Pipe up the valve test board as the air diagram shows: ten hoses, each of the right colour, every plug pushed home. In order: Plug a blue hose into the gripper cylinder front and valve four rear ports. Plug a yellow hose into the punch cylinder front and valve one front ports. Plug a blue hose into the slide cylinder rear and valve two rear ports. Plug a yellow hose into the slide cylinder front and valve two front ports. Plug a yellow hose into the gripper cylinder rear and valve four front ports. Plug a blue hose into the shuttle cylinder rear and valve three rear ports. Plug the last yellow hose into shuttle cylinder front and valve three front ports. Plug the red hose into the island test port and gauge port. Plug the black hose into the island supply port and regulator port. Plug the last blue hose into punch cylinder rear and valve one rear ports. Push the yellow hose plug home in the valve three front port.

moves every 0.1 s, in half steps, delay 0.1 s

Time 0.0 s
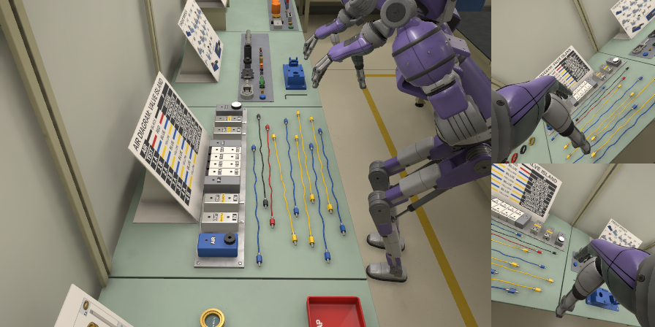C539 R564652582500600500403500523096t515488623i521606624m504606625r487607622e595605652 L558626485500600500597500477096t515512623i521394624m504394625r487393622e622631447

hold
R500496500 L500496500
R500486500e492510499 L500486500e493492501
R500470500e488508497 L502472501e493482501
R500460500e491498496 L502458501e493470501
R502450501e493490495 L501450498e488462503
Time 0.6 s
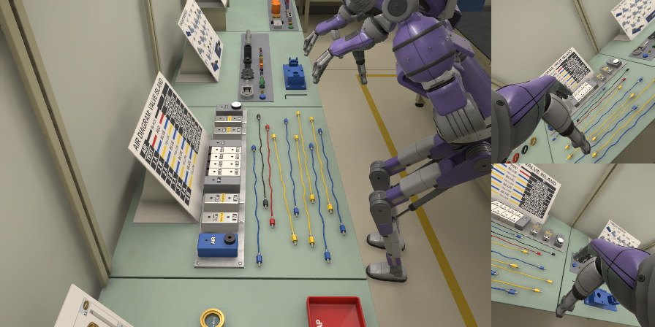C539 R564646582500600500403500523096t515488623i521606624m504606625r487607622e593606652 L559620485500600500597500477096t515512623i521394624m504394625r487393622e621627447

R500454500501500503500e495486496 L501454498500500500500e490464502
R500464500e497482497 L500464500e498468499
R501464498e500478496 L502464501499500502500e500466500
R501464498e501478498 L502464501e503466499
R500466500e501480498 L500466500e503466499
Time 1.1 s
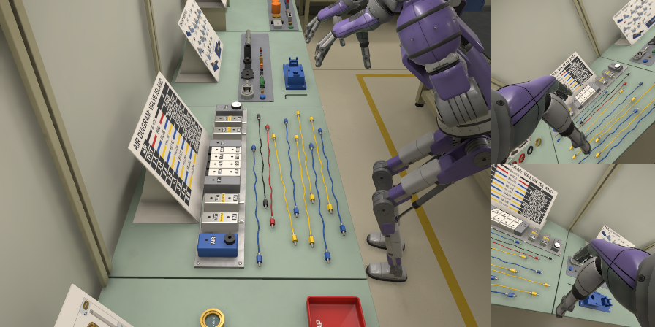C539 R564635582499600500403499523096t515488623i521606624m504606625r487607622e593601651 L559610485499600500597501477096t515512623i521394624m504394625r487393622e620618448

R500464500e503478499 L500464500e503464499
R500466500e503476497 L500466500e503464499
R500466500e503476497 L500466500e504464500
R500466500e503478497 L500466500502500501500e505464498
R500464500e505476498 L500462500e505462498
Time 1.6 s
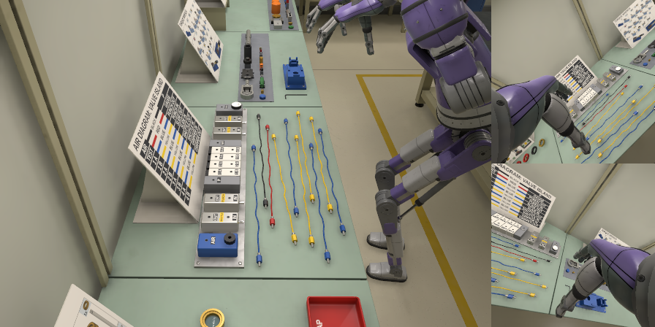C539 R564626582499600500403499523096t515488623i521606624m504606625r487607622e594595650 L559600485499600500597501477096t515512623i521394624m504394625r487393622e620608447

R500466500e505476498 L500466500e507464499
R500468500e508476497 L500468500e508462497
R500466500e508476497 L500466500e510458498
R500464500e509478495 L500464500e510456498
R500464500e509482495 L500464500e510454498
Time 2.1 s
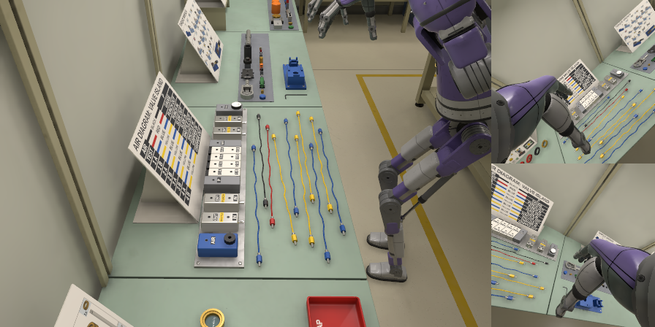C539 R564617582499600500403499523096t515488623i521606624m504606625r487607622e595588649 L559591485499600501597501477096t515512623i521394624m504394625r487393622e622597447

R500472500e511488496 L497472501498500499500e512456497
R499486502499500497500e512496497 L497484501499500497500e515462496
R497500501e509512495 L496498500e509482500
L497504501
hold
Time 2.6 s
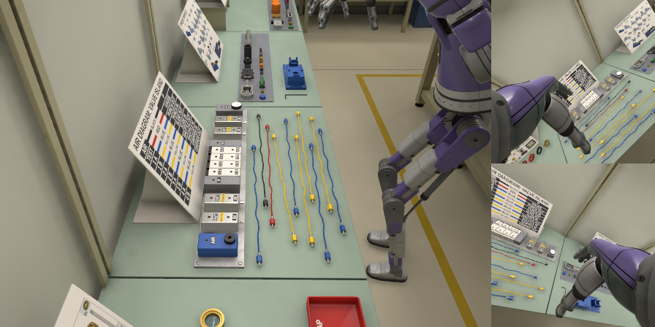C539 R564614583501600500403501523096t515488623i521606624m504606625r487607622e597589648 L558588485500600500597500477096t515512623i521394624m504394625r487393622e625590446

hold
hold
hold
R500500500 B501503501
B501507503
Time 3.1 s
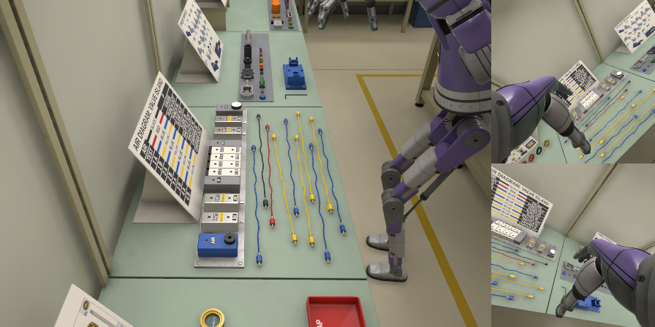C539 R564614582500600500403500522096t515488623i521606624m504606625r487607622e597589648 L558588485500600500597500477096t515512623i521394624m504394625r487393622e625590446

B502511506
B503516508
B504520509
B505524511
B506527513
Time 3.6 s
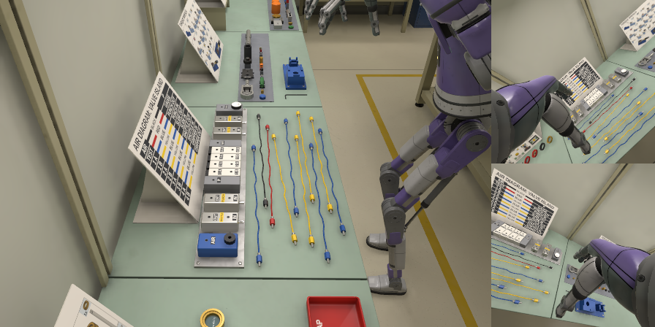C539 R560614571500600500402500520096t515488623i521606624m504606625r487607622e591589638 L557588474500600500598500480096t515512623i521394624m504394625r487393622e625590437

B506531515
B506533516
B506536517
B507537517
B507539518
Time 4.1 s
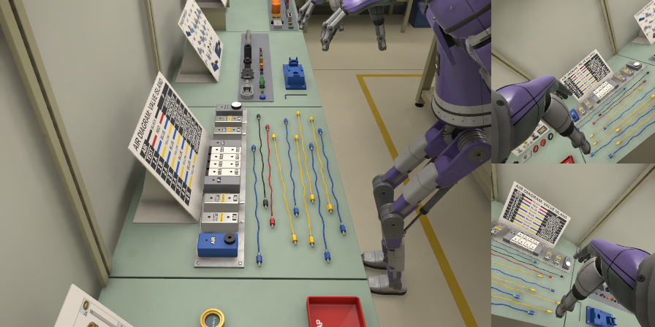C539 R553614548500600500401500514096t515488623i521606624m504606625r487607622e580589617 L556588451500600500599500486096t515512623i521394624m504394625r487393622e625590418

B508539519
B508539519
B507538519
B507537518
B507536517
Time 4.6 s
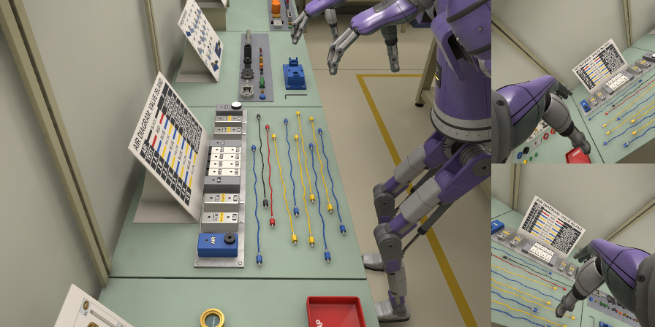C539 R546614521500600500400500507096t515488623i521606624m504606625r487607622e568589591 L556588424500600500600500493096t515512623i521394624m504394625r487393622e628590396

B507535516
B506532515
B505528514
B505525512
B504521510
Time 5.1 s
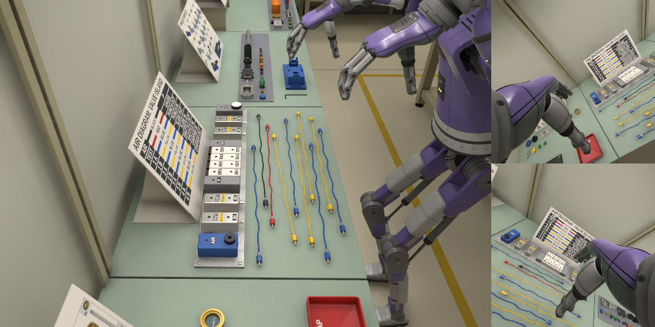C539 R542614499500600500400500502096t515488623i521606624m504606625r487607622e561589571 L557588403500600500600500498096t515512623i521394624m504394625r487393622e630590379

B503517508
B502513506
B502509504
hold
hold
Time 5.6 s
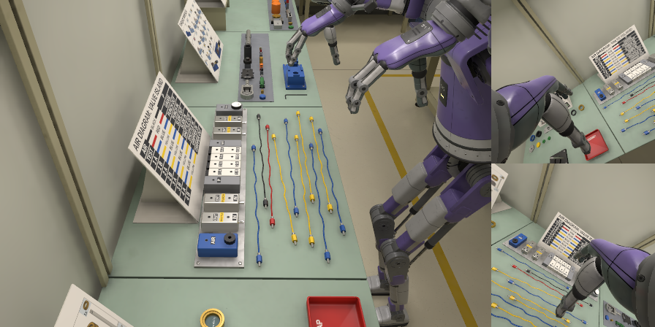C539 R541614491500600500400500500096t515488623i521606624m504606625r487607622e558588563 L558588395500600500600500500096t515512623i521394624m504394625r487393622e631590373

hold
hold
hold
hold
hold
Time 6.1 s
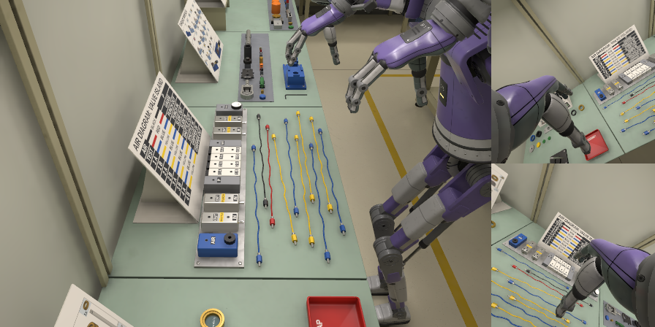C539 R541614491500600500400500500096t515488623i521606624m504606625r487607622e558589563 L558588396500600500600500500096t515512623i521394624m504394625r487393622e631590373

hold
hold
Li499500500m500513500r500505501
Li496500500m500539491r500528499
Li495500500m501556468r501560478
Li495500500m502546454r502559452
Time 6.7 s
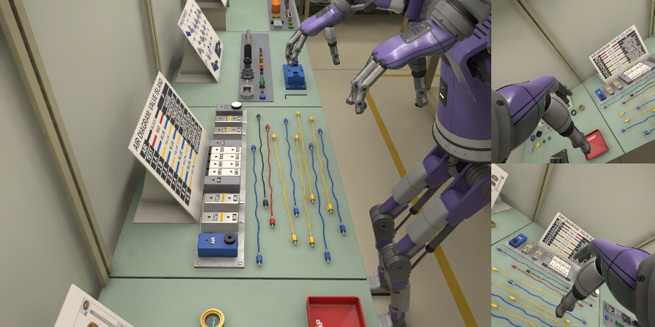C539 R541614491500600500400500500096t515488623i521606624m504606625r487607622e558589563 L558588396500600500600500500083t515512623i518394624m504434615r486426619e631590373

Lm502523460r504534447
Lm501506479r502508471
Li500499500r500501491
Lr500499496
Lr500499496
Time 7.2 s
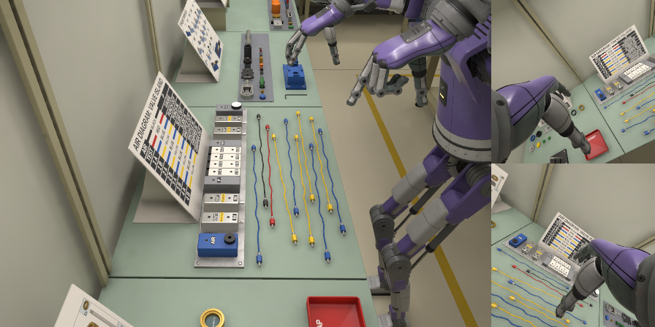C539 R541614491500600500400500500096t515488623i521606624m504606625r487607622e558588563 L558588396500600500600500500072t515512623i515394624m506457575r490461569e631590373

hold
Ri498500500m500487500r500495501
Ri496500500m500461491r500472499
Ri495500500m501444468r501440477
Rm502454454r502442452
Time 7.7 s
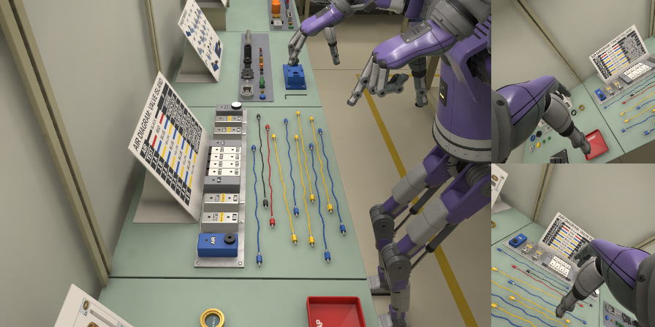C539 R541614491500600500400500500083t515488623i517606624m504566615r485573619e558588563 L558588396500600500600500500071t515512623i515395624m506457575r490460566e631590373

Ri498500500m502477460r505467452
Rm501494479r502492468
hold
Rr500500494
hold
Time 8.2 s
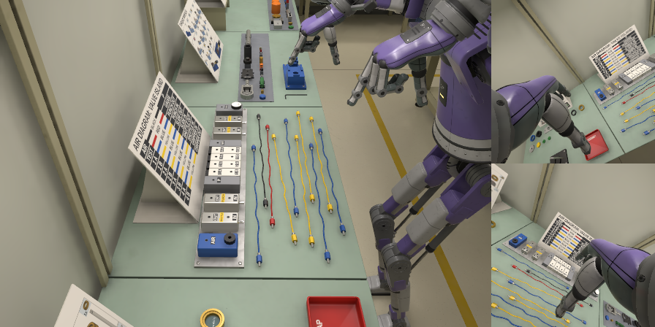C539 R541614491500600500400500500072t515488623i515605624m506543575r490540567e558588563 L558588396500600500600500500071t515512623i515395624m506457575r490460566e631590373

L500502500
L499506497501498498500
L501510494502496496500
L501516492503494497500
L500520489503494497500
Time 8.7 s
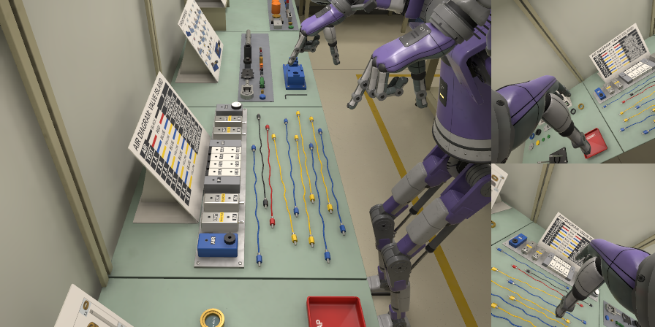C539 R541614491500600500400500500072t515488623i515606624m506543575r490540566e558588563 L558590395501600502600499503071t515512623i515395624m506457575r490460566e632591373

L501526487504492495500
L501530487505490493500
L501536487506488492500
Re500500500 L501540487507488490500e502520501
L501544487507488490500e502524501
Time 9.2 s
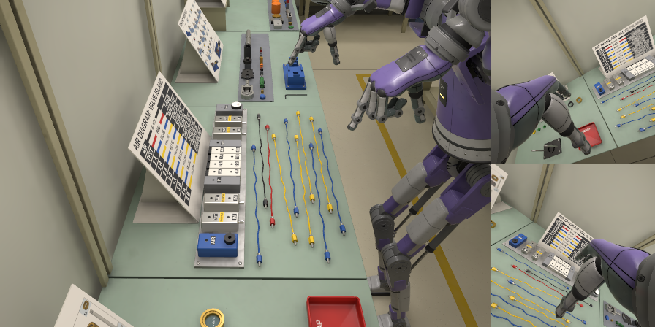C539 R541614491500600500400500500072t515488623i515606624m506543575r490540566e558589563 L559598392508599507599491512071t515512623i515395624m506457575r490460566e634595373

L501550487507486490500e501526503
L500558489507486488500e501530503
L499562493510486487500e501532503
L499566497511486485500e498534504
L499574502511486485500e500536504
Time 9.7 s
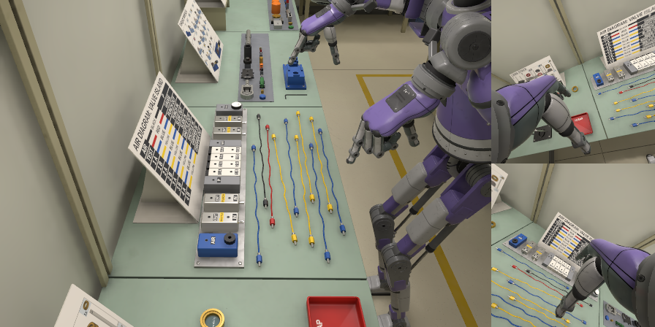C539 R541613491500600500400500500072t515488623i515606624m506543575r490540566e558588563 L559613390517597517595479523071t515512623i515395624m506457575r490460566e634603373

L499576508511488485500e498538506
L498578514511490485500e492542508
L494578524510490482500e485546509
L493580532510492482500e482546512
L491580540510494482500e481546514
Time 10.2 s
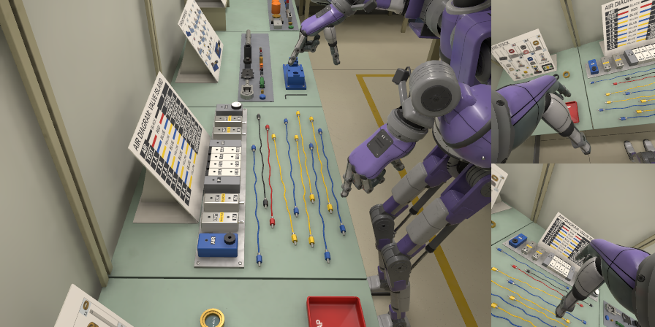C539 R541614491500600500400500500072t515488623i515606624m506543575r490540566e558589563 L558634395530591528588463529071t515512623i515395624m506457575r490460566e631614375

L492584549508496482500e476546516
L490582559507498483500e470548520
L490576568507500483500e466546522
L489574576505502483500e461542524
L490570583503506484500e456540527
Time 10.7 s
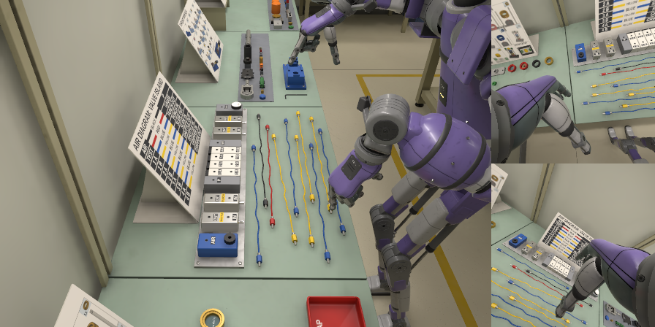C539 R541613491500600500400500500072t515488623i515606624m506543575r490540566e558588563 L556654411544583534580447527071t515512623i515395624m506457575r490460566e623626380

L490566589499508487500e451536527
L492560593497510488500e448532530
L496554594494512489500e444526533
L499548593491514490500e444518534
L501544594491516492500e441514535
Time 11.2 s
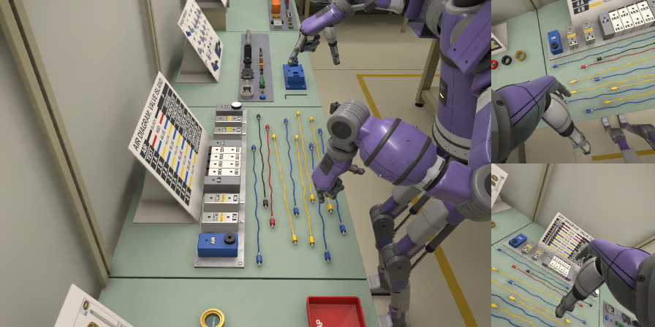C539 R541614491500600500400500500072t515488623i515606624m506543575r490540566e558588563 L555669435557578526576438521071t515512623i515395624m506457575r490460566e609634388

L502540590487518494500e438508536
L505536583484518497500e438504536
L508530578482518501500e440496537
L511528570480520502500e441490540
L511524559479522504500e441484540
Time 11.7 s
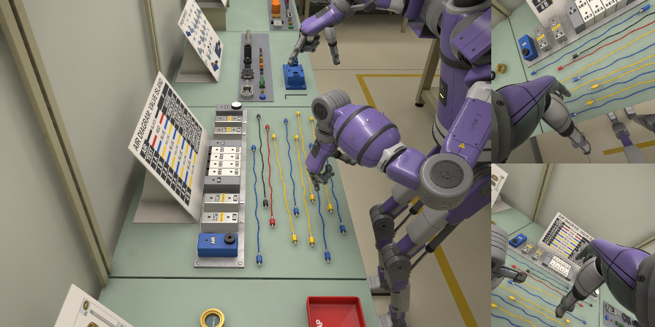C539 R541613491500600500400500500072t515488623i515606624m506543575r490540566e558588563 L557678455561579503578439518071t515512623i515395624m506457575r490460566e592634399

L510524548475520507500e444482539
L510522537474520509500e446478538
L507518529473520512500e446470538
L505516518473520512500e452468536
L501514507472518514500e454464535
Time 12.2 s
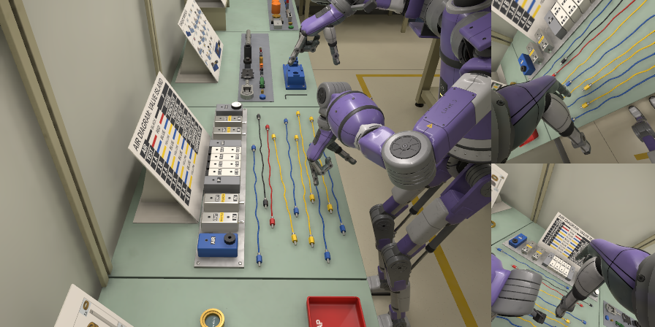C539 R541614491500600500400500500072t515488623i515606624m506543575r490540566e558588563 L558684463552581473585450516071t515512623i515395624m506457575r490460566e578627409

L496512498471518516500e457462534
L493510491472518518500e461460533
L490506483472516518500e467458531
L486502477472514518500e469458530
L482498472472514518500e472458529
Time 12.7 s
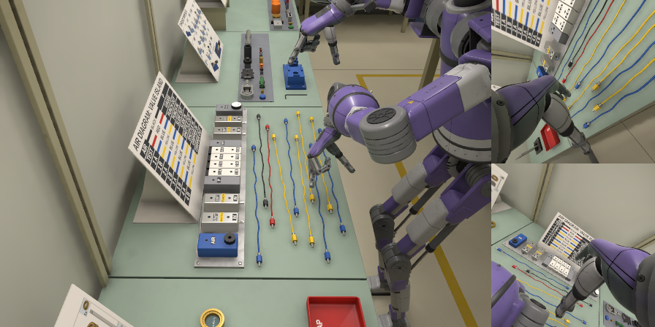C539 R541613491500600500400500500072t515488623i515606624m506543575r490540566e558588563 L555686459534577446594469513071t515512623i515395624m506457575r490460566e568617417

L479496469474514519500e475460526
L478492466475514517500e479458524
L480490465478512516500e482462521
L478486464479510517500e485462520
L478484466480508515500e488466519
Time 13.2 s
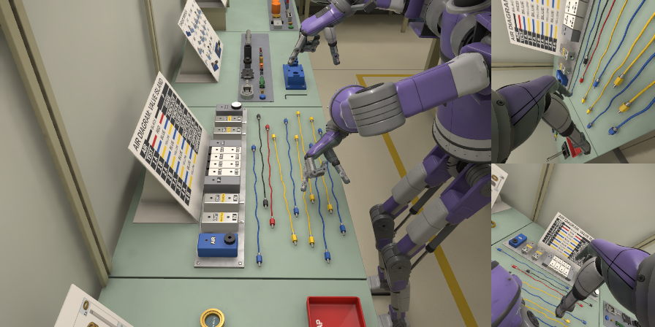C539 R541614491500600500400500500072t515488623i515606624m506543575r490540566e558589563 L549683449514567427599487507071t515512623i515395624m506457575r490460566e563606423

L477484468483508514500e490468518
L479484469484508513500e491472516
L482484472486506511500e493476517
L484484478487504510500e494480513
L485484480490504509500e496482509
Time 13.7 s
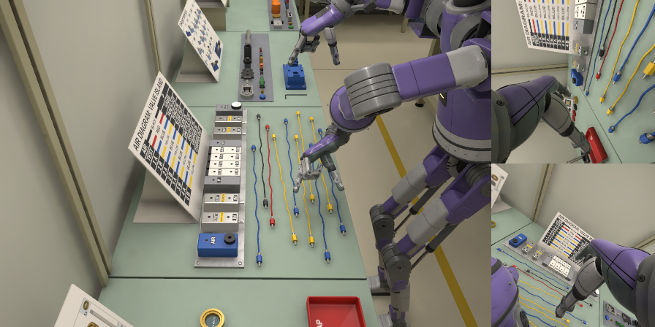C539 R541613491500600500400500500072t515488623i515606624m506543575r490540566e558588563 L543679441503557418600499502071t515512623i515395624m506457575r490460566e561599426

L489490484492504508500e497488507
L492492488493502506500e498490506
L497494492e498494504
hold
L500500500
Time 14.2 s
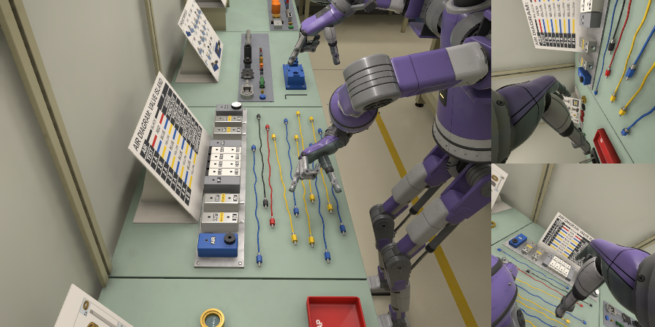C539 R541614491500600500400500500072t515488623i515606624m506543575r490540566e558589563 L542677438499553415600502501071t515512623i515395624m506457575r490460566e560597428

hold
hold
R502520520511500500500t500501500i500499500e506484516 L500504500500502500500t500499500i500501500
R504542541522500501500t500506502i500494502e511468529 L502510501t500494501i500507501
R504558556528500501500t500512501i500489501e515456535 L504514500t500488501i500511501
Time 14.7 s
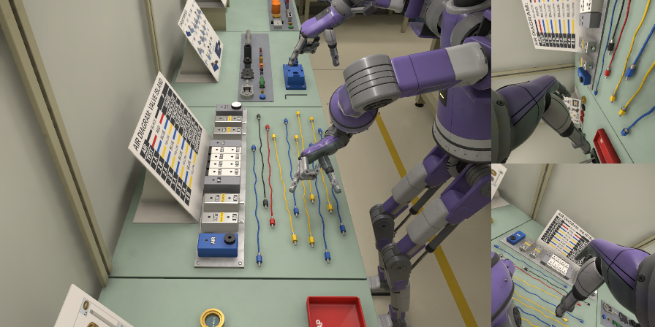C539 R541618496499600507400500500069t515489623i516604624m506543575r490540566e559585566 L541677438499553415600503500067t515510623i515400626m506457575r490460566e560597428

R504570565532500501500t500515501i500485501e515452531 L506516501t500485501i500509500
R506576570535500500500i500488500e515452520 L506516501t500487500i500506499
R510578572535502500500t500510500i500490500e514452508 L507518499t500488500i500508499
R511576570535502500500t500512500i500488500e511452496 L507518499t500487500i500510500
R511580570535500500500t500513500i500489500e503476484 L511520500t500487500i500511500
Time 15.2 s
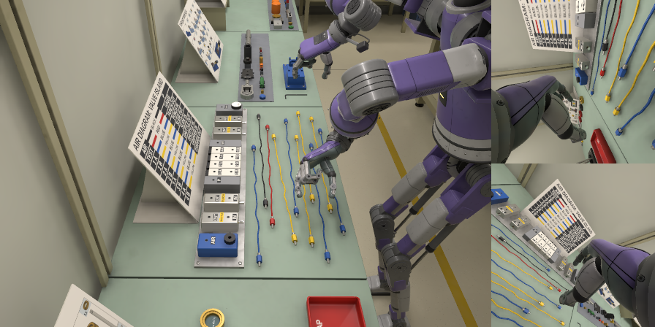C539 R543637515499593537400499500040t515509625i516583626m506543575r490540566e563573570 L543682438499553415600503500038t515489624i515415625m506457575r490460566e560601429

R512582568535500500500t500510500i500489500e493508482 L513520501t500489500i500512500
R514584567535500500500t500509500i500488500e486532483 L513520499t500491500i500512500
R517586566532500501500t500508500i500489500e484546482 L515522500t500492500i500512500
R519586563532500501500t500510500i500494500e484554478 L515522500t500492500i500506500
R521590562532500501500t500501499i500497499e483562475 L520524500t500497500i500505500
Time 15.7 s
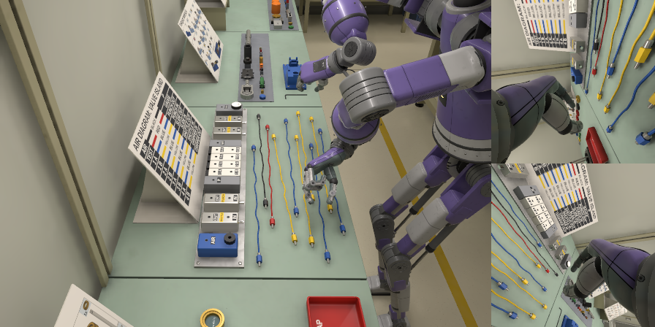C539 R547659534499577563400498500016t515524625i516567626m506543574r490540566e560581565 L547687439499553415600503500015t515475624i515432626m506457574r490460566e560606430

R525590559530500500500t500507498i500491498m500500498r500500499e486568472 L522526499t500497500
R529592554526500500500t500500499i499500500m500501500r500500501e490576474 L529528499t500497499i500507499m500500499
R530594550525500502500t500507499i500495499m500500499r500500499e495586476 L530526500t500499500i500501500m500499500
R535596544522500501500t501511498i502491497m500500497r500500497e501598483 L535530500
R539590536518500499500t501516496i502486495r500500497e507594483 L535530500
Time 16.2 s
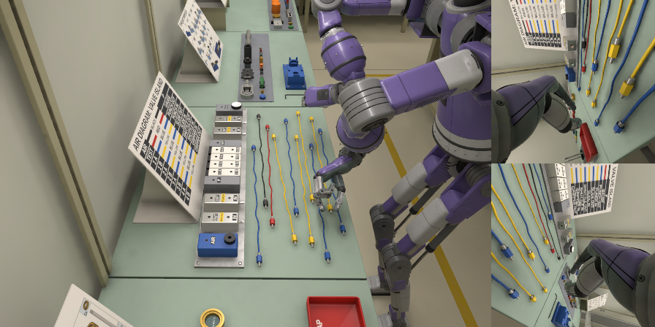C539 R554682548498560580400497500005t515532623i516559624m506544573r490540565e558602559 L554694438498553415600503500011t515472624i516436626m506456574r490460566e562614432

R542586529513500499500t500496501i499505501m500500502r500500501e514592489 L539530500
R539576521511500500500t499491503i498511504m500500502r500500503e518582493 L539526500m500501500
R535562511m500500502e518566493 L535524500
R529548504502500501500i499504501m500500501e514546489 L529520499e506522511
R517526501
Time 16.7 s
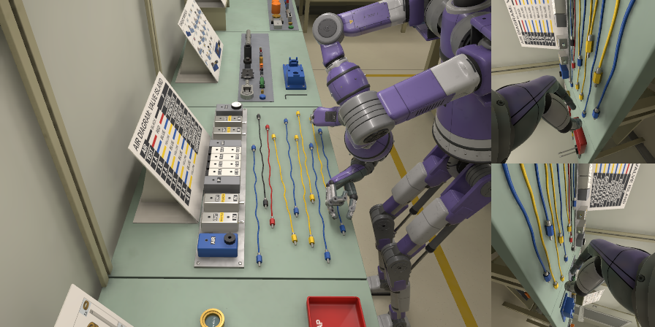C539 R564700553498553585400497499010t515529625i515564626m506544574r490540566e562621556 L563701438498553415600503500011t515472624i516435626m506457574r490460566e564622434

L504504500
Ri500501500
hold
R500504500
R506522502e509522504 L500508500
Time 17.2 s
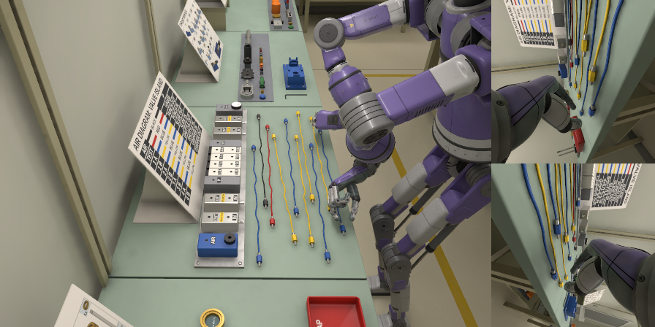C539 R564702553498553585400497500011t515528625i515565625m506544574r490540566e562622556 L564702438499553415600503500011t515472624i516435626m506457574r490460566e564622434

R510542502e518542508 L501516498
R508544501e520542509 L501520498
R504532502e515530506 L500518500500502500500
R506518501 L500518500
R513510501 L500520500
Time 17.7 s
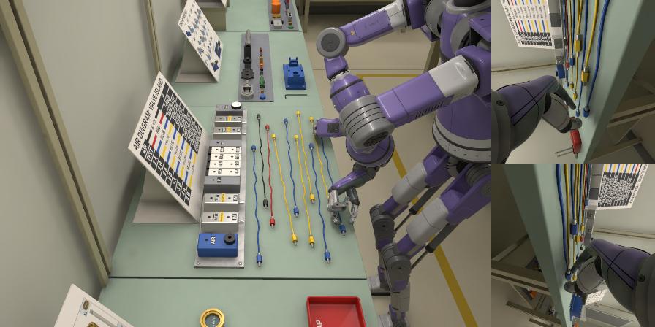C539 R566710554498553585400497500011t515528625i515565625m506544574r490540566e566631557 L564706438498553415600502499011t515472624i516435626m506457574r490460566e565625435

R509504500 L500524500
R503506499 L500528500
R498506499 L500524500
R498506499 L500516500
L502510501
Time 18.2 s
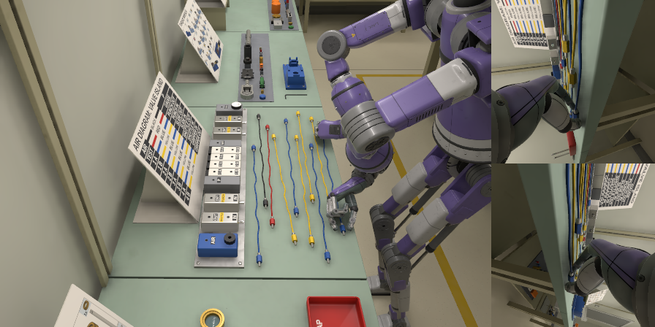C539 R567712554498553585400497500011t513528625i515565625m506544574r490540566e567632557 L564712438498553415600503499011t513472624i515435626m506457574r490460566e566629437

hold
R499504502t503500500
Lt503500500i500500499
Rt503504500i501497500 Lt503497500i501504499
Rt502506500i500495500 Lt502495500i501506500
Ri501495500 Li500505500
Rt502506500i501493500 Lt502495500i501506500
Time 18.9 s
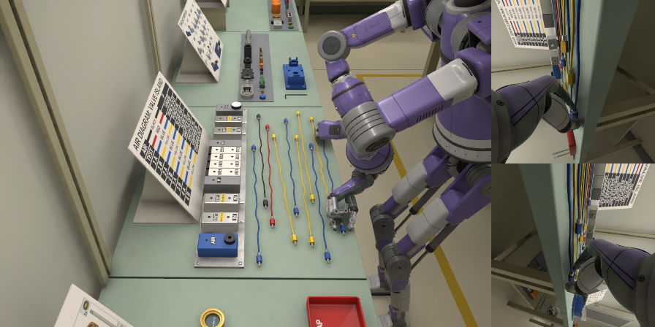C539 R567712554498553585400497499008t513531625i515564626m506544574r490540566e567632557 L564712438498552415600503499009t513470624i515435626m506457574r490460566e566629437

Rt502506500i501492500 Lt502495500i501508499
Rt502506500i501491499
Rt501502500i501491499 Lt502495500i501509499
Rt502505498i502490497r500500499 Lt502495500i502510499
Rt502509496i502486495m500500497r500500497 Lt502499500
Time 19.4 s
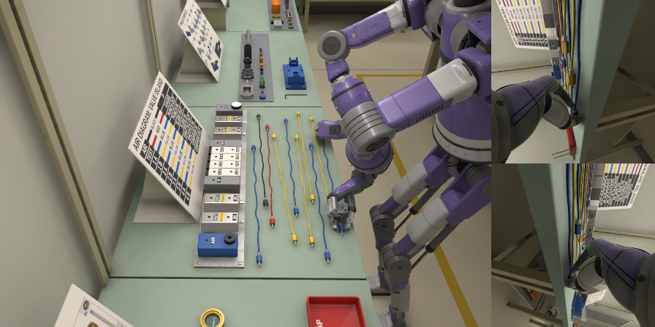C539 R567711553498553585400497499003t513535625i515562627m506544574r490540566e567632557 L564712438497552415600504499003t513465625i515437627m506457574r490460566e566629437

Rt503513495i503483494 Lt502495498i502510497
R502506501t502512496m500500497r500500497 Lt502491497i502514495m500500497r500500497
Rm500500497r500500497 Lt503487496i503517494
R502502501m500500497 L503504499t502489496m500500497r500500497
R498490499497496497500m500500497r500500497 L499492502503502497500m500500497r500500497
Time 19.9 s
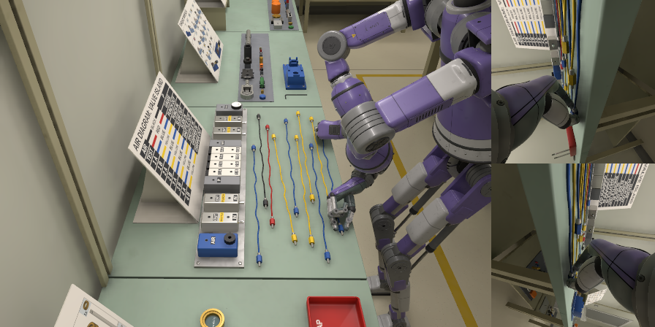C539 R567711554498553585400496499001t514536624i515561627m506544570r490540562e567632557 L564711438497552415600504499001t514463624i515438627m506457572r490460563e566629437

R490472498494494498500 L492474508505506498500t502490497m500500497
R474452500489492500500t501510497i502487496m500500497r500501497 L478454516511508500500t501490497i502513496m500500497r500500497
R460442502484494502500t500507498i501492497m500500497 L463442525518506499500t499493498i501508498m500500497r500500497
R441436505476494500500m500500497r500501499e479408548 L445436531524506500500i501507498m500500497r500499498
R427432507470494500500t500509497r500501500e487394564 L432432536529506499500
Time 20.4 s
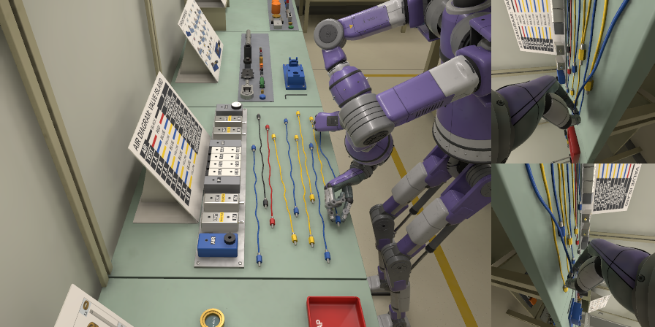C539 R561702553493560579400497494002t515534624i516559626m507544566r490541558e562618565 L558702443494561421600503494001t515465624i515440626m506456568r490459559e562617432

R417430510467496501500t499508498i501493498e511404596 L423430541533506499500e497416453
R414434513465496500500m500500501e539432622 L419430546535504500500i501507498e512442431
R413434515463498499500r500500501e562454629 L418432547537502501500t500492498i501508498e520462428
R417436514461498500500t501509498i502492498e573474619 L422436549539502500500t500491497i501509497m500499500e519460447
R420438518460500502500t502510497i502490497m500500499r500500499e577484603 L425436552541500500500t500490497i502510497m500499499r500499499e513456466
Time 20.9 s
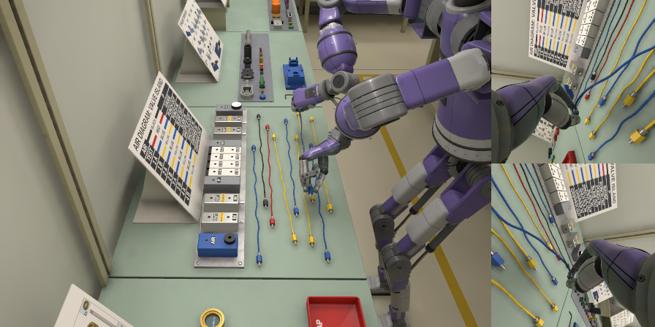C539 R539685555492582557400495492001t513535624i516559626m507544566r490542558e572600593 L538685455491582443600505492001t515465624i515440626m506456566r490459559e564601418

R428442519460500502500t502510497i502489497m500501498r500501498e568482580 L433442558541500500500t500489496i502511496m500499498r500499498e507464479
R437448519459502500500t501511496i501488496 L442448564541498500500t500487496i502512496e505476489
R444450517459504500500t501510497i501489497m500501498 L449450567539496500500t501486496i502513496m500500498e502484496
R453454517461506500500t502511496i501488496r500500499 L458454571539496500500r500499499e498490504
R462458518459506500500t502510497i501490497 L463458575542494499500e497496507
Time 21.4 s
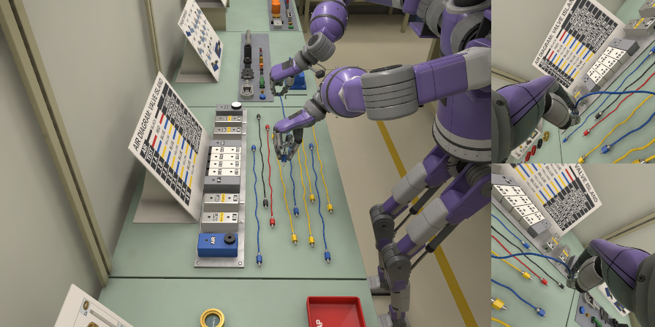C539 R522671558492597524400493497001t513536624i516559626m507545563r490543557e586594608 L522671472492597476600508496001t514464624i516440626m507455564r490458557e565594416

R469462517461506500500t502509497 L467462575540494498500t500488496m500500499e494500513
R469466517461508500500t501508498i501492498m500500501 L467466575539492500500t500489496i502513496e492506518
R466474518461510498500t501506498i501494498m500499502r500500502 L463474575539492500500t500488496i502514495e489514521
R462476518461510500500r500499502 L454478571539490500500t501487496
R455486518462512501500t502507498m500499502r500499502 L439486565538488499500i502513496
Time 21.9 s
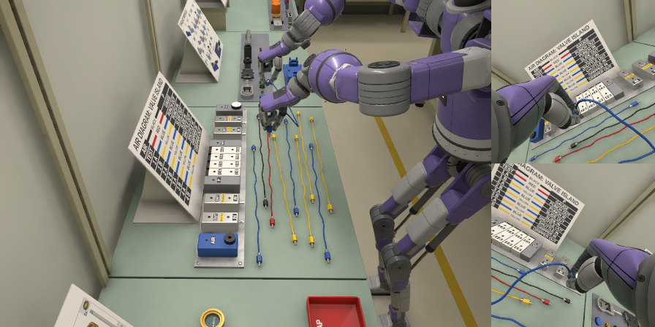C539 R513662561494599489400494506002t514535624i516559626m507545564r490543557e594593614 L512662494493599511600506506001t514464624i516441626m507455563r490457556e563597421

R448494519462514501500m500500502r500499502 L426492559537486501500t501487496
R440508518467514501500 L411508549534486502500e487534545
R436520518471516501500i501493498 L401522538530486502500e488536552
R436534511475516502500t501509498i501492498 L398536528527486503500e492544560
R438550508477514503500t501510497i501491497m500500499r500501499 L404550526525484502500e494552569
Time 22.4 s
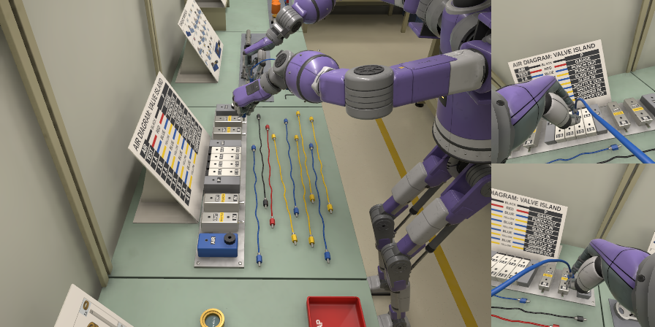C539 R498663564490591461402498520002t514535624i516559626m507544566r490542559e589597611 L490663508490591539598502519001t514464625i516441626m507455563r490457556e559605434

R449560502481512503500t501511497i502489497m500500498r500501498 L426560520519486502500e498550569
R461564498487510501500t501512496i502488496m500500497 L444566517512490503500
R474556495493506501500t501513496i502487496r500501498 L462556512507494503500
R483550495496504500500 L479550508506496502500
R490528498t501511497i502489496 L490530502
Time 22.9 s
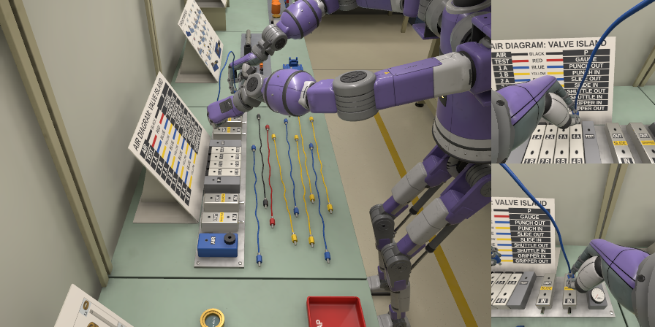C539 R487677563485585450404500528001t514536624i516558626m507545564r490543557e581605603 L474677513486585550596499528001t514464625i516441626m507455563r490457556e560617450

Rt501507498i501493498 L497512501t501488496i502511496
R500502500t501506498i501494498m500500501r500499501 Lt500492498i501507498
Rt501507498m500500502r500499502 Lt500493498i500506498m500500502r500501501
Rr500499502 Lm500500503r500501502
Rm500500502
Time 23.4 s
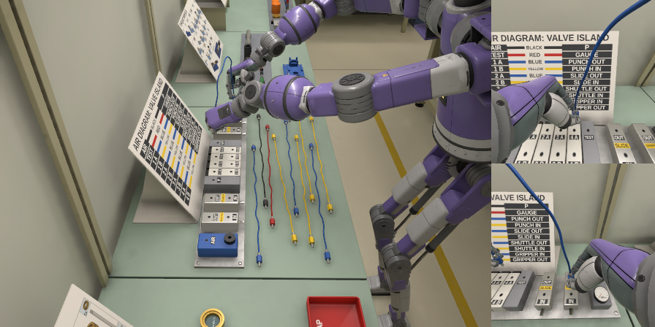C539 R486679563485585449404500529002t514535624i516559626m507544565r490542558e580606602 L473679514485585551596500529002t514465625i516440626m507455564r490457557e560618451

Li501507498m500501502r500501502
hold
R500506500e504512502 L500506500e502514501
R503524497e518562510 L503526503501500498500e512566498
R505544498499500497500e529614515 L505546504e519618497
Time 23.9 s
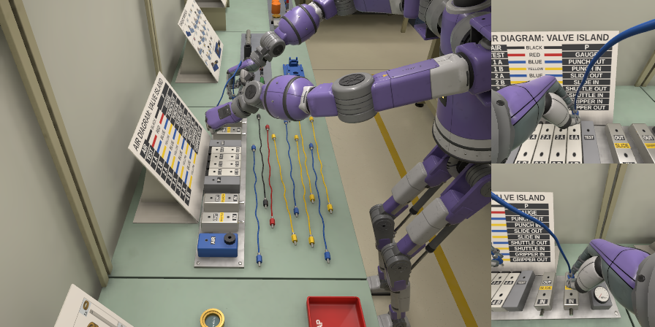C539 R486680563485585450404500529002t514535624i516559626m507544566r490542558e581611603 L473680514485585551596500528001t514465625i515440626m507456566r490458559e561623451

R503548503t501508498i501493498r500500501e532632512 L503550499t500492498i501508498e523638501
R496528505t501507498e529620504 L495526496t500490497i501509497e525622513
R493504501500500504500e523594493 L493502497t501489497i502511497m500499499r500499499e527588529
R496490500e516558489 L493490497498498504500t501488496i502512496m500499498r500499498e523548532
Re508524492 L496492498t501487496i502513496e514516519
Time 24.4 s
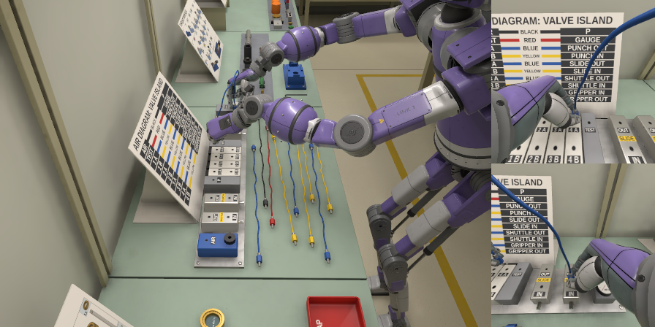C539 R486688563485585450404501529002t514535624i516559626m507544566r490542559e588638603 L473688514486585551596499528001t514464625i516440626m507456566r490458558e567649455

Ri501494498 L500500500499500502500t501487495m500500498r500499498
Lt500490497i501510497m500500498
Lt500494498i501507498m500500499r499500500
Lm500500502r500501502
L500500500
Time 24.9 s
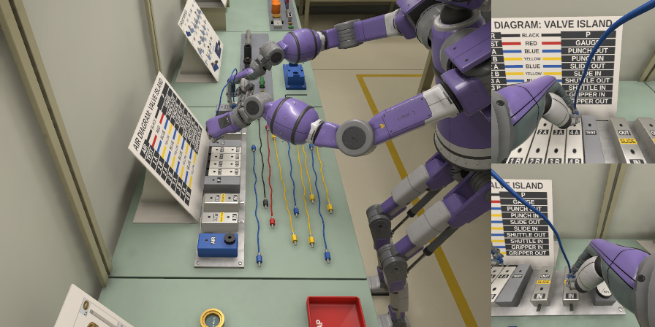C539 R486688563485585449404500529002t514535624i516559626m507544566r490542559e588639603 L473688514485585550596500529002t514464624i515440626m507455563r490457556e568650456

Lt500493498m500501503r500501502
hold
hold
hold
hold
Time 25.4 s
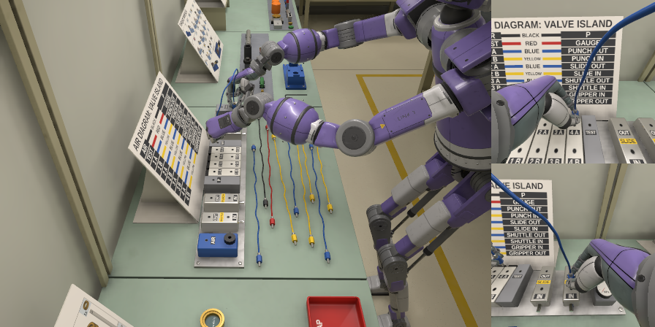C539 R486688563485585449404500529002t514535624i516559626m507545566r490542559e588639603 L473688514485585550596500529001t514465624i515440626m507456566r490458559e568650456

hold
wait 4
R499516502491500505500 L498516499496500498500
R501532503483500508500 L498532499495500496500
R501534503488502508500 L500534500495500496500
R499524502 L500524500e498494504
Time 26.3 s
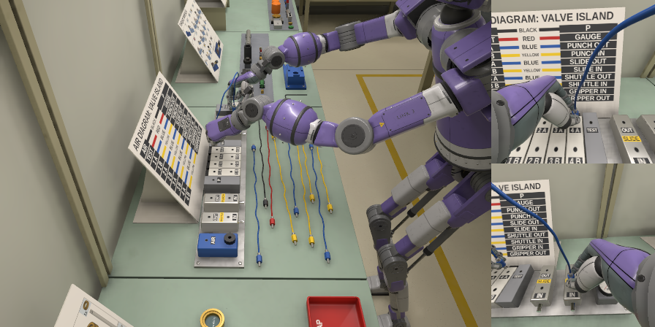C539 R486692563481580443404498529002t514535624i516559626m507545566r490542559e590642602 L473693514487587548596499529001t514465624i515440626m507456567r490458559e568649458

R500516500 L500516500e497494497
R501514498 L499514497e497496497
R501514498 L499512497e499498497
R502512501 L499510497
R501508503 L501510498
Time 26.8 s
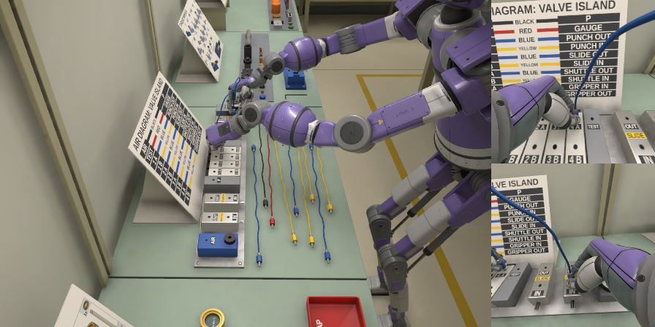C539 R486695563480580443405498530002t515535624i516559626m507545566r490542559e590643601 L473696513486587548596499529001t514464624i515440626m507456567r490458559e567648457

Lt500491497i501508498
Rt500508498i501492498r500500499 Lt500490497i501509498m500499499
Rt500510497i501490497m500500499 Lt500489497i502510497m500499498r500499499
Rt500511497i502489497m500500498r500500498 Li502512496r500499498
Rt500512496i502488496m500500497r500501498 Lt500488496i502513495m500500498
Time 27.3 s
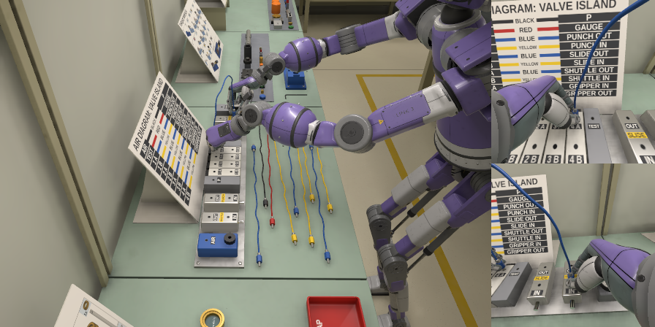C539 R486696563480580443405498530001t515536624i516559626m507545566r490542558e590643601 L473696513486587548596499529001t514464624i516440626m507455565r490457558e567648457

Rt500513496i502487496r500501498 Lt500487496r500499498
Lm500500498
Rt500512496 Lt500488496
Rr500500499
hold
Rt500514495i502485495 Lt500485495i502514496
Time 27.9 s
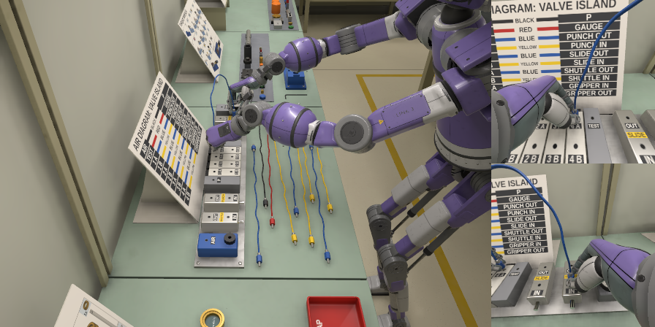C539 R486695563480580443405498530001t515536624i516559626m507545563r490543556e590643601 L473696513487587548596499529001t514464624i516441626m507455563r490457556e567648457

R501506498502500501500t500515495i503485495 L502506501i502515495
Lt500485494
R503508499t500514495 L502508501
R502510501 L500510500
R502514501 L502514501
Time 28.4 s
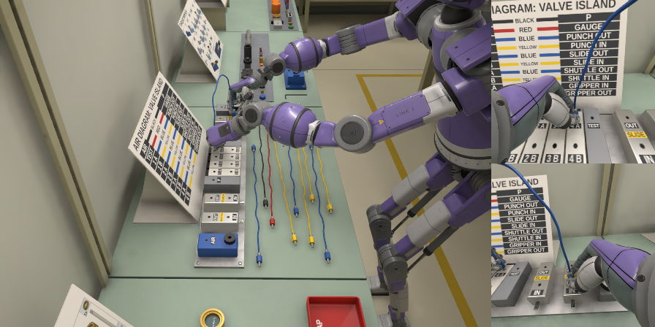C539 R486696563480580444405497530000t515536624i517559626m507545563r490543556e590643601 L473696513486587548596499529000t514463624i515440626m507455563r490457556e567648458

R500516500 L502514501
R500516500 L503516499498500499500
R500512500 L500512500
hold
hold
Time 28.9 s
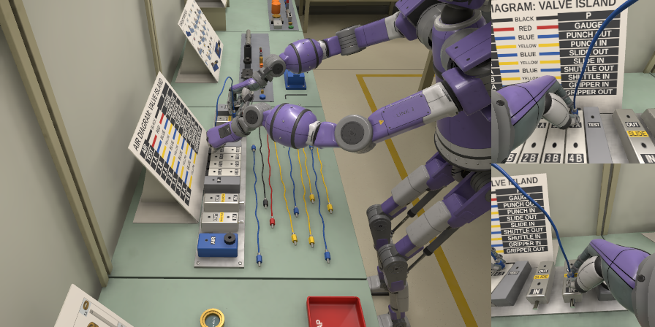C539 R486697563479580443405497530000t515536624i517559626m507545563r490543556e590644601 L473697513486587548596500529000t514463624i515440626m507455563r490457556e567648458

hold
hold
R503508499t500511497i501488496 Lt500489497i502512497
R502506501t500504499i500496499 L502506501t500496499i501504499
R500504500t500499500i500501500 Lt500501500i500499500
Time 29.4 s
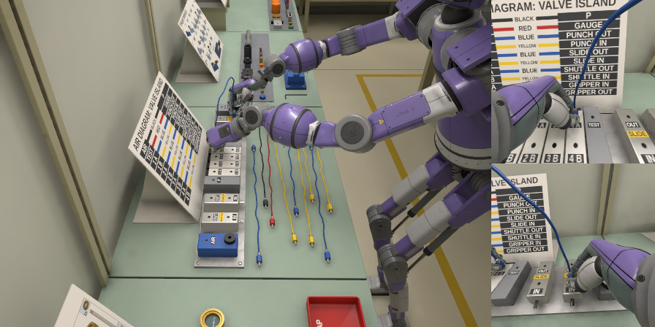C539 R486697563479580444405497530000t515536624i517559626m507545563r490543556e590644601 L473697513486587548596500529000t514463624i515440626m507455563r490457556e567648458

R500502500t500499500 L500502500t500501500
R499492497t500498500i500502500 L500490500t500502500i500499500
R499480497t500498500i500502500 L498478499t500502500i499498500
R498482499t500496500i500503500 L498482499t500503499i499497499
Rt500497500m500500501r500500501 Lt500502500
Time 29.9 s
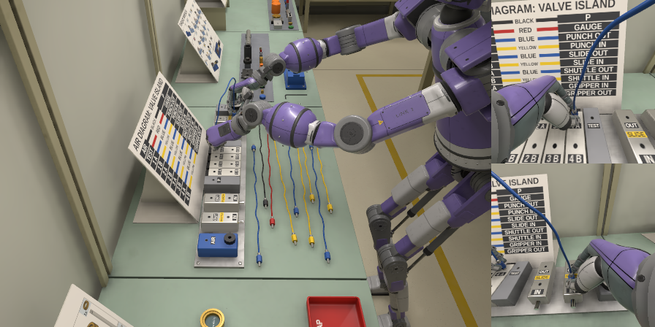C539 R486694563480580444405497530005t515533624i517562627m507544563r490543556e590643601 L473695513486587547596499529005t514466624i515437626m507455563r490457556e567648457

Rt500499500i499501499m500499505r500498505 Li500499500m500500502r500501502
Rm500500506r500497506 L500500500t501501501i500501500m500501505r500502506
Rt500503500i499494499m499499509r500498509 Lt501499501i500504500m499501511r501503510
R500496500t500505500m499500507 L501496498t501496500i501507499
R502492501t500505500 L501492498t501495500i501507500
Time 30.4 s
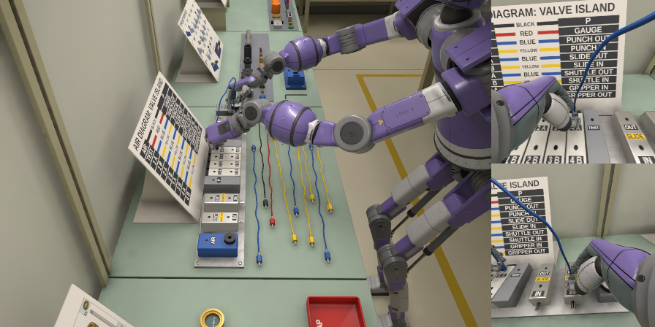C539 R486694563480580444405497530005t515533624i516561626m506543572r490540564e590643601 L473694513486587548596499529005t514467625i515438626m506457570r490459564e567648457

Rt500505500i500495500 Lt501495500i501506500r500500501
Rt500505500i500495500 Lt500496500i500505500m500500501
Rt500501499i500498499 Lt500498499i500504499
R499502502t501506498i501495498m500500499r500500499 Lt500494497i501508497m500500499r500500499
R499504502t501510496i502490496m500500497r500500497 L499504502t501489496i502512495m500500497r500500497
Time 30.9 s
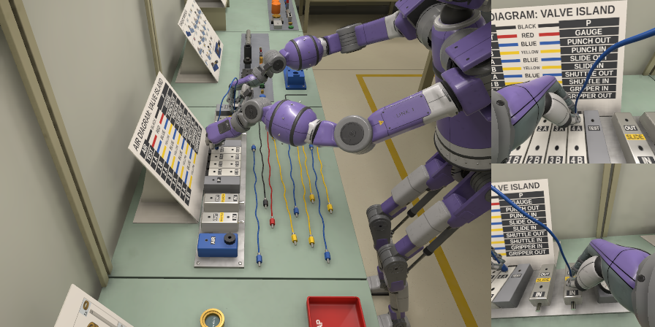C539 R486693563480580444405497530000t515536625i516557626m506544574r490540566e590642602 L473693513486587547596499529000t515464625i516443626m506457574r490460566e567648456

R498506499t501513496i502489496 L499506502t501487496
R500510500t501512496m500500497r500500497 L500510500i502511496m500500497r500500497
R502514501i502489496m500500497r500500497 L501514498m500500497r500500497
R502520501m500500497 L502522496m500500497
R502528501m500500497r500500497 L502528496m500500497r500500497
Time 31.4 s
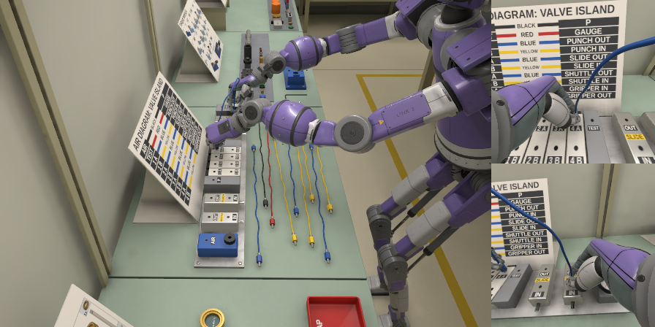C539 R486694563479580443405496530000t516538624i517556625m506544570r490541561e590643601 L473694513486587548596500529000t515463624i516444625m506456570r490460561e567648457

R504534502 L502536494
R504540502t498511497m500500497r500501497 L502542494m500500497r500499497
R504544502 L502546494
R504542502t498511496m500500497r500501498 L502544494m500500497r500499498
R504542502504498495500 L502546494
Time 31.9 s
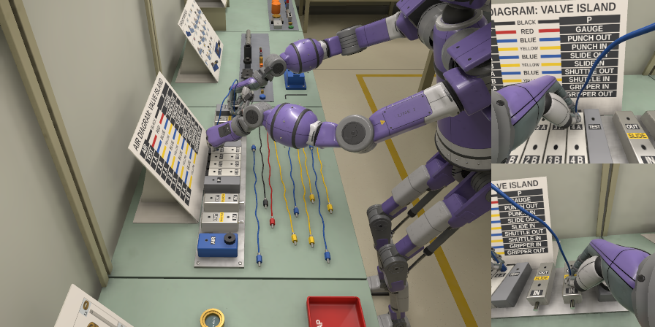C539 R486696563478579443405495530000t519538624i517556625m506544566r490541558e590644600 L473696513485586549596501528000t517463624i517445625m506456566r490459558e567648458

Rm500501497r500501499 L502544496t499490497i501510497m500499498r499499499
R503532499 L503536497t498493498i500506498m500499500r499499500
R503526499 L503528499
R502524501 Lm500501502r500500502
hold
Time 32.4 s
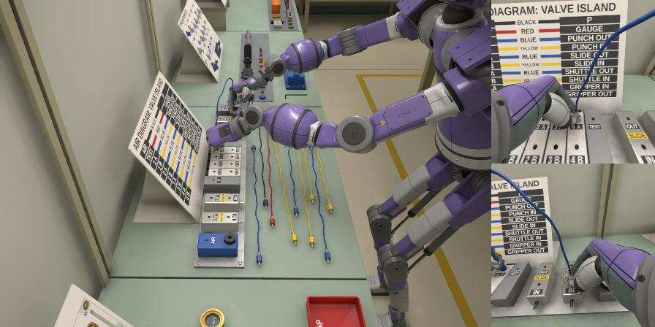C539 R486696563478579443405495529000t520538624i518556625m506545563r490543556e590644601 L473696513485586549596501528000t517463624i516444625m506455564r489458557e567649458

hold
Lm500500502r500501501
hold
R502518501t498506498i500494498 L503522499t499497499i500503499m500500501
R500508500t500501500i500499500 L502510501t501500500i500501500m500500499r500499499
R500502500t500499500i500501500 L500506500t500501500i500499500
R500502500t500498500i500502500 L500506500t500502500i500499500
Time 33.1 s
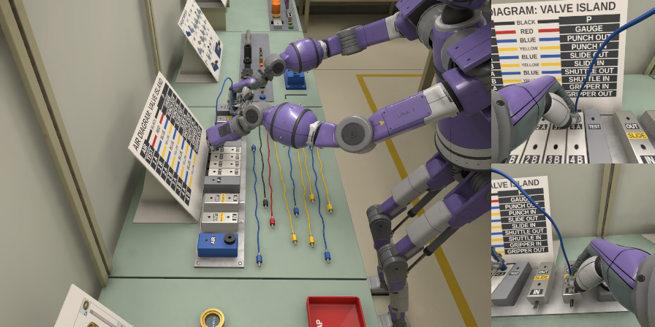C539 R486696563479580444404496529000t519537624i517557626m506545563r490543556e590644601 L473695513486587548596500529000t517464624i516443625m506456567r490458559e567649457

R502496505t500498500i500502500 L503498497t500502500i500497500
R505482513t500497500i500503500 L505484489t500503500i499497500
R509464526t499494500i499506500m500499504r500499503 L506464476t500506500i499492500m500500502r500501503
R512448533t497494500r500498506 L509446469t499505500i499493500r500501505
R516436539503500499500m500499507r500498507e517458536 L511434465498500499500m500500502r500502506e495492452
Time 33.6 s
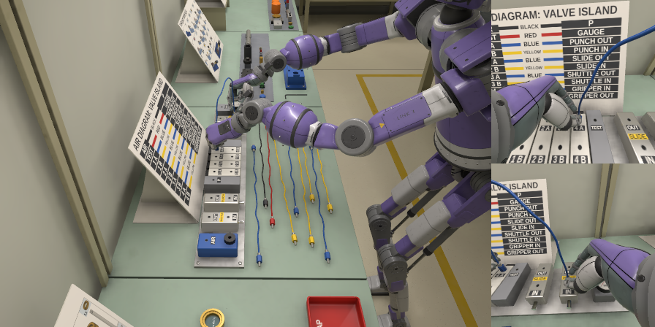C539 R487690567480581444404496529007t519532624i517563626m506544565r490542558e593640605 L473690510486587547596500529007t517469624i516437625m506456567r490458560e568650452

R515422541510500498500t497497500i498501500m500500503r500499506e516450538 L510418467492502499500i500499500m500500502r500501505
R515416537517498496500m500500502e511450531 L508408471484504497500t499501500m500500502
R512410532526496496500i499500500m500500502r500500502e505450524 L507402473476504496500m500500502
R513422525531496494500 L510414476469504495500m500500502
R515446515536496492500m500500502 L515442476466504494500m500500502
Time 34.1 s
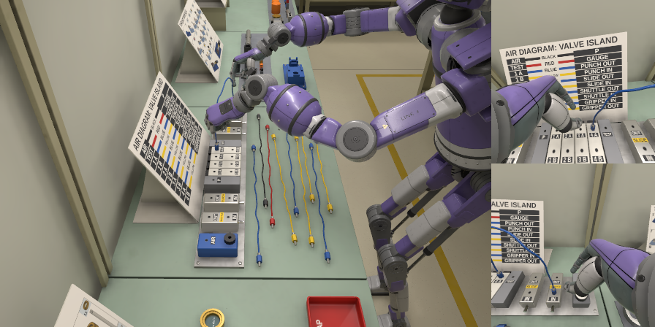C539 R491669577482588456404494527011t515528624i515565626m506544570r490540565e595627613 L476667501488592536596502527011t515472624i516435625m506456570r490460566e563641444

R519468506538496493500m500500502 L522466475463506495500m500500502
R522486499537496494500m500500502 L529486473463506495500m500500502
R527500494535494494500m500500502 L535502469466504494500m500500502
R529506493538494493500m500500502 L540510467466506494500m500500502
R532512492538496493500m500500502 L543514466465506496500
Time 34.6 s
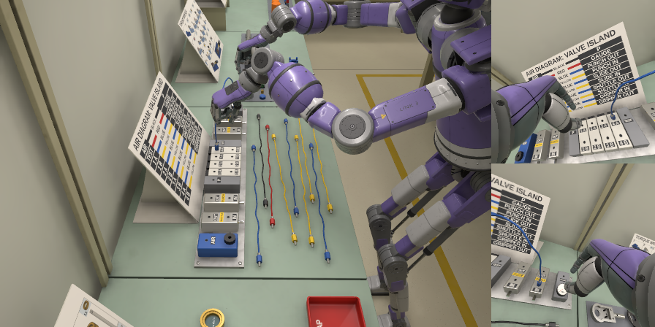C539 R497664579489599487403491521011t515528624i515565626m506543573r490540566e594624613 L484662493493600505597505522011t515472624i516435625m506457573r490460566e561636442

R532514488537496494500 L543518466465504496500
R533518488537496494500 L546520465466504494500
R533520488535496494500 L546522465466504494500
R536522487536496492500 L548526464463506495500e505502478
R539524486538496493500 L551528463465506496500
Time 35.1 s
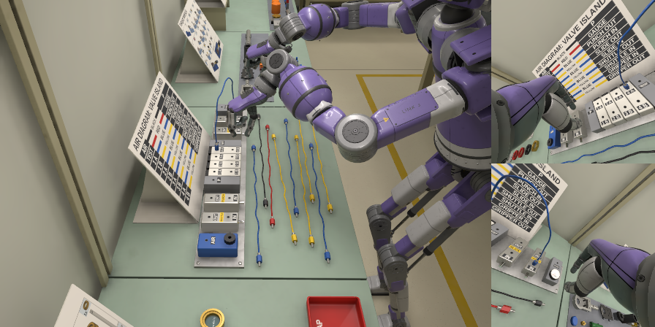C539 R506668578493598520402490514011t515528624i515565626m506543574r490540566e592626612 L496666483497597474599507515011t515472624i516435625m507457574r490460566e563638436

R541526487537496494500 L555530463466504494500
R548532486538496493500 L563536464466504494500
R549532488535496494500e491514490 L562536468467504495500
R545530491528498495500e495512491 L555534474474504495500
R543528492524498495500e497514492 L551530478477502497500e505500485
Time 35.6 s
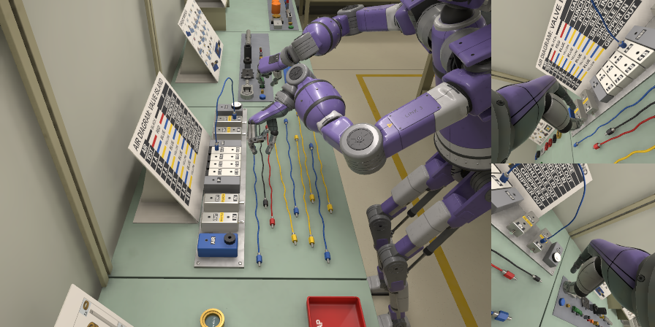C539 R518675576496586551401491508011t515528624i515565626m506543574r490540566e590629609 L511674473498585447599507509011t515472624i516435625m507457574r490460566e566642431

R543532491522498494500e498518490 L553530484479504498500e479450482
R552540492524498495500 L563538481477504497500e459408489
R560542493526498496500 L570542474476502494500e457400509
R569550491528496495500 L582550472475500493500e463418534
R574552491527498494500 L587552475476500494500e470438554
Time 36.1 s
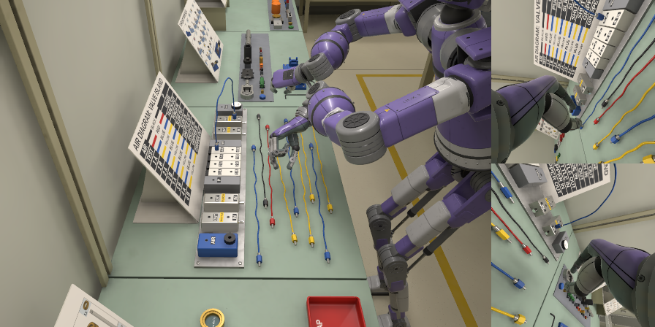C539 R531683575498573568400493504011t515528624i515565626m506543574r490540566e591636606 L527684466498572431600506504011t515472624i516435625m507457574r490460566e558624431

R578556492524498495500 L590556478477502497500e476462570
R579556493523498497500 L589556480480502496500e484484578
R568548495519498497500 L576546485484500497500e493500571
R554540495512498497500e548558486 L563538490488500497500e500510561
R546534498511500496500e571568487 L555536493490500498500e503516554
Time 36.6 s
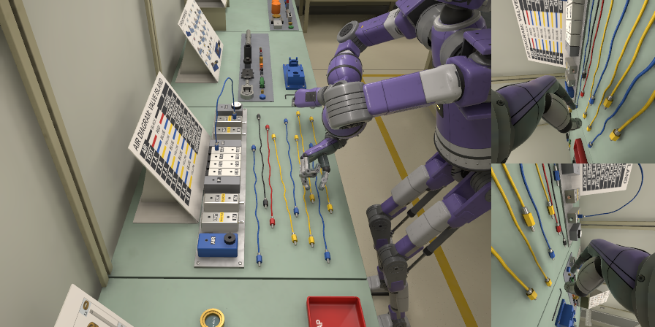C539 R550696573498558581400495500011t515528624i515565626m506543574r490540566e597647603 L549696460498558419600505501011t515472624i516435625m507457574r490460566e555620448

R546532500510500498500e567558487 L550532496493500497500e504520545
R535524500509500500500e546536489 L538524497494500498500e506516535
R520514500e525518493 L520514498496500498500
hold
hold
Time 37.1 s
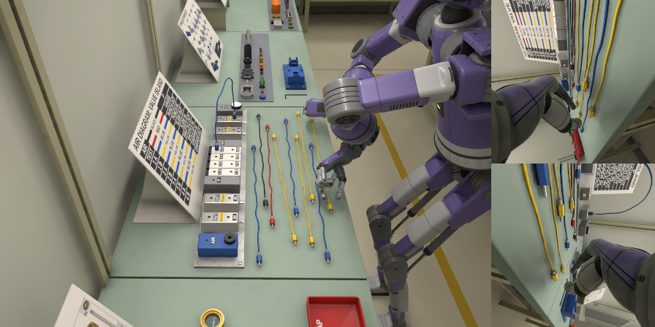C539 R559702573499553585400497500011t515528624i515565626m506543574r490540566e607656601 L558702459498553415600503500011t515472624i516435625m507457574r490460566e556623456

R499524502 L504524502
R500546504 L506544501
R501548503 L504546500500502500500
R502536501 L500534500
R500524500 L500524500e508526491
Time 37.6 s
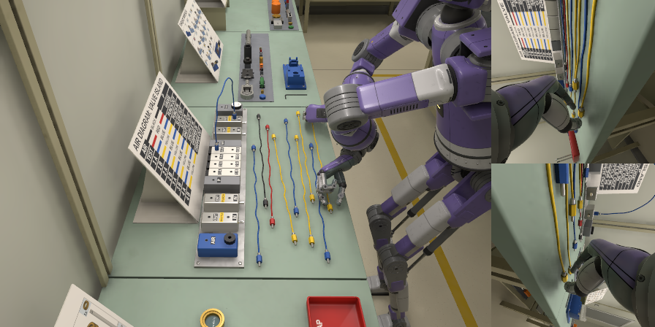C539 R559710574499553585400497500011t515528624i515565626m506543574r490540566e609658599 L559710459498553415600503499011t515472624i516435625m507457574r490460566e558630457

R500516500 L502518501e506524485
R500510500 Li499500500e504514491
Rt502500501 L501508498
Rt503500501 Lt503501500
hold
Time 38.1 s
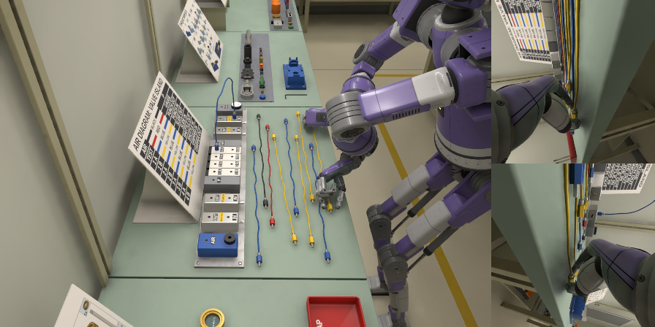C539 R559712574499553585400496501011t513529624i515566626m506543574r490540566e609659598 L559712459497553415600504499011t513471624i515435625m507457574r490460566e559633455

Rt503503500i500496500 Lt503498501i500503500
Rt503505500i501494500 Lt503496501i501505500
Rt503506500
Rt502506500i501492499 Lt503494500i501507500
Rt502506500i501491499 Lt502493500i501507500
Rt502506500i501491499 Lt502493499i501508499
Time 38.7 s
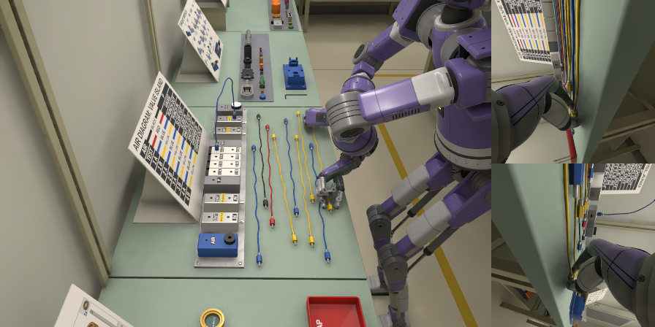C539 R558712574498553585400496500004t513534625i515563627m506543574r490540566e609659598 L559712460497553415600504499005t513467625i515437627m507457574r490460566e559633455

Rt502506500i501490499 Lt502493500i501510499
Rt502503499i501492498 Lt502497499i501508498
Rt502507497i502488496m500500499r500500499 Lt502493498i502512497m500500499r500500499
Rt503511496i503484494m500500497r500500497 Lt503489496i503516495m500500497r500500497
R502506501t503512496i503483494 L502506496t503488496i503517494
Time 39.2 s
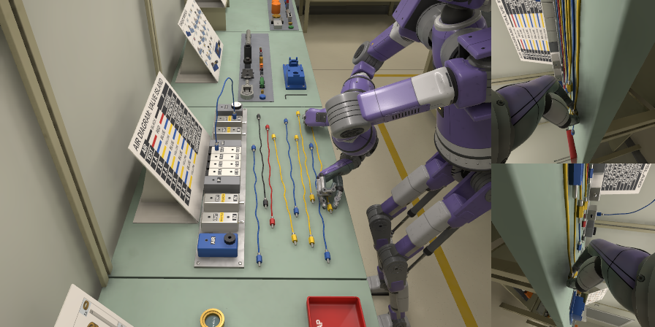C539 R558712574498553585400496500001t514537624i515562627m506543573r490540564e609659598 L559712459497553415600504499001t513463625i515438627m507456573r490460564e559633455

R501492498497500497500m500500497r500500497 L499494497503498497500t502488496i503518494m500500497r500500497
R495476491494502498500m500500497r500500497 L494478499506498496500m500500497r500500497
R481456483488502502500t501511496m500500497 L481456503511498500500m500500497
R468446473484502502500t499508497i502490497m500500497r500500497e476486500 L469444502517498501500t500490497i502511497m500500497r500499497
R454438465477504503500t498506498i501493498m500500497e467486496 L455438498523496501500t499493498i501508498m500500497r500499497
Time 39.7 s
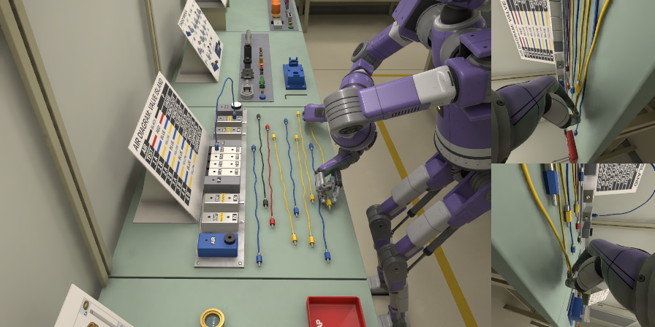C539 R555704570499559581400496502001t516535624i516559626m506544569r490540560e606657599 L556704460498559419600504500001t515465625i516441626m507456568r490459560e556625450

R441432455470504504500m500500497r500501498e461490490 L441434496529496504500t500491497m500500497
R434432452465504505500e459494484 L433434493535496504500t500489497i502511497r500499499
R433436449463504504500r500501500e457494479 L431436492537494505500t500490497i502509497m500499498r500499499
R431436444463506506500 L430438491537494505500t500491497m500500499r500499500
R434442441462506507500 L434442491537494505500t500492498i501508498m500500501r500500501e523432416
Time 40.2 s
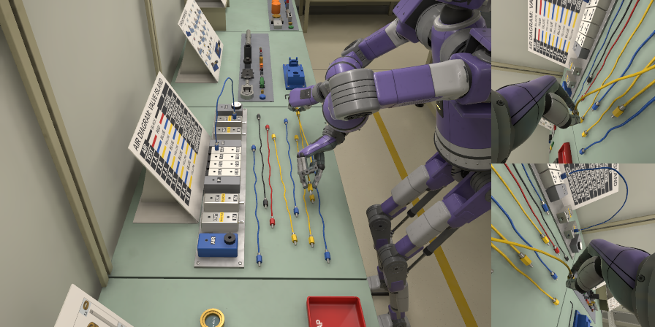C539 R538688556499581559401493508002t514535624i516559626m507544566r490541558e595655594 L539688459498581441600507507002t515465625i516440626m507456565r490458557e556604430

R439446439462504507500 L441446490540496504500e533454414
R444448434463504506500m500500501r500500501 L445448491540496504500e541478406
R450452428463506506500 L450454489537494505500
R455456424463506506500 L455456489537494505500t499490497i501510497
R459458419462504507500 L458458491539494506500t499491497i501508497
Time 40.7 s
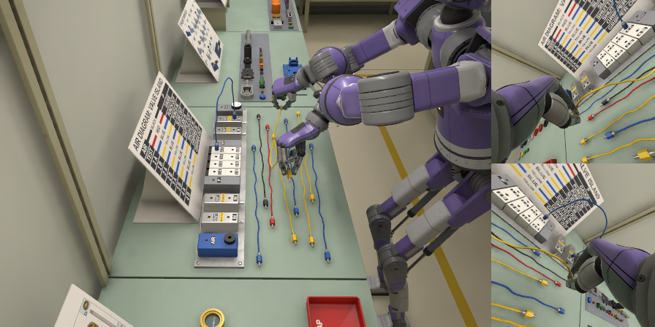C539 R524675537497596529401493515002t514535624i516559626m507544567r490541559e584657581 L525675458497596471599507514002t514465625i516440627m507456566r490458558e566596409

R463462414462504507500t500508498 L463462490539496506500
R466466413462504507500t500509498i501492498m500500499r500500499e473502442 L467466490539496506500t500492498
R465468411460504507500t500511497i501490497r500501498 L467468490539494506500t500491498i501509498
R463474414463506506500i502489497m500501498 L464474489539494506500t500492498i501508498
R460478417463506506500t500512496i502488496m500501498r500501498 L459480489540494504500r500500501
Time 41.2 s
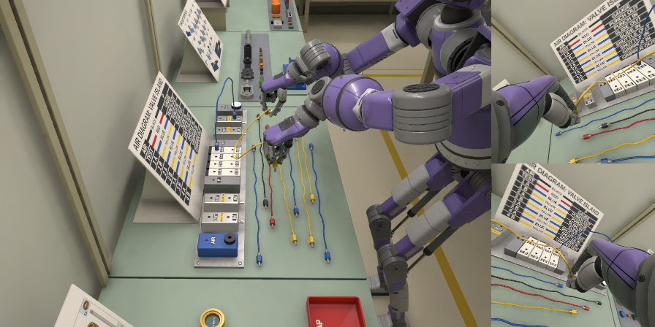C539 R514666513493600495403494522001t514536625i516559626m507544566r490542558e577658565 L515666457492600506598506521001t514464625i515440627m507456566r490458558e577596395

R452484420462504507500t501513496i503487496m500501498e487500451 L454486486540496504500e529510473
R443494430462504507500i502487496m500500498e483488475 L445494485537496505500
R432510442463504506500e480478496 L430508485537494505500t501491497i502510497
R420528452465504506500m500500499r500500499e485486494 L421528485535494504500t501489497i502511497m500500499r500500499
R422552464469504506500e501504483 L423554491531496505500t501488496i502512496m500500498r500500498
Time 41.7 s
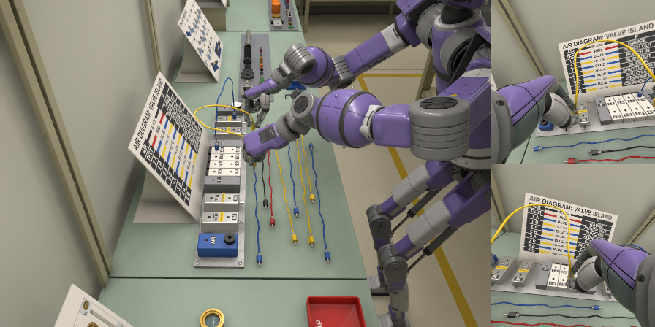C539 R498666494487592463404498527001t514536625i516559626m507545563r490543556e573655557 L499666454488592538596502527001t514464625i516440626m507456566r490458559e580601392

R433574469473504506500e509516475 L434574495524496504500t501487496i502513496
R451578477482504505500 L453578503516498503500t501486495i502514495m500499498r500499498
R466578483489502504500 L466578507510498502500i502514495r500499498
R481564489495500502500 L478564510506498502500
R490550493497500503500 L489550510504498502500m500500499
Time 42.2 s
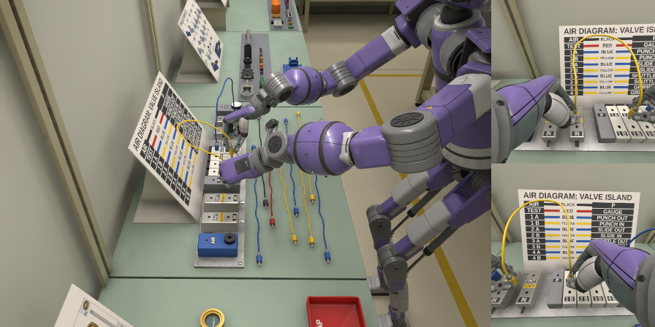C539 R486684487485585450404500529002t514536625i516559626m507545563r490543556e575658551 L486684455485585550596500529001t514464625i516441626m507455564r490457556e574613399

R494530498 L495530507t500488496i502512496
Rt500510497i501491497 L499512502t500492498i502509498
R500502500500502500500t500507498i501494498m500500501r500500501 Lt500493498i501507498m500501501r500501501
Rm500499502r500500502 Lt500492498m500501502r500501502
Ri501493498m500499503r500499503 Lm500501503r500501503
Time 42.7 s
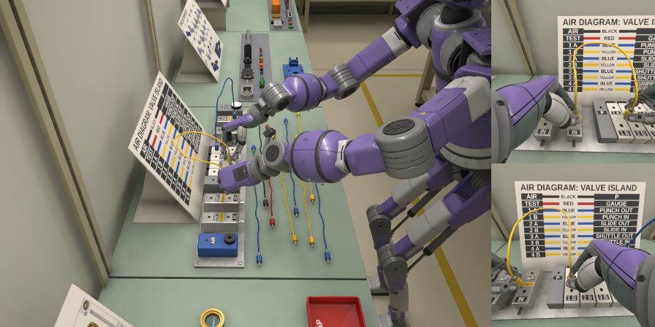C539 R485687486484585449405500530002t514536625i516560626m507545564r490543557e575659550 L486688456484585551596500529002t514465625i516441626m507456564r490458557e573616400

hold
hold
hold
hold
hold
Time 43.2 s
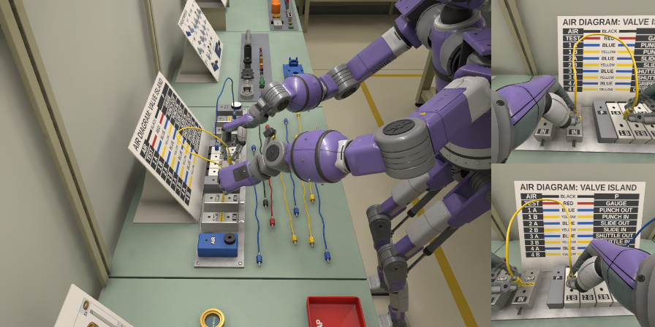C539 R485687486484585449405500530001t514536625i515560626m507544566r490542559e575659550 L486688456484585551596500529001t514465625i515440626m507456566r490458559e573616400

hold
hold
hold
hold
R502514501 L498512499496500500500
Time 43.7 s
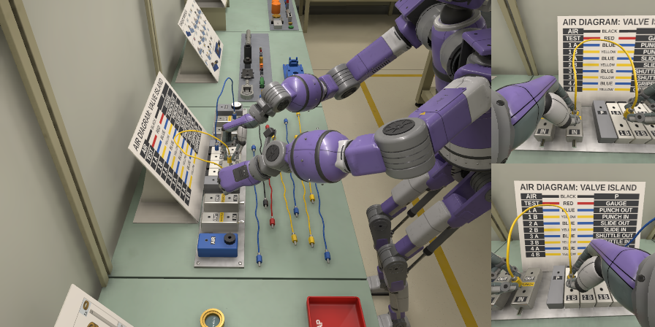C539 R485688486484585449405500530001t514536625i515560626m507544566r490542559e575659550 L486688456484585551596500529001t514465625i515440626m507456566r490458559e573616400

R506526502502500501500 L496524498494500499500
R506530502 L498526499
R502522501 L498520499498500499500
R501516498 L500516500
R501514498 L500514500
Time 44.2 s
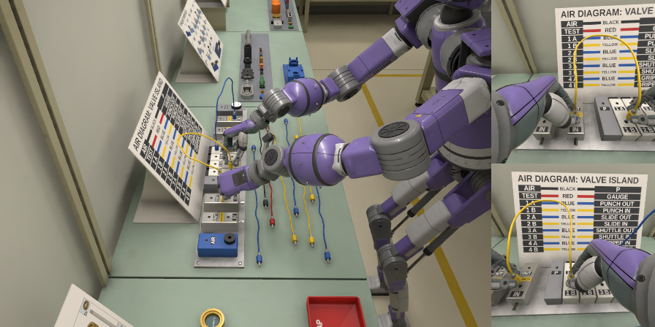C539 R486693487483585450405499530001t514536625i515560626m507544566r490542559e577661550 L485694455485586548596500529001t514465625i515440626m507456566r490458559e572619402

R500514500 L500512500
R499512502 L500510500
hold
R500506500t499508498i501491498 L500508500t500490497i502509498
Rt499509497i502490497 Li502510497r500500499e497496503
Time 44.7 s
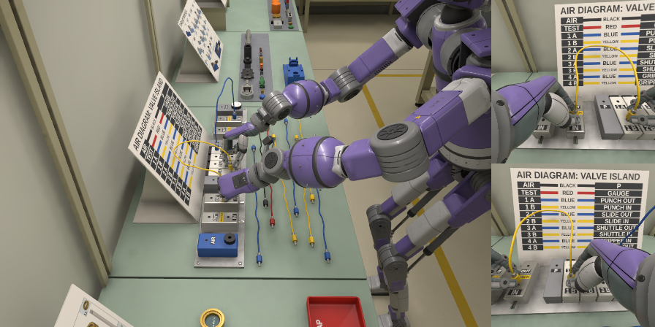C539 R486695487483585450405499530001t514536624i515560626m507544566r490542559e578661549 L485695455485586549596500529001t514464625i516440626m507456566r490458559e572620402

Rt499510497i502489497m500501499r500501499 Lt500488496i502511496m500499499
Rt499511496i502488496m500501498r500501498 Li502513496m500499498r500499498
Rt500513496i502488496 Lt500487496i502514496r500499498
Ri502487496m500500498r500501498 L501504498m500500498
Rt500512496
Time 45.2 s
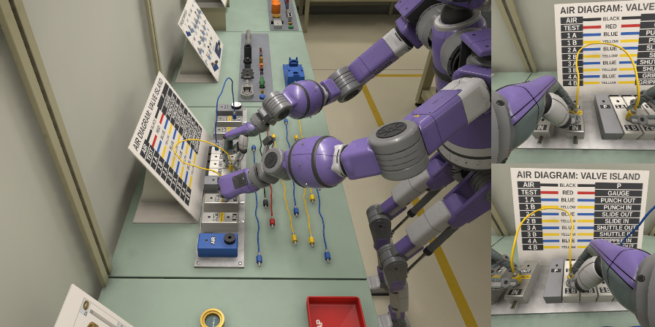C539 R486695487483585450405499530001t514536624i516559626m507545564r490543557e578661549 L485695455485586549596500529001t514464625i517441627m507455564r490457556e572619403

Li501514495
hold
hold
hold
hold
Rt500514495 L503506497501500503500t500485495r500500499
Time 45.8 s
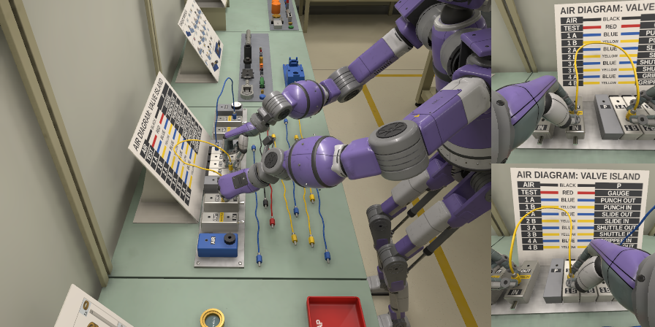C539 R486695487483585450405499530001t514536624i516559626m507545563r490543556e578661549 L485695455485586549596500529001t514464625i516441626m507455563r490457556e572619403

R500506500i502486495 L504508495505500504500i502514495
R502508501 L504510495
R502510501
R500512500 L501512498
R500514500 L501514498
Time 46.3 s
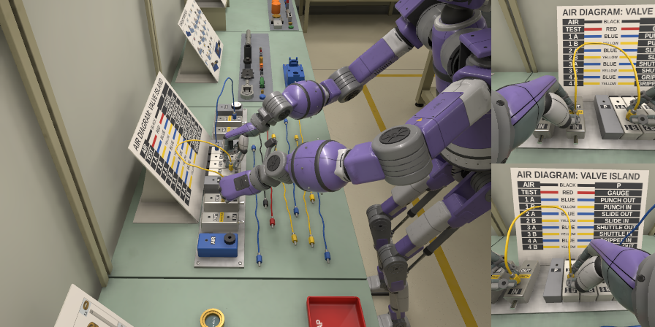C539 R486696487483585450405499530000t514537624i517559626m507545563r490543556e578661549 L486696455483585551596502529001t514464625i516441626m507455563r490457555e573621401

R500514500 L501516498
R500512500
L503512499
hold
L501512498
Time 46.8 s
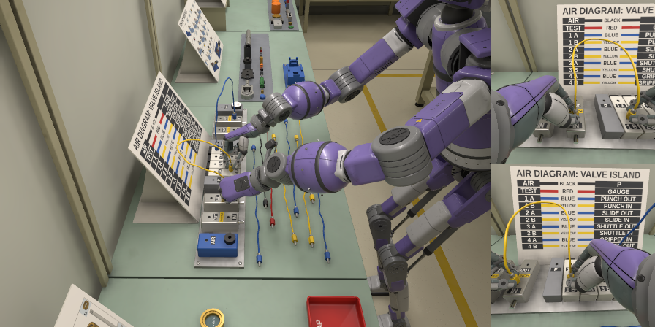C539 R486696487483585450405498530000t514537624i517559626m507545563r490543556e578661549 L486696455483584551596502529001t514464625i516441626m507455563r490457555e573622402

hold
Rt500510497i501489497 Lt500488496i502511496
R500508500t500503499i500496499 L500508500t500496499i501504499
R500506500t500499500i500501500 L500506500t500501500i500499500
R500504500t500498500 Lt500502500
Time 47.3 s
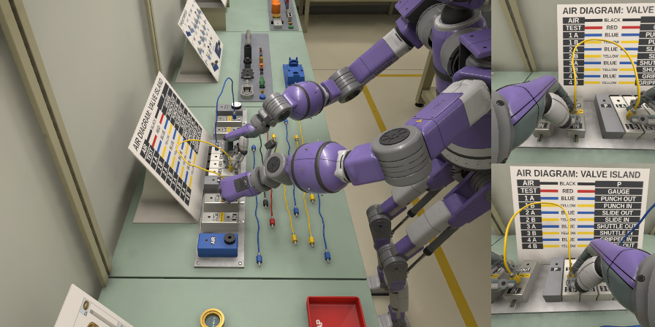C539 R486697487483585450405499530002t514536624i516560626m507545563r490543556e578662549 L486697455483585551596502529002t514465625i516440626m507455563r490457555e573622402

R500500500t500498500i500502500 L500500500t500502500i500499500
R498488499t500498500i500502500 L502488501t500502500i500498500
R498480499t500497500i500503500 L502480501t500504500i499496500m500500502r500501502
R499484497 Li499497499m500501505r500501505
Ri499501499m500500502r500499502 Lt501502499i500499499m500501504r500503506
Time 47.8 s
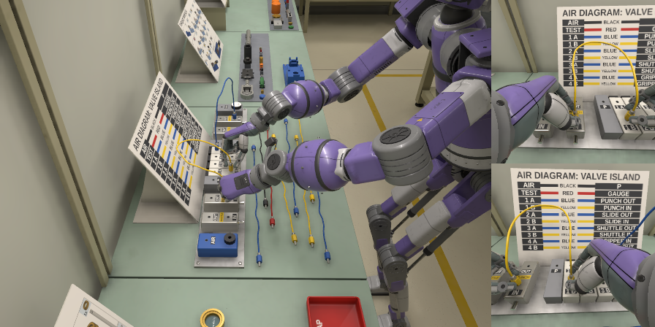C539 R486694486483585450405499530008t514532624i516564626m507545563r490543556e577661549 L486694455483585550596502529008t514469625i515436626m507456565r490458557e574621401

Rm500500506r500499505 L500500500i500501499m500502505r500502506
Rt501500500i499499499m500499504r500499505 L500500500i500501500m499502504r500501505
Rt501503500i500496500m499499509r500498508 Lt500497500i500502500m499500506r500500504
R501498503t501505500i500495500r500498506 L501498498t500496500i500504500
R500496504i500495500e498496510 L501492498i500505500
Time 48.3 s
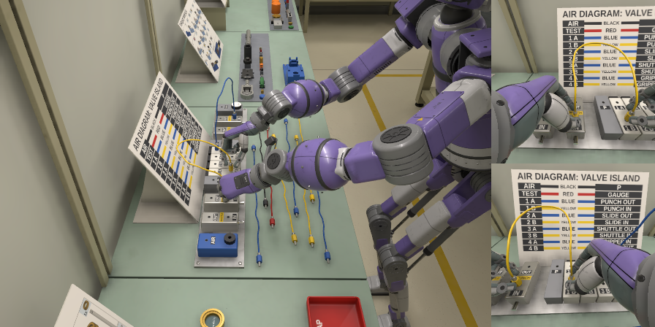C539 R486694486483585450405499530003t515534624i516561626m506543573r490541565e577661549 L486694455483585550596502529005t515467624i515438625m506457573r490460565e574620401

Rt500504500i500494500 Lt500496500i500505500
Rt500504500i501495500 Li501505500
Rt500504500i500499500 L499502502t500497500i501506500
Rt500504499i501495498 Lt500496500i500501500
R500504500t501508497i502490496m500500497r500500498 L499504502t500497499i500504498
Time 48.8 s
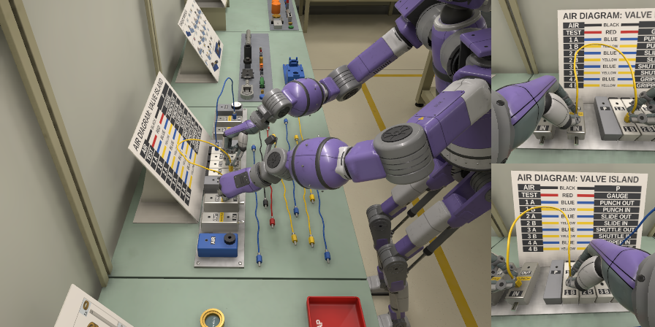C539 R486693487483585450405499530000t515537625i516558626m506544574r490540566e577660550 L486693455483585550596502529000t515464624i516444626m506457574r490460566e574620401

R501506498t501511496i502486495r500500497 L499506502t501493497i501508496m500500497r500499498
R501510498t501512496i502488496m500500497 L499510502t501491497i502512496r500500497
R502514501t501512496i502488496m500500497r500500497 L500514500t501490496m500500497
R501522503m500500497r500500497 L501520498t501489496m500500497r500500497
R500528504m500500497 L501528498i502510496m500500497r500500497
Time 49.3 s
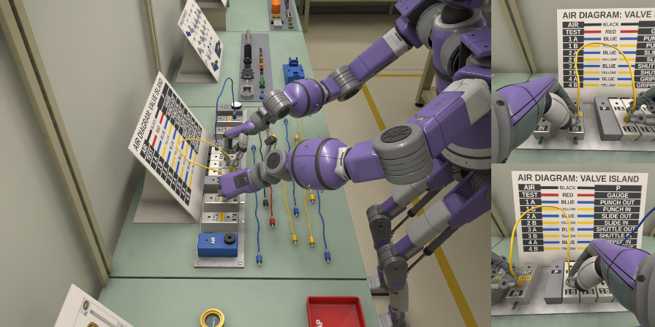C539 R486694487482584449405498530000t516537624i517556625m506544569r490540562e577661550 L486694455483584551596502529000t516463624i516445625m506456570r490460562e573621401

R502534505m500500497r500500497 L503534497m500500497
R503540503 L505540498t500490497m500500497r500499497
R503546503i501487495m500500497r500501497 L505546498
R501544503 L503544499m500500497r500499497
R501546503t499511496i501489496m500500497r500501498 Lt499494499i500508498m500500497r500499498
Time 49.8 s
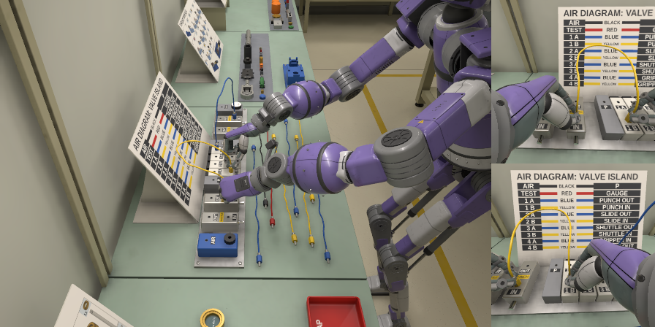C539 R486696487481583448405497530000t518537624i516555625m506544565r490541557e578661550 L486696455481584551596504529000t517463623i517445625m506456566r490459558e574623402

R501544503t498507498i501493498m500501499r500501499 Lt498495499i500506498m500499499r500499500
R502536501m500500501r500501501 L504534502
R502528501 L504528502m500500502r500500502
Rm500500502r500500502 L504526502
R502528501
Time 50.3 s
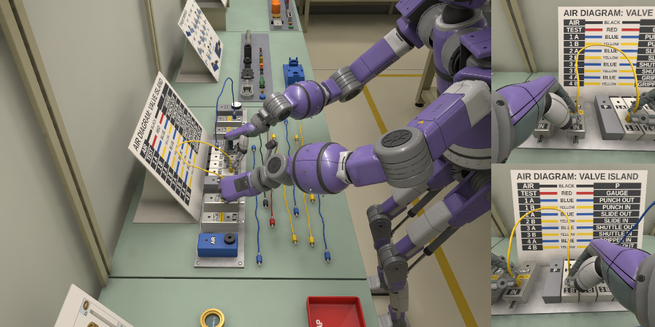C539 R486696487482584449405498530000t518537624i517556625m506544566r490542558e578661550 L486696455482584551596503529000t517463624i517444625m506456566r490458559e574623401

hold
L502526501
hold
R500526500t498505498i500494498m500500501r500500501 L502524501t499496499i500505499m500500501
R501516498t499502499i500498499m500500501 L501514503t500499500i500502500
R501506498t500499500i500501500m500500499r500500499 L501506503t500501500i500499500m500500499e497492503
R501504498t500499500i500501500m500500499r500500499 L501504503m500500499e497492503
R500502500t500498500i500502500 L502502501t500502500i500498500e497494501
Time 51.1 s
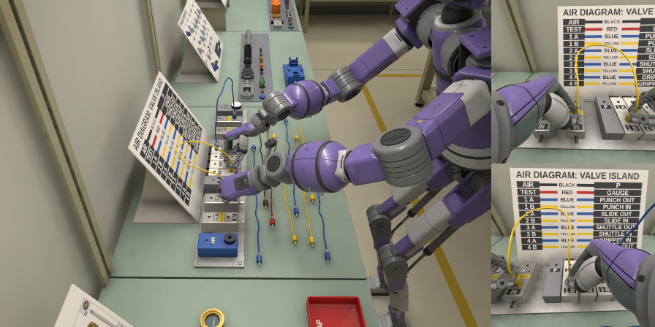C539 R486696487483585450405499530000t517535624i517557625m506545566r490542559e578661550 L486696455483585550596502529000t517464624i517443625m506456566r490458559e573622401

R504490506t500498500i500503500 L503490493t501502500i500497500
R506474516t500494500i499507500m500500501r500500501 L505474483t500506500i499494500m500500501r500500501
R510454528t499494500i499507500m500499504r500499504 L509454474i499493500m500499503r500501504
R512442533m500499505r500499505e498490540 L513442466t499504500i499495500m500499504r500501505
R513426536506498501500t498498500i499502500m500499505r500499505e489482541 L511426464494502499500t499502500i499498500m500499504r500501505
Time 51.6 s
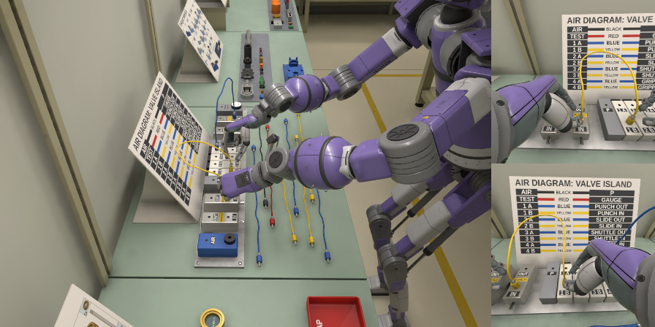C539 R488687492483585450405499530010t517529624i516565625m506544570r490541562e578661555 L488687450483585550596502529010t516470624i516435625m506455569r490459562e576615396

R513412536513498499500r500499504e477472533 L511414464487502499500m500500502r500501503
R512408532522496494500m500500502 L513410471477504497500t499501501m500500502
R510408526527496492500m500500502 L511412474472504494500m500500502r500500501e510428491
R512424523534496493500 L512428477466506494500e504434500
R515452522538496493500 L515454480463506495500m500500502e499448506
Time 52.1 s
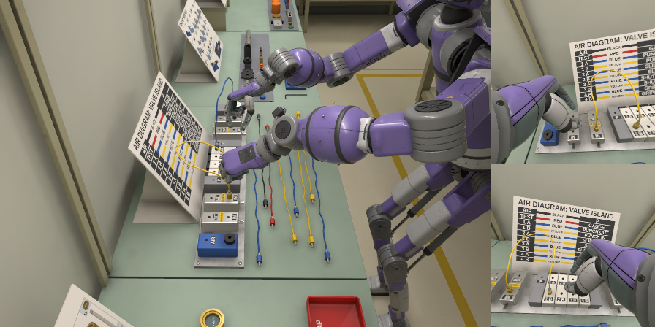C539 R491665501486594467404496527011t515528624i515565625m506543574r490540566e570651560 L491665441486593533596505526011t515472625i515435625m506455572r490459566e581597392

R522480520538496493500 L523480482461506494500e500468504
R526492520538496493500 L526494481461506494500m500501501
R532508522538494493500 L531510479461506494500m500501501
R533510523537494494500 L533512479463506495500
R533516523537496494500 L535516480463506495500e501506498
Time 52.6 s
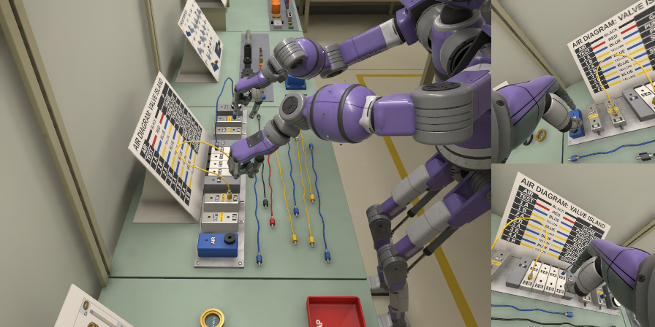C539 R498663508492600500403492521011t515528624i515565625m506543574r490540566e566645561 L498664435491600500598508518011t515472625i515435625m506456574r490459566e581592392

R534520521536496492500 L535518480463506495500
R536522522536496492500 L536522478463504495500
R537524525538496493500 L538526477462504497500e494510504
R538526523537496494500 L539526480463506495500e495518502
R542530523536496492500 L542530479463506495500e491522505
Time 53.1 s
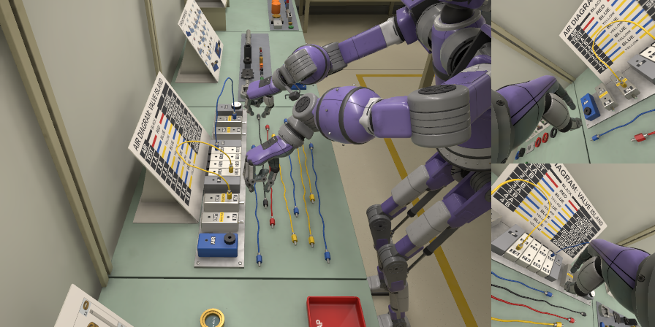C539 R508668515497594533401491515011t515528624i515565625m506543574r490540566e566644561 L508669428494594467599509510011t515472625i515435625m506456574r490459566e580595393

R542532518534496493500e494490508 L541532481467504496500e495524502
R539530515528496495500e473442523 L540532483471504496500e496528500
R544532515528496495500e458404521 L542532483471504496500e497530501
R558544523532498492500e457396503 L554544480467504495500e497542501
R568554523534498493500e463410475 L565552480465504496500e497552503
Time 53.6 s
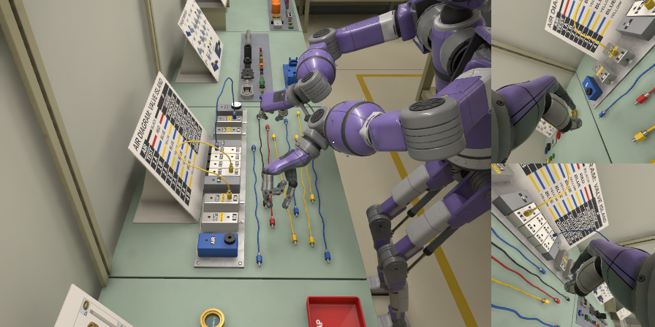C539 R520677521499581559401492508011t515528624i515565625m506543574r490540566e559629564 L520677422496581442600508504011t515472625i515435625m506456574r490459566e579603393

R577562523534498493500e471430450 L574562480463506495500e498562504
R583566521532498492500e479454434 L578568482465506496500
R584566517529498493500e488478423 L578568482469504495500e502566510
R581564514525498493500e496502424 L574564486476504496500e508570508
R577560509520498494500e503516427 L568560488479502498500e515570505
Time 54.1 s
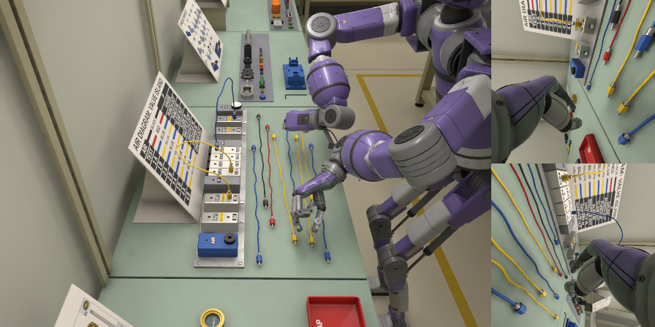C539 R541692528500561579400495504011t515528624i515565625m506543574r490540566e554619548 L540693417495562422600504498011t515472625i515435625m506456574r490459566e580619394

R566554505515500496500e507524438 L559552491483502499500e515560506
R554544502512500497500e509526449 L546542494487502499500e517550505
R539532502508500497500e508522466 L535532495490502498500e516538503
R520516500e505510485 L519516497
L504504500
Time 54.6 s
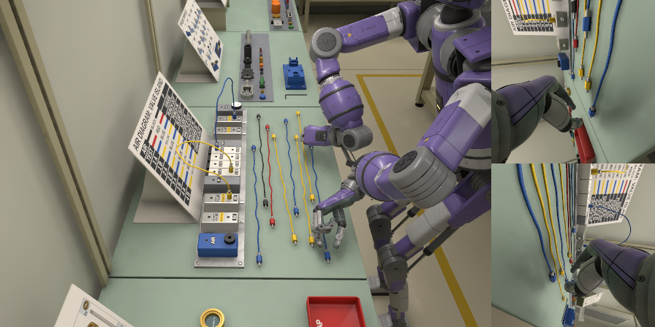C539 R553702529501553585400496503011t515528624i515565625m506543574r490540566e556624537 L551702415495553415600503496011t515472625i515435625m506456574r490459566e583631395

R500502500
hold
R502510501 L500508500
R506530502500502500500e507530503 L498530499500498500500
R507544503e513544506 L498544499
R503542503e514544508 L500542500500498500500
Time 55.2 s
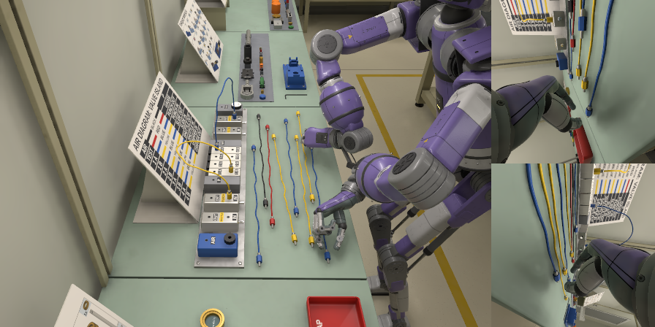C539 R553706530502553585400497504011t515528624i515565625m506543574r490540566e558629538 L550706415496553415600503497011t515472625i515435625m506456574r490459566e583634397

R499532502500500500500e512532507 L500532500
R500524500e510524507 L500524500
R502514501 L500514500
R500508500
Lt503500500
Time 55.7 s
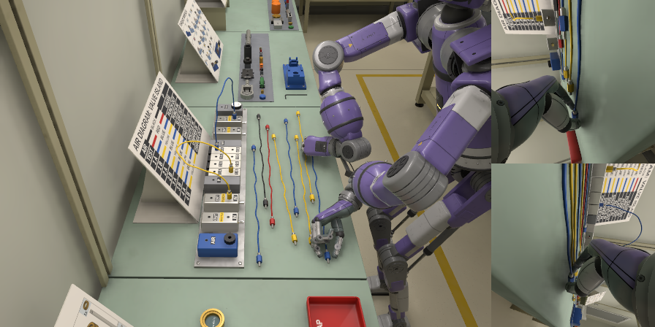C539 R554712530502553585400497504011t513529624i515566625m506543574r490540566e560635539 L550712415496553415600504497011t513472625i515435625m506456574r490459566e583636399

Rt503500500 Lt504500500
hold
Rt503504500i501496500 Lt503495500i500504500
hold
Rt502504500i500495500 Lt503494500i501505500
Rt502504500i501494500 Lt503494500i501506500
Rt502504500i501493499 Lt502494500i501507500
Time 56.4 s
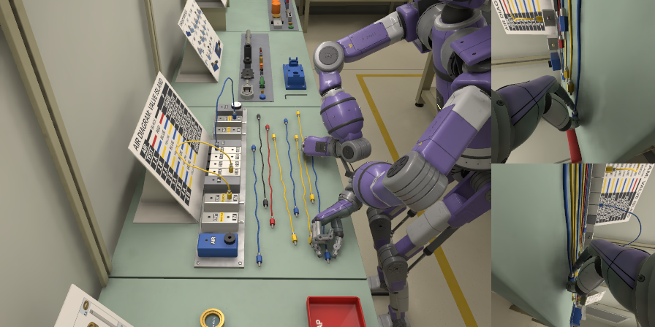C539 R554712530501553585400496504008t513531624i515564626m506543574r490540566e560635539 L550712415495552415600504497007t513468625i515436626m506456574r490459566e582636399

Rt502504500i501492499 Lt502494500i501508500
Rt502504500i501491499 Lt502494499i501509499
Rt502504500 Lt502495498i501508497
Rt502505500i502490499 Lt502491497i502512496m500500498r500500498
Rt502503499i502491497 Lt503487496i503516494m500500497r500500497
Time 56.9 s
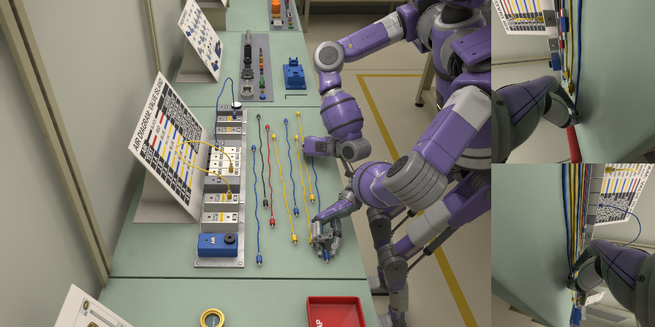C539 R553712530501553585400496504003t513535625i515562627m506543574r490540566e560635539 L550712415495553415600504497002t513465625i515438627m506456574r490459566e582636399

Rt502507498i502487496m500500498r500500498 Lt503488496m500500497
Rt503511496i503483494m500500497r500500497 Lm500500497r500500497
R502502501499504497500m500500497 L503504499502496496500m500500497r500500497
R498488499496512498500t502511496i503483494m500500497r500500497e493484501 L498490504503490497500t502489497m500500497
R489468500493518501500m500500497r500500497e487466505 L491472511509482500500m500500497r500499497
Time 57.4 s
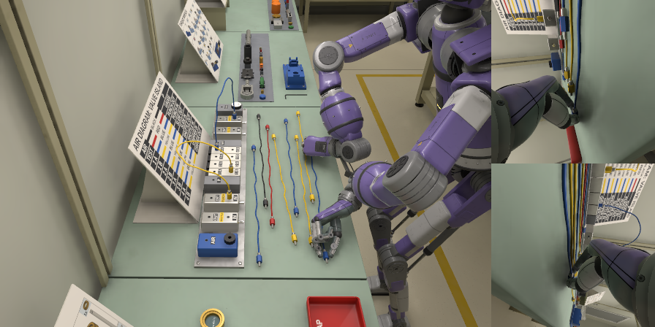C539 R553711530503553585400496506001t514536624i515560626m506543571r490540563e559634539 L550711415497553415600504499001t514463624i515439626m507456569r490459561e582636399

R478448501487524505500t500509497i502489497m500500497e481450518 L479450519514476504500t500490497i502513496m500500497
R468440504482528507500t499506498i501493498m500500497r500500497e480446535 L469438526517472505500t500492498i501508498m500500497r500499497
R460440507479526508500t500508498m500500497r500501498e483448545 L464440532521472507500t500493498i501507498m500500497r500499498
R452438510476526511500t500507498m500501498e486446553 L456438535526472511500t499493498m500500499r500499500
R451440513475524513500r500501500e491448557 L455440537528476512500m500500501r500500501
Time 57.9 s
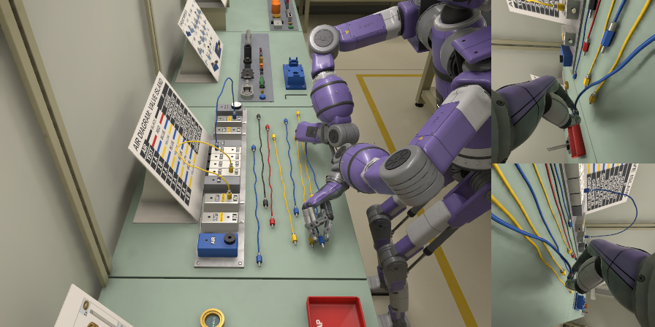C539 R546698530517566574404493528002t515534624i516558626m506544567r490541559e555620548 L544698422512565425597507522002t515465625i516440626m507456565r490458557e579631400

R451442513475522513500e495450557 L453442538528478512500i501507498r500501502
R450444515472522514500e497440551 L452444540528478512500
R450446515471520516500e500432546 L453444543529478513500
R452446516470518518500e505440553 L457446549530480515500
R456448516470516518500e511454559 L458448552530484515500
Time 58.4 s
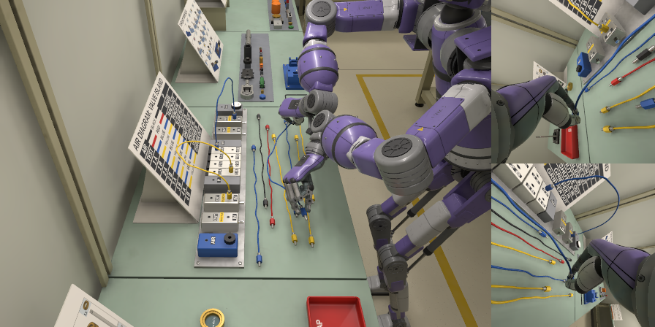C539 R533684533520584551413491548003t515534624i516558626m506544566r490541559e554605562 L531684433517584448590509544002t514465625i516441626m507456566r490459559e574626402

R457448518469514517500 L461450559532486516500
R459450519469510517500t499508498m500500501 L463452565532488516500
R462454518468508519500 L466454568531490518500
R466458518470506520500 L469456572533494519500
R470460520469502521500 L473460578533496519500e483496525
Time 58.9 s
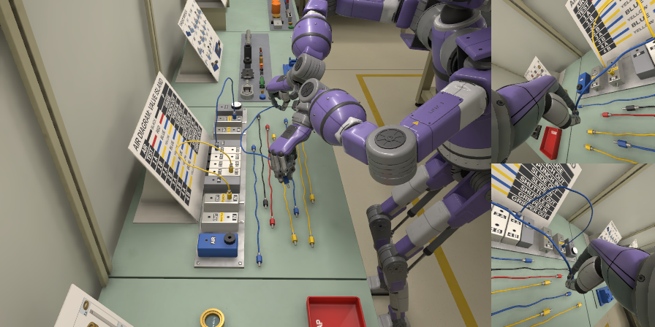C539 R522671536509597523420493559002t514534624i516558626m507544567r490541559e560597579 L521672451507597476583508556002t514465625i516441626m507456566r490459559e570625408

R471462522468500523500 L474462580532498521500e482496527
R469466521466498522500 L471466581532500521500e484502528
R463472521467496521500 L468472580533504519500t499491497i501508498e487508525
R454478521470492520500 L457478575533506519500t499492497i501507498e490508524
R443484521468490519500 L446484570533510519500t500491497i502509497
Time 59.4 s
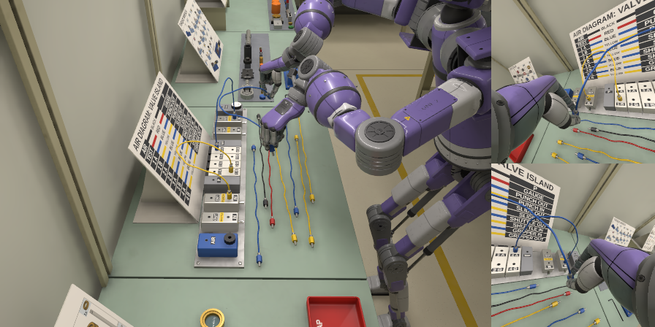C539 R512662540490599494420496560001t514535624i516558626m507544567r490541559e570596596 L512663473490599506582505558001t514465625i516440626m507456566r490459559e565626415

R431494522469486517500t501508498i501493498m500500499 L432494560532514516500t501491497i502511497m500500499r500499499
R421504522471480516500t501509497i501492497r500501499 L419504550531518514500t502490497m500499498r500499498
R408516521473476512500t501510497i501491497m500500498r500501498 L409516539528522512500t502488496i501512496
R401530518476474511500t502511497i502490497m500500497 L401528531526524511500t502487496i502513495m500499498r500499498e497514516
R402546514478476510500t502512496i502489496r500501498 L402544525522524510500e495516522
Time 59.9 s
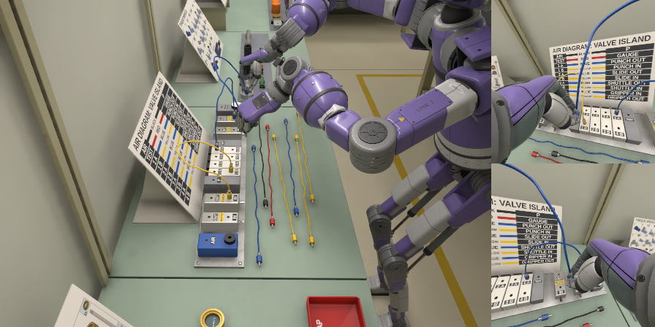C539 R492662545481592466412500547000t514537624i516557626m507545565r490542558e575603601 L492663488481592534589501546001t513464624i516441626m507455564r490458557e564629420

R414556508481478509500t502511497i502487496 L412556521520522509500e496520529
R436562503486482507500 L436564518515518506500t502488496i501512496m500500499
R453562497489486506500i502486495 L453562512511514505500
R472558494492492503500 L472558510507508503500
R481542494 L482542505506504502500
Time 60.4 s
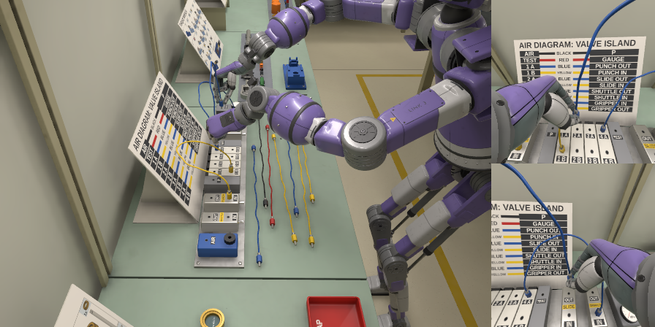C539 R474676545484585450405500531001t514535625i516558626m507544563r490543556e568612593 L474677494485585550595500531001t513464624i516441626m507455563r490457556e563635429

R491522496499498502500t502512496i502488496m500501499 L495522502501502503500
Rt502508498i501491498 Lt502491498i501510497
Rt502507498i501492498m500500501r500499501 Lt502494499i501507498m500501501
Rm500499503r500499502 Lm500501502r500501501
Rt501508498 Lm500501503r500501502
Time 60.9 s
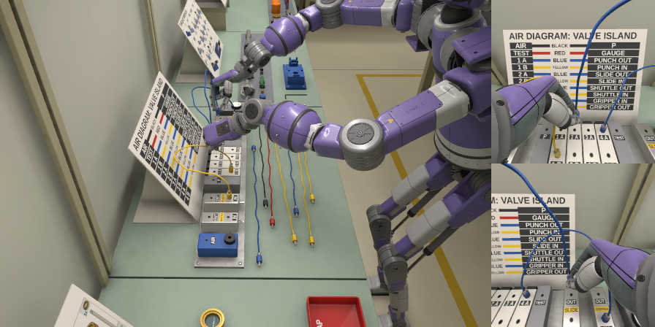C539 R472680545483585449405499530002t514534625i516558626m507545563r490543557e568614592 L473681495484585551596501529002t514465625i516441626m507455563r490457556e563636430

Rm500499502r500499502
R501504498 L500504500501500498500e501508503
R503520497501500498500e512562507 L501520503e512556518
R503538497e524624510 L503538503e522604534
R502546505i501491497m500500501e529650504 L502546501t501492498i501508498m500500501r500501501e527622544
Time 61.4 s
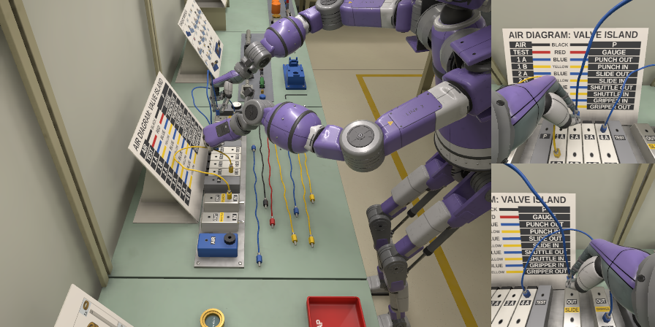C539 R473683543484585449404500530002t514534625i516558626m507544566r490541559e570627593 L473684495485585551596499529001t515465625i516441626m507456566r490458558e566647433

R498526506t501510498i502490497e524632491 L498526499t501491497i501509497e524602550
R497508503t501512497i502488496m500501499r500501499e520606478 L498508499t501489497i501511497m500500499r500500499e523574553
R497492503m500501498r500501498e513558480 L496494498i502511497m500499498r500499498e514534539
hold
Rt501509497i501490497m500500498 L500502500t501491497i501509497
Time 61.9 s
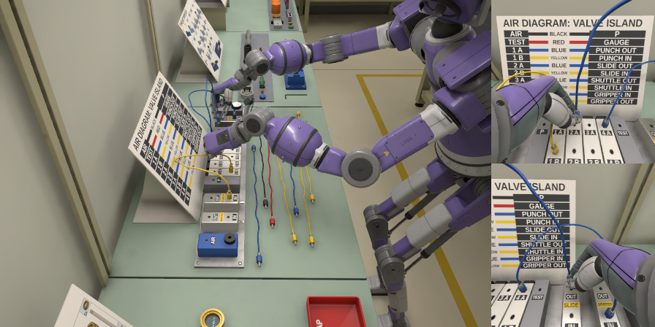C539 R472687545484585450405500530002t514534625i516557626m507545565r490542558e574649589 L473688495485584551596499529001t515465625i516442626m507455565r490458557e570663443

Ri501491498m500499500 Lt501492498i501508498r500500501
Rm500500501r500500501 Lm500501501
Rm500500502r500499502 Lm500501502
Rt501509498 Lr500501501
hold
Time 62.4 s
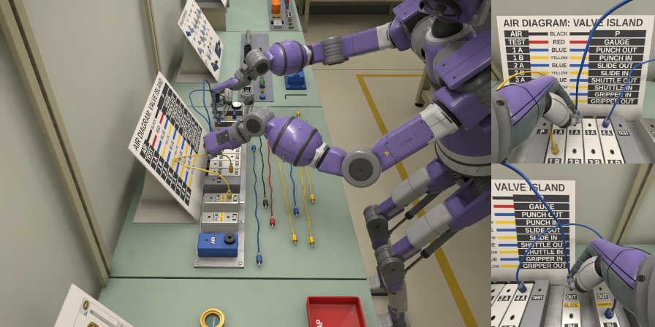C539 R472688544484585450405500530002t514534625i516558627m507544566r490542558e574649589 L473688495485585551596500529001t515465625i516441627m507456566r490458558e570663443

hold
hold
hold
hold
R501516503492500508500 L501512498496500505500
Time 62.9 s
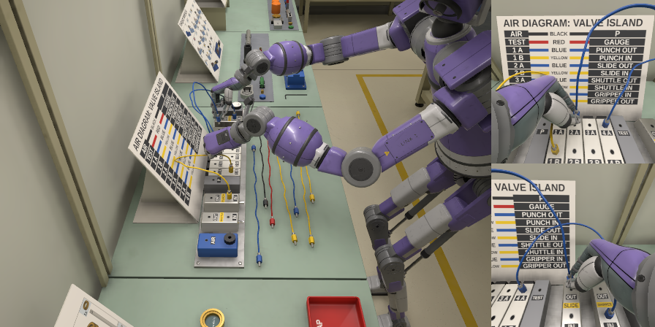C539 R472687544484585450405500530002t514534625i516558627m507544566r490541559e574648589 L473688495485585551596500529001t515465625i516441627m507456566r490459559e570663443

R504528506485500513500 L502524496493500506500
R504530506489500510500t501510498i502489497m500500501 L502528496494500504500
R501522503 L501522498
R501518498497500501500i501490497 L500518500
R500514500i501490497 L500514500
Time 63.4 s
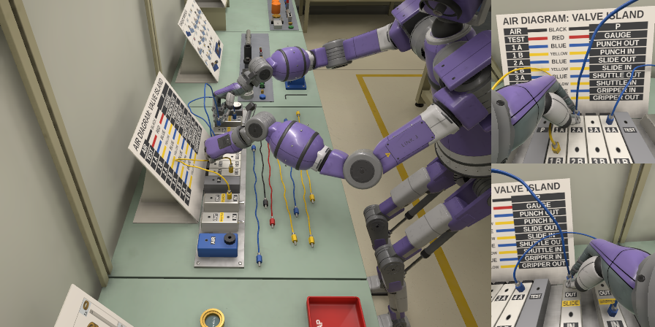C539 R473693545479580444405496530002t514534626i516557627m507544567r490541559e577653590 L473693494482586548596504529001t515465625i516441627m507456566r490459559e572664443

R499512502 L500514500
R500512500 L502512501
hold
Rt501511497i502489497 L500506500t500490497i501510497
Rt501512496i502488496m500500499r500501499 Lt501489497i502511497m500500499r500499500
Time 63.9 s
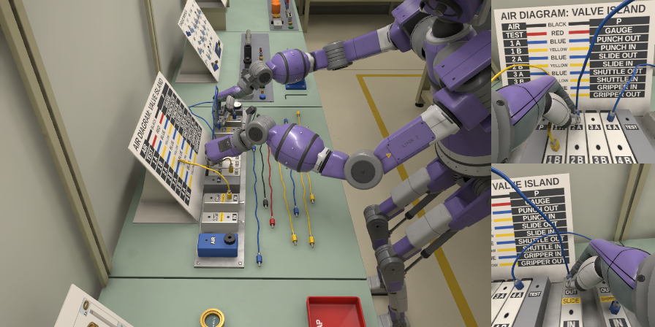C539 R473695545478579443405496530002t515534626i516557627m507544567r490541559e577653589 L473695494482586548596504529001t515465625i516441627m507456566r490459559e572665444

Rt500513496i502487496m500500498 L500506500t501488496i502512496m500500498r500499499
Rt500514496i502486495m500500497r500501498 Lt501487496i502513495r500499498
Rt501516495i503485494 Lt501485496i502515495m500499498
Ri503484494m500500498r500501498 Lt501485495r500499498
Lm500499498
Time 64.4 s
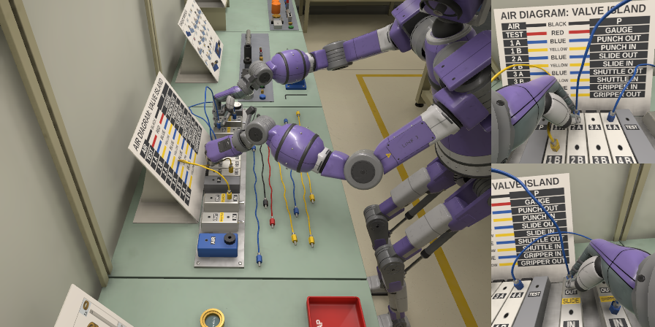C539 R473695545479579443405496530002t515534625i516556626m507545564r490543557e578653589 L473695494482586548596504529001t515464625i516442626m507455564r490457557e572665444

hold
hold
hold
hold
hold
R499506502t500517494i502483494 Lt501484495i503517494
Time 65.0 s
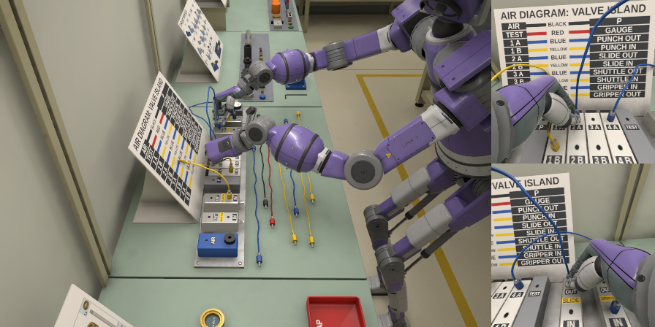C539 R473695545479579443405496530002t515534625i517557626m507545563r490543556e578653589 L473695494482586548596504529001t516464625i516441627m507455563r490456556e572665444

R499506502498500499500 L502506501500500500500
R499508502 L502508501
R499510502t501517495 L501510498
R499512502 L501514498
R500514500 L500516500
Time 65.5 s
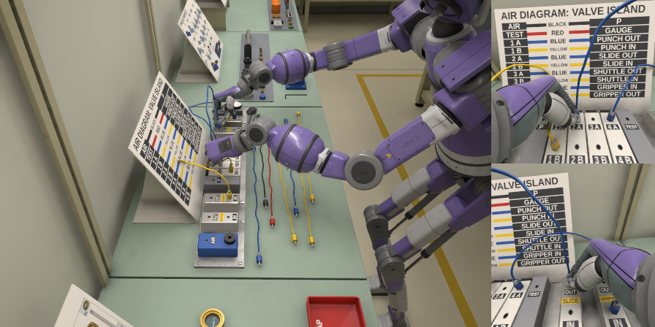C539 R472695545478579442405496530001t515534625i516557627m507545563r490543556e577653589 L473696494481586548596505529001t516464625i516441627m507455563r490456556e572665444

R500516500 L500518500
R500516500 L500516500
hold
hold
hold
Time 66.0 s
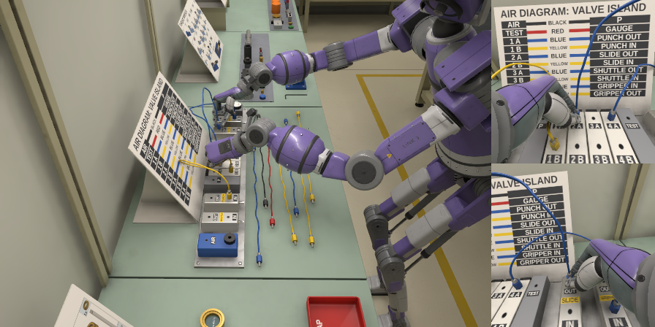C539 R473696546478579442405496530001t516535625i516557627m507545563r490543556e577654589 L473696494481585548596505529001t516464625i516442627m507455563r490456556e573665444

Rt499517494
hold
Rt499510497i502489497 Lt500485495i502516494
R500508500t500502500i500498500 L502510501t500492497i502509496m500502503r500502503
R500506500t500499500i500501500 L502508501t499501499i500500499m499502508r500501505
R500504500501500498500t500498500i500501499 L500506500t499505499i500496499m499501507r500502508
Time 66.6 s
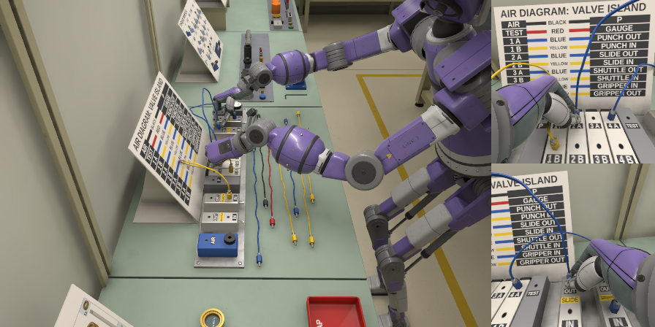C539 R473696546479579442405496530003t516534626i516558627m507545563r490543556e578654589 L473697494481586548596504529001t516465625i516441626m507456566r490458559e573666444

R499496497t500498499i500502499 L500500500t499505500r500501507
R500488496t500498500i500504500 L500488504t499504500i499496500m500500502r500501507
R501484494t500496499i499510498m500499503r500499503 L499480506i499498500m500500502r500501506
Ri499511497m500500506r500499505 Lt500501500m500500502r500501503
Rt499499499i499506497r500499505 L499496502t500499500m500500502r500500499
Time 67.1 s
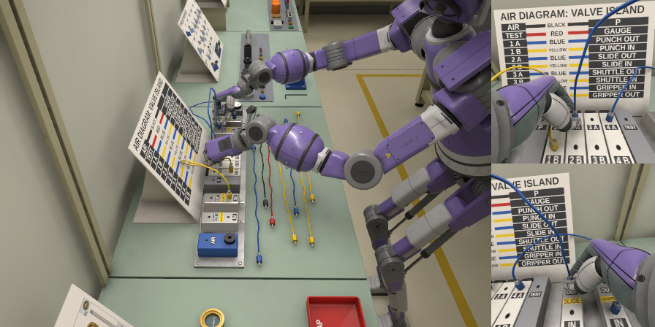C539 R473694545479579442405497530010t516528625i515563626m507544566r490542559e577653589 L473694494482586548596504529008t515470624i515437625m506456572r490460569e572665444

Rt499502500i499501500m500500503r500499505 Lm500500502
Ri500497501m499500502r500499505 Li500501500m500500502
R500500500t500502500m499500502r500498504
Rm500501503
Rt500505500i500496500m500500505r500499501 L501500498t500496500i500504500
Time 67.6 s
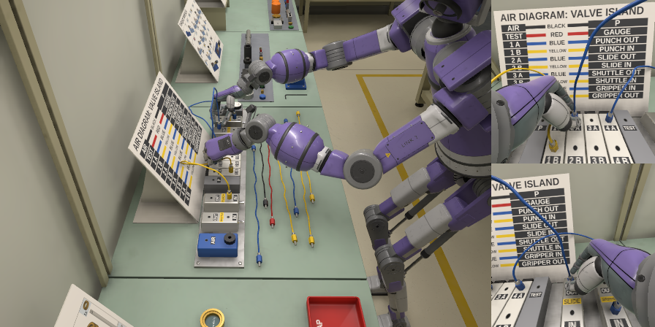C539 R473694545479579442405497530009t515530625i515563625m506544571r490540565e577653589 L473694495482586548596504529007t515469624i515438625m506456574r490459567e572665444

R503496499t500505500i501495500 L502494496t500495500i501505500
R505494498t500505500i501495500m500499502 L502492496t500495500
Rt500506500i501495500 Lt500495500i501505500
Rt500505500i500495500 Lt500495500i500505500
Rt500502500i500499500 Lt500499499i500502499
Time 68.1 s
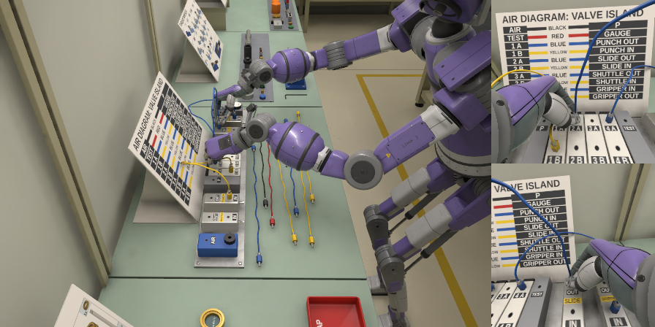C539 R473693545479579442405497530000t515537625i516558626m506543574r490540566e578653590 L473693494482586548596504529000t515463625i516442626m506456574r490459567e572665444

R499502502t500505498i500495498m500500499 L500502500t501495498i501506498m500500499r500500498
R497504501t501510496i502490496m500500497r500500498 L499504502t501490496i502510496m500500497r500500497
R497506501t501513495i502487495r500500497 L499506502t501487496i502511496
R500510500m500500497 L500510500t501488496m500500497r500500497
R501516503m500500497r500500497 L501516498t501488496i501511496m500500497r500500497
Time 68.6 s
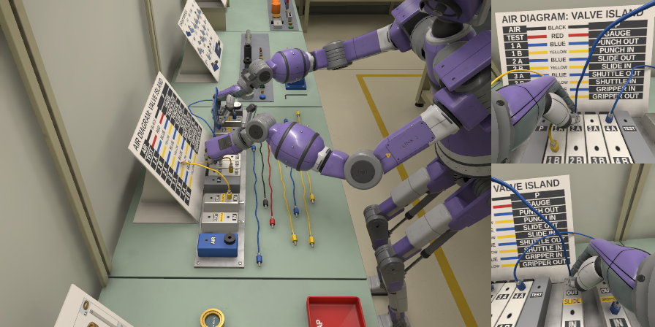C539 R473694545479579442405496530000t516538624i516556625m506544571r490540563e578653589 L473694494481586548596504529000t515462624i516444625m506456571r490459563e572665444

R501522503m500500497r500500497 L501524498m500500497
R502530501m500500497 L502530496i502511496m500500497r500500497
R502536501t499512496m500500497r500500497 L502538496
R504542502 L502544496m500500497r500499497
R504548502m500500497r500501497 L502548496
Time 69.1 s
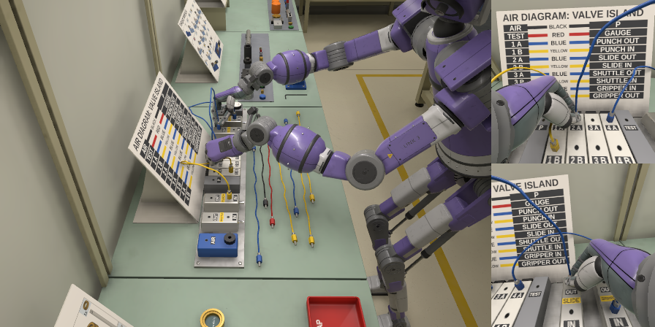C539 R473696545478578442405495530000t518538624i516556625m507544567r490540559e578654589 L473696494480585549596506529000t518462624i517444625m506456567r490459559e573666444

R504544502 L502544496m500500497r500499498
R504544500m500500497 L501544498t497494498i500506498m500499498r500499499
R503540499m500501498r500501499 L501542498m500499500
R503532499 L500532500m500500502r500500501
R503526499 L500528500
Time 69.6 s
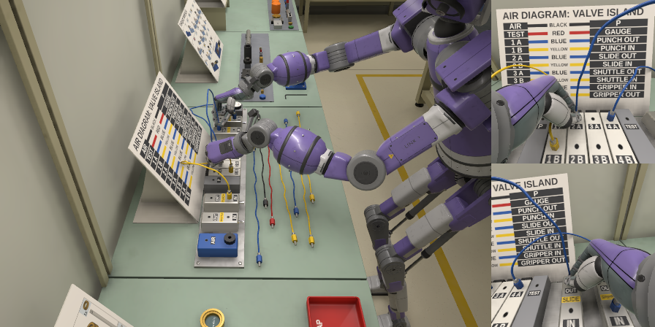C539 R473696545477578441405494530000t519538624i516556625m507545563r490542556e578655589 L473696494480585549596506529000t519462624i517443625m506455565r490458557e573666444

Rt497512496r499502499 L500526500
Lm500500501r500501502
hold
hold
R501516498t498508498i501493498 L500516500
R501506498t500501500i500499500 L499506502t497499499i499501499m500500502r500500502
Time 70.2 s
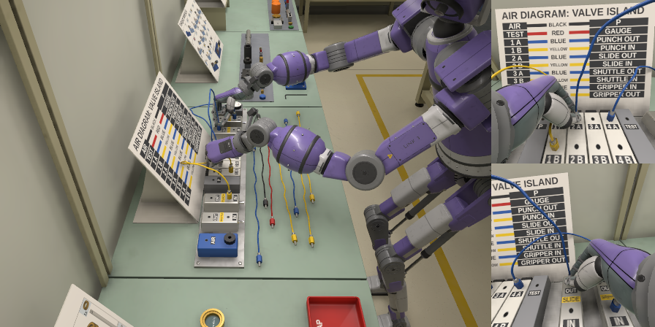C539 R473696545478578442405495530000t518538624i516556625m507545563r489544555e578654589 L473696494481585549596505529000t518462624i517443625m506456567r490459560e573666444

R501504498t500499500i500501500 L499504502t497506500i499495500m500499504r500501505
R500502500t501498500i500501500 L500504500t498509500i499492500m500501506r500501506
R503492508t500498500i500502500 L505492493t498509501i499492501
R507476518t500498500i500502500 L508478486500500496500m500501503
R513458530t499494500i499507500m500499503r500498503 L518468479499500487500t500502500i500498500e493486475
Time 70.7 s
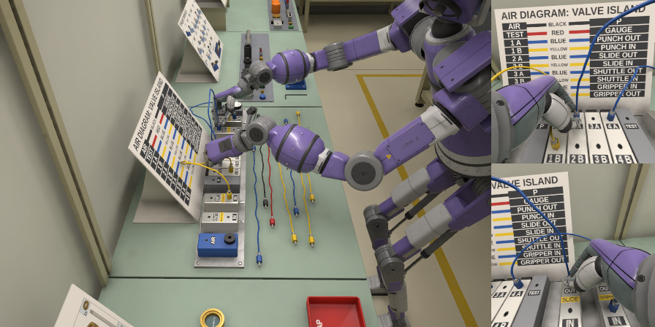C539 R474693547479579443405497530002t519535625i516559625m507545563r489544555e579653591 L474694493483586548596503529011t515472624i515435626m507457573r490460566e573666443

R513452534t498494500i499506500m500498504r500499505 L527466477501500478500e488478468
R512454533501500498500t497495500m500499507r501499505 L546474481500500470500e489480471
R509460526503500499500r501499506 L558486486499500462500
R506458520505500498500 L574494491500500461500
R507458518507498499500m500500502r500499504e500472520 L586494494499502462500
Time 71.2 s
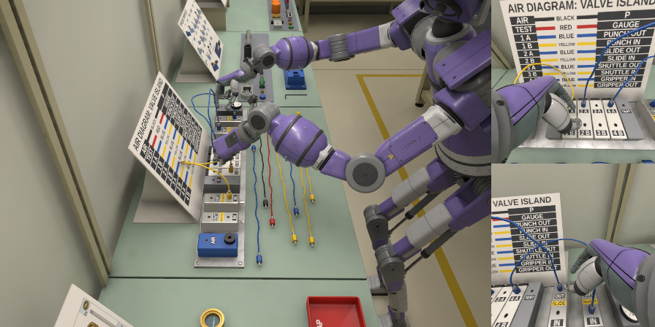C539 R476682554479580444405497530011t516529625i515565625m507543570r490541563e581648598 L487688488505588548593478530012t515472624i515434625m507456574r490460566e571662437

R507456518512498498500t499500500m499500502 L597490492498502464500e509502474
R508454517514498497500m499500502r500499502 L600478491494502469500i500501500e509500469
R506452516517498496500m500500502 L590454489487504484500e504496471
R506454516519498497500m500500502 L575434489483508499500
R507460514519498495500 L554422486478510515500
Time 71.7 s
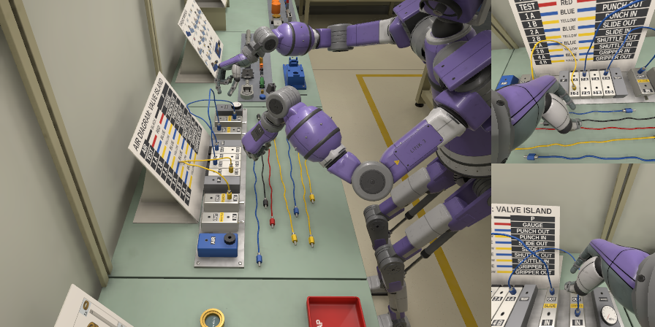C539 R478670559482587455404494528011t515528625i515565625m506543573r490540566e580640602 L511679486522589541588464530011t515472624i516435625m507456574r490460566e573662430

R506468511521498496500 L536420487477510523500e484466471
R511478509524496495500 L525432487474512524500e476452465
R519488511527496494500 L521450487470512520500e474446469
R529494515531496494500 L520466489468512514500e474446475
R534498517535496495500 L519478491467512510500e475446483
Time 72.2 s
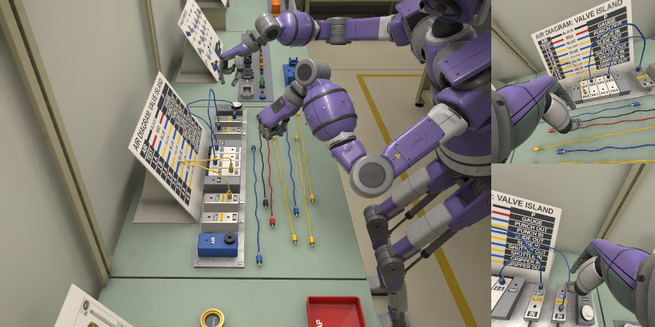C539 R483664563486596476403492524011t515528625i515565625m506543574r490540566e579635603 L518663481506599515596490527011t515472624i516435625m507456574r490460566e568651422

R539506517537496494500 L517494490466510507500e478454490
R541510516537496494500 L516502489465508505500e478456495
R543514517538496493500 L515510491464508502500e476446496
R543514517536496492500 L514514493466508498500e475436498
R543516517538496493500 L514518493466508498500e475430502
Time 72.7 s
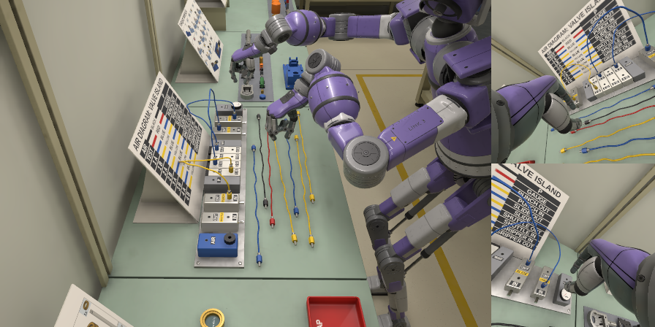C539 R494667569491599509402490517011t515528625i515565625m506543574r490540566e582633606 L522664478503599484598500520011t515472624i516435625m507456574r490460566e562637420

R546520515538496493500 L515522491466508498500e476434509
R547524516536496492500 L515526491467508496500e478440516
R549526517535496494500 L517530492467506496500e478446525
R554530517537496494500 L520534494467506496500e479452534
R559534515538496493500 L522540494467506496500e480456541
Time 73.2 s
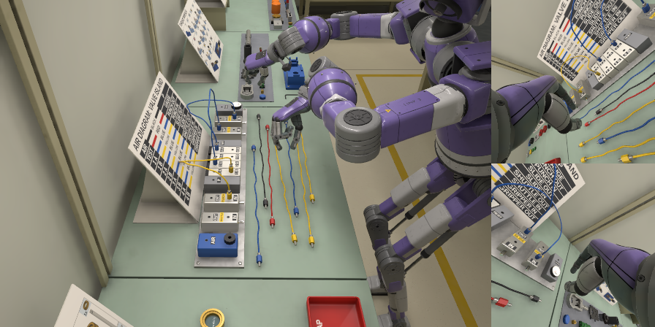C539 R507673575495591541401490510011t515528625i515565625m506543574r490540566e585633608 L526671474503589454599504513011t515472624i516435625m507456574r490460566e556622425

R563540515538496493500 L527546494467508496500e481464553
R567546516538496493500 L529550493467508496500e483472558
R573556517538496493500 L536558492467506496500e485486565
R581564515538496493500 L541564492466506498500e487496575
R584566513534498493500 L544568493469506497500e492510579
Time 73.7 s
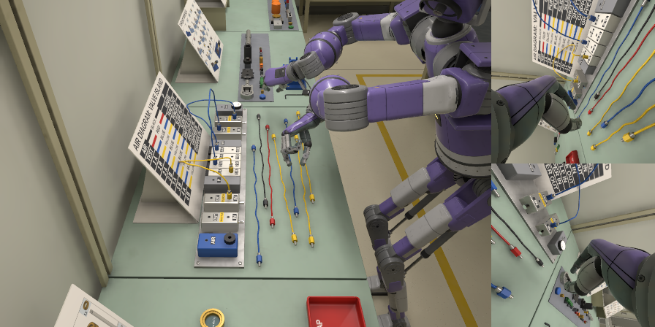C539 R525685580498572569400494503011t515528625i515565625m506543574r490540566e589638610 L535684471501570429600504506011t515472624i516435625m507456574r490460566e552616441

R584566513530498496500 L544568495472506499500e497522577
R577564509526498496500 L542564494477506499500e502530566
R565556506519498495500 L537554496483504499500e505532554
R555548504515498496500 L534548497486502498500e507532544
R540538504512500497500 L524536500490502498500e506526531
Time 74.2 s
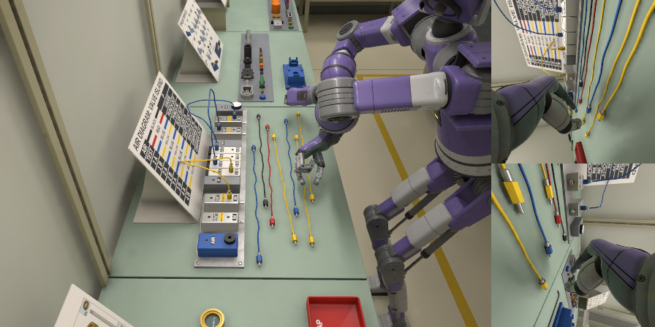C539 R544699583498556583400496500011t515528625i515565625m506543574r490540566e594646609 L545699469499554416600504501011t515472624i516435625m507456574r490460566e552624457

R523522503 L513520499e504514517
L504508500
hold
hold
R500508500 L504522500
R502516501 L508542501500502500500e509540500
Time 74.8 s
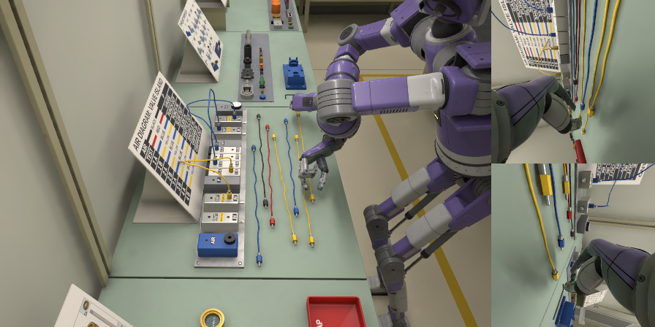C539 R547702584499553585400497500011t515528625i515565625m506543574r490540566e595648608 L547702469499553415600503500011t515472624i516435625m507456574r490460566e553626460

R501520503 L506544501e512544498
R501518503 L503530499e508532497
R499518502 L507518499e504518500
R500520500 L513512499e502508505
R500522500 L508504501
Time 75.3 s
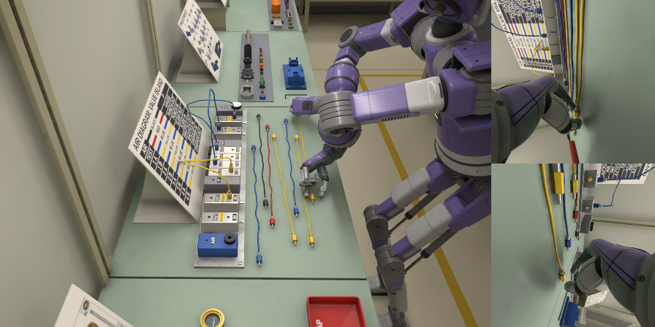C539 R547707584499553585400497500011t515528625i515565625m506543574r490540566e595649607 L549711469498553415600503499011t515472624i516435625m507456574r490460566e555634460

R502528501 L502506501
R501524503 L498506499
R500516500 L498508499
R500510500 Li500501500
Rt503500500 Lt502493499i501507498m500500499r500500498
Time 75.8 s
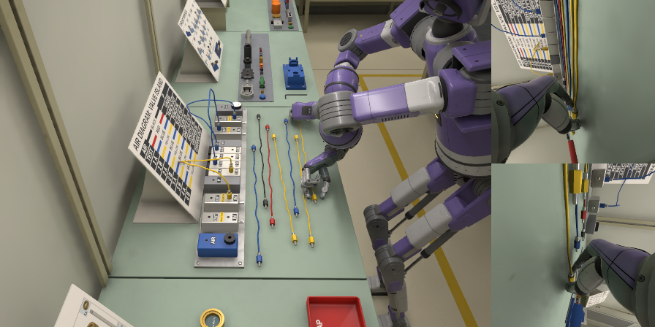C539 R547712584499553585400497501011t513529625i515565625m506543574r490540566e595651606 L549712469498552415600503499011t513472624i515435625m507456574r490460566e555634460

R500508500 Lt503486497i502513496m500500497r500500497
Rt504500500i500501500 Lt504484496i503516495
Lt503489497m500500497r500500497
Rt505500500 Lt502500500i501504499m500500497r500500497
L502502501t501504501i500500501m500500497
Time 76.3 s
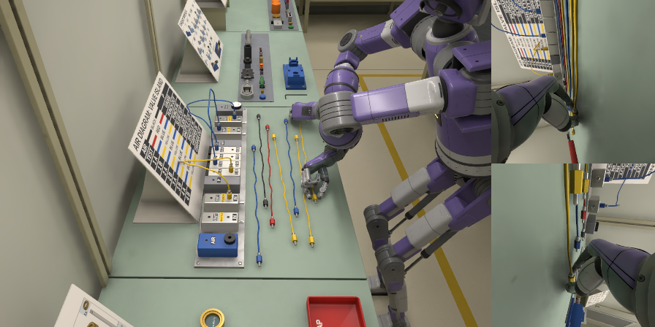C539 R547712584499553585400496501011t513528624i515565625m506543574r490540566e595651606 L549712469497552415600504499002t514464622i516439624m507456570r490460562e555634460

L502492501t501505501m500500497r500499498
Rt506500500 L500478500i500499500m500500499r500499499e494478498
L498464499i500498500m500500501r500499501e490464502
Rt507500500 L499460502t500503501i499496501m499499504r500501506e491458505
Ri500502501 L499468502m499499504e494468504
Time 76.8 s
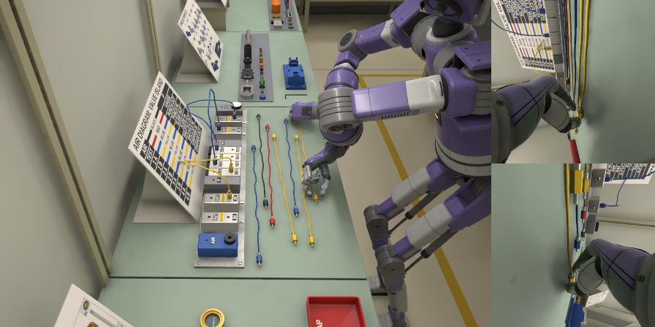C539 R547712585499552585400497501011t513528624i515565625m506543574r490540566e595651606 L549706469498553415600503499007t515469624i516437625m507456568r490459561e553628460

Rt508500500 L497482501m500499503
Rt508501500 Lm500500502
Lm500500502
R499500502500500500500t508501501
Rt509501501 Lm500500501
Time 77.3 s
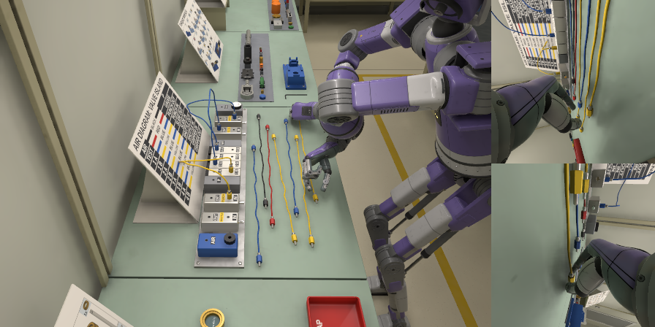C539 R547711585499552585400497500011t514528624i515566626m506543574r490540566e595651606 L549703469498553415600503499012t515472624i515435626m506456573r490460566e553626461

Rt509501500 Lm500501501
R500504500i500499500
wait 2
L499512502500494500500
L499526502501488498500
L499534502501488498500e508536497
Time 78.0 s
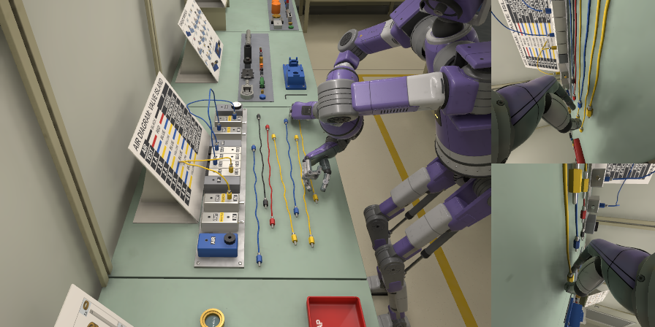C539 R547711585499552585400497501012t515528624i515566626m506543574r490540566e595651606 L549705469500553415600503502011t515472624i515435626m506457574r490460566e553628461

Rt508502500 L500534500e508536492
L500528500e507528494
L500520500e505520498
L498512499
hold
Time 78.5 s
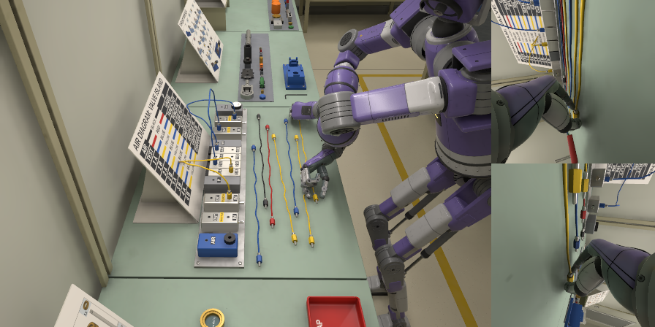C539 R547711585499552585400497501012t515528624i515566626m506543574r490540566e595651606 L549711469504553415600502506011t514472624i515435626m506457574r490460566e555635460

Lt502500500
Rt508502500 Li500500499
Rt506503500i500497499 Lt502498500i500503499
Rt501506500i500493500 Lt502495500i501506500
Rt500506500 Li501505500
Rt501506500i501494500 Lt502495500i501506500
Rt501506500i501493500 Lt501495500i501508499
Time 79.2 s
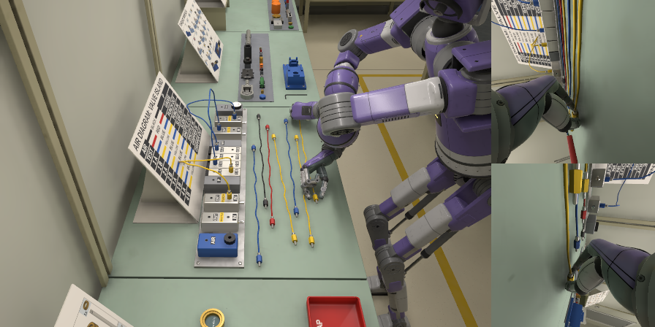C539 R547711585499552585400497501005t514532625i515560626m506543574r490540566e595651606 L549711469504553415600503506007t514469624i515437626m506457574r490460566e555635460

Rt502504499i501495499 Lt501495500
Rt502508498i502491497m500500499r500500498 Lt501495500i501509499
Rt502512496i502487495m500500497r500500497 L503506499t501497499i501506498
Rt502512496i502487495 Lt502493498i502511497m500500499r500500499
Rt502514496i502485495m500500497r500500497 Lt502489496i502514495m500500497r500500497
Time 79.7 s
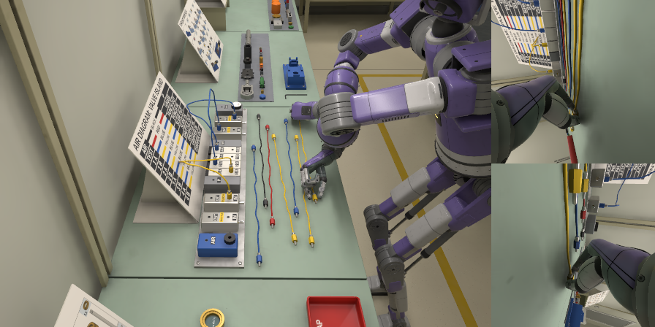C539 R547711585499552585400496501003t514533625i516558626m506543572r490540564e595651606 L549711469503553415600503506003t514466625i515439627m506457574r490460566e555635460

Rm500500497r500500497 Lt502489496i502515495
R499492497498500499500t502513496m500500497 L501494503t502489497i503516495m500500497r500500497
R496476494496500500500m500500497r500500497 L498476504505500498500m500500497r500500497
R488454488488502502500t502511497i502489496m500500497 L488454508511502496500i502514495m500500497
R479438484482502501500t501507498i501493498m500500497r500501497 L476440509518506495500t501490497i501510497m500500497r500499497e483432469
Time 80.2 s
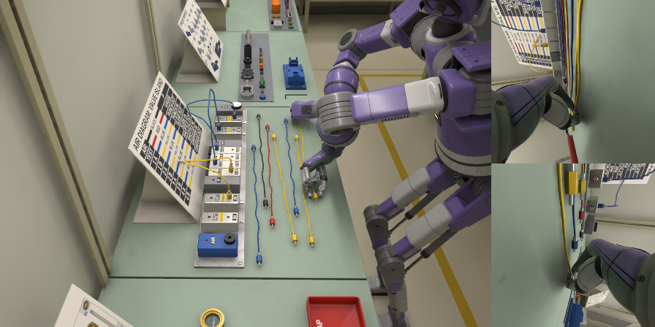C539 R546708584499554584400496501003t514533625i516557626m506544568r490540560e595649607 L548708470504555416600502506002t515466625i516442626m506456570r490460561e554631458

R467430481475504502500m500501498r500501499 L465434511525508493500t500488496i501510496m500500497r500499497e482418455
R459430480469504506500r500502500 L456430511532510492500t500486495i502511496m500500497e488414438
R457432479465504506500 L453432512535510489500i502512496m500500497r500499497
R454434480463506506500m500500501 L451434512537510490500t500487496i502513496m500500497
R455440478463506506500r500500501 L454442511536510492500
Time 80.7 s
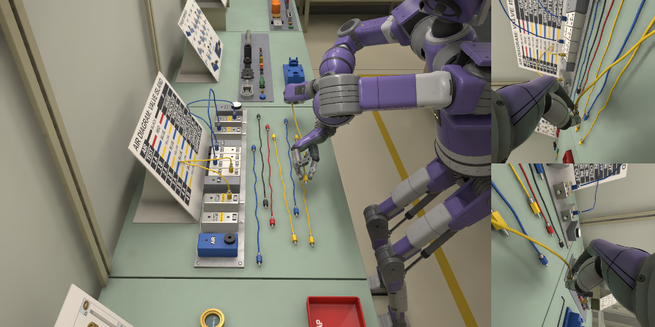C539 R537691578499574567400493505004t515533625i516558626m506545565r490542558e594640611 L538692474502574433600494497001t515465624i516441626m507456565r490458557e552610441

R458444477465504506500 L456446511536512492500m500499498r500499499
R460448476465504506500e492470508 L457448514536512492500t499490497i502510497e522456424
R461450474463504506500 L459450515537512490500t499492498i501508498m500499500r500499500
R464454473463504504500 L461454516536510492500t499493498i501507498m500500501r500500501
R467456470463506506500 L462456516536510492500t500492498i501508498m500501502r500500502
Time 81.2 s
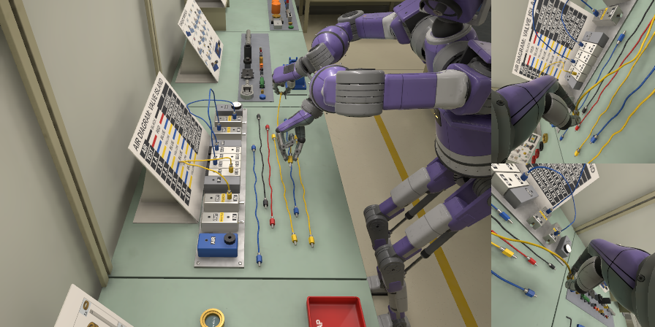C539 R526678570497592539401492512004t515533625i516558626m506544566r490542559e592634613 L527678478503592461598490484002t514466624i516442626m507455563r490457556e557600422

R469460467465506506500 L464460517536510492500t500493498i501507498r500501502
R469462467463504506500 L466464518537512490500m500500502r500501502
R469466465463504506500 L467468521537512490500m500500502
R470470463463504506500 L467470521537512490500t501492497i502508497m500500501e518504469
R468474464465504506500 L465472520537510490500t501491497i502510497
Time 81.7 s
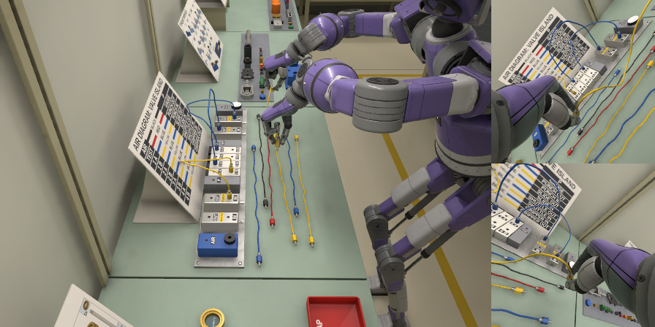C539 R518668560494600507402493519004t515533625i516558626m506544566r490542559e590632612 L518669485509599492595489470002t514466624i516442626m507456566r490458559e563601411

R464476467465506506500 L461476520537510490500t501489497m500500498r500499499
R459486469463506506500 L453488517537510490500t501488497i501511496r500499498
R451490472462504507500 L446490514536510492500t501490497i501510496m500499498
R437504479463504506500t500509498i502491497 L432504510536510492500t501489497i502512496m500499498
R426518485465504506500t500510497i502489496m500500499r500500499 L420518509538512493500i502511496r500500499
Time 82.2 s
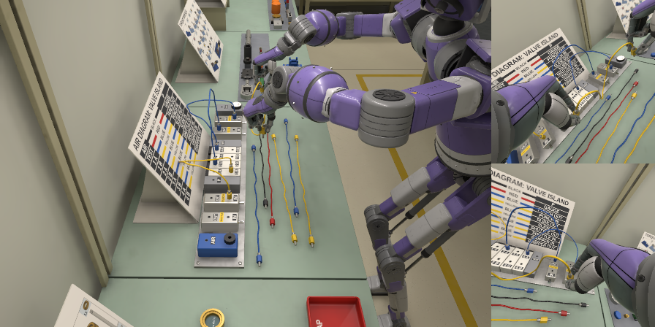C539 R507664551489596475403495526004t515533625i516558626m506544566r490542559e588635609 L506664490518596522591493458002t514465624i516442626m507455564r490457557e563608409

R420542487467504505500t500512497i502488496m500500498r500501498 L414546506534510493500
R427568488472504505500t500513496m500500497 L422570508527508494500t501487496i502512496
R442578488481504505500t500514496i502487496r499501498e485540474 L443580510519506495500
R459580489488502503500 L460582511514504497500
R476566490494502504500i502487495 L478568510507502499500
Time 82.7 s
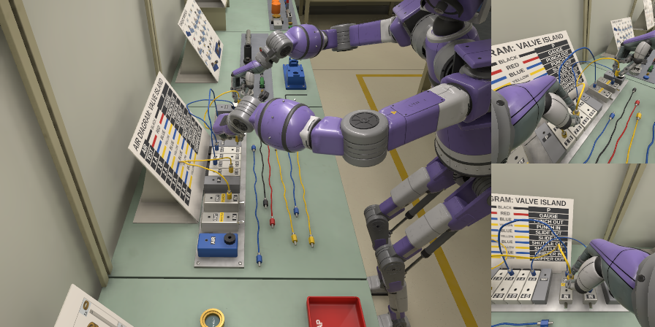C539 R488678546485586452404500529003t514533625i516557626m506545564r490543557e583645601 L488678493527586543587498450002t514465624i517442626m507455563r490457556e558629423

R486552492497502503500r500500499 L487552510504500500500e496530535
R493536495i502488496m500501499 L493536506502500501500e498516521
Rt500509497i501492497 L497518503t501490497i500510497e500506509
R500504500t500508498i501494498m500500501r500499501 Lt501494498i500506498
Rm500499502r500499502 Lm500501502r500500501
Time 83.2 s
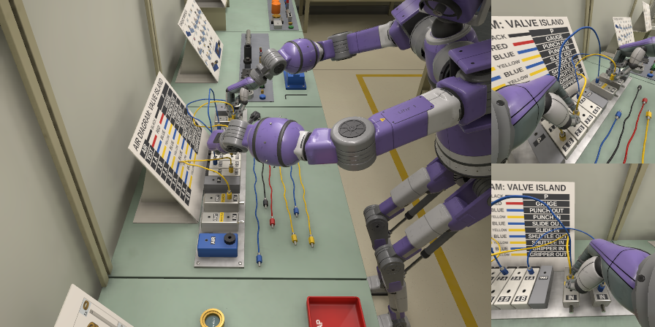C539 R485687544484585450405499530004t514533625i516557626m506545563r489543556e583648599 L485688495527585546586500450002t514465624i516442626m507455563r490457556e558634428

Rm500499503r500499503 Lm500501503r500501502
Lr500501503
Lm500500502
hold
R500504500 L500504500
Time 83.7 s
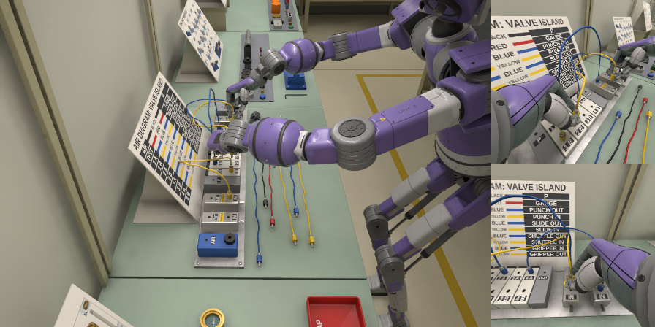C539 R486687544484585450405499530003t514533625i516558626m506544566r489542559e583648599 L485688495527585546586500450002t515465624i516441626m507456566r490458559e558634428

R497520501501500498500 L499516497503500497500
R497534501502500496500 L497526497506500496500
R498532499 L497526497
R500522500 L498522499
R500514500 L500514500
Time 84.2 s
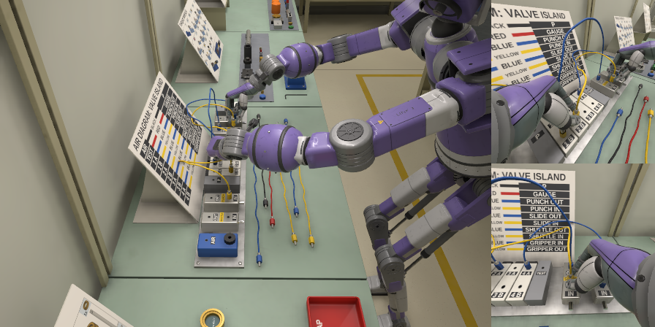C539 R485693545485586451405501530003t514533625i516558626m506544566r489542559e583650597 L484693494528583548586500450002t515465624i516441626m507456566r490458559e558637431

R500514500t501507498i501492498m500500501 L502514501
R499514502 L501514498
R499512502 L500512500
Rt500508498i501492497 L500508500i501508498
Rt500509498i502490497m500500499 Lt500493498i501509497
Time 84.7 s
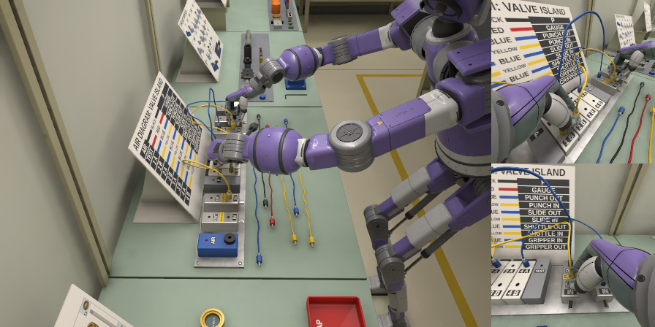C539 R485696545485586451405500530003t516533625i516557626m506544567r489542559e583651596 L485695494528583548586500450002t515465624i516442626m507456566r490458559e558639432

Rt500510497i502489496m500500498r500500499 Lt501491498i502510497m500500499r500500499
Rt500512496i502489496m500500497r500501498 Lt501490497i502511496m500500498r500499498
Rt500513496i502487496 Lt501488497i502512496
Rt500514496r500501498 Lt501487496i502513496m500499498r500499498
Ri502486495m500501499
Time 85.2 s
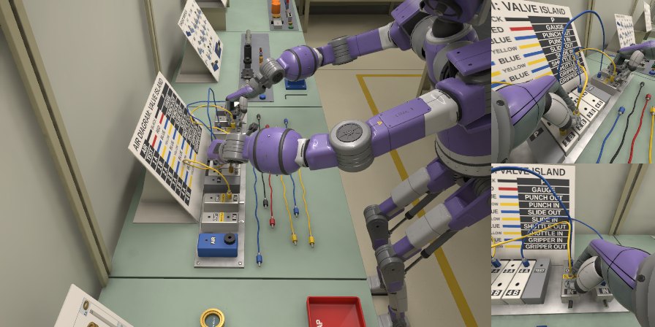C539 R485696545485586451405500530002t516534625i516557626m507544564r489543557e583651596 L485696494528583548586500450001t516465625i516442626m507455564r490457557e558639432

R503506499500500500500t500515495i502485494 L500504500499500497500t501486495i502514495
R504506500501500503500 Lm500500499
R504508500 L500506500
R502510501 L500508500
R502512501 L500510500
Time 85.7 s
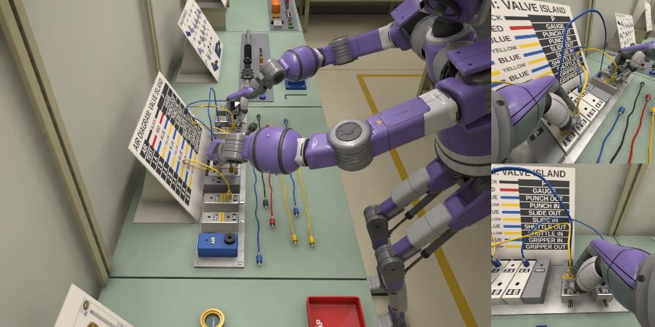C539 R485696545483585451405498530002t516534624i516557626m507545563r489543556e584652597 L484696494529583548586499450002t516465624i516443626m507455563r490457556e558639433

R502514501 L502512501
R502514501 L503514499
R503516499 L501514498
hold
L502510501
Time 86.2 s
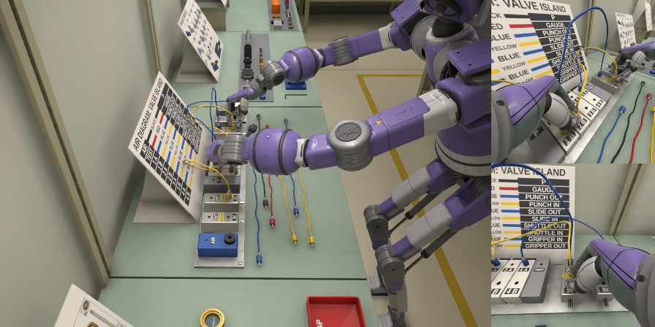C539 R485697545483585451405498530002t516534624i516557626m507545563r489543556e584652597 L484697494529583548586499450001t516465624i516443626m507455563r490457556e558639434

hold
hold
L503510499
Lt500486496
R500510500t500512497i502489496m500499501r500499501 L503508499t500489497i502511496m500501501r500501502
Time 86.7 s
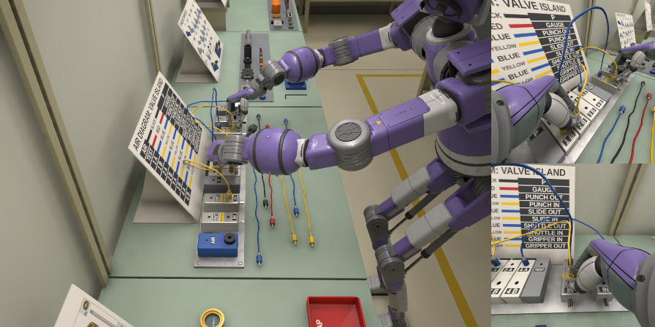C539 R485697545483585451405498530002t516534624i516557626m507545563r489543556e584652597 L484697494529583548586499450001t517465624i516443626m507455563r490457556e558639434

R500508500t499504498i500497498m500499505r500499505 L503506499t499496499i500503499m500502504r500502506
R503506499t499498500i500505500m500499506r501497509 L500504500t498502500i499496500m500503508r500502506
R503502499t498497500i499506500m500499509r501498508 L500502500t498503500i499495500m499501509r500501506
R503492499i500505500r500499507 L504492502t499504500i500495500r500501507
R503480499i499503500m500499504r500500504 L506480502i500497500m499499504r500501507
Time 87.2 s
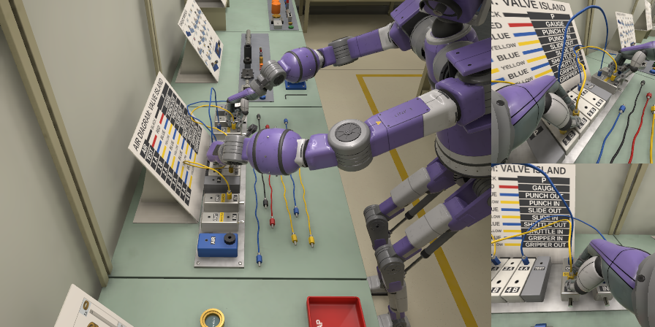C539 R486697545484586451405499530007t515531624i515562626m507543573r490540566e584652597 L485696494529583548586499450006t515468625i515438626m506457572r490459563e558639433

R503480499t500499500i500501500m500500502r500500501 L505482504t500501500i500499500m500499502r500501506
R501492498 L501492503r500500504
Li500501500
Rr500500499 L500500500r501500500
hold
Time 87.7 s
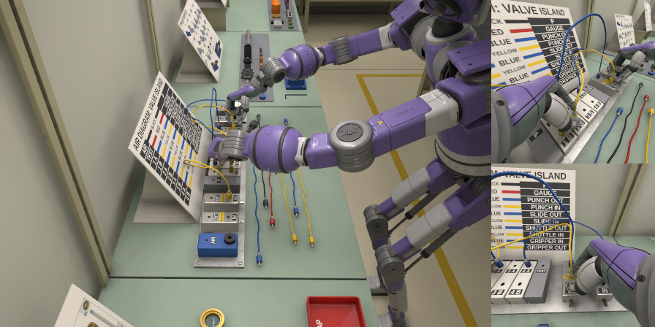C539 R486694544483586451405499530008t515531624i515563626m507543575r490540567e584652597 L485694494529583548586499450008t515470625i516437626m506456574r490460569e558638431

Rt500502500i500498500 Lt500498500i500503500r500500498
R499496502t500505500i500495500 L500498500t500494500i500506500r500500498
R500492504t500505500i500494500 L499496497i500506500r500500498
Rt500505500i500494500 Lt500495500i501507500r500500499
Rt500505500i501494500 Lt500495500
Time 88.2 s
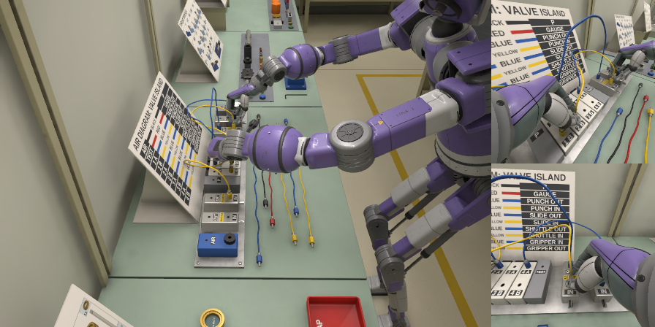C539 R486693545483586451405499530000t515535625i516558626m507543575r490540566e584651598 L485693494529583548586499450000t515465625i516442626m506456574r490460567e558638431

Rt500505500i500498500 Lt500497499i501505499
Rt501505498i501494498m500500499 Lt501491498i502510497m500500499r500500498
R499504497t501510496i502488496m500500497r500500498 L501502503t501486496i502515495m500500497r500500497
R499506497t501515495i503483494r500500497 L501504503t501485495i502516494r500500497
R500508500m500500497r500500497 L502510501t501487496i502514495m500500497r500500497
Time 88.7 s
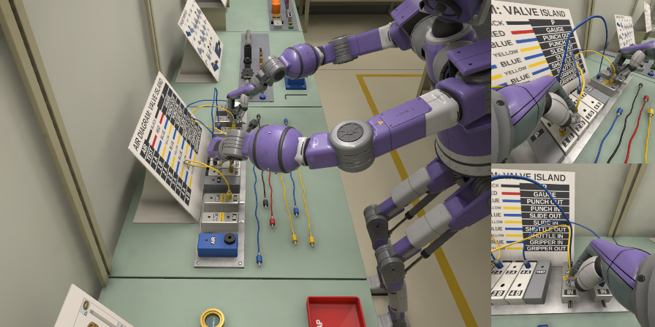C539 R486693545483586451405499530000t515537624i516556626m507544572r490540564e584651597 L485693494529583548586499450000t515463625i516445626m506456572r490460564e558638431

R502514501m500500497r500500497 L501514498t501488496i502513496m500500497r500500497
R502522501m500500497r500500497 L501522498t501487496i502514495m500500497r500500497
R501528503m500500497r500500497 L502528496t501486495i502515494m500500497r500500497
R501536503501500498500 L502536494t501485495i503516494m500500497r500500497
R504540502m500500497r500501497 L502542494m500500497
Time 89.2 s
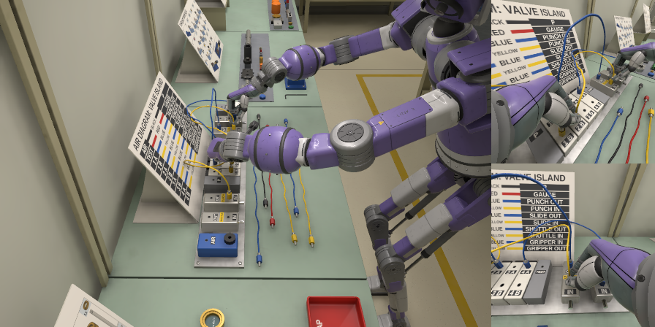C539 R486694545482585450405497530000t517537625i516555626m507544568r490540560e584652597 L485695494528583549587500450000t516464625i516446626m506456568r490460559e558639433

R504546502 L502546494497500497500m500500497r500499498
R502546501i502485495m500500497r500501498 L504546495m500500497r500499498
R502546501t499511496i501488496m500500497r500501498 L506548496
R503546499t498509497i501490497m500501499r500501500 L506546496t498490497i500510497m500499499r499498500
R503540499e499502497 L506540496m500499501r500499501
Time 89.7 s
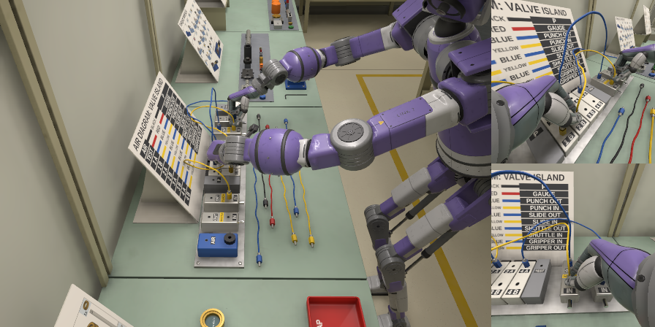C539 R486696545481584450405496530000t517537625i516555626m507544564r490542557e585653597 L485696494528582550587501450000t518464625i517445626m506456564r490458557e558640435

R503530497m500500502r500500502 L505532498m500500502r500500502
R501528498 L505530498
hold
Lm500500502r500500501
Rm500500501r500500501
L506530496r500500501
R502520496t499507498i501494498m500500502r500499502 L505522498t499493498i501507498m500500502r500501502
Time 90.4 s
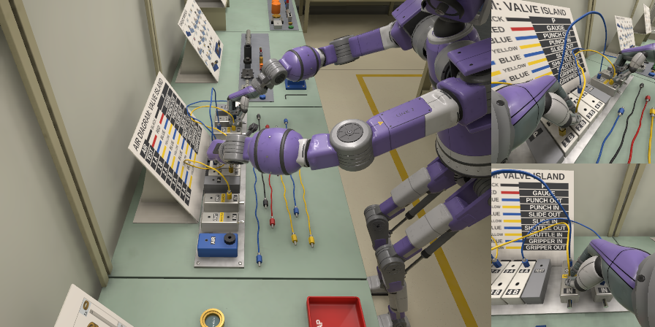C539 R486695545481585450405497530000t517537625i516555626m507544566r490542559e584652597 L485695494528582549587500450000t517464625i516445626m506456567r490458559e558640434

R502510496t499499499i500502499m500500505r500499504 L505512498t499500499i500498499m500501504r500501504
R500506496t498493500i499508499m499500506r500499505 L504508500t499507499i499490499m500500506r500501505
Rt498491500i498509499m499500506r500499505 L503508499t499508500m500500505r500501505
R502492505t498492500i498509500m500500502 L501496492t499508500i499491499m500500502r500501505
R505472518t499496500i499505500m500500501r500500502 L504480486499500497500t499504500m500500501r500501504e497482481
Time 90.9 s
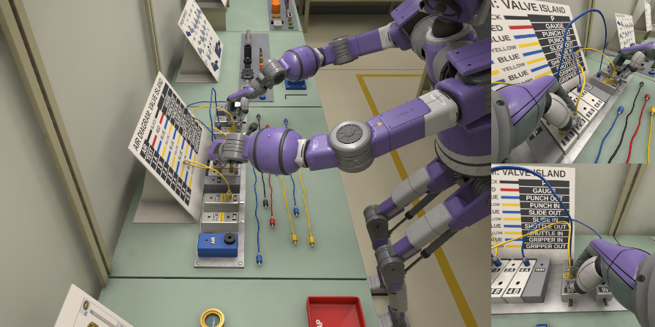C539 R486696545483586451405499530009t515530625i515563625m506544574r490540565e584651597 L485696494529583548587498450008t515470624i516437625m506456573r490460564e558639432

R510454528t500499500i500502500 L511470479498500488500t500501500i500499500r500500503
R511448529 L519468476501500477500
R510446528i500499500 L533476479501500468500r500500499
R507452523503498499500t500501500 L543486486501500463500
R507456518505498498500 L554496491500500461500
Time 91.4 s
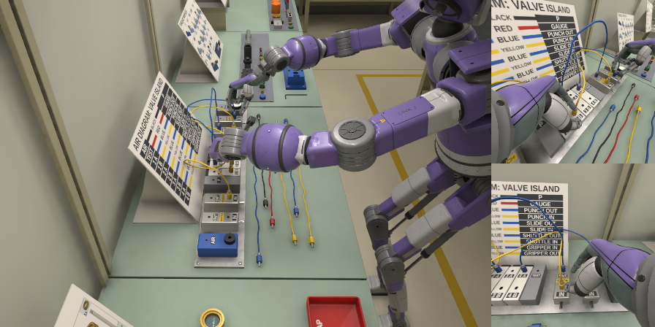C539 R488684551483586451405498530012t515528624i515565625m506544574r490540566e587645604 L491689489543576548585483450012t515472624i516434625m506456574r490460567e558634427

R506454516508498497500 L560496491500500461500
R506448516512498497500 L569484491495500467500e509482458
R506438516516498498500 L575464489489500476500e516464437
R506440516519498497500 L565442485485500495500e521446426
R505450513519498497500 L552426486480500515500
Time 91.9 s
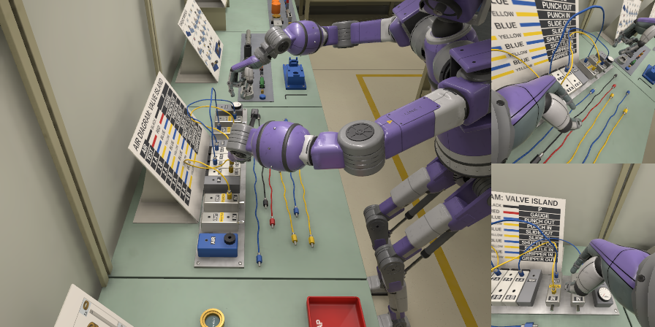C539 R490670556485591460404497528011t515529624i515565625m506544574r490541566e585638607 L509683486562564545577458452011t515472624i516434625m506456574r490460567e562627414

R505464509517498496500 L534422487476502529500
R506476507517498496500 L523430486478502532500
R508484501519498497500 L519444482476502531500
R511488496520496498500 L519456478475500528500
R517494492524496495500 L519466471471500527500
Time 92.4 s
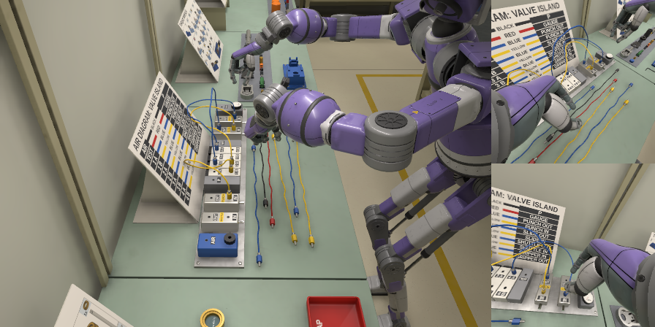C539 R492662558488596475404495526011t515529624i515565625m506544574r490541566e582634606 L516666482543585529586470460011t515472624i516434625m506456574r490460567e568611402

R520498489527496494500e485486494 L517476466470498524500
R523506486528496495500 L516488463467498521500
R526508485530496496500 L518496460466498518500e513462490
R530512482533496495500 L517502457464496517500e509472493
R530514480533496495500 L515506456464496517500e505480498
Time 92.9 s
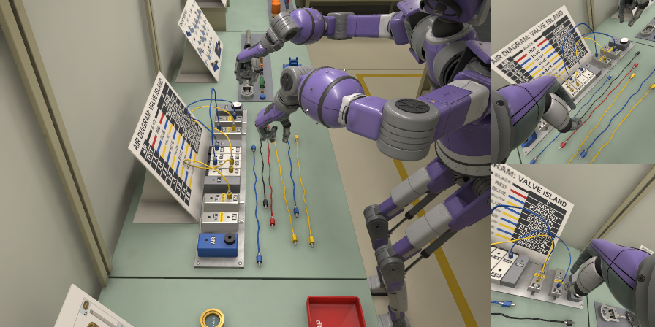C539 R498662556492600500402492521011t515529624i515565625m506544574r490541566e578632603 L520662471524597503592478469011t515472624i516434625m506456574r490460567e572602398

R531520479533496495500 L515516454465496515500e502488501
R531518479535496495500 L516516453465494515500
R536524478535496494500 L517522451464494513500
R536522477535496494500 L514524452464494513500
R536528477534496493500e479504469 L516532453462494512500
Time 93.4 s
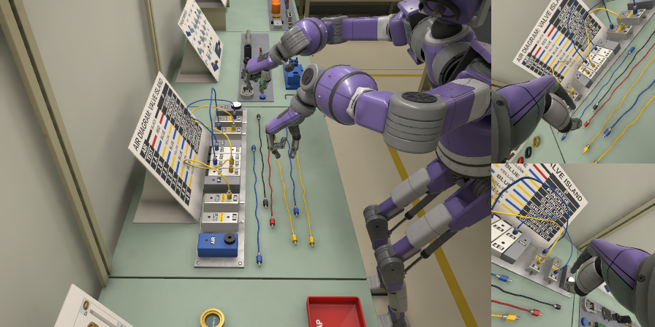C539 R507667552496595530401491514011t515529624i515565625m506544574r490541566e572634597 L524666457512595472597483481011t515472624i516434625m506456574r490460567e573600398

R538532477535494494500e479506467 L519536452462494512500
R543538477535494494500e480514465 L521540452464494513500
R549546478535496494500e481522463 L523546451464494513500
R547546477533496495500e477508464 L524546456466494513500
R545546478528496495500e462464462 L523546462469494511500
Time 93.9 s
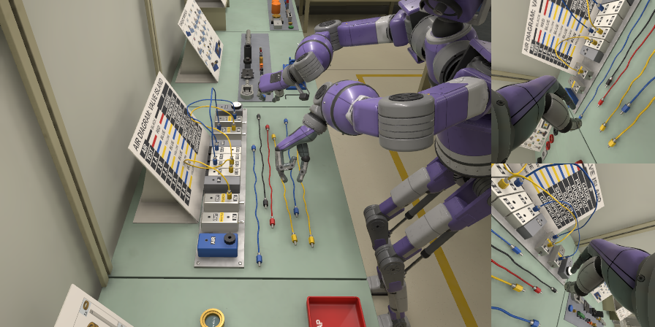C539 R518676547498581559401492507011t515529624i515565625m506544574r490541566e567637588 L529676443503582443599490491011t515472624i516434625m506456574r490460567e569603402

R547550481527496494500e446426448 L527552464469496511500
R556560483531498494500e438418421 L531564459467496512500
R564572484533498495500e444444397 L535574459467494512500
R562572488528498495500e459476388 L536574463471494511500
R557568490522498494500e475502402 L532568472476496509500
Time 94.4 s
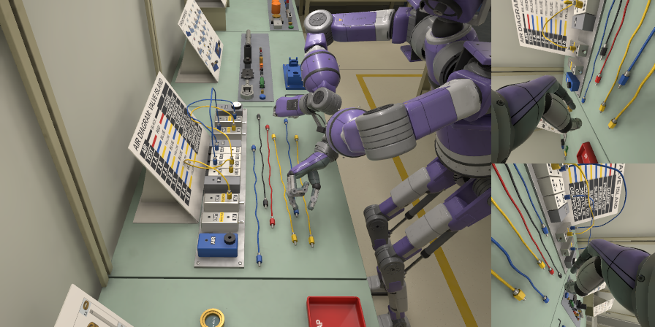C539 R533691544498562579400494502011t515529624i515565625m506544574r490541566e554623566 L536691432499563422600498498011t515472624i516434625m506456574r490460567e563617409

R545556491517498496500e487516425 L526554481482498505500
R534542493511500496500e495520446 L521540487488498503500
R517520496505500498500 L511522494
L503508497497500501500
R500502500 L500500500
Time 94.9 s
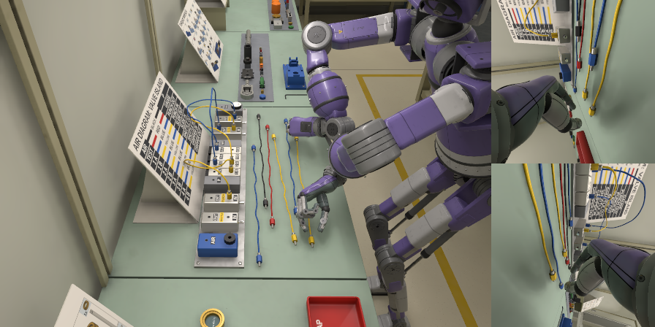C539 R541701543498552585400496500011t515529624i515565625m506544574r490541566e552626555 L542702428498553415600502500011t515472624i516434625m506456574r490460567e562625413

hold
R500508500 L500506500
R501526503500504500500 L499526497
R503542503500506500500 L499544497
R501544503 L499546497
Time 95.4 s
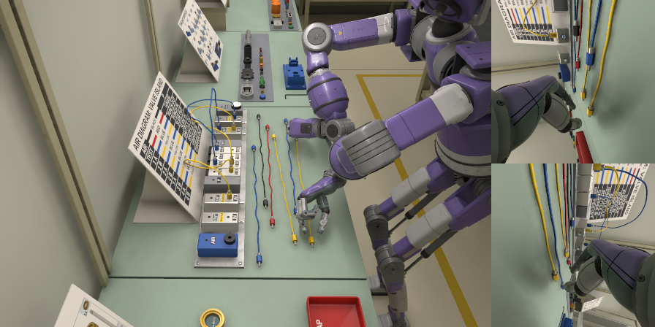C539 R541705543500552585400496502011t515529624i515565625m506544574r490541566e553630554 L542705428498553415600503500011t515472624i516434625m506456574r490460567e562629414

R500532500 L500532500
R500522500 L500522500
R500516500 L502516501
L500508500
hold
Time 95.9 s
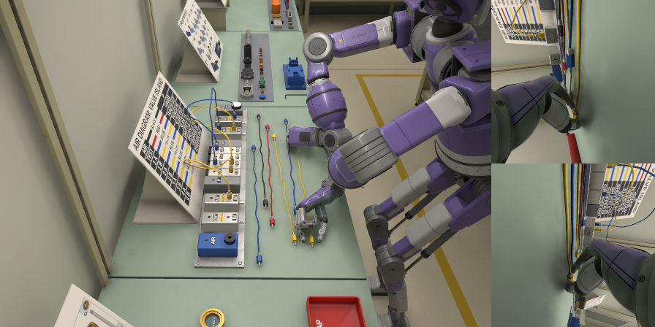C539 R542712543500552585400496503011t513529624i515565625m506544574r490541566e554634553 L542712427498553415600503500011t513472624i515434625m506456574r490460567e562633416

Rt503499500
Lt503500500
Rt503504500i501497500 Lt502496500i500504500
R500502500t502504500i500496500 Lt502495500
R500504500t502505500i500495500 Li501505500
Rt502505500i501494500 Lt502495500i501507500
Ri501494500 Lt502495500
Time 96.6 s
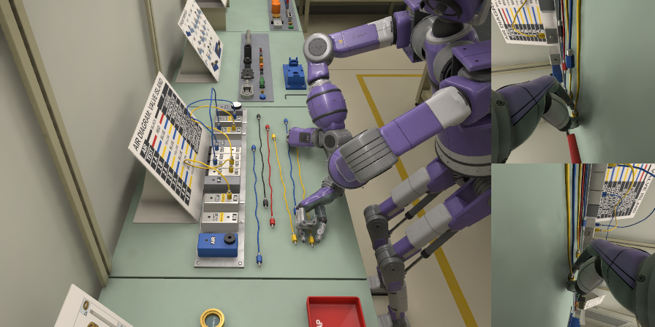C539 R541712543500552585400496503006t513532624i515563626m506544574r490541566e554634553 L541712428498553415600503499007t513468624i515436626m506456574r490460567e562633416

Rt502505500i501492499 Lt502495500i501508499
Rt502505500i501491499 Lt502495500i502510499
Rt502501500i501493499 Lt502499500i502511499
Rt502505498i501491497r500500499 Lt502496498i502509497r500500499
Rt502509497i502487496m500500497r500500497 Lt502491497i502512495m500500498r500500497
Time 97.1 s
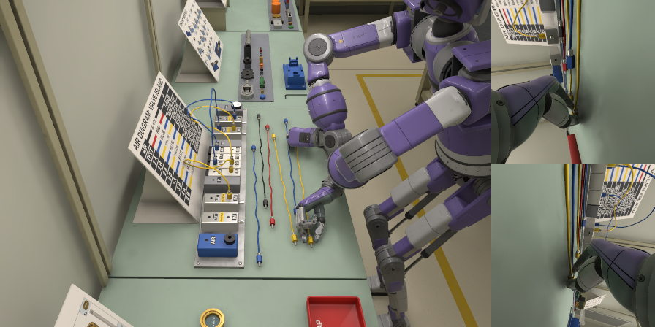C539 R541712543500552585400496502004t513534625i515561627m506544574r490541566e554634553 L541711428498553415600504499003t514466625i515439628m506456574r490460566e562633416

Rt503512496i503484494 Lt503486496i503515494m500500497
Rm500500497r500500497 Lt502488497m500500497r500500497
R502500501497500497500i503484495m500500497r500500497 L502502501i503516495m500500497r500500497
R500484500496496498500m500500497r500500497e495478507 L500488504503504497500m500500497r500500497e497482497
R496466498492492499500t502511497m500500497r500500497e492460514 L497468512508506497500m500500497r500500497e496466489
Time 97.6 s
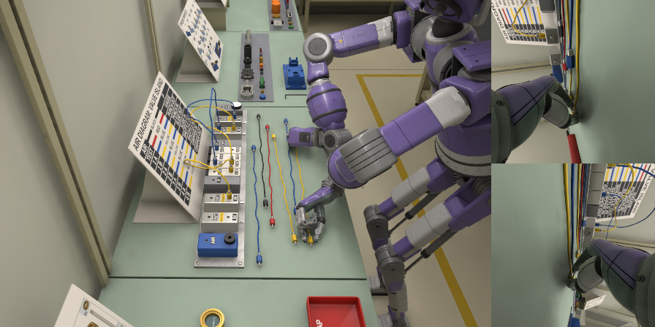C539 R541710543499553585400496501002t515535624i516559626m506544569r490541561e554632553 L541711428497553415600503498001t515464625i516440626m506456570r490460561e562631416

R488446502487492499500t500510497i501489496m500500497r500500497 L489446521513508499500t500491497i501511497m500500497r500500497e499454482
R480438506478492499500t499508498i501492498m500500497 L481436533522508501500t499494498i500507498m500500497e502444475
R470428513470492500500t499508498i501494498m500500497r500501498 L470428544530506500500m500500497r500499499e507434468
R466428518465492500500t499509498i501493498 L465430550535504500500i501506498m500500499r500498500e512440468
R461430520463494499500t499510497i501491497r500502499 L462430553539504502500e516444468
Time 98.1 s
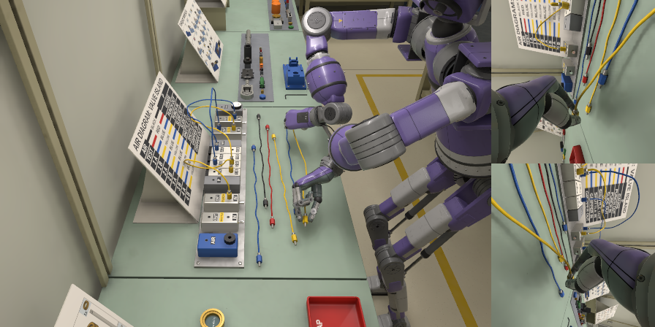C539 R535694544493570571400496494003t515534625i516559626m506544565r490541558e554613569 L535695438492570429600504493002t515466625i516441626m507456566r490459559e563617409

R463438521461494498500t500511497i501489497m500500499 L463436554539504500500m500500501
R463440521461496498500r499501499e559462615 L464438558539502500500
R464442523459498500500t500510497i501491497m500501499e574490621 L463442565539500500500
R467448527461498500500i502491497e578504606 L466448568539500500500
R466448529461500500500t500511496i502490496 L466450573541498500500
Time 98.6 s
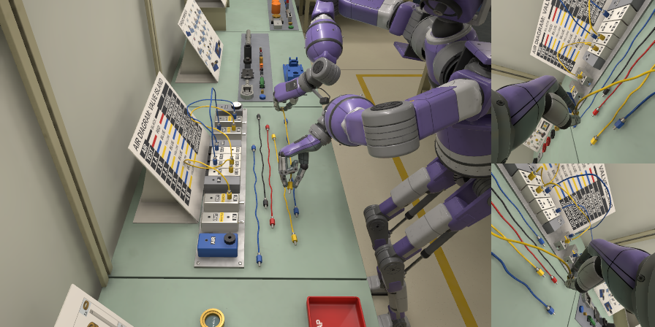C539 R525680549492590542400495493003t514534625i516559626m506545564r489543557e569604597 L526680455491590458600506493002t515465625i516441626m507456566r490458559e566607405

R468450528461500500500t500512496i502488496m500500499 L467452575541496500500t500492497i501507498
R469458526461502498500r500500499 L472462579538496497500t500491497i501509498
R471460527460504498500 L472460584539496500500t500493498i501506498m500500499e484494526
R470464528460504498500t500509497i501491497 L472464590539494500500i501507498e480496531
R470470528461506498500t500507498i501494498m500499501r500500501 L471468588539492500500t500492498i501508498e481504529
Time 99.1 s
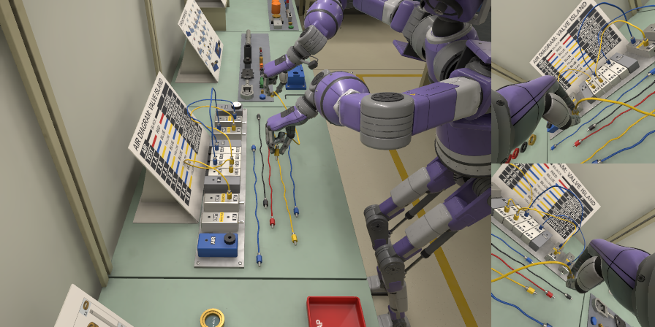C539 R518669555494599508400495497002t514535624i516559626m506545563r489543556e586603612 L518669477493599492600507500002t514465624i516441626m507456566r490458559e563605409

R461470529461506498500m500499502r501499502 L469472587540492498500t500490497i501509497r500500499e480510535
R455478528461508498500m500499503r501499503 L464478583540490498500t501489497i502510497m500500499r500499498
R442482529461510500500t500507498 L455484579539488500500t501488496i502512496m500500498
R427496532463510499500t500508498i501492498 L449496567537488501500t501487496i502512496
R412504532465512500500t500507498i501493498 L442504558534486502500m500499498r500500499
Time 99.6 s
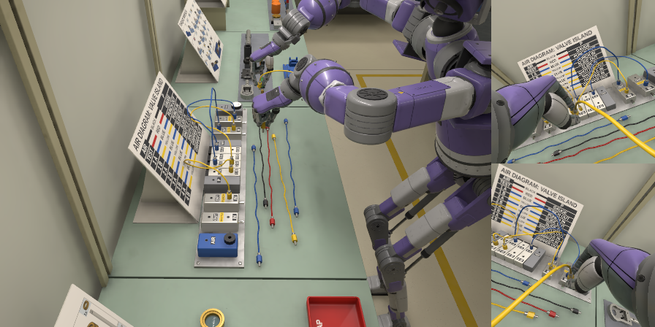C539 R504664561495597474400496506002t514534624i516559626m506544566r490542559e591605615 L507664500493596526599504512001t514465624i516441626m507456564r490457557e558610418

R401516527469514502500e451510472 L435518544531484503500e486536531
R397532521473514501500t500508498i501491498e441518461 L433536534530484502500e489540530
R404552515477514503500t500510497i501490497m500500499r500500499e437532455 L438556528525486502500
R421568507481512503500t501511497i502489497 L446568524519488502500
R439580500487510501500t501512496i502488496m500501498r499501498 L458580521514490502500
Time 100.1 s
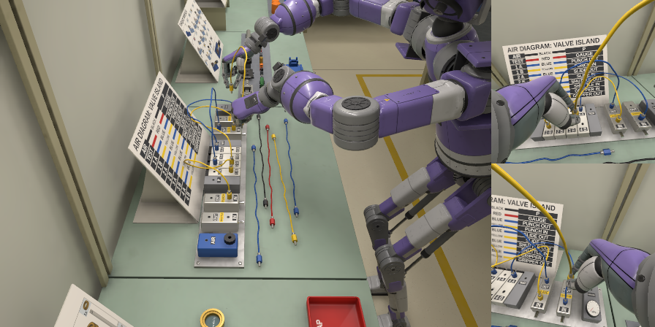C539 R479673565490587453402498518002t514535624i516559626m506544565r490542558e577612606 L491674510488587547597500525002t514465624i516441626m507455563r490457556e555621428

R460576496491506500500t501513496i502487496m500501498 L471576516509492504500
R475564491495504502500r500501498 L482564512506494502500
R488548493 L491546507
R494526493500502500500t501510497i502490497m500500499 L497528503t502491497
R499510497t500507498i501494498 Lt501494499i501508498
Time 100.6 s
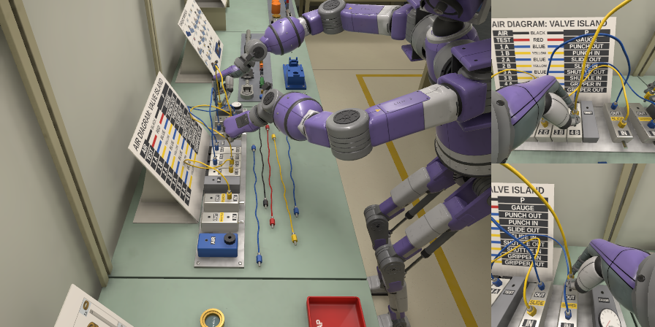C539 R473687564488585449402499521002t514535624i516558626m507545563r490543556e571622599 L486688514485585551596499529002t515465624i516441626m507455563r490457556e556632433

Rt501506498i501492497m500499501r500499502 Lm500501502r500500501
Rm500499503 Li501507498r500501502
Rr500499503 Li501508498m500501503
Rm500500502 Lt500492498r500501502
hold
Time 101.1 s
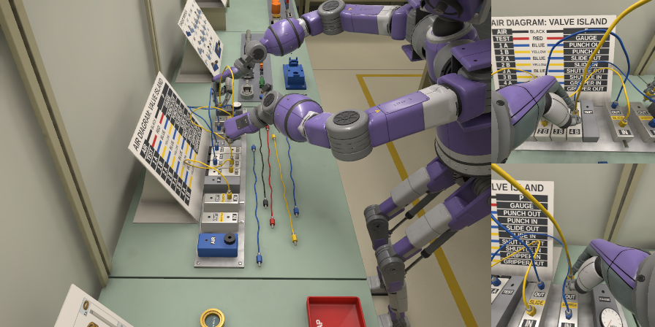C539 R473687563488585449402499522003t515534624i516558626m507544566r490542559e571622599 L486688514485585550596500529002t515466625i516441626m507456566r490458558e556632434

hold
hold
hold
R496516500503500497500 L496514498496500498500
R494532499508500492500 L494528498495500496500e494502513
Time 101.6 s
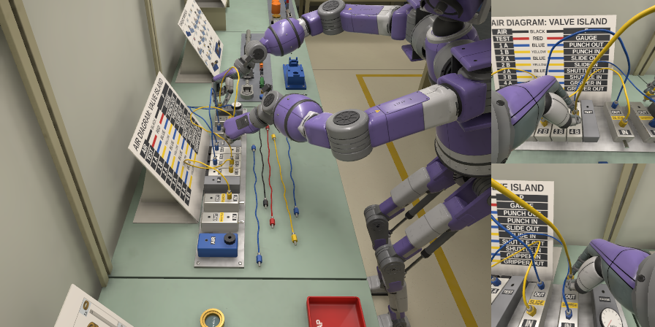C539 R472688563489586450402500522003t515533624i516558626m507544566r490542559e571623598 L486689513485586550596500529002t515466625i516441626m507456566r490459559e556632434

R496536498 L496532498495500496500
R498526499 L497522497
R499514502 L500514500t500491497i501509497
R500512500e496502494 L502514501t500492498
R500514500 L500514500t500491497i501510497
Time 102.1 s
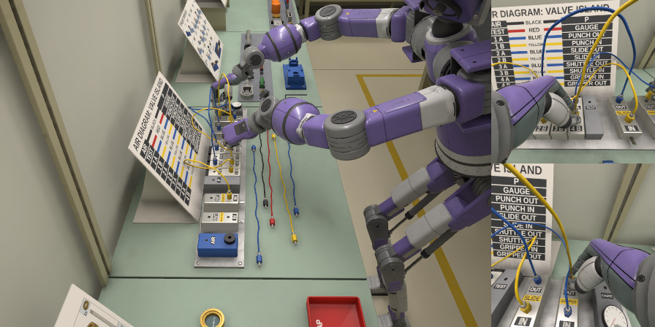C539 R472694563491587452402502522003t515534624i516558626m507544566r490542559e569626595 L485695513487587548596499529002t515466625i516442626m507456566r490459559e556634436

R500512500 L501512498t501489497i502511497m500500499r500499499
L501510498t500488496i502512496m500500498
Rt500509498i501492498 Lt500487496i502513496r500499498
Rt500510498i501491498r500500499 Lt500486496i502514495m500499498
Rt500511497i502489497m500500498 Lr500499498
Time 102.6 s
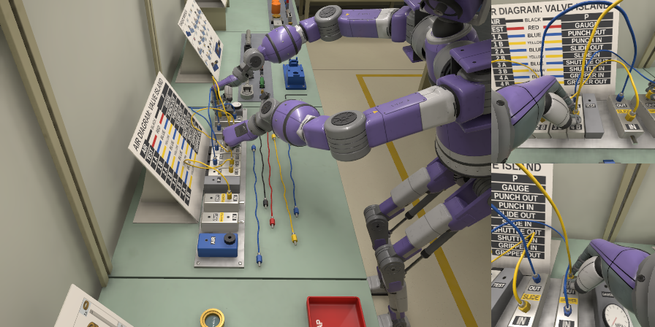C539 R472695563491587452402501522002t515534625i516558626m507544566r490542559e569626595 L485696513487587548596499529001t516465625i516442626m507455564r490458557e556634436

Rt500511497i502487496r500501498
Rt500512496i502486495m500501498 Lm500500499
Rt500513496m500501498r500501498
hold
hold
R503506499500500500500t500515495i503485494 L501506498502500501500t501484495i503515495
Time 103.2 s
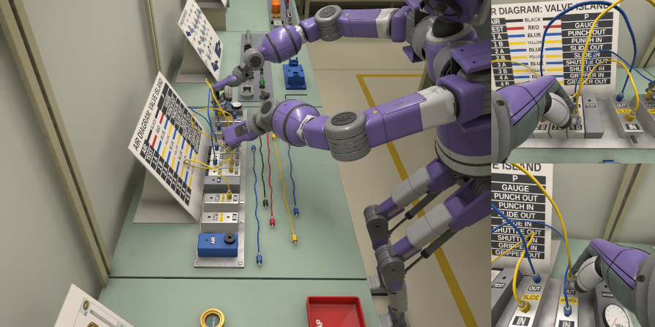C539 R472695563491587452402501522002t515534625i516557626m507545563r490543556e569626595 L485696513487587548596499529002t516465625i516442626m507455563r490457556e556634436

R504506500498500504500 L502506496504500502500i503516494
R504508500 L502508496504500502500
R502510501499500502500 L501510498
R500512500 L501510498
R500512500 L501512498
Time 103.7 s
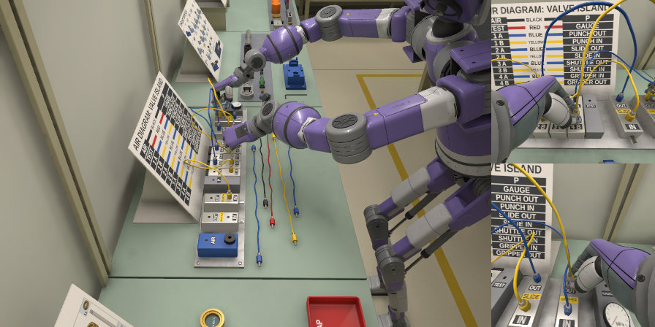C539 R472696564488586451402499522002t516535625i517557626m507545563r490543556e569627596 L485696513486586550596500529001t517465625i517443626m507455563r490457556e556635435

R503514499 L501514498
R503516499 L500514500
L500512500
hold
hold
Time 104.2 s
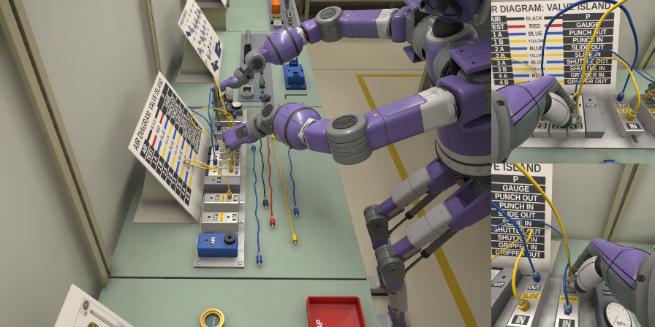C539 R472696564488586451402499522002t516535625i517557626m507545563r490543556e569628596 L486697513485586550596500529001t517465625i517443626m507455563r490457556e557636435

hold
hold
hold
R500508500t500512496i501488496 L501508498
R500506500t500505499i500495499 L500506500t499488496i501511496m500500502r500501502
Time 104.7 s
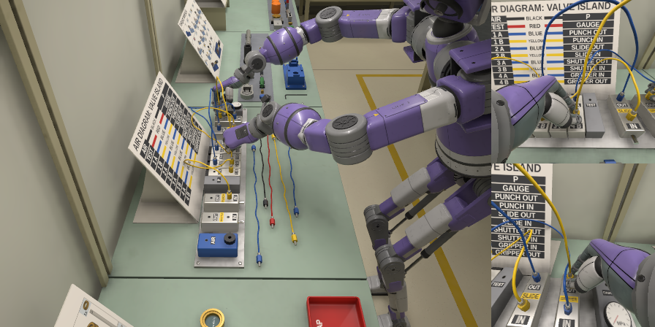C539 R472696564488586451402499522002t516535625i517557626m507545563r490543556e569628595 L486697513485586550596500529001t517465625i517443626m507455563r490457556e557636435

Rt500499500i500501500 L500504500t498496498i500503498m500502506r500501505
R503502499 L502500501t498503499i499496499m499501507r500503509
R502494496t500498500i500501500 L501492503t498504499i499495499m499501508r500502508
R502482494t500498500i500502500 L500482504t498504500m500500506r500501507
R502484496t500497500i500503500 L500482504t499502500r500500505
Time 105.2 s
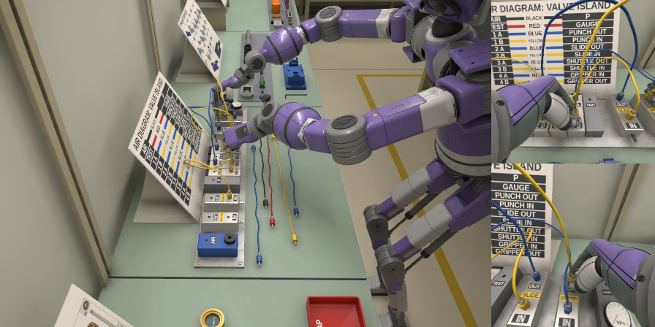C539 R473696563489586451402500522006t515532625i516559626m507545563r490543556e570626596 L486696513486586549596499529006t515468624i515439625m506456572r490460565e556635435

Lr500500503
R500500500t500499500m500500502r500499502 L500500500r500500499
Ri499501500m500498506r500499505
Ri499501499m500499504r500499505
Rt500501499m500499507r500499506
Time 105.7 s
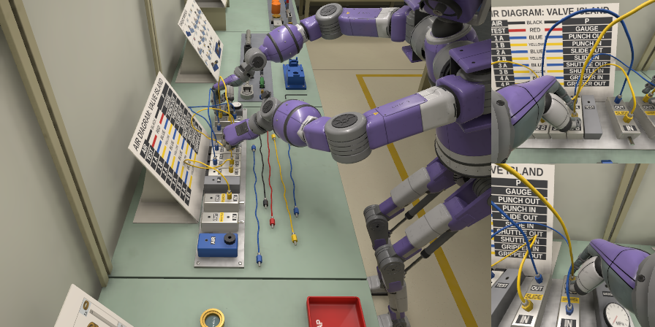C539 R473694563489587451402500522009t515530625i516563626m507544567r490542559e570625596 L486694513486586550596499529007t515469624i515437625m507456574r490460567e556635435

Rt500501500r500499505
Rm499500505r500499504
Rm499500503 Lt500499500
R501498503t500506500i500496500 L501498498t500496500i500503500
R502494505r500500501 L502496496
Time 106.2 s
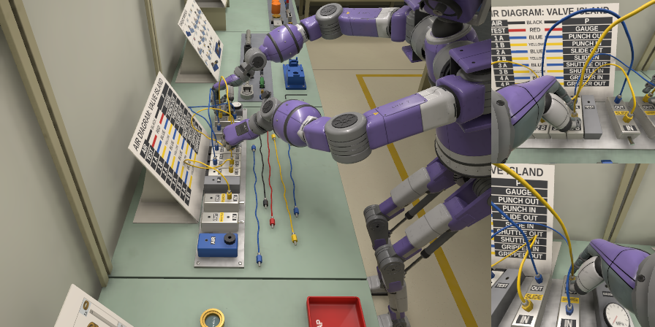C539 R473694563489587451402500522008t515531625i516563625m506543573r490541565e570625597 L486694513486586550596499529007t515469624i515437625m507456574r490460566e556635435

R499494506t500506499i500496500m500500501 Lt500496500
Rt499505500i500496500 L501498498t500496500i500503500
Rt499505500i500496500 Lt500496500i500503500
R501500498t500500499i500499500 Lt500496500i500503500
R501502498t501504498i501495498m500500499r500500499 L499502502t500501500
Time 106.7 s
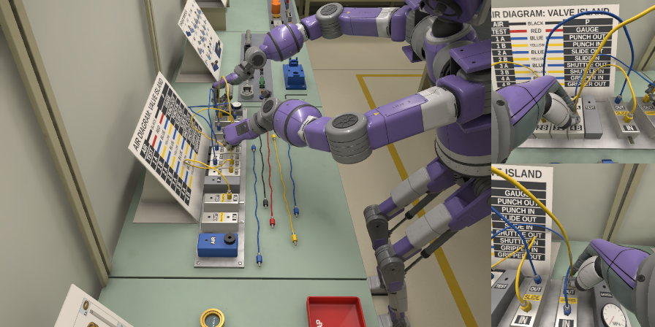C539 R473693564489586451402500522000t515538625i516559626m506543574r490541566e570625597 L486693513486586550596499529000t515463624i516441625m507456574r490460566e556634434

R499506497t501509496i501490496m500500497r500500497 L497504503t501496499i501504499r500500499
R499508497t501512496i502489496 L499508502t501490497i502509497m500500497r500500497
R500512500m500500497r500500497 L500512500t501486496i502512496
R502518501m500500497r500500497 L501518498m500500497r500500497e501504503
R502526501m500500497 L501526498m500500497r500500497e501506503
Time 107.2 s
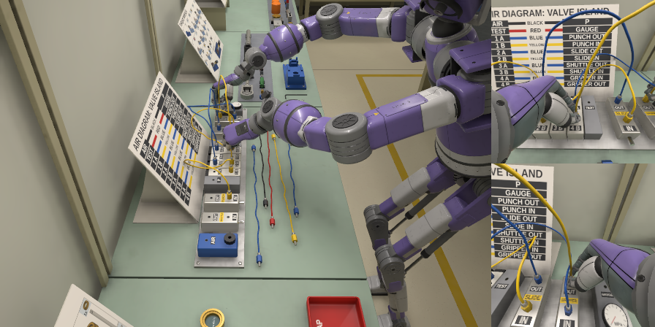C539 R473694563488586451402499522000t516538624i516557625m506544571r490541563e570626596 L486694513485585550596499529000t516462624i516443625m507456571r490460564e556635435

R504532502m500500497r500500497 L502532496m500500497r500500497
R504538502 L502538496t499492498i501507498m500500497r500500497
R506544502m500500497r500501497 L501544498t499493498i501506498m500500497r500499497
R504542502 L501542498
R504544502m500500497r500501498 L501544498
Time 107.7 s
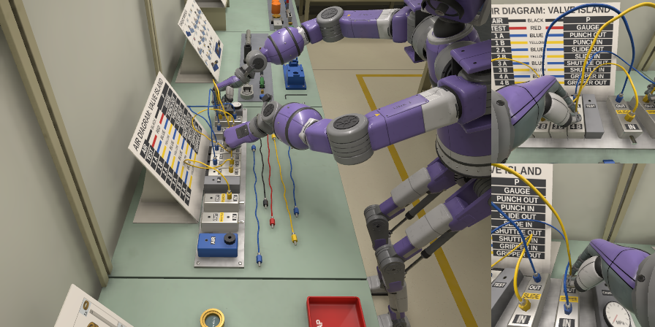C539 R473696564486586450403498522000t518538624i517557625m506544567r490541558e570629596 L486696513484585551596501529000t518463625i517443625m507456567r490459559e557636435

Rt498507498i500494498m500500497r500501498 L500544500
R503538499t498506498i500495498m500501499r500501500 L500536500
R503528499 L499528502m500500501r500500501
R503526499i500495499m500500502r500499502 L499526502
hold
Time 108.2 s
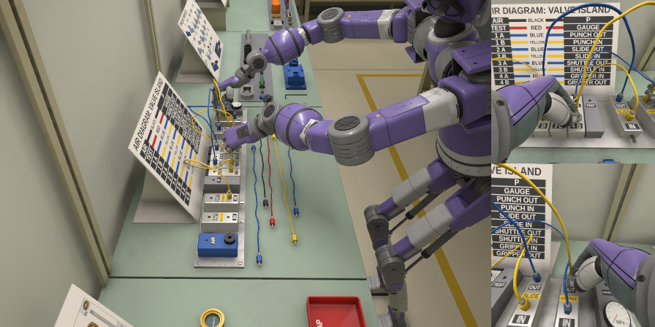C539 R473696564487586450402498522000t518538624i517557624m506545565r490543557e570628596 L486696513485585551596500529000t519462625i517443625m507456567r490459559e557636435

hold
hold
hold
R500516500t499504499i500497499m500500501r500500501 L499514502t497493498r500500501
R500506500t500501500i500499500m500500501r500500501e496488498 L498506504t497498499i499502500m500500502r500500502
R500504500t500499500i500501500m500500499r500500499 L498504504t497505499i499496500r500501505
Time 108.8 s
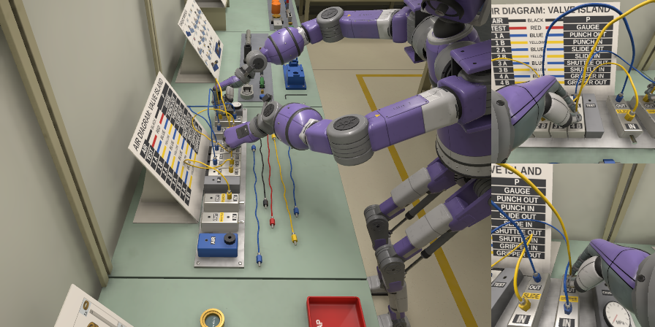C539 R473696564488586451402499522000t517537624i516557625m506544566r490541559e570627596 L486696513485585550596500529000t518462625i517442625m507456567r490459560e556636435

R502502501t500499500i500502500m500500499r500500499 L500502500t498509500i499492501r500501505
R503490508t500498500i500502500 L503492493501500498500t498509500i499492500m499500502r500501505
R505472518t500498500i499503500 L506478485500500496500i499494500m499500502r500500504
R506454527t499495500i499505500m500500502r500500502 L517468477499498487500t500502500i500498500m500500502e496464474
R507444529t499495500m500498504r500499505 L528468475500500476500m500500502
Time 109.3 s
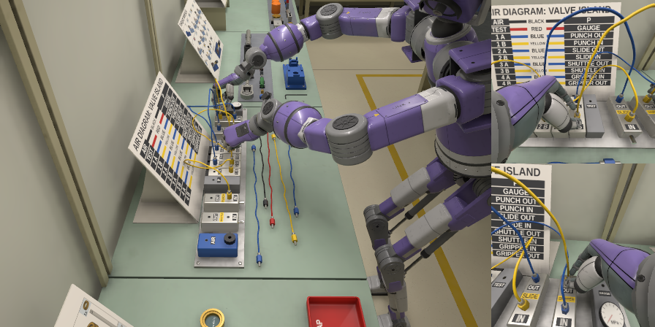C539 R473692566489587451402499522003t517534624i516560625m506544566r490541558e572623599 L487693511488586550596497529012t515472624i515434625m506456571r490460567e556632432

R508448527503498499500t498495500i499504500m500498504r500499506 L537476479499500467500i500501500m500500502
R506450522504498500500m500499504r500499505 L547486488500500461500m500500502r500500499
R505454518506500501500 L552492492500500459500m500500502
R504452517507500499500m500500502 L557490494500502461500
R505442518512498497500m500500502r500500501e508458508 L565476491495504467500r500500499e498472488
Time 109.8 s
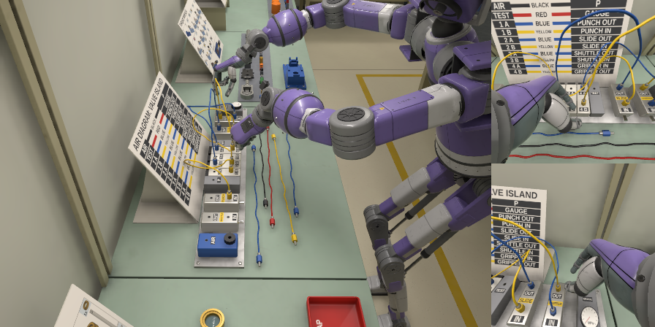C539 R475678572488588454402498521010t515529624i515565625m506542571r490540565e575616604 L499688507514585550590468530011t515472624i515435625m506457574r490460567e556626427

R505436518517498496500e506452507 L570456489489504476500e500460485
R504438515520498498500m500501502e506458502 L561434485483506495500e499446482
R503448512520498498500e502466501 L548418484477510514500
R508464508520498498500e504466500 L531420483474512524500
R512472503523498497500e506470501 L523428482472512525500
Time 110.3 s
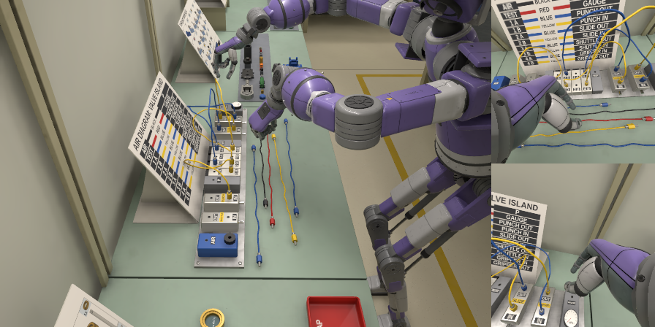C539 R476663577491594468402497519011t515529624i515565625m507543574r490540566e577605605 L515673503521590537590467530011t515472624i515435625m506457574r490460566e556612423

R520480498526498496500e504474502 L519442476471512522500
R528490495530496496500e507474503 L520458469467514516500
R536492492534496497500 L519470462464514513500
R542498490535496495500 L517480461464512508500
R546506489535498495500 L518494460463510506500
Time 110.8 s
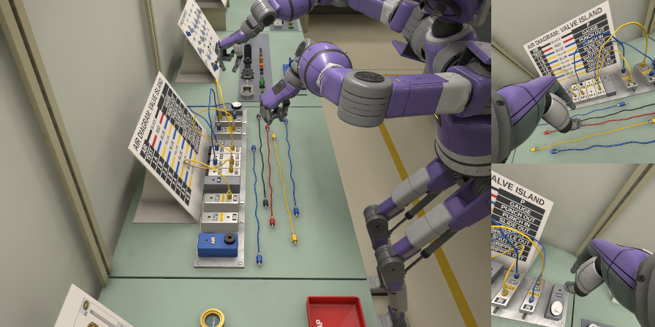C539 R483659577494600494401495516011t515529624i515565625m507543574r490540566e579599606 L519661494508599508596490525011t515472624i515435625m506456574r490460566e557600423

R547506488537496496500 L516498459462510503500
R549508487539496495500 L515506456461510500500
R550510485539496495500e495482491 L515510456461510498500
R553514484539496495500e491488490 L515514454461510498500
R553516484537496494500e487506490 L515518454461510498500
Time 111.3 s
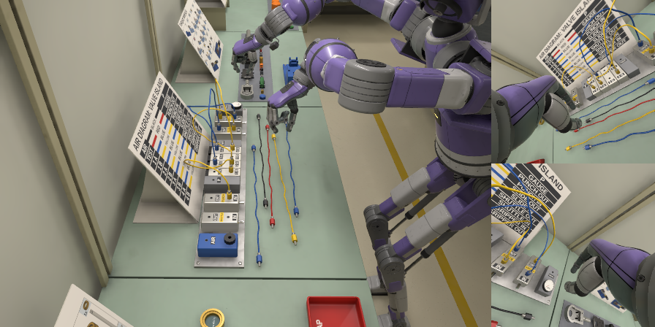C539 R496661575496596528401493510011t515529624i515565625m507543574r490540566e579595605 L523661481506596473598499518011t515472624i515435625m506457574r490460566e557596426

R557522485537498494500 L515524454461508498500
R557524483539498495500 L515524456461508498500e494498524
R561528485541496496500e474514480 L517528455461510498500e494498524
R564534484539496495500e472524479 L517534455461510498500e493506527
R567542486538498493500 L519542456461510498500
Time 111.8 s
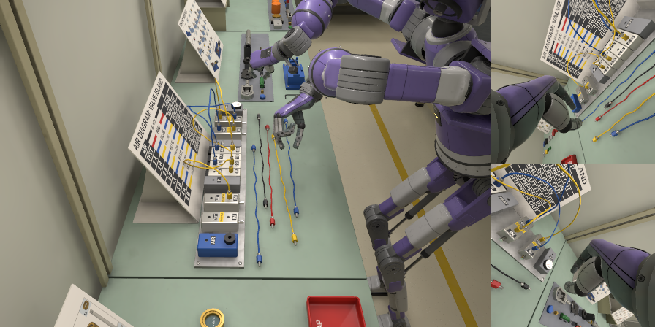C539 R512667572497580559400493505011t515529624i515565625m507543574r490540566e574599601 L528667468503581441600502509011t515472624i515435625m506456574r490460566e555596431

R569546486537498494500 L519544460461508498500
R568550488537496496500 L520550463463508499500
R568552490533496495500 L519554467468508499500
R558550492526498496500e465540454 L516548472474506500500
R542540494519500497500 L512538481483504499500
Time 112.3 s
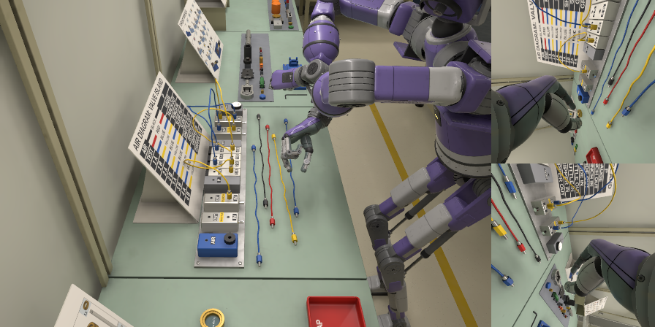C539 R530678570498558581400496500011t515529624i515565625m507543574r490540566e564608591 L532679457498558419600503500011t515472624i515435625m506456574r490460566e552605438

R526524496512500498500 L507522490489502500500
L503510497
hold
hold
R498502499 L500502500
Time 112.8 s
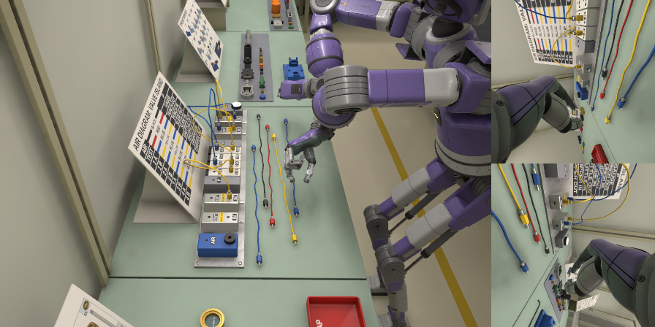C539 R534682570498552585400496499011t515529624i515565625m507543574r490540566e562610588 L534682455497553415600503499011t515472624i515435625m506456574r490460566e552607440

R500514500e512544523 L500512500501500498500e499532482
R502530501501500498500e515574531 L502530501e497554477
R503546503e505568518 L503546499e493558491
R499550502500500500500e490544498 L500550500e491546505
R500550500e485538494 L500550500e491544507
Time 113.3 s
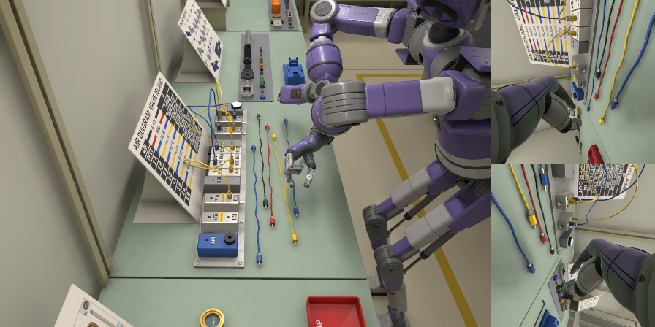C539 R534689570498552585400498500011t515529624i515565625m507543574r490540566e563623591 L534689455498553415600502499011t515472624i515435625m506456574r490460566e551618438

R500546500e487538494 L498546499e491542505
R500542500e489536495 L498542499e491538505
R498538499e489532495 L499538502e491534505
R498526499e492526499 L499526502e493528501
R498512499499500502500 L498512499499500502500
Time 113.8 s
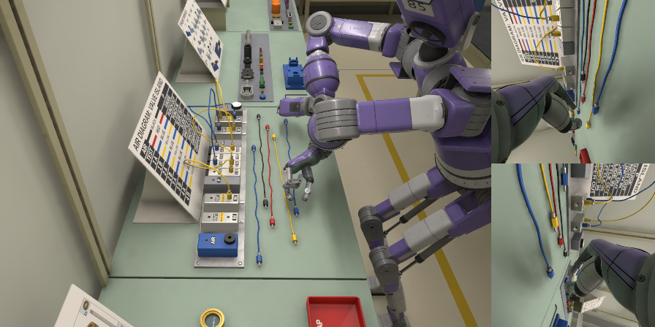C539 R534701570498553585400497500011t515529624i515565625m507543574r490540566e560632590 L534701455498553415600502499011t515472624i515435625m506456574r490460566e549628439

hold
hold
hold
hold
R502508501 L504522502
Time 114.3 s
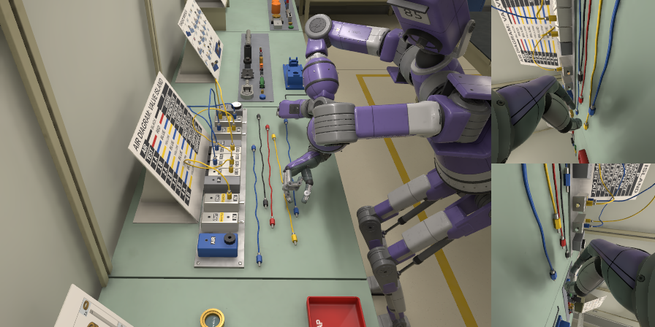C539 R534701570498553585400497500011t515529624i515565625m507543574r490540566e560633591 L534702455497553415600503499011t515472624i515435625m506456574r490460566e548629439

R501514503 L506542501502498501500
R501516503 L504546500
R499514502501500498500 L503532499
R499514502 L504518500
R501516503 L508510501
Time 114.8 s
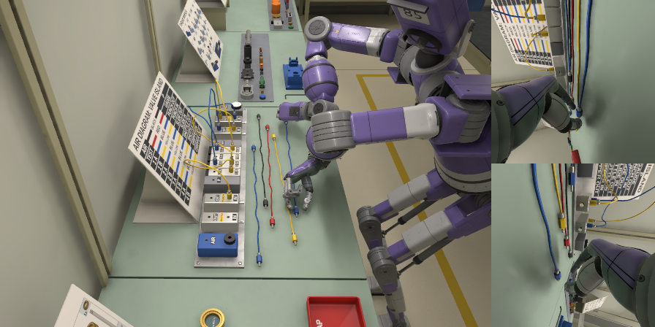C539 R534704570498553585400497500011t515529624i515565625m507543574r490540566e560635590 L535710455498553415600503500011t515472624i515435625m506456574r490460566e548636440

R501516503 L511504500
R501516503 L509502500
R499522502 L504504500
R500526500 L500506500
R500524500 L497506501
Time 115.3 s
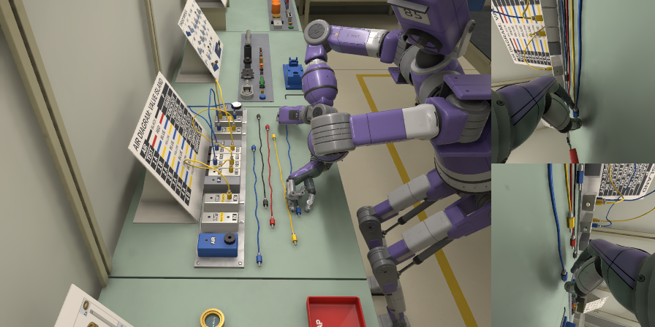C539 R534709571498552585400497500011t515529624i515565625m507543574r490540566e560638589 L536711455498553415600503499011t515472624i515435625m506456574r490460566e548637441

R500518500e495506491 L498506499
L500506500t502499500
hold
Rt503504499i501497499
Rt503511498i502490498m500500498r500500497 L498504499501500498500t504499500
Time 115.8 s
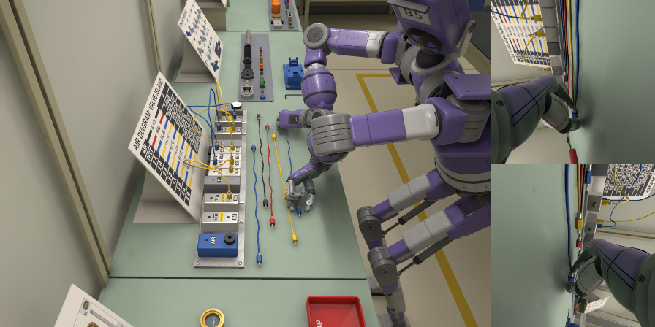C539 R534712571498552585400497500010t513529624i515565625m507543574r490540566e559639588 L536712455498553415600503500012t513472624i515435625m506456574r490460566e548637441

Rt504517495i503484495m500500497
Rt503514496m500500497r500500497 Lt504498500
Rt502506499i501492498m500500497r500500497
Rt501499501i500498500m500500497r500500497 Lt503496500i500502500
Rt502503500i501494499m500500497r500500497 L501506498t502494500i500504500
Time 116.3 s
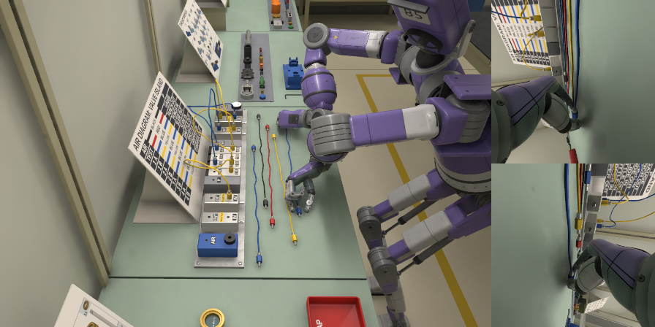C539 R534712571498552585400497500002t514535623i516561624m507543569r490540561e559639588 L536712455498553415600503500011t513472624i515435625m506457574r490460566e548637441

Rt502505498i501493498m500500497r500501497
Rt502508498i501491498m500500497 Lt502494500i501505500
Rm500500497r500501498 Lt502494500i501506500
Rm500500497r500501498 L501506498i501507500
Rt502508498i502491497m500501498 Lt502494500i501508500
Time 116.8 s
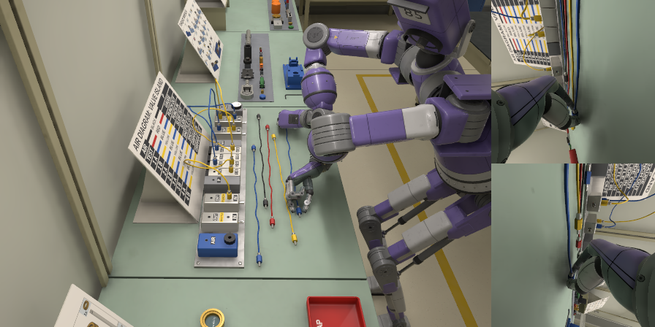C539 R534712571498552585400497500002t514535623i515561625m507543565r490541557e559639588 L536711456498553415600503500003t513465625i515437627m506456574r490460566e548637441

Rt502509498i502490497r500501499 Lt502498499i501506498
Lt502493498i502509497m500500499r500500499
Rm500501499r500501499 Lt502489496i502513495m500500497r500500497
R502504501499502497500 L501504498501498498500t502487496i502515495e500498504
R499490497496508498500 L500490500503492499500t502489496m500500497r500500497e499488502
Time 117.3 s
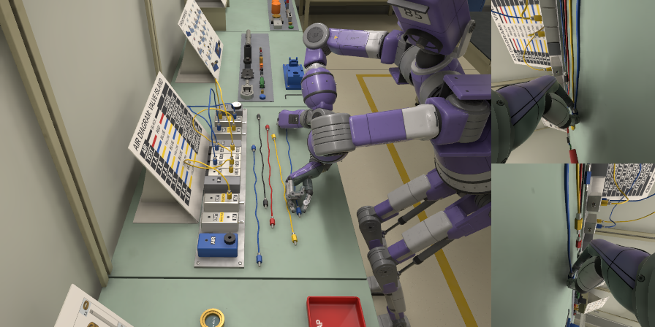C539 R534712571499552585400497500002t514536624i516561625m507545563r490543556e559639588 L536711455498553415600503500001t514463624i515438626m506456572r490460564e548637441

R496474494494516499500 L497474501504484500500t502489496m500500497r500500497e499476497
R491454485489520500500t501507498i501492498 L489454500512476503500t501490497i502512496m500500497e501462487
R488442477482522501500t500504499i500496499 L484442497517472505500t500493498i501508498m500500497r500500497e503444477
R485440474478520501500t500502499i500497499m500500502r500499502 L480440491522472510500t500494498i501506498m500500497e507434475
R482440472475518502500m500499503e505460509 L479440489524474510500t500493498m500500497r500499498e507428473
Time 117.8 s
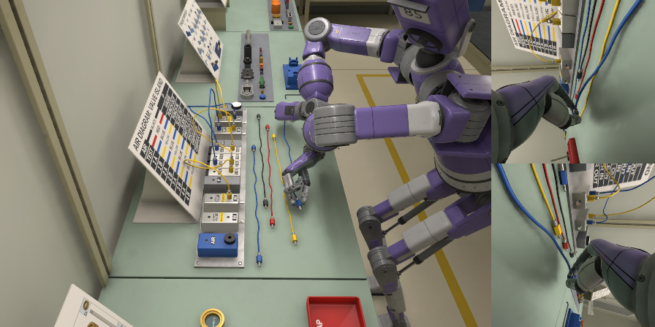C539 R532701566512563577401498517003t515535624i516561625m507545563r490543556e560633590 L534700455512563423598506521002t515465625i515440626m507456568r490460560e549625437

R482444472472516503500t500503499r500499503e503446503 L480444487526476511500m500500499e515432470
R480446470470514504500t500505499i500496499m499500502e503436497 L480446487528476512500r500499500e520446454
R481448468470512504500e508446506 L479448484528478512500e523460447
R480450465470510504500e512466512 L477450483527480514500e526468441
R479450463467508505500t500504499m500500501e514478517 L475450483529480515500e529468443
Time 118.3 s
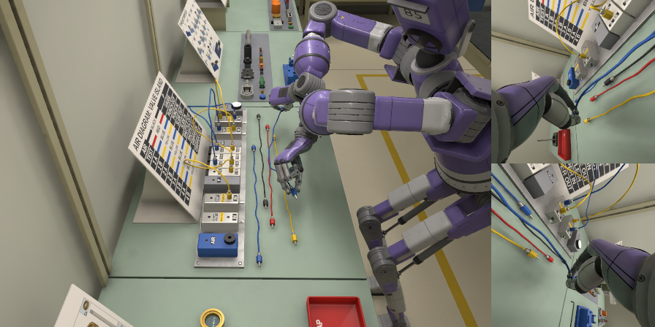C539 R527687557518581556404501529002t515535624i515561625m506544566r490542559e562620591 L528687452518581444590509542002t515465624i516440626m507456566r490458559e554612425

R480452461465506505500e515480515 L478452481530482515500e533472438
R480454456465504505500i501495499 L478454480532484516500
R477454453465500506500 L476456479532488516500
R477456448465498506500 L477456477531490518500
R476460444464496508500 L477458477531492518500
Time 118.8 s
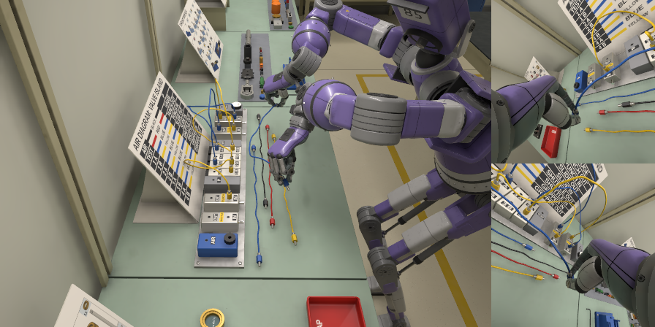C539 R522676544514595527405506530002t515535624i516561625m506544567r490542559e564617594 L522676448510595472583507556002t515465624i516440626m507456566r490458559e564607409

R477464442464492508500 L477462477531496518500
R476466439464490508500 L477466477531498520500
R474470439464488508500 L475470476531500520500
R472474440466486509500t500506498i501494498 L473474477529502519500t499493498i501506499
R463478445466484509500t500504499i501495499 L467478477530504517500
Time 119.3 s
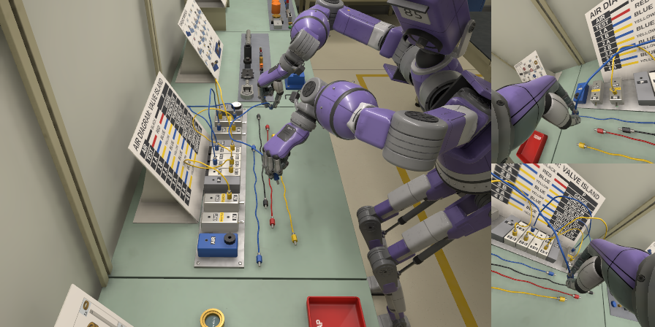C539 R515667527507600497402507518002t515535624i516561625m506544567r490542559e565618595 L515667443494600500581505559002t515465624i516440626m507456566r490458559e577610393

R457482449466482507500t500505498i501494498m500500499 L460482476530506517500
R448488454467480505500t500507498i501493498r500500499 L449488476529508515500t500493498i501507498
R440494458470478504500t500508498i501492498m500501498r500501498 L442494477527512514500t500492498i501509498
R427502466470476504500t500509497i501491497m500501498 L431502479525516513500t500491497i501510497m500500499r500499499
R420510474472474503500t501510497i501490497m500501498r500501498 L424510480524518510500t501489497i502511497m500499498r500499498
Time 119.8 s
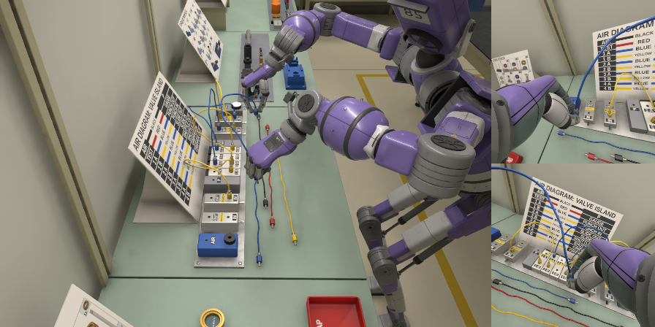C539 R500664514506595470400506498002t514536624i516560625m506545565r490543557e563624593 L501664438483595525585502552001t514464624i515440626m507456566r490458559e585617386

R412524481475472502500m500500498e479536473 L415522480524520510500t501488496i502512496m500500497
R409536484477470503500 L411534483522522510500t501487496i502512496m500499498r500499498
R411554483478472501500 L414552491520522509500m500500498
R420568483482474501500 L425568498517520507500e460530526
R440576483487480501500 L442576503513516506500
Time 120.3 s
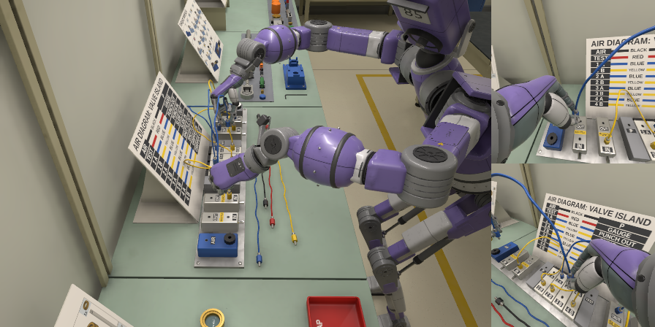C539 R479674508516588454404503472002t514536624i516560625m506545563r490543556e555637581 L479674435483587546594499535001t514464624i516441626m507455563r490457556e578624389

R461574485490486502500 L460572507509510504500
R476564490493492501500 L476562509506506502500
R486548492497496501500 L485548509504504502500
R493526495 L493528506t501489497i501510497
R499510497t501508497i501491497 Lt501492498i501507498
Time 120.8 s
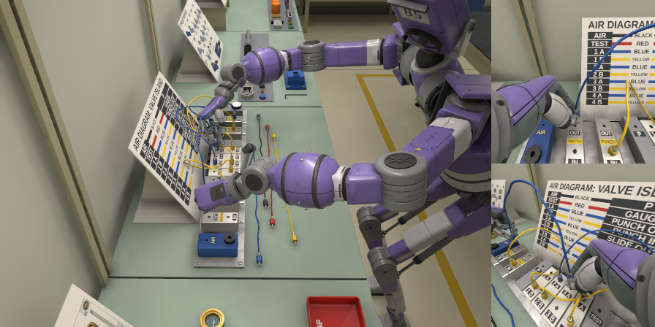C539 R472688506519585451406501465002t514536624i516560625m506545563r490543556e552646571 L473688437485585551596500529001t514464624i516441626m507455563r490457556e573631394

R500502500t501505499i500495499 Lt501494498i501506498m500500502r500501501
Rt501504499i500496499m500500502r500499501 Lm500500503r500501502
Rm500499503r500499502
Ri501495499r500499503 Lm500501502r500501502
Rm500500502
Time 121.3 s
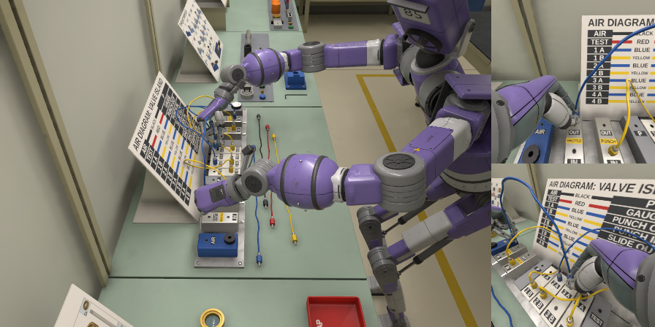C539 R472688505519585451406500465002t515535624i516560625m506544565r490542558e552646571 L473688437485585551596500529002t514465624i516440626m507456566r490458558e572631394

hold
hold
hold
R500500500498498499500
hold
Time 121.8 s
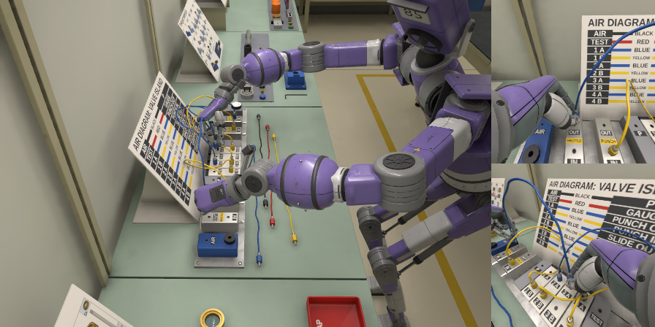C539 R472688506519585451407500464002t515535624i516560626m506544566r490542559e552646571 L473688437485585551596500529001t514465624i516440626m507456566r490458559e572631394

R500500500500500500500
R502494501 L501494498
R507476505502502501500 L506476496498498499500
R512456507502506501500 L514456493498496499500
R524440510504508500500e509456543 L523442493496494498500e521466483
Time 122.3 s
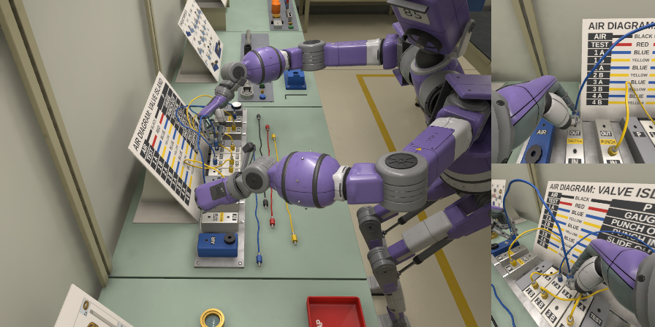C539 R473684506518586451406500466002t515535624i516560626m506544566r490542559e553644574 L474684436484585550595500531001t514465624i516440626m507456566r490458559e574629392

R538434512509512500500t501506499i501494498m500500501 L535434494492490499500
R556428516513518499500t501507498i501493497 L555428498486486496500t501492498
R573432519517524501500t501508498i501492498m500500499r500500499 L571432502483482493500t501491498i501508498
R586444518520528500500t501509497i501491497m500500498r500501498 L585444511482478492500t501490497i501509497m500499499r500499499
R592462518522530499500t501510497i502490497m500500497 L591462518478478490500t501489497i502510497m500499498r500499498e528472486
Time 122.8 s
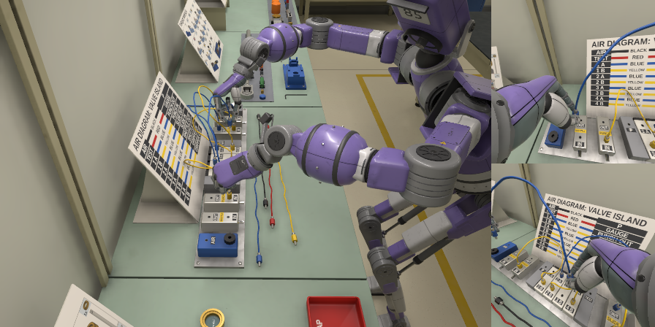C539 R489667511509591460401503484002t515535624i516560625m507544566r490542558e560629590 L489667436481591537590501544001t514464624i515440626m507456566r490458559e583620386

R590480519524528495500t501511496i502489496r500501498 L587480520476480490500t501489496i502512496e515470496
R583490525526528496500m500501498 L580490522475482487500t501487496i502513496m500500498r500499498
R573498534530526496500 L571498522473484486500
R562504542533524495500 L561506524472488484500
R554512547534520493500e506468501 L552516525470490483500t501488496i502512496
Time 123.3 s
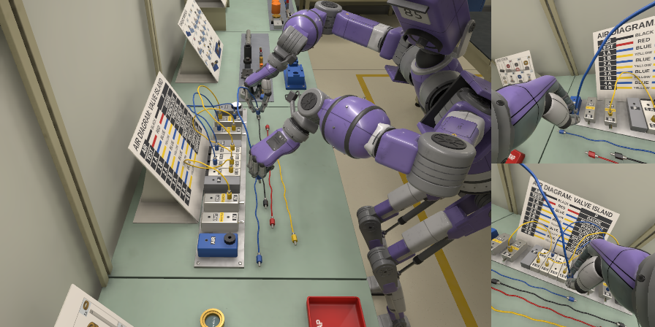C539 R509665519503598481401505510002t515535624i516559625m507545563r490543556e565620595 L509664440486598514582504557001t514464624i516440626m507455564r490457556e583614388

R543518551534518491500 L542522525469494480500
R535524555535516489500 L533524525469496480500
R530528557535512489500 L528528525469498480500
R526532561537512490500 L525532524469500480500e450482561
R524534561537510490500 L522534525468502479500t501491497i502509497m500499499
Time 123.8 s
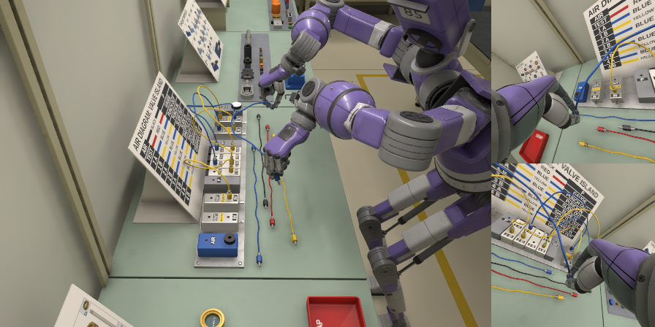C539 R519671535509599511403506525002t515535624i516559625m507545563r490543556e565616595 L519671446502599486581507558001t514464624i516440626m507455563r490457556e570609400

R525538559537508490500 L522536525468504479500t501494498i501506498m499500500
R524540556537506490500 L522538525469508482500m500500502r500501501
R525544552539502491500t501508498i501493498e490506489 L523542523467510481500m500501503r500501502
R523542547537500494500t501509498i501492498e489496484 L521540522469512482500
R522546545535498494500t501506499i500495499e487490479 L522542520468514484500e464512567
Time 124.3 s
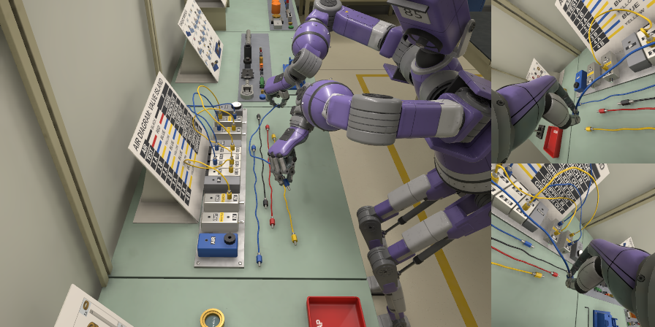C539 R525681551517589542405504531002t516535624i516559625m507545563r490543556e563617593 L525680451516589457586509550001t514464624i516440626m507456566r490458558e558610417

R522546540535494495500t500505499i500496499m500499502r500499501e485498478 L522542519470516485500e469506572
R522544536533492495500t500506498i500494498r500499502e483510479 L520540520471518485500t500493498m500500501r500501501e474496574
R523550532531490494500t500505498i500495498e482524481 L521544518471520485500
R521552531532488496500m500500502e479526478 L521546516471524485500
R520552528529486498500r500500501 L521546516473524486500
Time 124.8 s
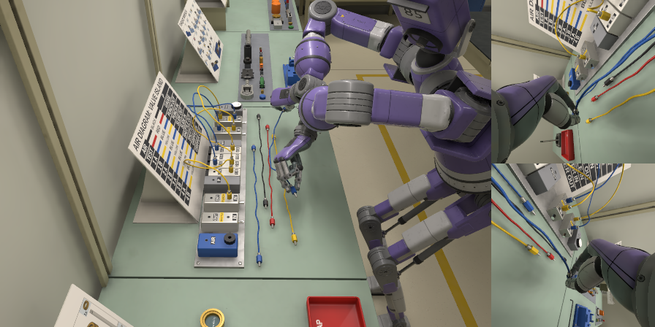C539 R531693562516572568403499524002t516535624i516560625m507544565r490542558e559620587 L530691454517572432594508532001t514464624i516440626m507456566r490459559e551613435

R521554527528486497500t500505499i501495499 L520550513474524489500
R519552526525484498500 L517548512478526490500
R517558525523480497500 L518552508480528491500e490548537
R516556522519478497500e495544491 L517552505483528493500
R511546516512480498500e499536497 L511544500491524496500
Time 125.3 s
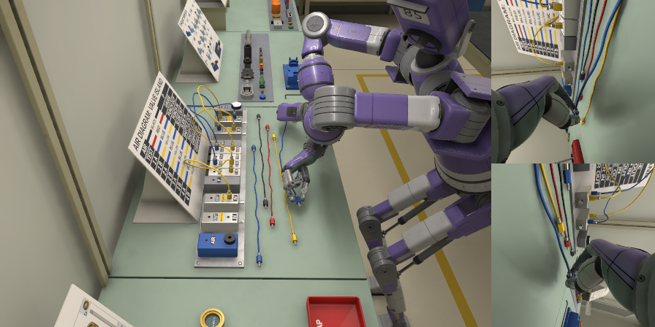C539 R535707569505555584400498508002t516535624i516560626m507544566r490542559e556630583 L535704456505555417600503508001t514464624i516440626m507456567r490459559e548624446

R507532509504484500500 L505532498496518498500
R503514503 L503514499
hold
R500502500500500500500 L500500500
hold
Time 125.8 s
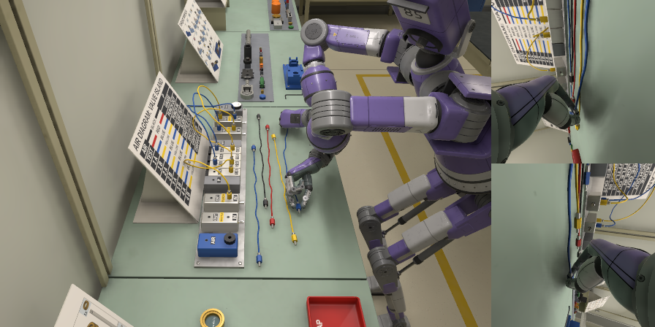C539 R536711570499553585400498500002t515535624i516560626m507544566r490542559e556633583 L535708456498554416600503500001t514464624i516440626m507456567r490459559e548627448

Rt500503499i500497499
Rt500501500i500499500
Rt500499500i500501500
Rt500498500i500502500
Rt501498500i500502500
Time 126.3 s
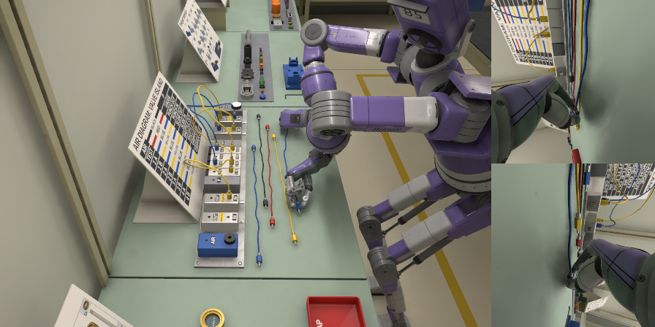C539 R536711570499553585400498500004t514534624i516561626m507545566r490542559e556633583 L535708456498554416600503500001t514464624i516440626m507456567r490459559e548627448

Rt501497500i500503500
Rt501497500i500502500m500500502r500499502
Rm500499503r500499504
Rt500498500m500499503
Rm500500502
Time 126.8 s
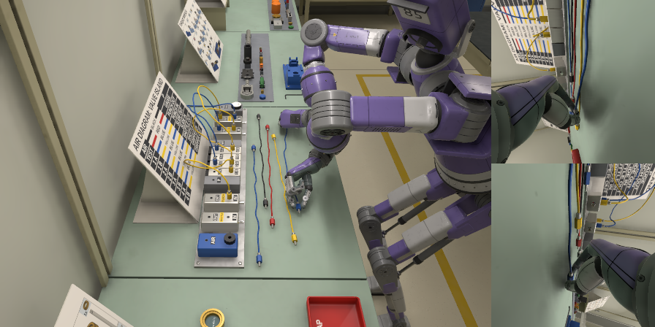C539 R536711570499553585400498500008t515531624i516564626m507544569r490541562e556633583 L535708456498554416600503500001t514464624i516440626m507456567r490459559e548627448

R500502500
R500506500m500500502
R500508500r500500501
Rt501500500
hold
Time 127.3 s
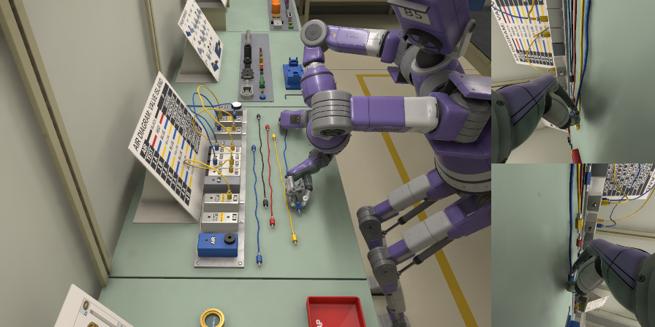C539 R536712570499552585400497501009t513530624i515564626m507544571r490541563e556634583 L535708456498554416600503500001t514464624i516440626m507456567r490459559e548627448

Rt502500500i500499500
hold
Rt502504500i501495500m499500503r500499503
Rt502505500i501494500
Ri501493500
Rt501505500i501492499
Rt501505500i501491499
Rt501501499i501493498
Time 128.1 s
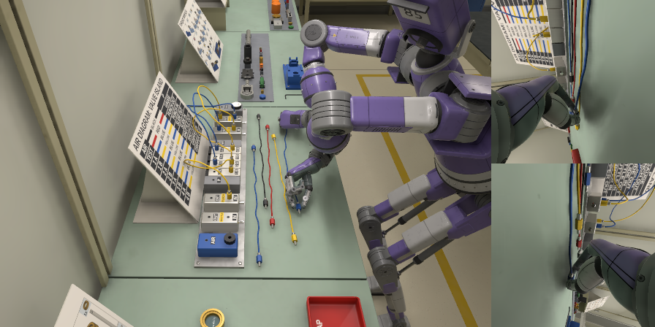C539 R535711570499552585400497500004t514534625i515562627m506543574r490540566e556634583 L535708456498554416600503500001t514464624i516440626m507456567r490459559e548627448

Rt502505498i502489497m500500499r500500499
Rt502509497i502485495m500500497r500500497
R502500501499502497500t502512497i503484495 L497494501500498500500
R501486498496510498500t502511497m500500497r500500497 L497480503502490501500
R495468491494516499500t502512497m500500497r500500497 L493466501506482502500
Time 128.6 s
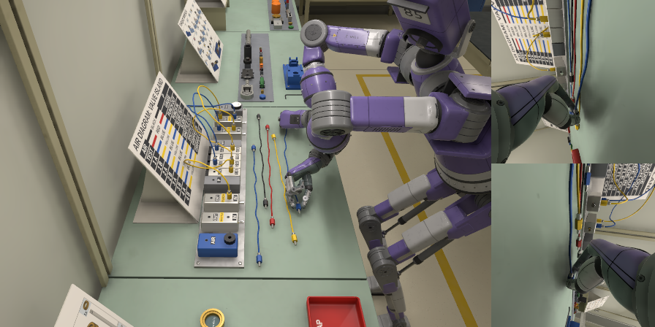C539 R536711570500553585400497501002t514534624i516559626m506544572r490540564e556633583 L535707456499554416600503501001t514464624i516440626m507456567r490459559e548626447

R488450482487522501500t501510497i501491497m500500497r500500497 L488454497512474503500
R484442476480522500500t500507498i500494498m500500497r500500497e508462512 L485448494517472505500
R481440474475520502500m500500497e511456516 L482446490522472510500
R480444472474516504500r500501499 L481450488525474513500
R480444472472514503500 L480452487527476514500
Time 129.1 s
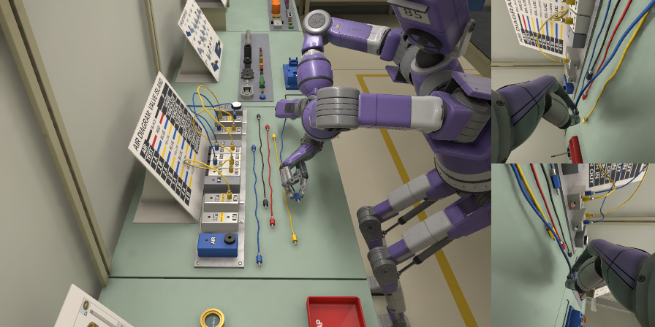C539 R532698564514566574402498520003t515533625i516558626m506544567r490540560e558624587 L532695455514566426597507525001t514464624i516440626m507456567r490459559e550617436

R478448471471512502500 L480456485526478511500e520464450
R478448471470512504500 L479456484528478512500
R478450466467510505500 L479456482529480515500
R477450462467508505500 L480458480530482515500
R476452459465504505500 L478458480530484515500
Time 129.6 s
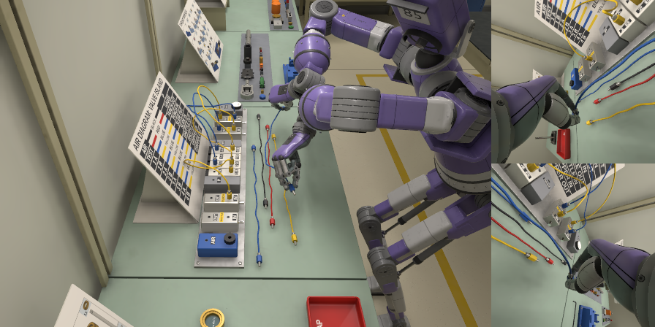C539 R527685555518584552405502530003t515533625i516558626m506544567r490541559e562618592 L527684452518584448589509545001t514464624i516440626m507456567r490459559e557609422

R476452455465502506500e513476510 L478458480530486515500
R477456453465500506500 L478460480530488515500
R477458447465498506500 L477462477531490518500
R476462444465494506500 L478462475533494519500
R476462439464492508500 L478464475532496521500e551496437
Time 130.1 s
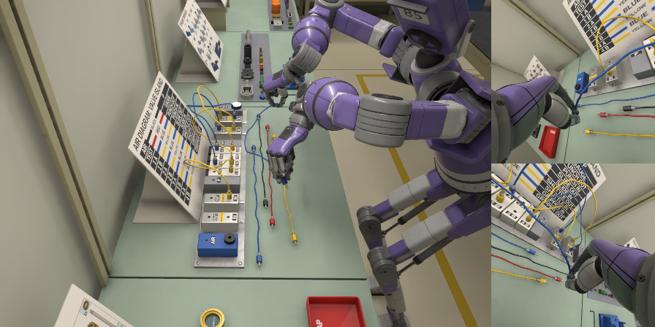C539 R521674541513597522404507529003t515533625i516558626m506544567r490541559e565615594 L521674447508597476582507557001t514464624i516440626m507456567r490459559e567607405

R476466439464490508500t499507498 L477468477531498520500
R474470441463488510500t499508498i501493498 L475472476530500517500
R468476443466486509500t499509497i501492497 L471474476530502517500
R460478446466484507500t500510497i502491497m500500499r500501499 L465478476530504517500
R454484450466482507500t500512497i502490497m500501498r500501498e497516501 L456484476530508517500
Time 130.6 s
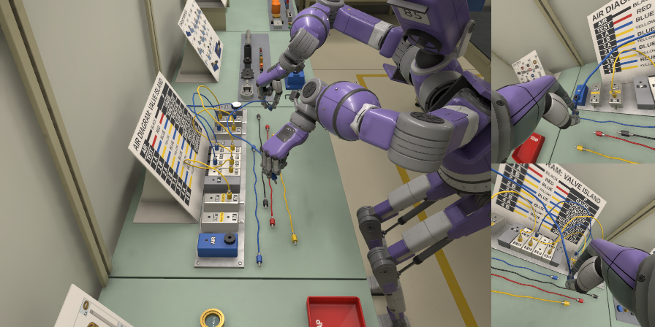C539 R513666524506600492402507516003t514534624i516558626m506544566r490541559e565617594 L514666442492600504581504559001t514464624i516440626m507456567r490459559e580610391

R446490455466480507500t500512496i502489496m500501497e498518504 L448490475528510516500
R438498462470476504500t500513496i501487496r500501498 L441496476527512514500t500491497i501508498
R426504470472474503500i502487496 L429504478526516511500t500490497i501509498m500500499r500499499
R415514476472472503500 L417514479526520511500t501489497i502510497m500499498r500499498e501524494
R408526480475470502500t501513496m500500499 L412524481524522510500t501489496i502512496m500500497e484518506
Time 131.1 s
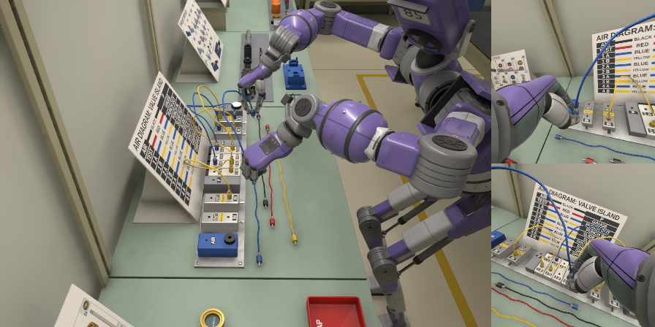C539 R497665513507594467400505494002t514534624i516558626m506545564r490543557e561624592 L497665437482594529587501550001t514464624i515440626m507456566r490458558e585617386

R409540484478472501500 L412540486520522509500t501488496i502513496m500499498r500499498
R413560484480472502500 L416558492518520508500m500500498
R428572484484476502500 L429570498517518507500t502487496i502512496
R448574484488482502500 L448572504511514505500
R464570487491488500500t502512496i502485495r500500499 L465570506507510503500
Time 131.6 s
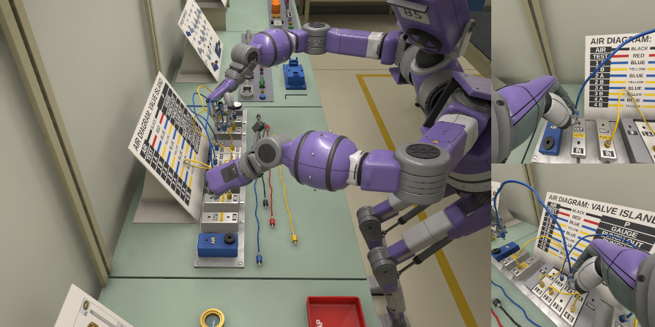C539 R476677508517587453405502469002t514534624i517558626m506545563r490543556e554639577 L477677435484586548594499533001t514464624i516440626m507455563r490457556e576626391

R478560490495492502500 L478560510506506502500
R490542493497496501500 L488542508t501489497i501510497
R497522497t501511497i501488496 L496522505t501493498i501506498
Rt500508498i500492497 Lt501494498i501505498m500500501r500501501
Rt500507498m500500502r500500502 Lm500500503r500501502
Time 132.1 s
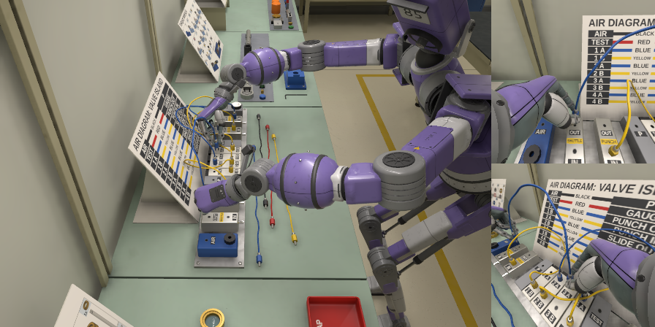C539 R472688506519585451407501464003t515533625i517557626m506545563r490543556e552645571 L473688437485585551595500530001t514464624i516440626m507455563r490457556e572631394

Rm500499503r500499502
Ri501493498r500499503 Lr500501502
Rm500499502
hold
hold
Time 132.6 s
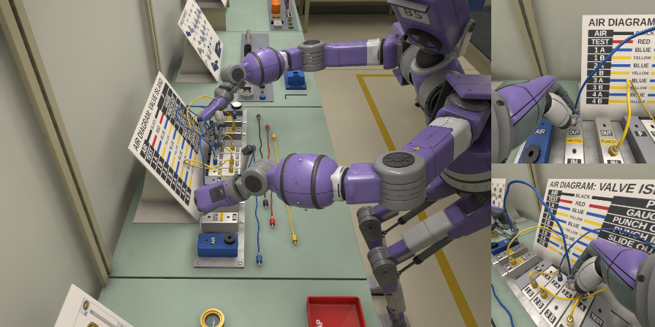C539 R472688506519585451407501464003t515533625i516557626m506544566r490542559e552645571 L473688437485585551595500530001t514464624i516439626m507455566r490459559e572631394

R496512498500500504500 L501514498501502503500m499501501e500500500
R494524498500500509500 L503526497502502505500
R496528498 L503528499
R498520499498500504500 L500520500
R500518500 L500516500
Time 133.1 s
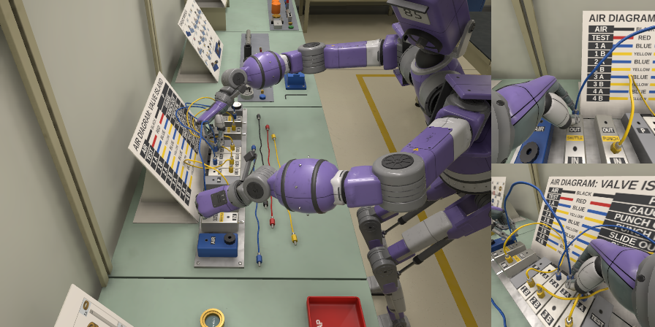C539 R471692505516586451407497464003t515533625i516557626m506544566r490542559e553648571 L473693437483584552596501529001t514464624i516439626m506456566r490459559e572632394

R500516500 L500512500
R500514500 L500512500
R500512500i502492497 L500512500
R500510500t501509498i502491497
Rt501510498i502490497m500501499r500500499e499494502 Lt500493498i500507498
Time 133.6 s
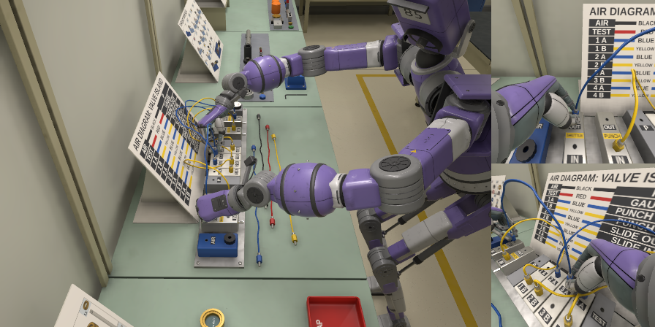C539 R471695506515586451407496464002t515533625i516557626m506544566r490542558e553650570 L473695437483584552596502529001t515464624i516440626m506456567r490459559e572634394

Rt500512497i501489497m500501498 Lt500492498i500509498m500499499r500499499
Rt500513496i501488496r500501498 Lt500491497m500499498
Rt500514496i502486495m500500498 Lt501489497i502511497r500499498
Lt501488496i502512496m500499498r500499498
Li502513496
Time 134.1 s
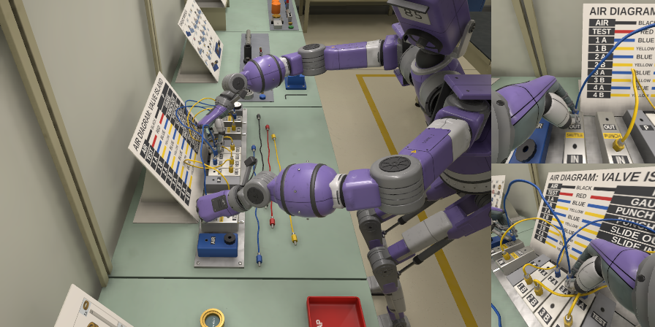C539 R471695505515586451407496464002t516534625i516557626m506545564r490543556e553649571 L473695437483584552596502529000t515463624i516440626m506455565r490458557e572634394

Lt500488496
Lm500500499
R502506501498500499500t500515495i502485494 L501506498t500487496i502514496
R503506503495500502500 L499508497503500499500
R503508503495500502500m500501499
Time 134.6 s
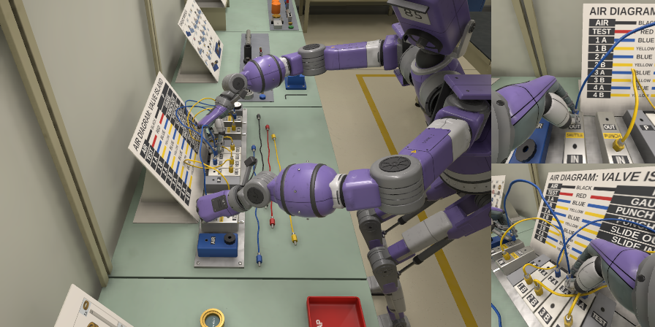C539 R471695505515585450407495464002t516534625i517556626m506545563r490543556e553649572 L473695437483584552596502529001t515463624i515440626m506455563r490457556e572634394

R501510503 L501510498503500499500i502514495
R500510500 L501512498
R500512500 L501516498
R500514500 L501518498
R500516500 L501518498
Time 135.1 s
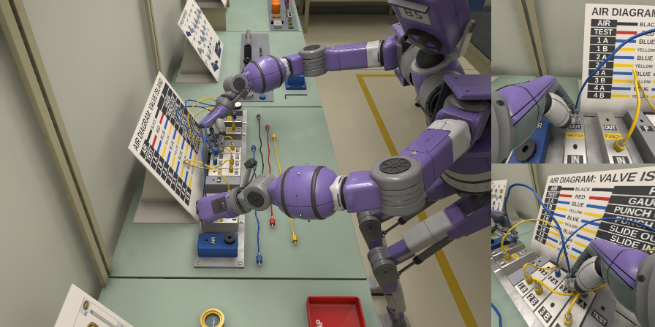C539 R472696506514584448407494464002t517534625i517557626m506546563r490543556e554650572 L473696436482583554596502529001t515463624i516441626m506455563r490457556e572635394

hold
L502514501
hold
hold
Li502512496
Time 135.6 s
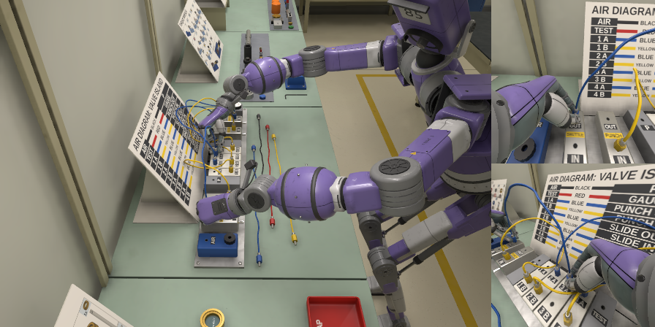C539 R472696506514584448407494464002t517534625i517557626m506546563r490543556e554651572 L473697436482582554596502529001t515463624i516441626m506455563r490457556e572635394

R500508500t499513496i501487495m500499501r500499501 L501510498t500494498i501506498
R500506500t499506498i500495498m500498504r500498505 L501508498t500501500i500501500
R500504500t498499499i499503499m500499506r500497507 L500506500i500499500
R502502501t499497500i500505500m500499506r500499505 L500504500t500502500i500499500
R503494497t498497500i499506500m500500504r500499507 L499490502t500502500i500498500
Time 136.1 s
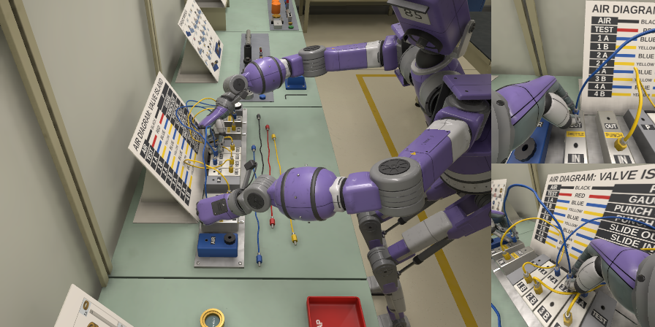C539 R472696506514584448407494464004t516533624i516559625m506544567r490541560e554650572 L473697436483583553596501529003t515465625i516439626m506455563r490457556e572635394

R506486496r500499508 L498480504t500503500i499497500
R506486496t499498500i500502500m500500502r500499508 L498482504
Rm500500502r500500506 Lt500502500m500500502r500501501
Ri500499500m500500502 Li500500499m500499504r500501505
Rm500500502r500500501 Lm500500505r500501505
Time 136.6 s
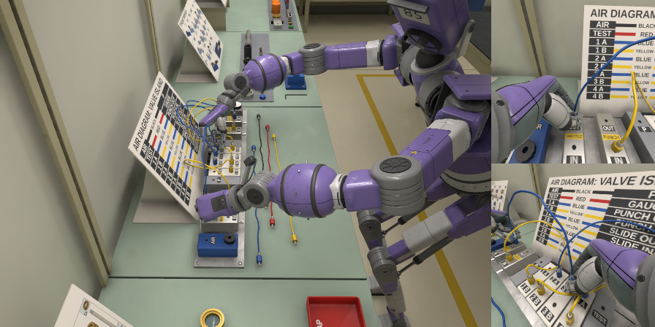C539 R472694506514585449407494464008t515530624i516563626m506544572r490540569e554649573 L473695437483583553596501529008t515468625i515436626m506455564r490457557e572634394

Rt500501500m500500502 Li500501500m500502508r500501505
Rt500503500i500497500m500500502r500500498 L501500498t500496500i500503500m500502508r500502506
R497498501t500505500i500494500r500500497 L501496498t500494500i501505500
R497496503t500505500r500500497 L502492496i501506500
Rt500505500i501494500 Lt500495500i501505500
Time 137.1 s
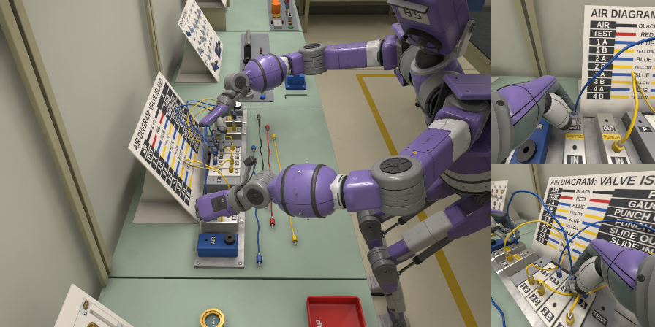C539 R472694506514585449407494464003t515534624i516559626m506544574r490540567e554649573 L473694436483583553596501529002t515465625i516440625m506457574r490460566e573634393

Rt500505500i501494500 Lt500495500i501505500
Rt500502499i500496499 Lt500498499i500502499
Rt501508498i502490497m500500499r500500499 Lt500494498i500507498m500500499r500500499
R501502498t501513496i502486495m500500497r500500497 L497502501t501490496i502511496m500500497r500500497
R501504498t501515496i502486495 L498506499t501488495i502513495
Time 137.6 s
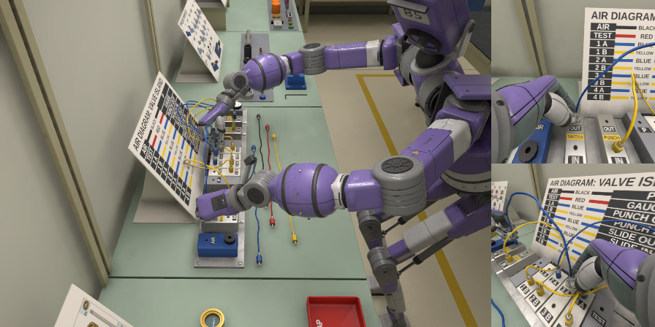C539 R472693506514584448407494464000t515536625i516555626m506544574r490540565e554649573 L473693436483583553596501529000t515462625i516443626m506456574r490460566e573634393

R500510500i502486495m500500497r500500497 L500510500m500500497r500500497
R500516500m500500497r500500497 L501514498t501487496m500500497r500500497
R501522503t502515495i503485494m500500497 L501520498m500500497
R501530503t501515495m500500497r500500497 L503528499t501487496i502511496m500500497r500500497
R500536504m500500497 L503534499e496504505
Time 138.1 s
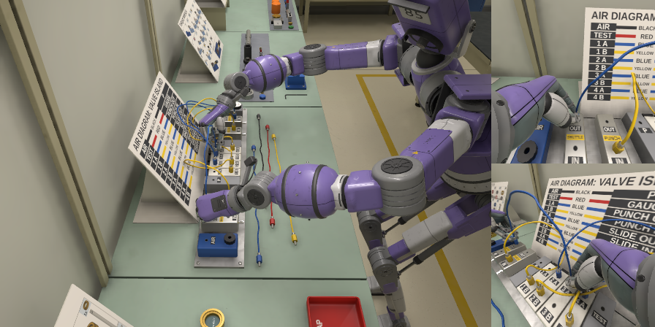C539 R472694506514584448407493464000t517537625i517555626m506544569r490540561e554650573 L473694436482582554596502529000t516462624i516444625m506456569r490460561e572635394

R501542503m500500497r500501497 L503540497t499488496m500500497r500499497
R501546503 L503546497
R501546503m500500497r500501498 L503546499t499488496i502512496m500500497r500499498
L502544501
Rt497509497i500489496m500501498r500501499 Lt498492498i501508498m500499498r500499499
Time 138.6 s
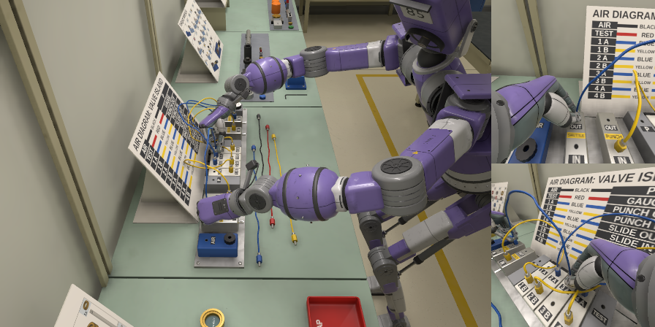C539 R472696506513584447407492465000t519537625i518556626m506544564r490542557e554652572 L473696436480581555596503529000t518462624i517444625m506456565r490459557e572635394

R502536501i500489497m500501501r500501501 L501536503i500507498m500499500r500499500
R503530499m500500502r500500502 L501528503m500500502r500499502
R502528501 L499526502
R502530501m500499502r500499502
hold
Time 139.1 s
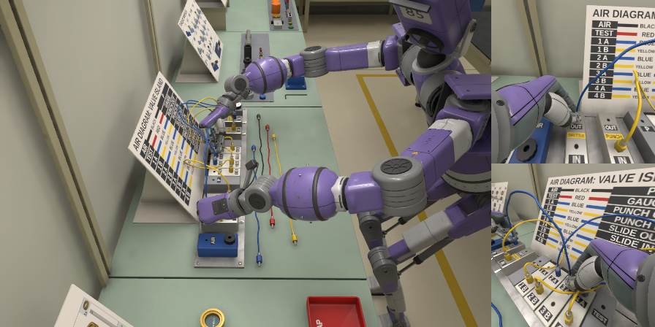C539 R472695506513584447407492465000t518537625i517556627m506544565r490542558e554651572 L473696436481582554596503529000t518462625i517444625m506456566r490458559e572635394

hold
R502518501t498507498i501491497m500500502r500500502 L501516503t499496499i500504499
R501508498t498501499i500498498m500500504r500499504 L498506504t501500500i500501500
R501508498t498494500i499506499m500500506r500499506 L498506504t500501500i500499500
R502506501t498492500i498509499m500500506 L501504503499500497500t500502500i500498500
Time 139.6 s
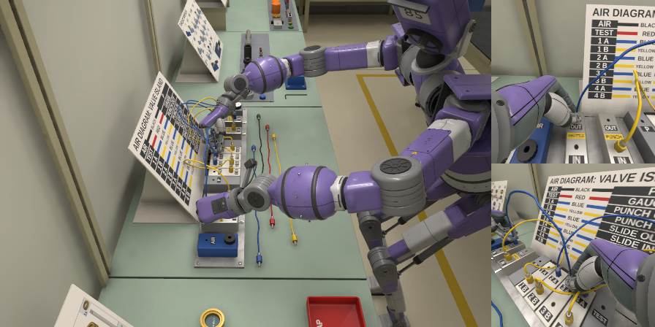C539 R472695506514584448407494464000t517535624i516557626m507543570r490541562e554651572 L473695436483583554596501529000t518464625i517443625m506456566r490458559e572634394

R502494510t498492500i499510499m500499503r500499505 L503490493t500502500i500497500
R504480517500500496500t498493500i499506500m500500502r500499505 L505474483t500503500i500497500
R510472522499500487500i500502500 L508458471t499507500i499493500m500500502r500501503
R524468521499500478500r500500501 L510448467i499495500m500502504r500501504
R544476519500500470500t500499500r500500499 L511450470498500499500t498504500i499496500m500501504r500501505
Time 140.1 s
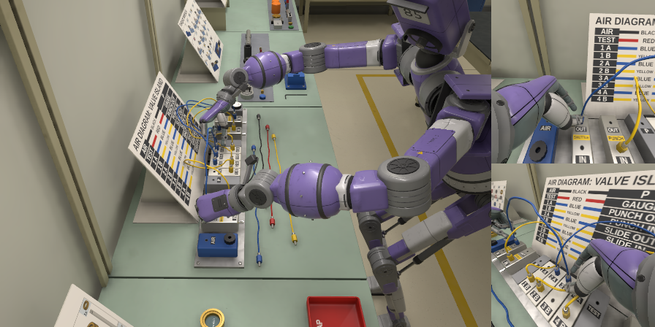C539 R475690510521583448407502464013t514526624i515566625m507543574r490540568e554648575 L474688431483583553596501529009t517470625i516436625m506456568r490458561e576632390

R563486515501500463500e510476533 L508454477496500498500i499499500m500501504r500501504e516476487
R581494509500500461500r500500499e515480541 L506456481494500499500r500501503e510474491
R593494508500500461500t501501500 L505456483492500499500m500500502
R602488505502500466500t501502500 L506456485490502498500m500500502
R604476506506500472500 L505452485488502497500
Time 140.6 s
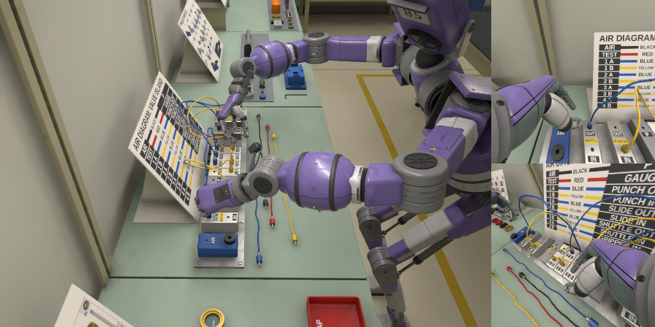C539 R497687512546572449412532465013t515527624i515566625m507543574r490540566e559643587 L476676425484586548596502529010t516472625i515435625m507457572r490460566e579626388

R592454509513498490500 L505450485484502497500m500499502
R576434511518498508500e530442550 L504452486482502496500
R554426512522498520500 L504460491482502496500
R535428511521496527500 L504470491482502496500
R521438511522496529500 L506480496482502496500
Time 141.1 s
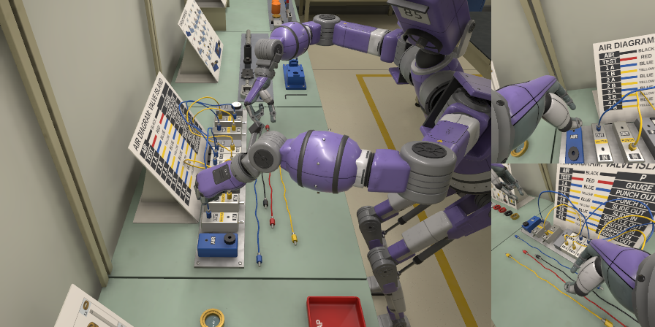C539 R514672516540583461409530470012t515528624i515566625m507543574r490540566e567631599 L478665422487593535596503527011t516472625i515435625m507457574r490460566e580620389

R517446512525496528500 L512486498480502496500
R515460515528498525500 L519490502477502497500
R513472516532498522500 L524496504474502495500e503474503
R512484518532500521500 L527502507470502494500e502474505
R510492517533500519500 L530506511467502495500
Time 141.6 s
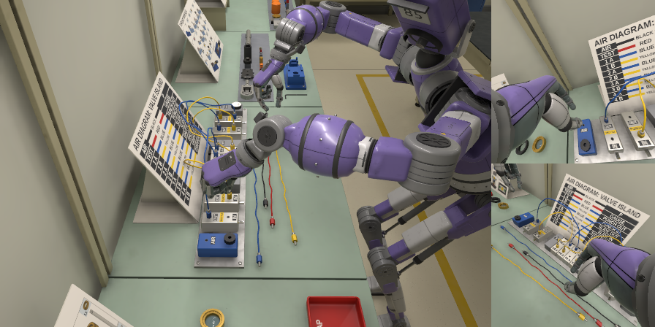C539 R517663521520597485405515474012t515528624i515566625m507543574r490540566e569621600 L483663421491599514597505524011t516472625i515435625m507457574r490460566e580615389

R509500519535500515500 L535512511467504495500
R507506518536500513500 L536512511468504493500
R506512520538502512500 L540516513466504492500
R506518522536502511500e486478477 L542518514464504493500
R506522522536502511500 L544522515462504492500
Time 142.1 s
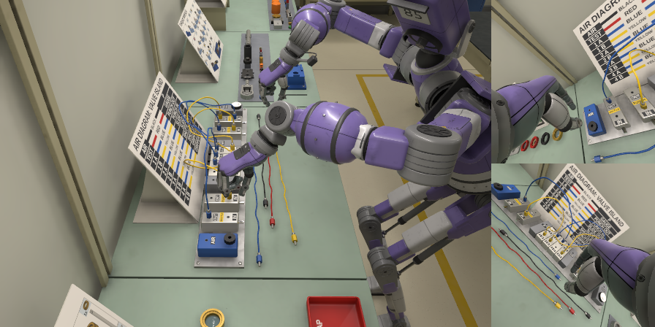C539 R519665528507598517403510479012t515528624i515566625m507543574r490540566e566616596 L493667423497599484598506519011t516472625i515435625m507457574r490460566e579612391

R506526522536504511500 L546524515462502492500
R506530520537504510500 L546526515464502493500e480504515
R504534521539504510500 L547530516464504493500e478510516
R504540521539504510500 L548536514464504493500e473508523
R506546522539504510500 L551542513462504492500e471500527
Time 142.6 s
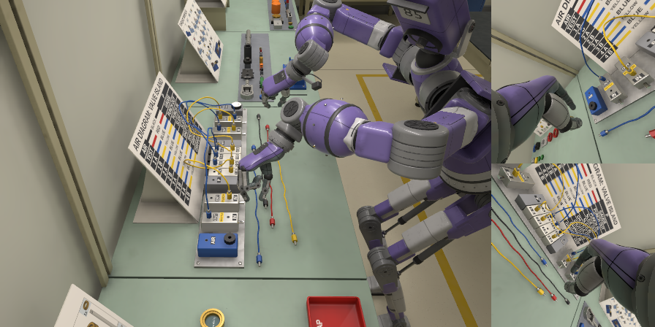C539 R520673535498588548401506486012t515528624i515566625m507543574r490540566e561615588 L506673426501588452599506514011t516472625i515435625m507457574r490460566e575612395

R506552522537504510500 L553550514462504492500
R504560521537502510500 L555556515462502492500
R505570519537502510500 L559566515464502493500
R506576520536504511500e470540448 L562574514464504493500
R505578518533504510500e473542447 L559578510467504495500
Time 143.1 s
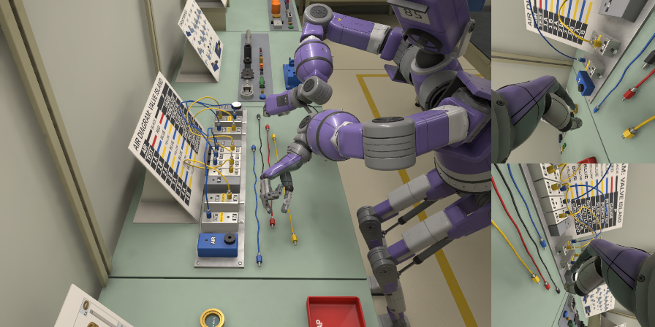C539 R521688541493566575400501490012t515528624i515566625m507543574r490540566e553623576 L521688429504567426599504509011t516472625i515435625m507457574r490460566e564617405

R504572515527502507500 L549570508474502495500e461548550
R504564511520502504500 L541564507478500495500e467548547
R501544507514500504500 L529546504486500496500e479536534
R503526503 L517526501492500499500
R502512501 L506510501
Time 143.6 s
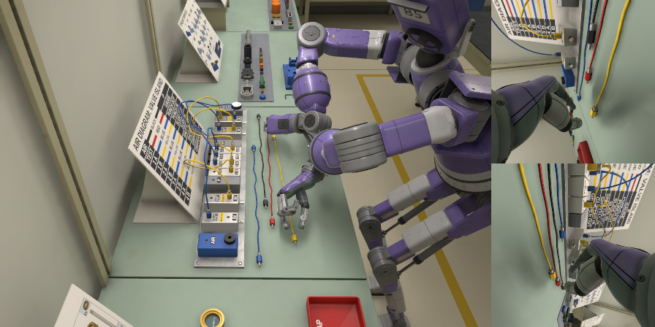C539 R521702544491552585400498491012t515528624i515566625m507543574r490540566e550632567 L530702430505553415600503508011t516472625i515435625m507457574r490460566e556628415

L500500500500500500500
R500500500500500500500 L500500500
R502504501 L500500500
R506522501500502500500 L500508500
R510540502 L500516500
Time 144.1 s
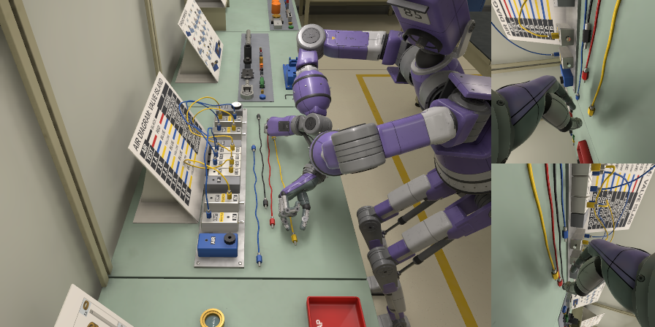C539 R522704544492552585400498492011t515528624i515566625m507543574r490540566e550634566 L530702430505553415600503508011t516472625i515435625m507457574r490460566e556628415

R506540502 L500518500
R504532502 L500518500
R506520501 L500518500
R511510500 L500520500
R507506499 L500524500
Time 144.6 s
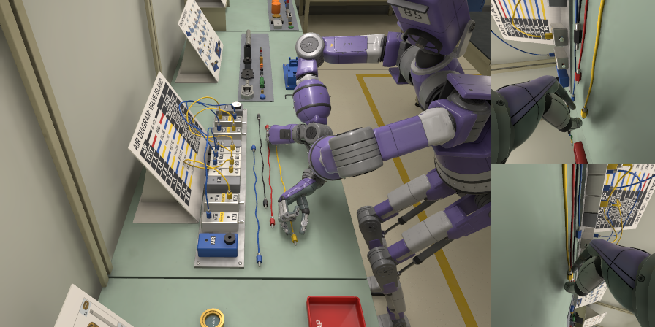C539 R524711545492552585400498492012t515528624i515566625m507543574r490540566e550639565 L530707430505553415600503508011t516472625i515435625m507457574r490460566e556632416

R502506501 L500528500
R498506499 L500524500
R497508501 L500516500
L500510500
Lt502500499
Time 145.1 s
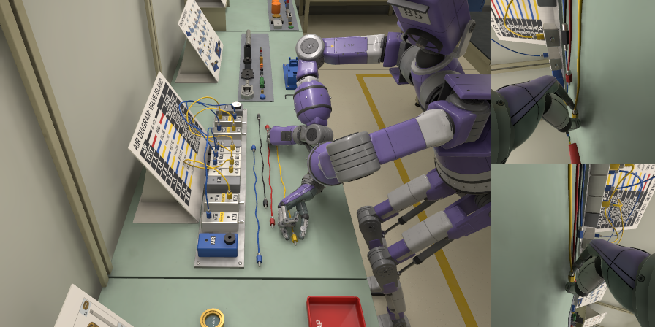C539 R524712545492552585400497492012t513528624i515566625m507543574r490540566e550640565 L530712430505553415600503508011t513471625i515435625m507457574r490460566e555635417

Lt503500499
Rt503501500
Rt503503500i500498500 Lt503497500i501503500
Rt502505500i500496500 Lt502496500i501505500
hold
Rt502506500i501495500 Lt502496501i501506500
Rt502505500i501494500 Lt502496500i501507499
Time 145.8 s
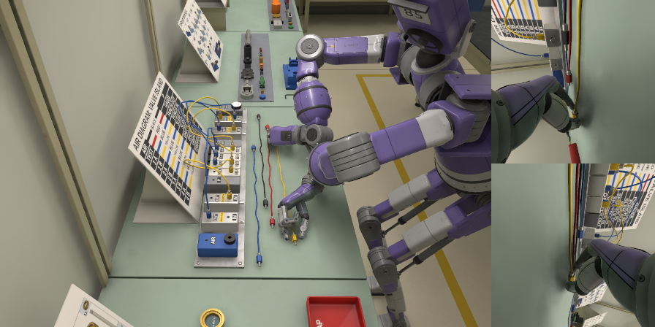C539 R524712545492552585400497492008t513531624i515564626m507543574r490540566e550640565 L530712430505553415600503508008t513469624i515436626m507457574r490460566e555635417

Rt502505500i501494500 Lt502496500i501508499
Rt502505500i501492500 Lt502494500i501509499
Rt501506500i501491499 Li501509499
Rt501504499i501493498r500500499 Lt501499500i501509499
Rt502508497i502489496m500500498r500500498 Lt502496498i502510497m500500499
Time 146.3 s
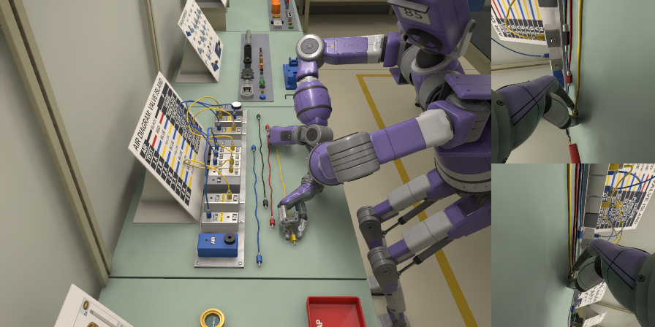C539 R524711545491552585400497492003t513535625i515562627m507543574r490540566e550640565 L530711430504553415600504507003t513465625i515438627m507457574r490460566e555635418

Rt503512495i503484494m500500497r500500497 Lt502491497i502514495m500500497r500500498
Rm500500497r500500497 Lt503487496i503517494r500500497
R502504501m500500497r500500497 L503506499m500500497
R505490498497500497500m500500497r500500497 L502492501503500497500m500500497r500500497
R507472494495500496500m500500497r500500497e500474509 L501474503507500499500t502489497m500500497r500500497e503470488
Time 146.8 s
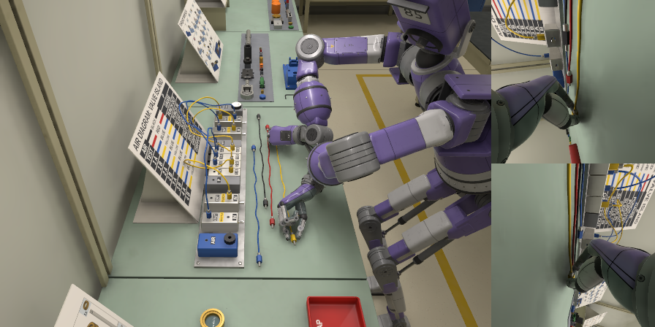C539 R524711545491552585400497492001t514536624i515561626m507544571r490540562e550640566 L530711430504553415600503507001t514464624i515439627m507456571r490460563e555635417

R506448487486498496500t501511497i502488496m500500497r500500497e502454520 L497450503514498502500t500490497i502514496m500500497
R505436483479496493500t499508498i501492498m500500497r500501497 L494434504521498502500t499493498i502509497m500500497r500499497
R502428479472494490500t499507498i501493498m500500497 L490428502529498504500t498493498i501507498m500500497
R498428480467492490500t499509498i501492498r500502499 L488428502534496506500t499492497i502508497
R497432481465492489500t499510497i501491497 L487432499537496505500t499490497i501510497m500499498r500499499
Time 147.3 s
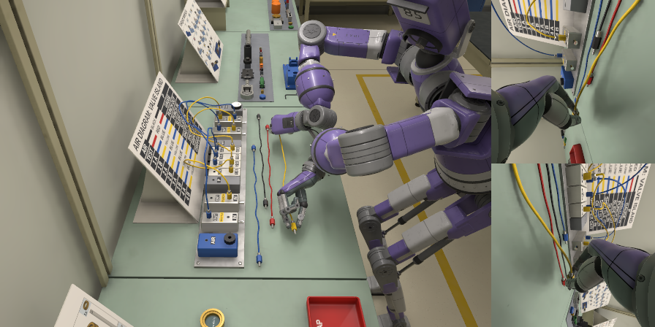C539 R525697540492567574401502488002t515535625i516560626m507544566r490541558e553627576 L528698431504568426599504509002t515466625i516441626m507456566r490459558e563622405

R495438481465492489500t499511497i501490497m500501498r500501499e530454557 L487436499537496505500t500489497i502511497r500499499e556462441
R494444480465492489500t500512496i502488496 L486444498534496506500t501491497i501509497e552472451
R491446476464492489500t500511497i502490497m500501498r499501499 L484446497534496506500t501493498i501507498e553482453
R489450476464492487500t500507498i501493498 L483450499537496505500m500501501r500500501e554488456
R485452474464492489500m500499501r500500501 L483450499537496505500
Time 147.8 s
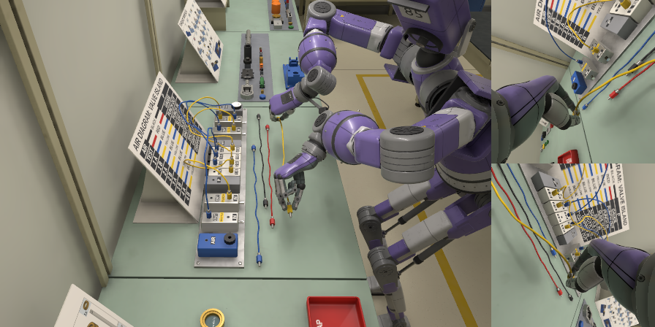C539 R524683534495587549402507479002t515535625i516559626m507545564r490543557e560618589 L525683432502588452599506515002t514466624i516442626m507455565r490458557e577615392

R482454470465492489500m500499502 L482454501536496507500m500501502
R480458470464492489500t500509497i501492498r500499502 L480458500536496507500
R477462468464492489500t500508498i501493498 L478462499536496507500
R475466467465492489500i501492498 L478464501536496507500
R474468465464492489500i501492498m500500501 L475466502537496505500
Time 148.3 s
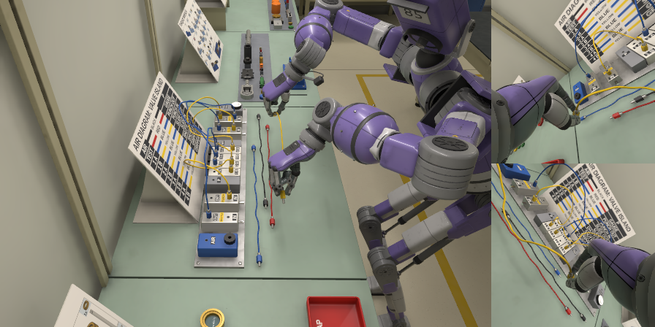C539 R519672524503598519405509469002t514535625i515560626m507544565r490542559e565618595 L519672433498599483598506520001t514466624i516442626m507456567r490458558e589616384

R472470464464492489500 L473470501537496505500
R465474465464492489500 L469474502536496507500
R459480469464490489500i501493498e496518500 L465480500536496507500
R451486472463492490500e493518495 L455486498538496508500
R443494475463492490500t500509497i502491497 L447494497538496508500t500492498r500501501
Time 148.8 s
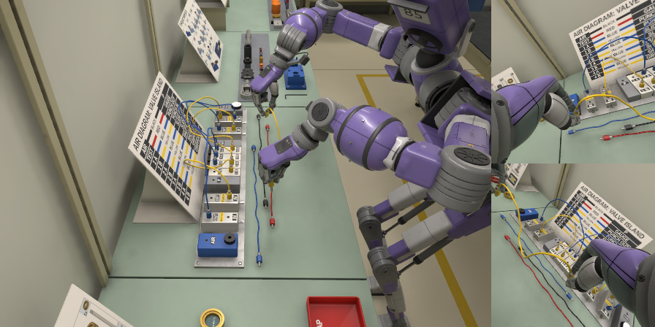C539 R511665514514598487409507459002t514535625i515560626m507544566r490542559e564622595 L511665435492598516597503525001t514466624i516442626m507456567r490458558e594619380

R430512480465492489500t500510497i502490497m500500499r500500499 L433510493536496507500
R418530484465492489500t500512496i502489496m500501498r500501498 L422530490534496506500t500491497i501509497m500499499e479514508
R419554486469494491500t500513496i501488496 L422554494531498505500t501490497i501510497m500499498r500499499e468516514
R431574488475496493500t501514495i502487496m500501498r500501498 L432574501524498504500t502489497i502511497r500499498e462524516
R451578487484496497500 L454578506515498505500t502488496i502512496m500500498
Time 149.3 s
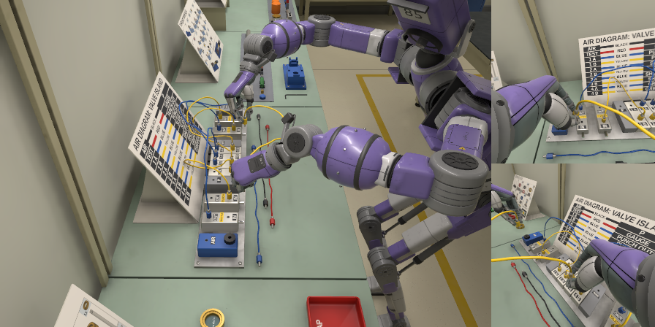C539 R492672508525589460412503452002t514535625i516559626m507545564r489543557e558636586 L493672435487589545596500528002t514465624i516442626m507455565r490458559e587624383

R468574488490498498500 L470576509512498503500t501487496i502513496m500500498r500499498
R482560492t501513496 L481562509t501487496
R488548493497500501500t500511496i501488496 L488550508504500502500
R493526497t501510497i501489497 L495528507t501489497i502511496r500500499
R499510497t500506498i500493498r500500501 L499512502t501493498i501507497
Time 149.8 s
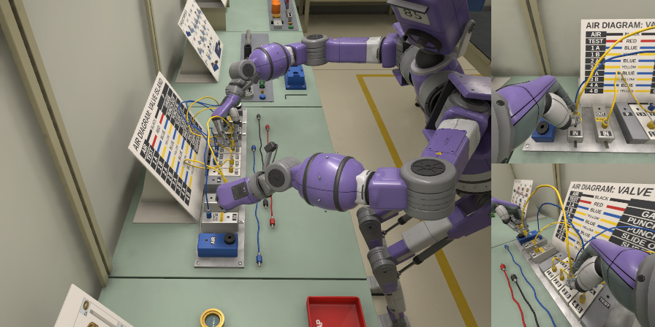C539 R485688505527585455413500450002t514536624i516560626m507545563r489543556e556646580 L486688437485585551596499529001t514465624i516442626m507455563r490457556e582629386

Rm500499502r500499502 Lt501494498i501506498m500500501r500501501
Ri501493498 Lt501493498m500500502r500501502
Rm499499503r500499502 L500500500r500501503
Lm500501502
hold
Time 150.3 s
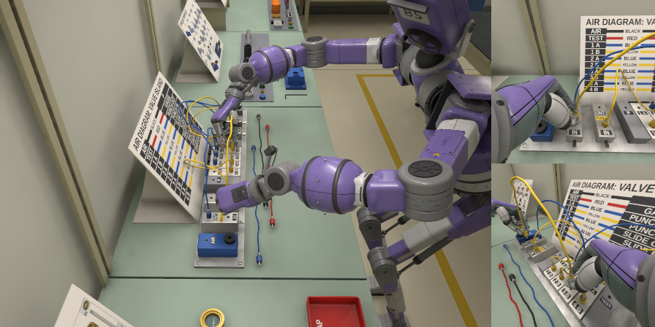C539 R485688505526585455413500450002t514535624i516560626m506544566r490542558e556646580 L486688437485585551596500529002t514465624i516441626m507455565r490458558e582630386

hold
hold
R499514502497500501500 L499512497
R499526502496500505500 L498524495
R502530501e505512504 L499528497e494504504
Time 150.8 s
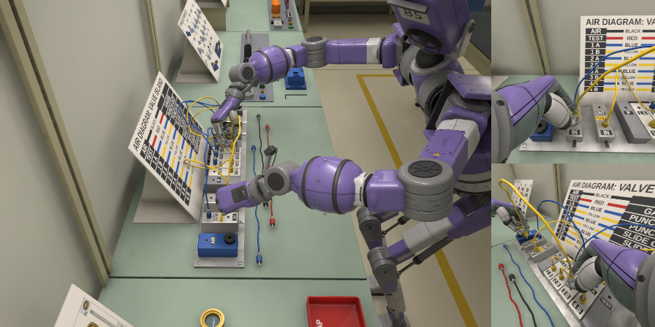C539 R485690506526585454413499450002t514535624i516560626m506544566r490542559e556648580 L486690437485585551596500529001t514465624i516441626m507456566r490458559e582631386

R502522501t501507499i501492498r500500501 L501522498
R500516500 L500516500
R500514500 L500514500
R500514500 L500512500
R499512502t501509498i501492498 L500510500
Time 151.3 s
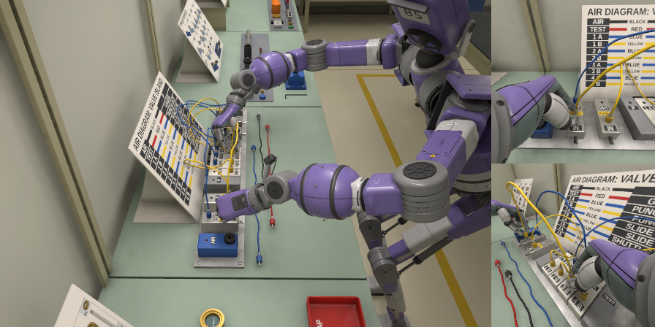C539 R485695506524585453413497450002t514535625i516559626m506544566r489542559e557649580 L486695436485585551596500529001t514465624i516441626m507456566r490458559e581632387

R500510500t501509497i501491497
Rt501511497i502490497r500500499 Lt500492498i501508498
Rt501512496i502488496m500500499 L500506500t500491497i501509497
Rt501513496i502488496m500501498r500500498 Lt501490497i502510497m499499498r500499499
Rt501514496i502487496m500500497r500501498 Lt500489496i502512496r500499498
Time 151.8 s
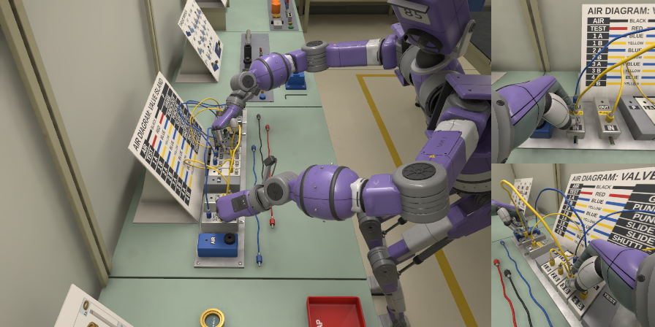C539 R485695505524585453413497450001t516535625i516558626m506544566r489542559e557650580 L486695436484584551596500529001t515465624i516442626m507456566r490458559e581632387

Rt500515495i502485495m500501498r500501498 Lt500487496i502512496m500499498
Rm500500498 Li502513496m500500498r500500498
hold
Rr500500499 Lm500500499
hold
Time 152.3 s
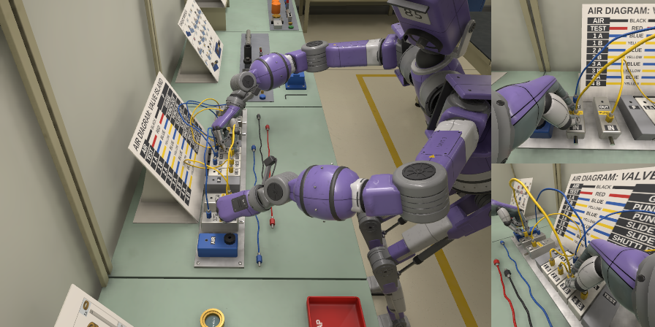C539 R485695505524585453413497450001t516535625i516558626m506545563r489543556e557650580 L486695436484584551596500529001t514465624i516442626m506455563r490457556e581632387

hold
R501506503498500499500t501516494i503484494 L500506500500498500500t501486495i502514495
R499508502t501517494 L500508500502498501500t501485495i502515494
R498510504
Ri502484494 L501510498i502515495
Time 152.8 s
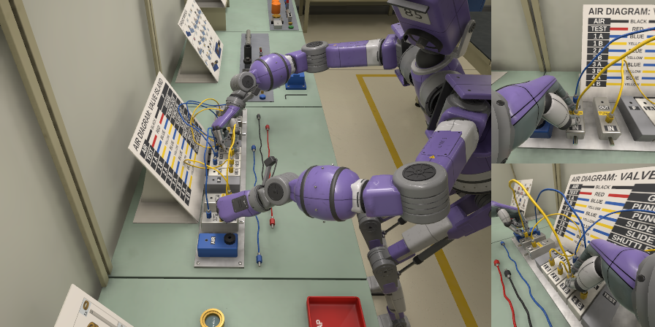C539 R485696506524584452413497450001t516535625i517558626m506545563r489543556e557650580 L486695436483584552595501530001t514465624i516442626m506455563r490457556e581632387

R502512501 L501512498
R502514501 L501514498
R501516503 L500516500
R499516502501500498500 L500516500
R500514500
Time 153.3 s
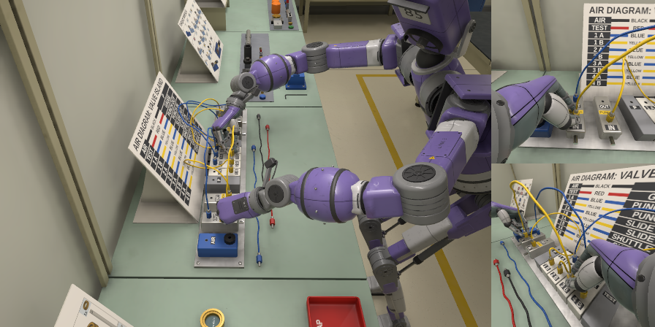C539 R485696506524584452413496450001t516535625i516558626m506545563r489543555e557651579 L486696436483584552595501530001t515464624i517442626m506455563r490457556e581633387

hold
hold
hold
hold
hold
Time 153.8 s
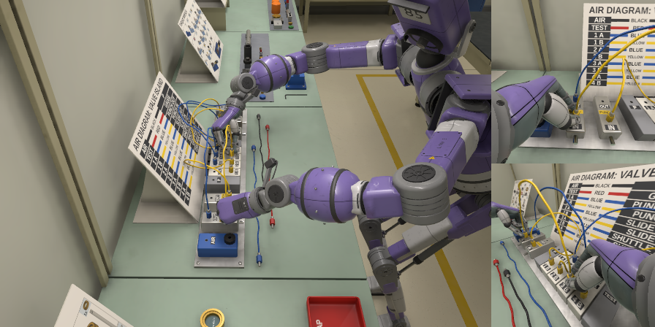C539 R485696506524584452413496450001t516535625i516558626m506545563r489543555e557651579 L486696436483584552595501530001t515464624i517442626m506455563r490457556e581633387

hold
R501510503 Lt501490497i501511496
R501508503t500511496i502490496m500500502r500499503 L500508500t500497499i500503499
R502506501t499502499i500499499m500499507r500499505 L502506501t500501500i500499500
R502502501t498496499i499504499m500500507r501497508 L502504501t500501500i500499500
R502492501t499496500i499504500m500499505r500499507 L501494503t500502500i500498500
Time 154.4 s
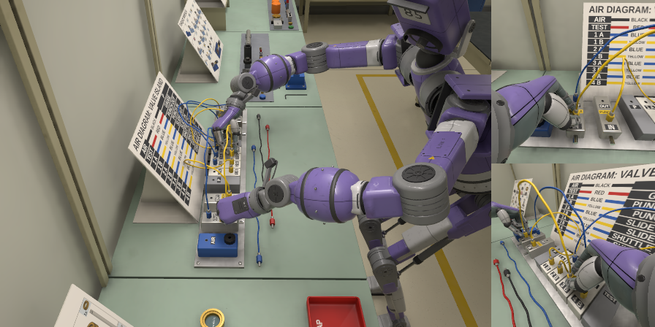C539 R485696506524584452413497450003t516534625i516560626m506544569r490541560e557651580 L486697436484584552595500530003t515466624i516440627m507455563r490457556e581633387

R503484499t499496500i499504500m500500502r500499508 L500482504t500503500i500498500
R501484498m500500502r500500507 Lt500504500i500497500
R501494498t500499500i500501500m500500502 Lt500502500i500497500m500500501r500500501
Rm500500502 L500500500i499498499m500501505r500501505
Rm500500502 Li499500499m500501504
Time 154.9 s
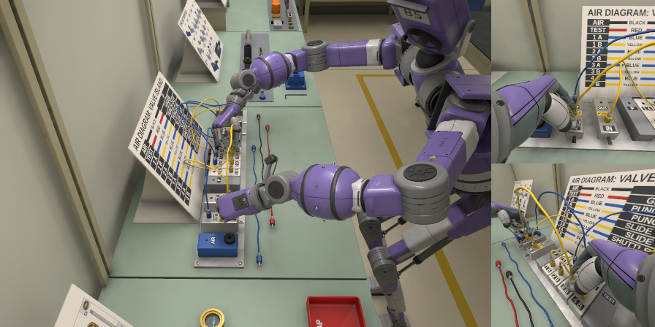C539 R485694506525584452413497450008t515530624i515563626m506544572r490540569e557650580 L486695437484584552595500530008t515469624i516436626m507456564r490458558e581632387

Rm500500502r500500499 Lm500501507r500501505
Lm500500504r500501505
R500500500t500503500i500497500r500500498 L498498499t500498500i500503500m500500507r500501505
R499496502t500505500i500495500r500500498 L499494497t500496500i500505500
R498492504t500505500i500495500 L501492498t500496500i500506500
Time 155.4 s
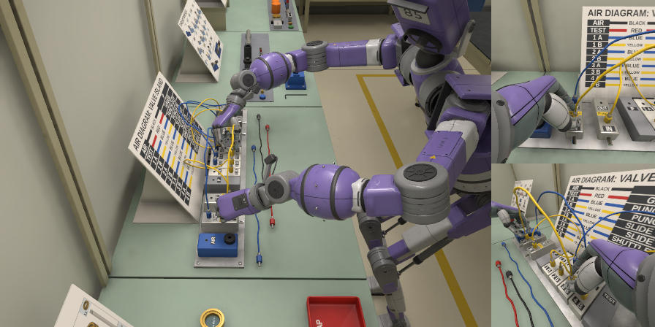C539 R485694506525584452413497450005t515533624i515561626m506544574r490540567e557650580 L486694437484584552595500530005t515468624i515439626m507457574r490459566e581632386

Rt500505500i501494500 L503494499t500496500i501506500
Rt500505500i501494500 Lt500496500i501506500
Rt500505500i501497500 Lt500496500i501506500
Rt500505498i501493498r500500499 L498502499t500498500i500504499
R499504497t501511496i502488496m500500497r500500497 L498504499t501494498i501508497m500500498r500500499
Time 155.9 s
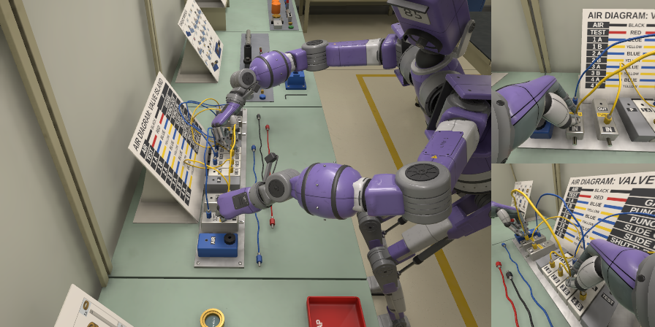C539 R485693506525584452413497450000t515537625i516557626m506544574r490540566e557649580 L486693436484584552595500530000t515465625i516444627m507457575r490459566e582632386

R499506497t501514495i502484494 L498506499t501489496i502512495m500500497r500500497
R501510498m500500497r500500497 L500510500t502486495i502510495m500500497
R500514500m500500497r500500497 L502516501m500500497r500500497
R501522503m500500497r500500497 L503522499t501484496i502514495m500500497r500500497
R501528503m500500497r500500497 L501528498m500500497
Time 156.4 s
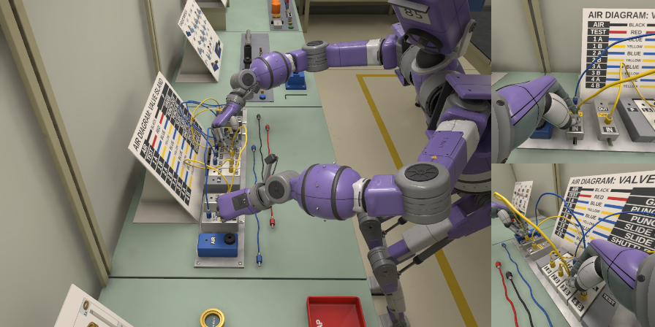C539 R485694506524584451413496450000t516537625i516555626m506544569r490540561e557650580 L486694436483584552595501530000t516464624i516446626m507456570r490459562e581632386

R501534503 L502536496m500500497r500500497
R501540503m500500497r500501497 L503542497
R501546503 L505550498t500484495m500500497r500499497
R501546503 L505554498e491510507
Rt499512496i502488496m500500497r500501498 L504548502m500500497r500499498
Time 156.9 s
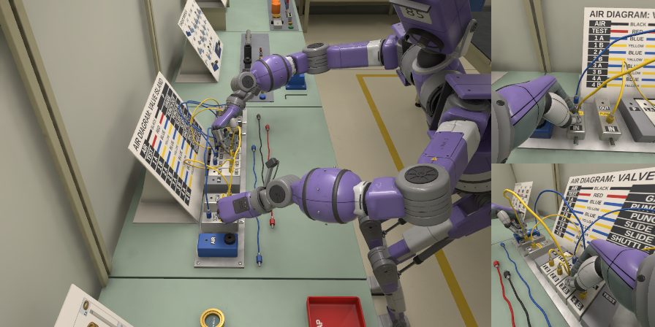C539 R485696506523584450413495451000t518537625i516555626m506544566r490541558e557652579 L485695436481583553595503530000t517465625i516448626m507456566r490459558e581633387

Rt498509497i501492497m500501499r500501499 L504546502
R504536502r500501501 L504538502m500499498r500499498
R504528500m500500502r500500502 L504530502
R503526499 L503530503496502494500
hold
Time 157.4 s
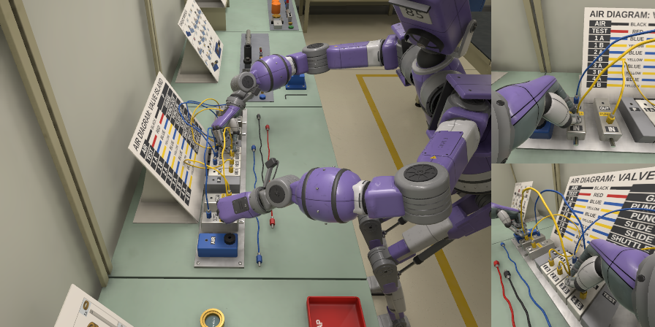C539 R485696506524584451413495450000t518537624i516556626m506544566r490542558e557652579 L485695436482583553595502530000t517465625i516448626m507455563r490457555e581633387

hold
R503516499m500500501r500499501 L503518503t500488496i502510496
R503506499t498504499i501496499m500500502r500499503 L503508503t500496499i501503499
R503504499t498497500i500503500r500499505 L502508505t500501500i500501500
R503504499t498492500i499508500m500498505r500499506e499492502 L503504503t500502500i499500500
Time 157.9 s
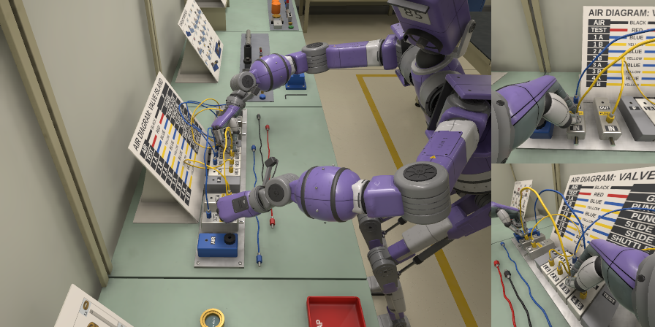C539 R485695506524584452413497450000t517536624i516557626m506544568r490541561e557651580 L486695436483584552596501529000t516465625i516445626m507455563r490457555e581632387

R502494505501500498500t498491500i499509500r500499505 L505492493t500503500i499499500
R503480514500500496500i499508499m500499504r500500504 L507478483t501503500i500499500
R510468522499500487500t500497500i499504500m500500502r500500503 L509460474t500505500i499495499m500500502r500501502
R521466522499500478500i500501500m500501502r500500501 L509446469t499508500i499489499m500501505r500501505
R533476519500500470500r500500499 L508448471498500499500t499504499i499491499m500501504r500501506
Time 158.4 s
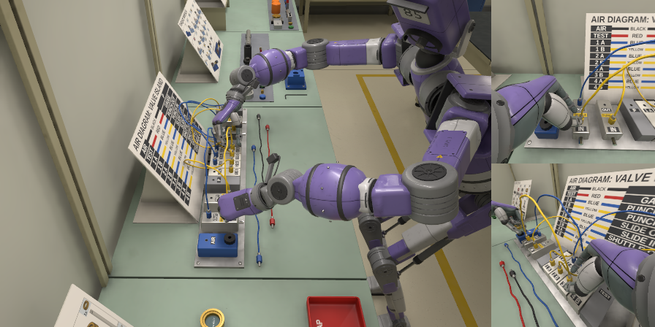C539 R488690509532581452413504450012t515528624i515566625m507543573r490540567e557647582 L487688431484584552596501529008t516471625i515440626m507456565r490458558e585629384

R545486513501500463500t500501500i500499500 L506452476496500498500t499501499m500502505r500501506
R555496509500500461500 L505456483494500499500m500502504r500501505
R560496507500500461500 L505454485492502499500t499499500m500501504r500501504e511480494
R569484508504500467500 L505448483488502497500
R575466509509500475500e517468540 L506442481486502498500m500499502
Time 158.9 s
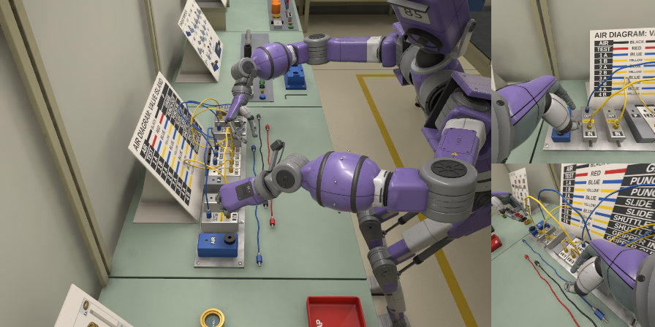C539 R503686512556568452419532451011t515529624i515566625m507543574r490540566e559644586 L489675426485587546596501529011t515472624i515434625m507458572r490460565e589625382

R566444513517500496500 L506446485481502498500t500499500
R551424513521500516500 L505452489481504498500m499499502e498472506
R534420513523500527500 L503462493482504496500e495472507
R523434512522500529500 L503474493484502497500
R515444515524498530500 L503482497481502498500
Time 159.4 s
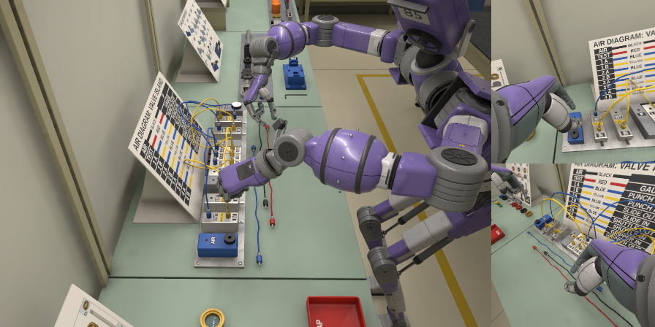C539 R515670516546581464414530458011t515529624i515566625m507543574r490540566e565630598 L490664422488594532597504526011t515472624i515434625m506457574r490460566e590619382

R512458518527500527500 L507488505479502498500
R510468522529500524500 L510494511476504496500
R509476526530502522500 L511500514474504495500
R508486527532502521500 L514504517471504496500
R507494529535502520500 L515508520469504495500
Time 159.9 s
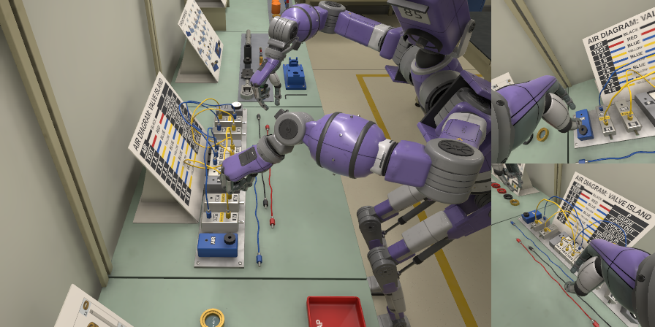C539 R517662523526596488408521466011t515529624i515566625m507543574r490540566e568621600 L493663424491599511597506522011t515472624i515434625m506457574r490460566e587616385

R506502531536504518500e503470497 L516512522469504495500
R504508532535506515500 L517514525469506497500
R503512534536506513500 L519516526467506496500e475482522
R502516536536506513500 L518518528465506496500e470476528
R502522536536506511500 L520520528465504496500
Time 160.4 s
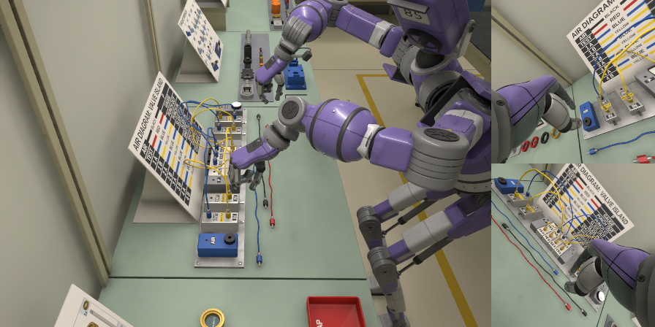C539 R517665533512598518404516476011t515529624i515566625m507543574r490540566e568615598 L498666429494598482599508515011t515472624i515434625m506457574r490460566e581612390

R501526538536506511500 L522524529465504496500
R500528535536506511500 L522526529465504496500
R500532535536506511500 L520530528466506494500
R499538537536506511500 L522536529464506493500
R499544537536506511500 L523540527463504495500
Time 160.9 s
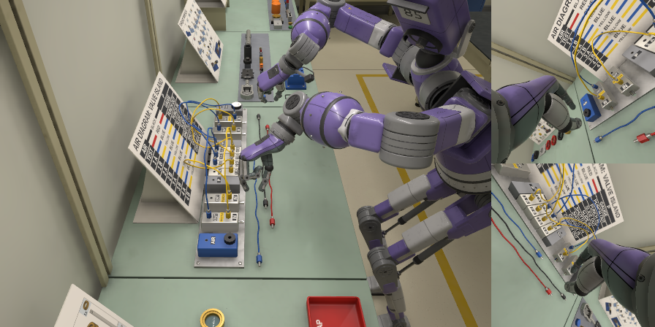C539 R517672544504588548402512486011t515529624i515566625m507543574r490540566e565616595 L504673435497588452599508508011t515472624i515434625m506457574r490460566e570610400

R500550535536506511500e478510475 L526546526465504496500e453502558
R500556535536506513500 L527552527465506496500e452506564
R501562533536506513500 L527560527465506496500
R501570533535506511500 L528570525465504496500
R498576530533506510500 L529576524467504495500
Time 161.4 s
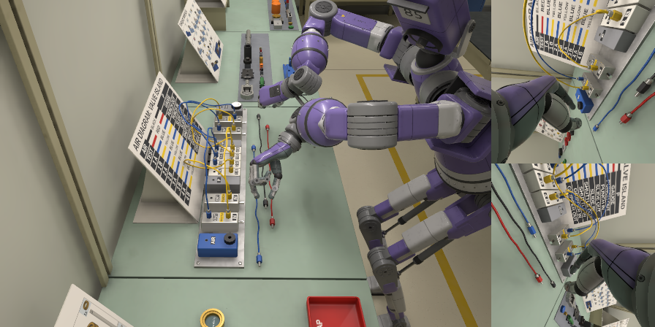C539 R516687554499568573400504495011t515529624i515566625m507543574r490540566e559622587 L511687441497568427600505501011t515472624i515434625m506457574r490460566e557614417

R497578527530506511500e473548458 L528578521471504496500e460552568
R499568522525504509500e477542462 L522568514477504497500e474546561
R500554515517502507500 L518552510484502497500
R501532507509502504500 L510530507492502499500
hold
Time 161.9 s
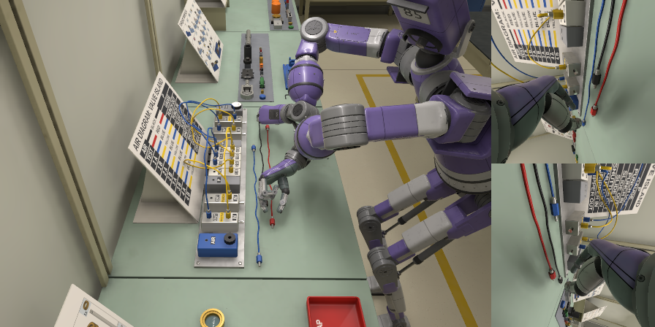C539 R516702560498552585400497499011t515529624i515566625m507543574r490540566e554633579 L516702445497553415600502498011t515472624i515434625m506457574r490460566e551625430

L500500500500500500500
hold
R500504500 L500504500
R501524503 L498522499500498500500
R504542506500502500500 L498542499500496500500
R502546505 L498546499
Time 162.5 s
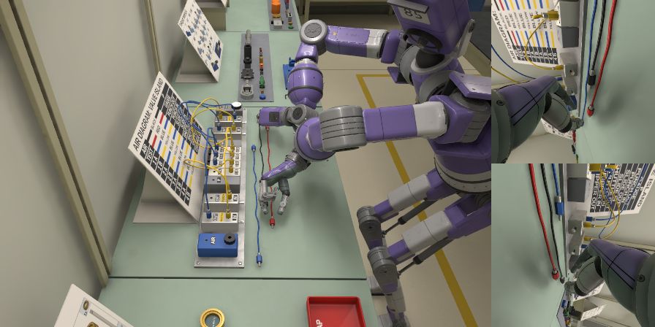C539 R516705560498552585400497499011t515529624i515566625m507543574r490540566e554636579 L516705445498553415600502499011t515472624i515434625m506457574r490460566e550629431

R502534501 L500534500
R502524501 L500524500
R500516500e497504492 L500516500
R500510500 L500510500
Rt502499500
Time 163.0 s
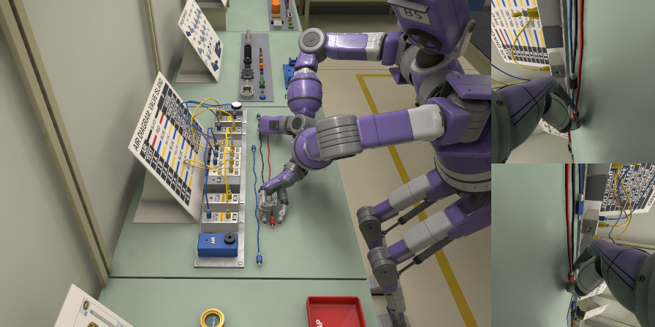C539 R517712560498552585400497500011t513529624i515565625m507543574r490540566e553639577 L516712445498553415600503500011t513471624i515434625m506457574r490460566e550633432

Li500501500
Rt503499500 Lt503501500
Rt503502500i501497500 Lt503498500i501503500
Rt502504500i500495500 L501506498t502495500i501505500
R500506500i501495500 Li501506500
Rt502504500i501493499 Lt502495500i501507500
Rt502504500i501492499 Lt502495500i501508499
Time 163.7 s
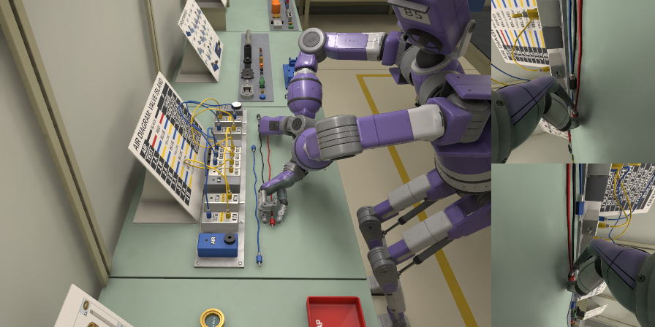C539 R516712560498552585400496500007t513531624i515564626m507543574r490540566e553639577 L516712445498553415600503499006t513468624i515436626m506457574r490460566e550633432

Rt502504500 Li501509499
Rt502504500i501492499 Lt502495500i502510499
Rt501504500i501491499 Lt501497500i501510499
Rt501503500i501491499 Lt502496498i502509497
Rt502503499i501492498 Lt502492497i502512495m500500498r500500498
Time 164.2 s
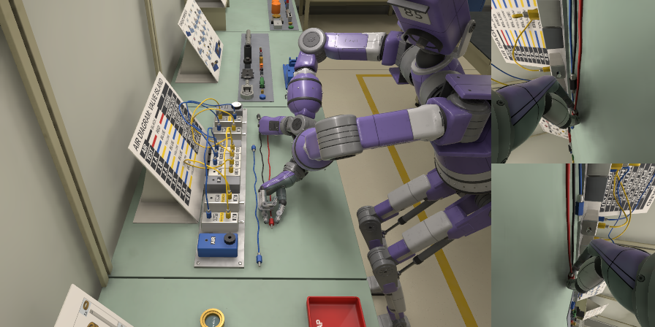C539 R516712560498552585400496500003t513534625i515561627m507543574r490540566e553639576 L516711445498553415600504499003t514465625i515439627m506457574r490460566e550633432

Rt502507498i502489496m500500498r500500498 Lt503488496i503516494m500500497r500500497
Rt503511496i503485494m500500497r500500497
R504506500499502497500i503484494m500500497r500500497 L504506500501498498500t502489497m500500497r500500497
R513496499497506497500t502511497m500500497r500500497 L514496502503494497500m500500497r500500497
R522482499496512498500t502511497m500500497r500500497 L524482504505488498500m500500497
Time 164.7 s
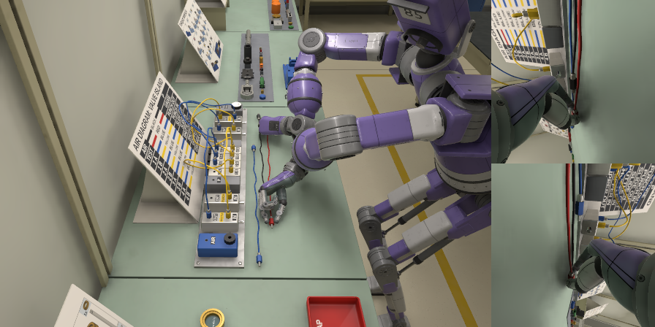C539 R517711560500552585400497501002t515535624i516560626m507544571r490540563e553639577 L517711445499553415600503501001t514464624i516440626m506456570r490460561e550633432

R528462501492520503500i502486496m500500497r500500497 L529462513509482500500i502514495m500500497r500500497e501480498
R527448503486526507500t500510497i501491498m500500497r500500497 L530448522513480499500t499491497i501509497m500500497e502470496
R521442507481530509500t499509497i501493498m500500497r500501497 L525442528520480500500t499493498i501507498m500500497r500499498e504466491
R515442511478530510500t499510497i501491497m500500497e513466530 L519442532523480501500t499491497i501508497m500500497e506466485
R507444514477528512500t500511497i502489497m500500497r500501498e515456531 L510444533527482503500t500489497i502510497m500500497r500499499e506454492
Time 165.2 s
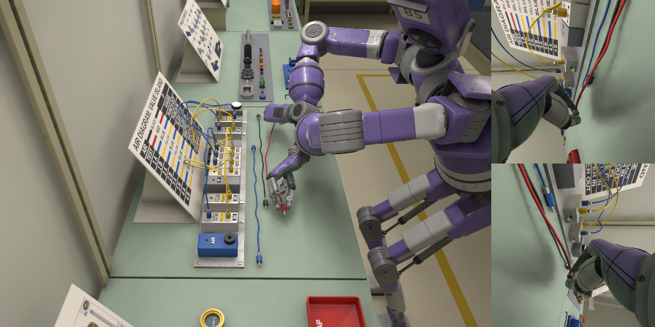C539 R524699561514564575403493524002t515534624i516559626m507544566r490541558e556633583 L524699451513565425598502518002t515466625i516441626m506456566r490459558e551626429

R504446517477526514500t500512496i502488496r500501499e517444531 L505446535530484502500t499493498i501506498m500499498r500499499e506450492
R501446518474524515500t500511497i502489497m500501498r500501499e520438528 L501446538530488502500m500499500r500499500e509448493
R498448519473524517500t500509497i502491497e525436528 L498448539531490503500t499494498m500500502e512450492
R494450519473522517500i501492497e531442533 L494448543531490503500r500500502e512454492
R493452521471520516500t499507498i500494498m500500501r500500501e537460540 L493452547533492504500e512470488
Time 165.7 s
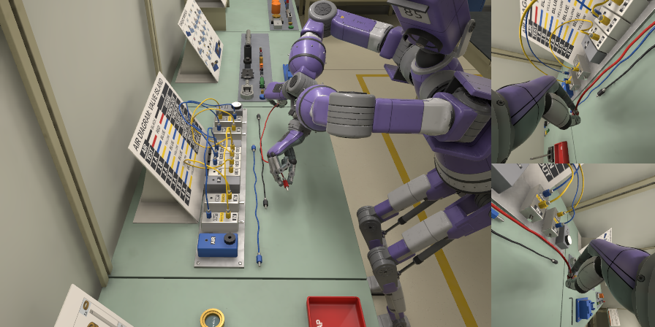C539 R524686565518582554412488547003t515534624i516559626m507545563r490542557e562618591 L524686462518583448596498529002t515465624i516441626m506456565r490458558e553613427

R492452523470518518500m500499502 L490454552533496504500e510478487
R490452524470516518500m500499503r500500502 L489454556534498506500
R487456525470514520500i501493498 L485454563536500507500
R486458527470512520500 L482458566536504507500
R484460528471510522500 L480462570536506507500
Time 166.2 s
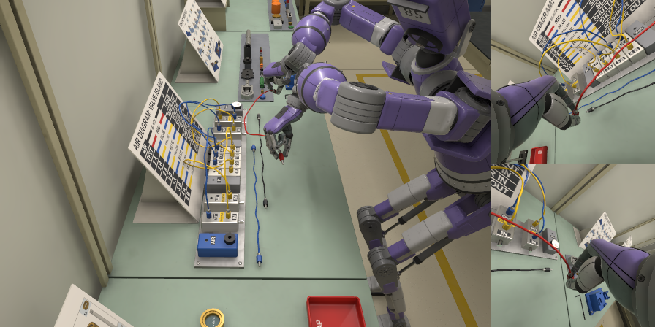C539 R521675570509596527422490562002t514535624i516559626m507544566r490542559e575615605 L521674479513596476596494529002t515466624i516441626m506456566r490458559e555609425

R481462529471506522500 L481464574538508508500
R478468530471502522500 L478468576538512508500
R475472528471502522500 L473470573536514507500t500492498i501508498
R468474530471500522500 L466474573536516507500t500490497i502509497m500500499r500500499
R463478530472496520500 L460480568534516508500t500489497i502510497r500499498
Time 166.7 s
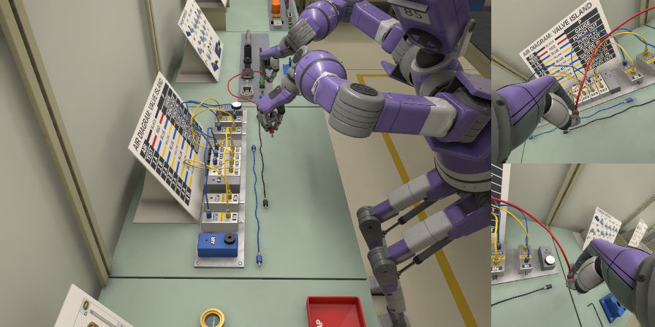C539 R514666576490600500426492567002t514535624i516559626m507544566r490542559e589618615 L514666499506599508598493516002t515465624i516441626m506456566r490458559e554612426

R455486528472494518500r500499501 L451486562534518508500t500489496i502512496m500499498
R445492526473492517500t501508498i502491498r500499500 L440492557533522505500t500487496r500499498
R434500526476488516500t501509497i502490497m500500499r500500499 L430500546531524503500m500499498
R423508526477484514500t501510497i502489497m500501498r500501498 L420510537529528504500e489544510
R415520524477480512500t501512496i502488496e484510491 L410522531527530503500e490548518
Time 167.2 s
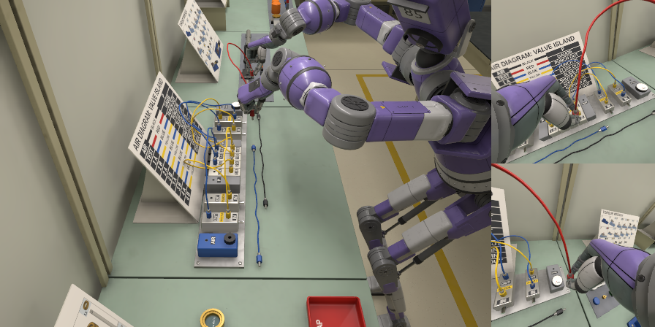C539 R497664583478594475421497561002t514535624i516558626m507544565r490542558e593623618 L497664514507594534600495493002t514464624i516441626m506455563r490457556e552621428

R411532520477478512500t501513496m500501498r500501498 L406534525523530501500
R413548515480478511500i501488496 L409550524521528502500
R422568510483480508500 L416570522519526502500
R440572502488486508500 L437574520516520503500
R459572495491490505500 L456574516513514501500
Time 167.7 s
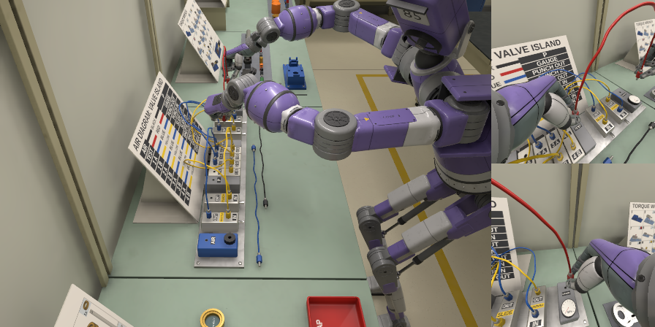C539 R477677585477587456411500546002t514535624i516558626m507545563r490543556e583628613 L476677521517586548595498469002t514464624i516441626m506455563r490457556e548638441

R475564491495494502500 L475564513506510501500
R486550492497496503500 L486552511502506501500
R493528497t501511497i502490497m500500499 L493530506
Rt500507498i501493498 Lt501489497i501510497
Rt500506498i501494498m500499501r500499501 Lt501493498i501507498
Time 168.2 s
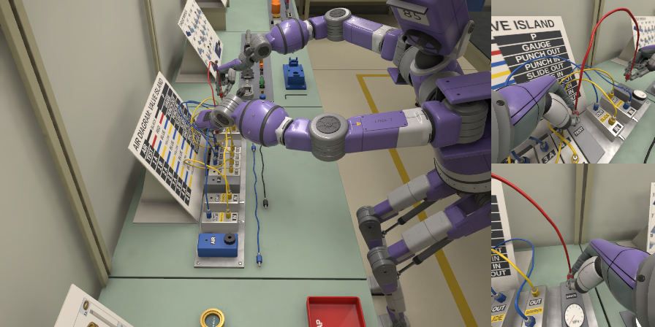C539 R473688584477585453410500543002t514535624i516559626m507545563r490543556e579633610 L472688523519585550593500464002t514465624i516441626m506455563r490457556e549645450

Rm500499503r500499502 Lt500494498i500506498m500501502r500501501
Lm500501503r500501502
Rm499500502r500500502
Lr500501502
hold
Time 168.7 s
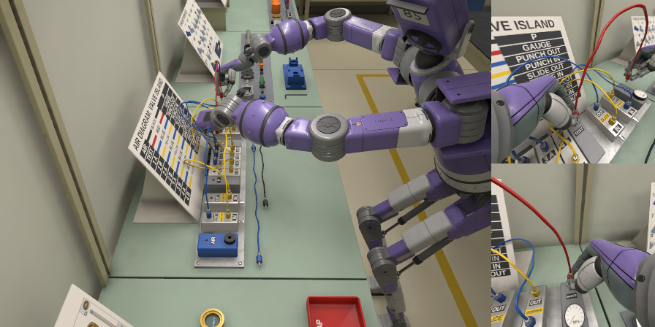C539 R473688584477585453410499543002t514535624i516559626m506544566r490542559e579633610 L472688523519585549593500464002t514465624i516440626m506456566r490458559e549645450

hold
R500512500e497498497 L500510500
R498530499499500497500e492504492 L500524500
R498534499 L500530500
R500528500 L501528498
R500516500 L498516499
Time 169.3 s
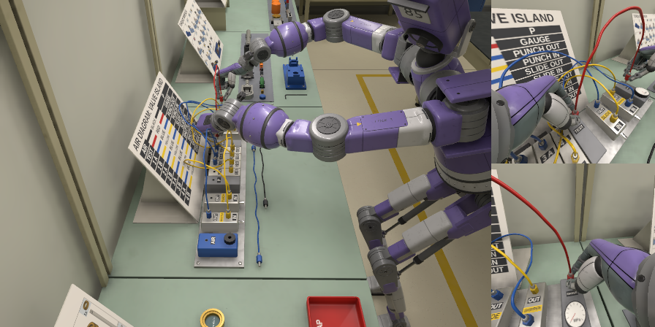C539 R473693584478585452410501543002t514535624i516559626m506544566r490542559e578634609 L472692523519585550594500465002t514465624i516440626m506456566r490459559e549647452

R500514500 L500514500
R500512500 L500514500
R500512500 L500512500
R500510500 L500508500t501495499i501508498m500500501
Rt501507498m500500501r500499501 Lt501494499
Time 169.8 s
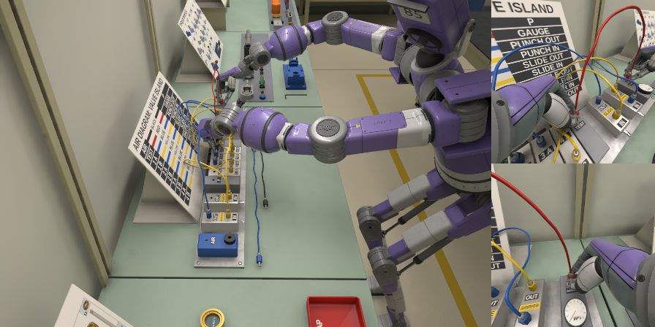C539 R473696584478585452410500543002t514535624i516559626m506544566r490542559e577636609 L472695523519585550594500465002t514465624i516441626m506456566r490459559e550649453

Rt501508498i501493498 L500506500t501493498i502510497
Rt501509497i501491497m500500499r500500499 Lt501491497i502510497m500500499r500499499
Rt500511497i501490497m500500498r500501498 Lt501489497i502511497m500500498r500499498
Ri502489497m500500497 Lt501488496i502512496m500500497
Rt501513496i502488496r500501498 Li501513495r500499498
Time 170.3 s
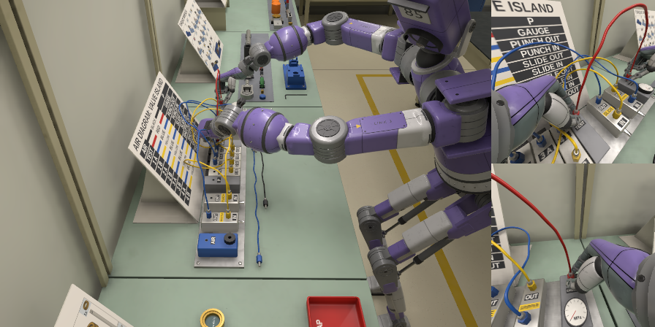C539 R473696584478585452410500543001t515535624i516559626m506544565r490542558e577636609 L472696523519585550594500465001t516465624i516442626m506456565r490458558e550649453

Rm500501498
Lm500499499
Rt501512496
Rt501513496i502487496r500500499 L500504500499500497500t500487496i502513496
R501506503498500499500 L498504499500500496500t500486496
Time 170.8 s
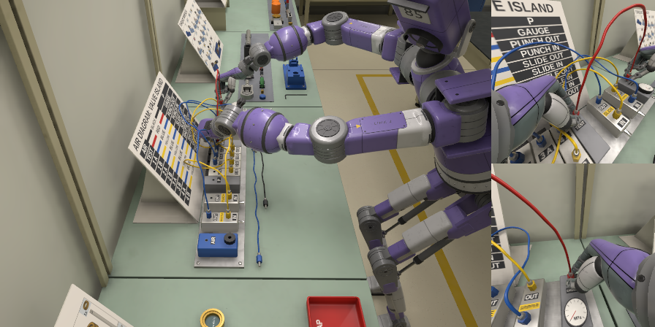C539 R473696584478585452410500543002t515536624i516558626m506545563r490543556e577636609 L472696523519585550594500465002t516466624i516443625m506455563r490457556e550649453

R501506503497500501500t501514495i502486495 L498506499501500494500
R501508503 L498508499
R500510500 L500510500
R500512500 L500512500i503514495
R502514501 L500514500
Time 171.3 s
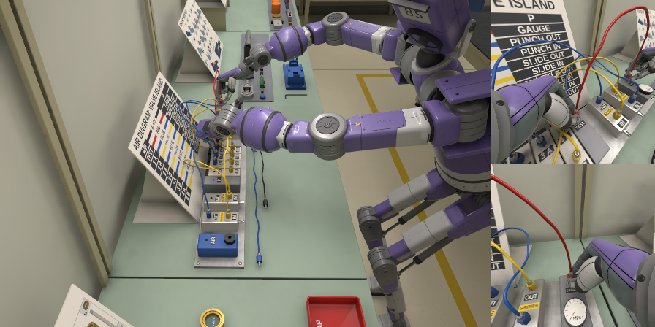C539 R473696584477584451410500543001t515536624i516558626m506545563r490543556e577636609 L472696523521584550593498465002t516465625i516442626m506455563r490457556e550649456

R502514501t500513496 L500516500
R502516501 L500516500
hold
hold
hold
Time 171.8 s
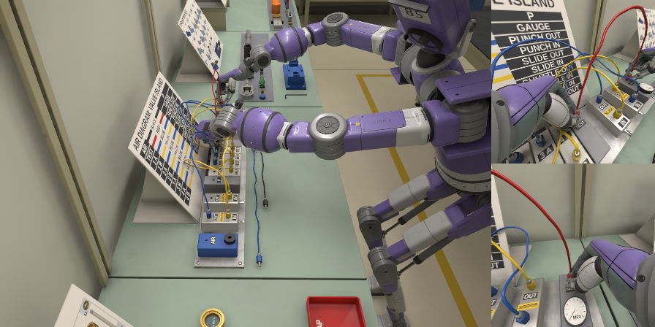C539 R473697584477584451410500543001t515536624i516558626m506545563r490543556e577637609 L472697523521584550593498465002t516465625i517443626m506454562r490457556e550649457

hold
hold
hold
hold
R500508500t499511496i502488496 L501510498t500486495i501514495
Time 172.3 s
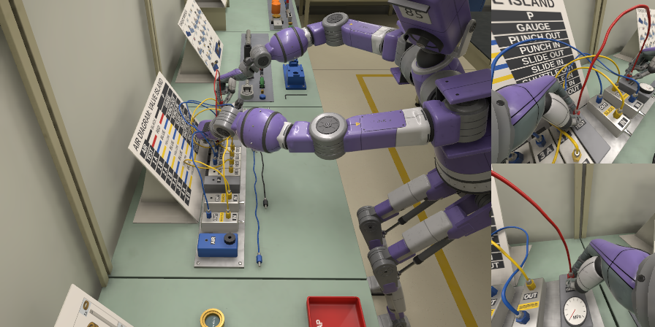C539 R473697584477584451410500543001t515536624i516558626m506545563r490543556e577637609 L472697523521584550593498465002t516465625i517443626m506454562r490457556e550649457

R500506500t500505499i501495499 L501508498t500489496i500511496m500500502r500501501
R501504498t500499500i500501500 L500506500t499496498i499503498m500501504r500501505
R501502498t500499500 L500504500t499502500i499496500m500503508r500504507
R500492500t500498500i500501500 L504494502t499503500i499495500m500501506r500502507
R500480500t500498500i499502500 L505484504t499503500i499495500m500500506r500501505
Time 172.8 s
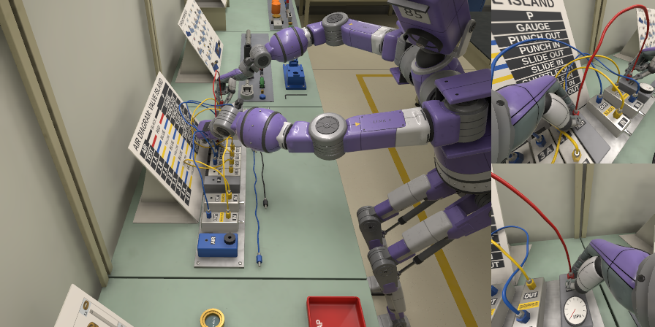C539 R473697584478584451410501543005t515533624i516560626m506545563r490543556e577636609 L472696523521584550593497465004t515467624i516439626m507457568r490460563e550649455

R500480500t500497500i499503500 L503486503m500500505
Li500499500m499500505r500500502
Rt500499500i500502499m500500503r500498504
Rm500498507r500497506 L500500500i500501500
Rm500497506r500497507
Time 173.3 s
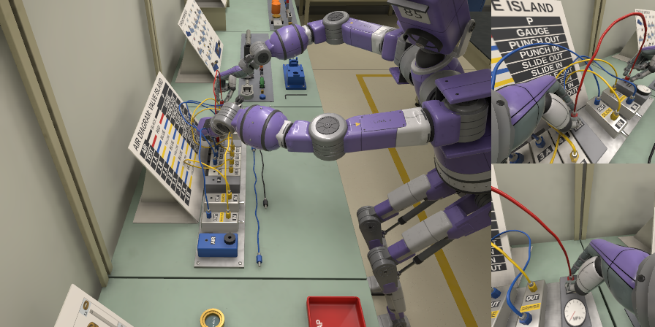C539 R473694584477584451410500543008t515531624i515563625m506545566r490541559e578635609 L472694524521584550593497465008t515469624i515437625m506456574r490460566e549648455

Rm500499506r500499506
Ri500499500m500501504r500500504
R501498498t500505500i500496500m500501505r500501503 L501498498t500496500i500505500
R501496498m500500503 L499494497
R500494500i500495500 L497492497t500496500i500505500
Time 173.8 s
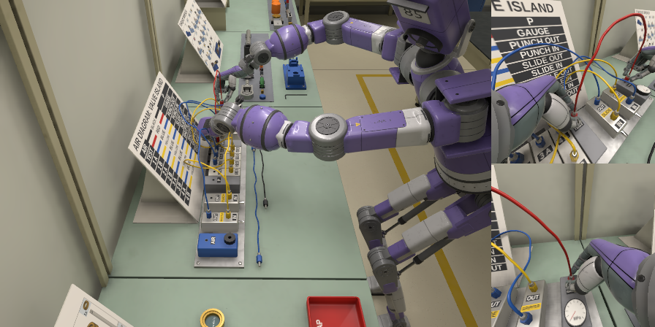C539 R473694584477584451410500543003t515534624i515561625m506544574r490540566e578635609 L472694523521584550593497465003t515467624i516440626m506456574r490460566e549648454

Rt500504500i500495500 L499496497t500496500i501506500
Rt500504500 Lt500496500i501505500
Rt500502500i500496500 Lt500498500i500502500
R500502500t501504498i501495498 Lt501496499i501505498m501500499r500500499
R498504499t501508497i502491497m500500497r500500497 L500504500t501492497i502510496m501500497r500500497
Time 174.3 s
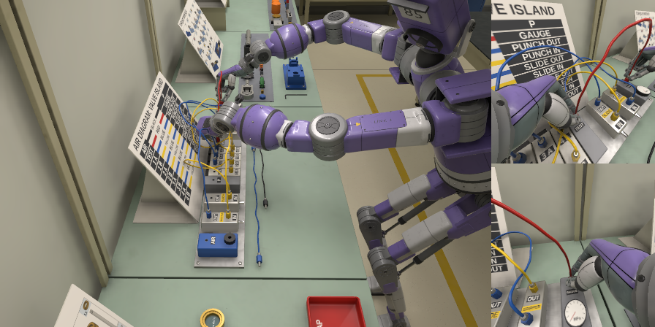C539 R473693584477584451410500543000t515536625i516557626m506543574r490541566e578635609 L472693523521584550593497465000t515465625i516444626m506456574r490460566e549647454

R498508499t501512495i502488495 L501508498t501488496i502513495
R500510500t501512496i502490496m500500497r500500497 L501512498m500500497r500500497
R500516500i502489496m500500497r500500497 L499518497t501488496m500500497r500500497
R502522501m500500497 L499524497m500500497r500500497
R502530501i501489496m500500497r500500497 L501532498m500500497r500500497
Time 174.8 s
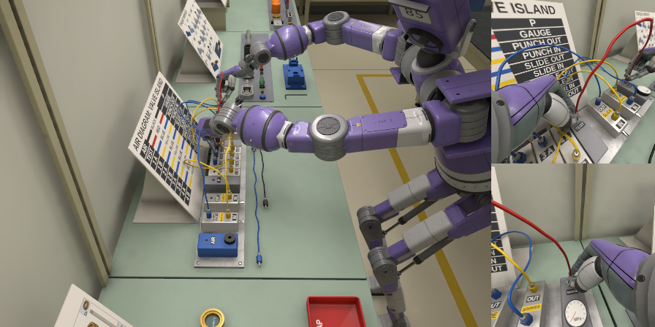C539 R473694584476584451410500543000t516537624i517556625m506544569r490541561e578636609 L472694523521584551594498465000t516464624i516445625m507456569r490460561e550648454

R503536503 L501538498
R504542502m500500497r500501497 L501544498i502512496m500500497r500499497
R504548502 L501546498
R504544502e492506494 L504546495t499489496i502511496m500500497r500499498
R502544501m500500497r500501498 L503546497t498493498i501507498r500498499
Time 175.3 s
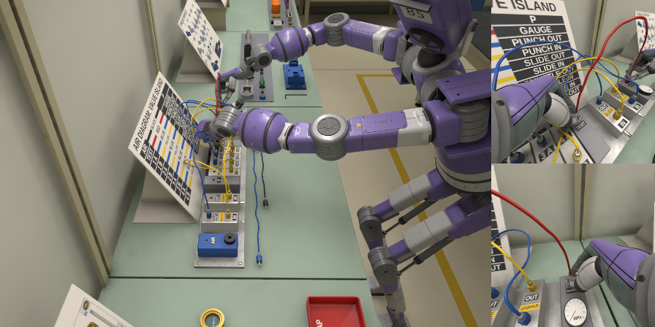C539 R473696584475583450410498543000t518537624i517556625m506544566r490542558e577637609 L472696523520583552594500465000t518464624i517445625m507456565r490459557e550649456

R502540501 L503542497m499500500r500499501
R503532499 L503532499
R503526499m500501499r500501499 L503528499m500500502r500501502
hold
hold
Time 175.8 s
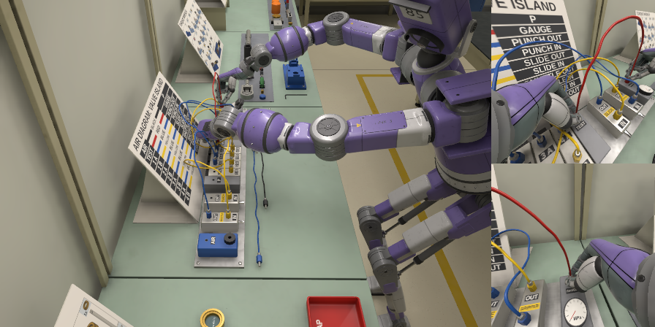C539 R473696584476583451410499543000t517537624i517556625m507545563r490543556e577636609 L472696523520584551594499465000t518464624i517445625m506456566r490459559e550649456

hold
hold
hold
R501516498t499508498i501493498 L504516500t498493498i500506498m500500502r500500501
R501506498t500502500i500498500 L504508500t498498499i500501499m500501504r500500503
R500504500t500499500i500501500 L504506502t498504500i499494500m500500506r500501505
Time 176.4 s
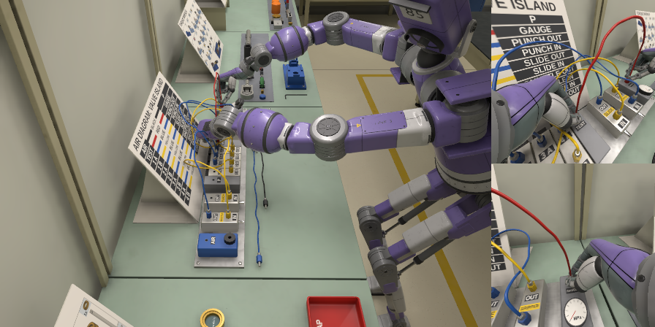C539 R473696584476584451410500543000t517537624i517556625m507545563r490543556e578636609 L472695523521584551594498465000t517464624i517445626m506456567r490459560e550649455

R500502500t501498500 L503506499t498507500i498491500m500502505r500501506
R504492506i500502499 L503494493499502497500t498508501i498491500m500501504e498488490
R508474517t500497500i499502500 L502480486500502496500t499505500i498493499m500500503
R512456527t499495500i499506500m500500502r500499502 L510470478499500487500t500502500i500497500m499499504
R513448530t498495500m500500504r500499505 L525468478501500477500i500499500m499499502
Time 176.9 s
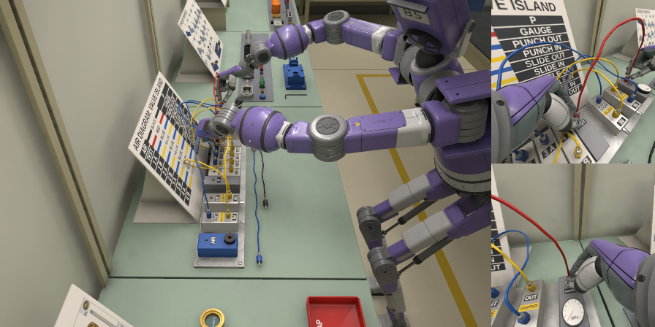C539 R474692586477584451410500543003t517534624i516559625m507545563r490543556e580634611 L473693521524584549593495464011t515472624i515434625m507457574r490460566e549646452

R512448527503498499500t498496500m500499504r500499505 L544474480500500470500i500501500
R511456520m500499507r500499505 L561488485500500465500i500501500m500500499
R508454517505498498500i499501500m500500504r500499505 L578494490500500461500
R509456515507498499500m500501504r500499504 L593496492500500461500
R507454514510498498500m500500502r500499503e507476503 L601490494497502466500e508494436
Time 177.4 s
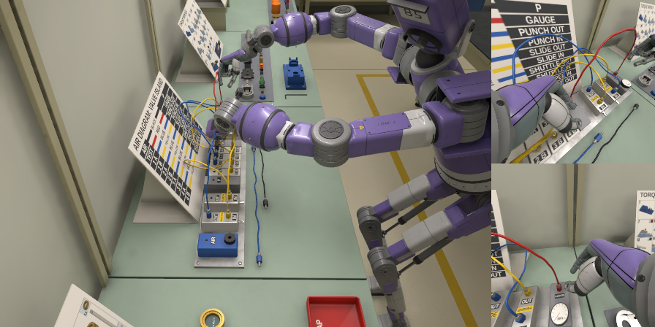C539 R477679592479586454409500542010t515529624i515565625m507544570r490541563e584630614 L488688517547573550588468465012t515472624i515434625m506456574r490460566e550645440

R507452514512498498500r500499502e507474503 L602480492494502473500
R505450513516496498500m499500502 L593456488488502488500
R505452513519496497500 L578436486482502505500
R505460509518496495500m500500502 L556426487480502520500
R504470506517496496500 L534428487479502528500
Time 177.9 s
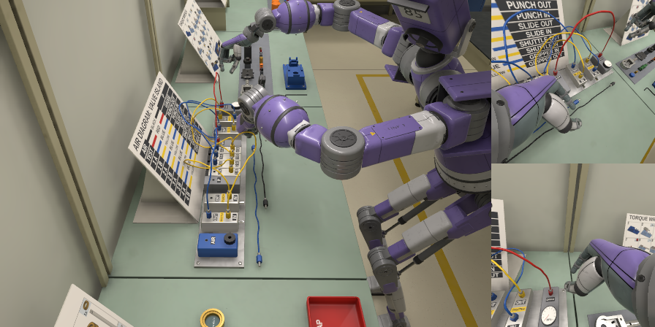C539 R479667596481592465408496539011t515529624i515565625m506544573r490540566e585624614 L512678514554573543584456468012t515472624i515434625m506457574r490460566e552635424

R505478504517496496500 L522434485476502529500
R507484499519496495500 L514444482475502528500
R509490493524494495500 L511458479472502525500
R513496490526494496500 L507472473471502522500
R515500485528492495500 L506480470467502521500e505448509
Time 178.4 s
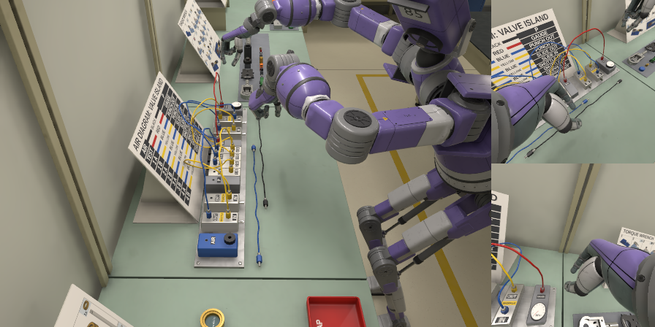C539 R481662597486597481406493534011t515529624i515565625m507544574r490540566e584621613 L516664508534591523593472476012t515472624i515434625m506457574r490460566e554621422

R518506484531492494500e495488496 L505490467466500518500
R520510480531492494500e498482495 L503498464465498515500
R520512478534492493500e496484494 L500506461463498515500
R521518476534492493500 L500514461464498513500
R521518476535492494500 L498514460464498513500
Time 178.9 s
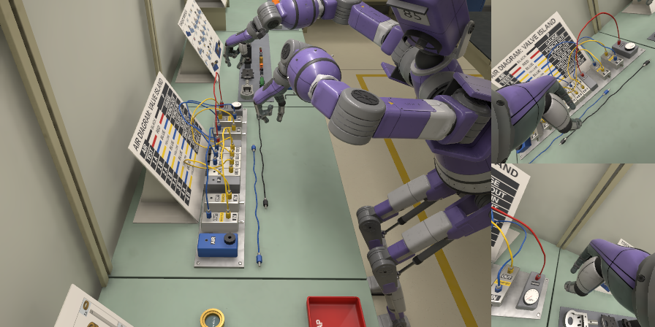C539 R486664593491599509404489525011t515529624i515565625m507544574r490540566e584618612 L516663497519598493597480484012t515472624i515434625m506457574r490460566e555611425

R524524475536492492500 L497522457462496512500
R522522475536492492500 L496526459463496510500
R522526475536492492500 L496530459463496510500
R525530474536492492500 L495534456461496509500
R526536474535492494500 L495538456461496509500e492498529
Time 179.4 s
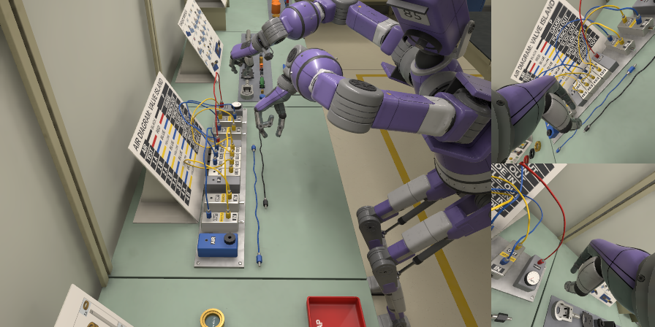C539 R492670588495592540402489514011t515529624i515565625m507544574r490540566e579618609 L515669485510592462599486493012t515472624i515434625m506457574r490460566e554610430

R526542474535492494500 L494542458463496510500e491502531
R528548475536492492500 L495548461465496511500e489512530
R530556476536492492500t500499500 L494558458462496512500e487522536
R532562477535492494500 L493566460462496512500
R534570478535490494500 L494574463465496511500
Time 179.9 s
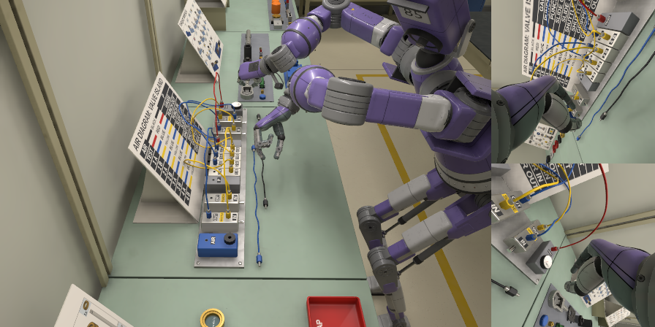C539 R500681583496574567400492503011t515529624i515565625m507544574r490540566e571620602 L513681473505575434600494500012t515472624i515434625m506457574r490460566e550614438

R533578479534492493500e462548466 L495580467467498510500
R529576484529494493500e466550468 L493576471471498507500
R525568487522496494500 L494568478478498506500
R519554491517496496500 L496554483484498506500
R509528495 L499528493492500503500
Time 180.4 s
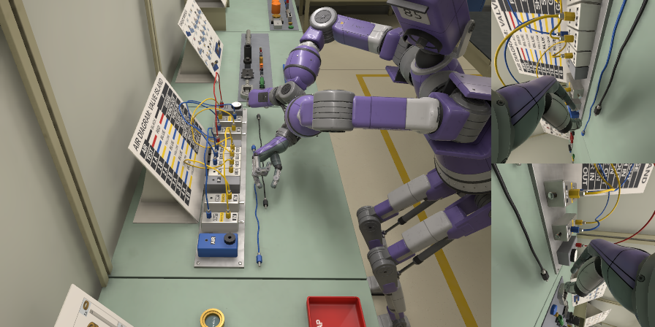C539 R507699579495555584400497496011t515528624i515565625m507544574r490540566e563631595 L512700464502556417600501504012t515472624i515434625m506457574r490460566e548627447

hold
R500500500500500500500 L500500500
L500500500500500500500
R500502500 L500504500
R502508501 L503522499e500510511
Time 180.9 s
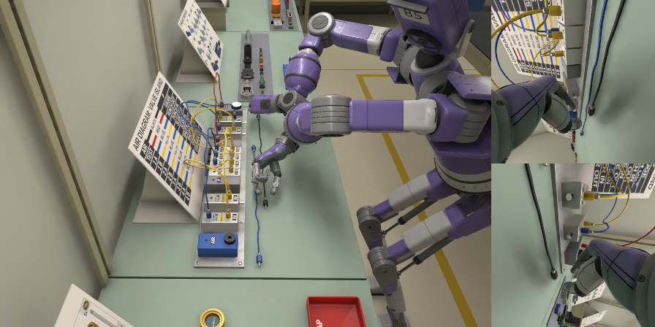C539 R508702579494552585400497495011t515528624i515565625m507544574r490540566e563632594 L512702464502553415600502504012t515472624i515434625m506457574r490460566e548629448

R501514503500502500500 L505540498500502500500
R499518502 L504544500
R499520502500502500500 L504534500e501534498
R501520503500502500500 L507520499e501528492
R501520503500502500500 L509508500e501520487
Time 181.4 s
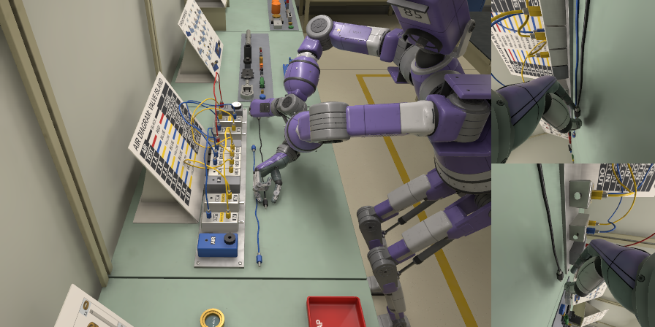C539 R508706579496552585400497497011t515528624i515565625m507544574r490540566e562635593 L513711464501553415600502503012t515472624i515434625m506457574r490460566e548636449

R502524501 L506506501
R500526500 L500506500
R500522500e503526499 L498506499
R500518500e507524505 L498508499
Re504516502 Lt502499500
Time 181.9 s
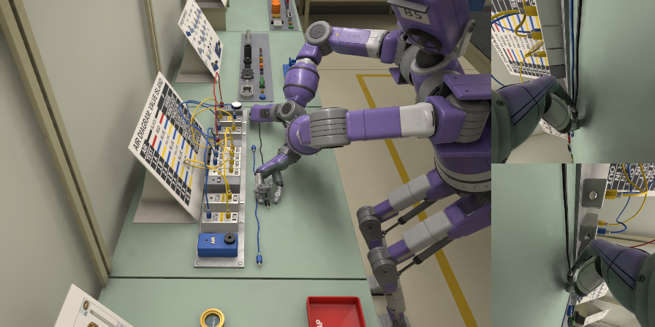C539 R508712579496552585400497497011t513528624i515565625m507544574r490540566e562640592 L514712464501553415600503503012t513473624i515435625m506457574r490460566e548637448

R499506502
Lt503499500
hold
Rt502502500i500498500 Lt503497500i500502500
Rt502505500i500496500 Lt502495500i500504500
hold
Ri501495500 Lt502495500i501505500
Rt502504500i501494500 Lt502495500i501506500
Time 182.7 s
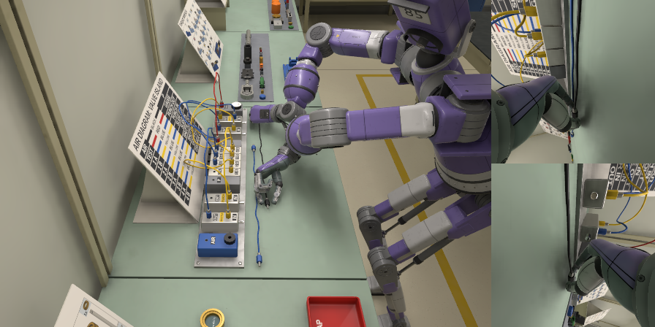C539 R508712579496552585400497497008t513531624i515564626m507544574r490540566e562641592 L513712464501553415600503503008t513469624i515436626m506457574r490460566e548638449

Rt502504500i501493500 Lt502495500i501507500
Rt501504500i501492499 Lt502495500i501508499
Rt501504500i501491499 Lt501495500i501510499
Rt501502499i501492498 Lt501498499i501507498
Rt502507498i502488496m500500498r500500498 Lt502493498i502511497m500500499r500500499
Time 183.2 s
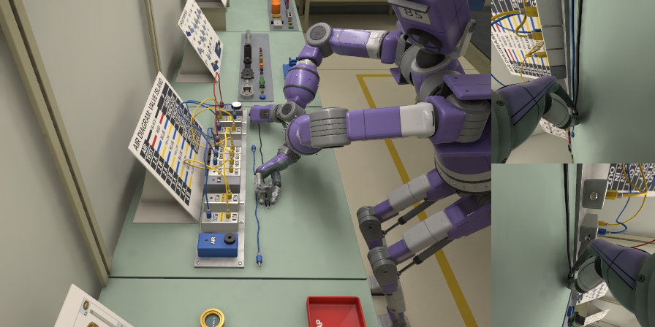C539 R508711579495552585400497497003t514534625i515561627m507544574r490540566e562641592 L513711464501553415600503503003t514465625i515438627m506457574r490460566e548637449

Rt503511496i503485494m500500497r500500497 Lt503489496i503515495m500500497r500500497
Ri503485495m500500497 L503508499t502488496i503516494
R504506500499502497500t502512496m500500497r500500497 L504506500t502488496i503517494m500500497r500500497
R516500498499504497500t502511497m500500497r500500497 L513500501501496498500m500500497r500500497
R532492496498508499500i502484495m500500497 L522492501503492499500m500500497
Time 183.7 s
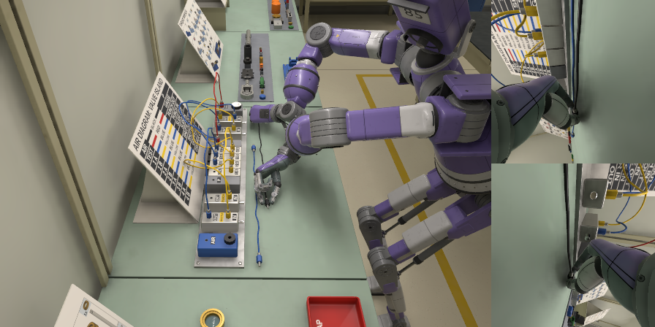C539 R508711579496552585400497498002t515535624i516560626m507544570r490540562e562641592 L513711464501553415600503503001t514464624i515439626m506456571r490460563e548638448

R546476489496514500500m500500497r500500497 L531476498504486500500m500500497r500500497
R551460483490520502500 L535462494507480503500t500491498i501511497m500500497r500500497
R550448471485526504500t500513496i502488496m500500497r500501497 L534450487515474506500t499492498i501509498m500500497
R543444462482528507500e496484498 L530444482519470511500t500490497i502510497m500500497r500499498e502462460
R532440453478528510500e491480492 L519440476523470512500t500488496i502511497m500500497e505440463
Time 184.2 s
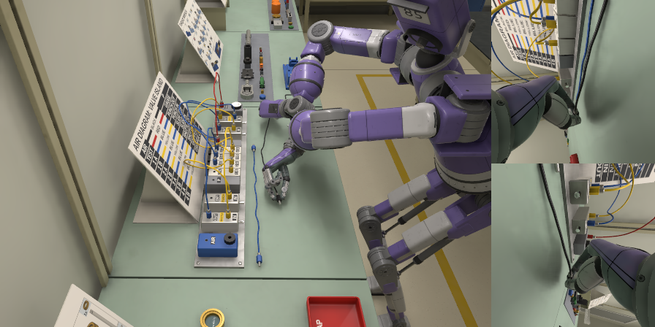C539 R521703574508560580401495514002t516534624i516557626m507544566r490541558e564638595 L522703462513561421598505520002t515466625i516441626m506456566r490460558e548632441

R519442452476526511500t499513496m500500497r500501499e485464485 L511444474523472512500t500486496i502512496r500499499e510428467
R509444449473526512500e481448479 L504444471525474513500t500485495i502513495m500499498r500499499e512422462
R501446448472524514500e482448477 L500448470526476516500t500486495e518426460
R496448444472522514500m500501499r499501499e485458478 L497448466528476516500t500489496i502511496r499499499e525440443
R493448440470520513500t500511497i502490497e487458475 L495450465528478516500t499493498i501508498e530456432
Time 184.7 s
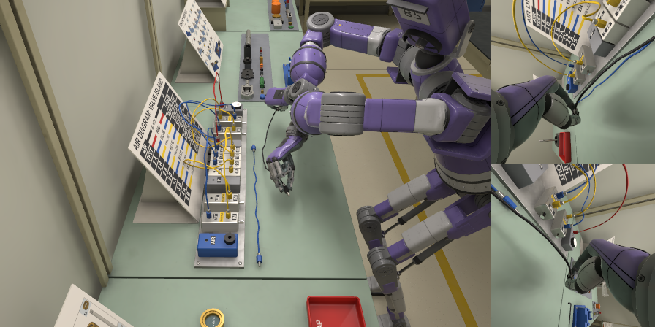C539 R524689561516578560408490537002t515534624i516557626m507544563r490542557e560628590 L525689456520578441589511544002t515465625i516442626m506455563r490458557e552614430

R492450433468518514500t499508498i501494498m500501500e485444469 L493452460530480517500i501507498m500501501r500500501
R490452428468516514500t499507498m500500502r500500501 L491452457530482517500m500501502r500500502
R487454420469514515500i501494498m500499503r501499502e489426454 L489454456530486517500t500492498i501507498m500501503r500501502
R485456415469512517500r501499503e493414447 L486454452531488520500
R483456408468510519500i501493498m500499502e495432447 L485458450530490522500
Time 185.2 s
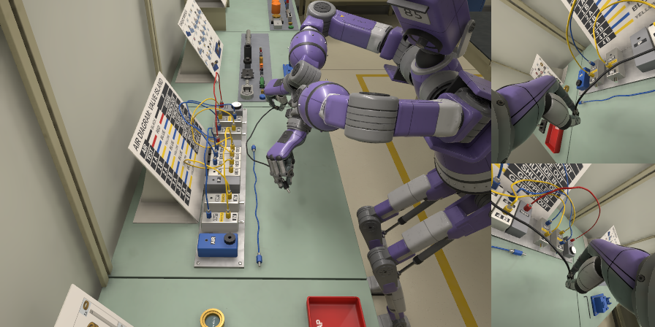C539 R522677541511593534416491553003t515534624i516558626m507544565r490542557e557611579 L522677446513594468579510560002t514466625i516441626m506456566r490458558e564608409

R481460402466506518500i501494498r500500501e491468455 L481462448530492522500
R478464401468502519500i501493498e488484458 L479466447530494522500e567520420
R476468400468500519500t500508498i501492498e488492458 L477468447530498522500
R472472398467498521500t500509497i501491497m500501499r500501499 L474472445530500522500
R466476402468496519500t500510497i501489497m500501498r500501498 L467474446528502521500
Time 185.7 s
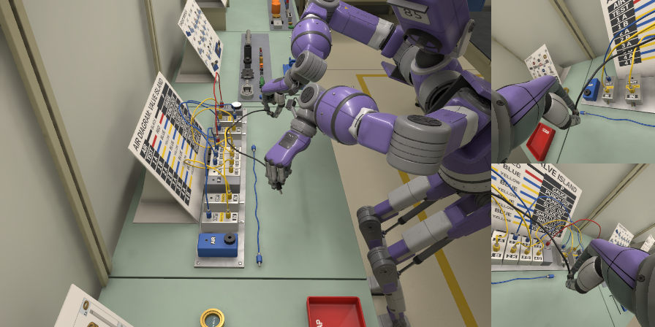C539 R516668514496600505419494558002t514534624i516559626m507544566r490542559e554606567 L516668433495600495574507567002t514466625i516441626m506456566r489458558e582612389

R455482408468494519500t500512496i502488496 L455482448528504521500
R442488414468490519500t500513496i502487496m500500498r500500498 L442488448531508520500t501491498r500500501
R428496425469484517500 L428496449531514518500t501490497i501508497
R414506437470480513500 L416506453530518517500t501489497i502510497m500500499r500499499
R405520452473478512500r500501500 L407520462526520516500t501488496i502511496m500499498e493514501
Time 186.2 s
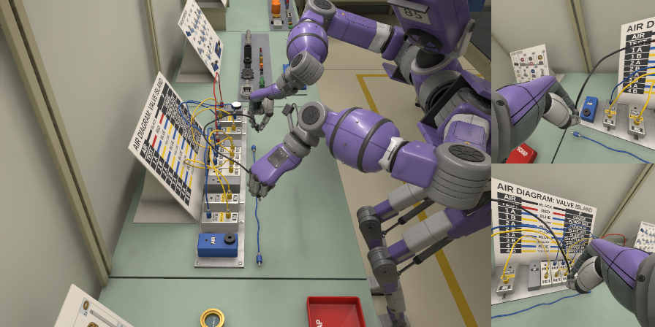C539 R501664490483596476415497552002t514534624i516558626m507545563r490543556e551613560 L501664421479595523578502562001t515465625i516441626m506456566r489458559e592620381

R400534465474476510500 L402534468523522512500t501488496i502512496r500499498
R405552472477476507500 L407550477519522511500t501486496i502514496m500499498r500499498
R419566476482478507500t502512496i502486495e490564487 L421566485518520510500
R438574477486482507500e493558482 L439574495514516508500
R457574483491488507500e496552483 L457574503508510506500t500487495m500500499
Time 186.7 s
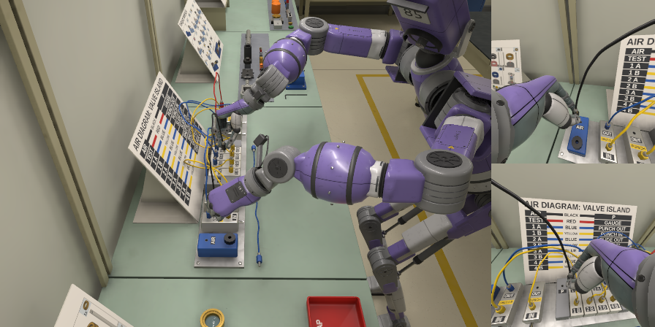C539 R478676479484587454406501535002t514534624i516558626m507545563r490543556e548628557 L478676415477587544588500547001t515465625i517441627m506455564r489457556e583626386

R474564489494492504500 L473564508506506502500
R485550494497496503500 L485552509504504502500
R493530497t501511497i502488496 L493530506t501489497i501512496
Rt501507498i502491497 Lt501492498i500508497
R499502502t500506499i501493498m499500501r500499501 L499500502t501493498i500507498m500501502r500501501
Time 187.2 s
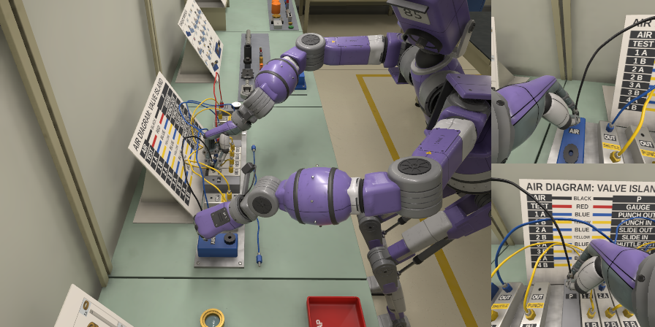C539 R473688477484585450405500530002t515534624i516557626m507545563r490543556e548635554 L473688416478585548590500543002t514465624i516441626m506455563r489457556e578631389

Rm499500502r500499502 Li501506498m500501503r500501502
Rm500500503r500499502
Rr500499502 Lm500500502r500501502
hold
L500500500
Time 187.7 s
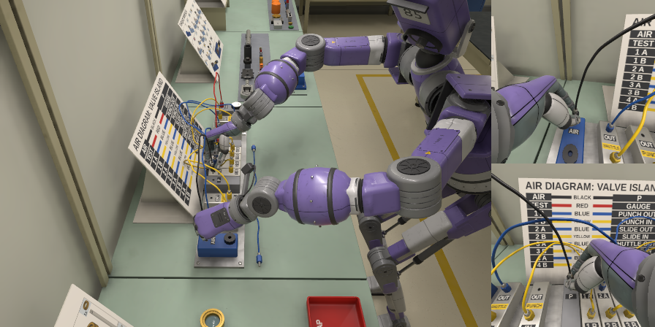C539 R472688477484585450405500530003t515533625i516558626m507545566r490542559e548635554 L473688416478585548590500543002t515465624i516441626m506456566r489458558e578631389

hold
hold
hold
hold
hold
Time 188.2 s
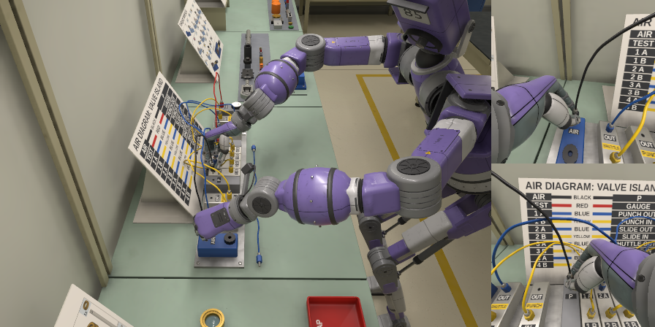C539 R472688477484585450405500530003t515533625i516558626m507545566r490542559e548635554 L473688416478585548590500543002t515465624i516441626m506456566r489458559e578631389

R499514502498500499500 L499512497498500504500
R499528502496500498500 L499522497497500507500
R499530502496500498500 L500526500497502507500
R499522502 L502522501
R500514500 L500516500
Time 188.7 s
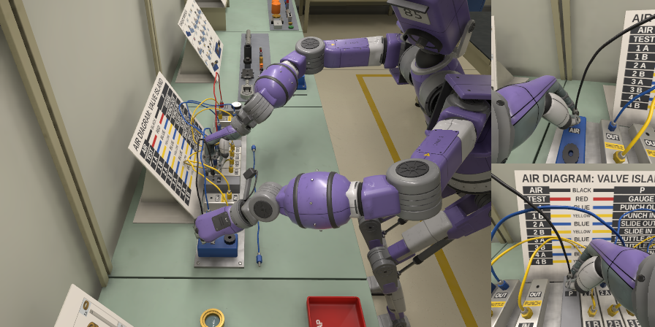C539 R472693477485584448405501530003t515533625i516558626m507545566r490542559e548639554 L473693416475585547591504542002t515465624i516441626m506456566r489458559e578633389

R502514501 L500514500
R500512500 L500512500
R499512502 L501510498
R500508500 L500508500
Rt500509497i501491497 L500506500t499492498i501508498
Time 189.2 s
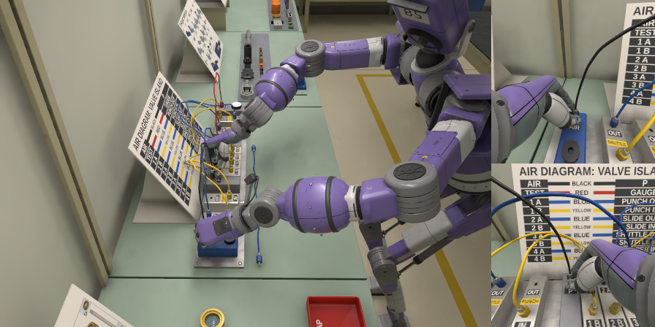C539 R472696477485584448405501530003t515533625i516557626m507545566r490542559e548640554 L473695416474585547591504542001t515465624i516441626m506456566r489458559e578634389

Rt501510497i502490497m500500499r500500499 Lt499491497i501509497
Rt501511497i502489497m500500498r500501498 Lt499490497i501510497m500500499r500499499
Rt500512497i502488496 Lt500489497i502512497m500500498r500499498
Rt500513496i502487495m500500498r500501498 Lt500488496i502512496m500500497
Rt500514496i502486495 Lt500487496i502514496r500499498
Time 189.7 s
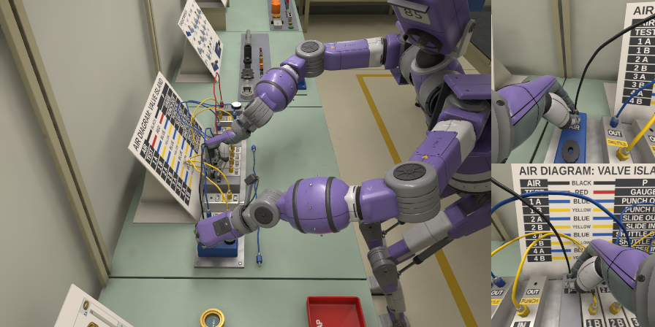C539 R472696477485584448405501530002t516533625i516557626m507545565r490543557e548640554 L473695416474584547591504542001t515464624i516441626m506456565r489458557e578634389

Lm500499498
Rm500500499
Li502513495
Rt501515495i503485494 Lt500485495i502515495
R500506500i503484494 L500506500499500497500
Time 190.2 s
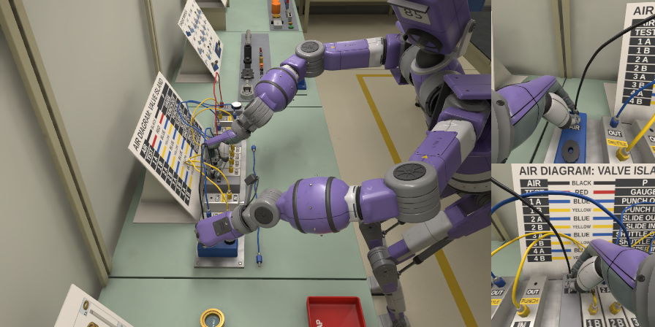C539 R472696477485584448405501530002t516534625i516557626m507545563r490543556e548640554 L473695416474584547591504542001t515465624i516442626m507455563r489457556e578634389

R500508500t501516495 L500508500
R500508500 Lt500486495i503515495e497494503
R500510500501500498500e498496495 L500512500
R500512500 L500514500
R500514500 L500516500
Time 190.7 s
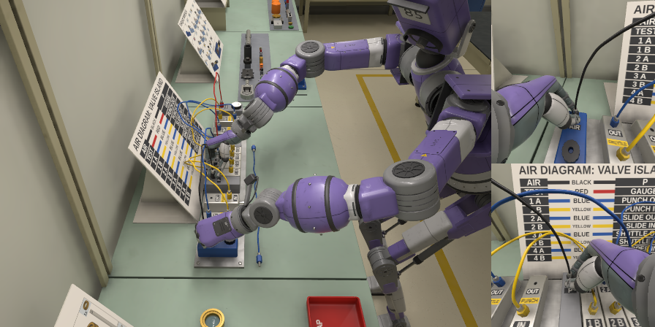C539 R472696477485584448405501530002t516534625i517556626m507545563r490543556e548640554 L473696416474585547591504542001t515464624i517441627m507455563r489457556e577633390

R500516500 L500516500
L500512500
hold
hold
hold
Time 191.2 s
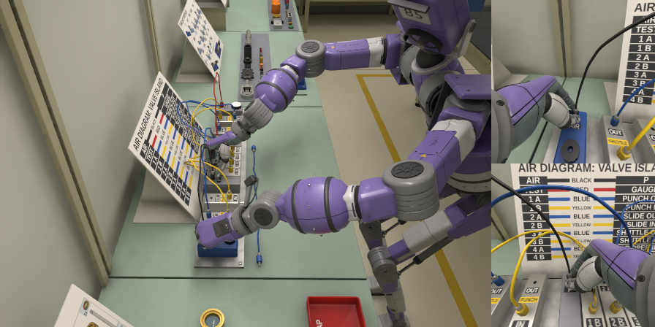C539 R472697477485584448405501530002t516534625i517556626m507545563r490543556e548640553 L473697416474585547591504542001t515464624i517441627m507455563r489457556e577634390

Li501514495
Rt500514496i501487495m500500501 Lt500494498i500507498
R500506500t499507498i500495498m499501504r500498504 L500506500t500501500i501500500
R500504500t499499499i499504499m499499508r500498508 Li501499500
R500502500t499497500i499506500m500499509r500500507 L500502500t500501500i500498500
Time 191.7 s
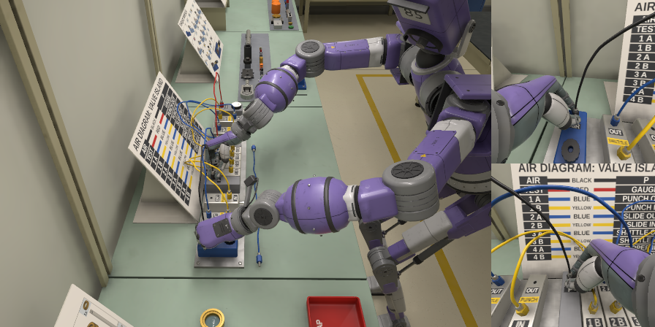C539 R473697477485584448404501530003t516533625i516558626m506545567r490541560e548640554 L473697416475585547591504542003t515466624i517440627m507455563r489457556e577634390

R502490496t499497500i499506500r500499507 L499490502t500502500i500498500
R502478494t499498500i499504500m500499503r500499506 L498480504t500503500i500497500
R502480496i499501500m500500502 L499484502t500504500i499496499m500500503r500502504
Rr499500500 L500494500i499498499m500502507r501503506
Rr500500498 Lt500501500i499500499m500503506r501503507
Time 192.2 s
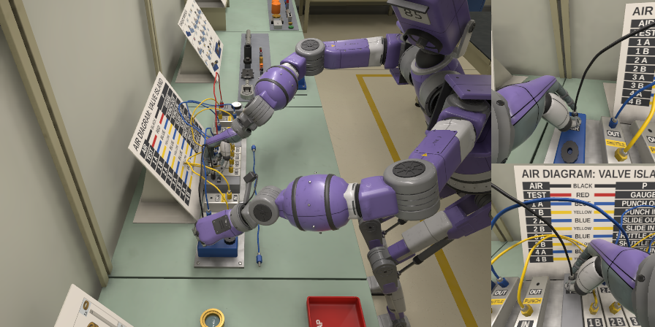C539 R473694477485585449405501530008t515530624i515563626m507544574r490540568e548639554 L473694416475585546591504542009t515470624i516436626m507455566r490459559e577633389

Ri500499500 Lt500499500m500501506r500501505
R500500500 Li499501500m500500505r500500504
Lm500499504
Rt500503500i501496500 Lt500497500i500503500m500500503r500500502
R499498502t500505500i501494500 L500498500t500495500i500506500
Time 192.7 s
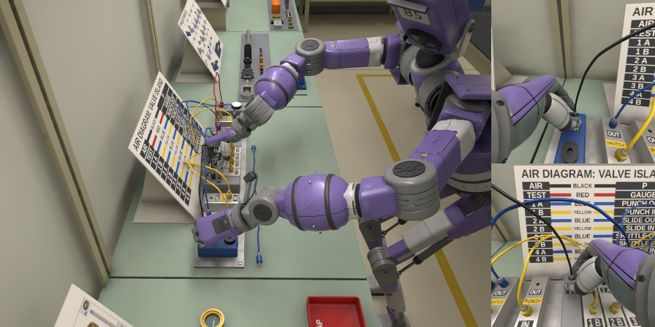C539 R473694477485584449405501530007t515531624i515562626m507544574r490540566e548639554 L473694416475585546591504542006t515468624i515437626m507457573r490460566e577633389

R501494503t500505500i501494500 L501494498i501506500
Rt500505500i501494500 Lt500495500i501506500
Rt500505500i501493500 Lt500495500i501507500
Rt500502500i500496499 Lt500499499i500503499
Rt500508498i501490497m500500498r500500498 Lt501495498i501507497m500500499r500500499
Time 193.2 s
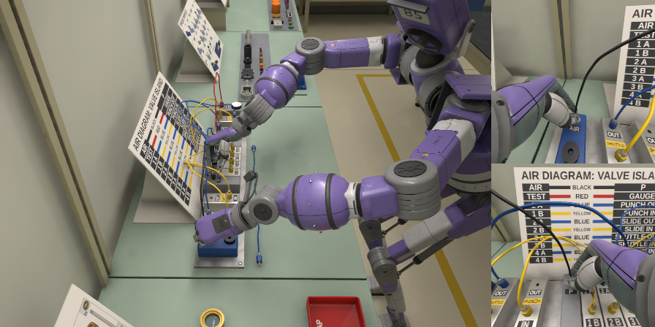C539 R473693477485584449405501530000t515535625i516556627m507544574r490540566e548638554 L473693416475585547591504542000t515464625i516443627m507457574r490460566e578632389

R498504499t501513496i502486495m500500497r500500497 L500504500t501490496i502511495m500500497r500500497
R498506499t501514495i502485495m500500497r500500497 L500506500t501486495i502512494
R500510500m500500497r500500497 L500510500m500500497r500500497
R502514501t502515495i503485494m500500497r500500497 L501514498t501488496i502511496m500500497r500500497
R501522503m500500497r500500497 L503520499m500500497
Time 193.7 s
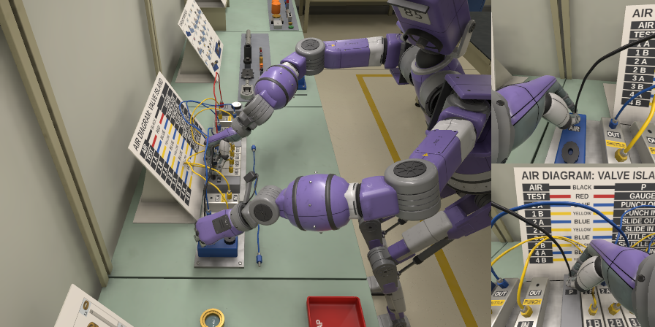C539 R473694477485584448405501530000t515536625i516554626m507544570r490540562e548639554 L473694416474585547591504542000t515463624i516444625m507457570r490460562e578633389

R501530503t501515495m500500497r500500497 L503528499i502512496m500500497r500500497
R499534502m500500497r500501497 L503534499
R500540500 L503540499m500500497r500499497
R500546500m500500497r500501498 L503546499
R502544501 L503546499m500500497r500499498
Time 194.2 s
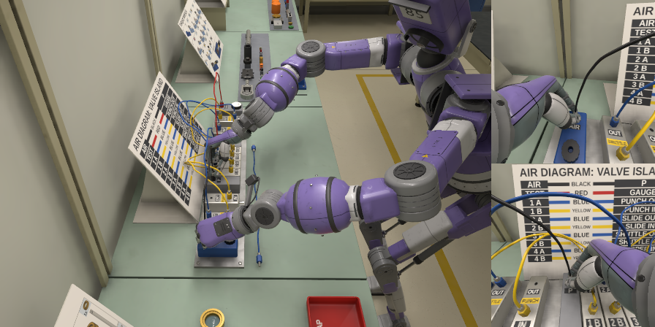C539 R473696477484584447404500530000t517536625i518554626m507544566r490541558e548641554 L473696416473584547590506542000t517462624i516444626m507457566r490459558e577634389

R502546501
R502544501t499514496i501485495m500501498r500501499 Lm500499498r500499498
R501536498t498509498i500490497m500501500e501504494 L503536499t498492498i501511496
R501528498m500500501r500501501 L503530499t499495499i501508498m500499500r500499500
R501528498 L502528501i501508497m500500502r500500502
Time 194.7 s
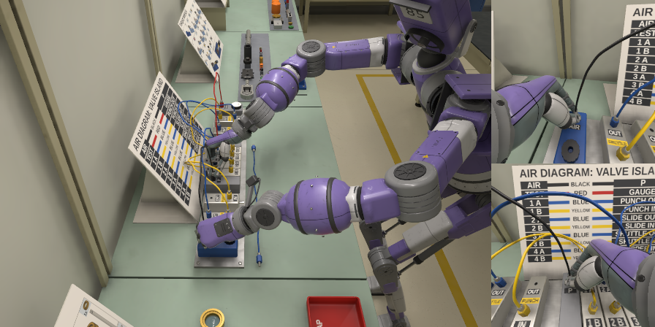C539 R473696477484583447404500530000t517536625i518555626m507545564r490542557e548640554 L473696416473584547590506542000t517463624i516443626m507456564r490458556e577634389

Rm500499503r500499503 L502528501
Rt499511497i501488496m500500502r500499502
Rt499512496i501487495m500500501r499500500 Lt498495498m500500502r500501502
Rt499513496i501486495m500501499r500501499
R503528499i501485495m500500498r500501498 L500526500t499496499i501506498r500500501
R503518499t499508497i501491497m500500501r500500501 L500516500t500499500i500502500m500500499r500499499
R501508498t498499499i499502499m500499505r500499505 L500506500t500500501i500499500
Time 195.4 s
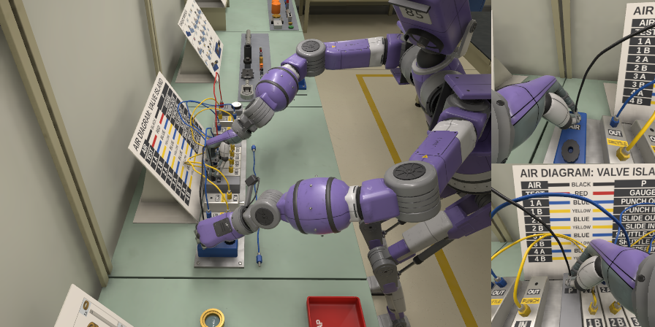C539 R473695477484584448405500530000t516537625i517555627m507544565r490542558e548640554 L473696416474584547591505542000t517463624i517443626m507456567r490458559e577634389

R501508498t499492499i498511499m500500506r500497507 L500504500t500501500i500499500
R502504501t499492500i498510499m500500506r500498507 L500502500t500502500i500498500
R505492509501500498500t499492500i498510499m500499504r500499504 L505490493t500503500i500497500e506486496
R506476516500500496500t500497500i500503499m500500502 L509474484t499507500i499493500m500500501r500501501
R516468522499500487500i500501500m500500501 L513456475t498506500i498494499m500500502r500501504
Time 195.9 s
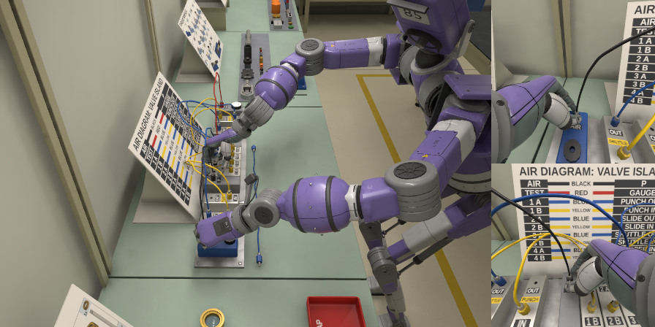C539 R473694479486585448405503530012t515528624i515566625m507543574r490540566e548638556 L474693414475585546591504542004t517467624i517439626m507456566r490458558e579632388

R529468524499500478500i500499500 L515448471i498496500r500501505
R545474517500500470500 L513448475498500499500m500500502r500501505
R560486513501500463500i500499500e504470521 L511452481496500498500t499501500m499500502r500501504
R577492508500498461500 L509456484494502498500
R589492506500498461500 L508456486492502499500m500500502
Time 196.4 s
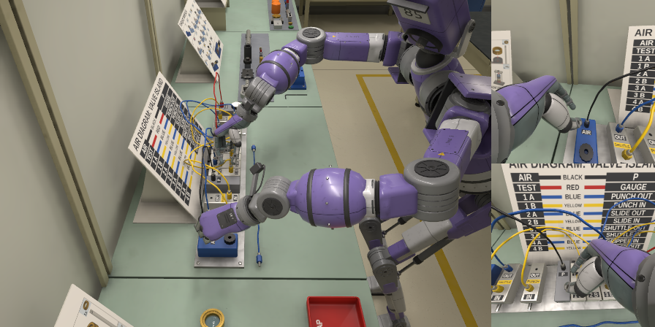C539 R487688483509585448409528530012t515528624i515566625m507544574r490540566e549631563 L477680408476586544591504542011t515471624i515434626m506456569r490460565e584628384

R598488506503498464500 L507452488490502498500m500500502
R602478507506498470500i500497500e507472525 L507448488488502497500m500500502
R587452510515496487500 L508450486485502495500m500500502
R571430511520492504500 L507452488482504496500m500500502
R549420513523488517500 L507460490480504496500m500500502
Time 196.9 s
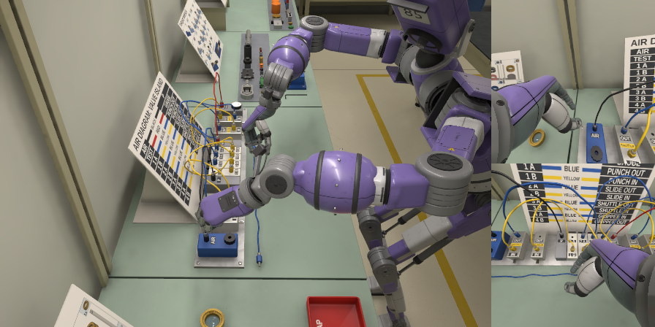C539 R512678486524586456414540531012t515528624i515565626m507544574r490540566e551622569 L479667404479592534592507539011t515471624i515434626m506456572r490460566e586623384

R529424513525488524500 L505468493480504496500m500500502e498476506
R515436515526488525500 L505478498478504495500m500500502
R508450521528488521500 L510486502476504494500
R504468526532486516500e510452487 L515496506473504493500
R501480529534486513500 L516502509469506491500
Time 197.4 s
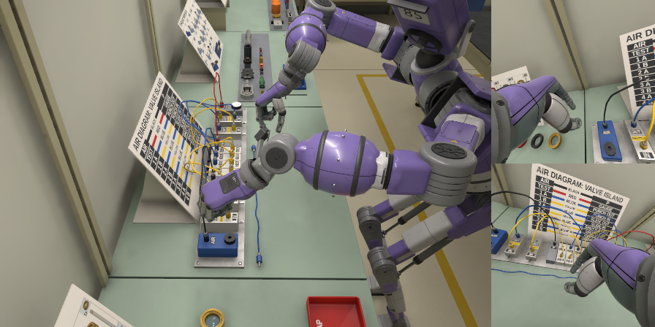C539 R516664492510598481405515527012t515528624i515565626m507544574r490540566e553608568 L482662403485598515593510534011t515471624i515434626m506456574r490460566e586618385

R495492531535488509500 L518508510466506492500
R493502532537490505500 L519514512465506491500
R491510531538490503500 L518516514465506491500
R490514533537490501500 L520518515465506491500
R489520535538490499500 L522520514465506491500e485486513
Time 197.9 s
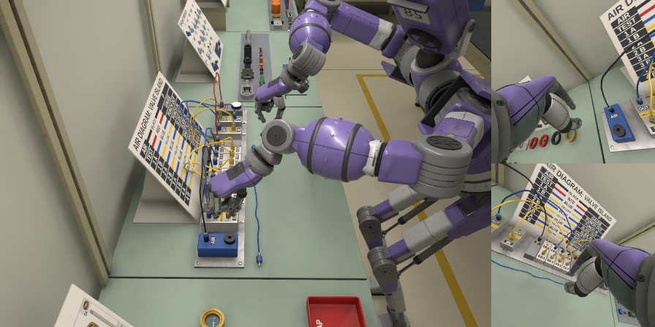C539 R514664501505599514402502520012t515528624i515565626m507544574r490540566e554603562 L487666405492598484596512526011t515471624i515434626m506456574r490460566e583616387

R489524536538490499500 L523524517463508490500
R487530536538490499500 L521526516463508490500
R487534536538490499500e495502472 L523532517463506490500
R487538536538490499500 L524536515463506490500e477516514
R487542536538492499500 L526540516463506490500e473518517
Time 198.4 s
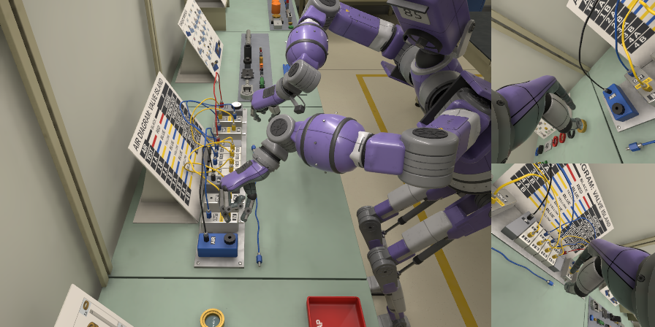C539 R510672512504588547401498511012t515528624i515565626m507544574r490540566e553604556 L494672408498588453598511516011t515471624i515434626m506456574r490460566e578615391

R486550533538492499500 L526548516465506491500
R486558533538490499500 L526554516465506491500
R484566532536490498500 L529566515463506490500e465534524
R484574532535490500500e483560469 L531574514463506490500e463542525
R485580530533490499500e483578479 L529580513466506492500e466552529
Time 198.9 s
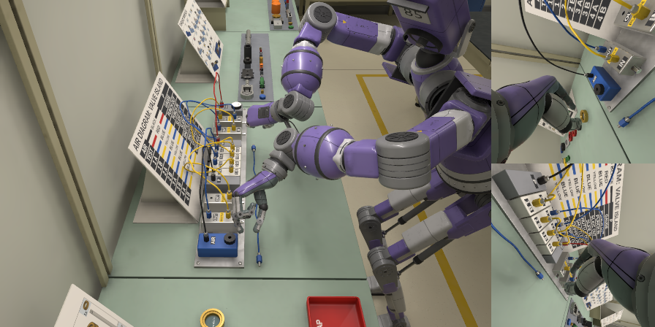C539 R506687522500568574400497502012t515528624i515565626m507544574r490540566e549614547 L501687411501568426600506507011t515471624i515434626m506456574r490460566e570622397

R486580527530492500500e486586487 L528578512473506493500e474556524
R489568519523494501500e492574488 L523568508478504495500e480552520
R493552512515496500500e497556492 L518552504485502495500e482536521
R495532507509498500500e500534500 L510532502490502498500
Re500514500 L504510502
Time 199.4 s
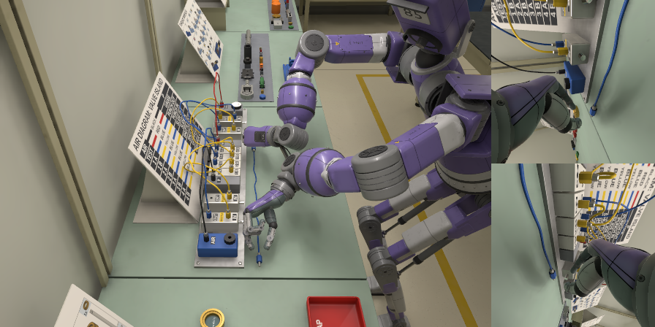C539 R503702527496552585400498497012t515528624i515565626m507544574r490540566e547631545 L506702412501553415600503503011t515471624i515434626m506456574r490460566e565633402

L500500500500500500500
hold
R502502501 L500500500
R506524502e501520507 L500506500
R507544503e502546510 L500512500
R506544502 L500514500
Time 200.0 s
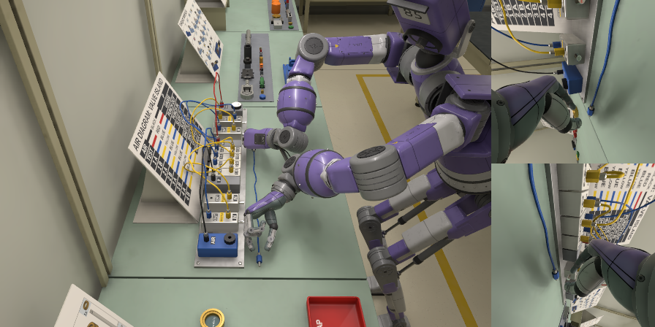C539 R504705527496552585400498497012t515528624i515565626m507544574r490540566e547636545 L507703412501553415600503503011t515471624i515434626m506456574r490460566e564633402

R504532502 L500514500
R506518501 L501514498
R511510500 L501514498
R513504501 L500514500
R511502500 L500516500
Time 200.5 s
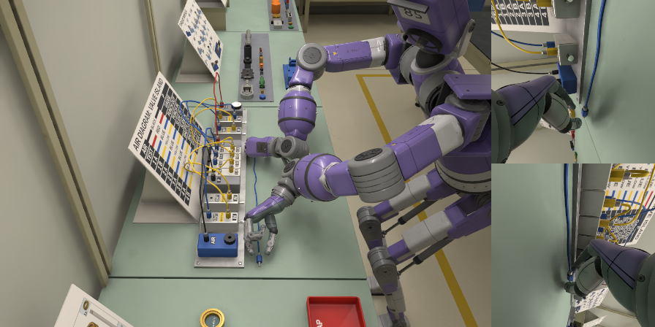C539 R506711528496552585400497497012t515528624i515565626m507544574r490540566e548640545 L507706412501553415600503503011t515471624i515434626m506456574r490460566e564636403

R506502501 L500520500
R500504500 L500526500
R498508499 L500524500e502524501
R498508499 L500518500e506524496
R500508500t502501501i500501500 Le507516494
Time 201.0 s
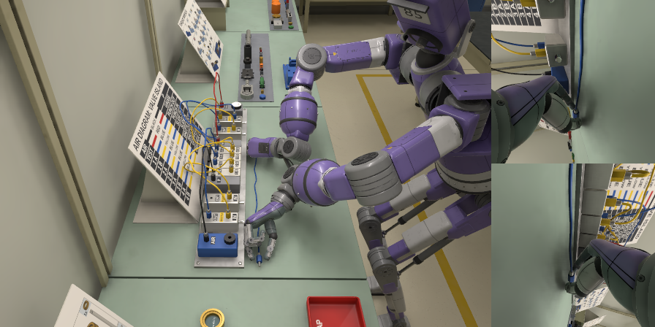C539 R507712528496552585400497497012t513528624i515564625m507544574r490540566e548640545 L507712412501553415600503503011t513471624i515434626m506456574r490460566e564640404

R498508499498500499500 Lt502501501
Rt503501501
Rt504501500i500501500 Lt503501501
R500508500t503505500i500498500 Lt503498500i501504499
Rt503508499i501496500 Lt502495500i501506500
hold
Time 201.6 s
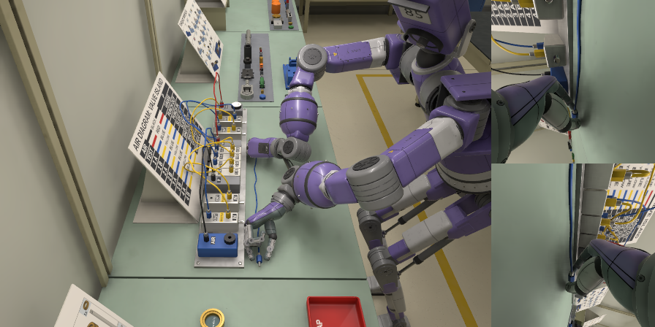C539 R507712528496552585400497497010t513529625i515565625m507544574r490540566e548640545 L507712412501553415600503503010t513471624i515434626m506456574r490460566e564641403

Rt502507500i501494500 Lt502494500i501507500
Ri501494500 Lt502495500i501509499
Rt502505500i501493500 Lt502495500i502510499
Rt502503498i501494498 Lt502495500i502511499
Rt503508497i502490496m500500498r500501498 Lt501497499i501508498
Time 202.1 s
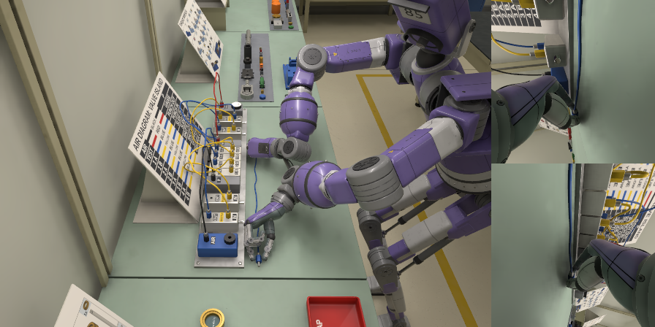C539 R506712527496552585400496497003t513535625i515562627m507544574r490540566e548640545 L506711412500553415600504503003t513465625i515438627m506456574r490460566e564641403

Rt503512496i503486495m500500497r500500497 Lt502493497i502512496m500500499r500500499
Rr500500497 Lt503489496i503515494m500500497r500500497
R504508502t502510497i502486496m500500497r500500497 L505508498t502488496i503517494
R515502500499504497500m500500497r500500497 L518502499502496496500m500500497r500500497
R531494498499508497500m500500497r500500497 L532494501503492497500m500500497r500500497
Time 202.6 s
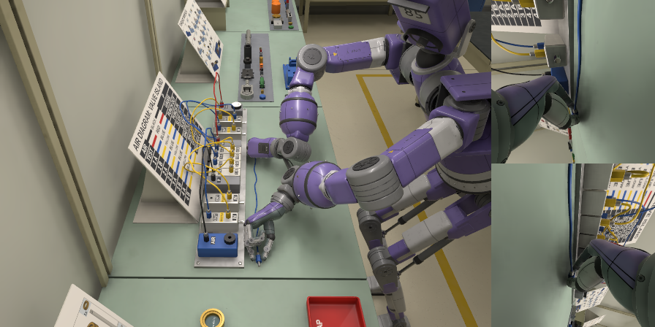C539 R507712528496552585400496497001t514538624i515563626m507544570r490540562e548640545 L507711412501553415600504503001t514464624i515439627m507456572r490460563e565641403

R548480495496512498500 L549480504504486500500m500500497
R556462492491516500500t501509497i502489496m500500497r500501497e498480510 L556464507507482503500m500500497r500500497
R557448485485520500500t500508497i502491497e497470512 L557450514514476504500t500489497i502513496m500500497r500499497
R551440483478522501500t500510497i502490497m500500497r500501497e498462519 L552440516521472507500t500488496m500500497e517474477
R538438482473522501500t500512496m500500497r500501498e499456522 L538436519525472509500t500487496m500500497r500499498e515472480
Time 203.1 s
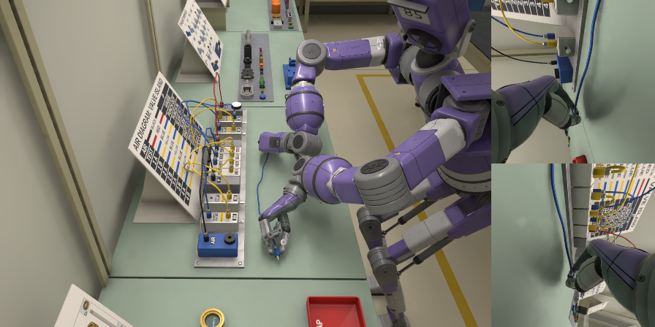C539 R520704525507559580401497510002t515535624i516560625m507544566r490541558e547635549 L520704415512560421598504518002t515465625i516441626m507456567r490459558e569638398

R523436482471520502500i501489497e501446522 L524436519528474512500m500500497r500499498e514472482
R510442482469516502500m500501498r500501499e503442523 L512442518528476512500m500500497
R502442481468514504500r500501499e506438522 L503444519529478513500
R496444479466512503500i502489496e507438523 L495444522532478512500t499489496i502512496m500499499r500499499
R493446477465510505500t499508498i501492498e513438525 L494446524533480514500t499492498i502508498r500499500
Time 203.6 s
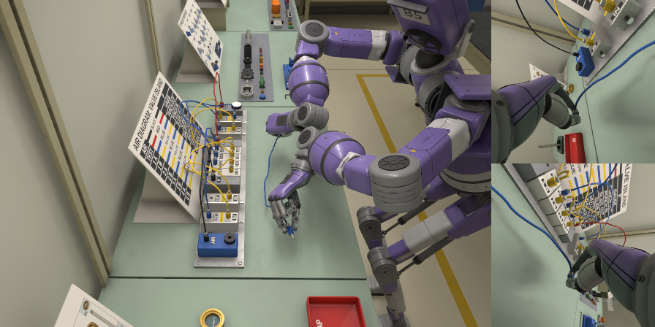C539 R524689520515579559403500525002t515536624i516560626m507545563r490543556e548620555 L525689421519579442591507540001t515465625i516441626m507456563r490458556e572632394

R490450474463506504500t499505499i501495499m499500501r500500501e514446528 L491448526533484514500t499493498i501507498m500500502r500500501
R490452472463504504500m499499502r500499502e513462530 L490452528533486514500r500501503
R485450469463500506500t500506498m500499503r500499503e513474536 L486450533532490516500m500501503
R483456469463498506500e512486538 L484456537534492517500
R480458465462496507500 L483458539533496519500
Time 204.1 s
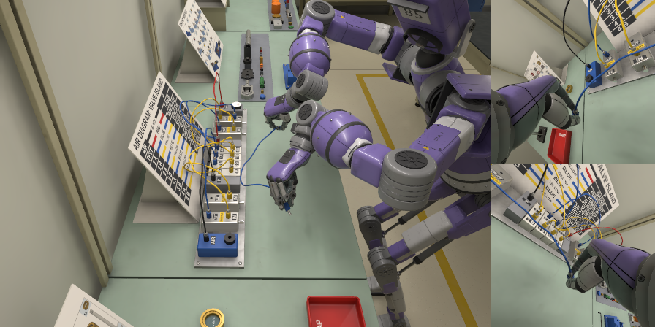C539 R521676511514595529404505528002t514536624i516561626m506544565r490542558e552610563 L521676429512595471584505553002t514465625i516441626m507456566r490458558e575627391

R479462463462492507500 L481462538533498519500
R476464461461490509500 L478464541533500519500
R472470464464488508500i501494498m500500501e506520537 L475470542533502519500
R467474466464486508500 L468474538531506518500
R460480467465484506500t500507498i501493498 L461478535532508516500
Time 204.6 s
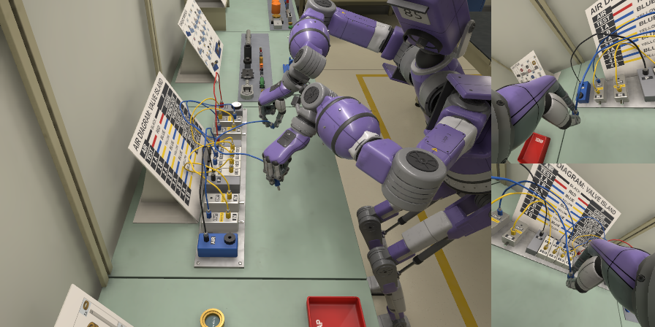C539 R515667500506600497402507518002t514536624i516561626m507544566r490542559e553613572 L515667441496600501583503555002t514465625i516441626m507456566r490458558e577627390

R450486470465480506500t500508497i501492497m500500499r500500499 L453484532530510515500t499492497i501508497
R441492474467478505500t500510497i501491497m500501498r500501498 L445492526529512515500t500490497i502510497
R430500480470476504500i501490497m500500497 L434500521528516512500t500489497i502511497m500499498r500499499
R419508485471474502500t501512496i502489496m500501498e499542508 L423506517528520512500t500488496i502512496r500499498e497514501
R408520491473470501500m500500498r500500499e494546498 L412520512526522511500t500487496i502513496m500499498e490518509
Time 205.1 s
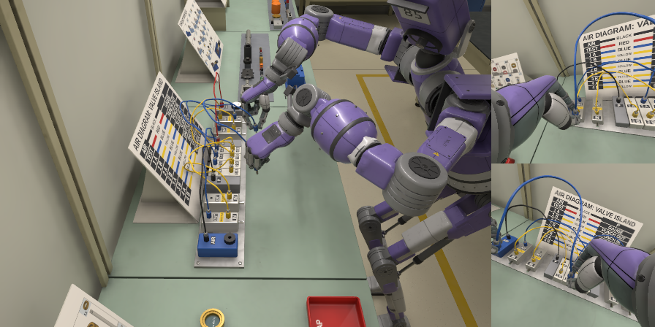C539 R500664492506595469400505497001t514536624i516560625m507544564r490543557e553623577 L500664449486595528589500545002t514465624i516441626m507455565r490458558e577630390

R405532493475470502500e489552480 L407532508522524510500m500500498e483524514
R407552492478470501500 L411552509521524507500
R415568489480474500500 L419568511518522508500t501487496r500500499
R436576487484480502500 L438576512515518506500
R455574487488486502500t502511497 L458574512511512505500
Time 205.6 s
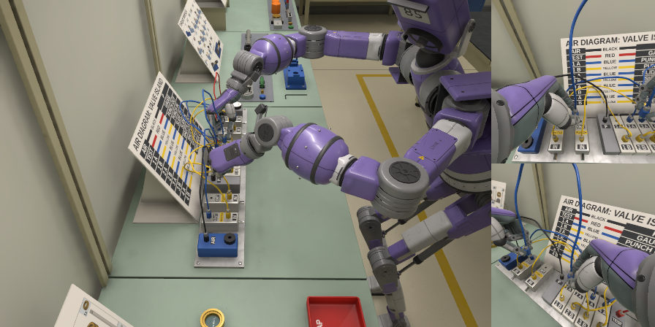C539 R477676489516587454404502471001t514536624i516560625m507545563r490543556e550638566 L478676453488587548596499526001t514464624i516441626m507455563r490457556e571639396

R474566489493490501500 L473564512506508502500
R485552489496494500500 L484552511504504502500t502488496i502515495
R493530495 L493530506501502503500t502489497i502513496
R499512497t501510497i501490497 Lt501493498i501510497
Rt501509497i501491497 Lt501494498i501508497m500500502r500500502
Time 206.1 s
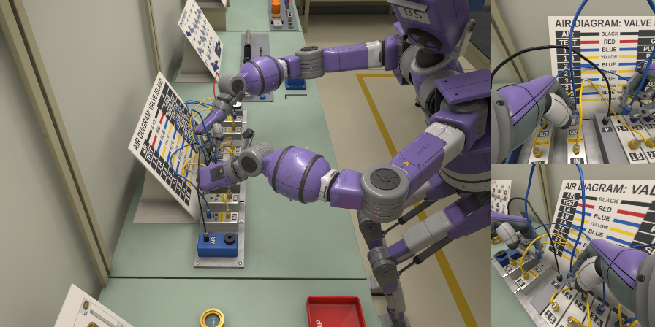C539 R472688486519585451407500464001t515536624i516560625m507545563r490543556e549646558 L473688456489585552598500521002t515465625i516441626m507455563r490457556e569645399

Rt501505499i500495499
Rm500500502r500500501 Li501508498m500501503r500501503
Rm500500503r500499502
Rt500506498
hold
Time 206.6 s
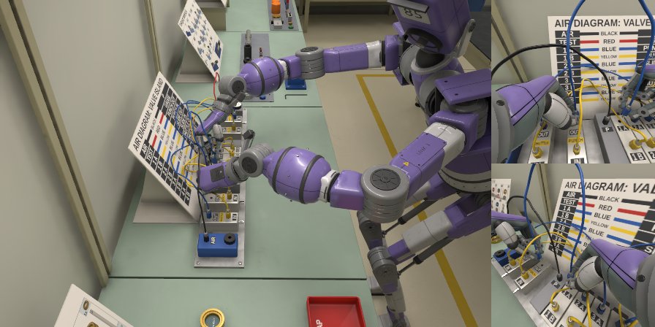C539 R472688486519585451406500465002t515536625i516560625m507544565r490542557e549646558 L473688456489585552598500521002t515466625i516442626m507456566r490458559e569645399

hold
hold
Rm499500501r500500501
hold
hold
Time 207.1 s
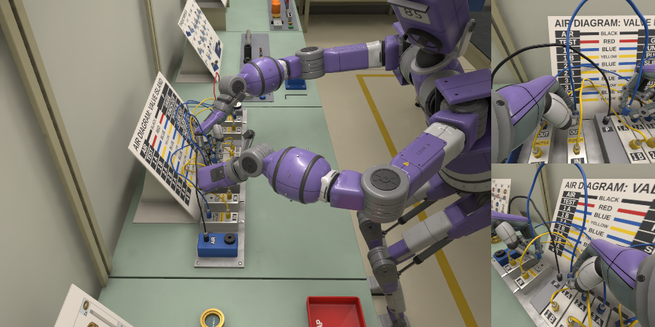C539 R472688486519585451406500465002t515536624i516560625m506544566r490542558e549646558 L473688456489585552598500521002t515466625i516442626m507456566r490458559e569645399

hold
hold
R499504506502500510500
R502508512504500517500
R503516514 L500500500
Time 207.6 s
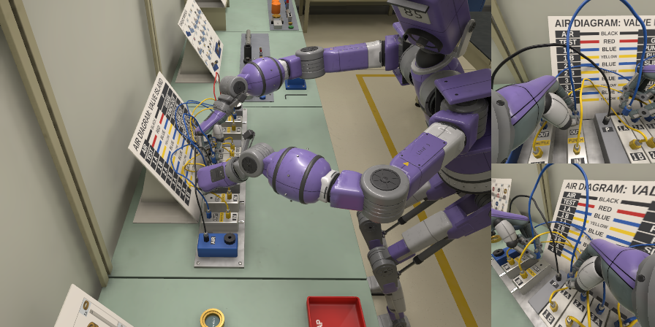C539 R472689488514587452407495465002t515536624i516560625m506544566r490542559e550647561 L473688455489585552598500521002t515466625i516442626m507456566r490458559e569645399

R502520512
R500522504
R499518502500500500500
R500512496
R501506492
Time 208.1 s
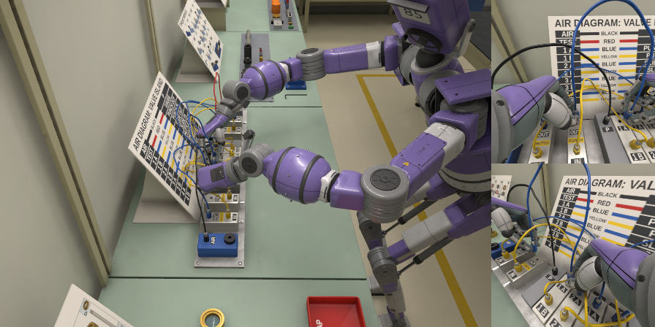C539 R472694489512587452407494465002t515536624i516560625m506544566r490542559e551649562 L473688455489585552598500521002t515466625i516442626m507456566r490458559e569645399

R502504486e497494492
R500502480
R500500476
R500500476
R501500478
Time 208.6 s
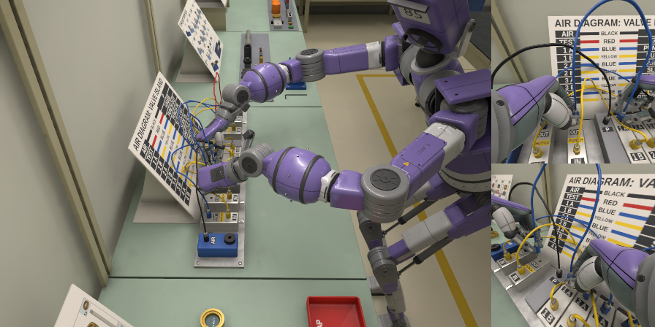C539 R472694484512587452407494465002t515536624i516560625m506544566r490542559e550648558 L473688455489585552598500521002t515466625i516442626m507456566r490458559e569645399

R501500483
R500500489
hold
R499500506
R501498513
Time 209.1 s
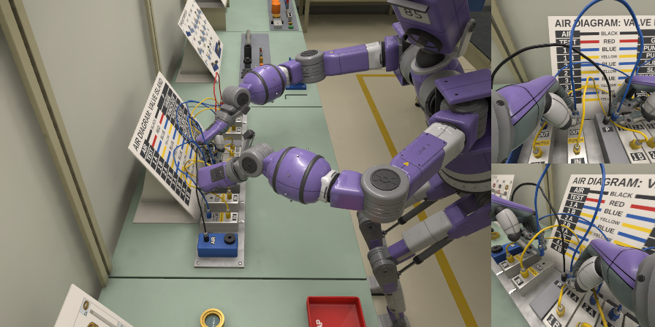C539 R472694482512587452407494465002t515536624i516560625m506544566r490542559e550648557 L473688455489585552598500521002t515466625i516442626m507456566r490458559e569645399

R500496520
R499494522
R499496517
R499496513
hold
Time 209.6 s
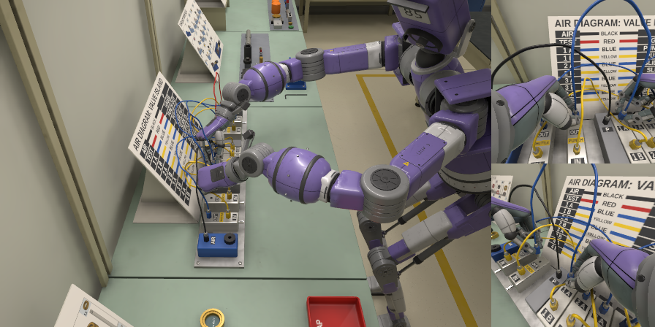C539 R472693486512587452407494465002t515536624i516560625m506544566r490542559e550648560 L473688455489585552598500521002t515466625i516442626m507456566r490458559e569645399

hold
hold
hold
R499504506487500499500 L498514499495500502500
R500508511477500497500 L496526500491500507500e497502503
R500510511482500496500 L497528501491500505500
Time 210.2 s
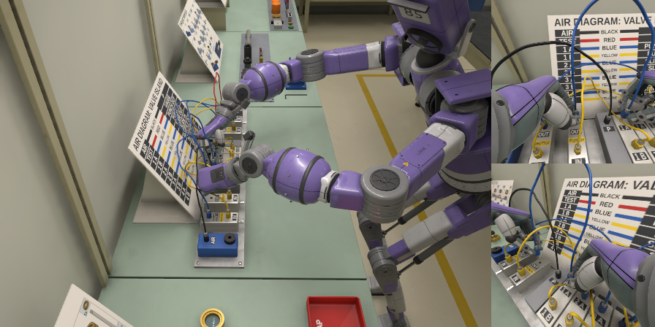C539 R472693487513583446407492465002t515536624i516560625m506544566r490542559e551651562 L472691455487586549598503521002t515466625i516442626m507456566r490458559e568645400

R501508503 L500520500
R501508498t500507498i501493498 L501516498
R501512498t500506498i501494498 L501514498
R501514498 L500514500
R501514498 L500512500
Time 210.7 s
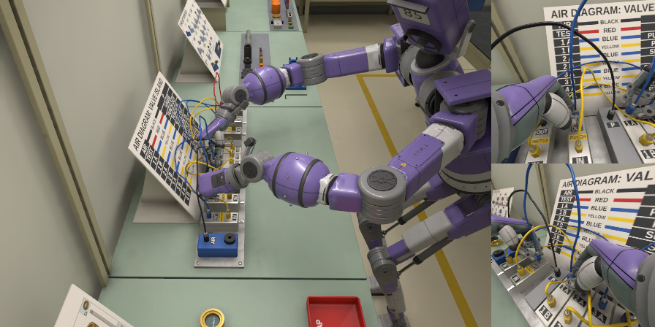C539 R472695488514581443407492465002t515536624i516560625m506544566r490542558e552654562 L472695455486587548598504521002t516466625i516442626m507456566r490458559e568647400

Rt500508498i501493498 L500510500t500492498
Rt500509498i501491498m500500499r500500499 Lt500491498i502510497
Rt500510497i501490497m500500498 Lt500490497i502511496m500499499r500499499
Rt501511497i502489497m500500497r500501498 Lt500489497i502512496m500499498r500499498
Rt501512496i502488496 Lt500488496i502513495
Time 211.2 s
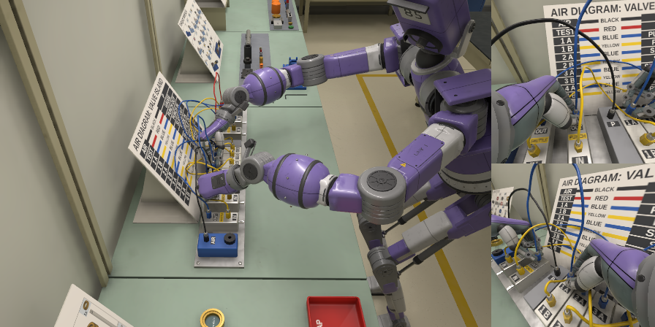C539 R472696488514581443407491465001t516536624i516560625m506545564r490542557e552654561 L472696455486587548598504521002t517466625i516442626m507455565r490457558e568647400

Lt500486496i502514495m500500498r500500498
hold
hold
R503508499502500501500 L501506498503500499500r500499499
R503508497t500513496i502487496m500501499 L501508498t500485495i503515495
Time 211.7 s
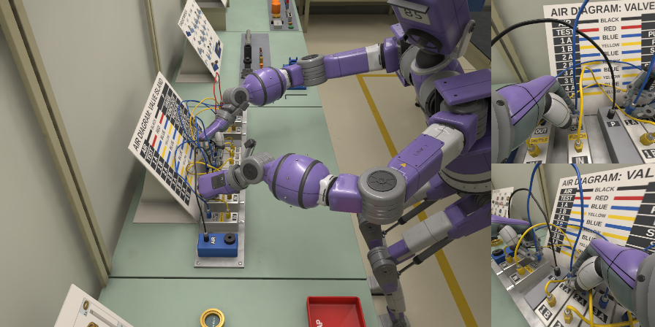C539 R472696488514581443407491465000t516537624i516560625m506545563r490543556e552654561 L472696455486586548598504521001t517465625i516443626m507455563r490457556e568647400

Ri502486495 Lt500484495
R501510498t500514495 L501510498
R501514498 L501514498i502516494
R501516498 L501516498
R501516498 L500516500
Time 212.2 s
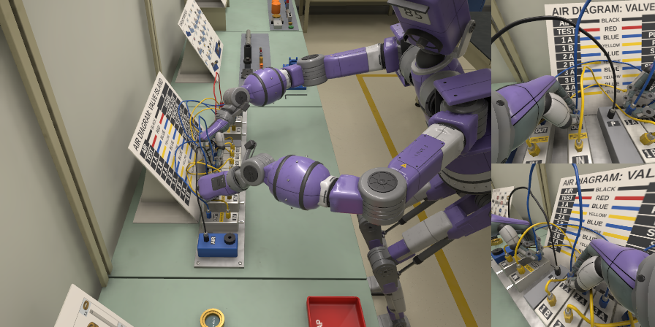C539 R472696488513581443407491465001t516537624i516560625m506546563r490543556e552654561 L473696455486586549598504521001t517465625i517442626m507455563r490456555e569648400

R501518498 L500514500
L500514500
hold
hold
hold
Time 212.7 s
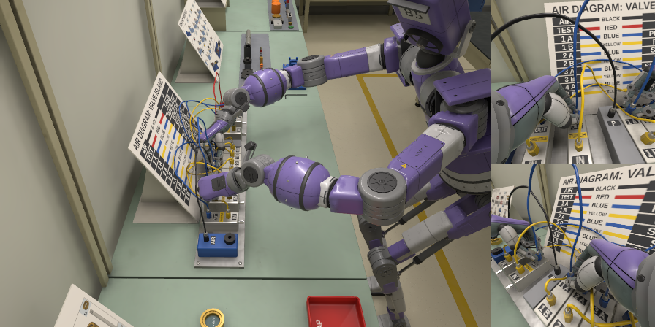C539 R472697487513581443407491465001t516537624i516560625m506546562r490543556e552655561 L472697455486586549598504521001t518465625i517442626m507455563r490456555e569648400

hold
hold
hold
R502514494506500501500
R503512493511500500500t500514495
R503514493
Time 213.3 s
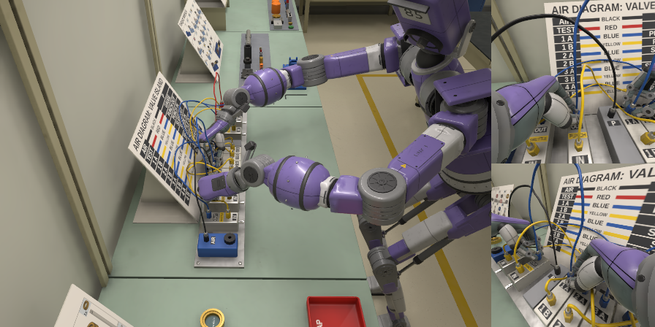C539 R472697487513583446407491465001t516537624i516560625m506546562r490543556e552653561 L472697455486586549598504521001t518465625i517442626m507455563r490456555e569648400

hold
hold
R502516496
hold
R502518496
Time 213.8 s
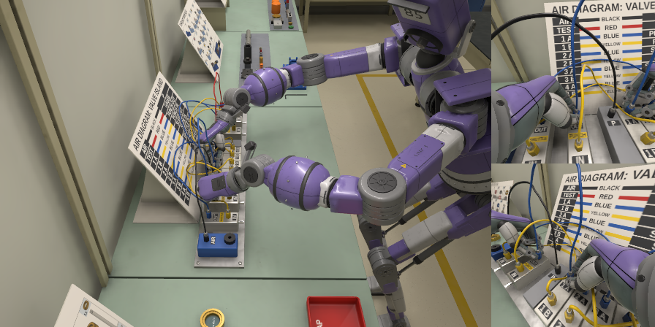C539 R472697487512584447407492465001t516537624i516560625m506546562r490543555e551653561 L472697455486586549598504521001t518465625i517442626m507455563r490456555e569648400

hold
hold
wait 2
R502514496t499512496i502487496m500499501 L500510500t499486496i502514495r500501501
R502512496t499505498i501493498m500500502r500498505 L500508500t498493497i500507497m499499503r500502504
R502510496t498497500i500501500m500497507r500497509 L500506500t498501499i499498499m500503506r500502507
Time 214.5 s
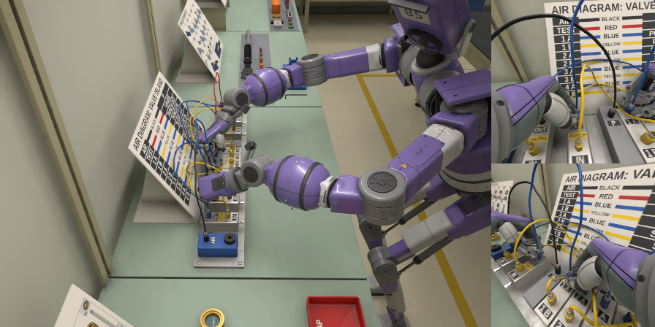C539 R472697487513584447407492465001t517537624i516560625m506545563r490543556e551653560 L472697455486586549598504521001t517465625i517442626m507455564r490458557e569648400

R502506496t499494500i500503500m500499510r500499508 L500504500t497504499i498495499m500501507r500500507
R502494494t498494500m500499509r500499507e497488503 L499494502r500501507
R501482492m500501507r500499508 L500482504t498503500i499496500m500500503r500501507
R501486494t500499500m500501505 L500482504502500501500t500501500i500499500m499500502
Rr501500505 Lm499500502r500501502
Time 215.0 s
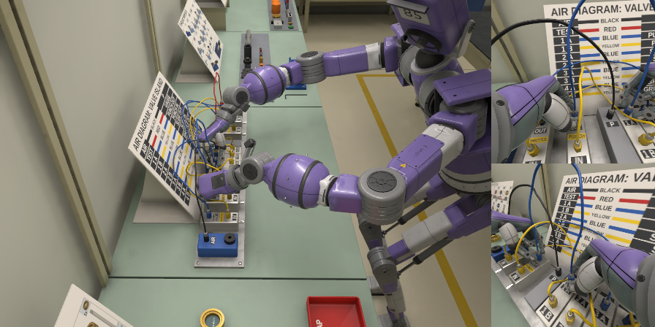C539 R472695486513584447407492465008t515530624i516563625m506544576r490540567e551651561 L473694456486586549598504521007t515469624i515437625m507457572r490460568e568647400

R501500498 Lm500500502r500500499
R501500498 Lm500500502r500500498
Rm500500499r500500501
Rt500502500i500497500m500499498r500500499 Lt500499500i500502500r500500499
R499496502t500504500i500495500r499500498 L501498498t500497500i500504500
R498492504t500504500i500495500m500499498 L500494496
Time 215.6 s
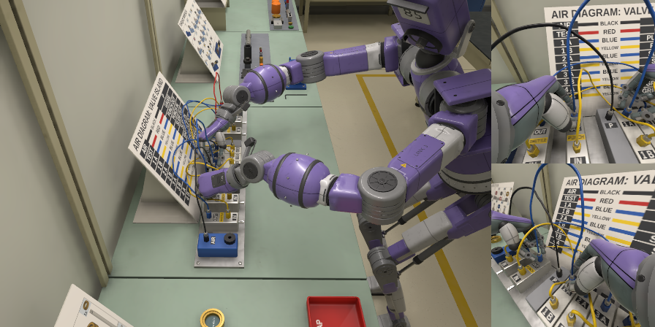C539 R472695486513584447407492465006t515532624i516561626m506544576r491540568e551651561 L472694456486586549598504521006t515469624i516438625m506457574r490460566e569647400

R498492504t500504500i501495500 L500494496t500497500i500504500
Rt500504500i501495500m500500499 Lt500497500i501504500
Rt500504500i501494500 Li501504500
Rt500502500i500496499 Lt500497500i501505500
R498504499t500508498i501490497m500500498r500500498 L502502501t500499500i500502499
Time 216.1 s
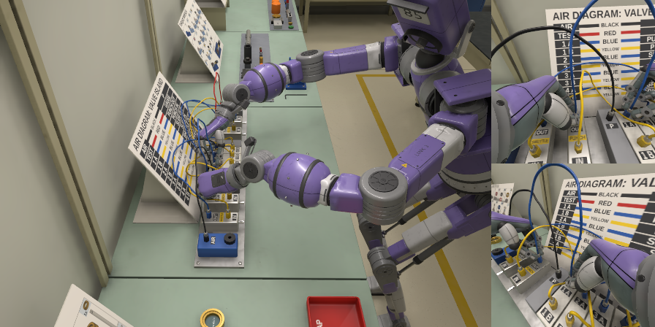C539 R472693487513584447407492465000t515536625i516556627m506543575r490540566e551650562 L473693455486586549598504521000t515465624i516443626m506457574r490460566e569646399

R498506499t501514496i502485495m500500497r500500497 L503506499t501493498i501507497m500500499r500500498
R500510500t501515495i503485495m500500497 L503510499t501488496i502512495m500500497r500500497
R502516501m500500497r500500497 L501514498t501487496i502513496r500500497
R502522501m500500497r500500497 L500520500m500500497r500500497
R499528502m500500497 L501528498m500500497r500500497
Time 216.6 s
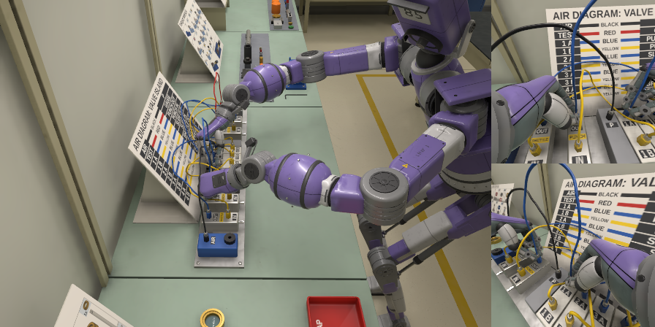C539 R472694487513584447407492465000t517537625i518555626m506543571r490540562e551651561 L473694455485586550598504521000t516464624i517445625m506457571r490460563e569647399

R499536502503500499500i501485494m500500497r500501497 L501536498m500500497r500500497
R500542504 L502542496m500500497r500500497
R500546504m500500497r500501497 L503548499
R500546504 L503546499t499489497i501511496m500500497r500499497
R500546504m500500497r500501498 L503546499t499494498i501507497r500499498
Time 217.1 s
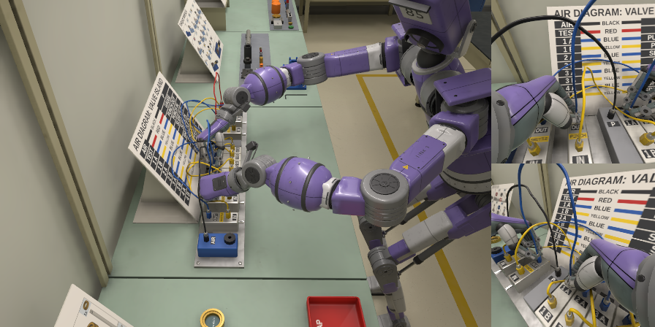C539 R472696487512583446407490465000t518537624i517555626m507543566r490541558e551653560 L473696455484585550598506521000t517463624i517445626m506456567r490460559e569649399

Rt498509497i501489496m500501498
R499538502 L502538501m500499500r500499501
R502530501t497508498i501490497m500501501r500500502 L502528501
R502528501 Li500508498m500500502r500500502
Rm500500502 L502528501
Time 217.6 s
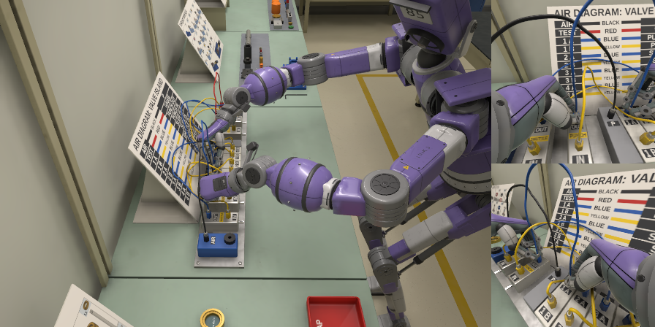C539 R472696487512583446407491465000t518537624i517556627m507544565r489542558e551652561 L473696455484585550598505521000t518463624i517444625m506456566r490458559e569649399

hold
R499530502
hold
Rm500500501r500499501
R499528502 L502526501
R500518500t497504498i500494497m500500502r500499503 L502518501t498497499i500504498m500500502r500501502
R501508498t497497500i499503499m500500505r501499505 L501508503t498504500i499497499m500499503r500501504e497490501
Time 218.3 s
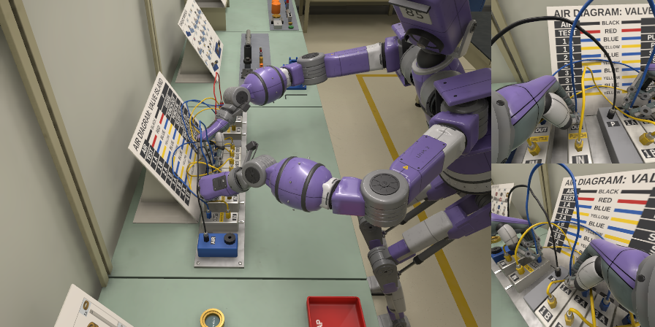C539 R472696487512584446407491465000t518537625i517556627m507544567r489541559e551652560 L473696455484585550598505521000t517463624i516444626m506456567r490458560e569648399

R500506500t497492500i498509499m500500506r500499506 L501506503t498508501i499492500m500499504r500501505
R501504503t497491500i498509499m500500506r500499505 L501504498t499509501i499491500m500499503r500500505
R502490510501500498500t498492500i499508500m499500503r500500504 L504488491499500497500i499492501m500500502
R505474518501500494500t500497500i500503500m499500503r500500503 L509470480499500493500t500502500i500496500m500500502r500500502
R516466522499500482500 L521464476499500482500i500499500
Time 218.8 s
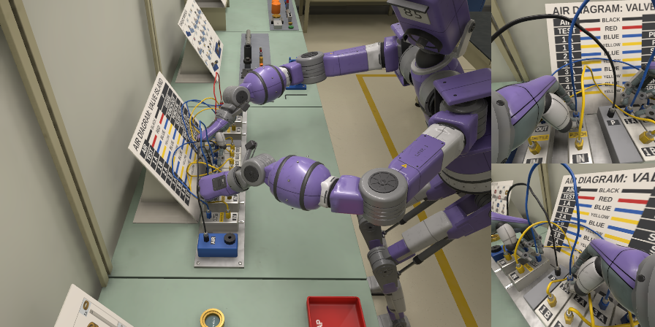C539 R472694488513584448407493465012t515528624i515565625m506544575r490540566e551650563 L473694454487586549598503521012t515472624i515434625m506455572r490459566e570645398

R532470522499500471500 L532468477499500471500i500501500m500501501
R555480519498500464500t500501500m500499499e503476534 L542478483500502465500m500501501
R575488513500500461500 L550486489502502461500
R592494509500500461500r500500499 L555492493500500459500r500500499
R601494504499500462500m500500499 L557490494500500461500
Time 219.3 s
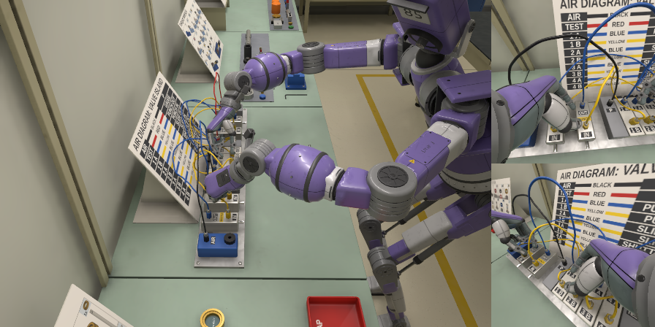C539 R487688493536577447408519465011t515528624i516565625m506543576r490540567e553645572 L485688449511586550595475521011t515472624i515435626m506456574r490460567e570639396

R604484506500500470500m500500498 L559480491500502470500
R602466512500498480500r501500499e526476566 L560464487499502482500
R587438516500498500500e531462570 L556440483499500502500e542470459
R571414518501500518500 L547418481498500519500e553466453
R556402522506502531500m501499499 L543410482495502531500
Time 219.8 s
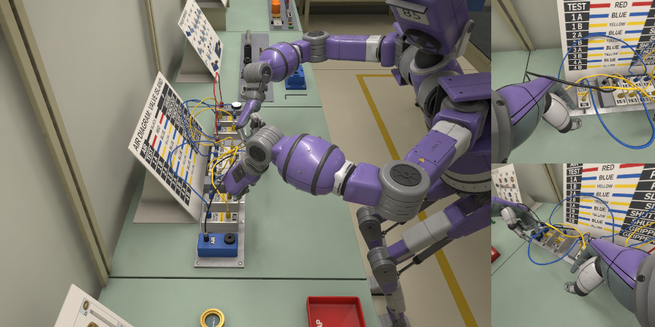C539 R510680496547571447412533465011t515528624i516565625m506544574r490543570e560639589 L499678446523584549590462521011t515472624i515435626m506456574r490460566e578633389

R535410535512504538500 L540416483492502534500
R516432544518504534500 L532436486485504529500
R510446552525506528500r499500500 L532450488480504522500
R509460559531510520500m499500500 L536462492474504515500
R508466562534512517500 L539468495471506511500
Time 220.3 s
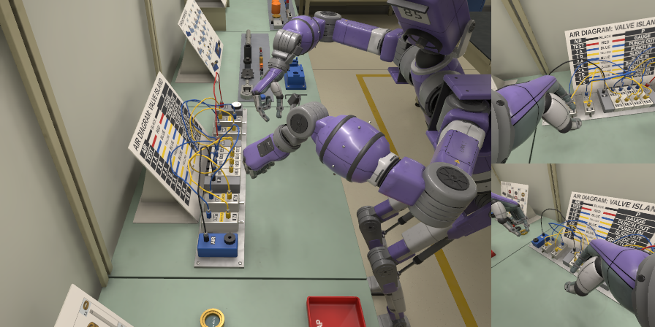C539 R517661507522588458405510472011t515528624i516565625m507543574r490540566e568627600 L508660442502593537597489521011t515472624i515435626m506456574r490460566e590629382

R504478561536512513500e514460513 L536480498469506506500
R502484562536512511500e514462508 L533486499468504504500
R502490562536512511500e510468502 L532492501469504502500
R501492564537514510500e509476504 L535498500467504501500
R501492564537514510500e508474501 L535506500467504501500
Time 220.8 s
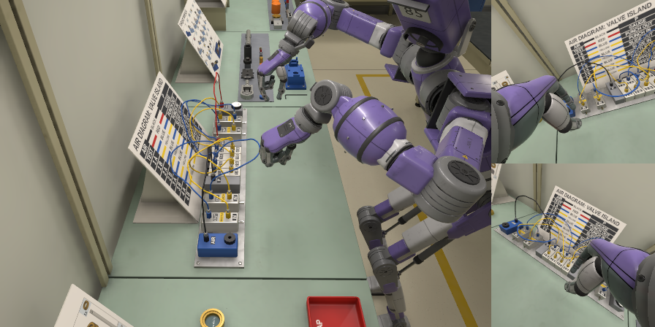C539 R517656525507599486401505486011t515528624i516565625m506543574r490540566e572618603 L518656440498600510598500519011t515472624i515435626m506456574r490460566e589626382

R499492563535514509500 L535514500467504501500
R500494565538514508500 L535528500468504499500
R500496570538514508500 L537542501468504499500
R499494572538514508500 L539556502466504498500
R499498574536514507500 L539566500466504498500e476512516
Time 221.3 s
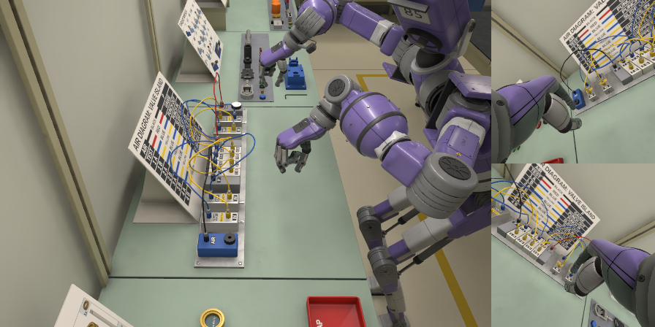C539 R517654543499598518400499499011t515528624i516565625m506543574r490540566e574614604 L527663439497598480599506514011t515472624i515435626m506456574r490460566e585626384

R498498569534514506500 L538576499470502498500e476518516
R500500561529514504500 L533578499474502500500e475528517
R500500550523510503500 L526572500479502498500e475528517
R500502535516508503500 L520556500486500498500
R500502520511504500500 L511532500492500499500
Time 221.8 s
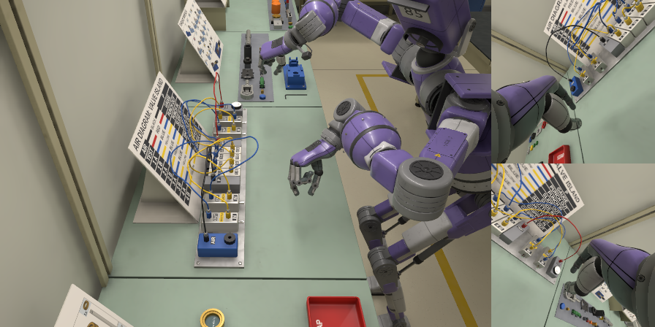C539 R517654560498590543401493510011t515528624i516565625m506543574r490540566e576614605 L536681438498591458599507511011t515472624i515435626m506456574r490460566e579632388

hold
hold
L500500500
hold
hold
Rt500502500i500498500
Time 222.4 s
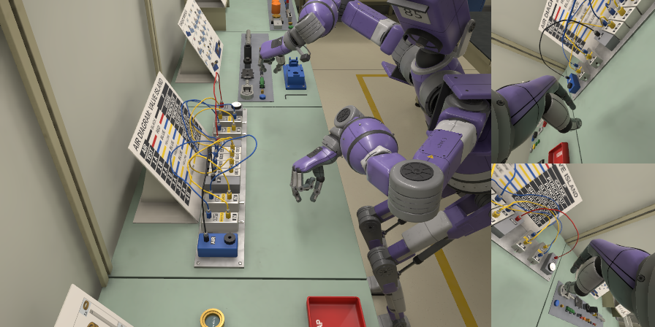C539 R517654562499589546401493511011t515529624i516565625m506543574r490540566e576614605 L537684438498590456599507511011t515472624i515435626m506456574r490460566e579633388

Rt500504499i500496499
R497500497497500501500t500501500i500499500
R488500488490496498500t500503499i500497499
R477500477483490495500t500499500i499501500
R467500466476484494500t500503499i500497499
R461500459472482494500t501507498i501494498m500500497r500500497e495500496
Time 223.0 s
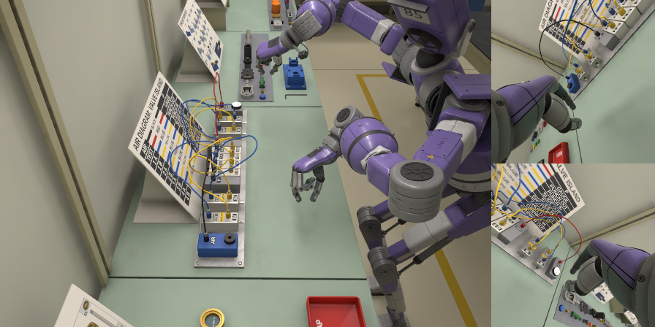C539 R512654557499593536400497505007t515531624i515563625m506543574r490540566e575614605 L537684438498590456599507511011t515472624i515435626m506456574r490460566e579633388

R459500458468482493500t501510497i502490497
R459500458469482491500m500500497r500500497
R457502457468480493500t500504499i500496499m500500497r500500497
R456504455468480493500t499490503i498509503m500500502r500500503
R458506456466480492500t499490503m500500502
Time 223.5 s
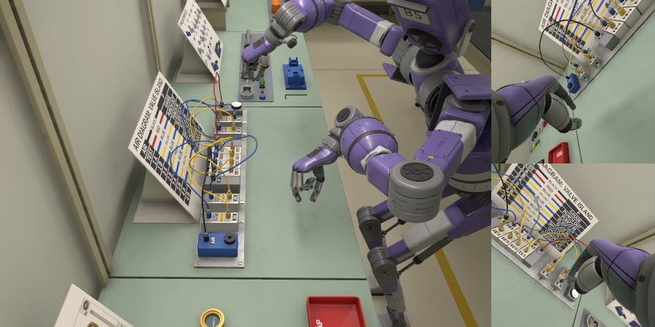C539 R502655545503600509401504488000t516539622i517555623m506543570r490540562e571617602 L537684438498590456599507511011t515472624i515435626m506456574r490460566e579633388

R457506457468482493500m500499503
R457508457468482493500m500500502
R456510455468482493500
R458512456468482493500m500501501
R459516454466482492500i500501500
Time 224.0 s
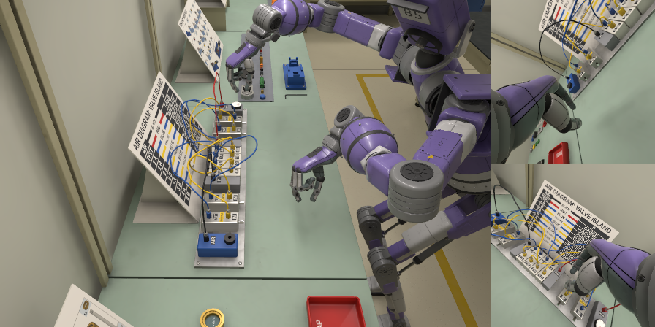C539 R491657532512598482405506470008t515530624i515563625m506543574r490540566e565623596 L537684438498590456599507511011t515472624i515435626m506456574r490460566e579633388

R460520452468482493500
R459526449468482493500
R461534448468482493500
R466550448470482494500e470544448
R481570454480488496500
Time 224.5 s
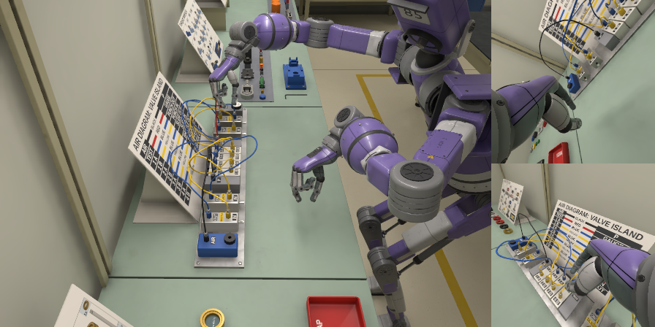C539 R481664518524588458412502453009t515530624i516563625m506544574r490540566e556633583 L537684438498590456599507511011t515472624i515435626m506456574r490460566e579633388

R497588462488494497500
R510592467
R515590470
R516576472
R515564476
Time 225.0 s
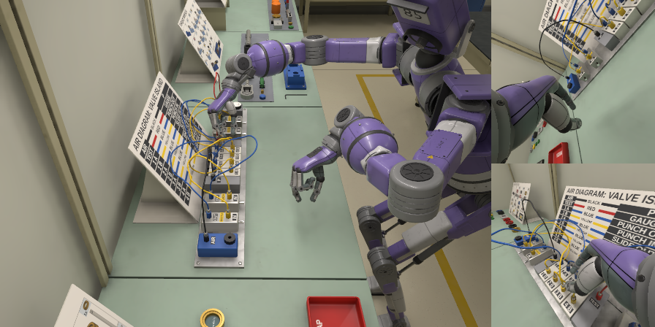C539 R483687509527585454413501450009t515530624i516564625m506544574r490540566e556646580 L537684438498590456599507511011t515472624i515435626m506456574r490460566e579633388

R511546481e502516496
R509534484
R504516491
hold
hold
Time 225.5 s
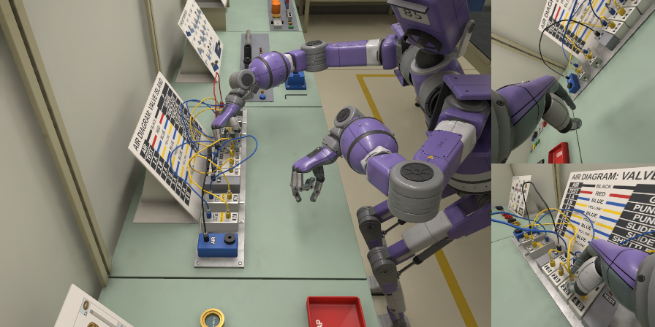C539 R485694505526585454413500451009t515530624i516563625m506544574r490540566e556649579 L537684438498590456599507511011t515472624i515435626m506456574r490460566e579633388

R502500501
hold
hold
R499502502t500502500i500499500
R499504502t500504500i500497500
Rt500504500
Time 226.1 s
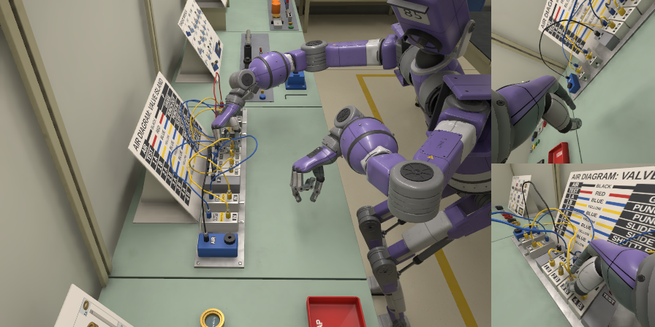C539 R485694506526585454413500451006t515532624i516563625m506544574r490540566e556649579 L537684438498590456599507511011t515472624i515435626m506456574r490460566e579633388

R500504500t500504500i500496500
Rt500504500i500496500
Ri501496500
R500502500t500499500i501495500
R500504500i501494500
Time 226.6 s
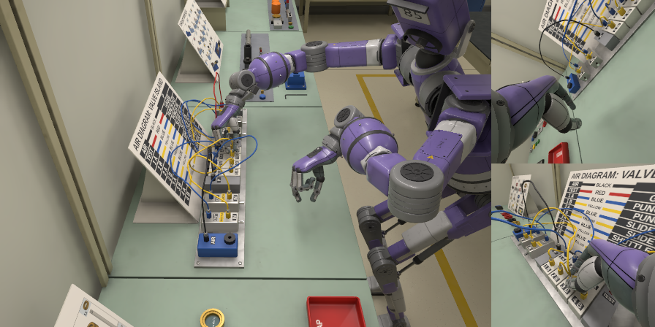C539 R485695506526585454413500451001t515535624i516560626m506544574r490540566e556649579 L537684438498590456599507511011t515472624i515435626m506456574r490460566e579633388

R500508500i501493500
R502510501i501492499
R502512501t500503500i500494498
R503518503t500508498i501489496m500500499r500500499
R503524503t501512497i502487495m500500497r500500497
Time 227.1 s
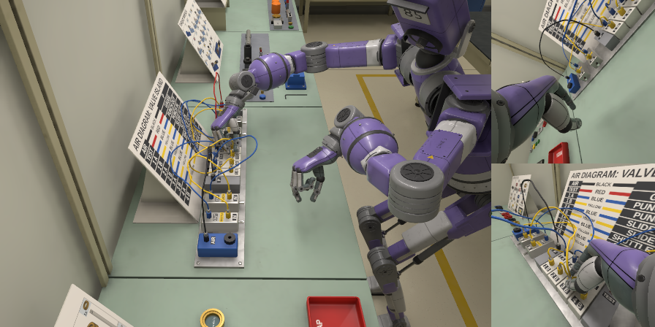C539 R485696506526585454413500451001t516534625i516557627m506544574r490540565e556650579 L537684438498590456599507511011t515472624i515435626m506456574r490460566e579633388

R503530503t500513496i502485495
R505536504i502484494m500500497r500500497
R505540504t499514496m500500497r500500497
R505540504
R506528502m500500497r500501497
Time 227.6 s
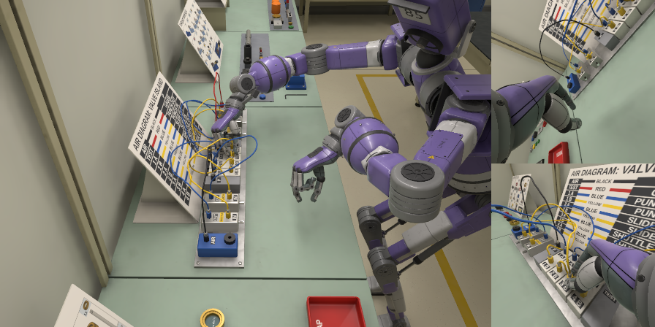C539 R485698506525585454413499451001t517534625i516557626m506544569r490541560e557652578 L537684438498590456599507511011t515472624i515435626m506456574r490460566e579633388

R506518502
R504512502m500500497r500501498
R504510502
Rm500500497r500501498
hold
hold
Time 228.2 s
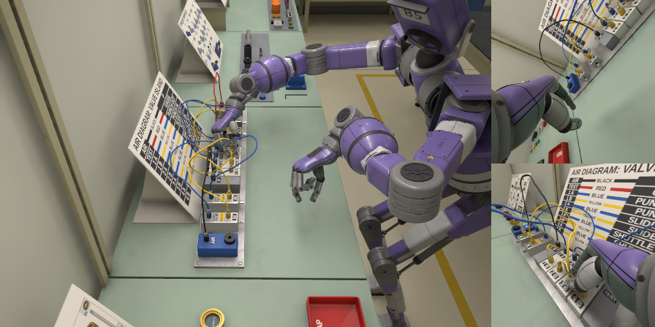C539 R485698506526585454413499450001t517535625i516557627m506544564r489543556e556652578 L537684438498590456599507511011t515472624i515435626m506456574r490460566e579633388

Rm500501498
R500500500500500500500
hold
hold
hold
R500500500500500500500
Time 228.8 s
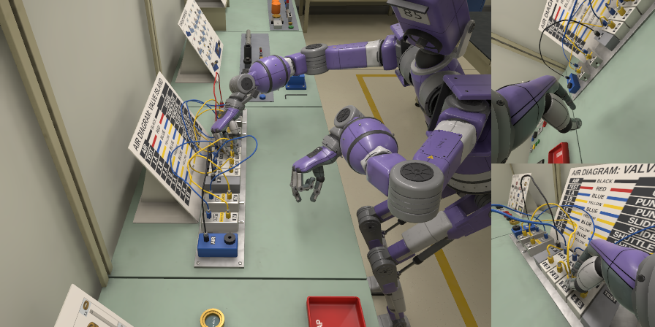C539 R485698506526585454413499450002t516534625i516557626m506545563r489543556e556652578 L537684438498590456599507511011t515472624i515435626m506456574r490460566e579633388

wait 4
Rt500509497i502490496m500500502r500499502
Rt499500499i500501499m500499507r501497506
Rt499495499i499508499r500499507
Rt499494500i499508499r500500508
Rt499495500i499508499m500500502r500500507
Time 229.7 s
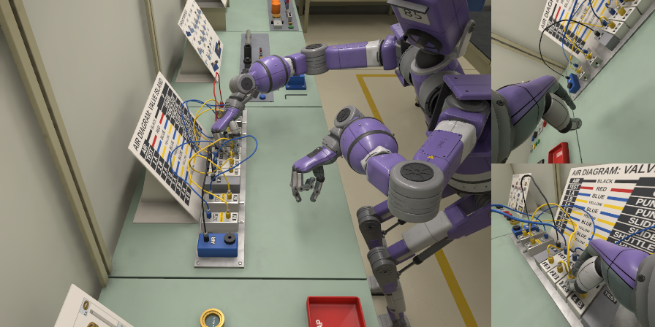C539 R485698505526585454413499450006t516531624i515561625m506544569r490541562e556652578 L537684438498590456599507511011t515472624i515435626m506456574r490460566e579633388

Rt500498500i500504500m500500502r500499506
Ri500501500m500500502r500499504
Rm500500502
Ri500499500m500500502
R499498502
R502490512500500496500m500500502r501501500
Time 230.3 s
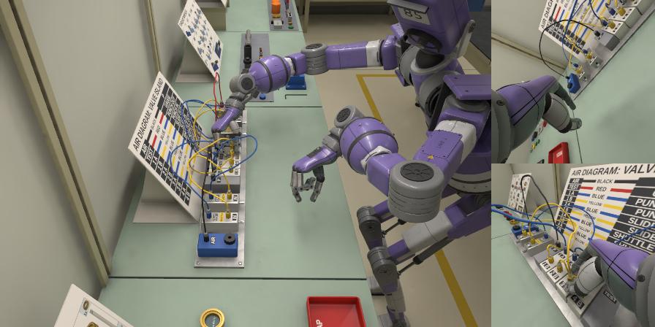C539 R485698506525585454413499450012t515528624i515566625m507544573r490539568e557651578 L537684438498590456599507511011t515472624i515435626m506456574r490460566e579633388

R508480521500500491500
R519474526500500480500r500501499
R531474524500500470500
R543480517499500462500i500499500r500500498
R553490508500500461500
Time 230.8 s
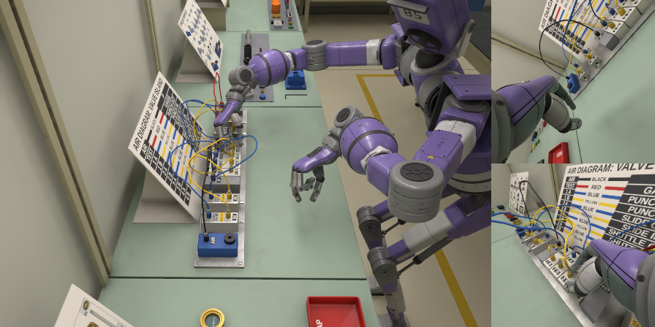C539 R490692511539580454414514451012t515528624i515567625m507544575r490541568e557648581 L536684438498590456599507511011t515472624i515435626m506456574r490460566e579633388

R559494506500500461500m499499500
R565492506499498462500
R573472508499498471500r499499499e518484538
R576448511500500485500e526474555
R560420517500500504500e539460567
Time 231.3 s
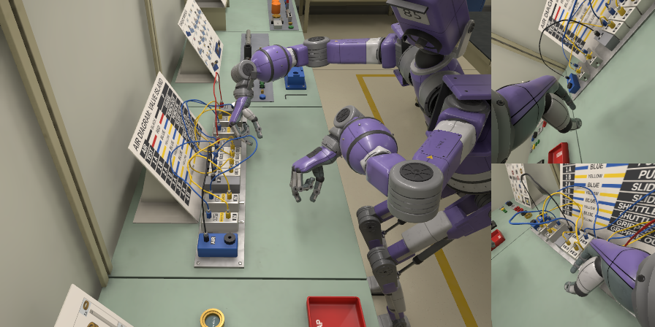C539 R507687513561565454422538450011t515528624i515565625m506543575r490540566e561645589 L536684438498590456599507511011t515472624i515435626m506456574r490460566e579633388

R543408521501500522500
R528406525505500533500
R520418528512504533500
R514430532519506532500
R513446536523508527500
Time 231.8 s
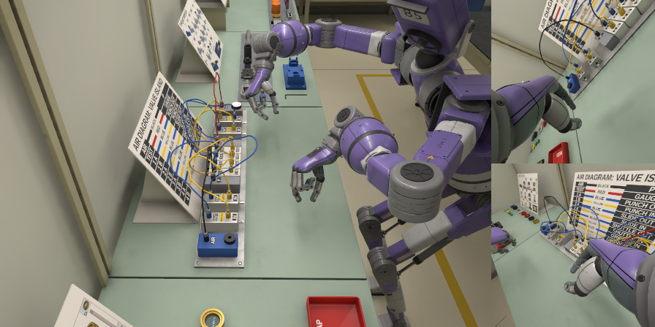C539 R516666519543579458414523454011t515528624i515565625m506543575r490540566e571633603 L537684438498590456599507511011t515472624i515435626m506456574r490460566e579633388

R509460539527510523500
R507468540530514522500
R505478539531514518500
R503484538530514515500
R502486540533516514500e509470504
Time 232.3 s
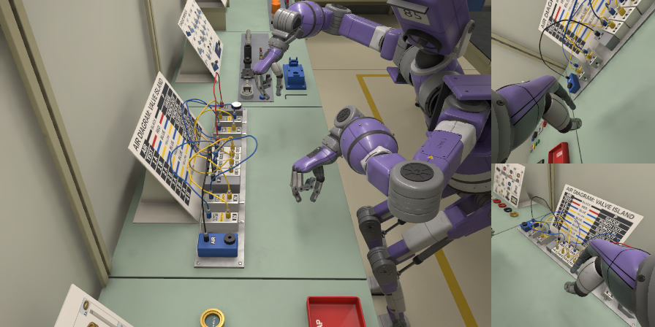C539 R517657530522595476406514469011t515528624i515565625m506543575r490540566e576625607 L537684438498590456599507511011t515472624i515435626m506456574r490460566e579633388

R501490538533516514500e506468501
R501492538533516514500
R502494540534516513500
R501492542534516513500
R500496539532516512500
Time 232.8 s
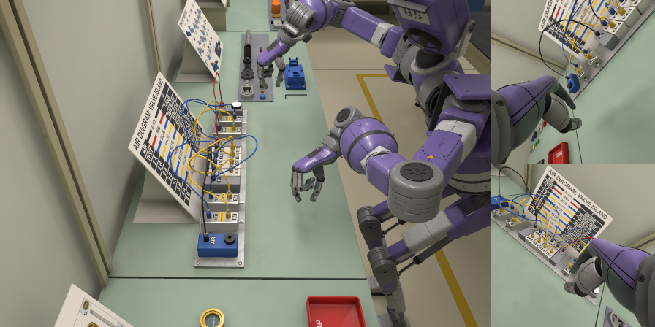C539 R517655542508600503401508487011t515528624i515565625m506543575r490540566e577619607 L537684438498590456599507511011t515472624i515435626m506456574r490460566e579633388

R500496541532516512500
R501496544532516512500
R500496546534516513500
R500500546535516511500
R500500546531518509500
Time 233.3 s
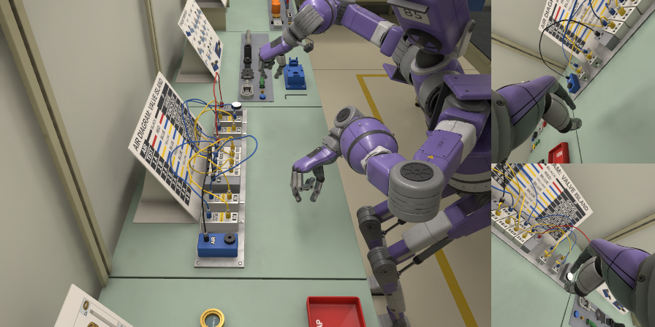C539 R517654555499595531400499503011t515528624i515565625m506543575r490540566e576617606 L537684438498590456599507511011t515472624i515435626m506456574r490460566e579633388

R500500541527516507500
R500500524515508505500
hold
R499500502502500501500
hold
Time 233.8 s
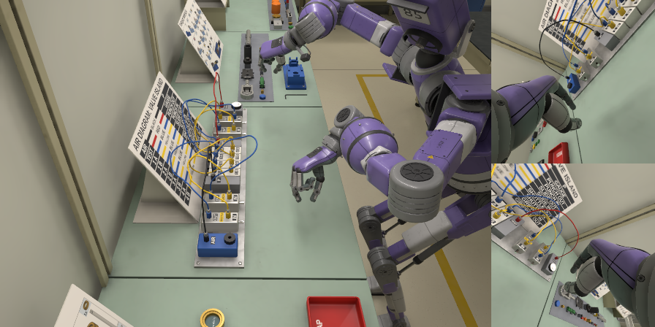C539 R517654562498589545401493511011t515528624i515565625m506543575r490540566e575617605 L537684438498590456599507511011t515472624i515435626m506456574r490460566e579633388

hold
hold
hold
hold
hold
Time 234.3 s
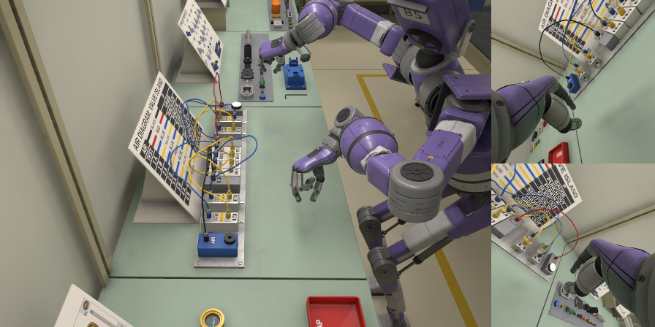C539 R516654562498589546401493511011t515528624i515565625m506543575r490540566e575617605 L537684438498590456599507511011t515472624i515435626m506456574r490460566e579633388

hold
hold
hold
hold
hold
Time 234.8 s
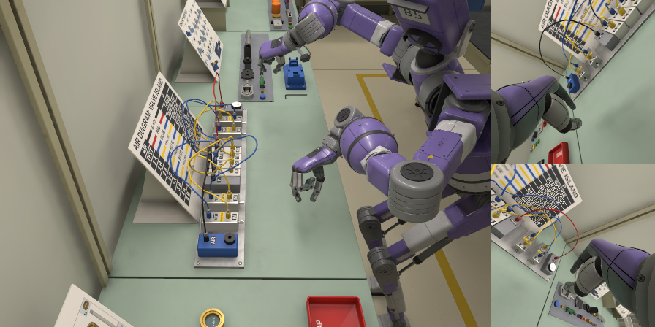C539 R516654562498589546401493510011t515528624i515565625m506543575r490540566e575617605 L537684438498590456599507511011t515472624i515435626m506456574r490460566e579633388

done
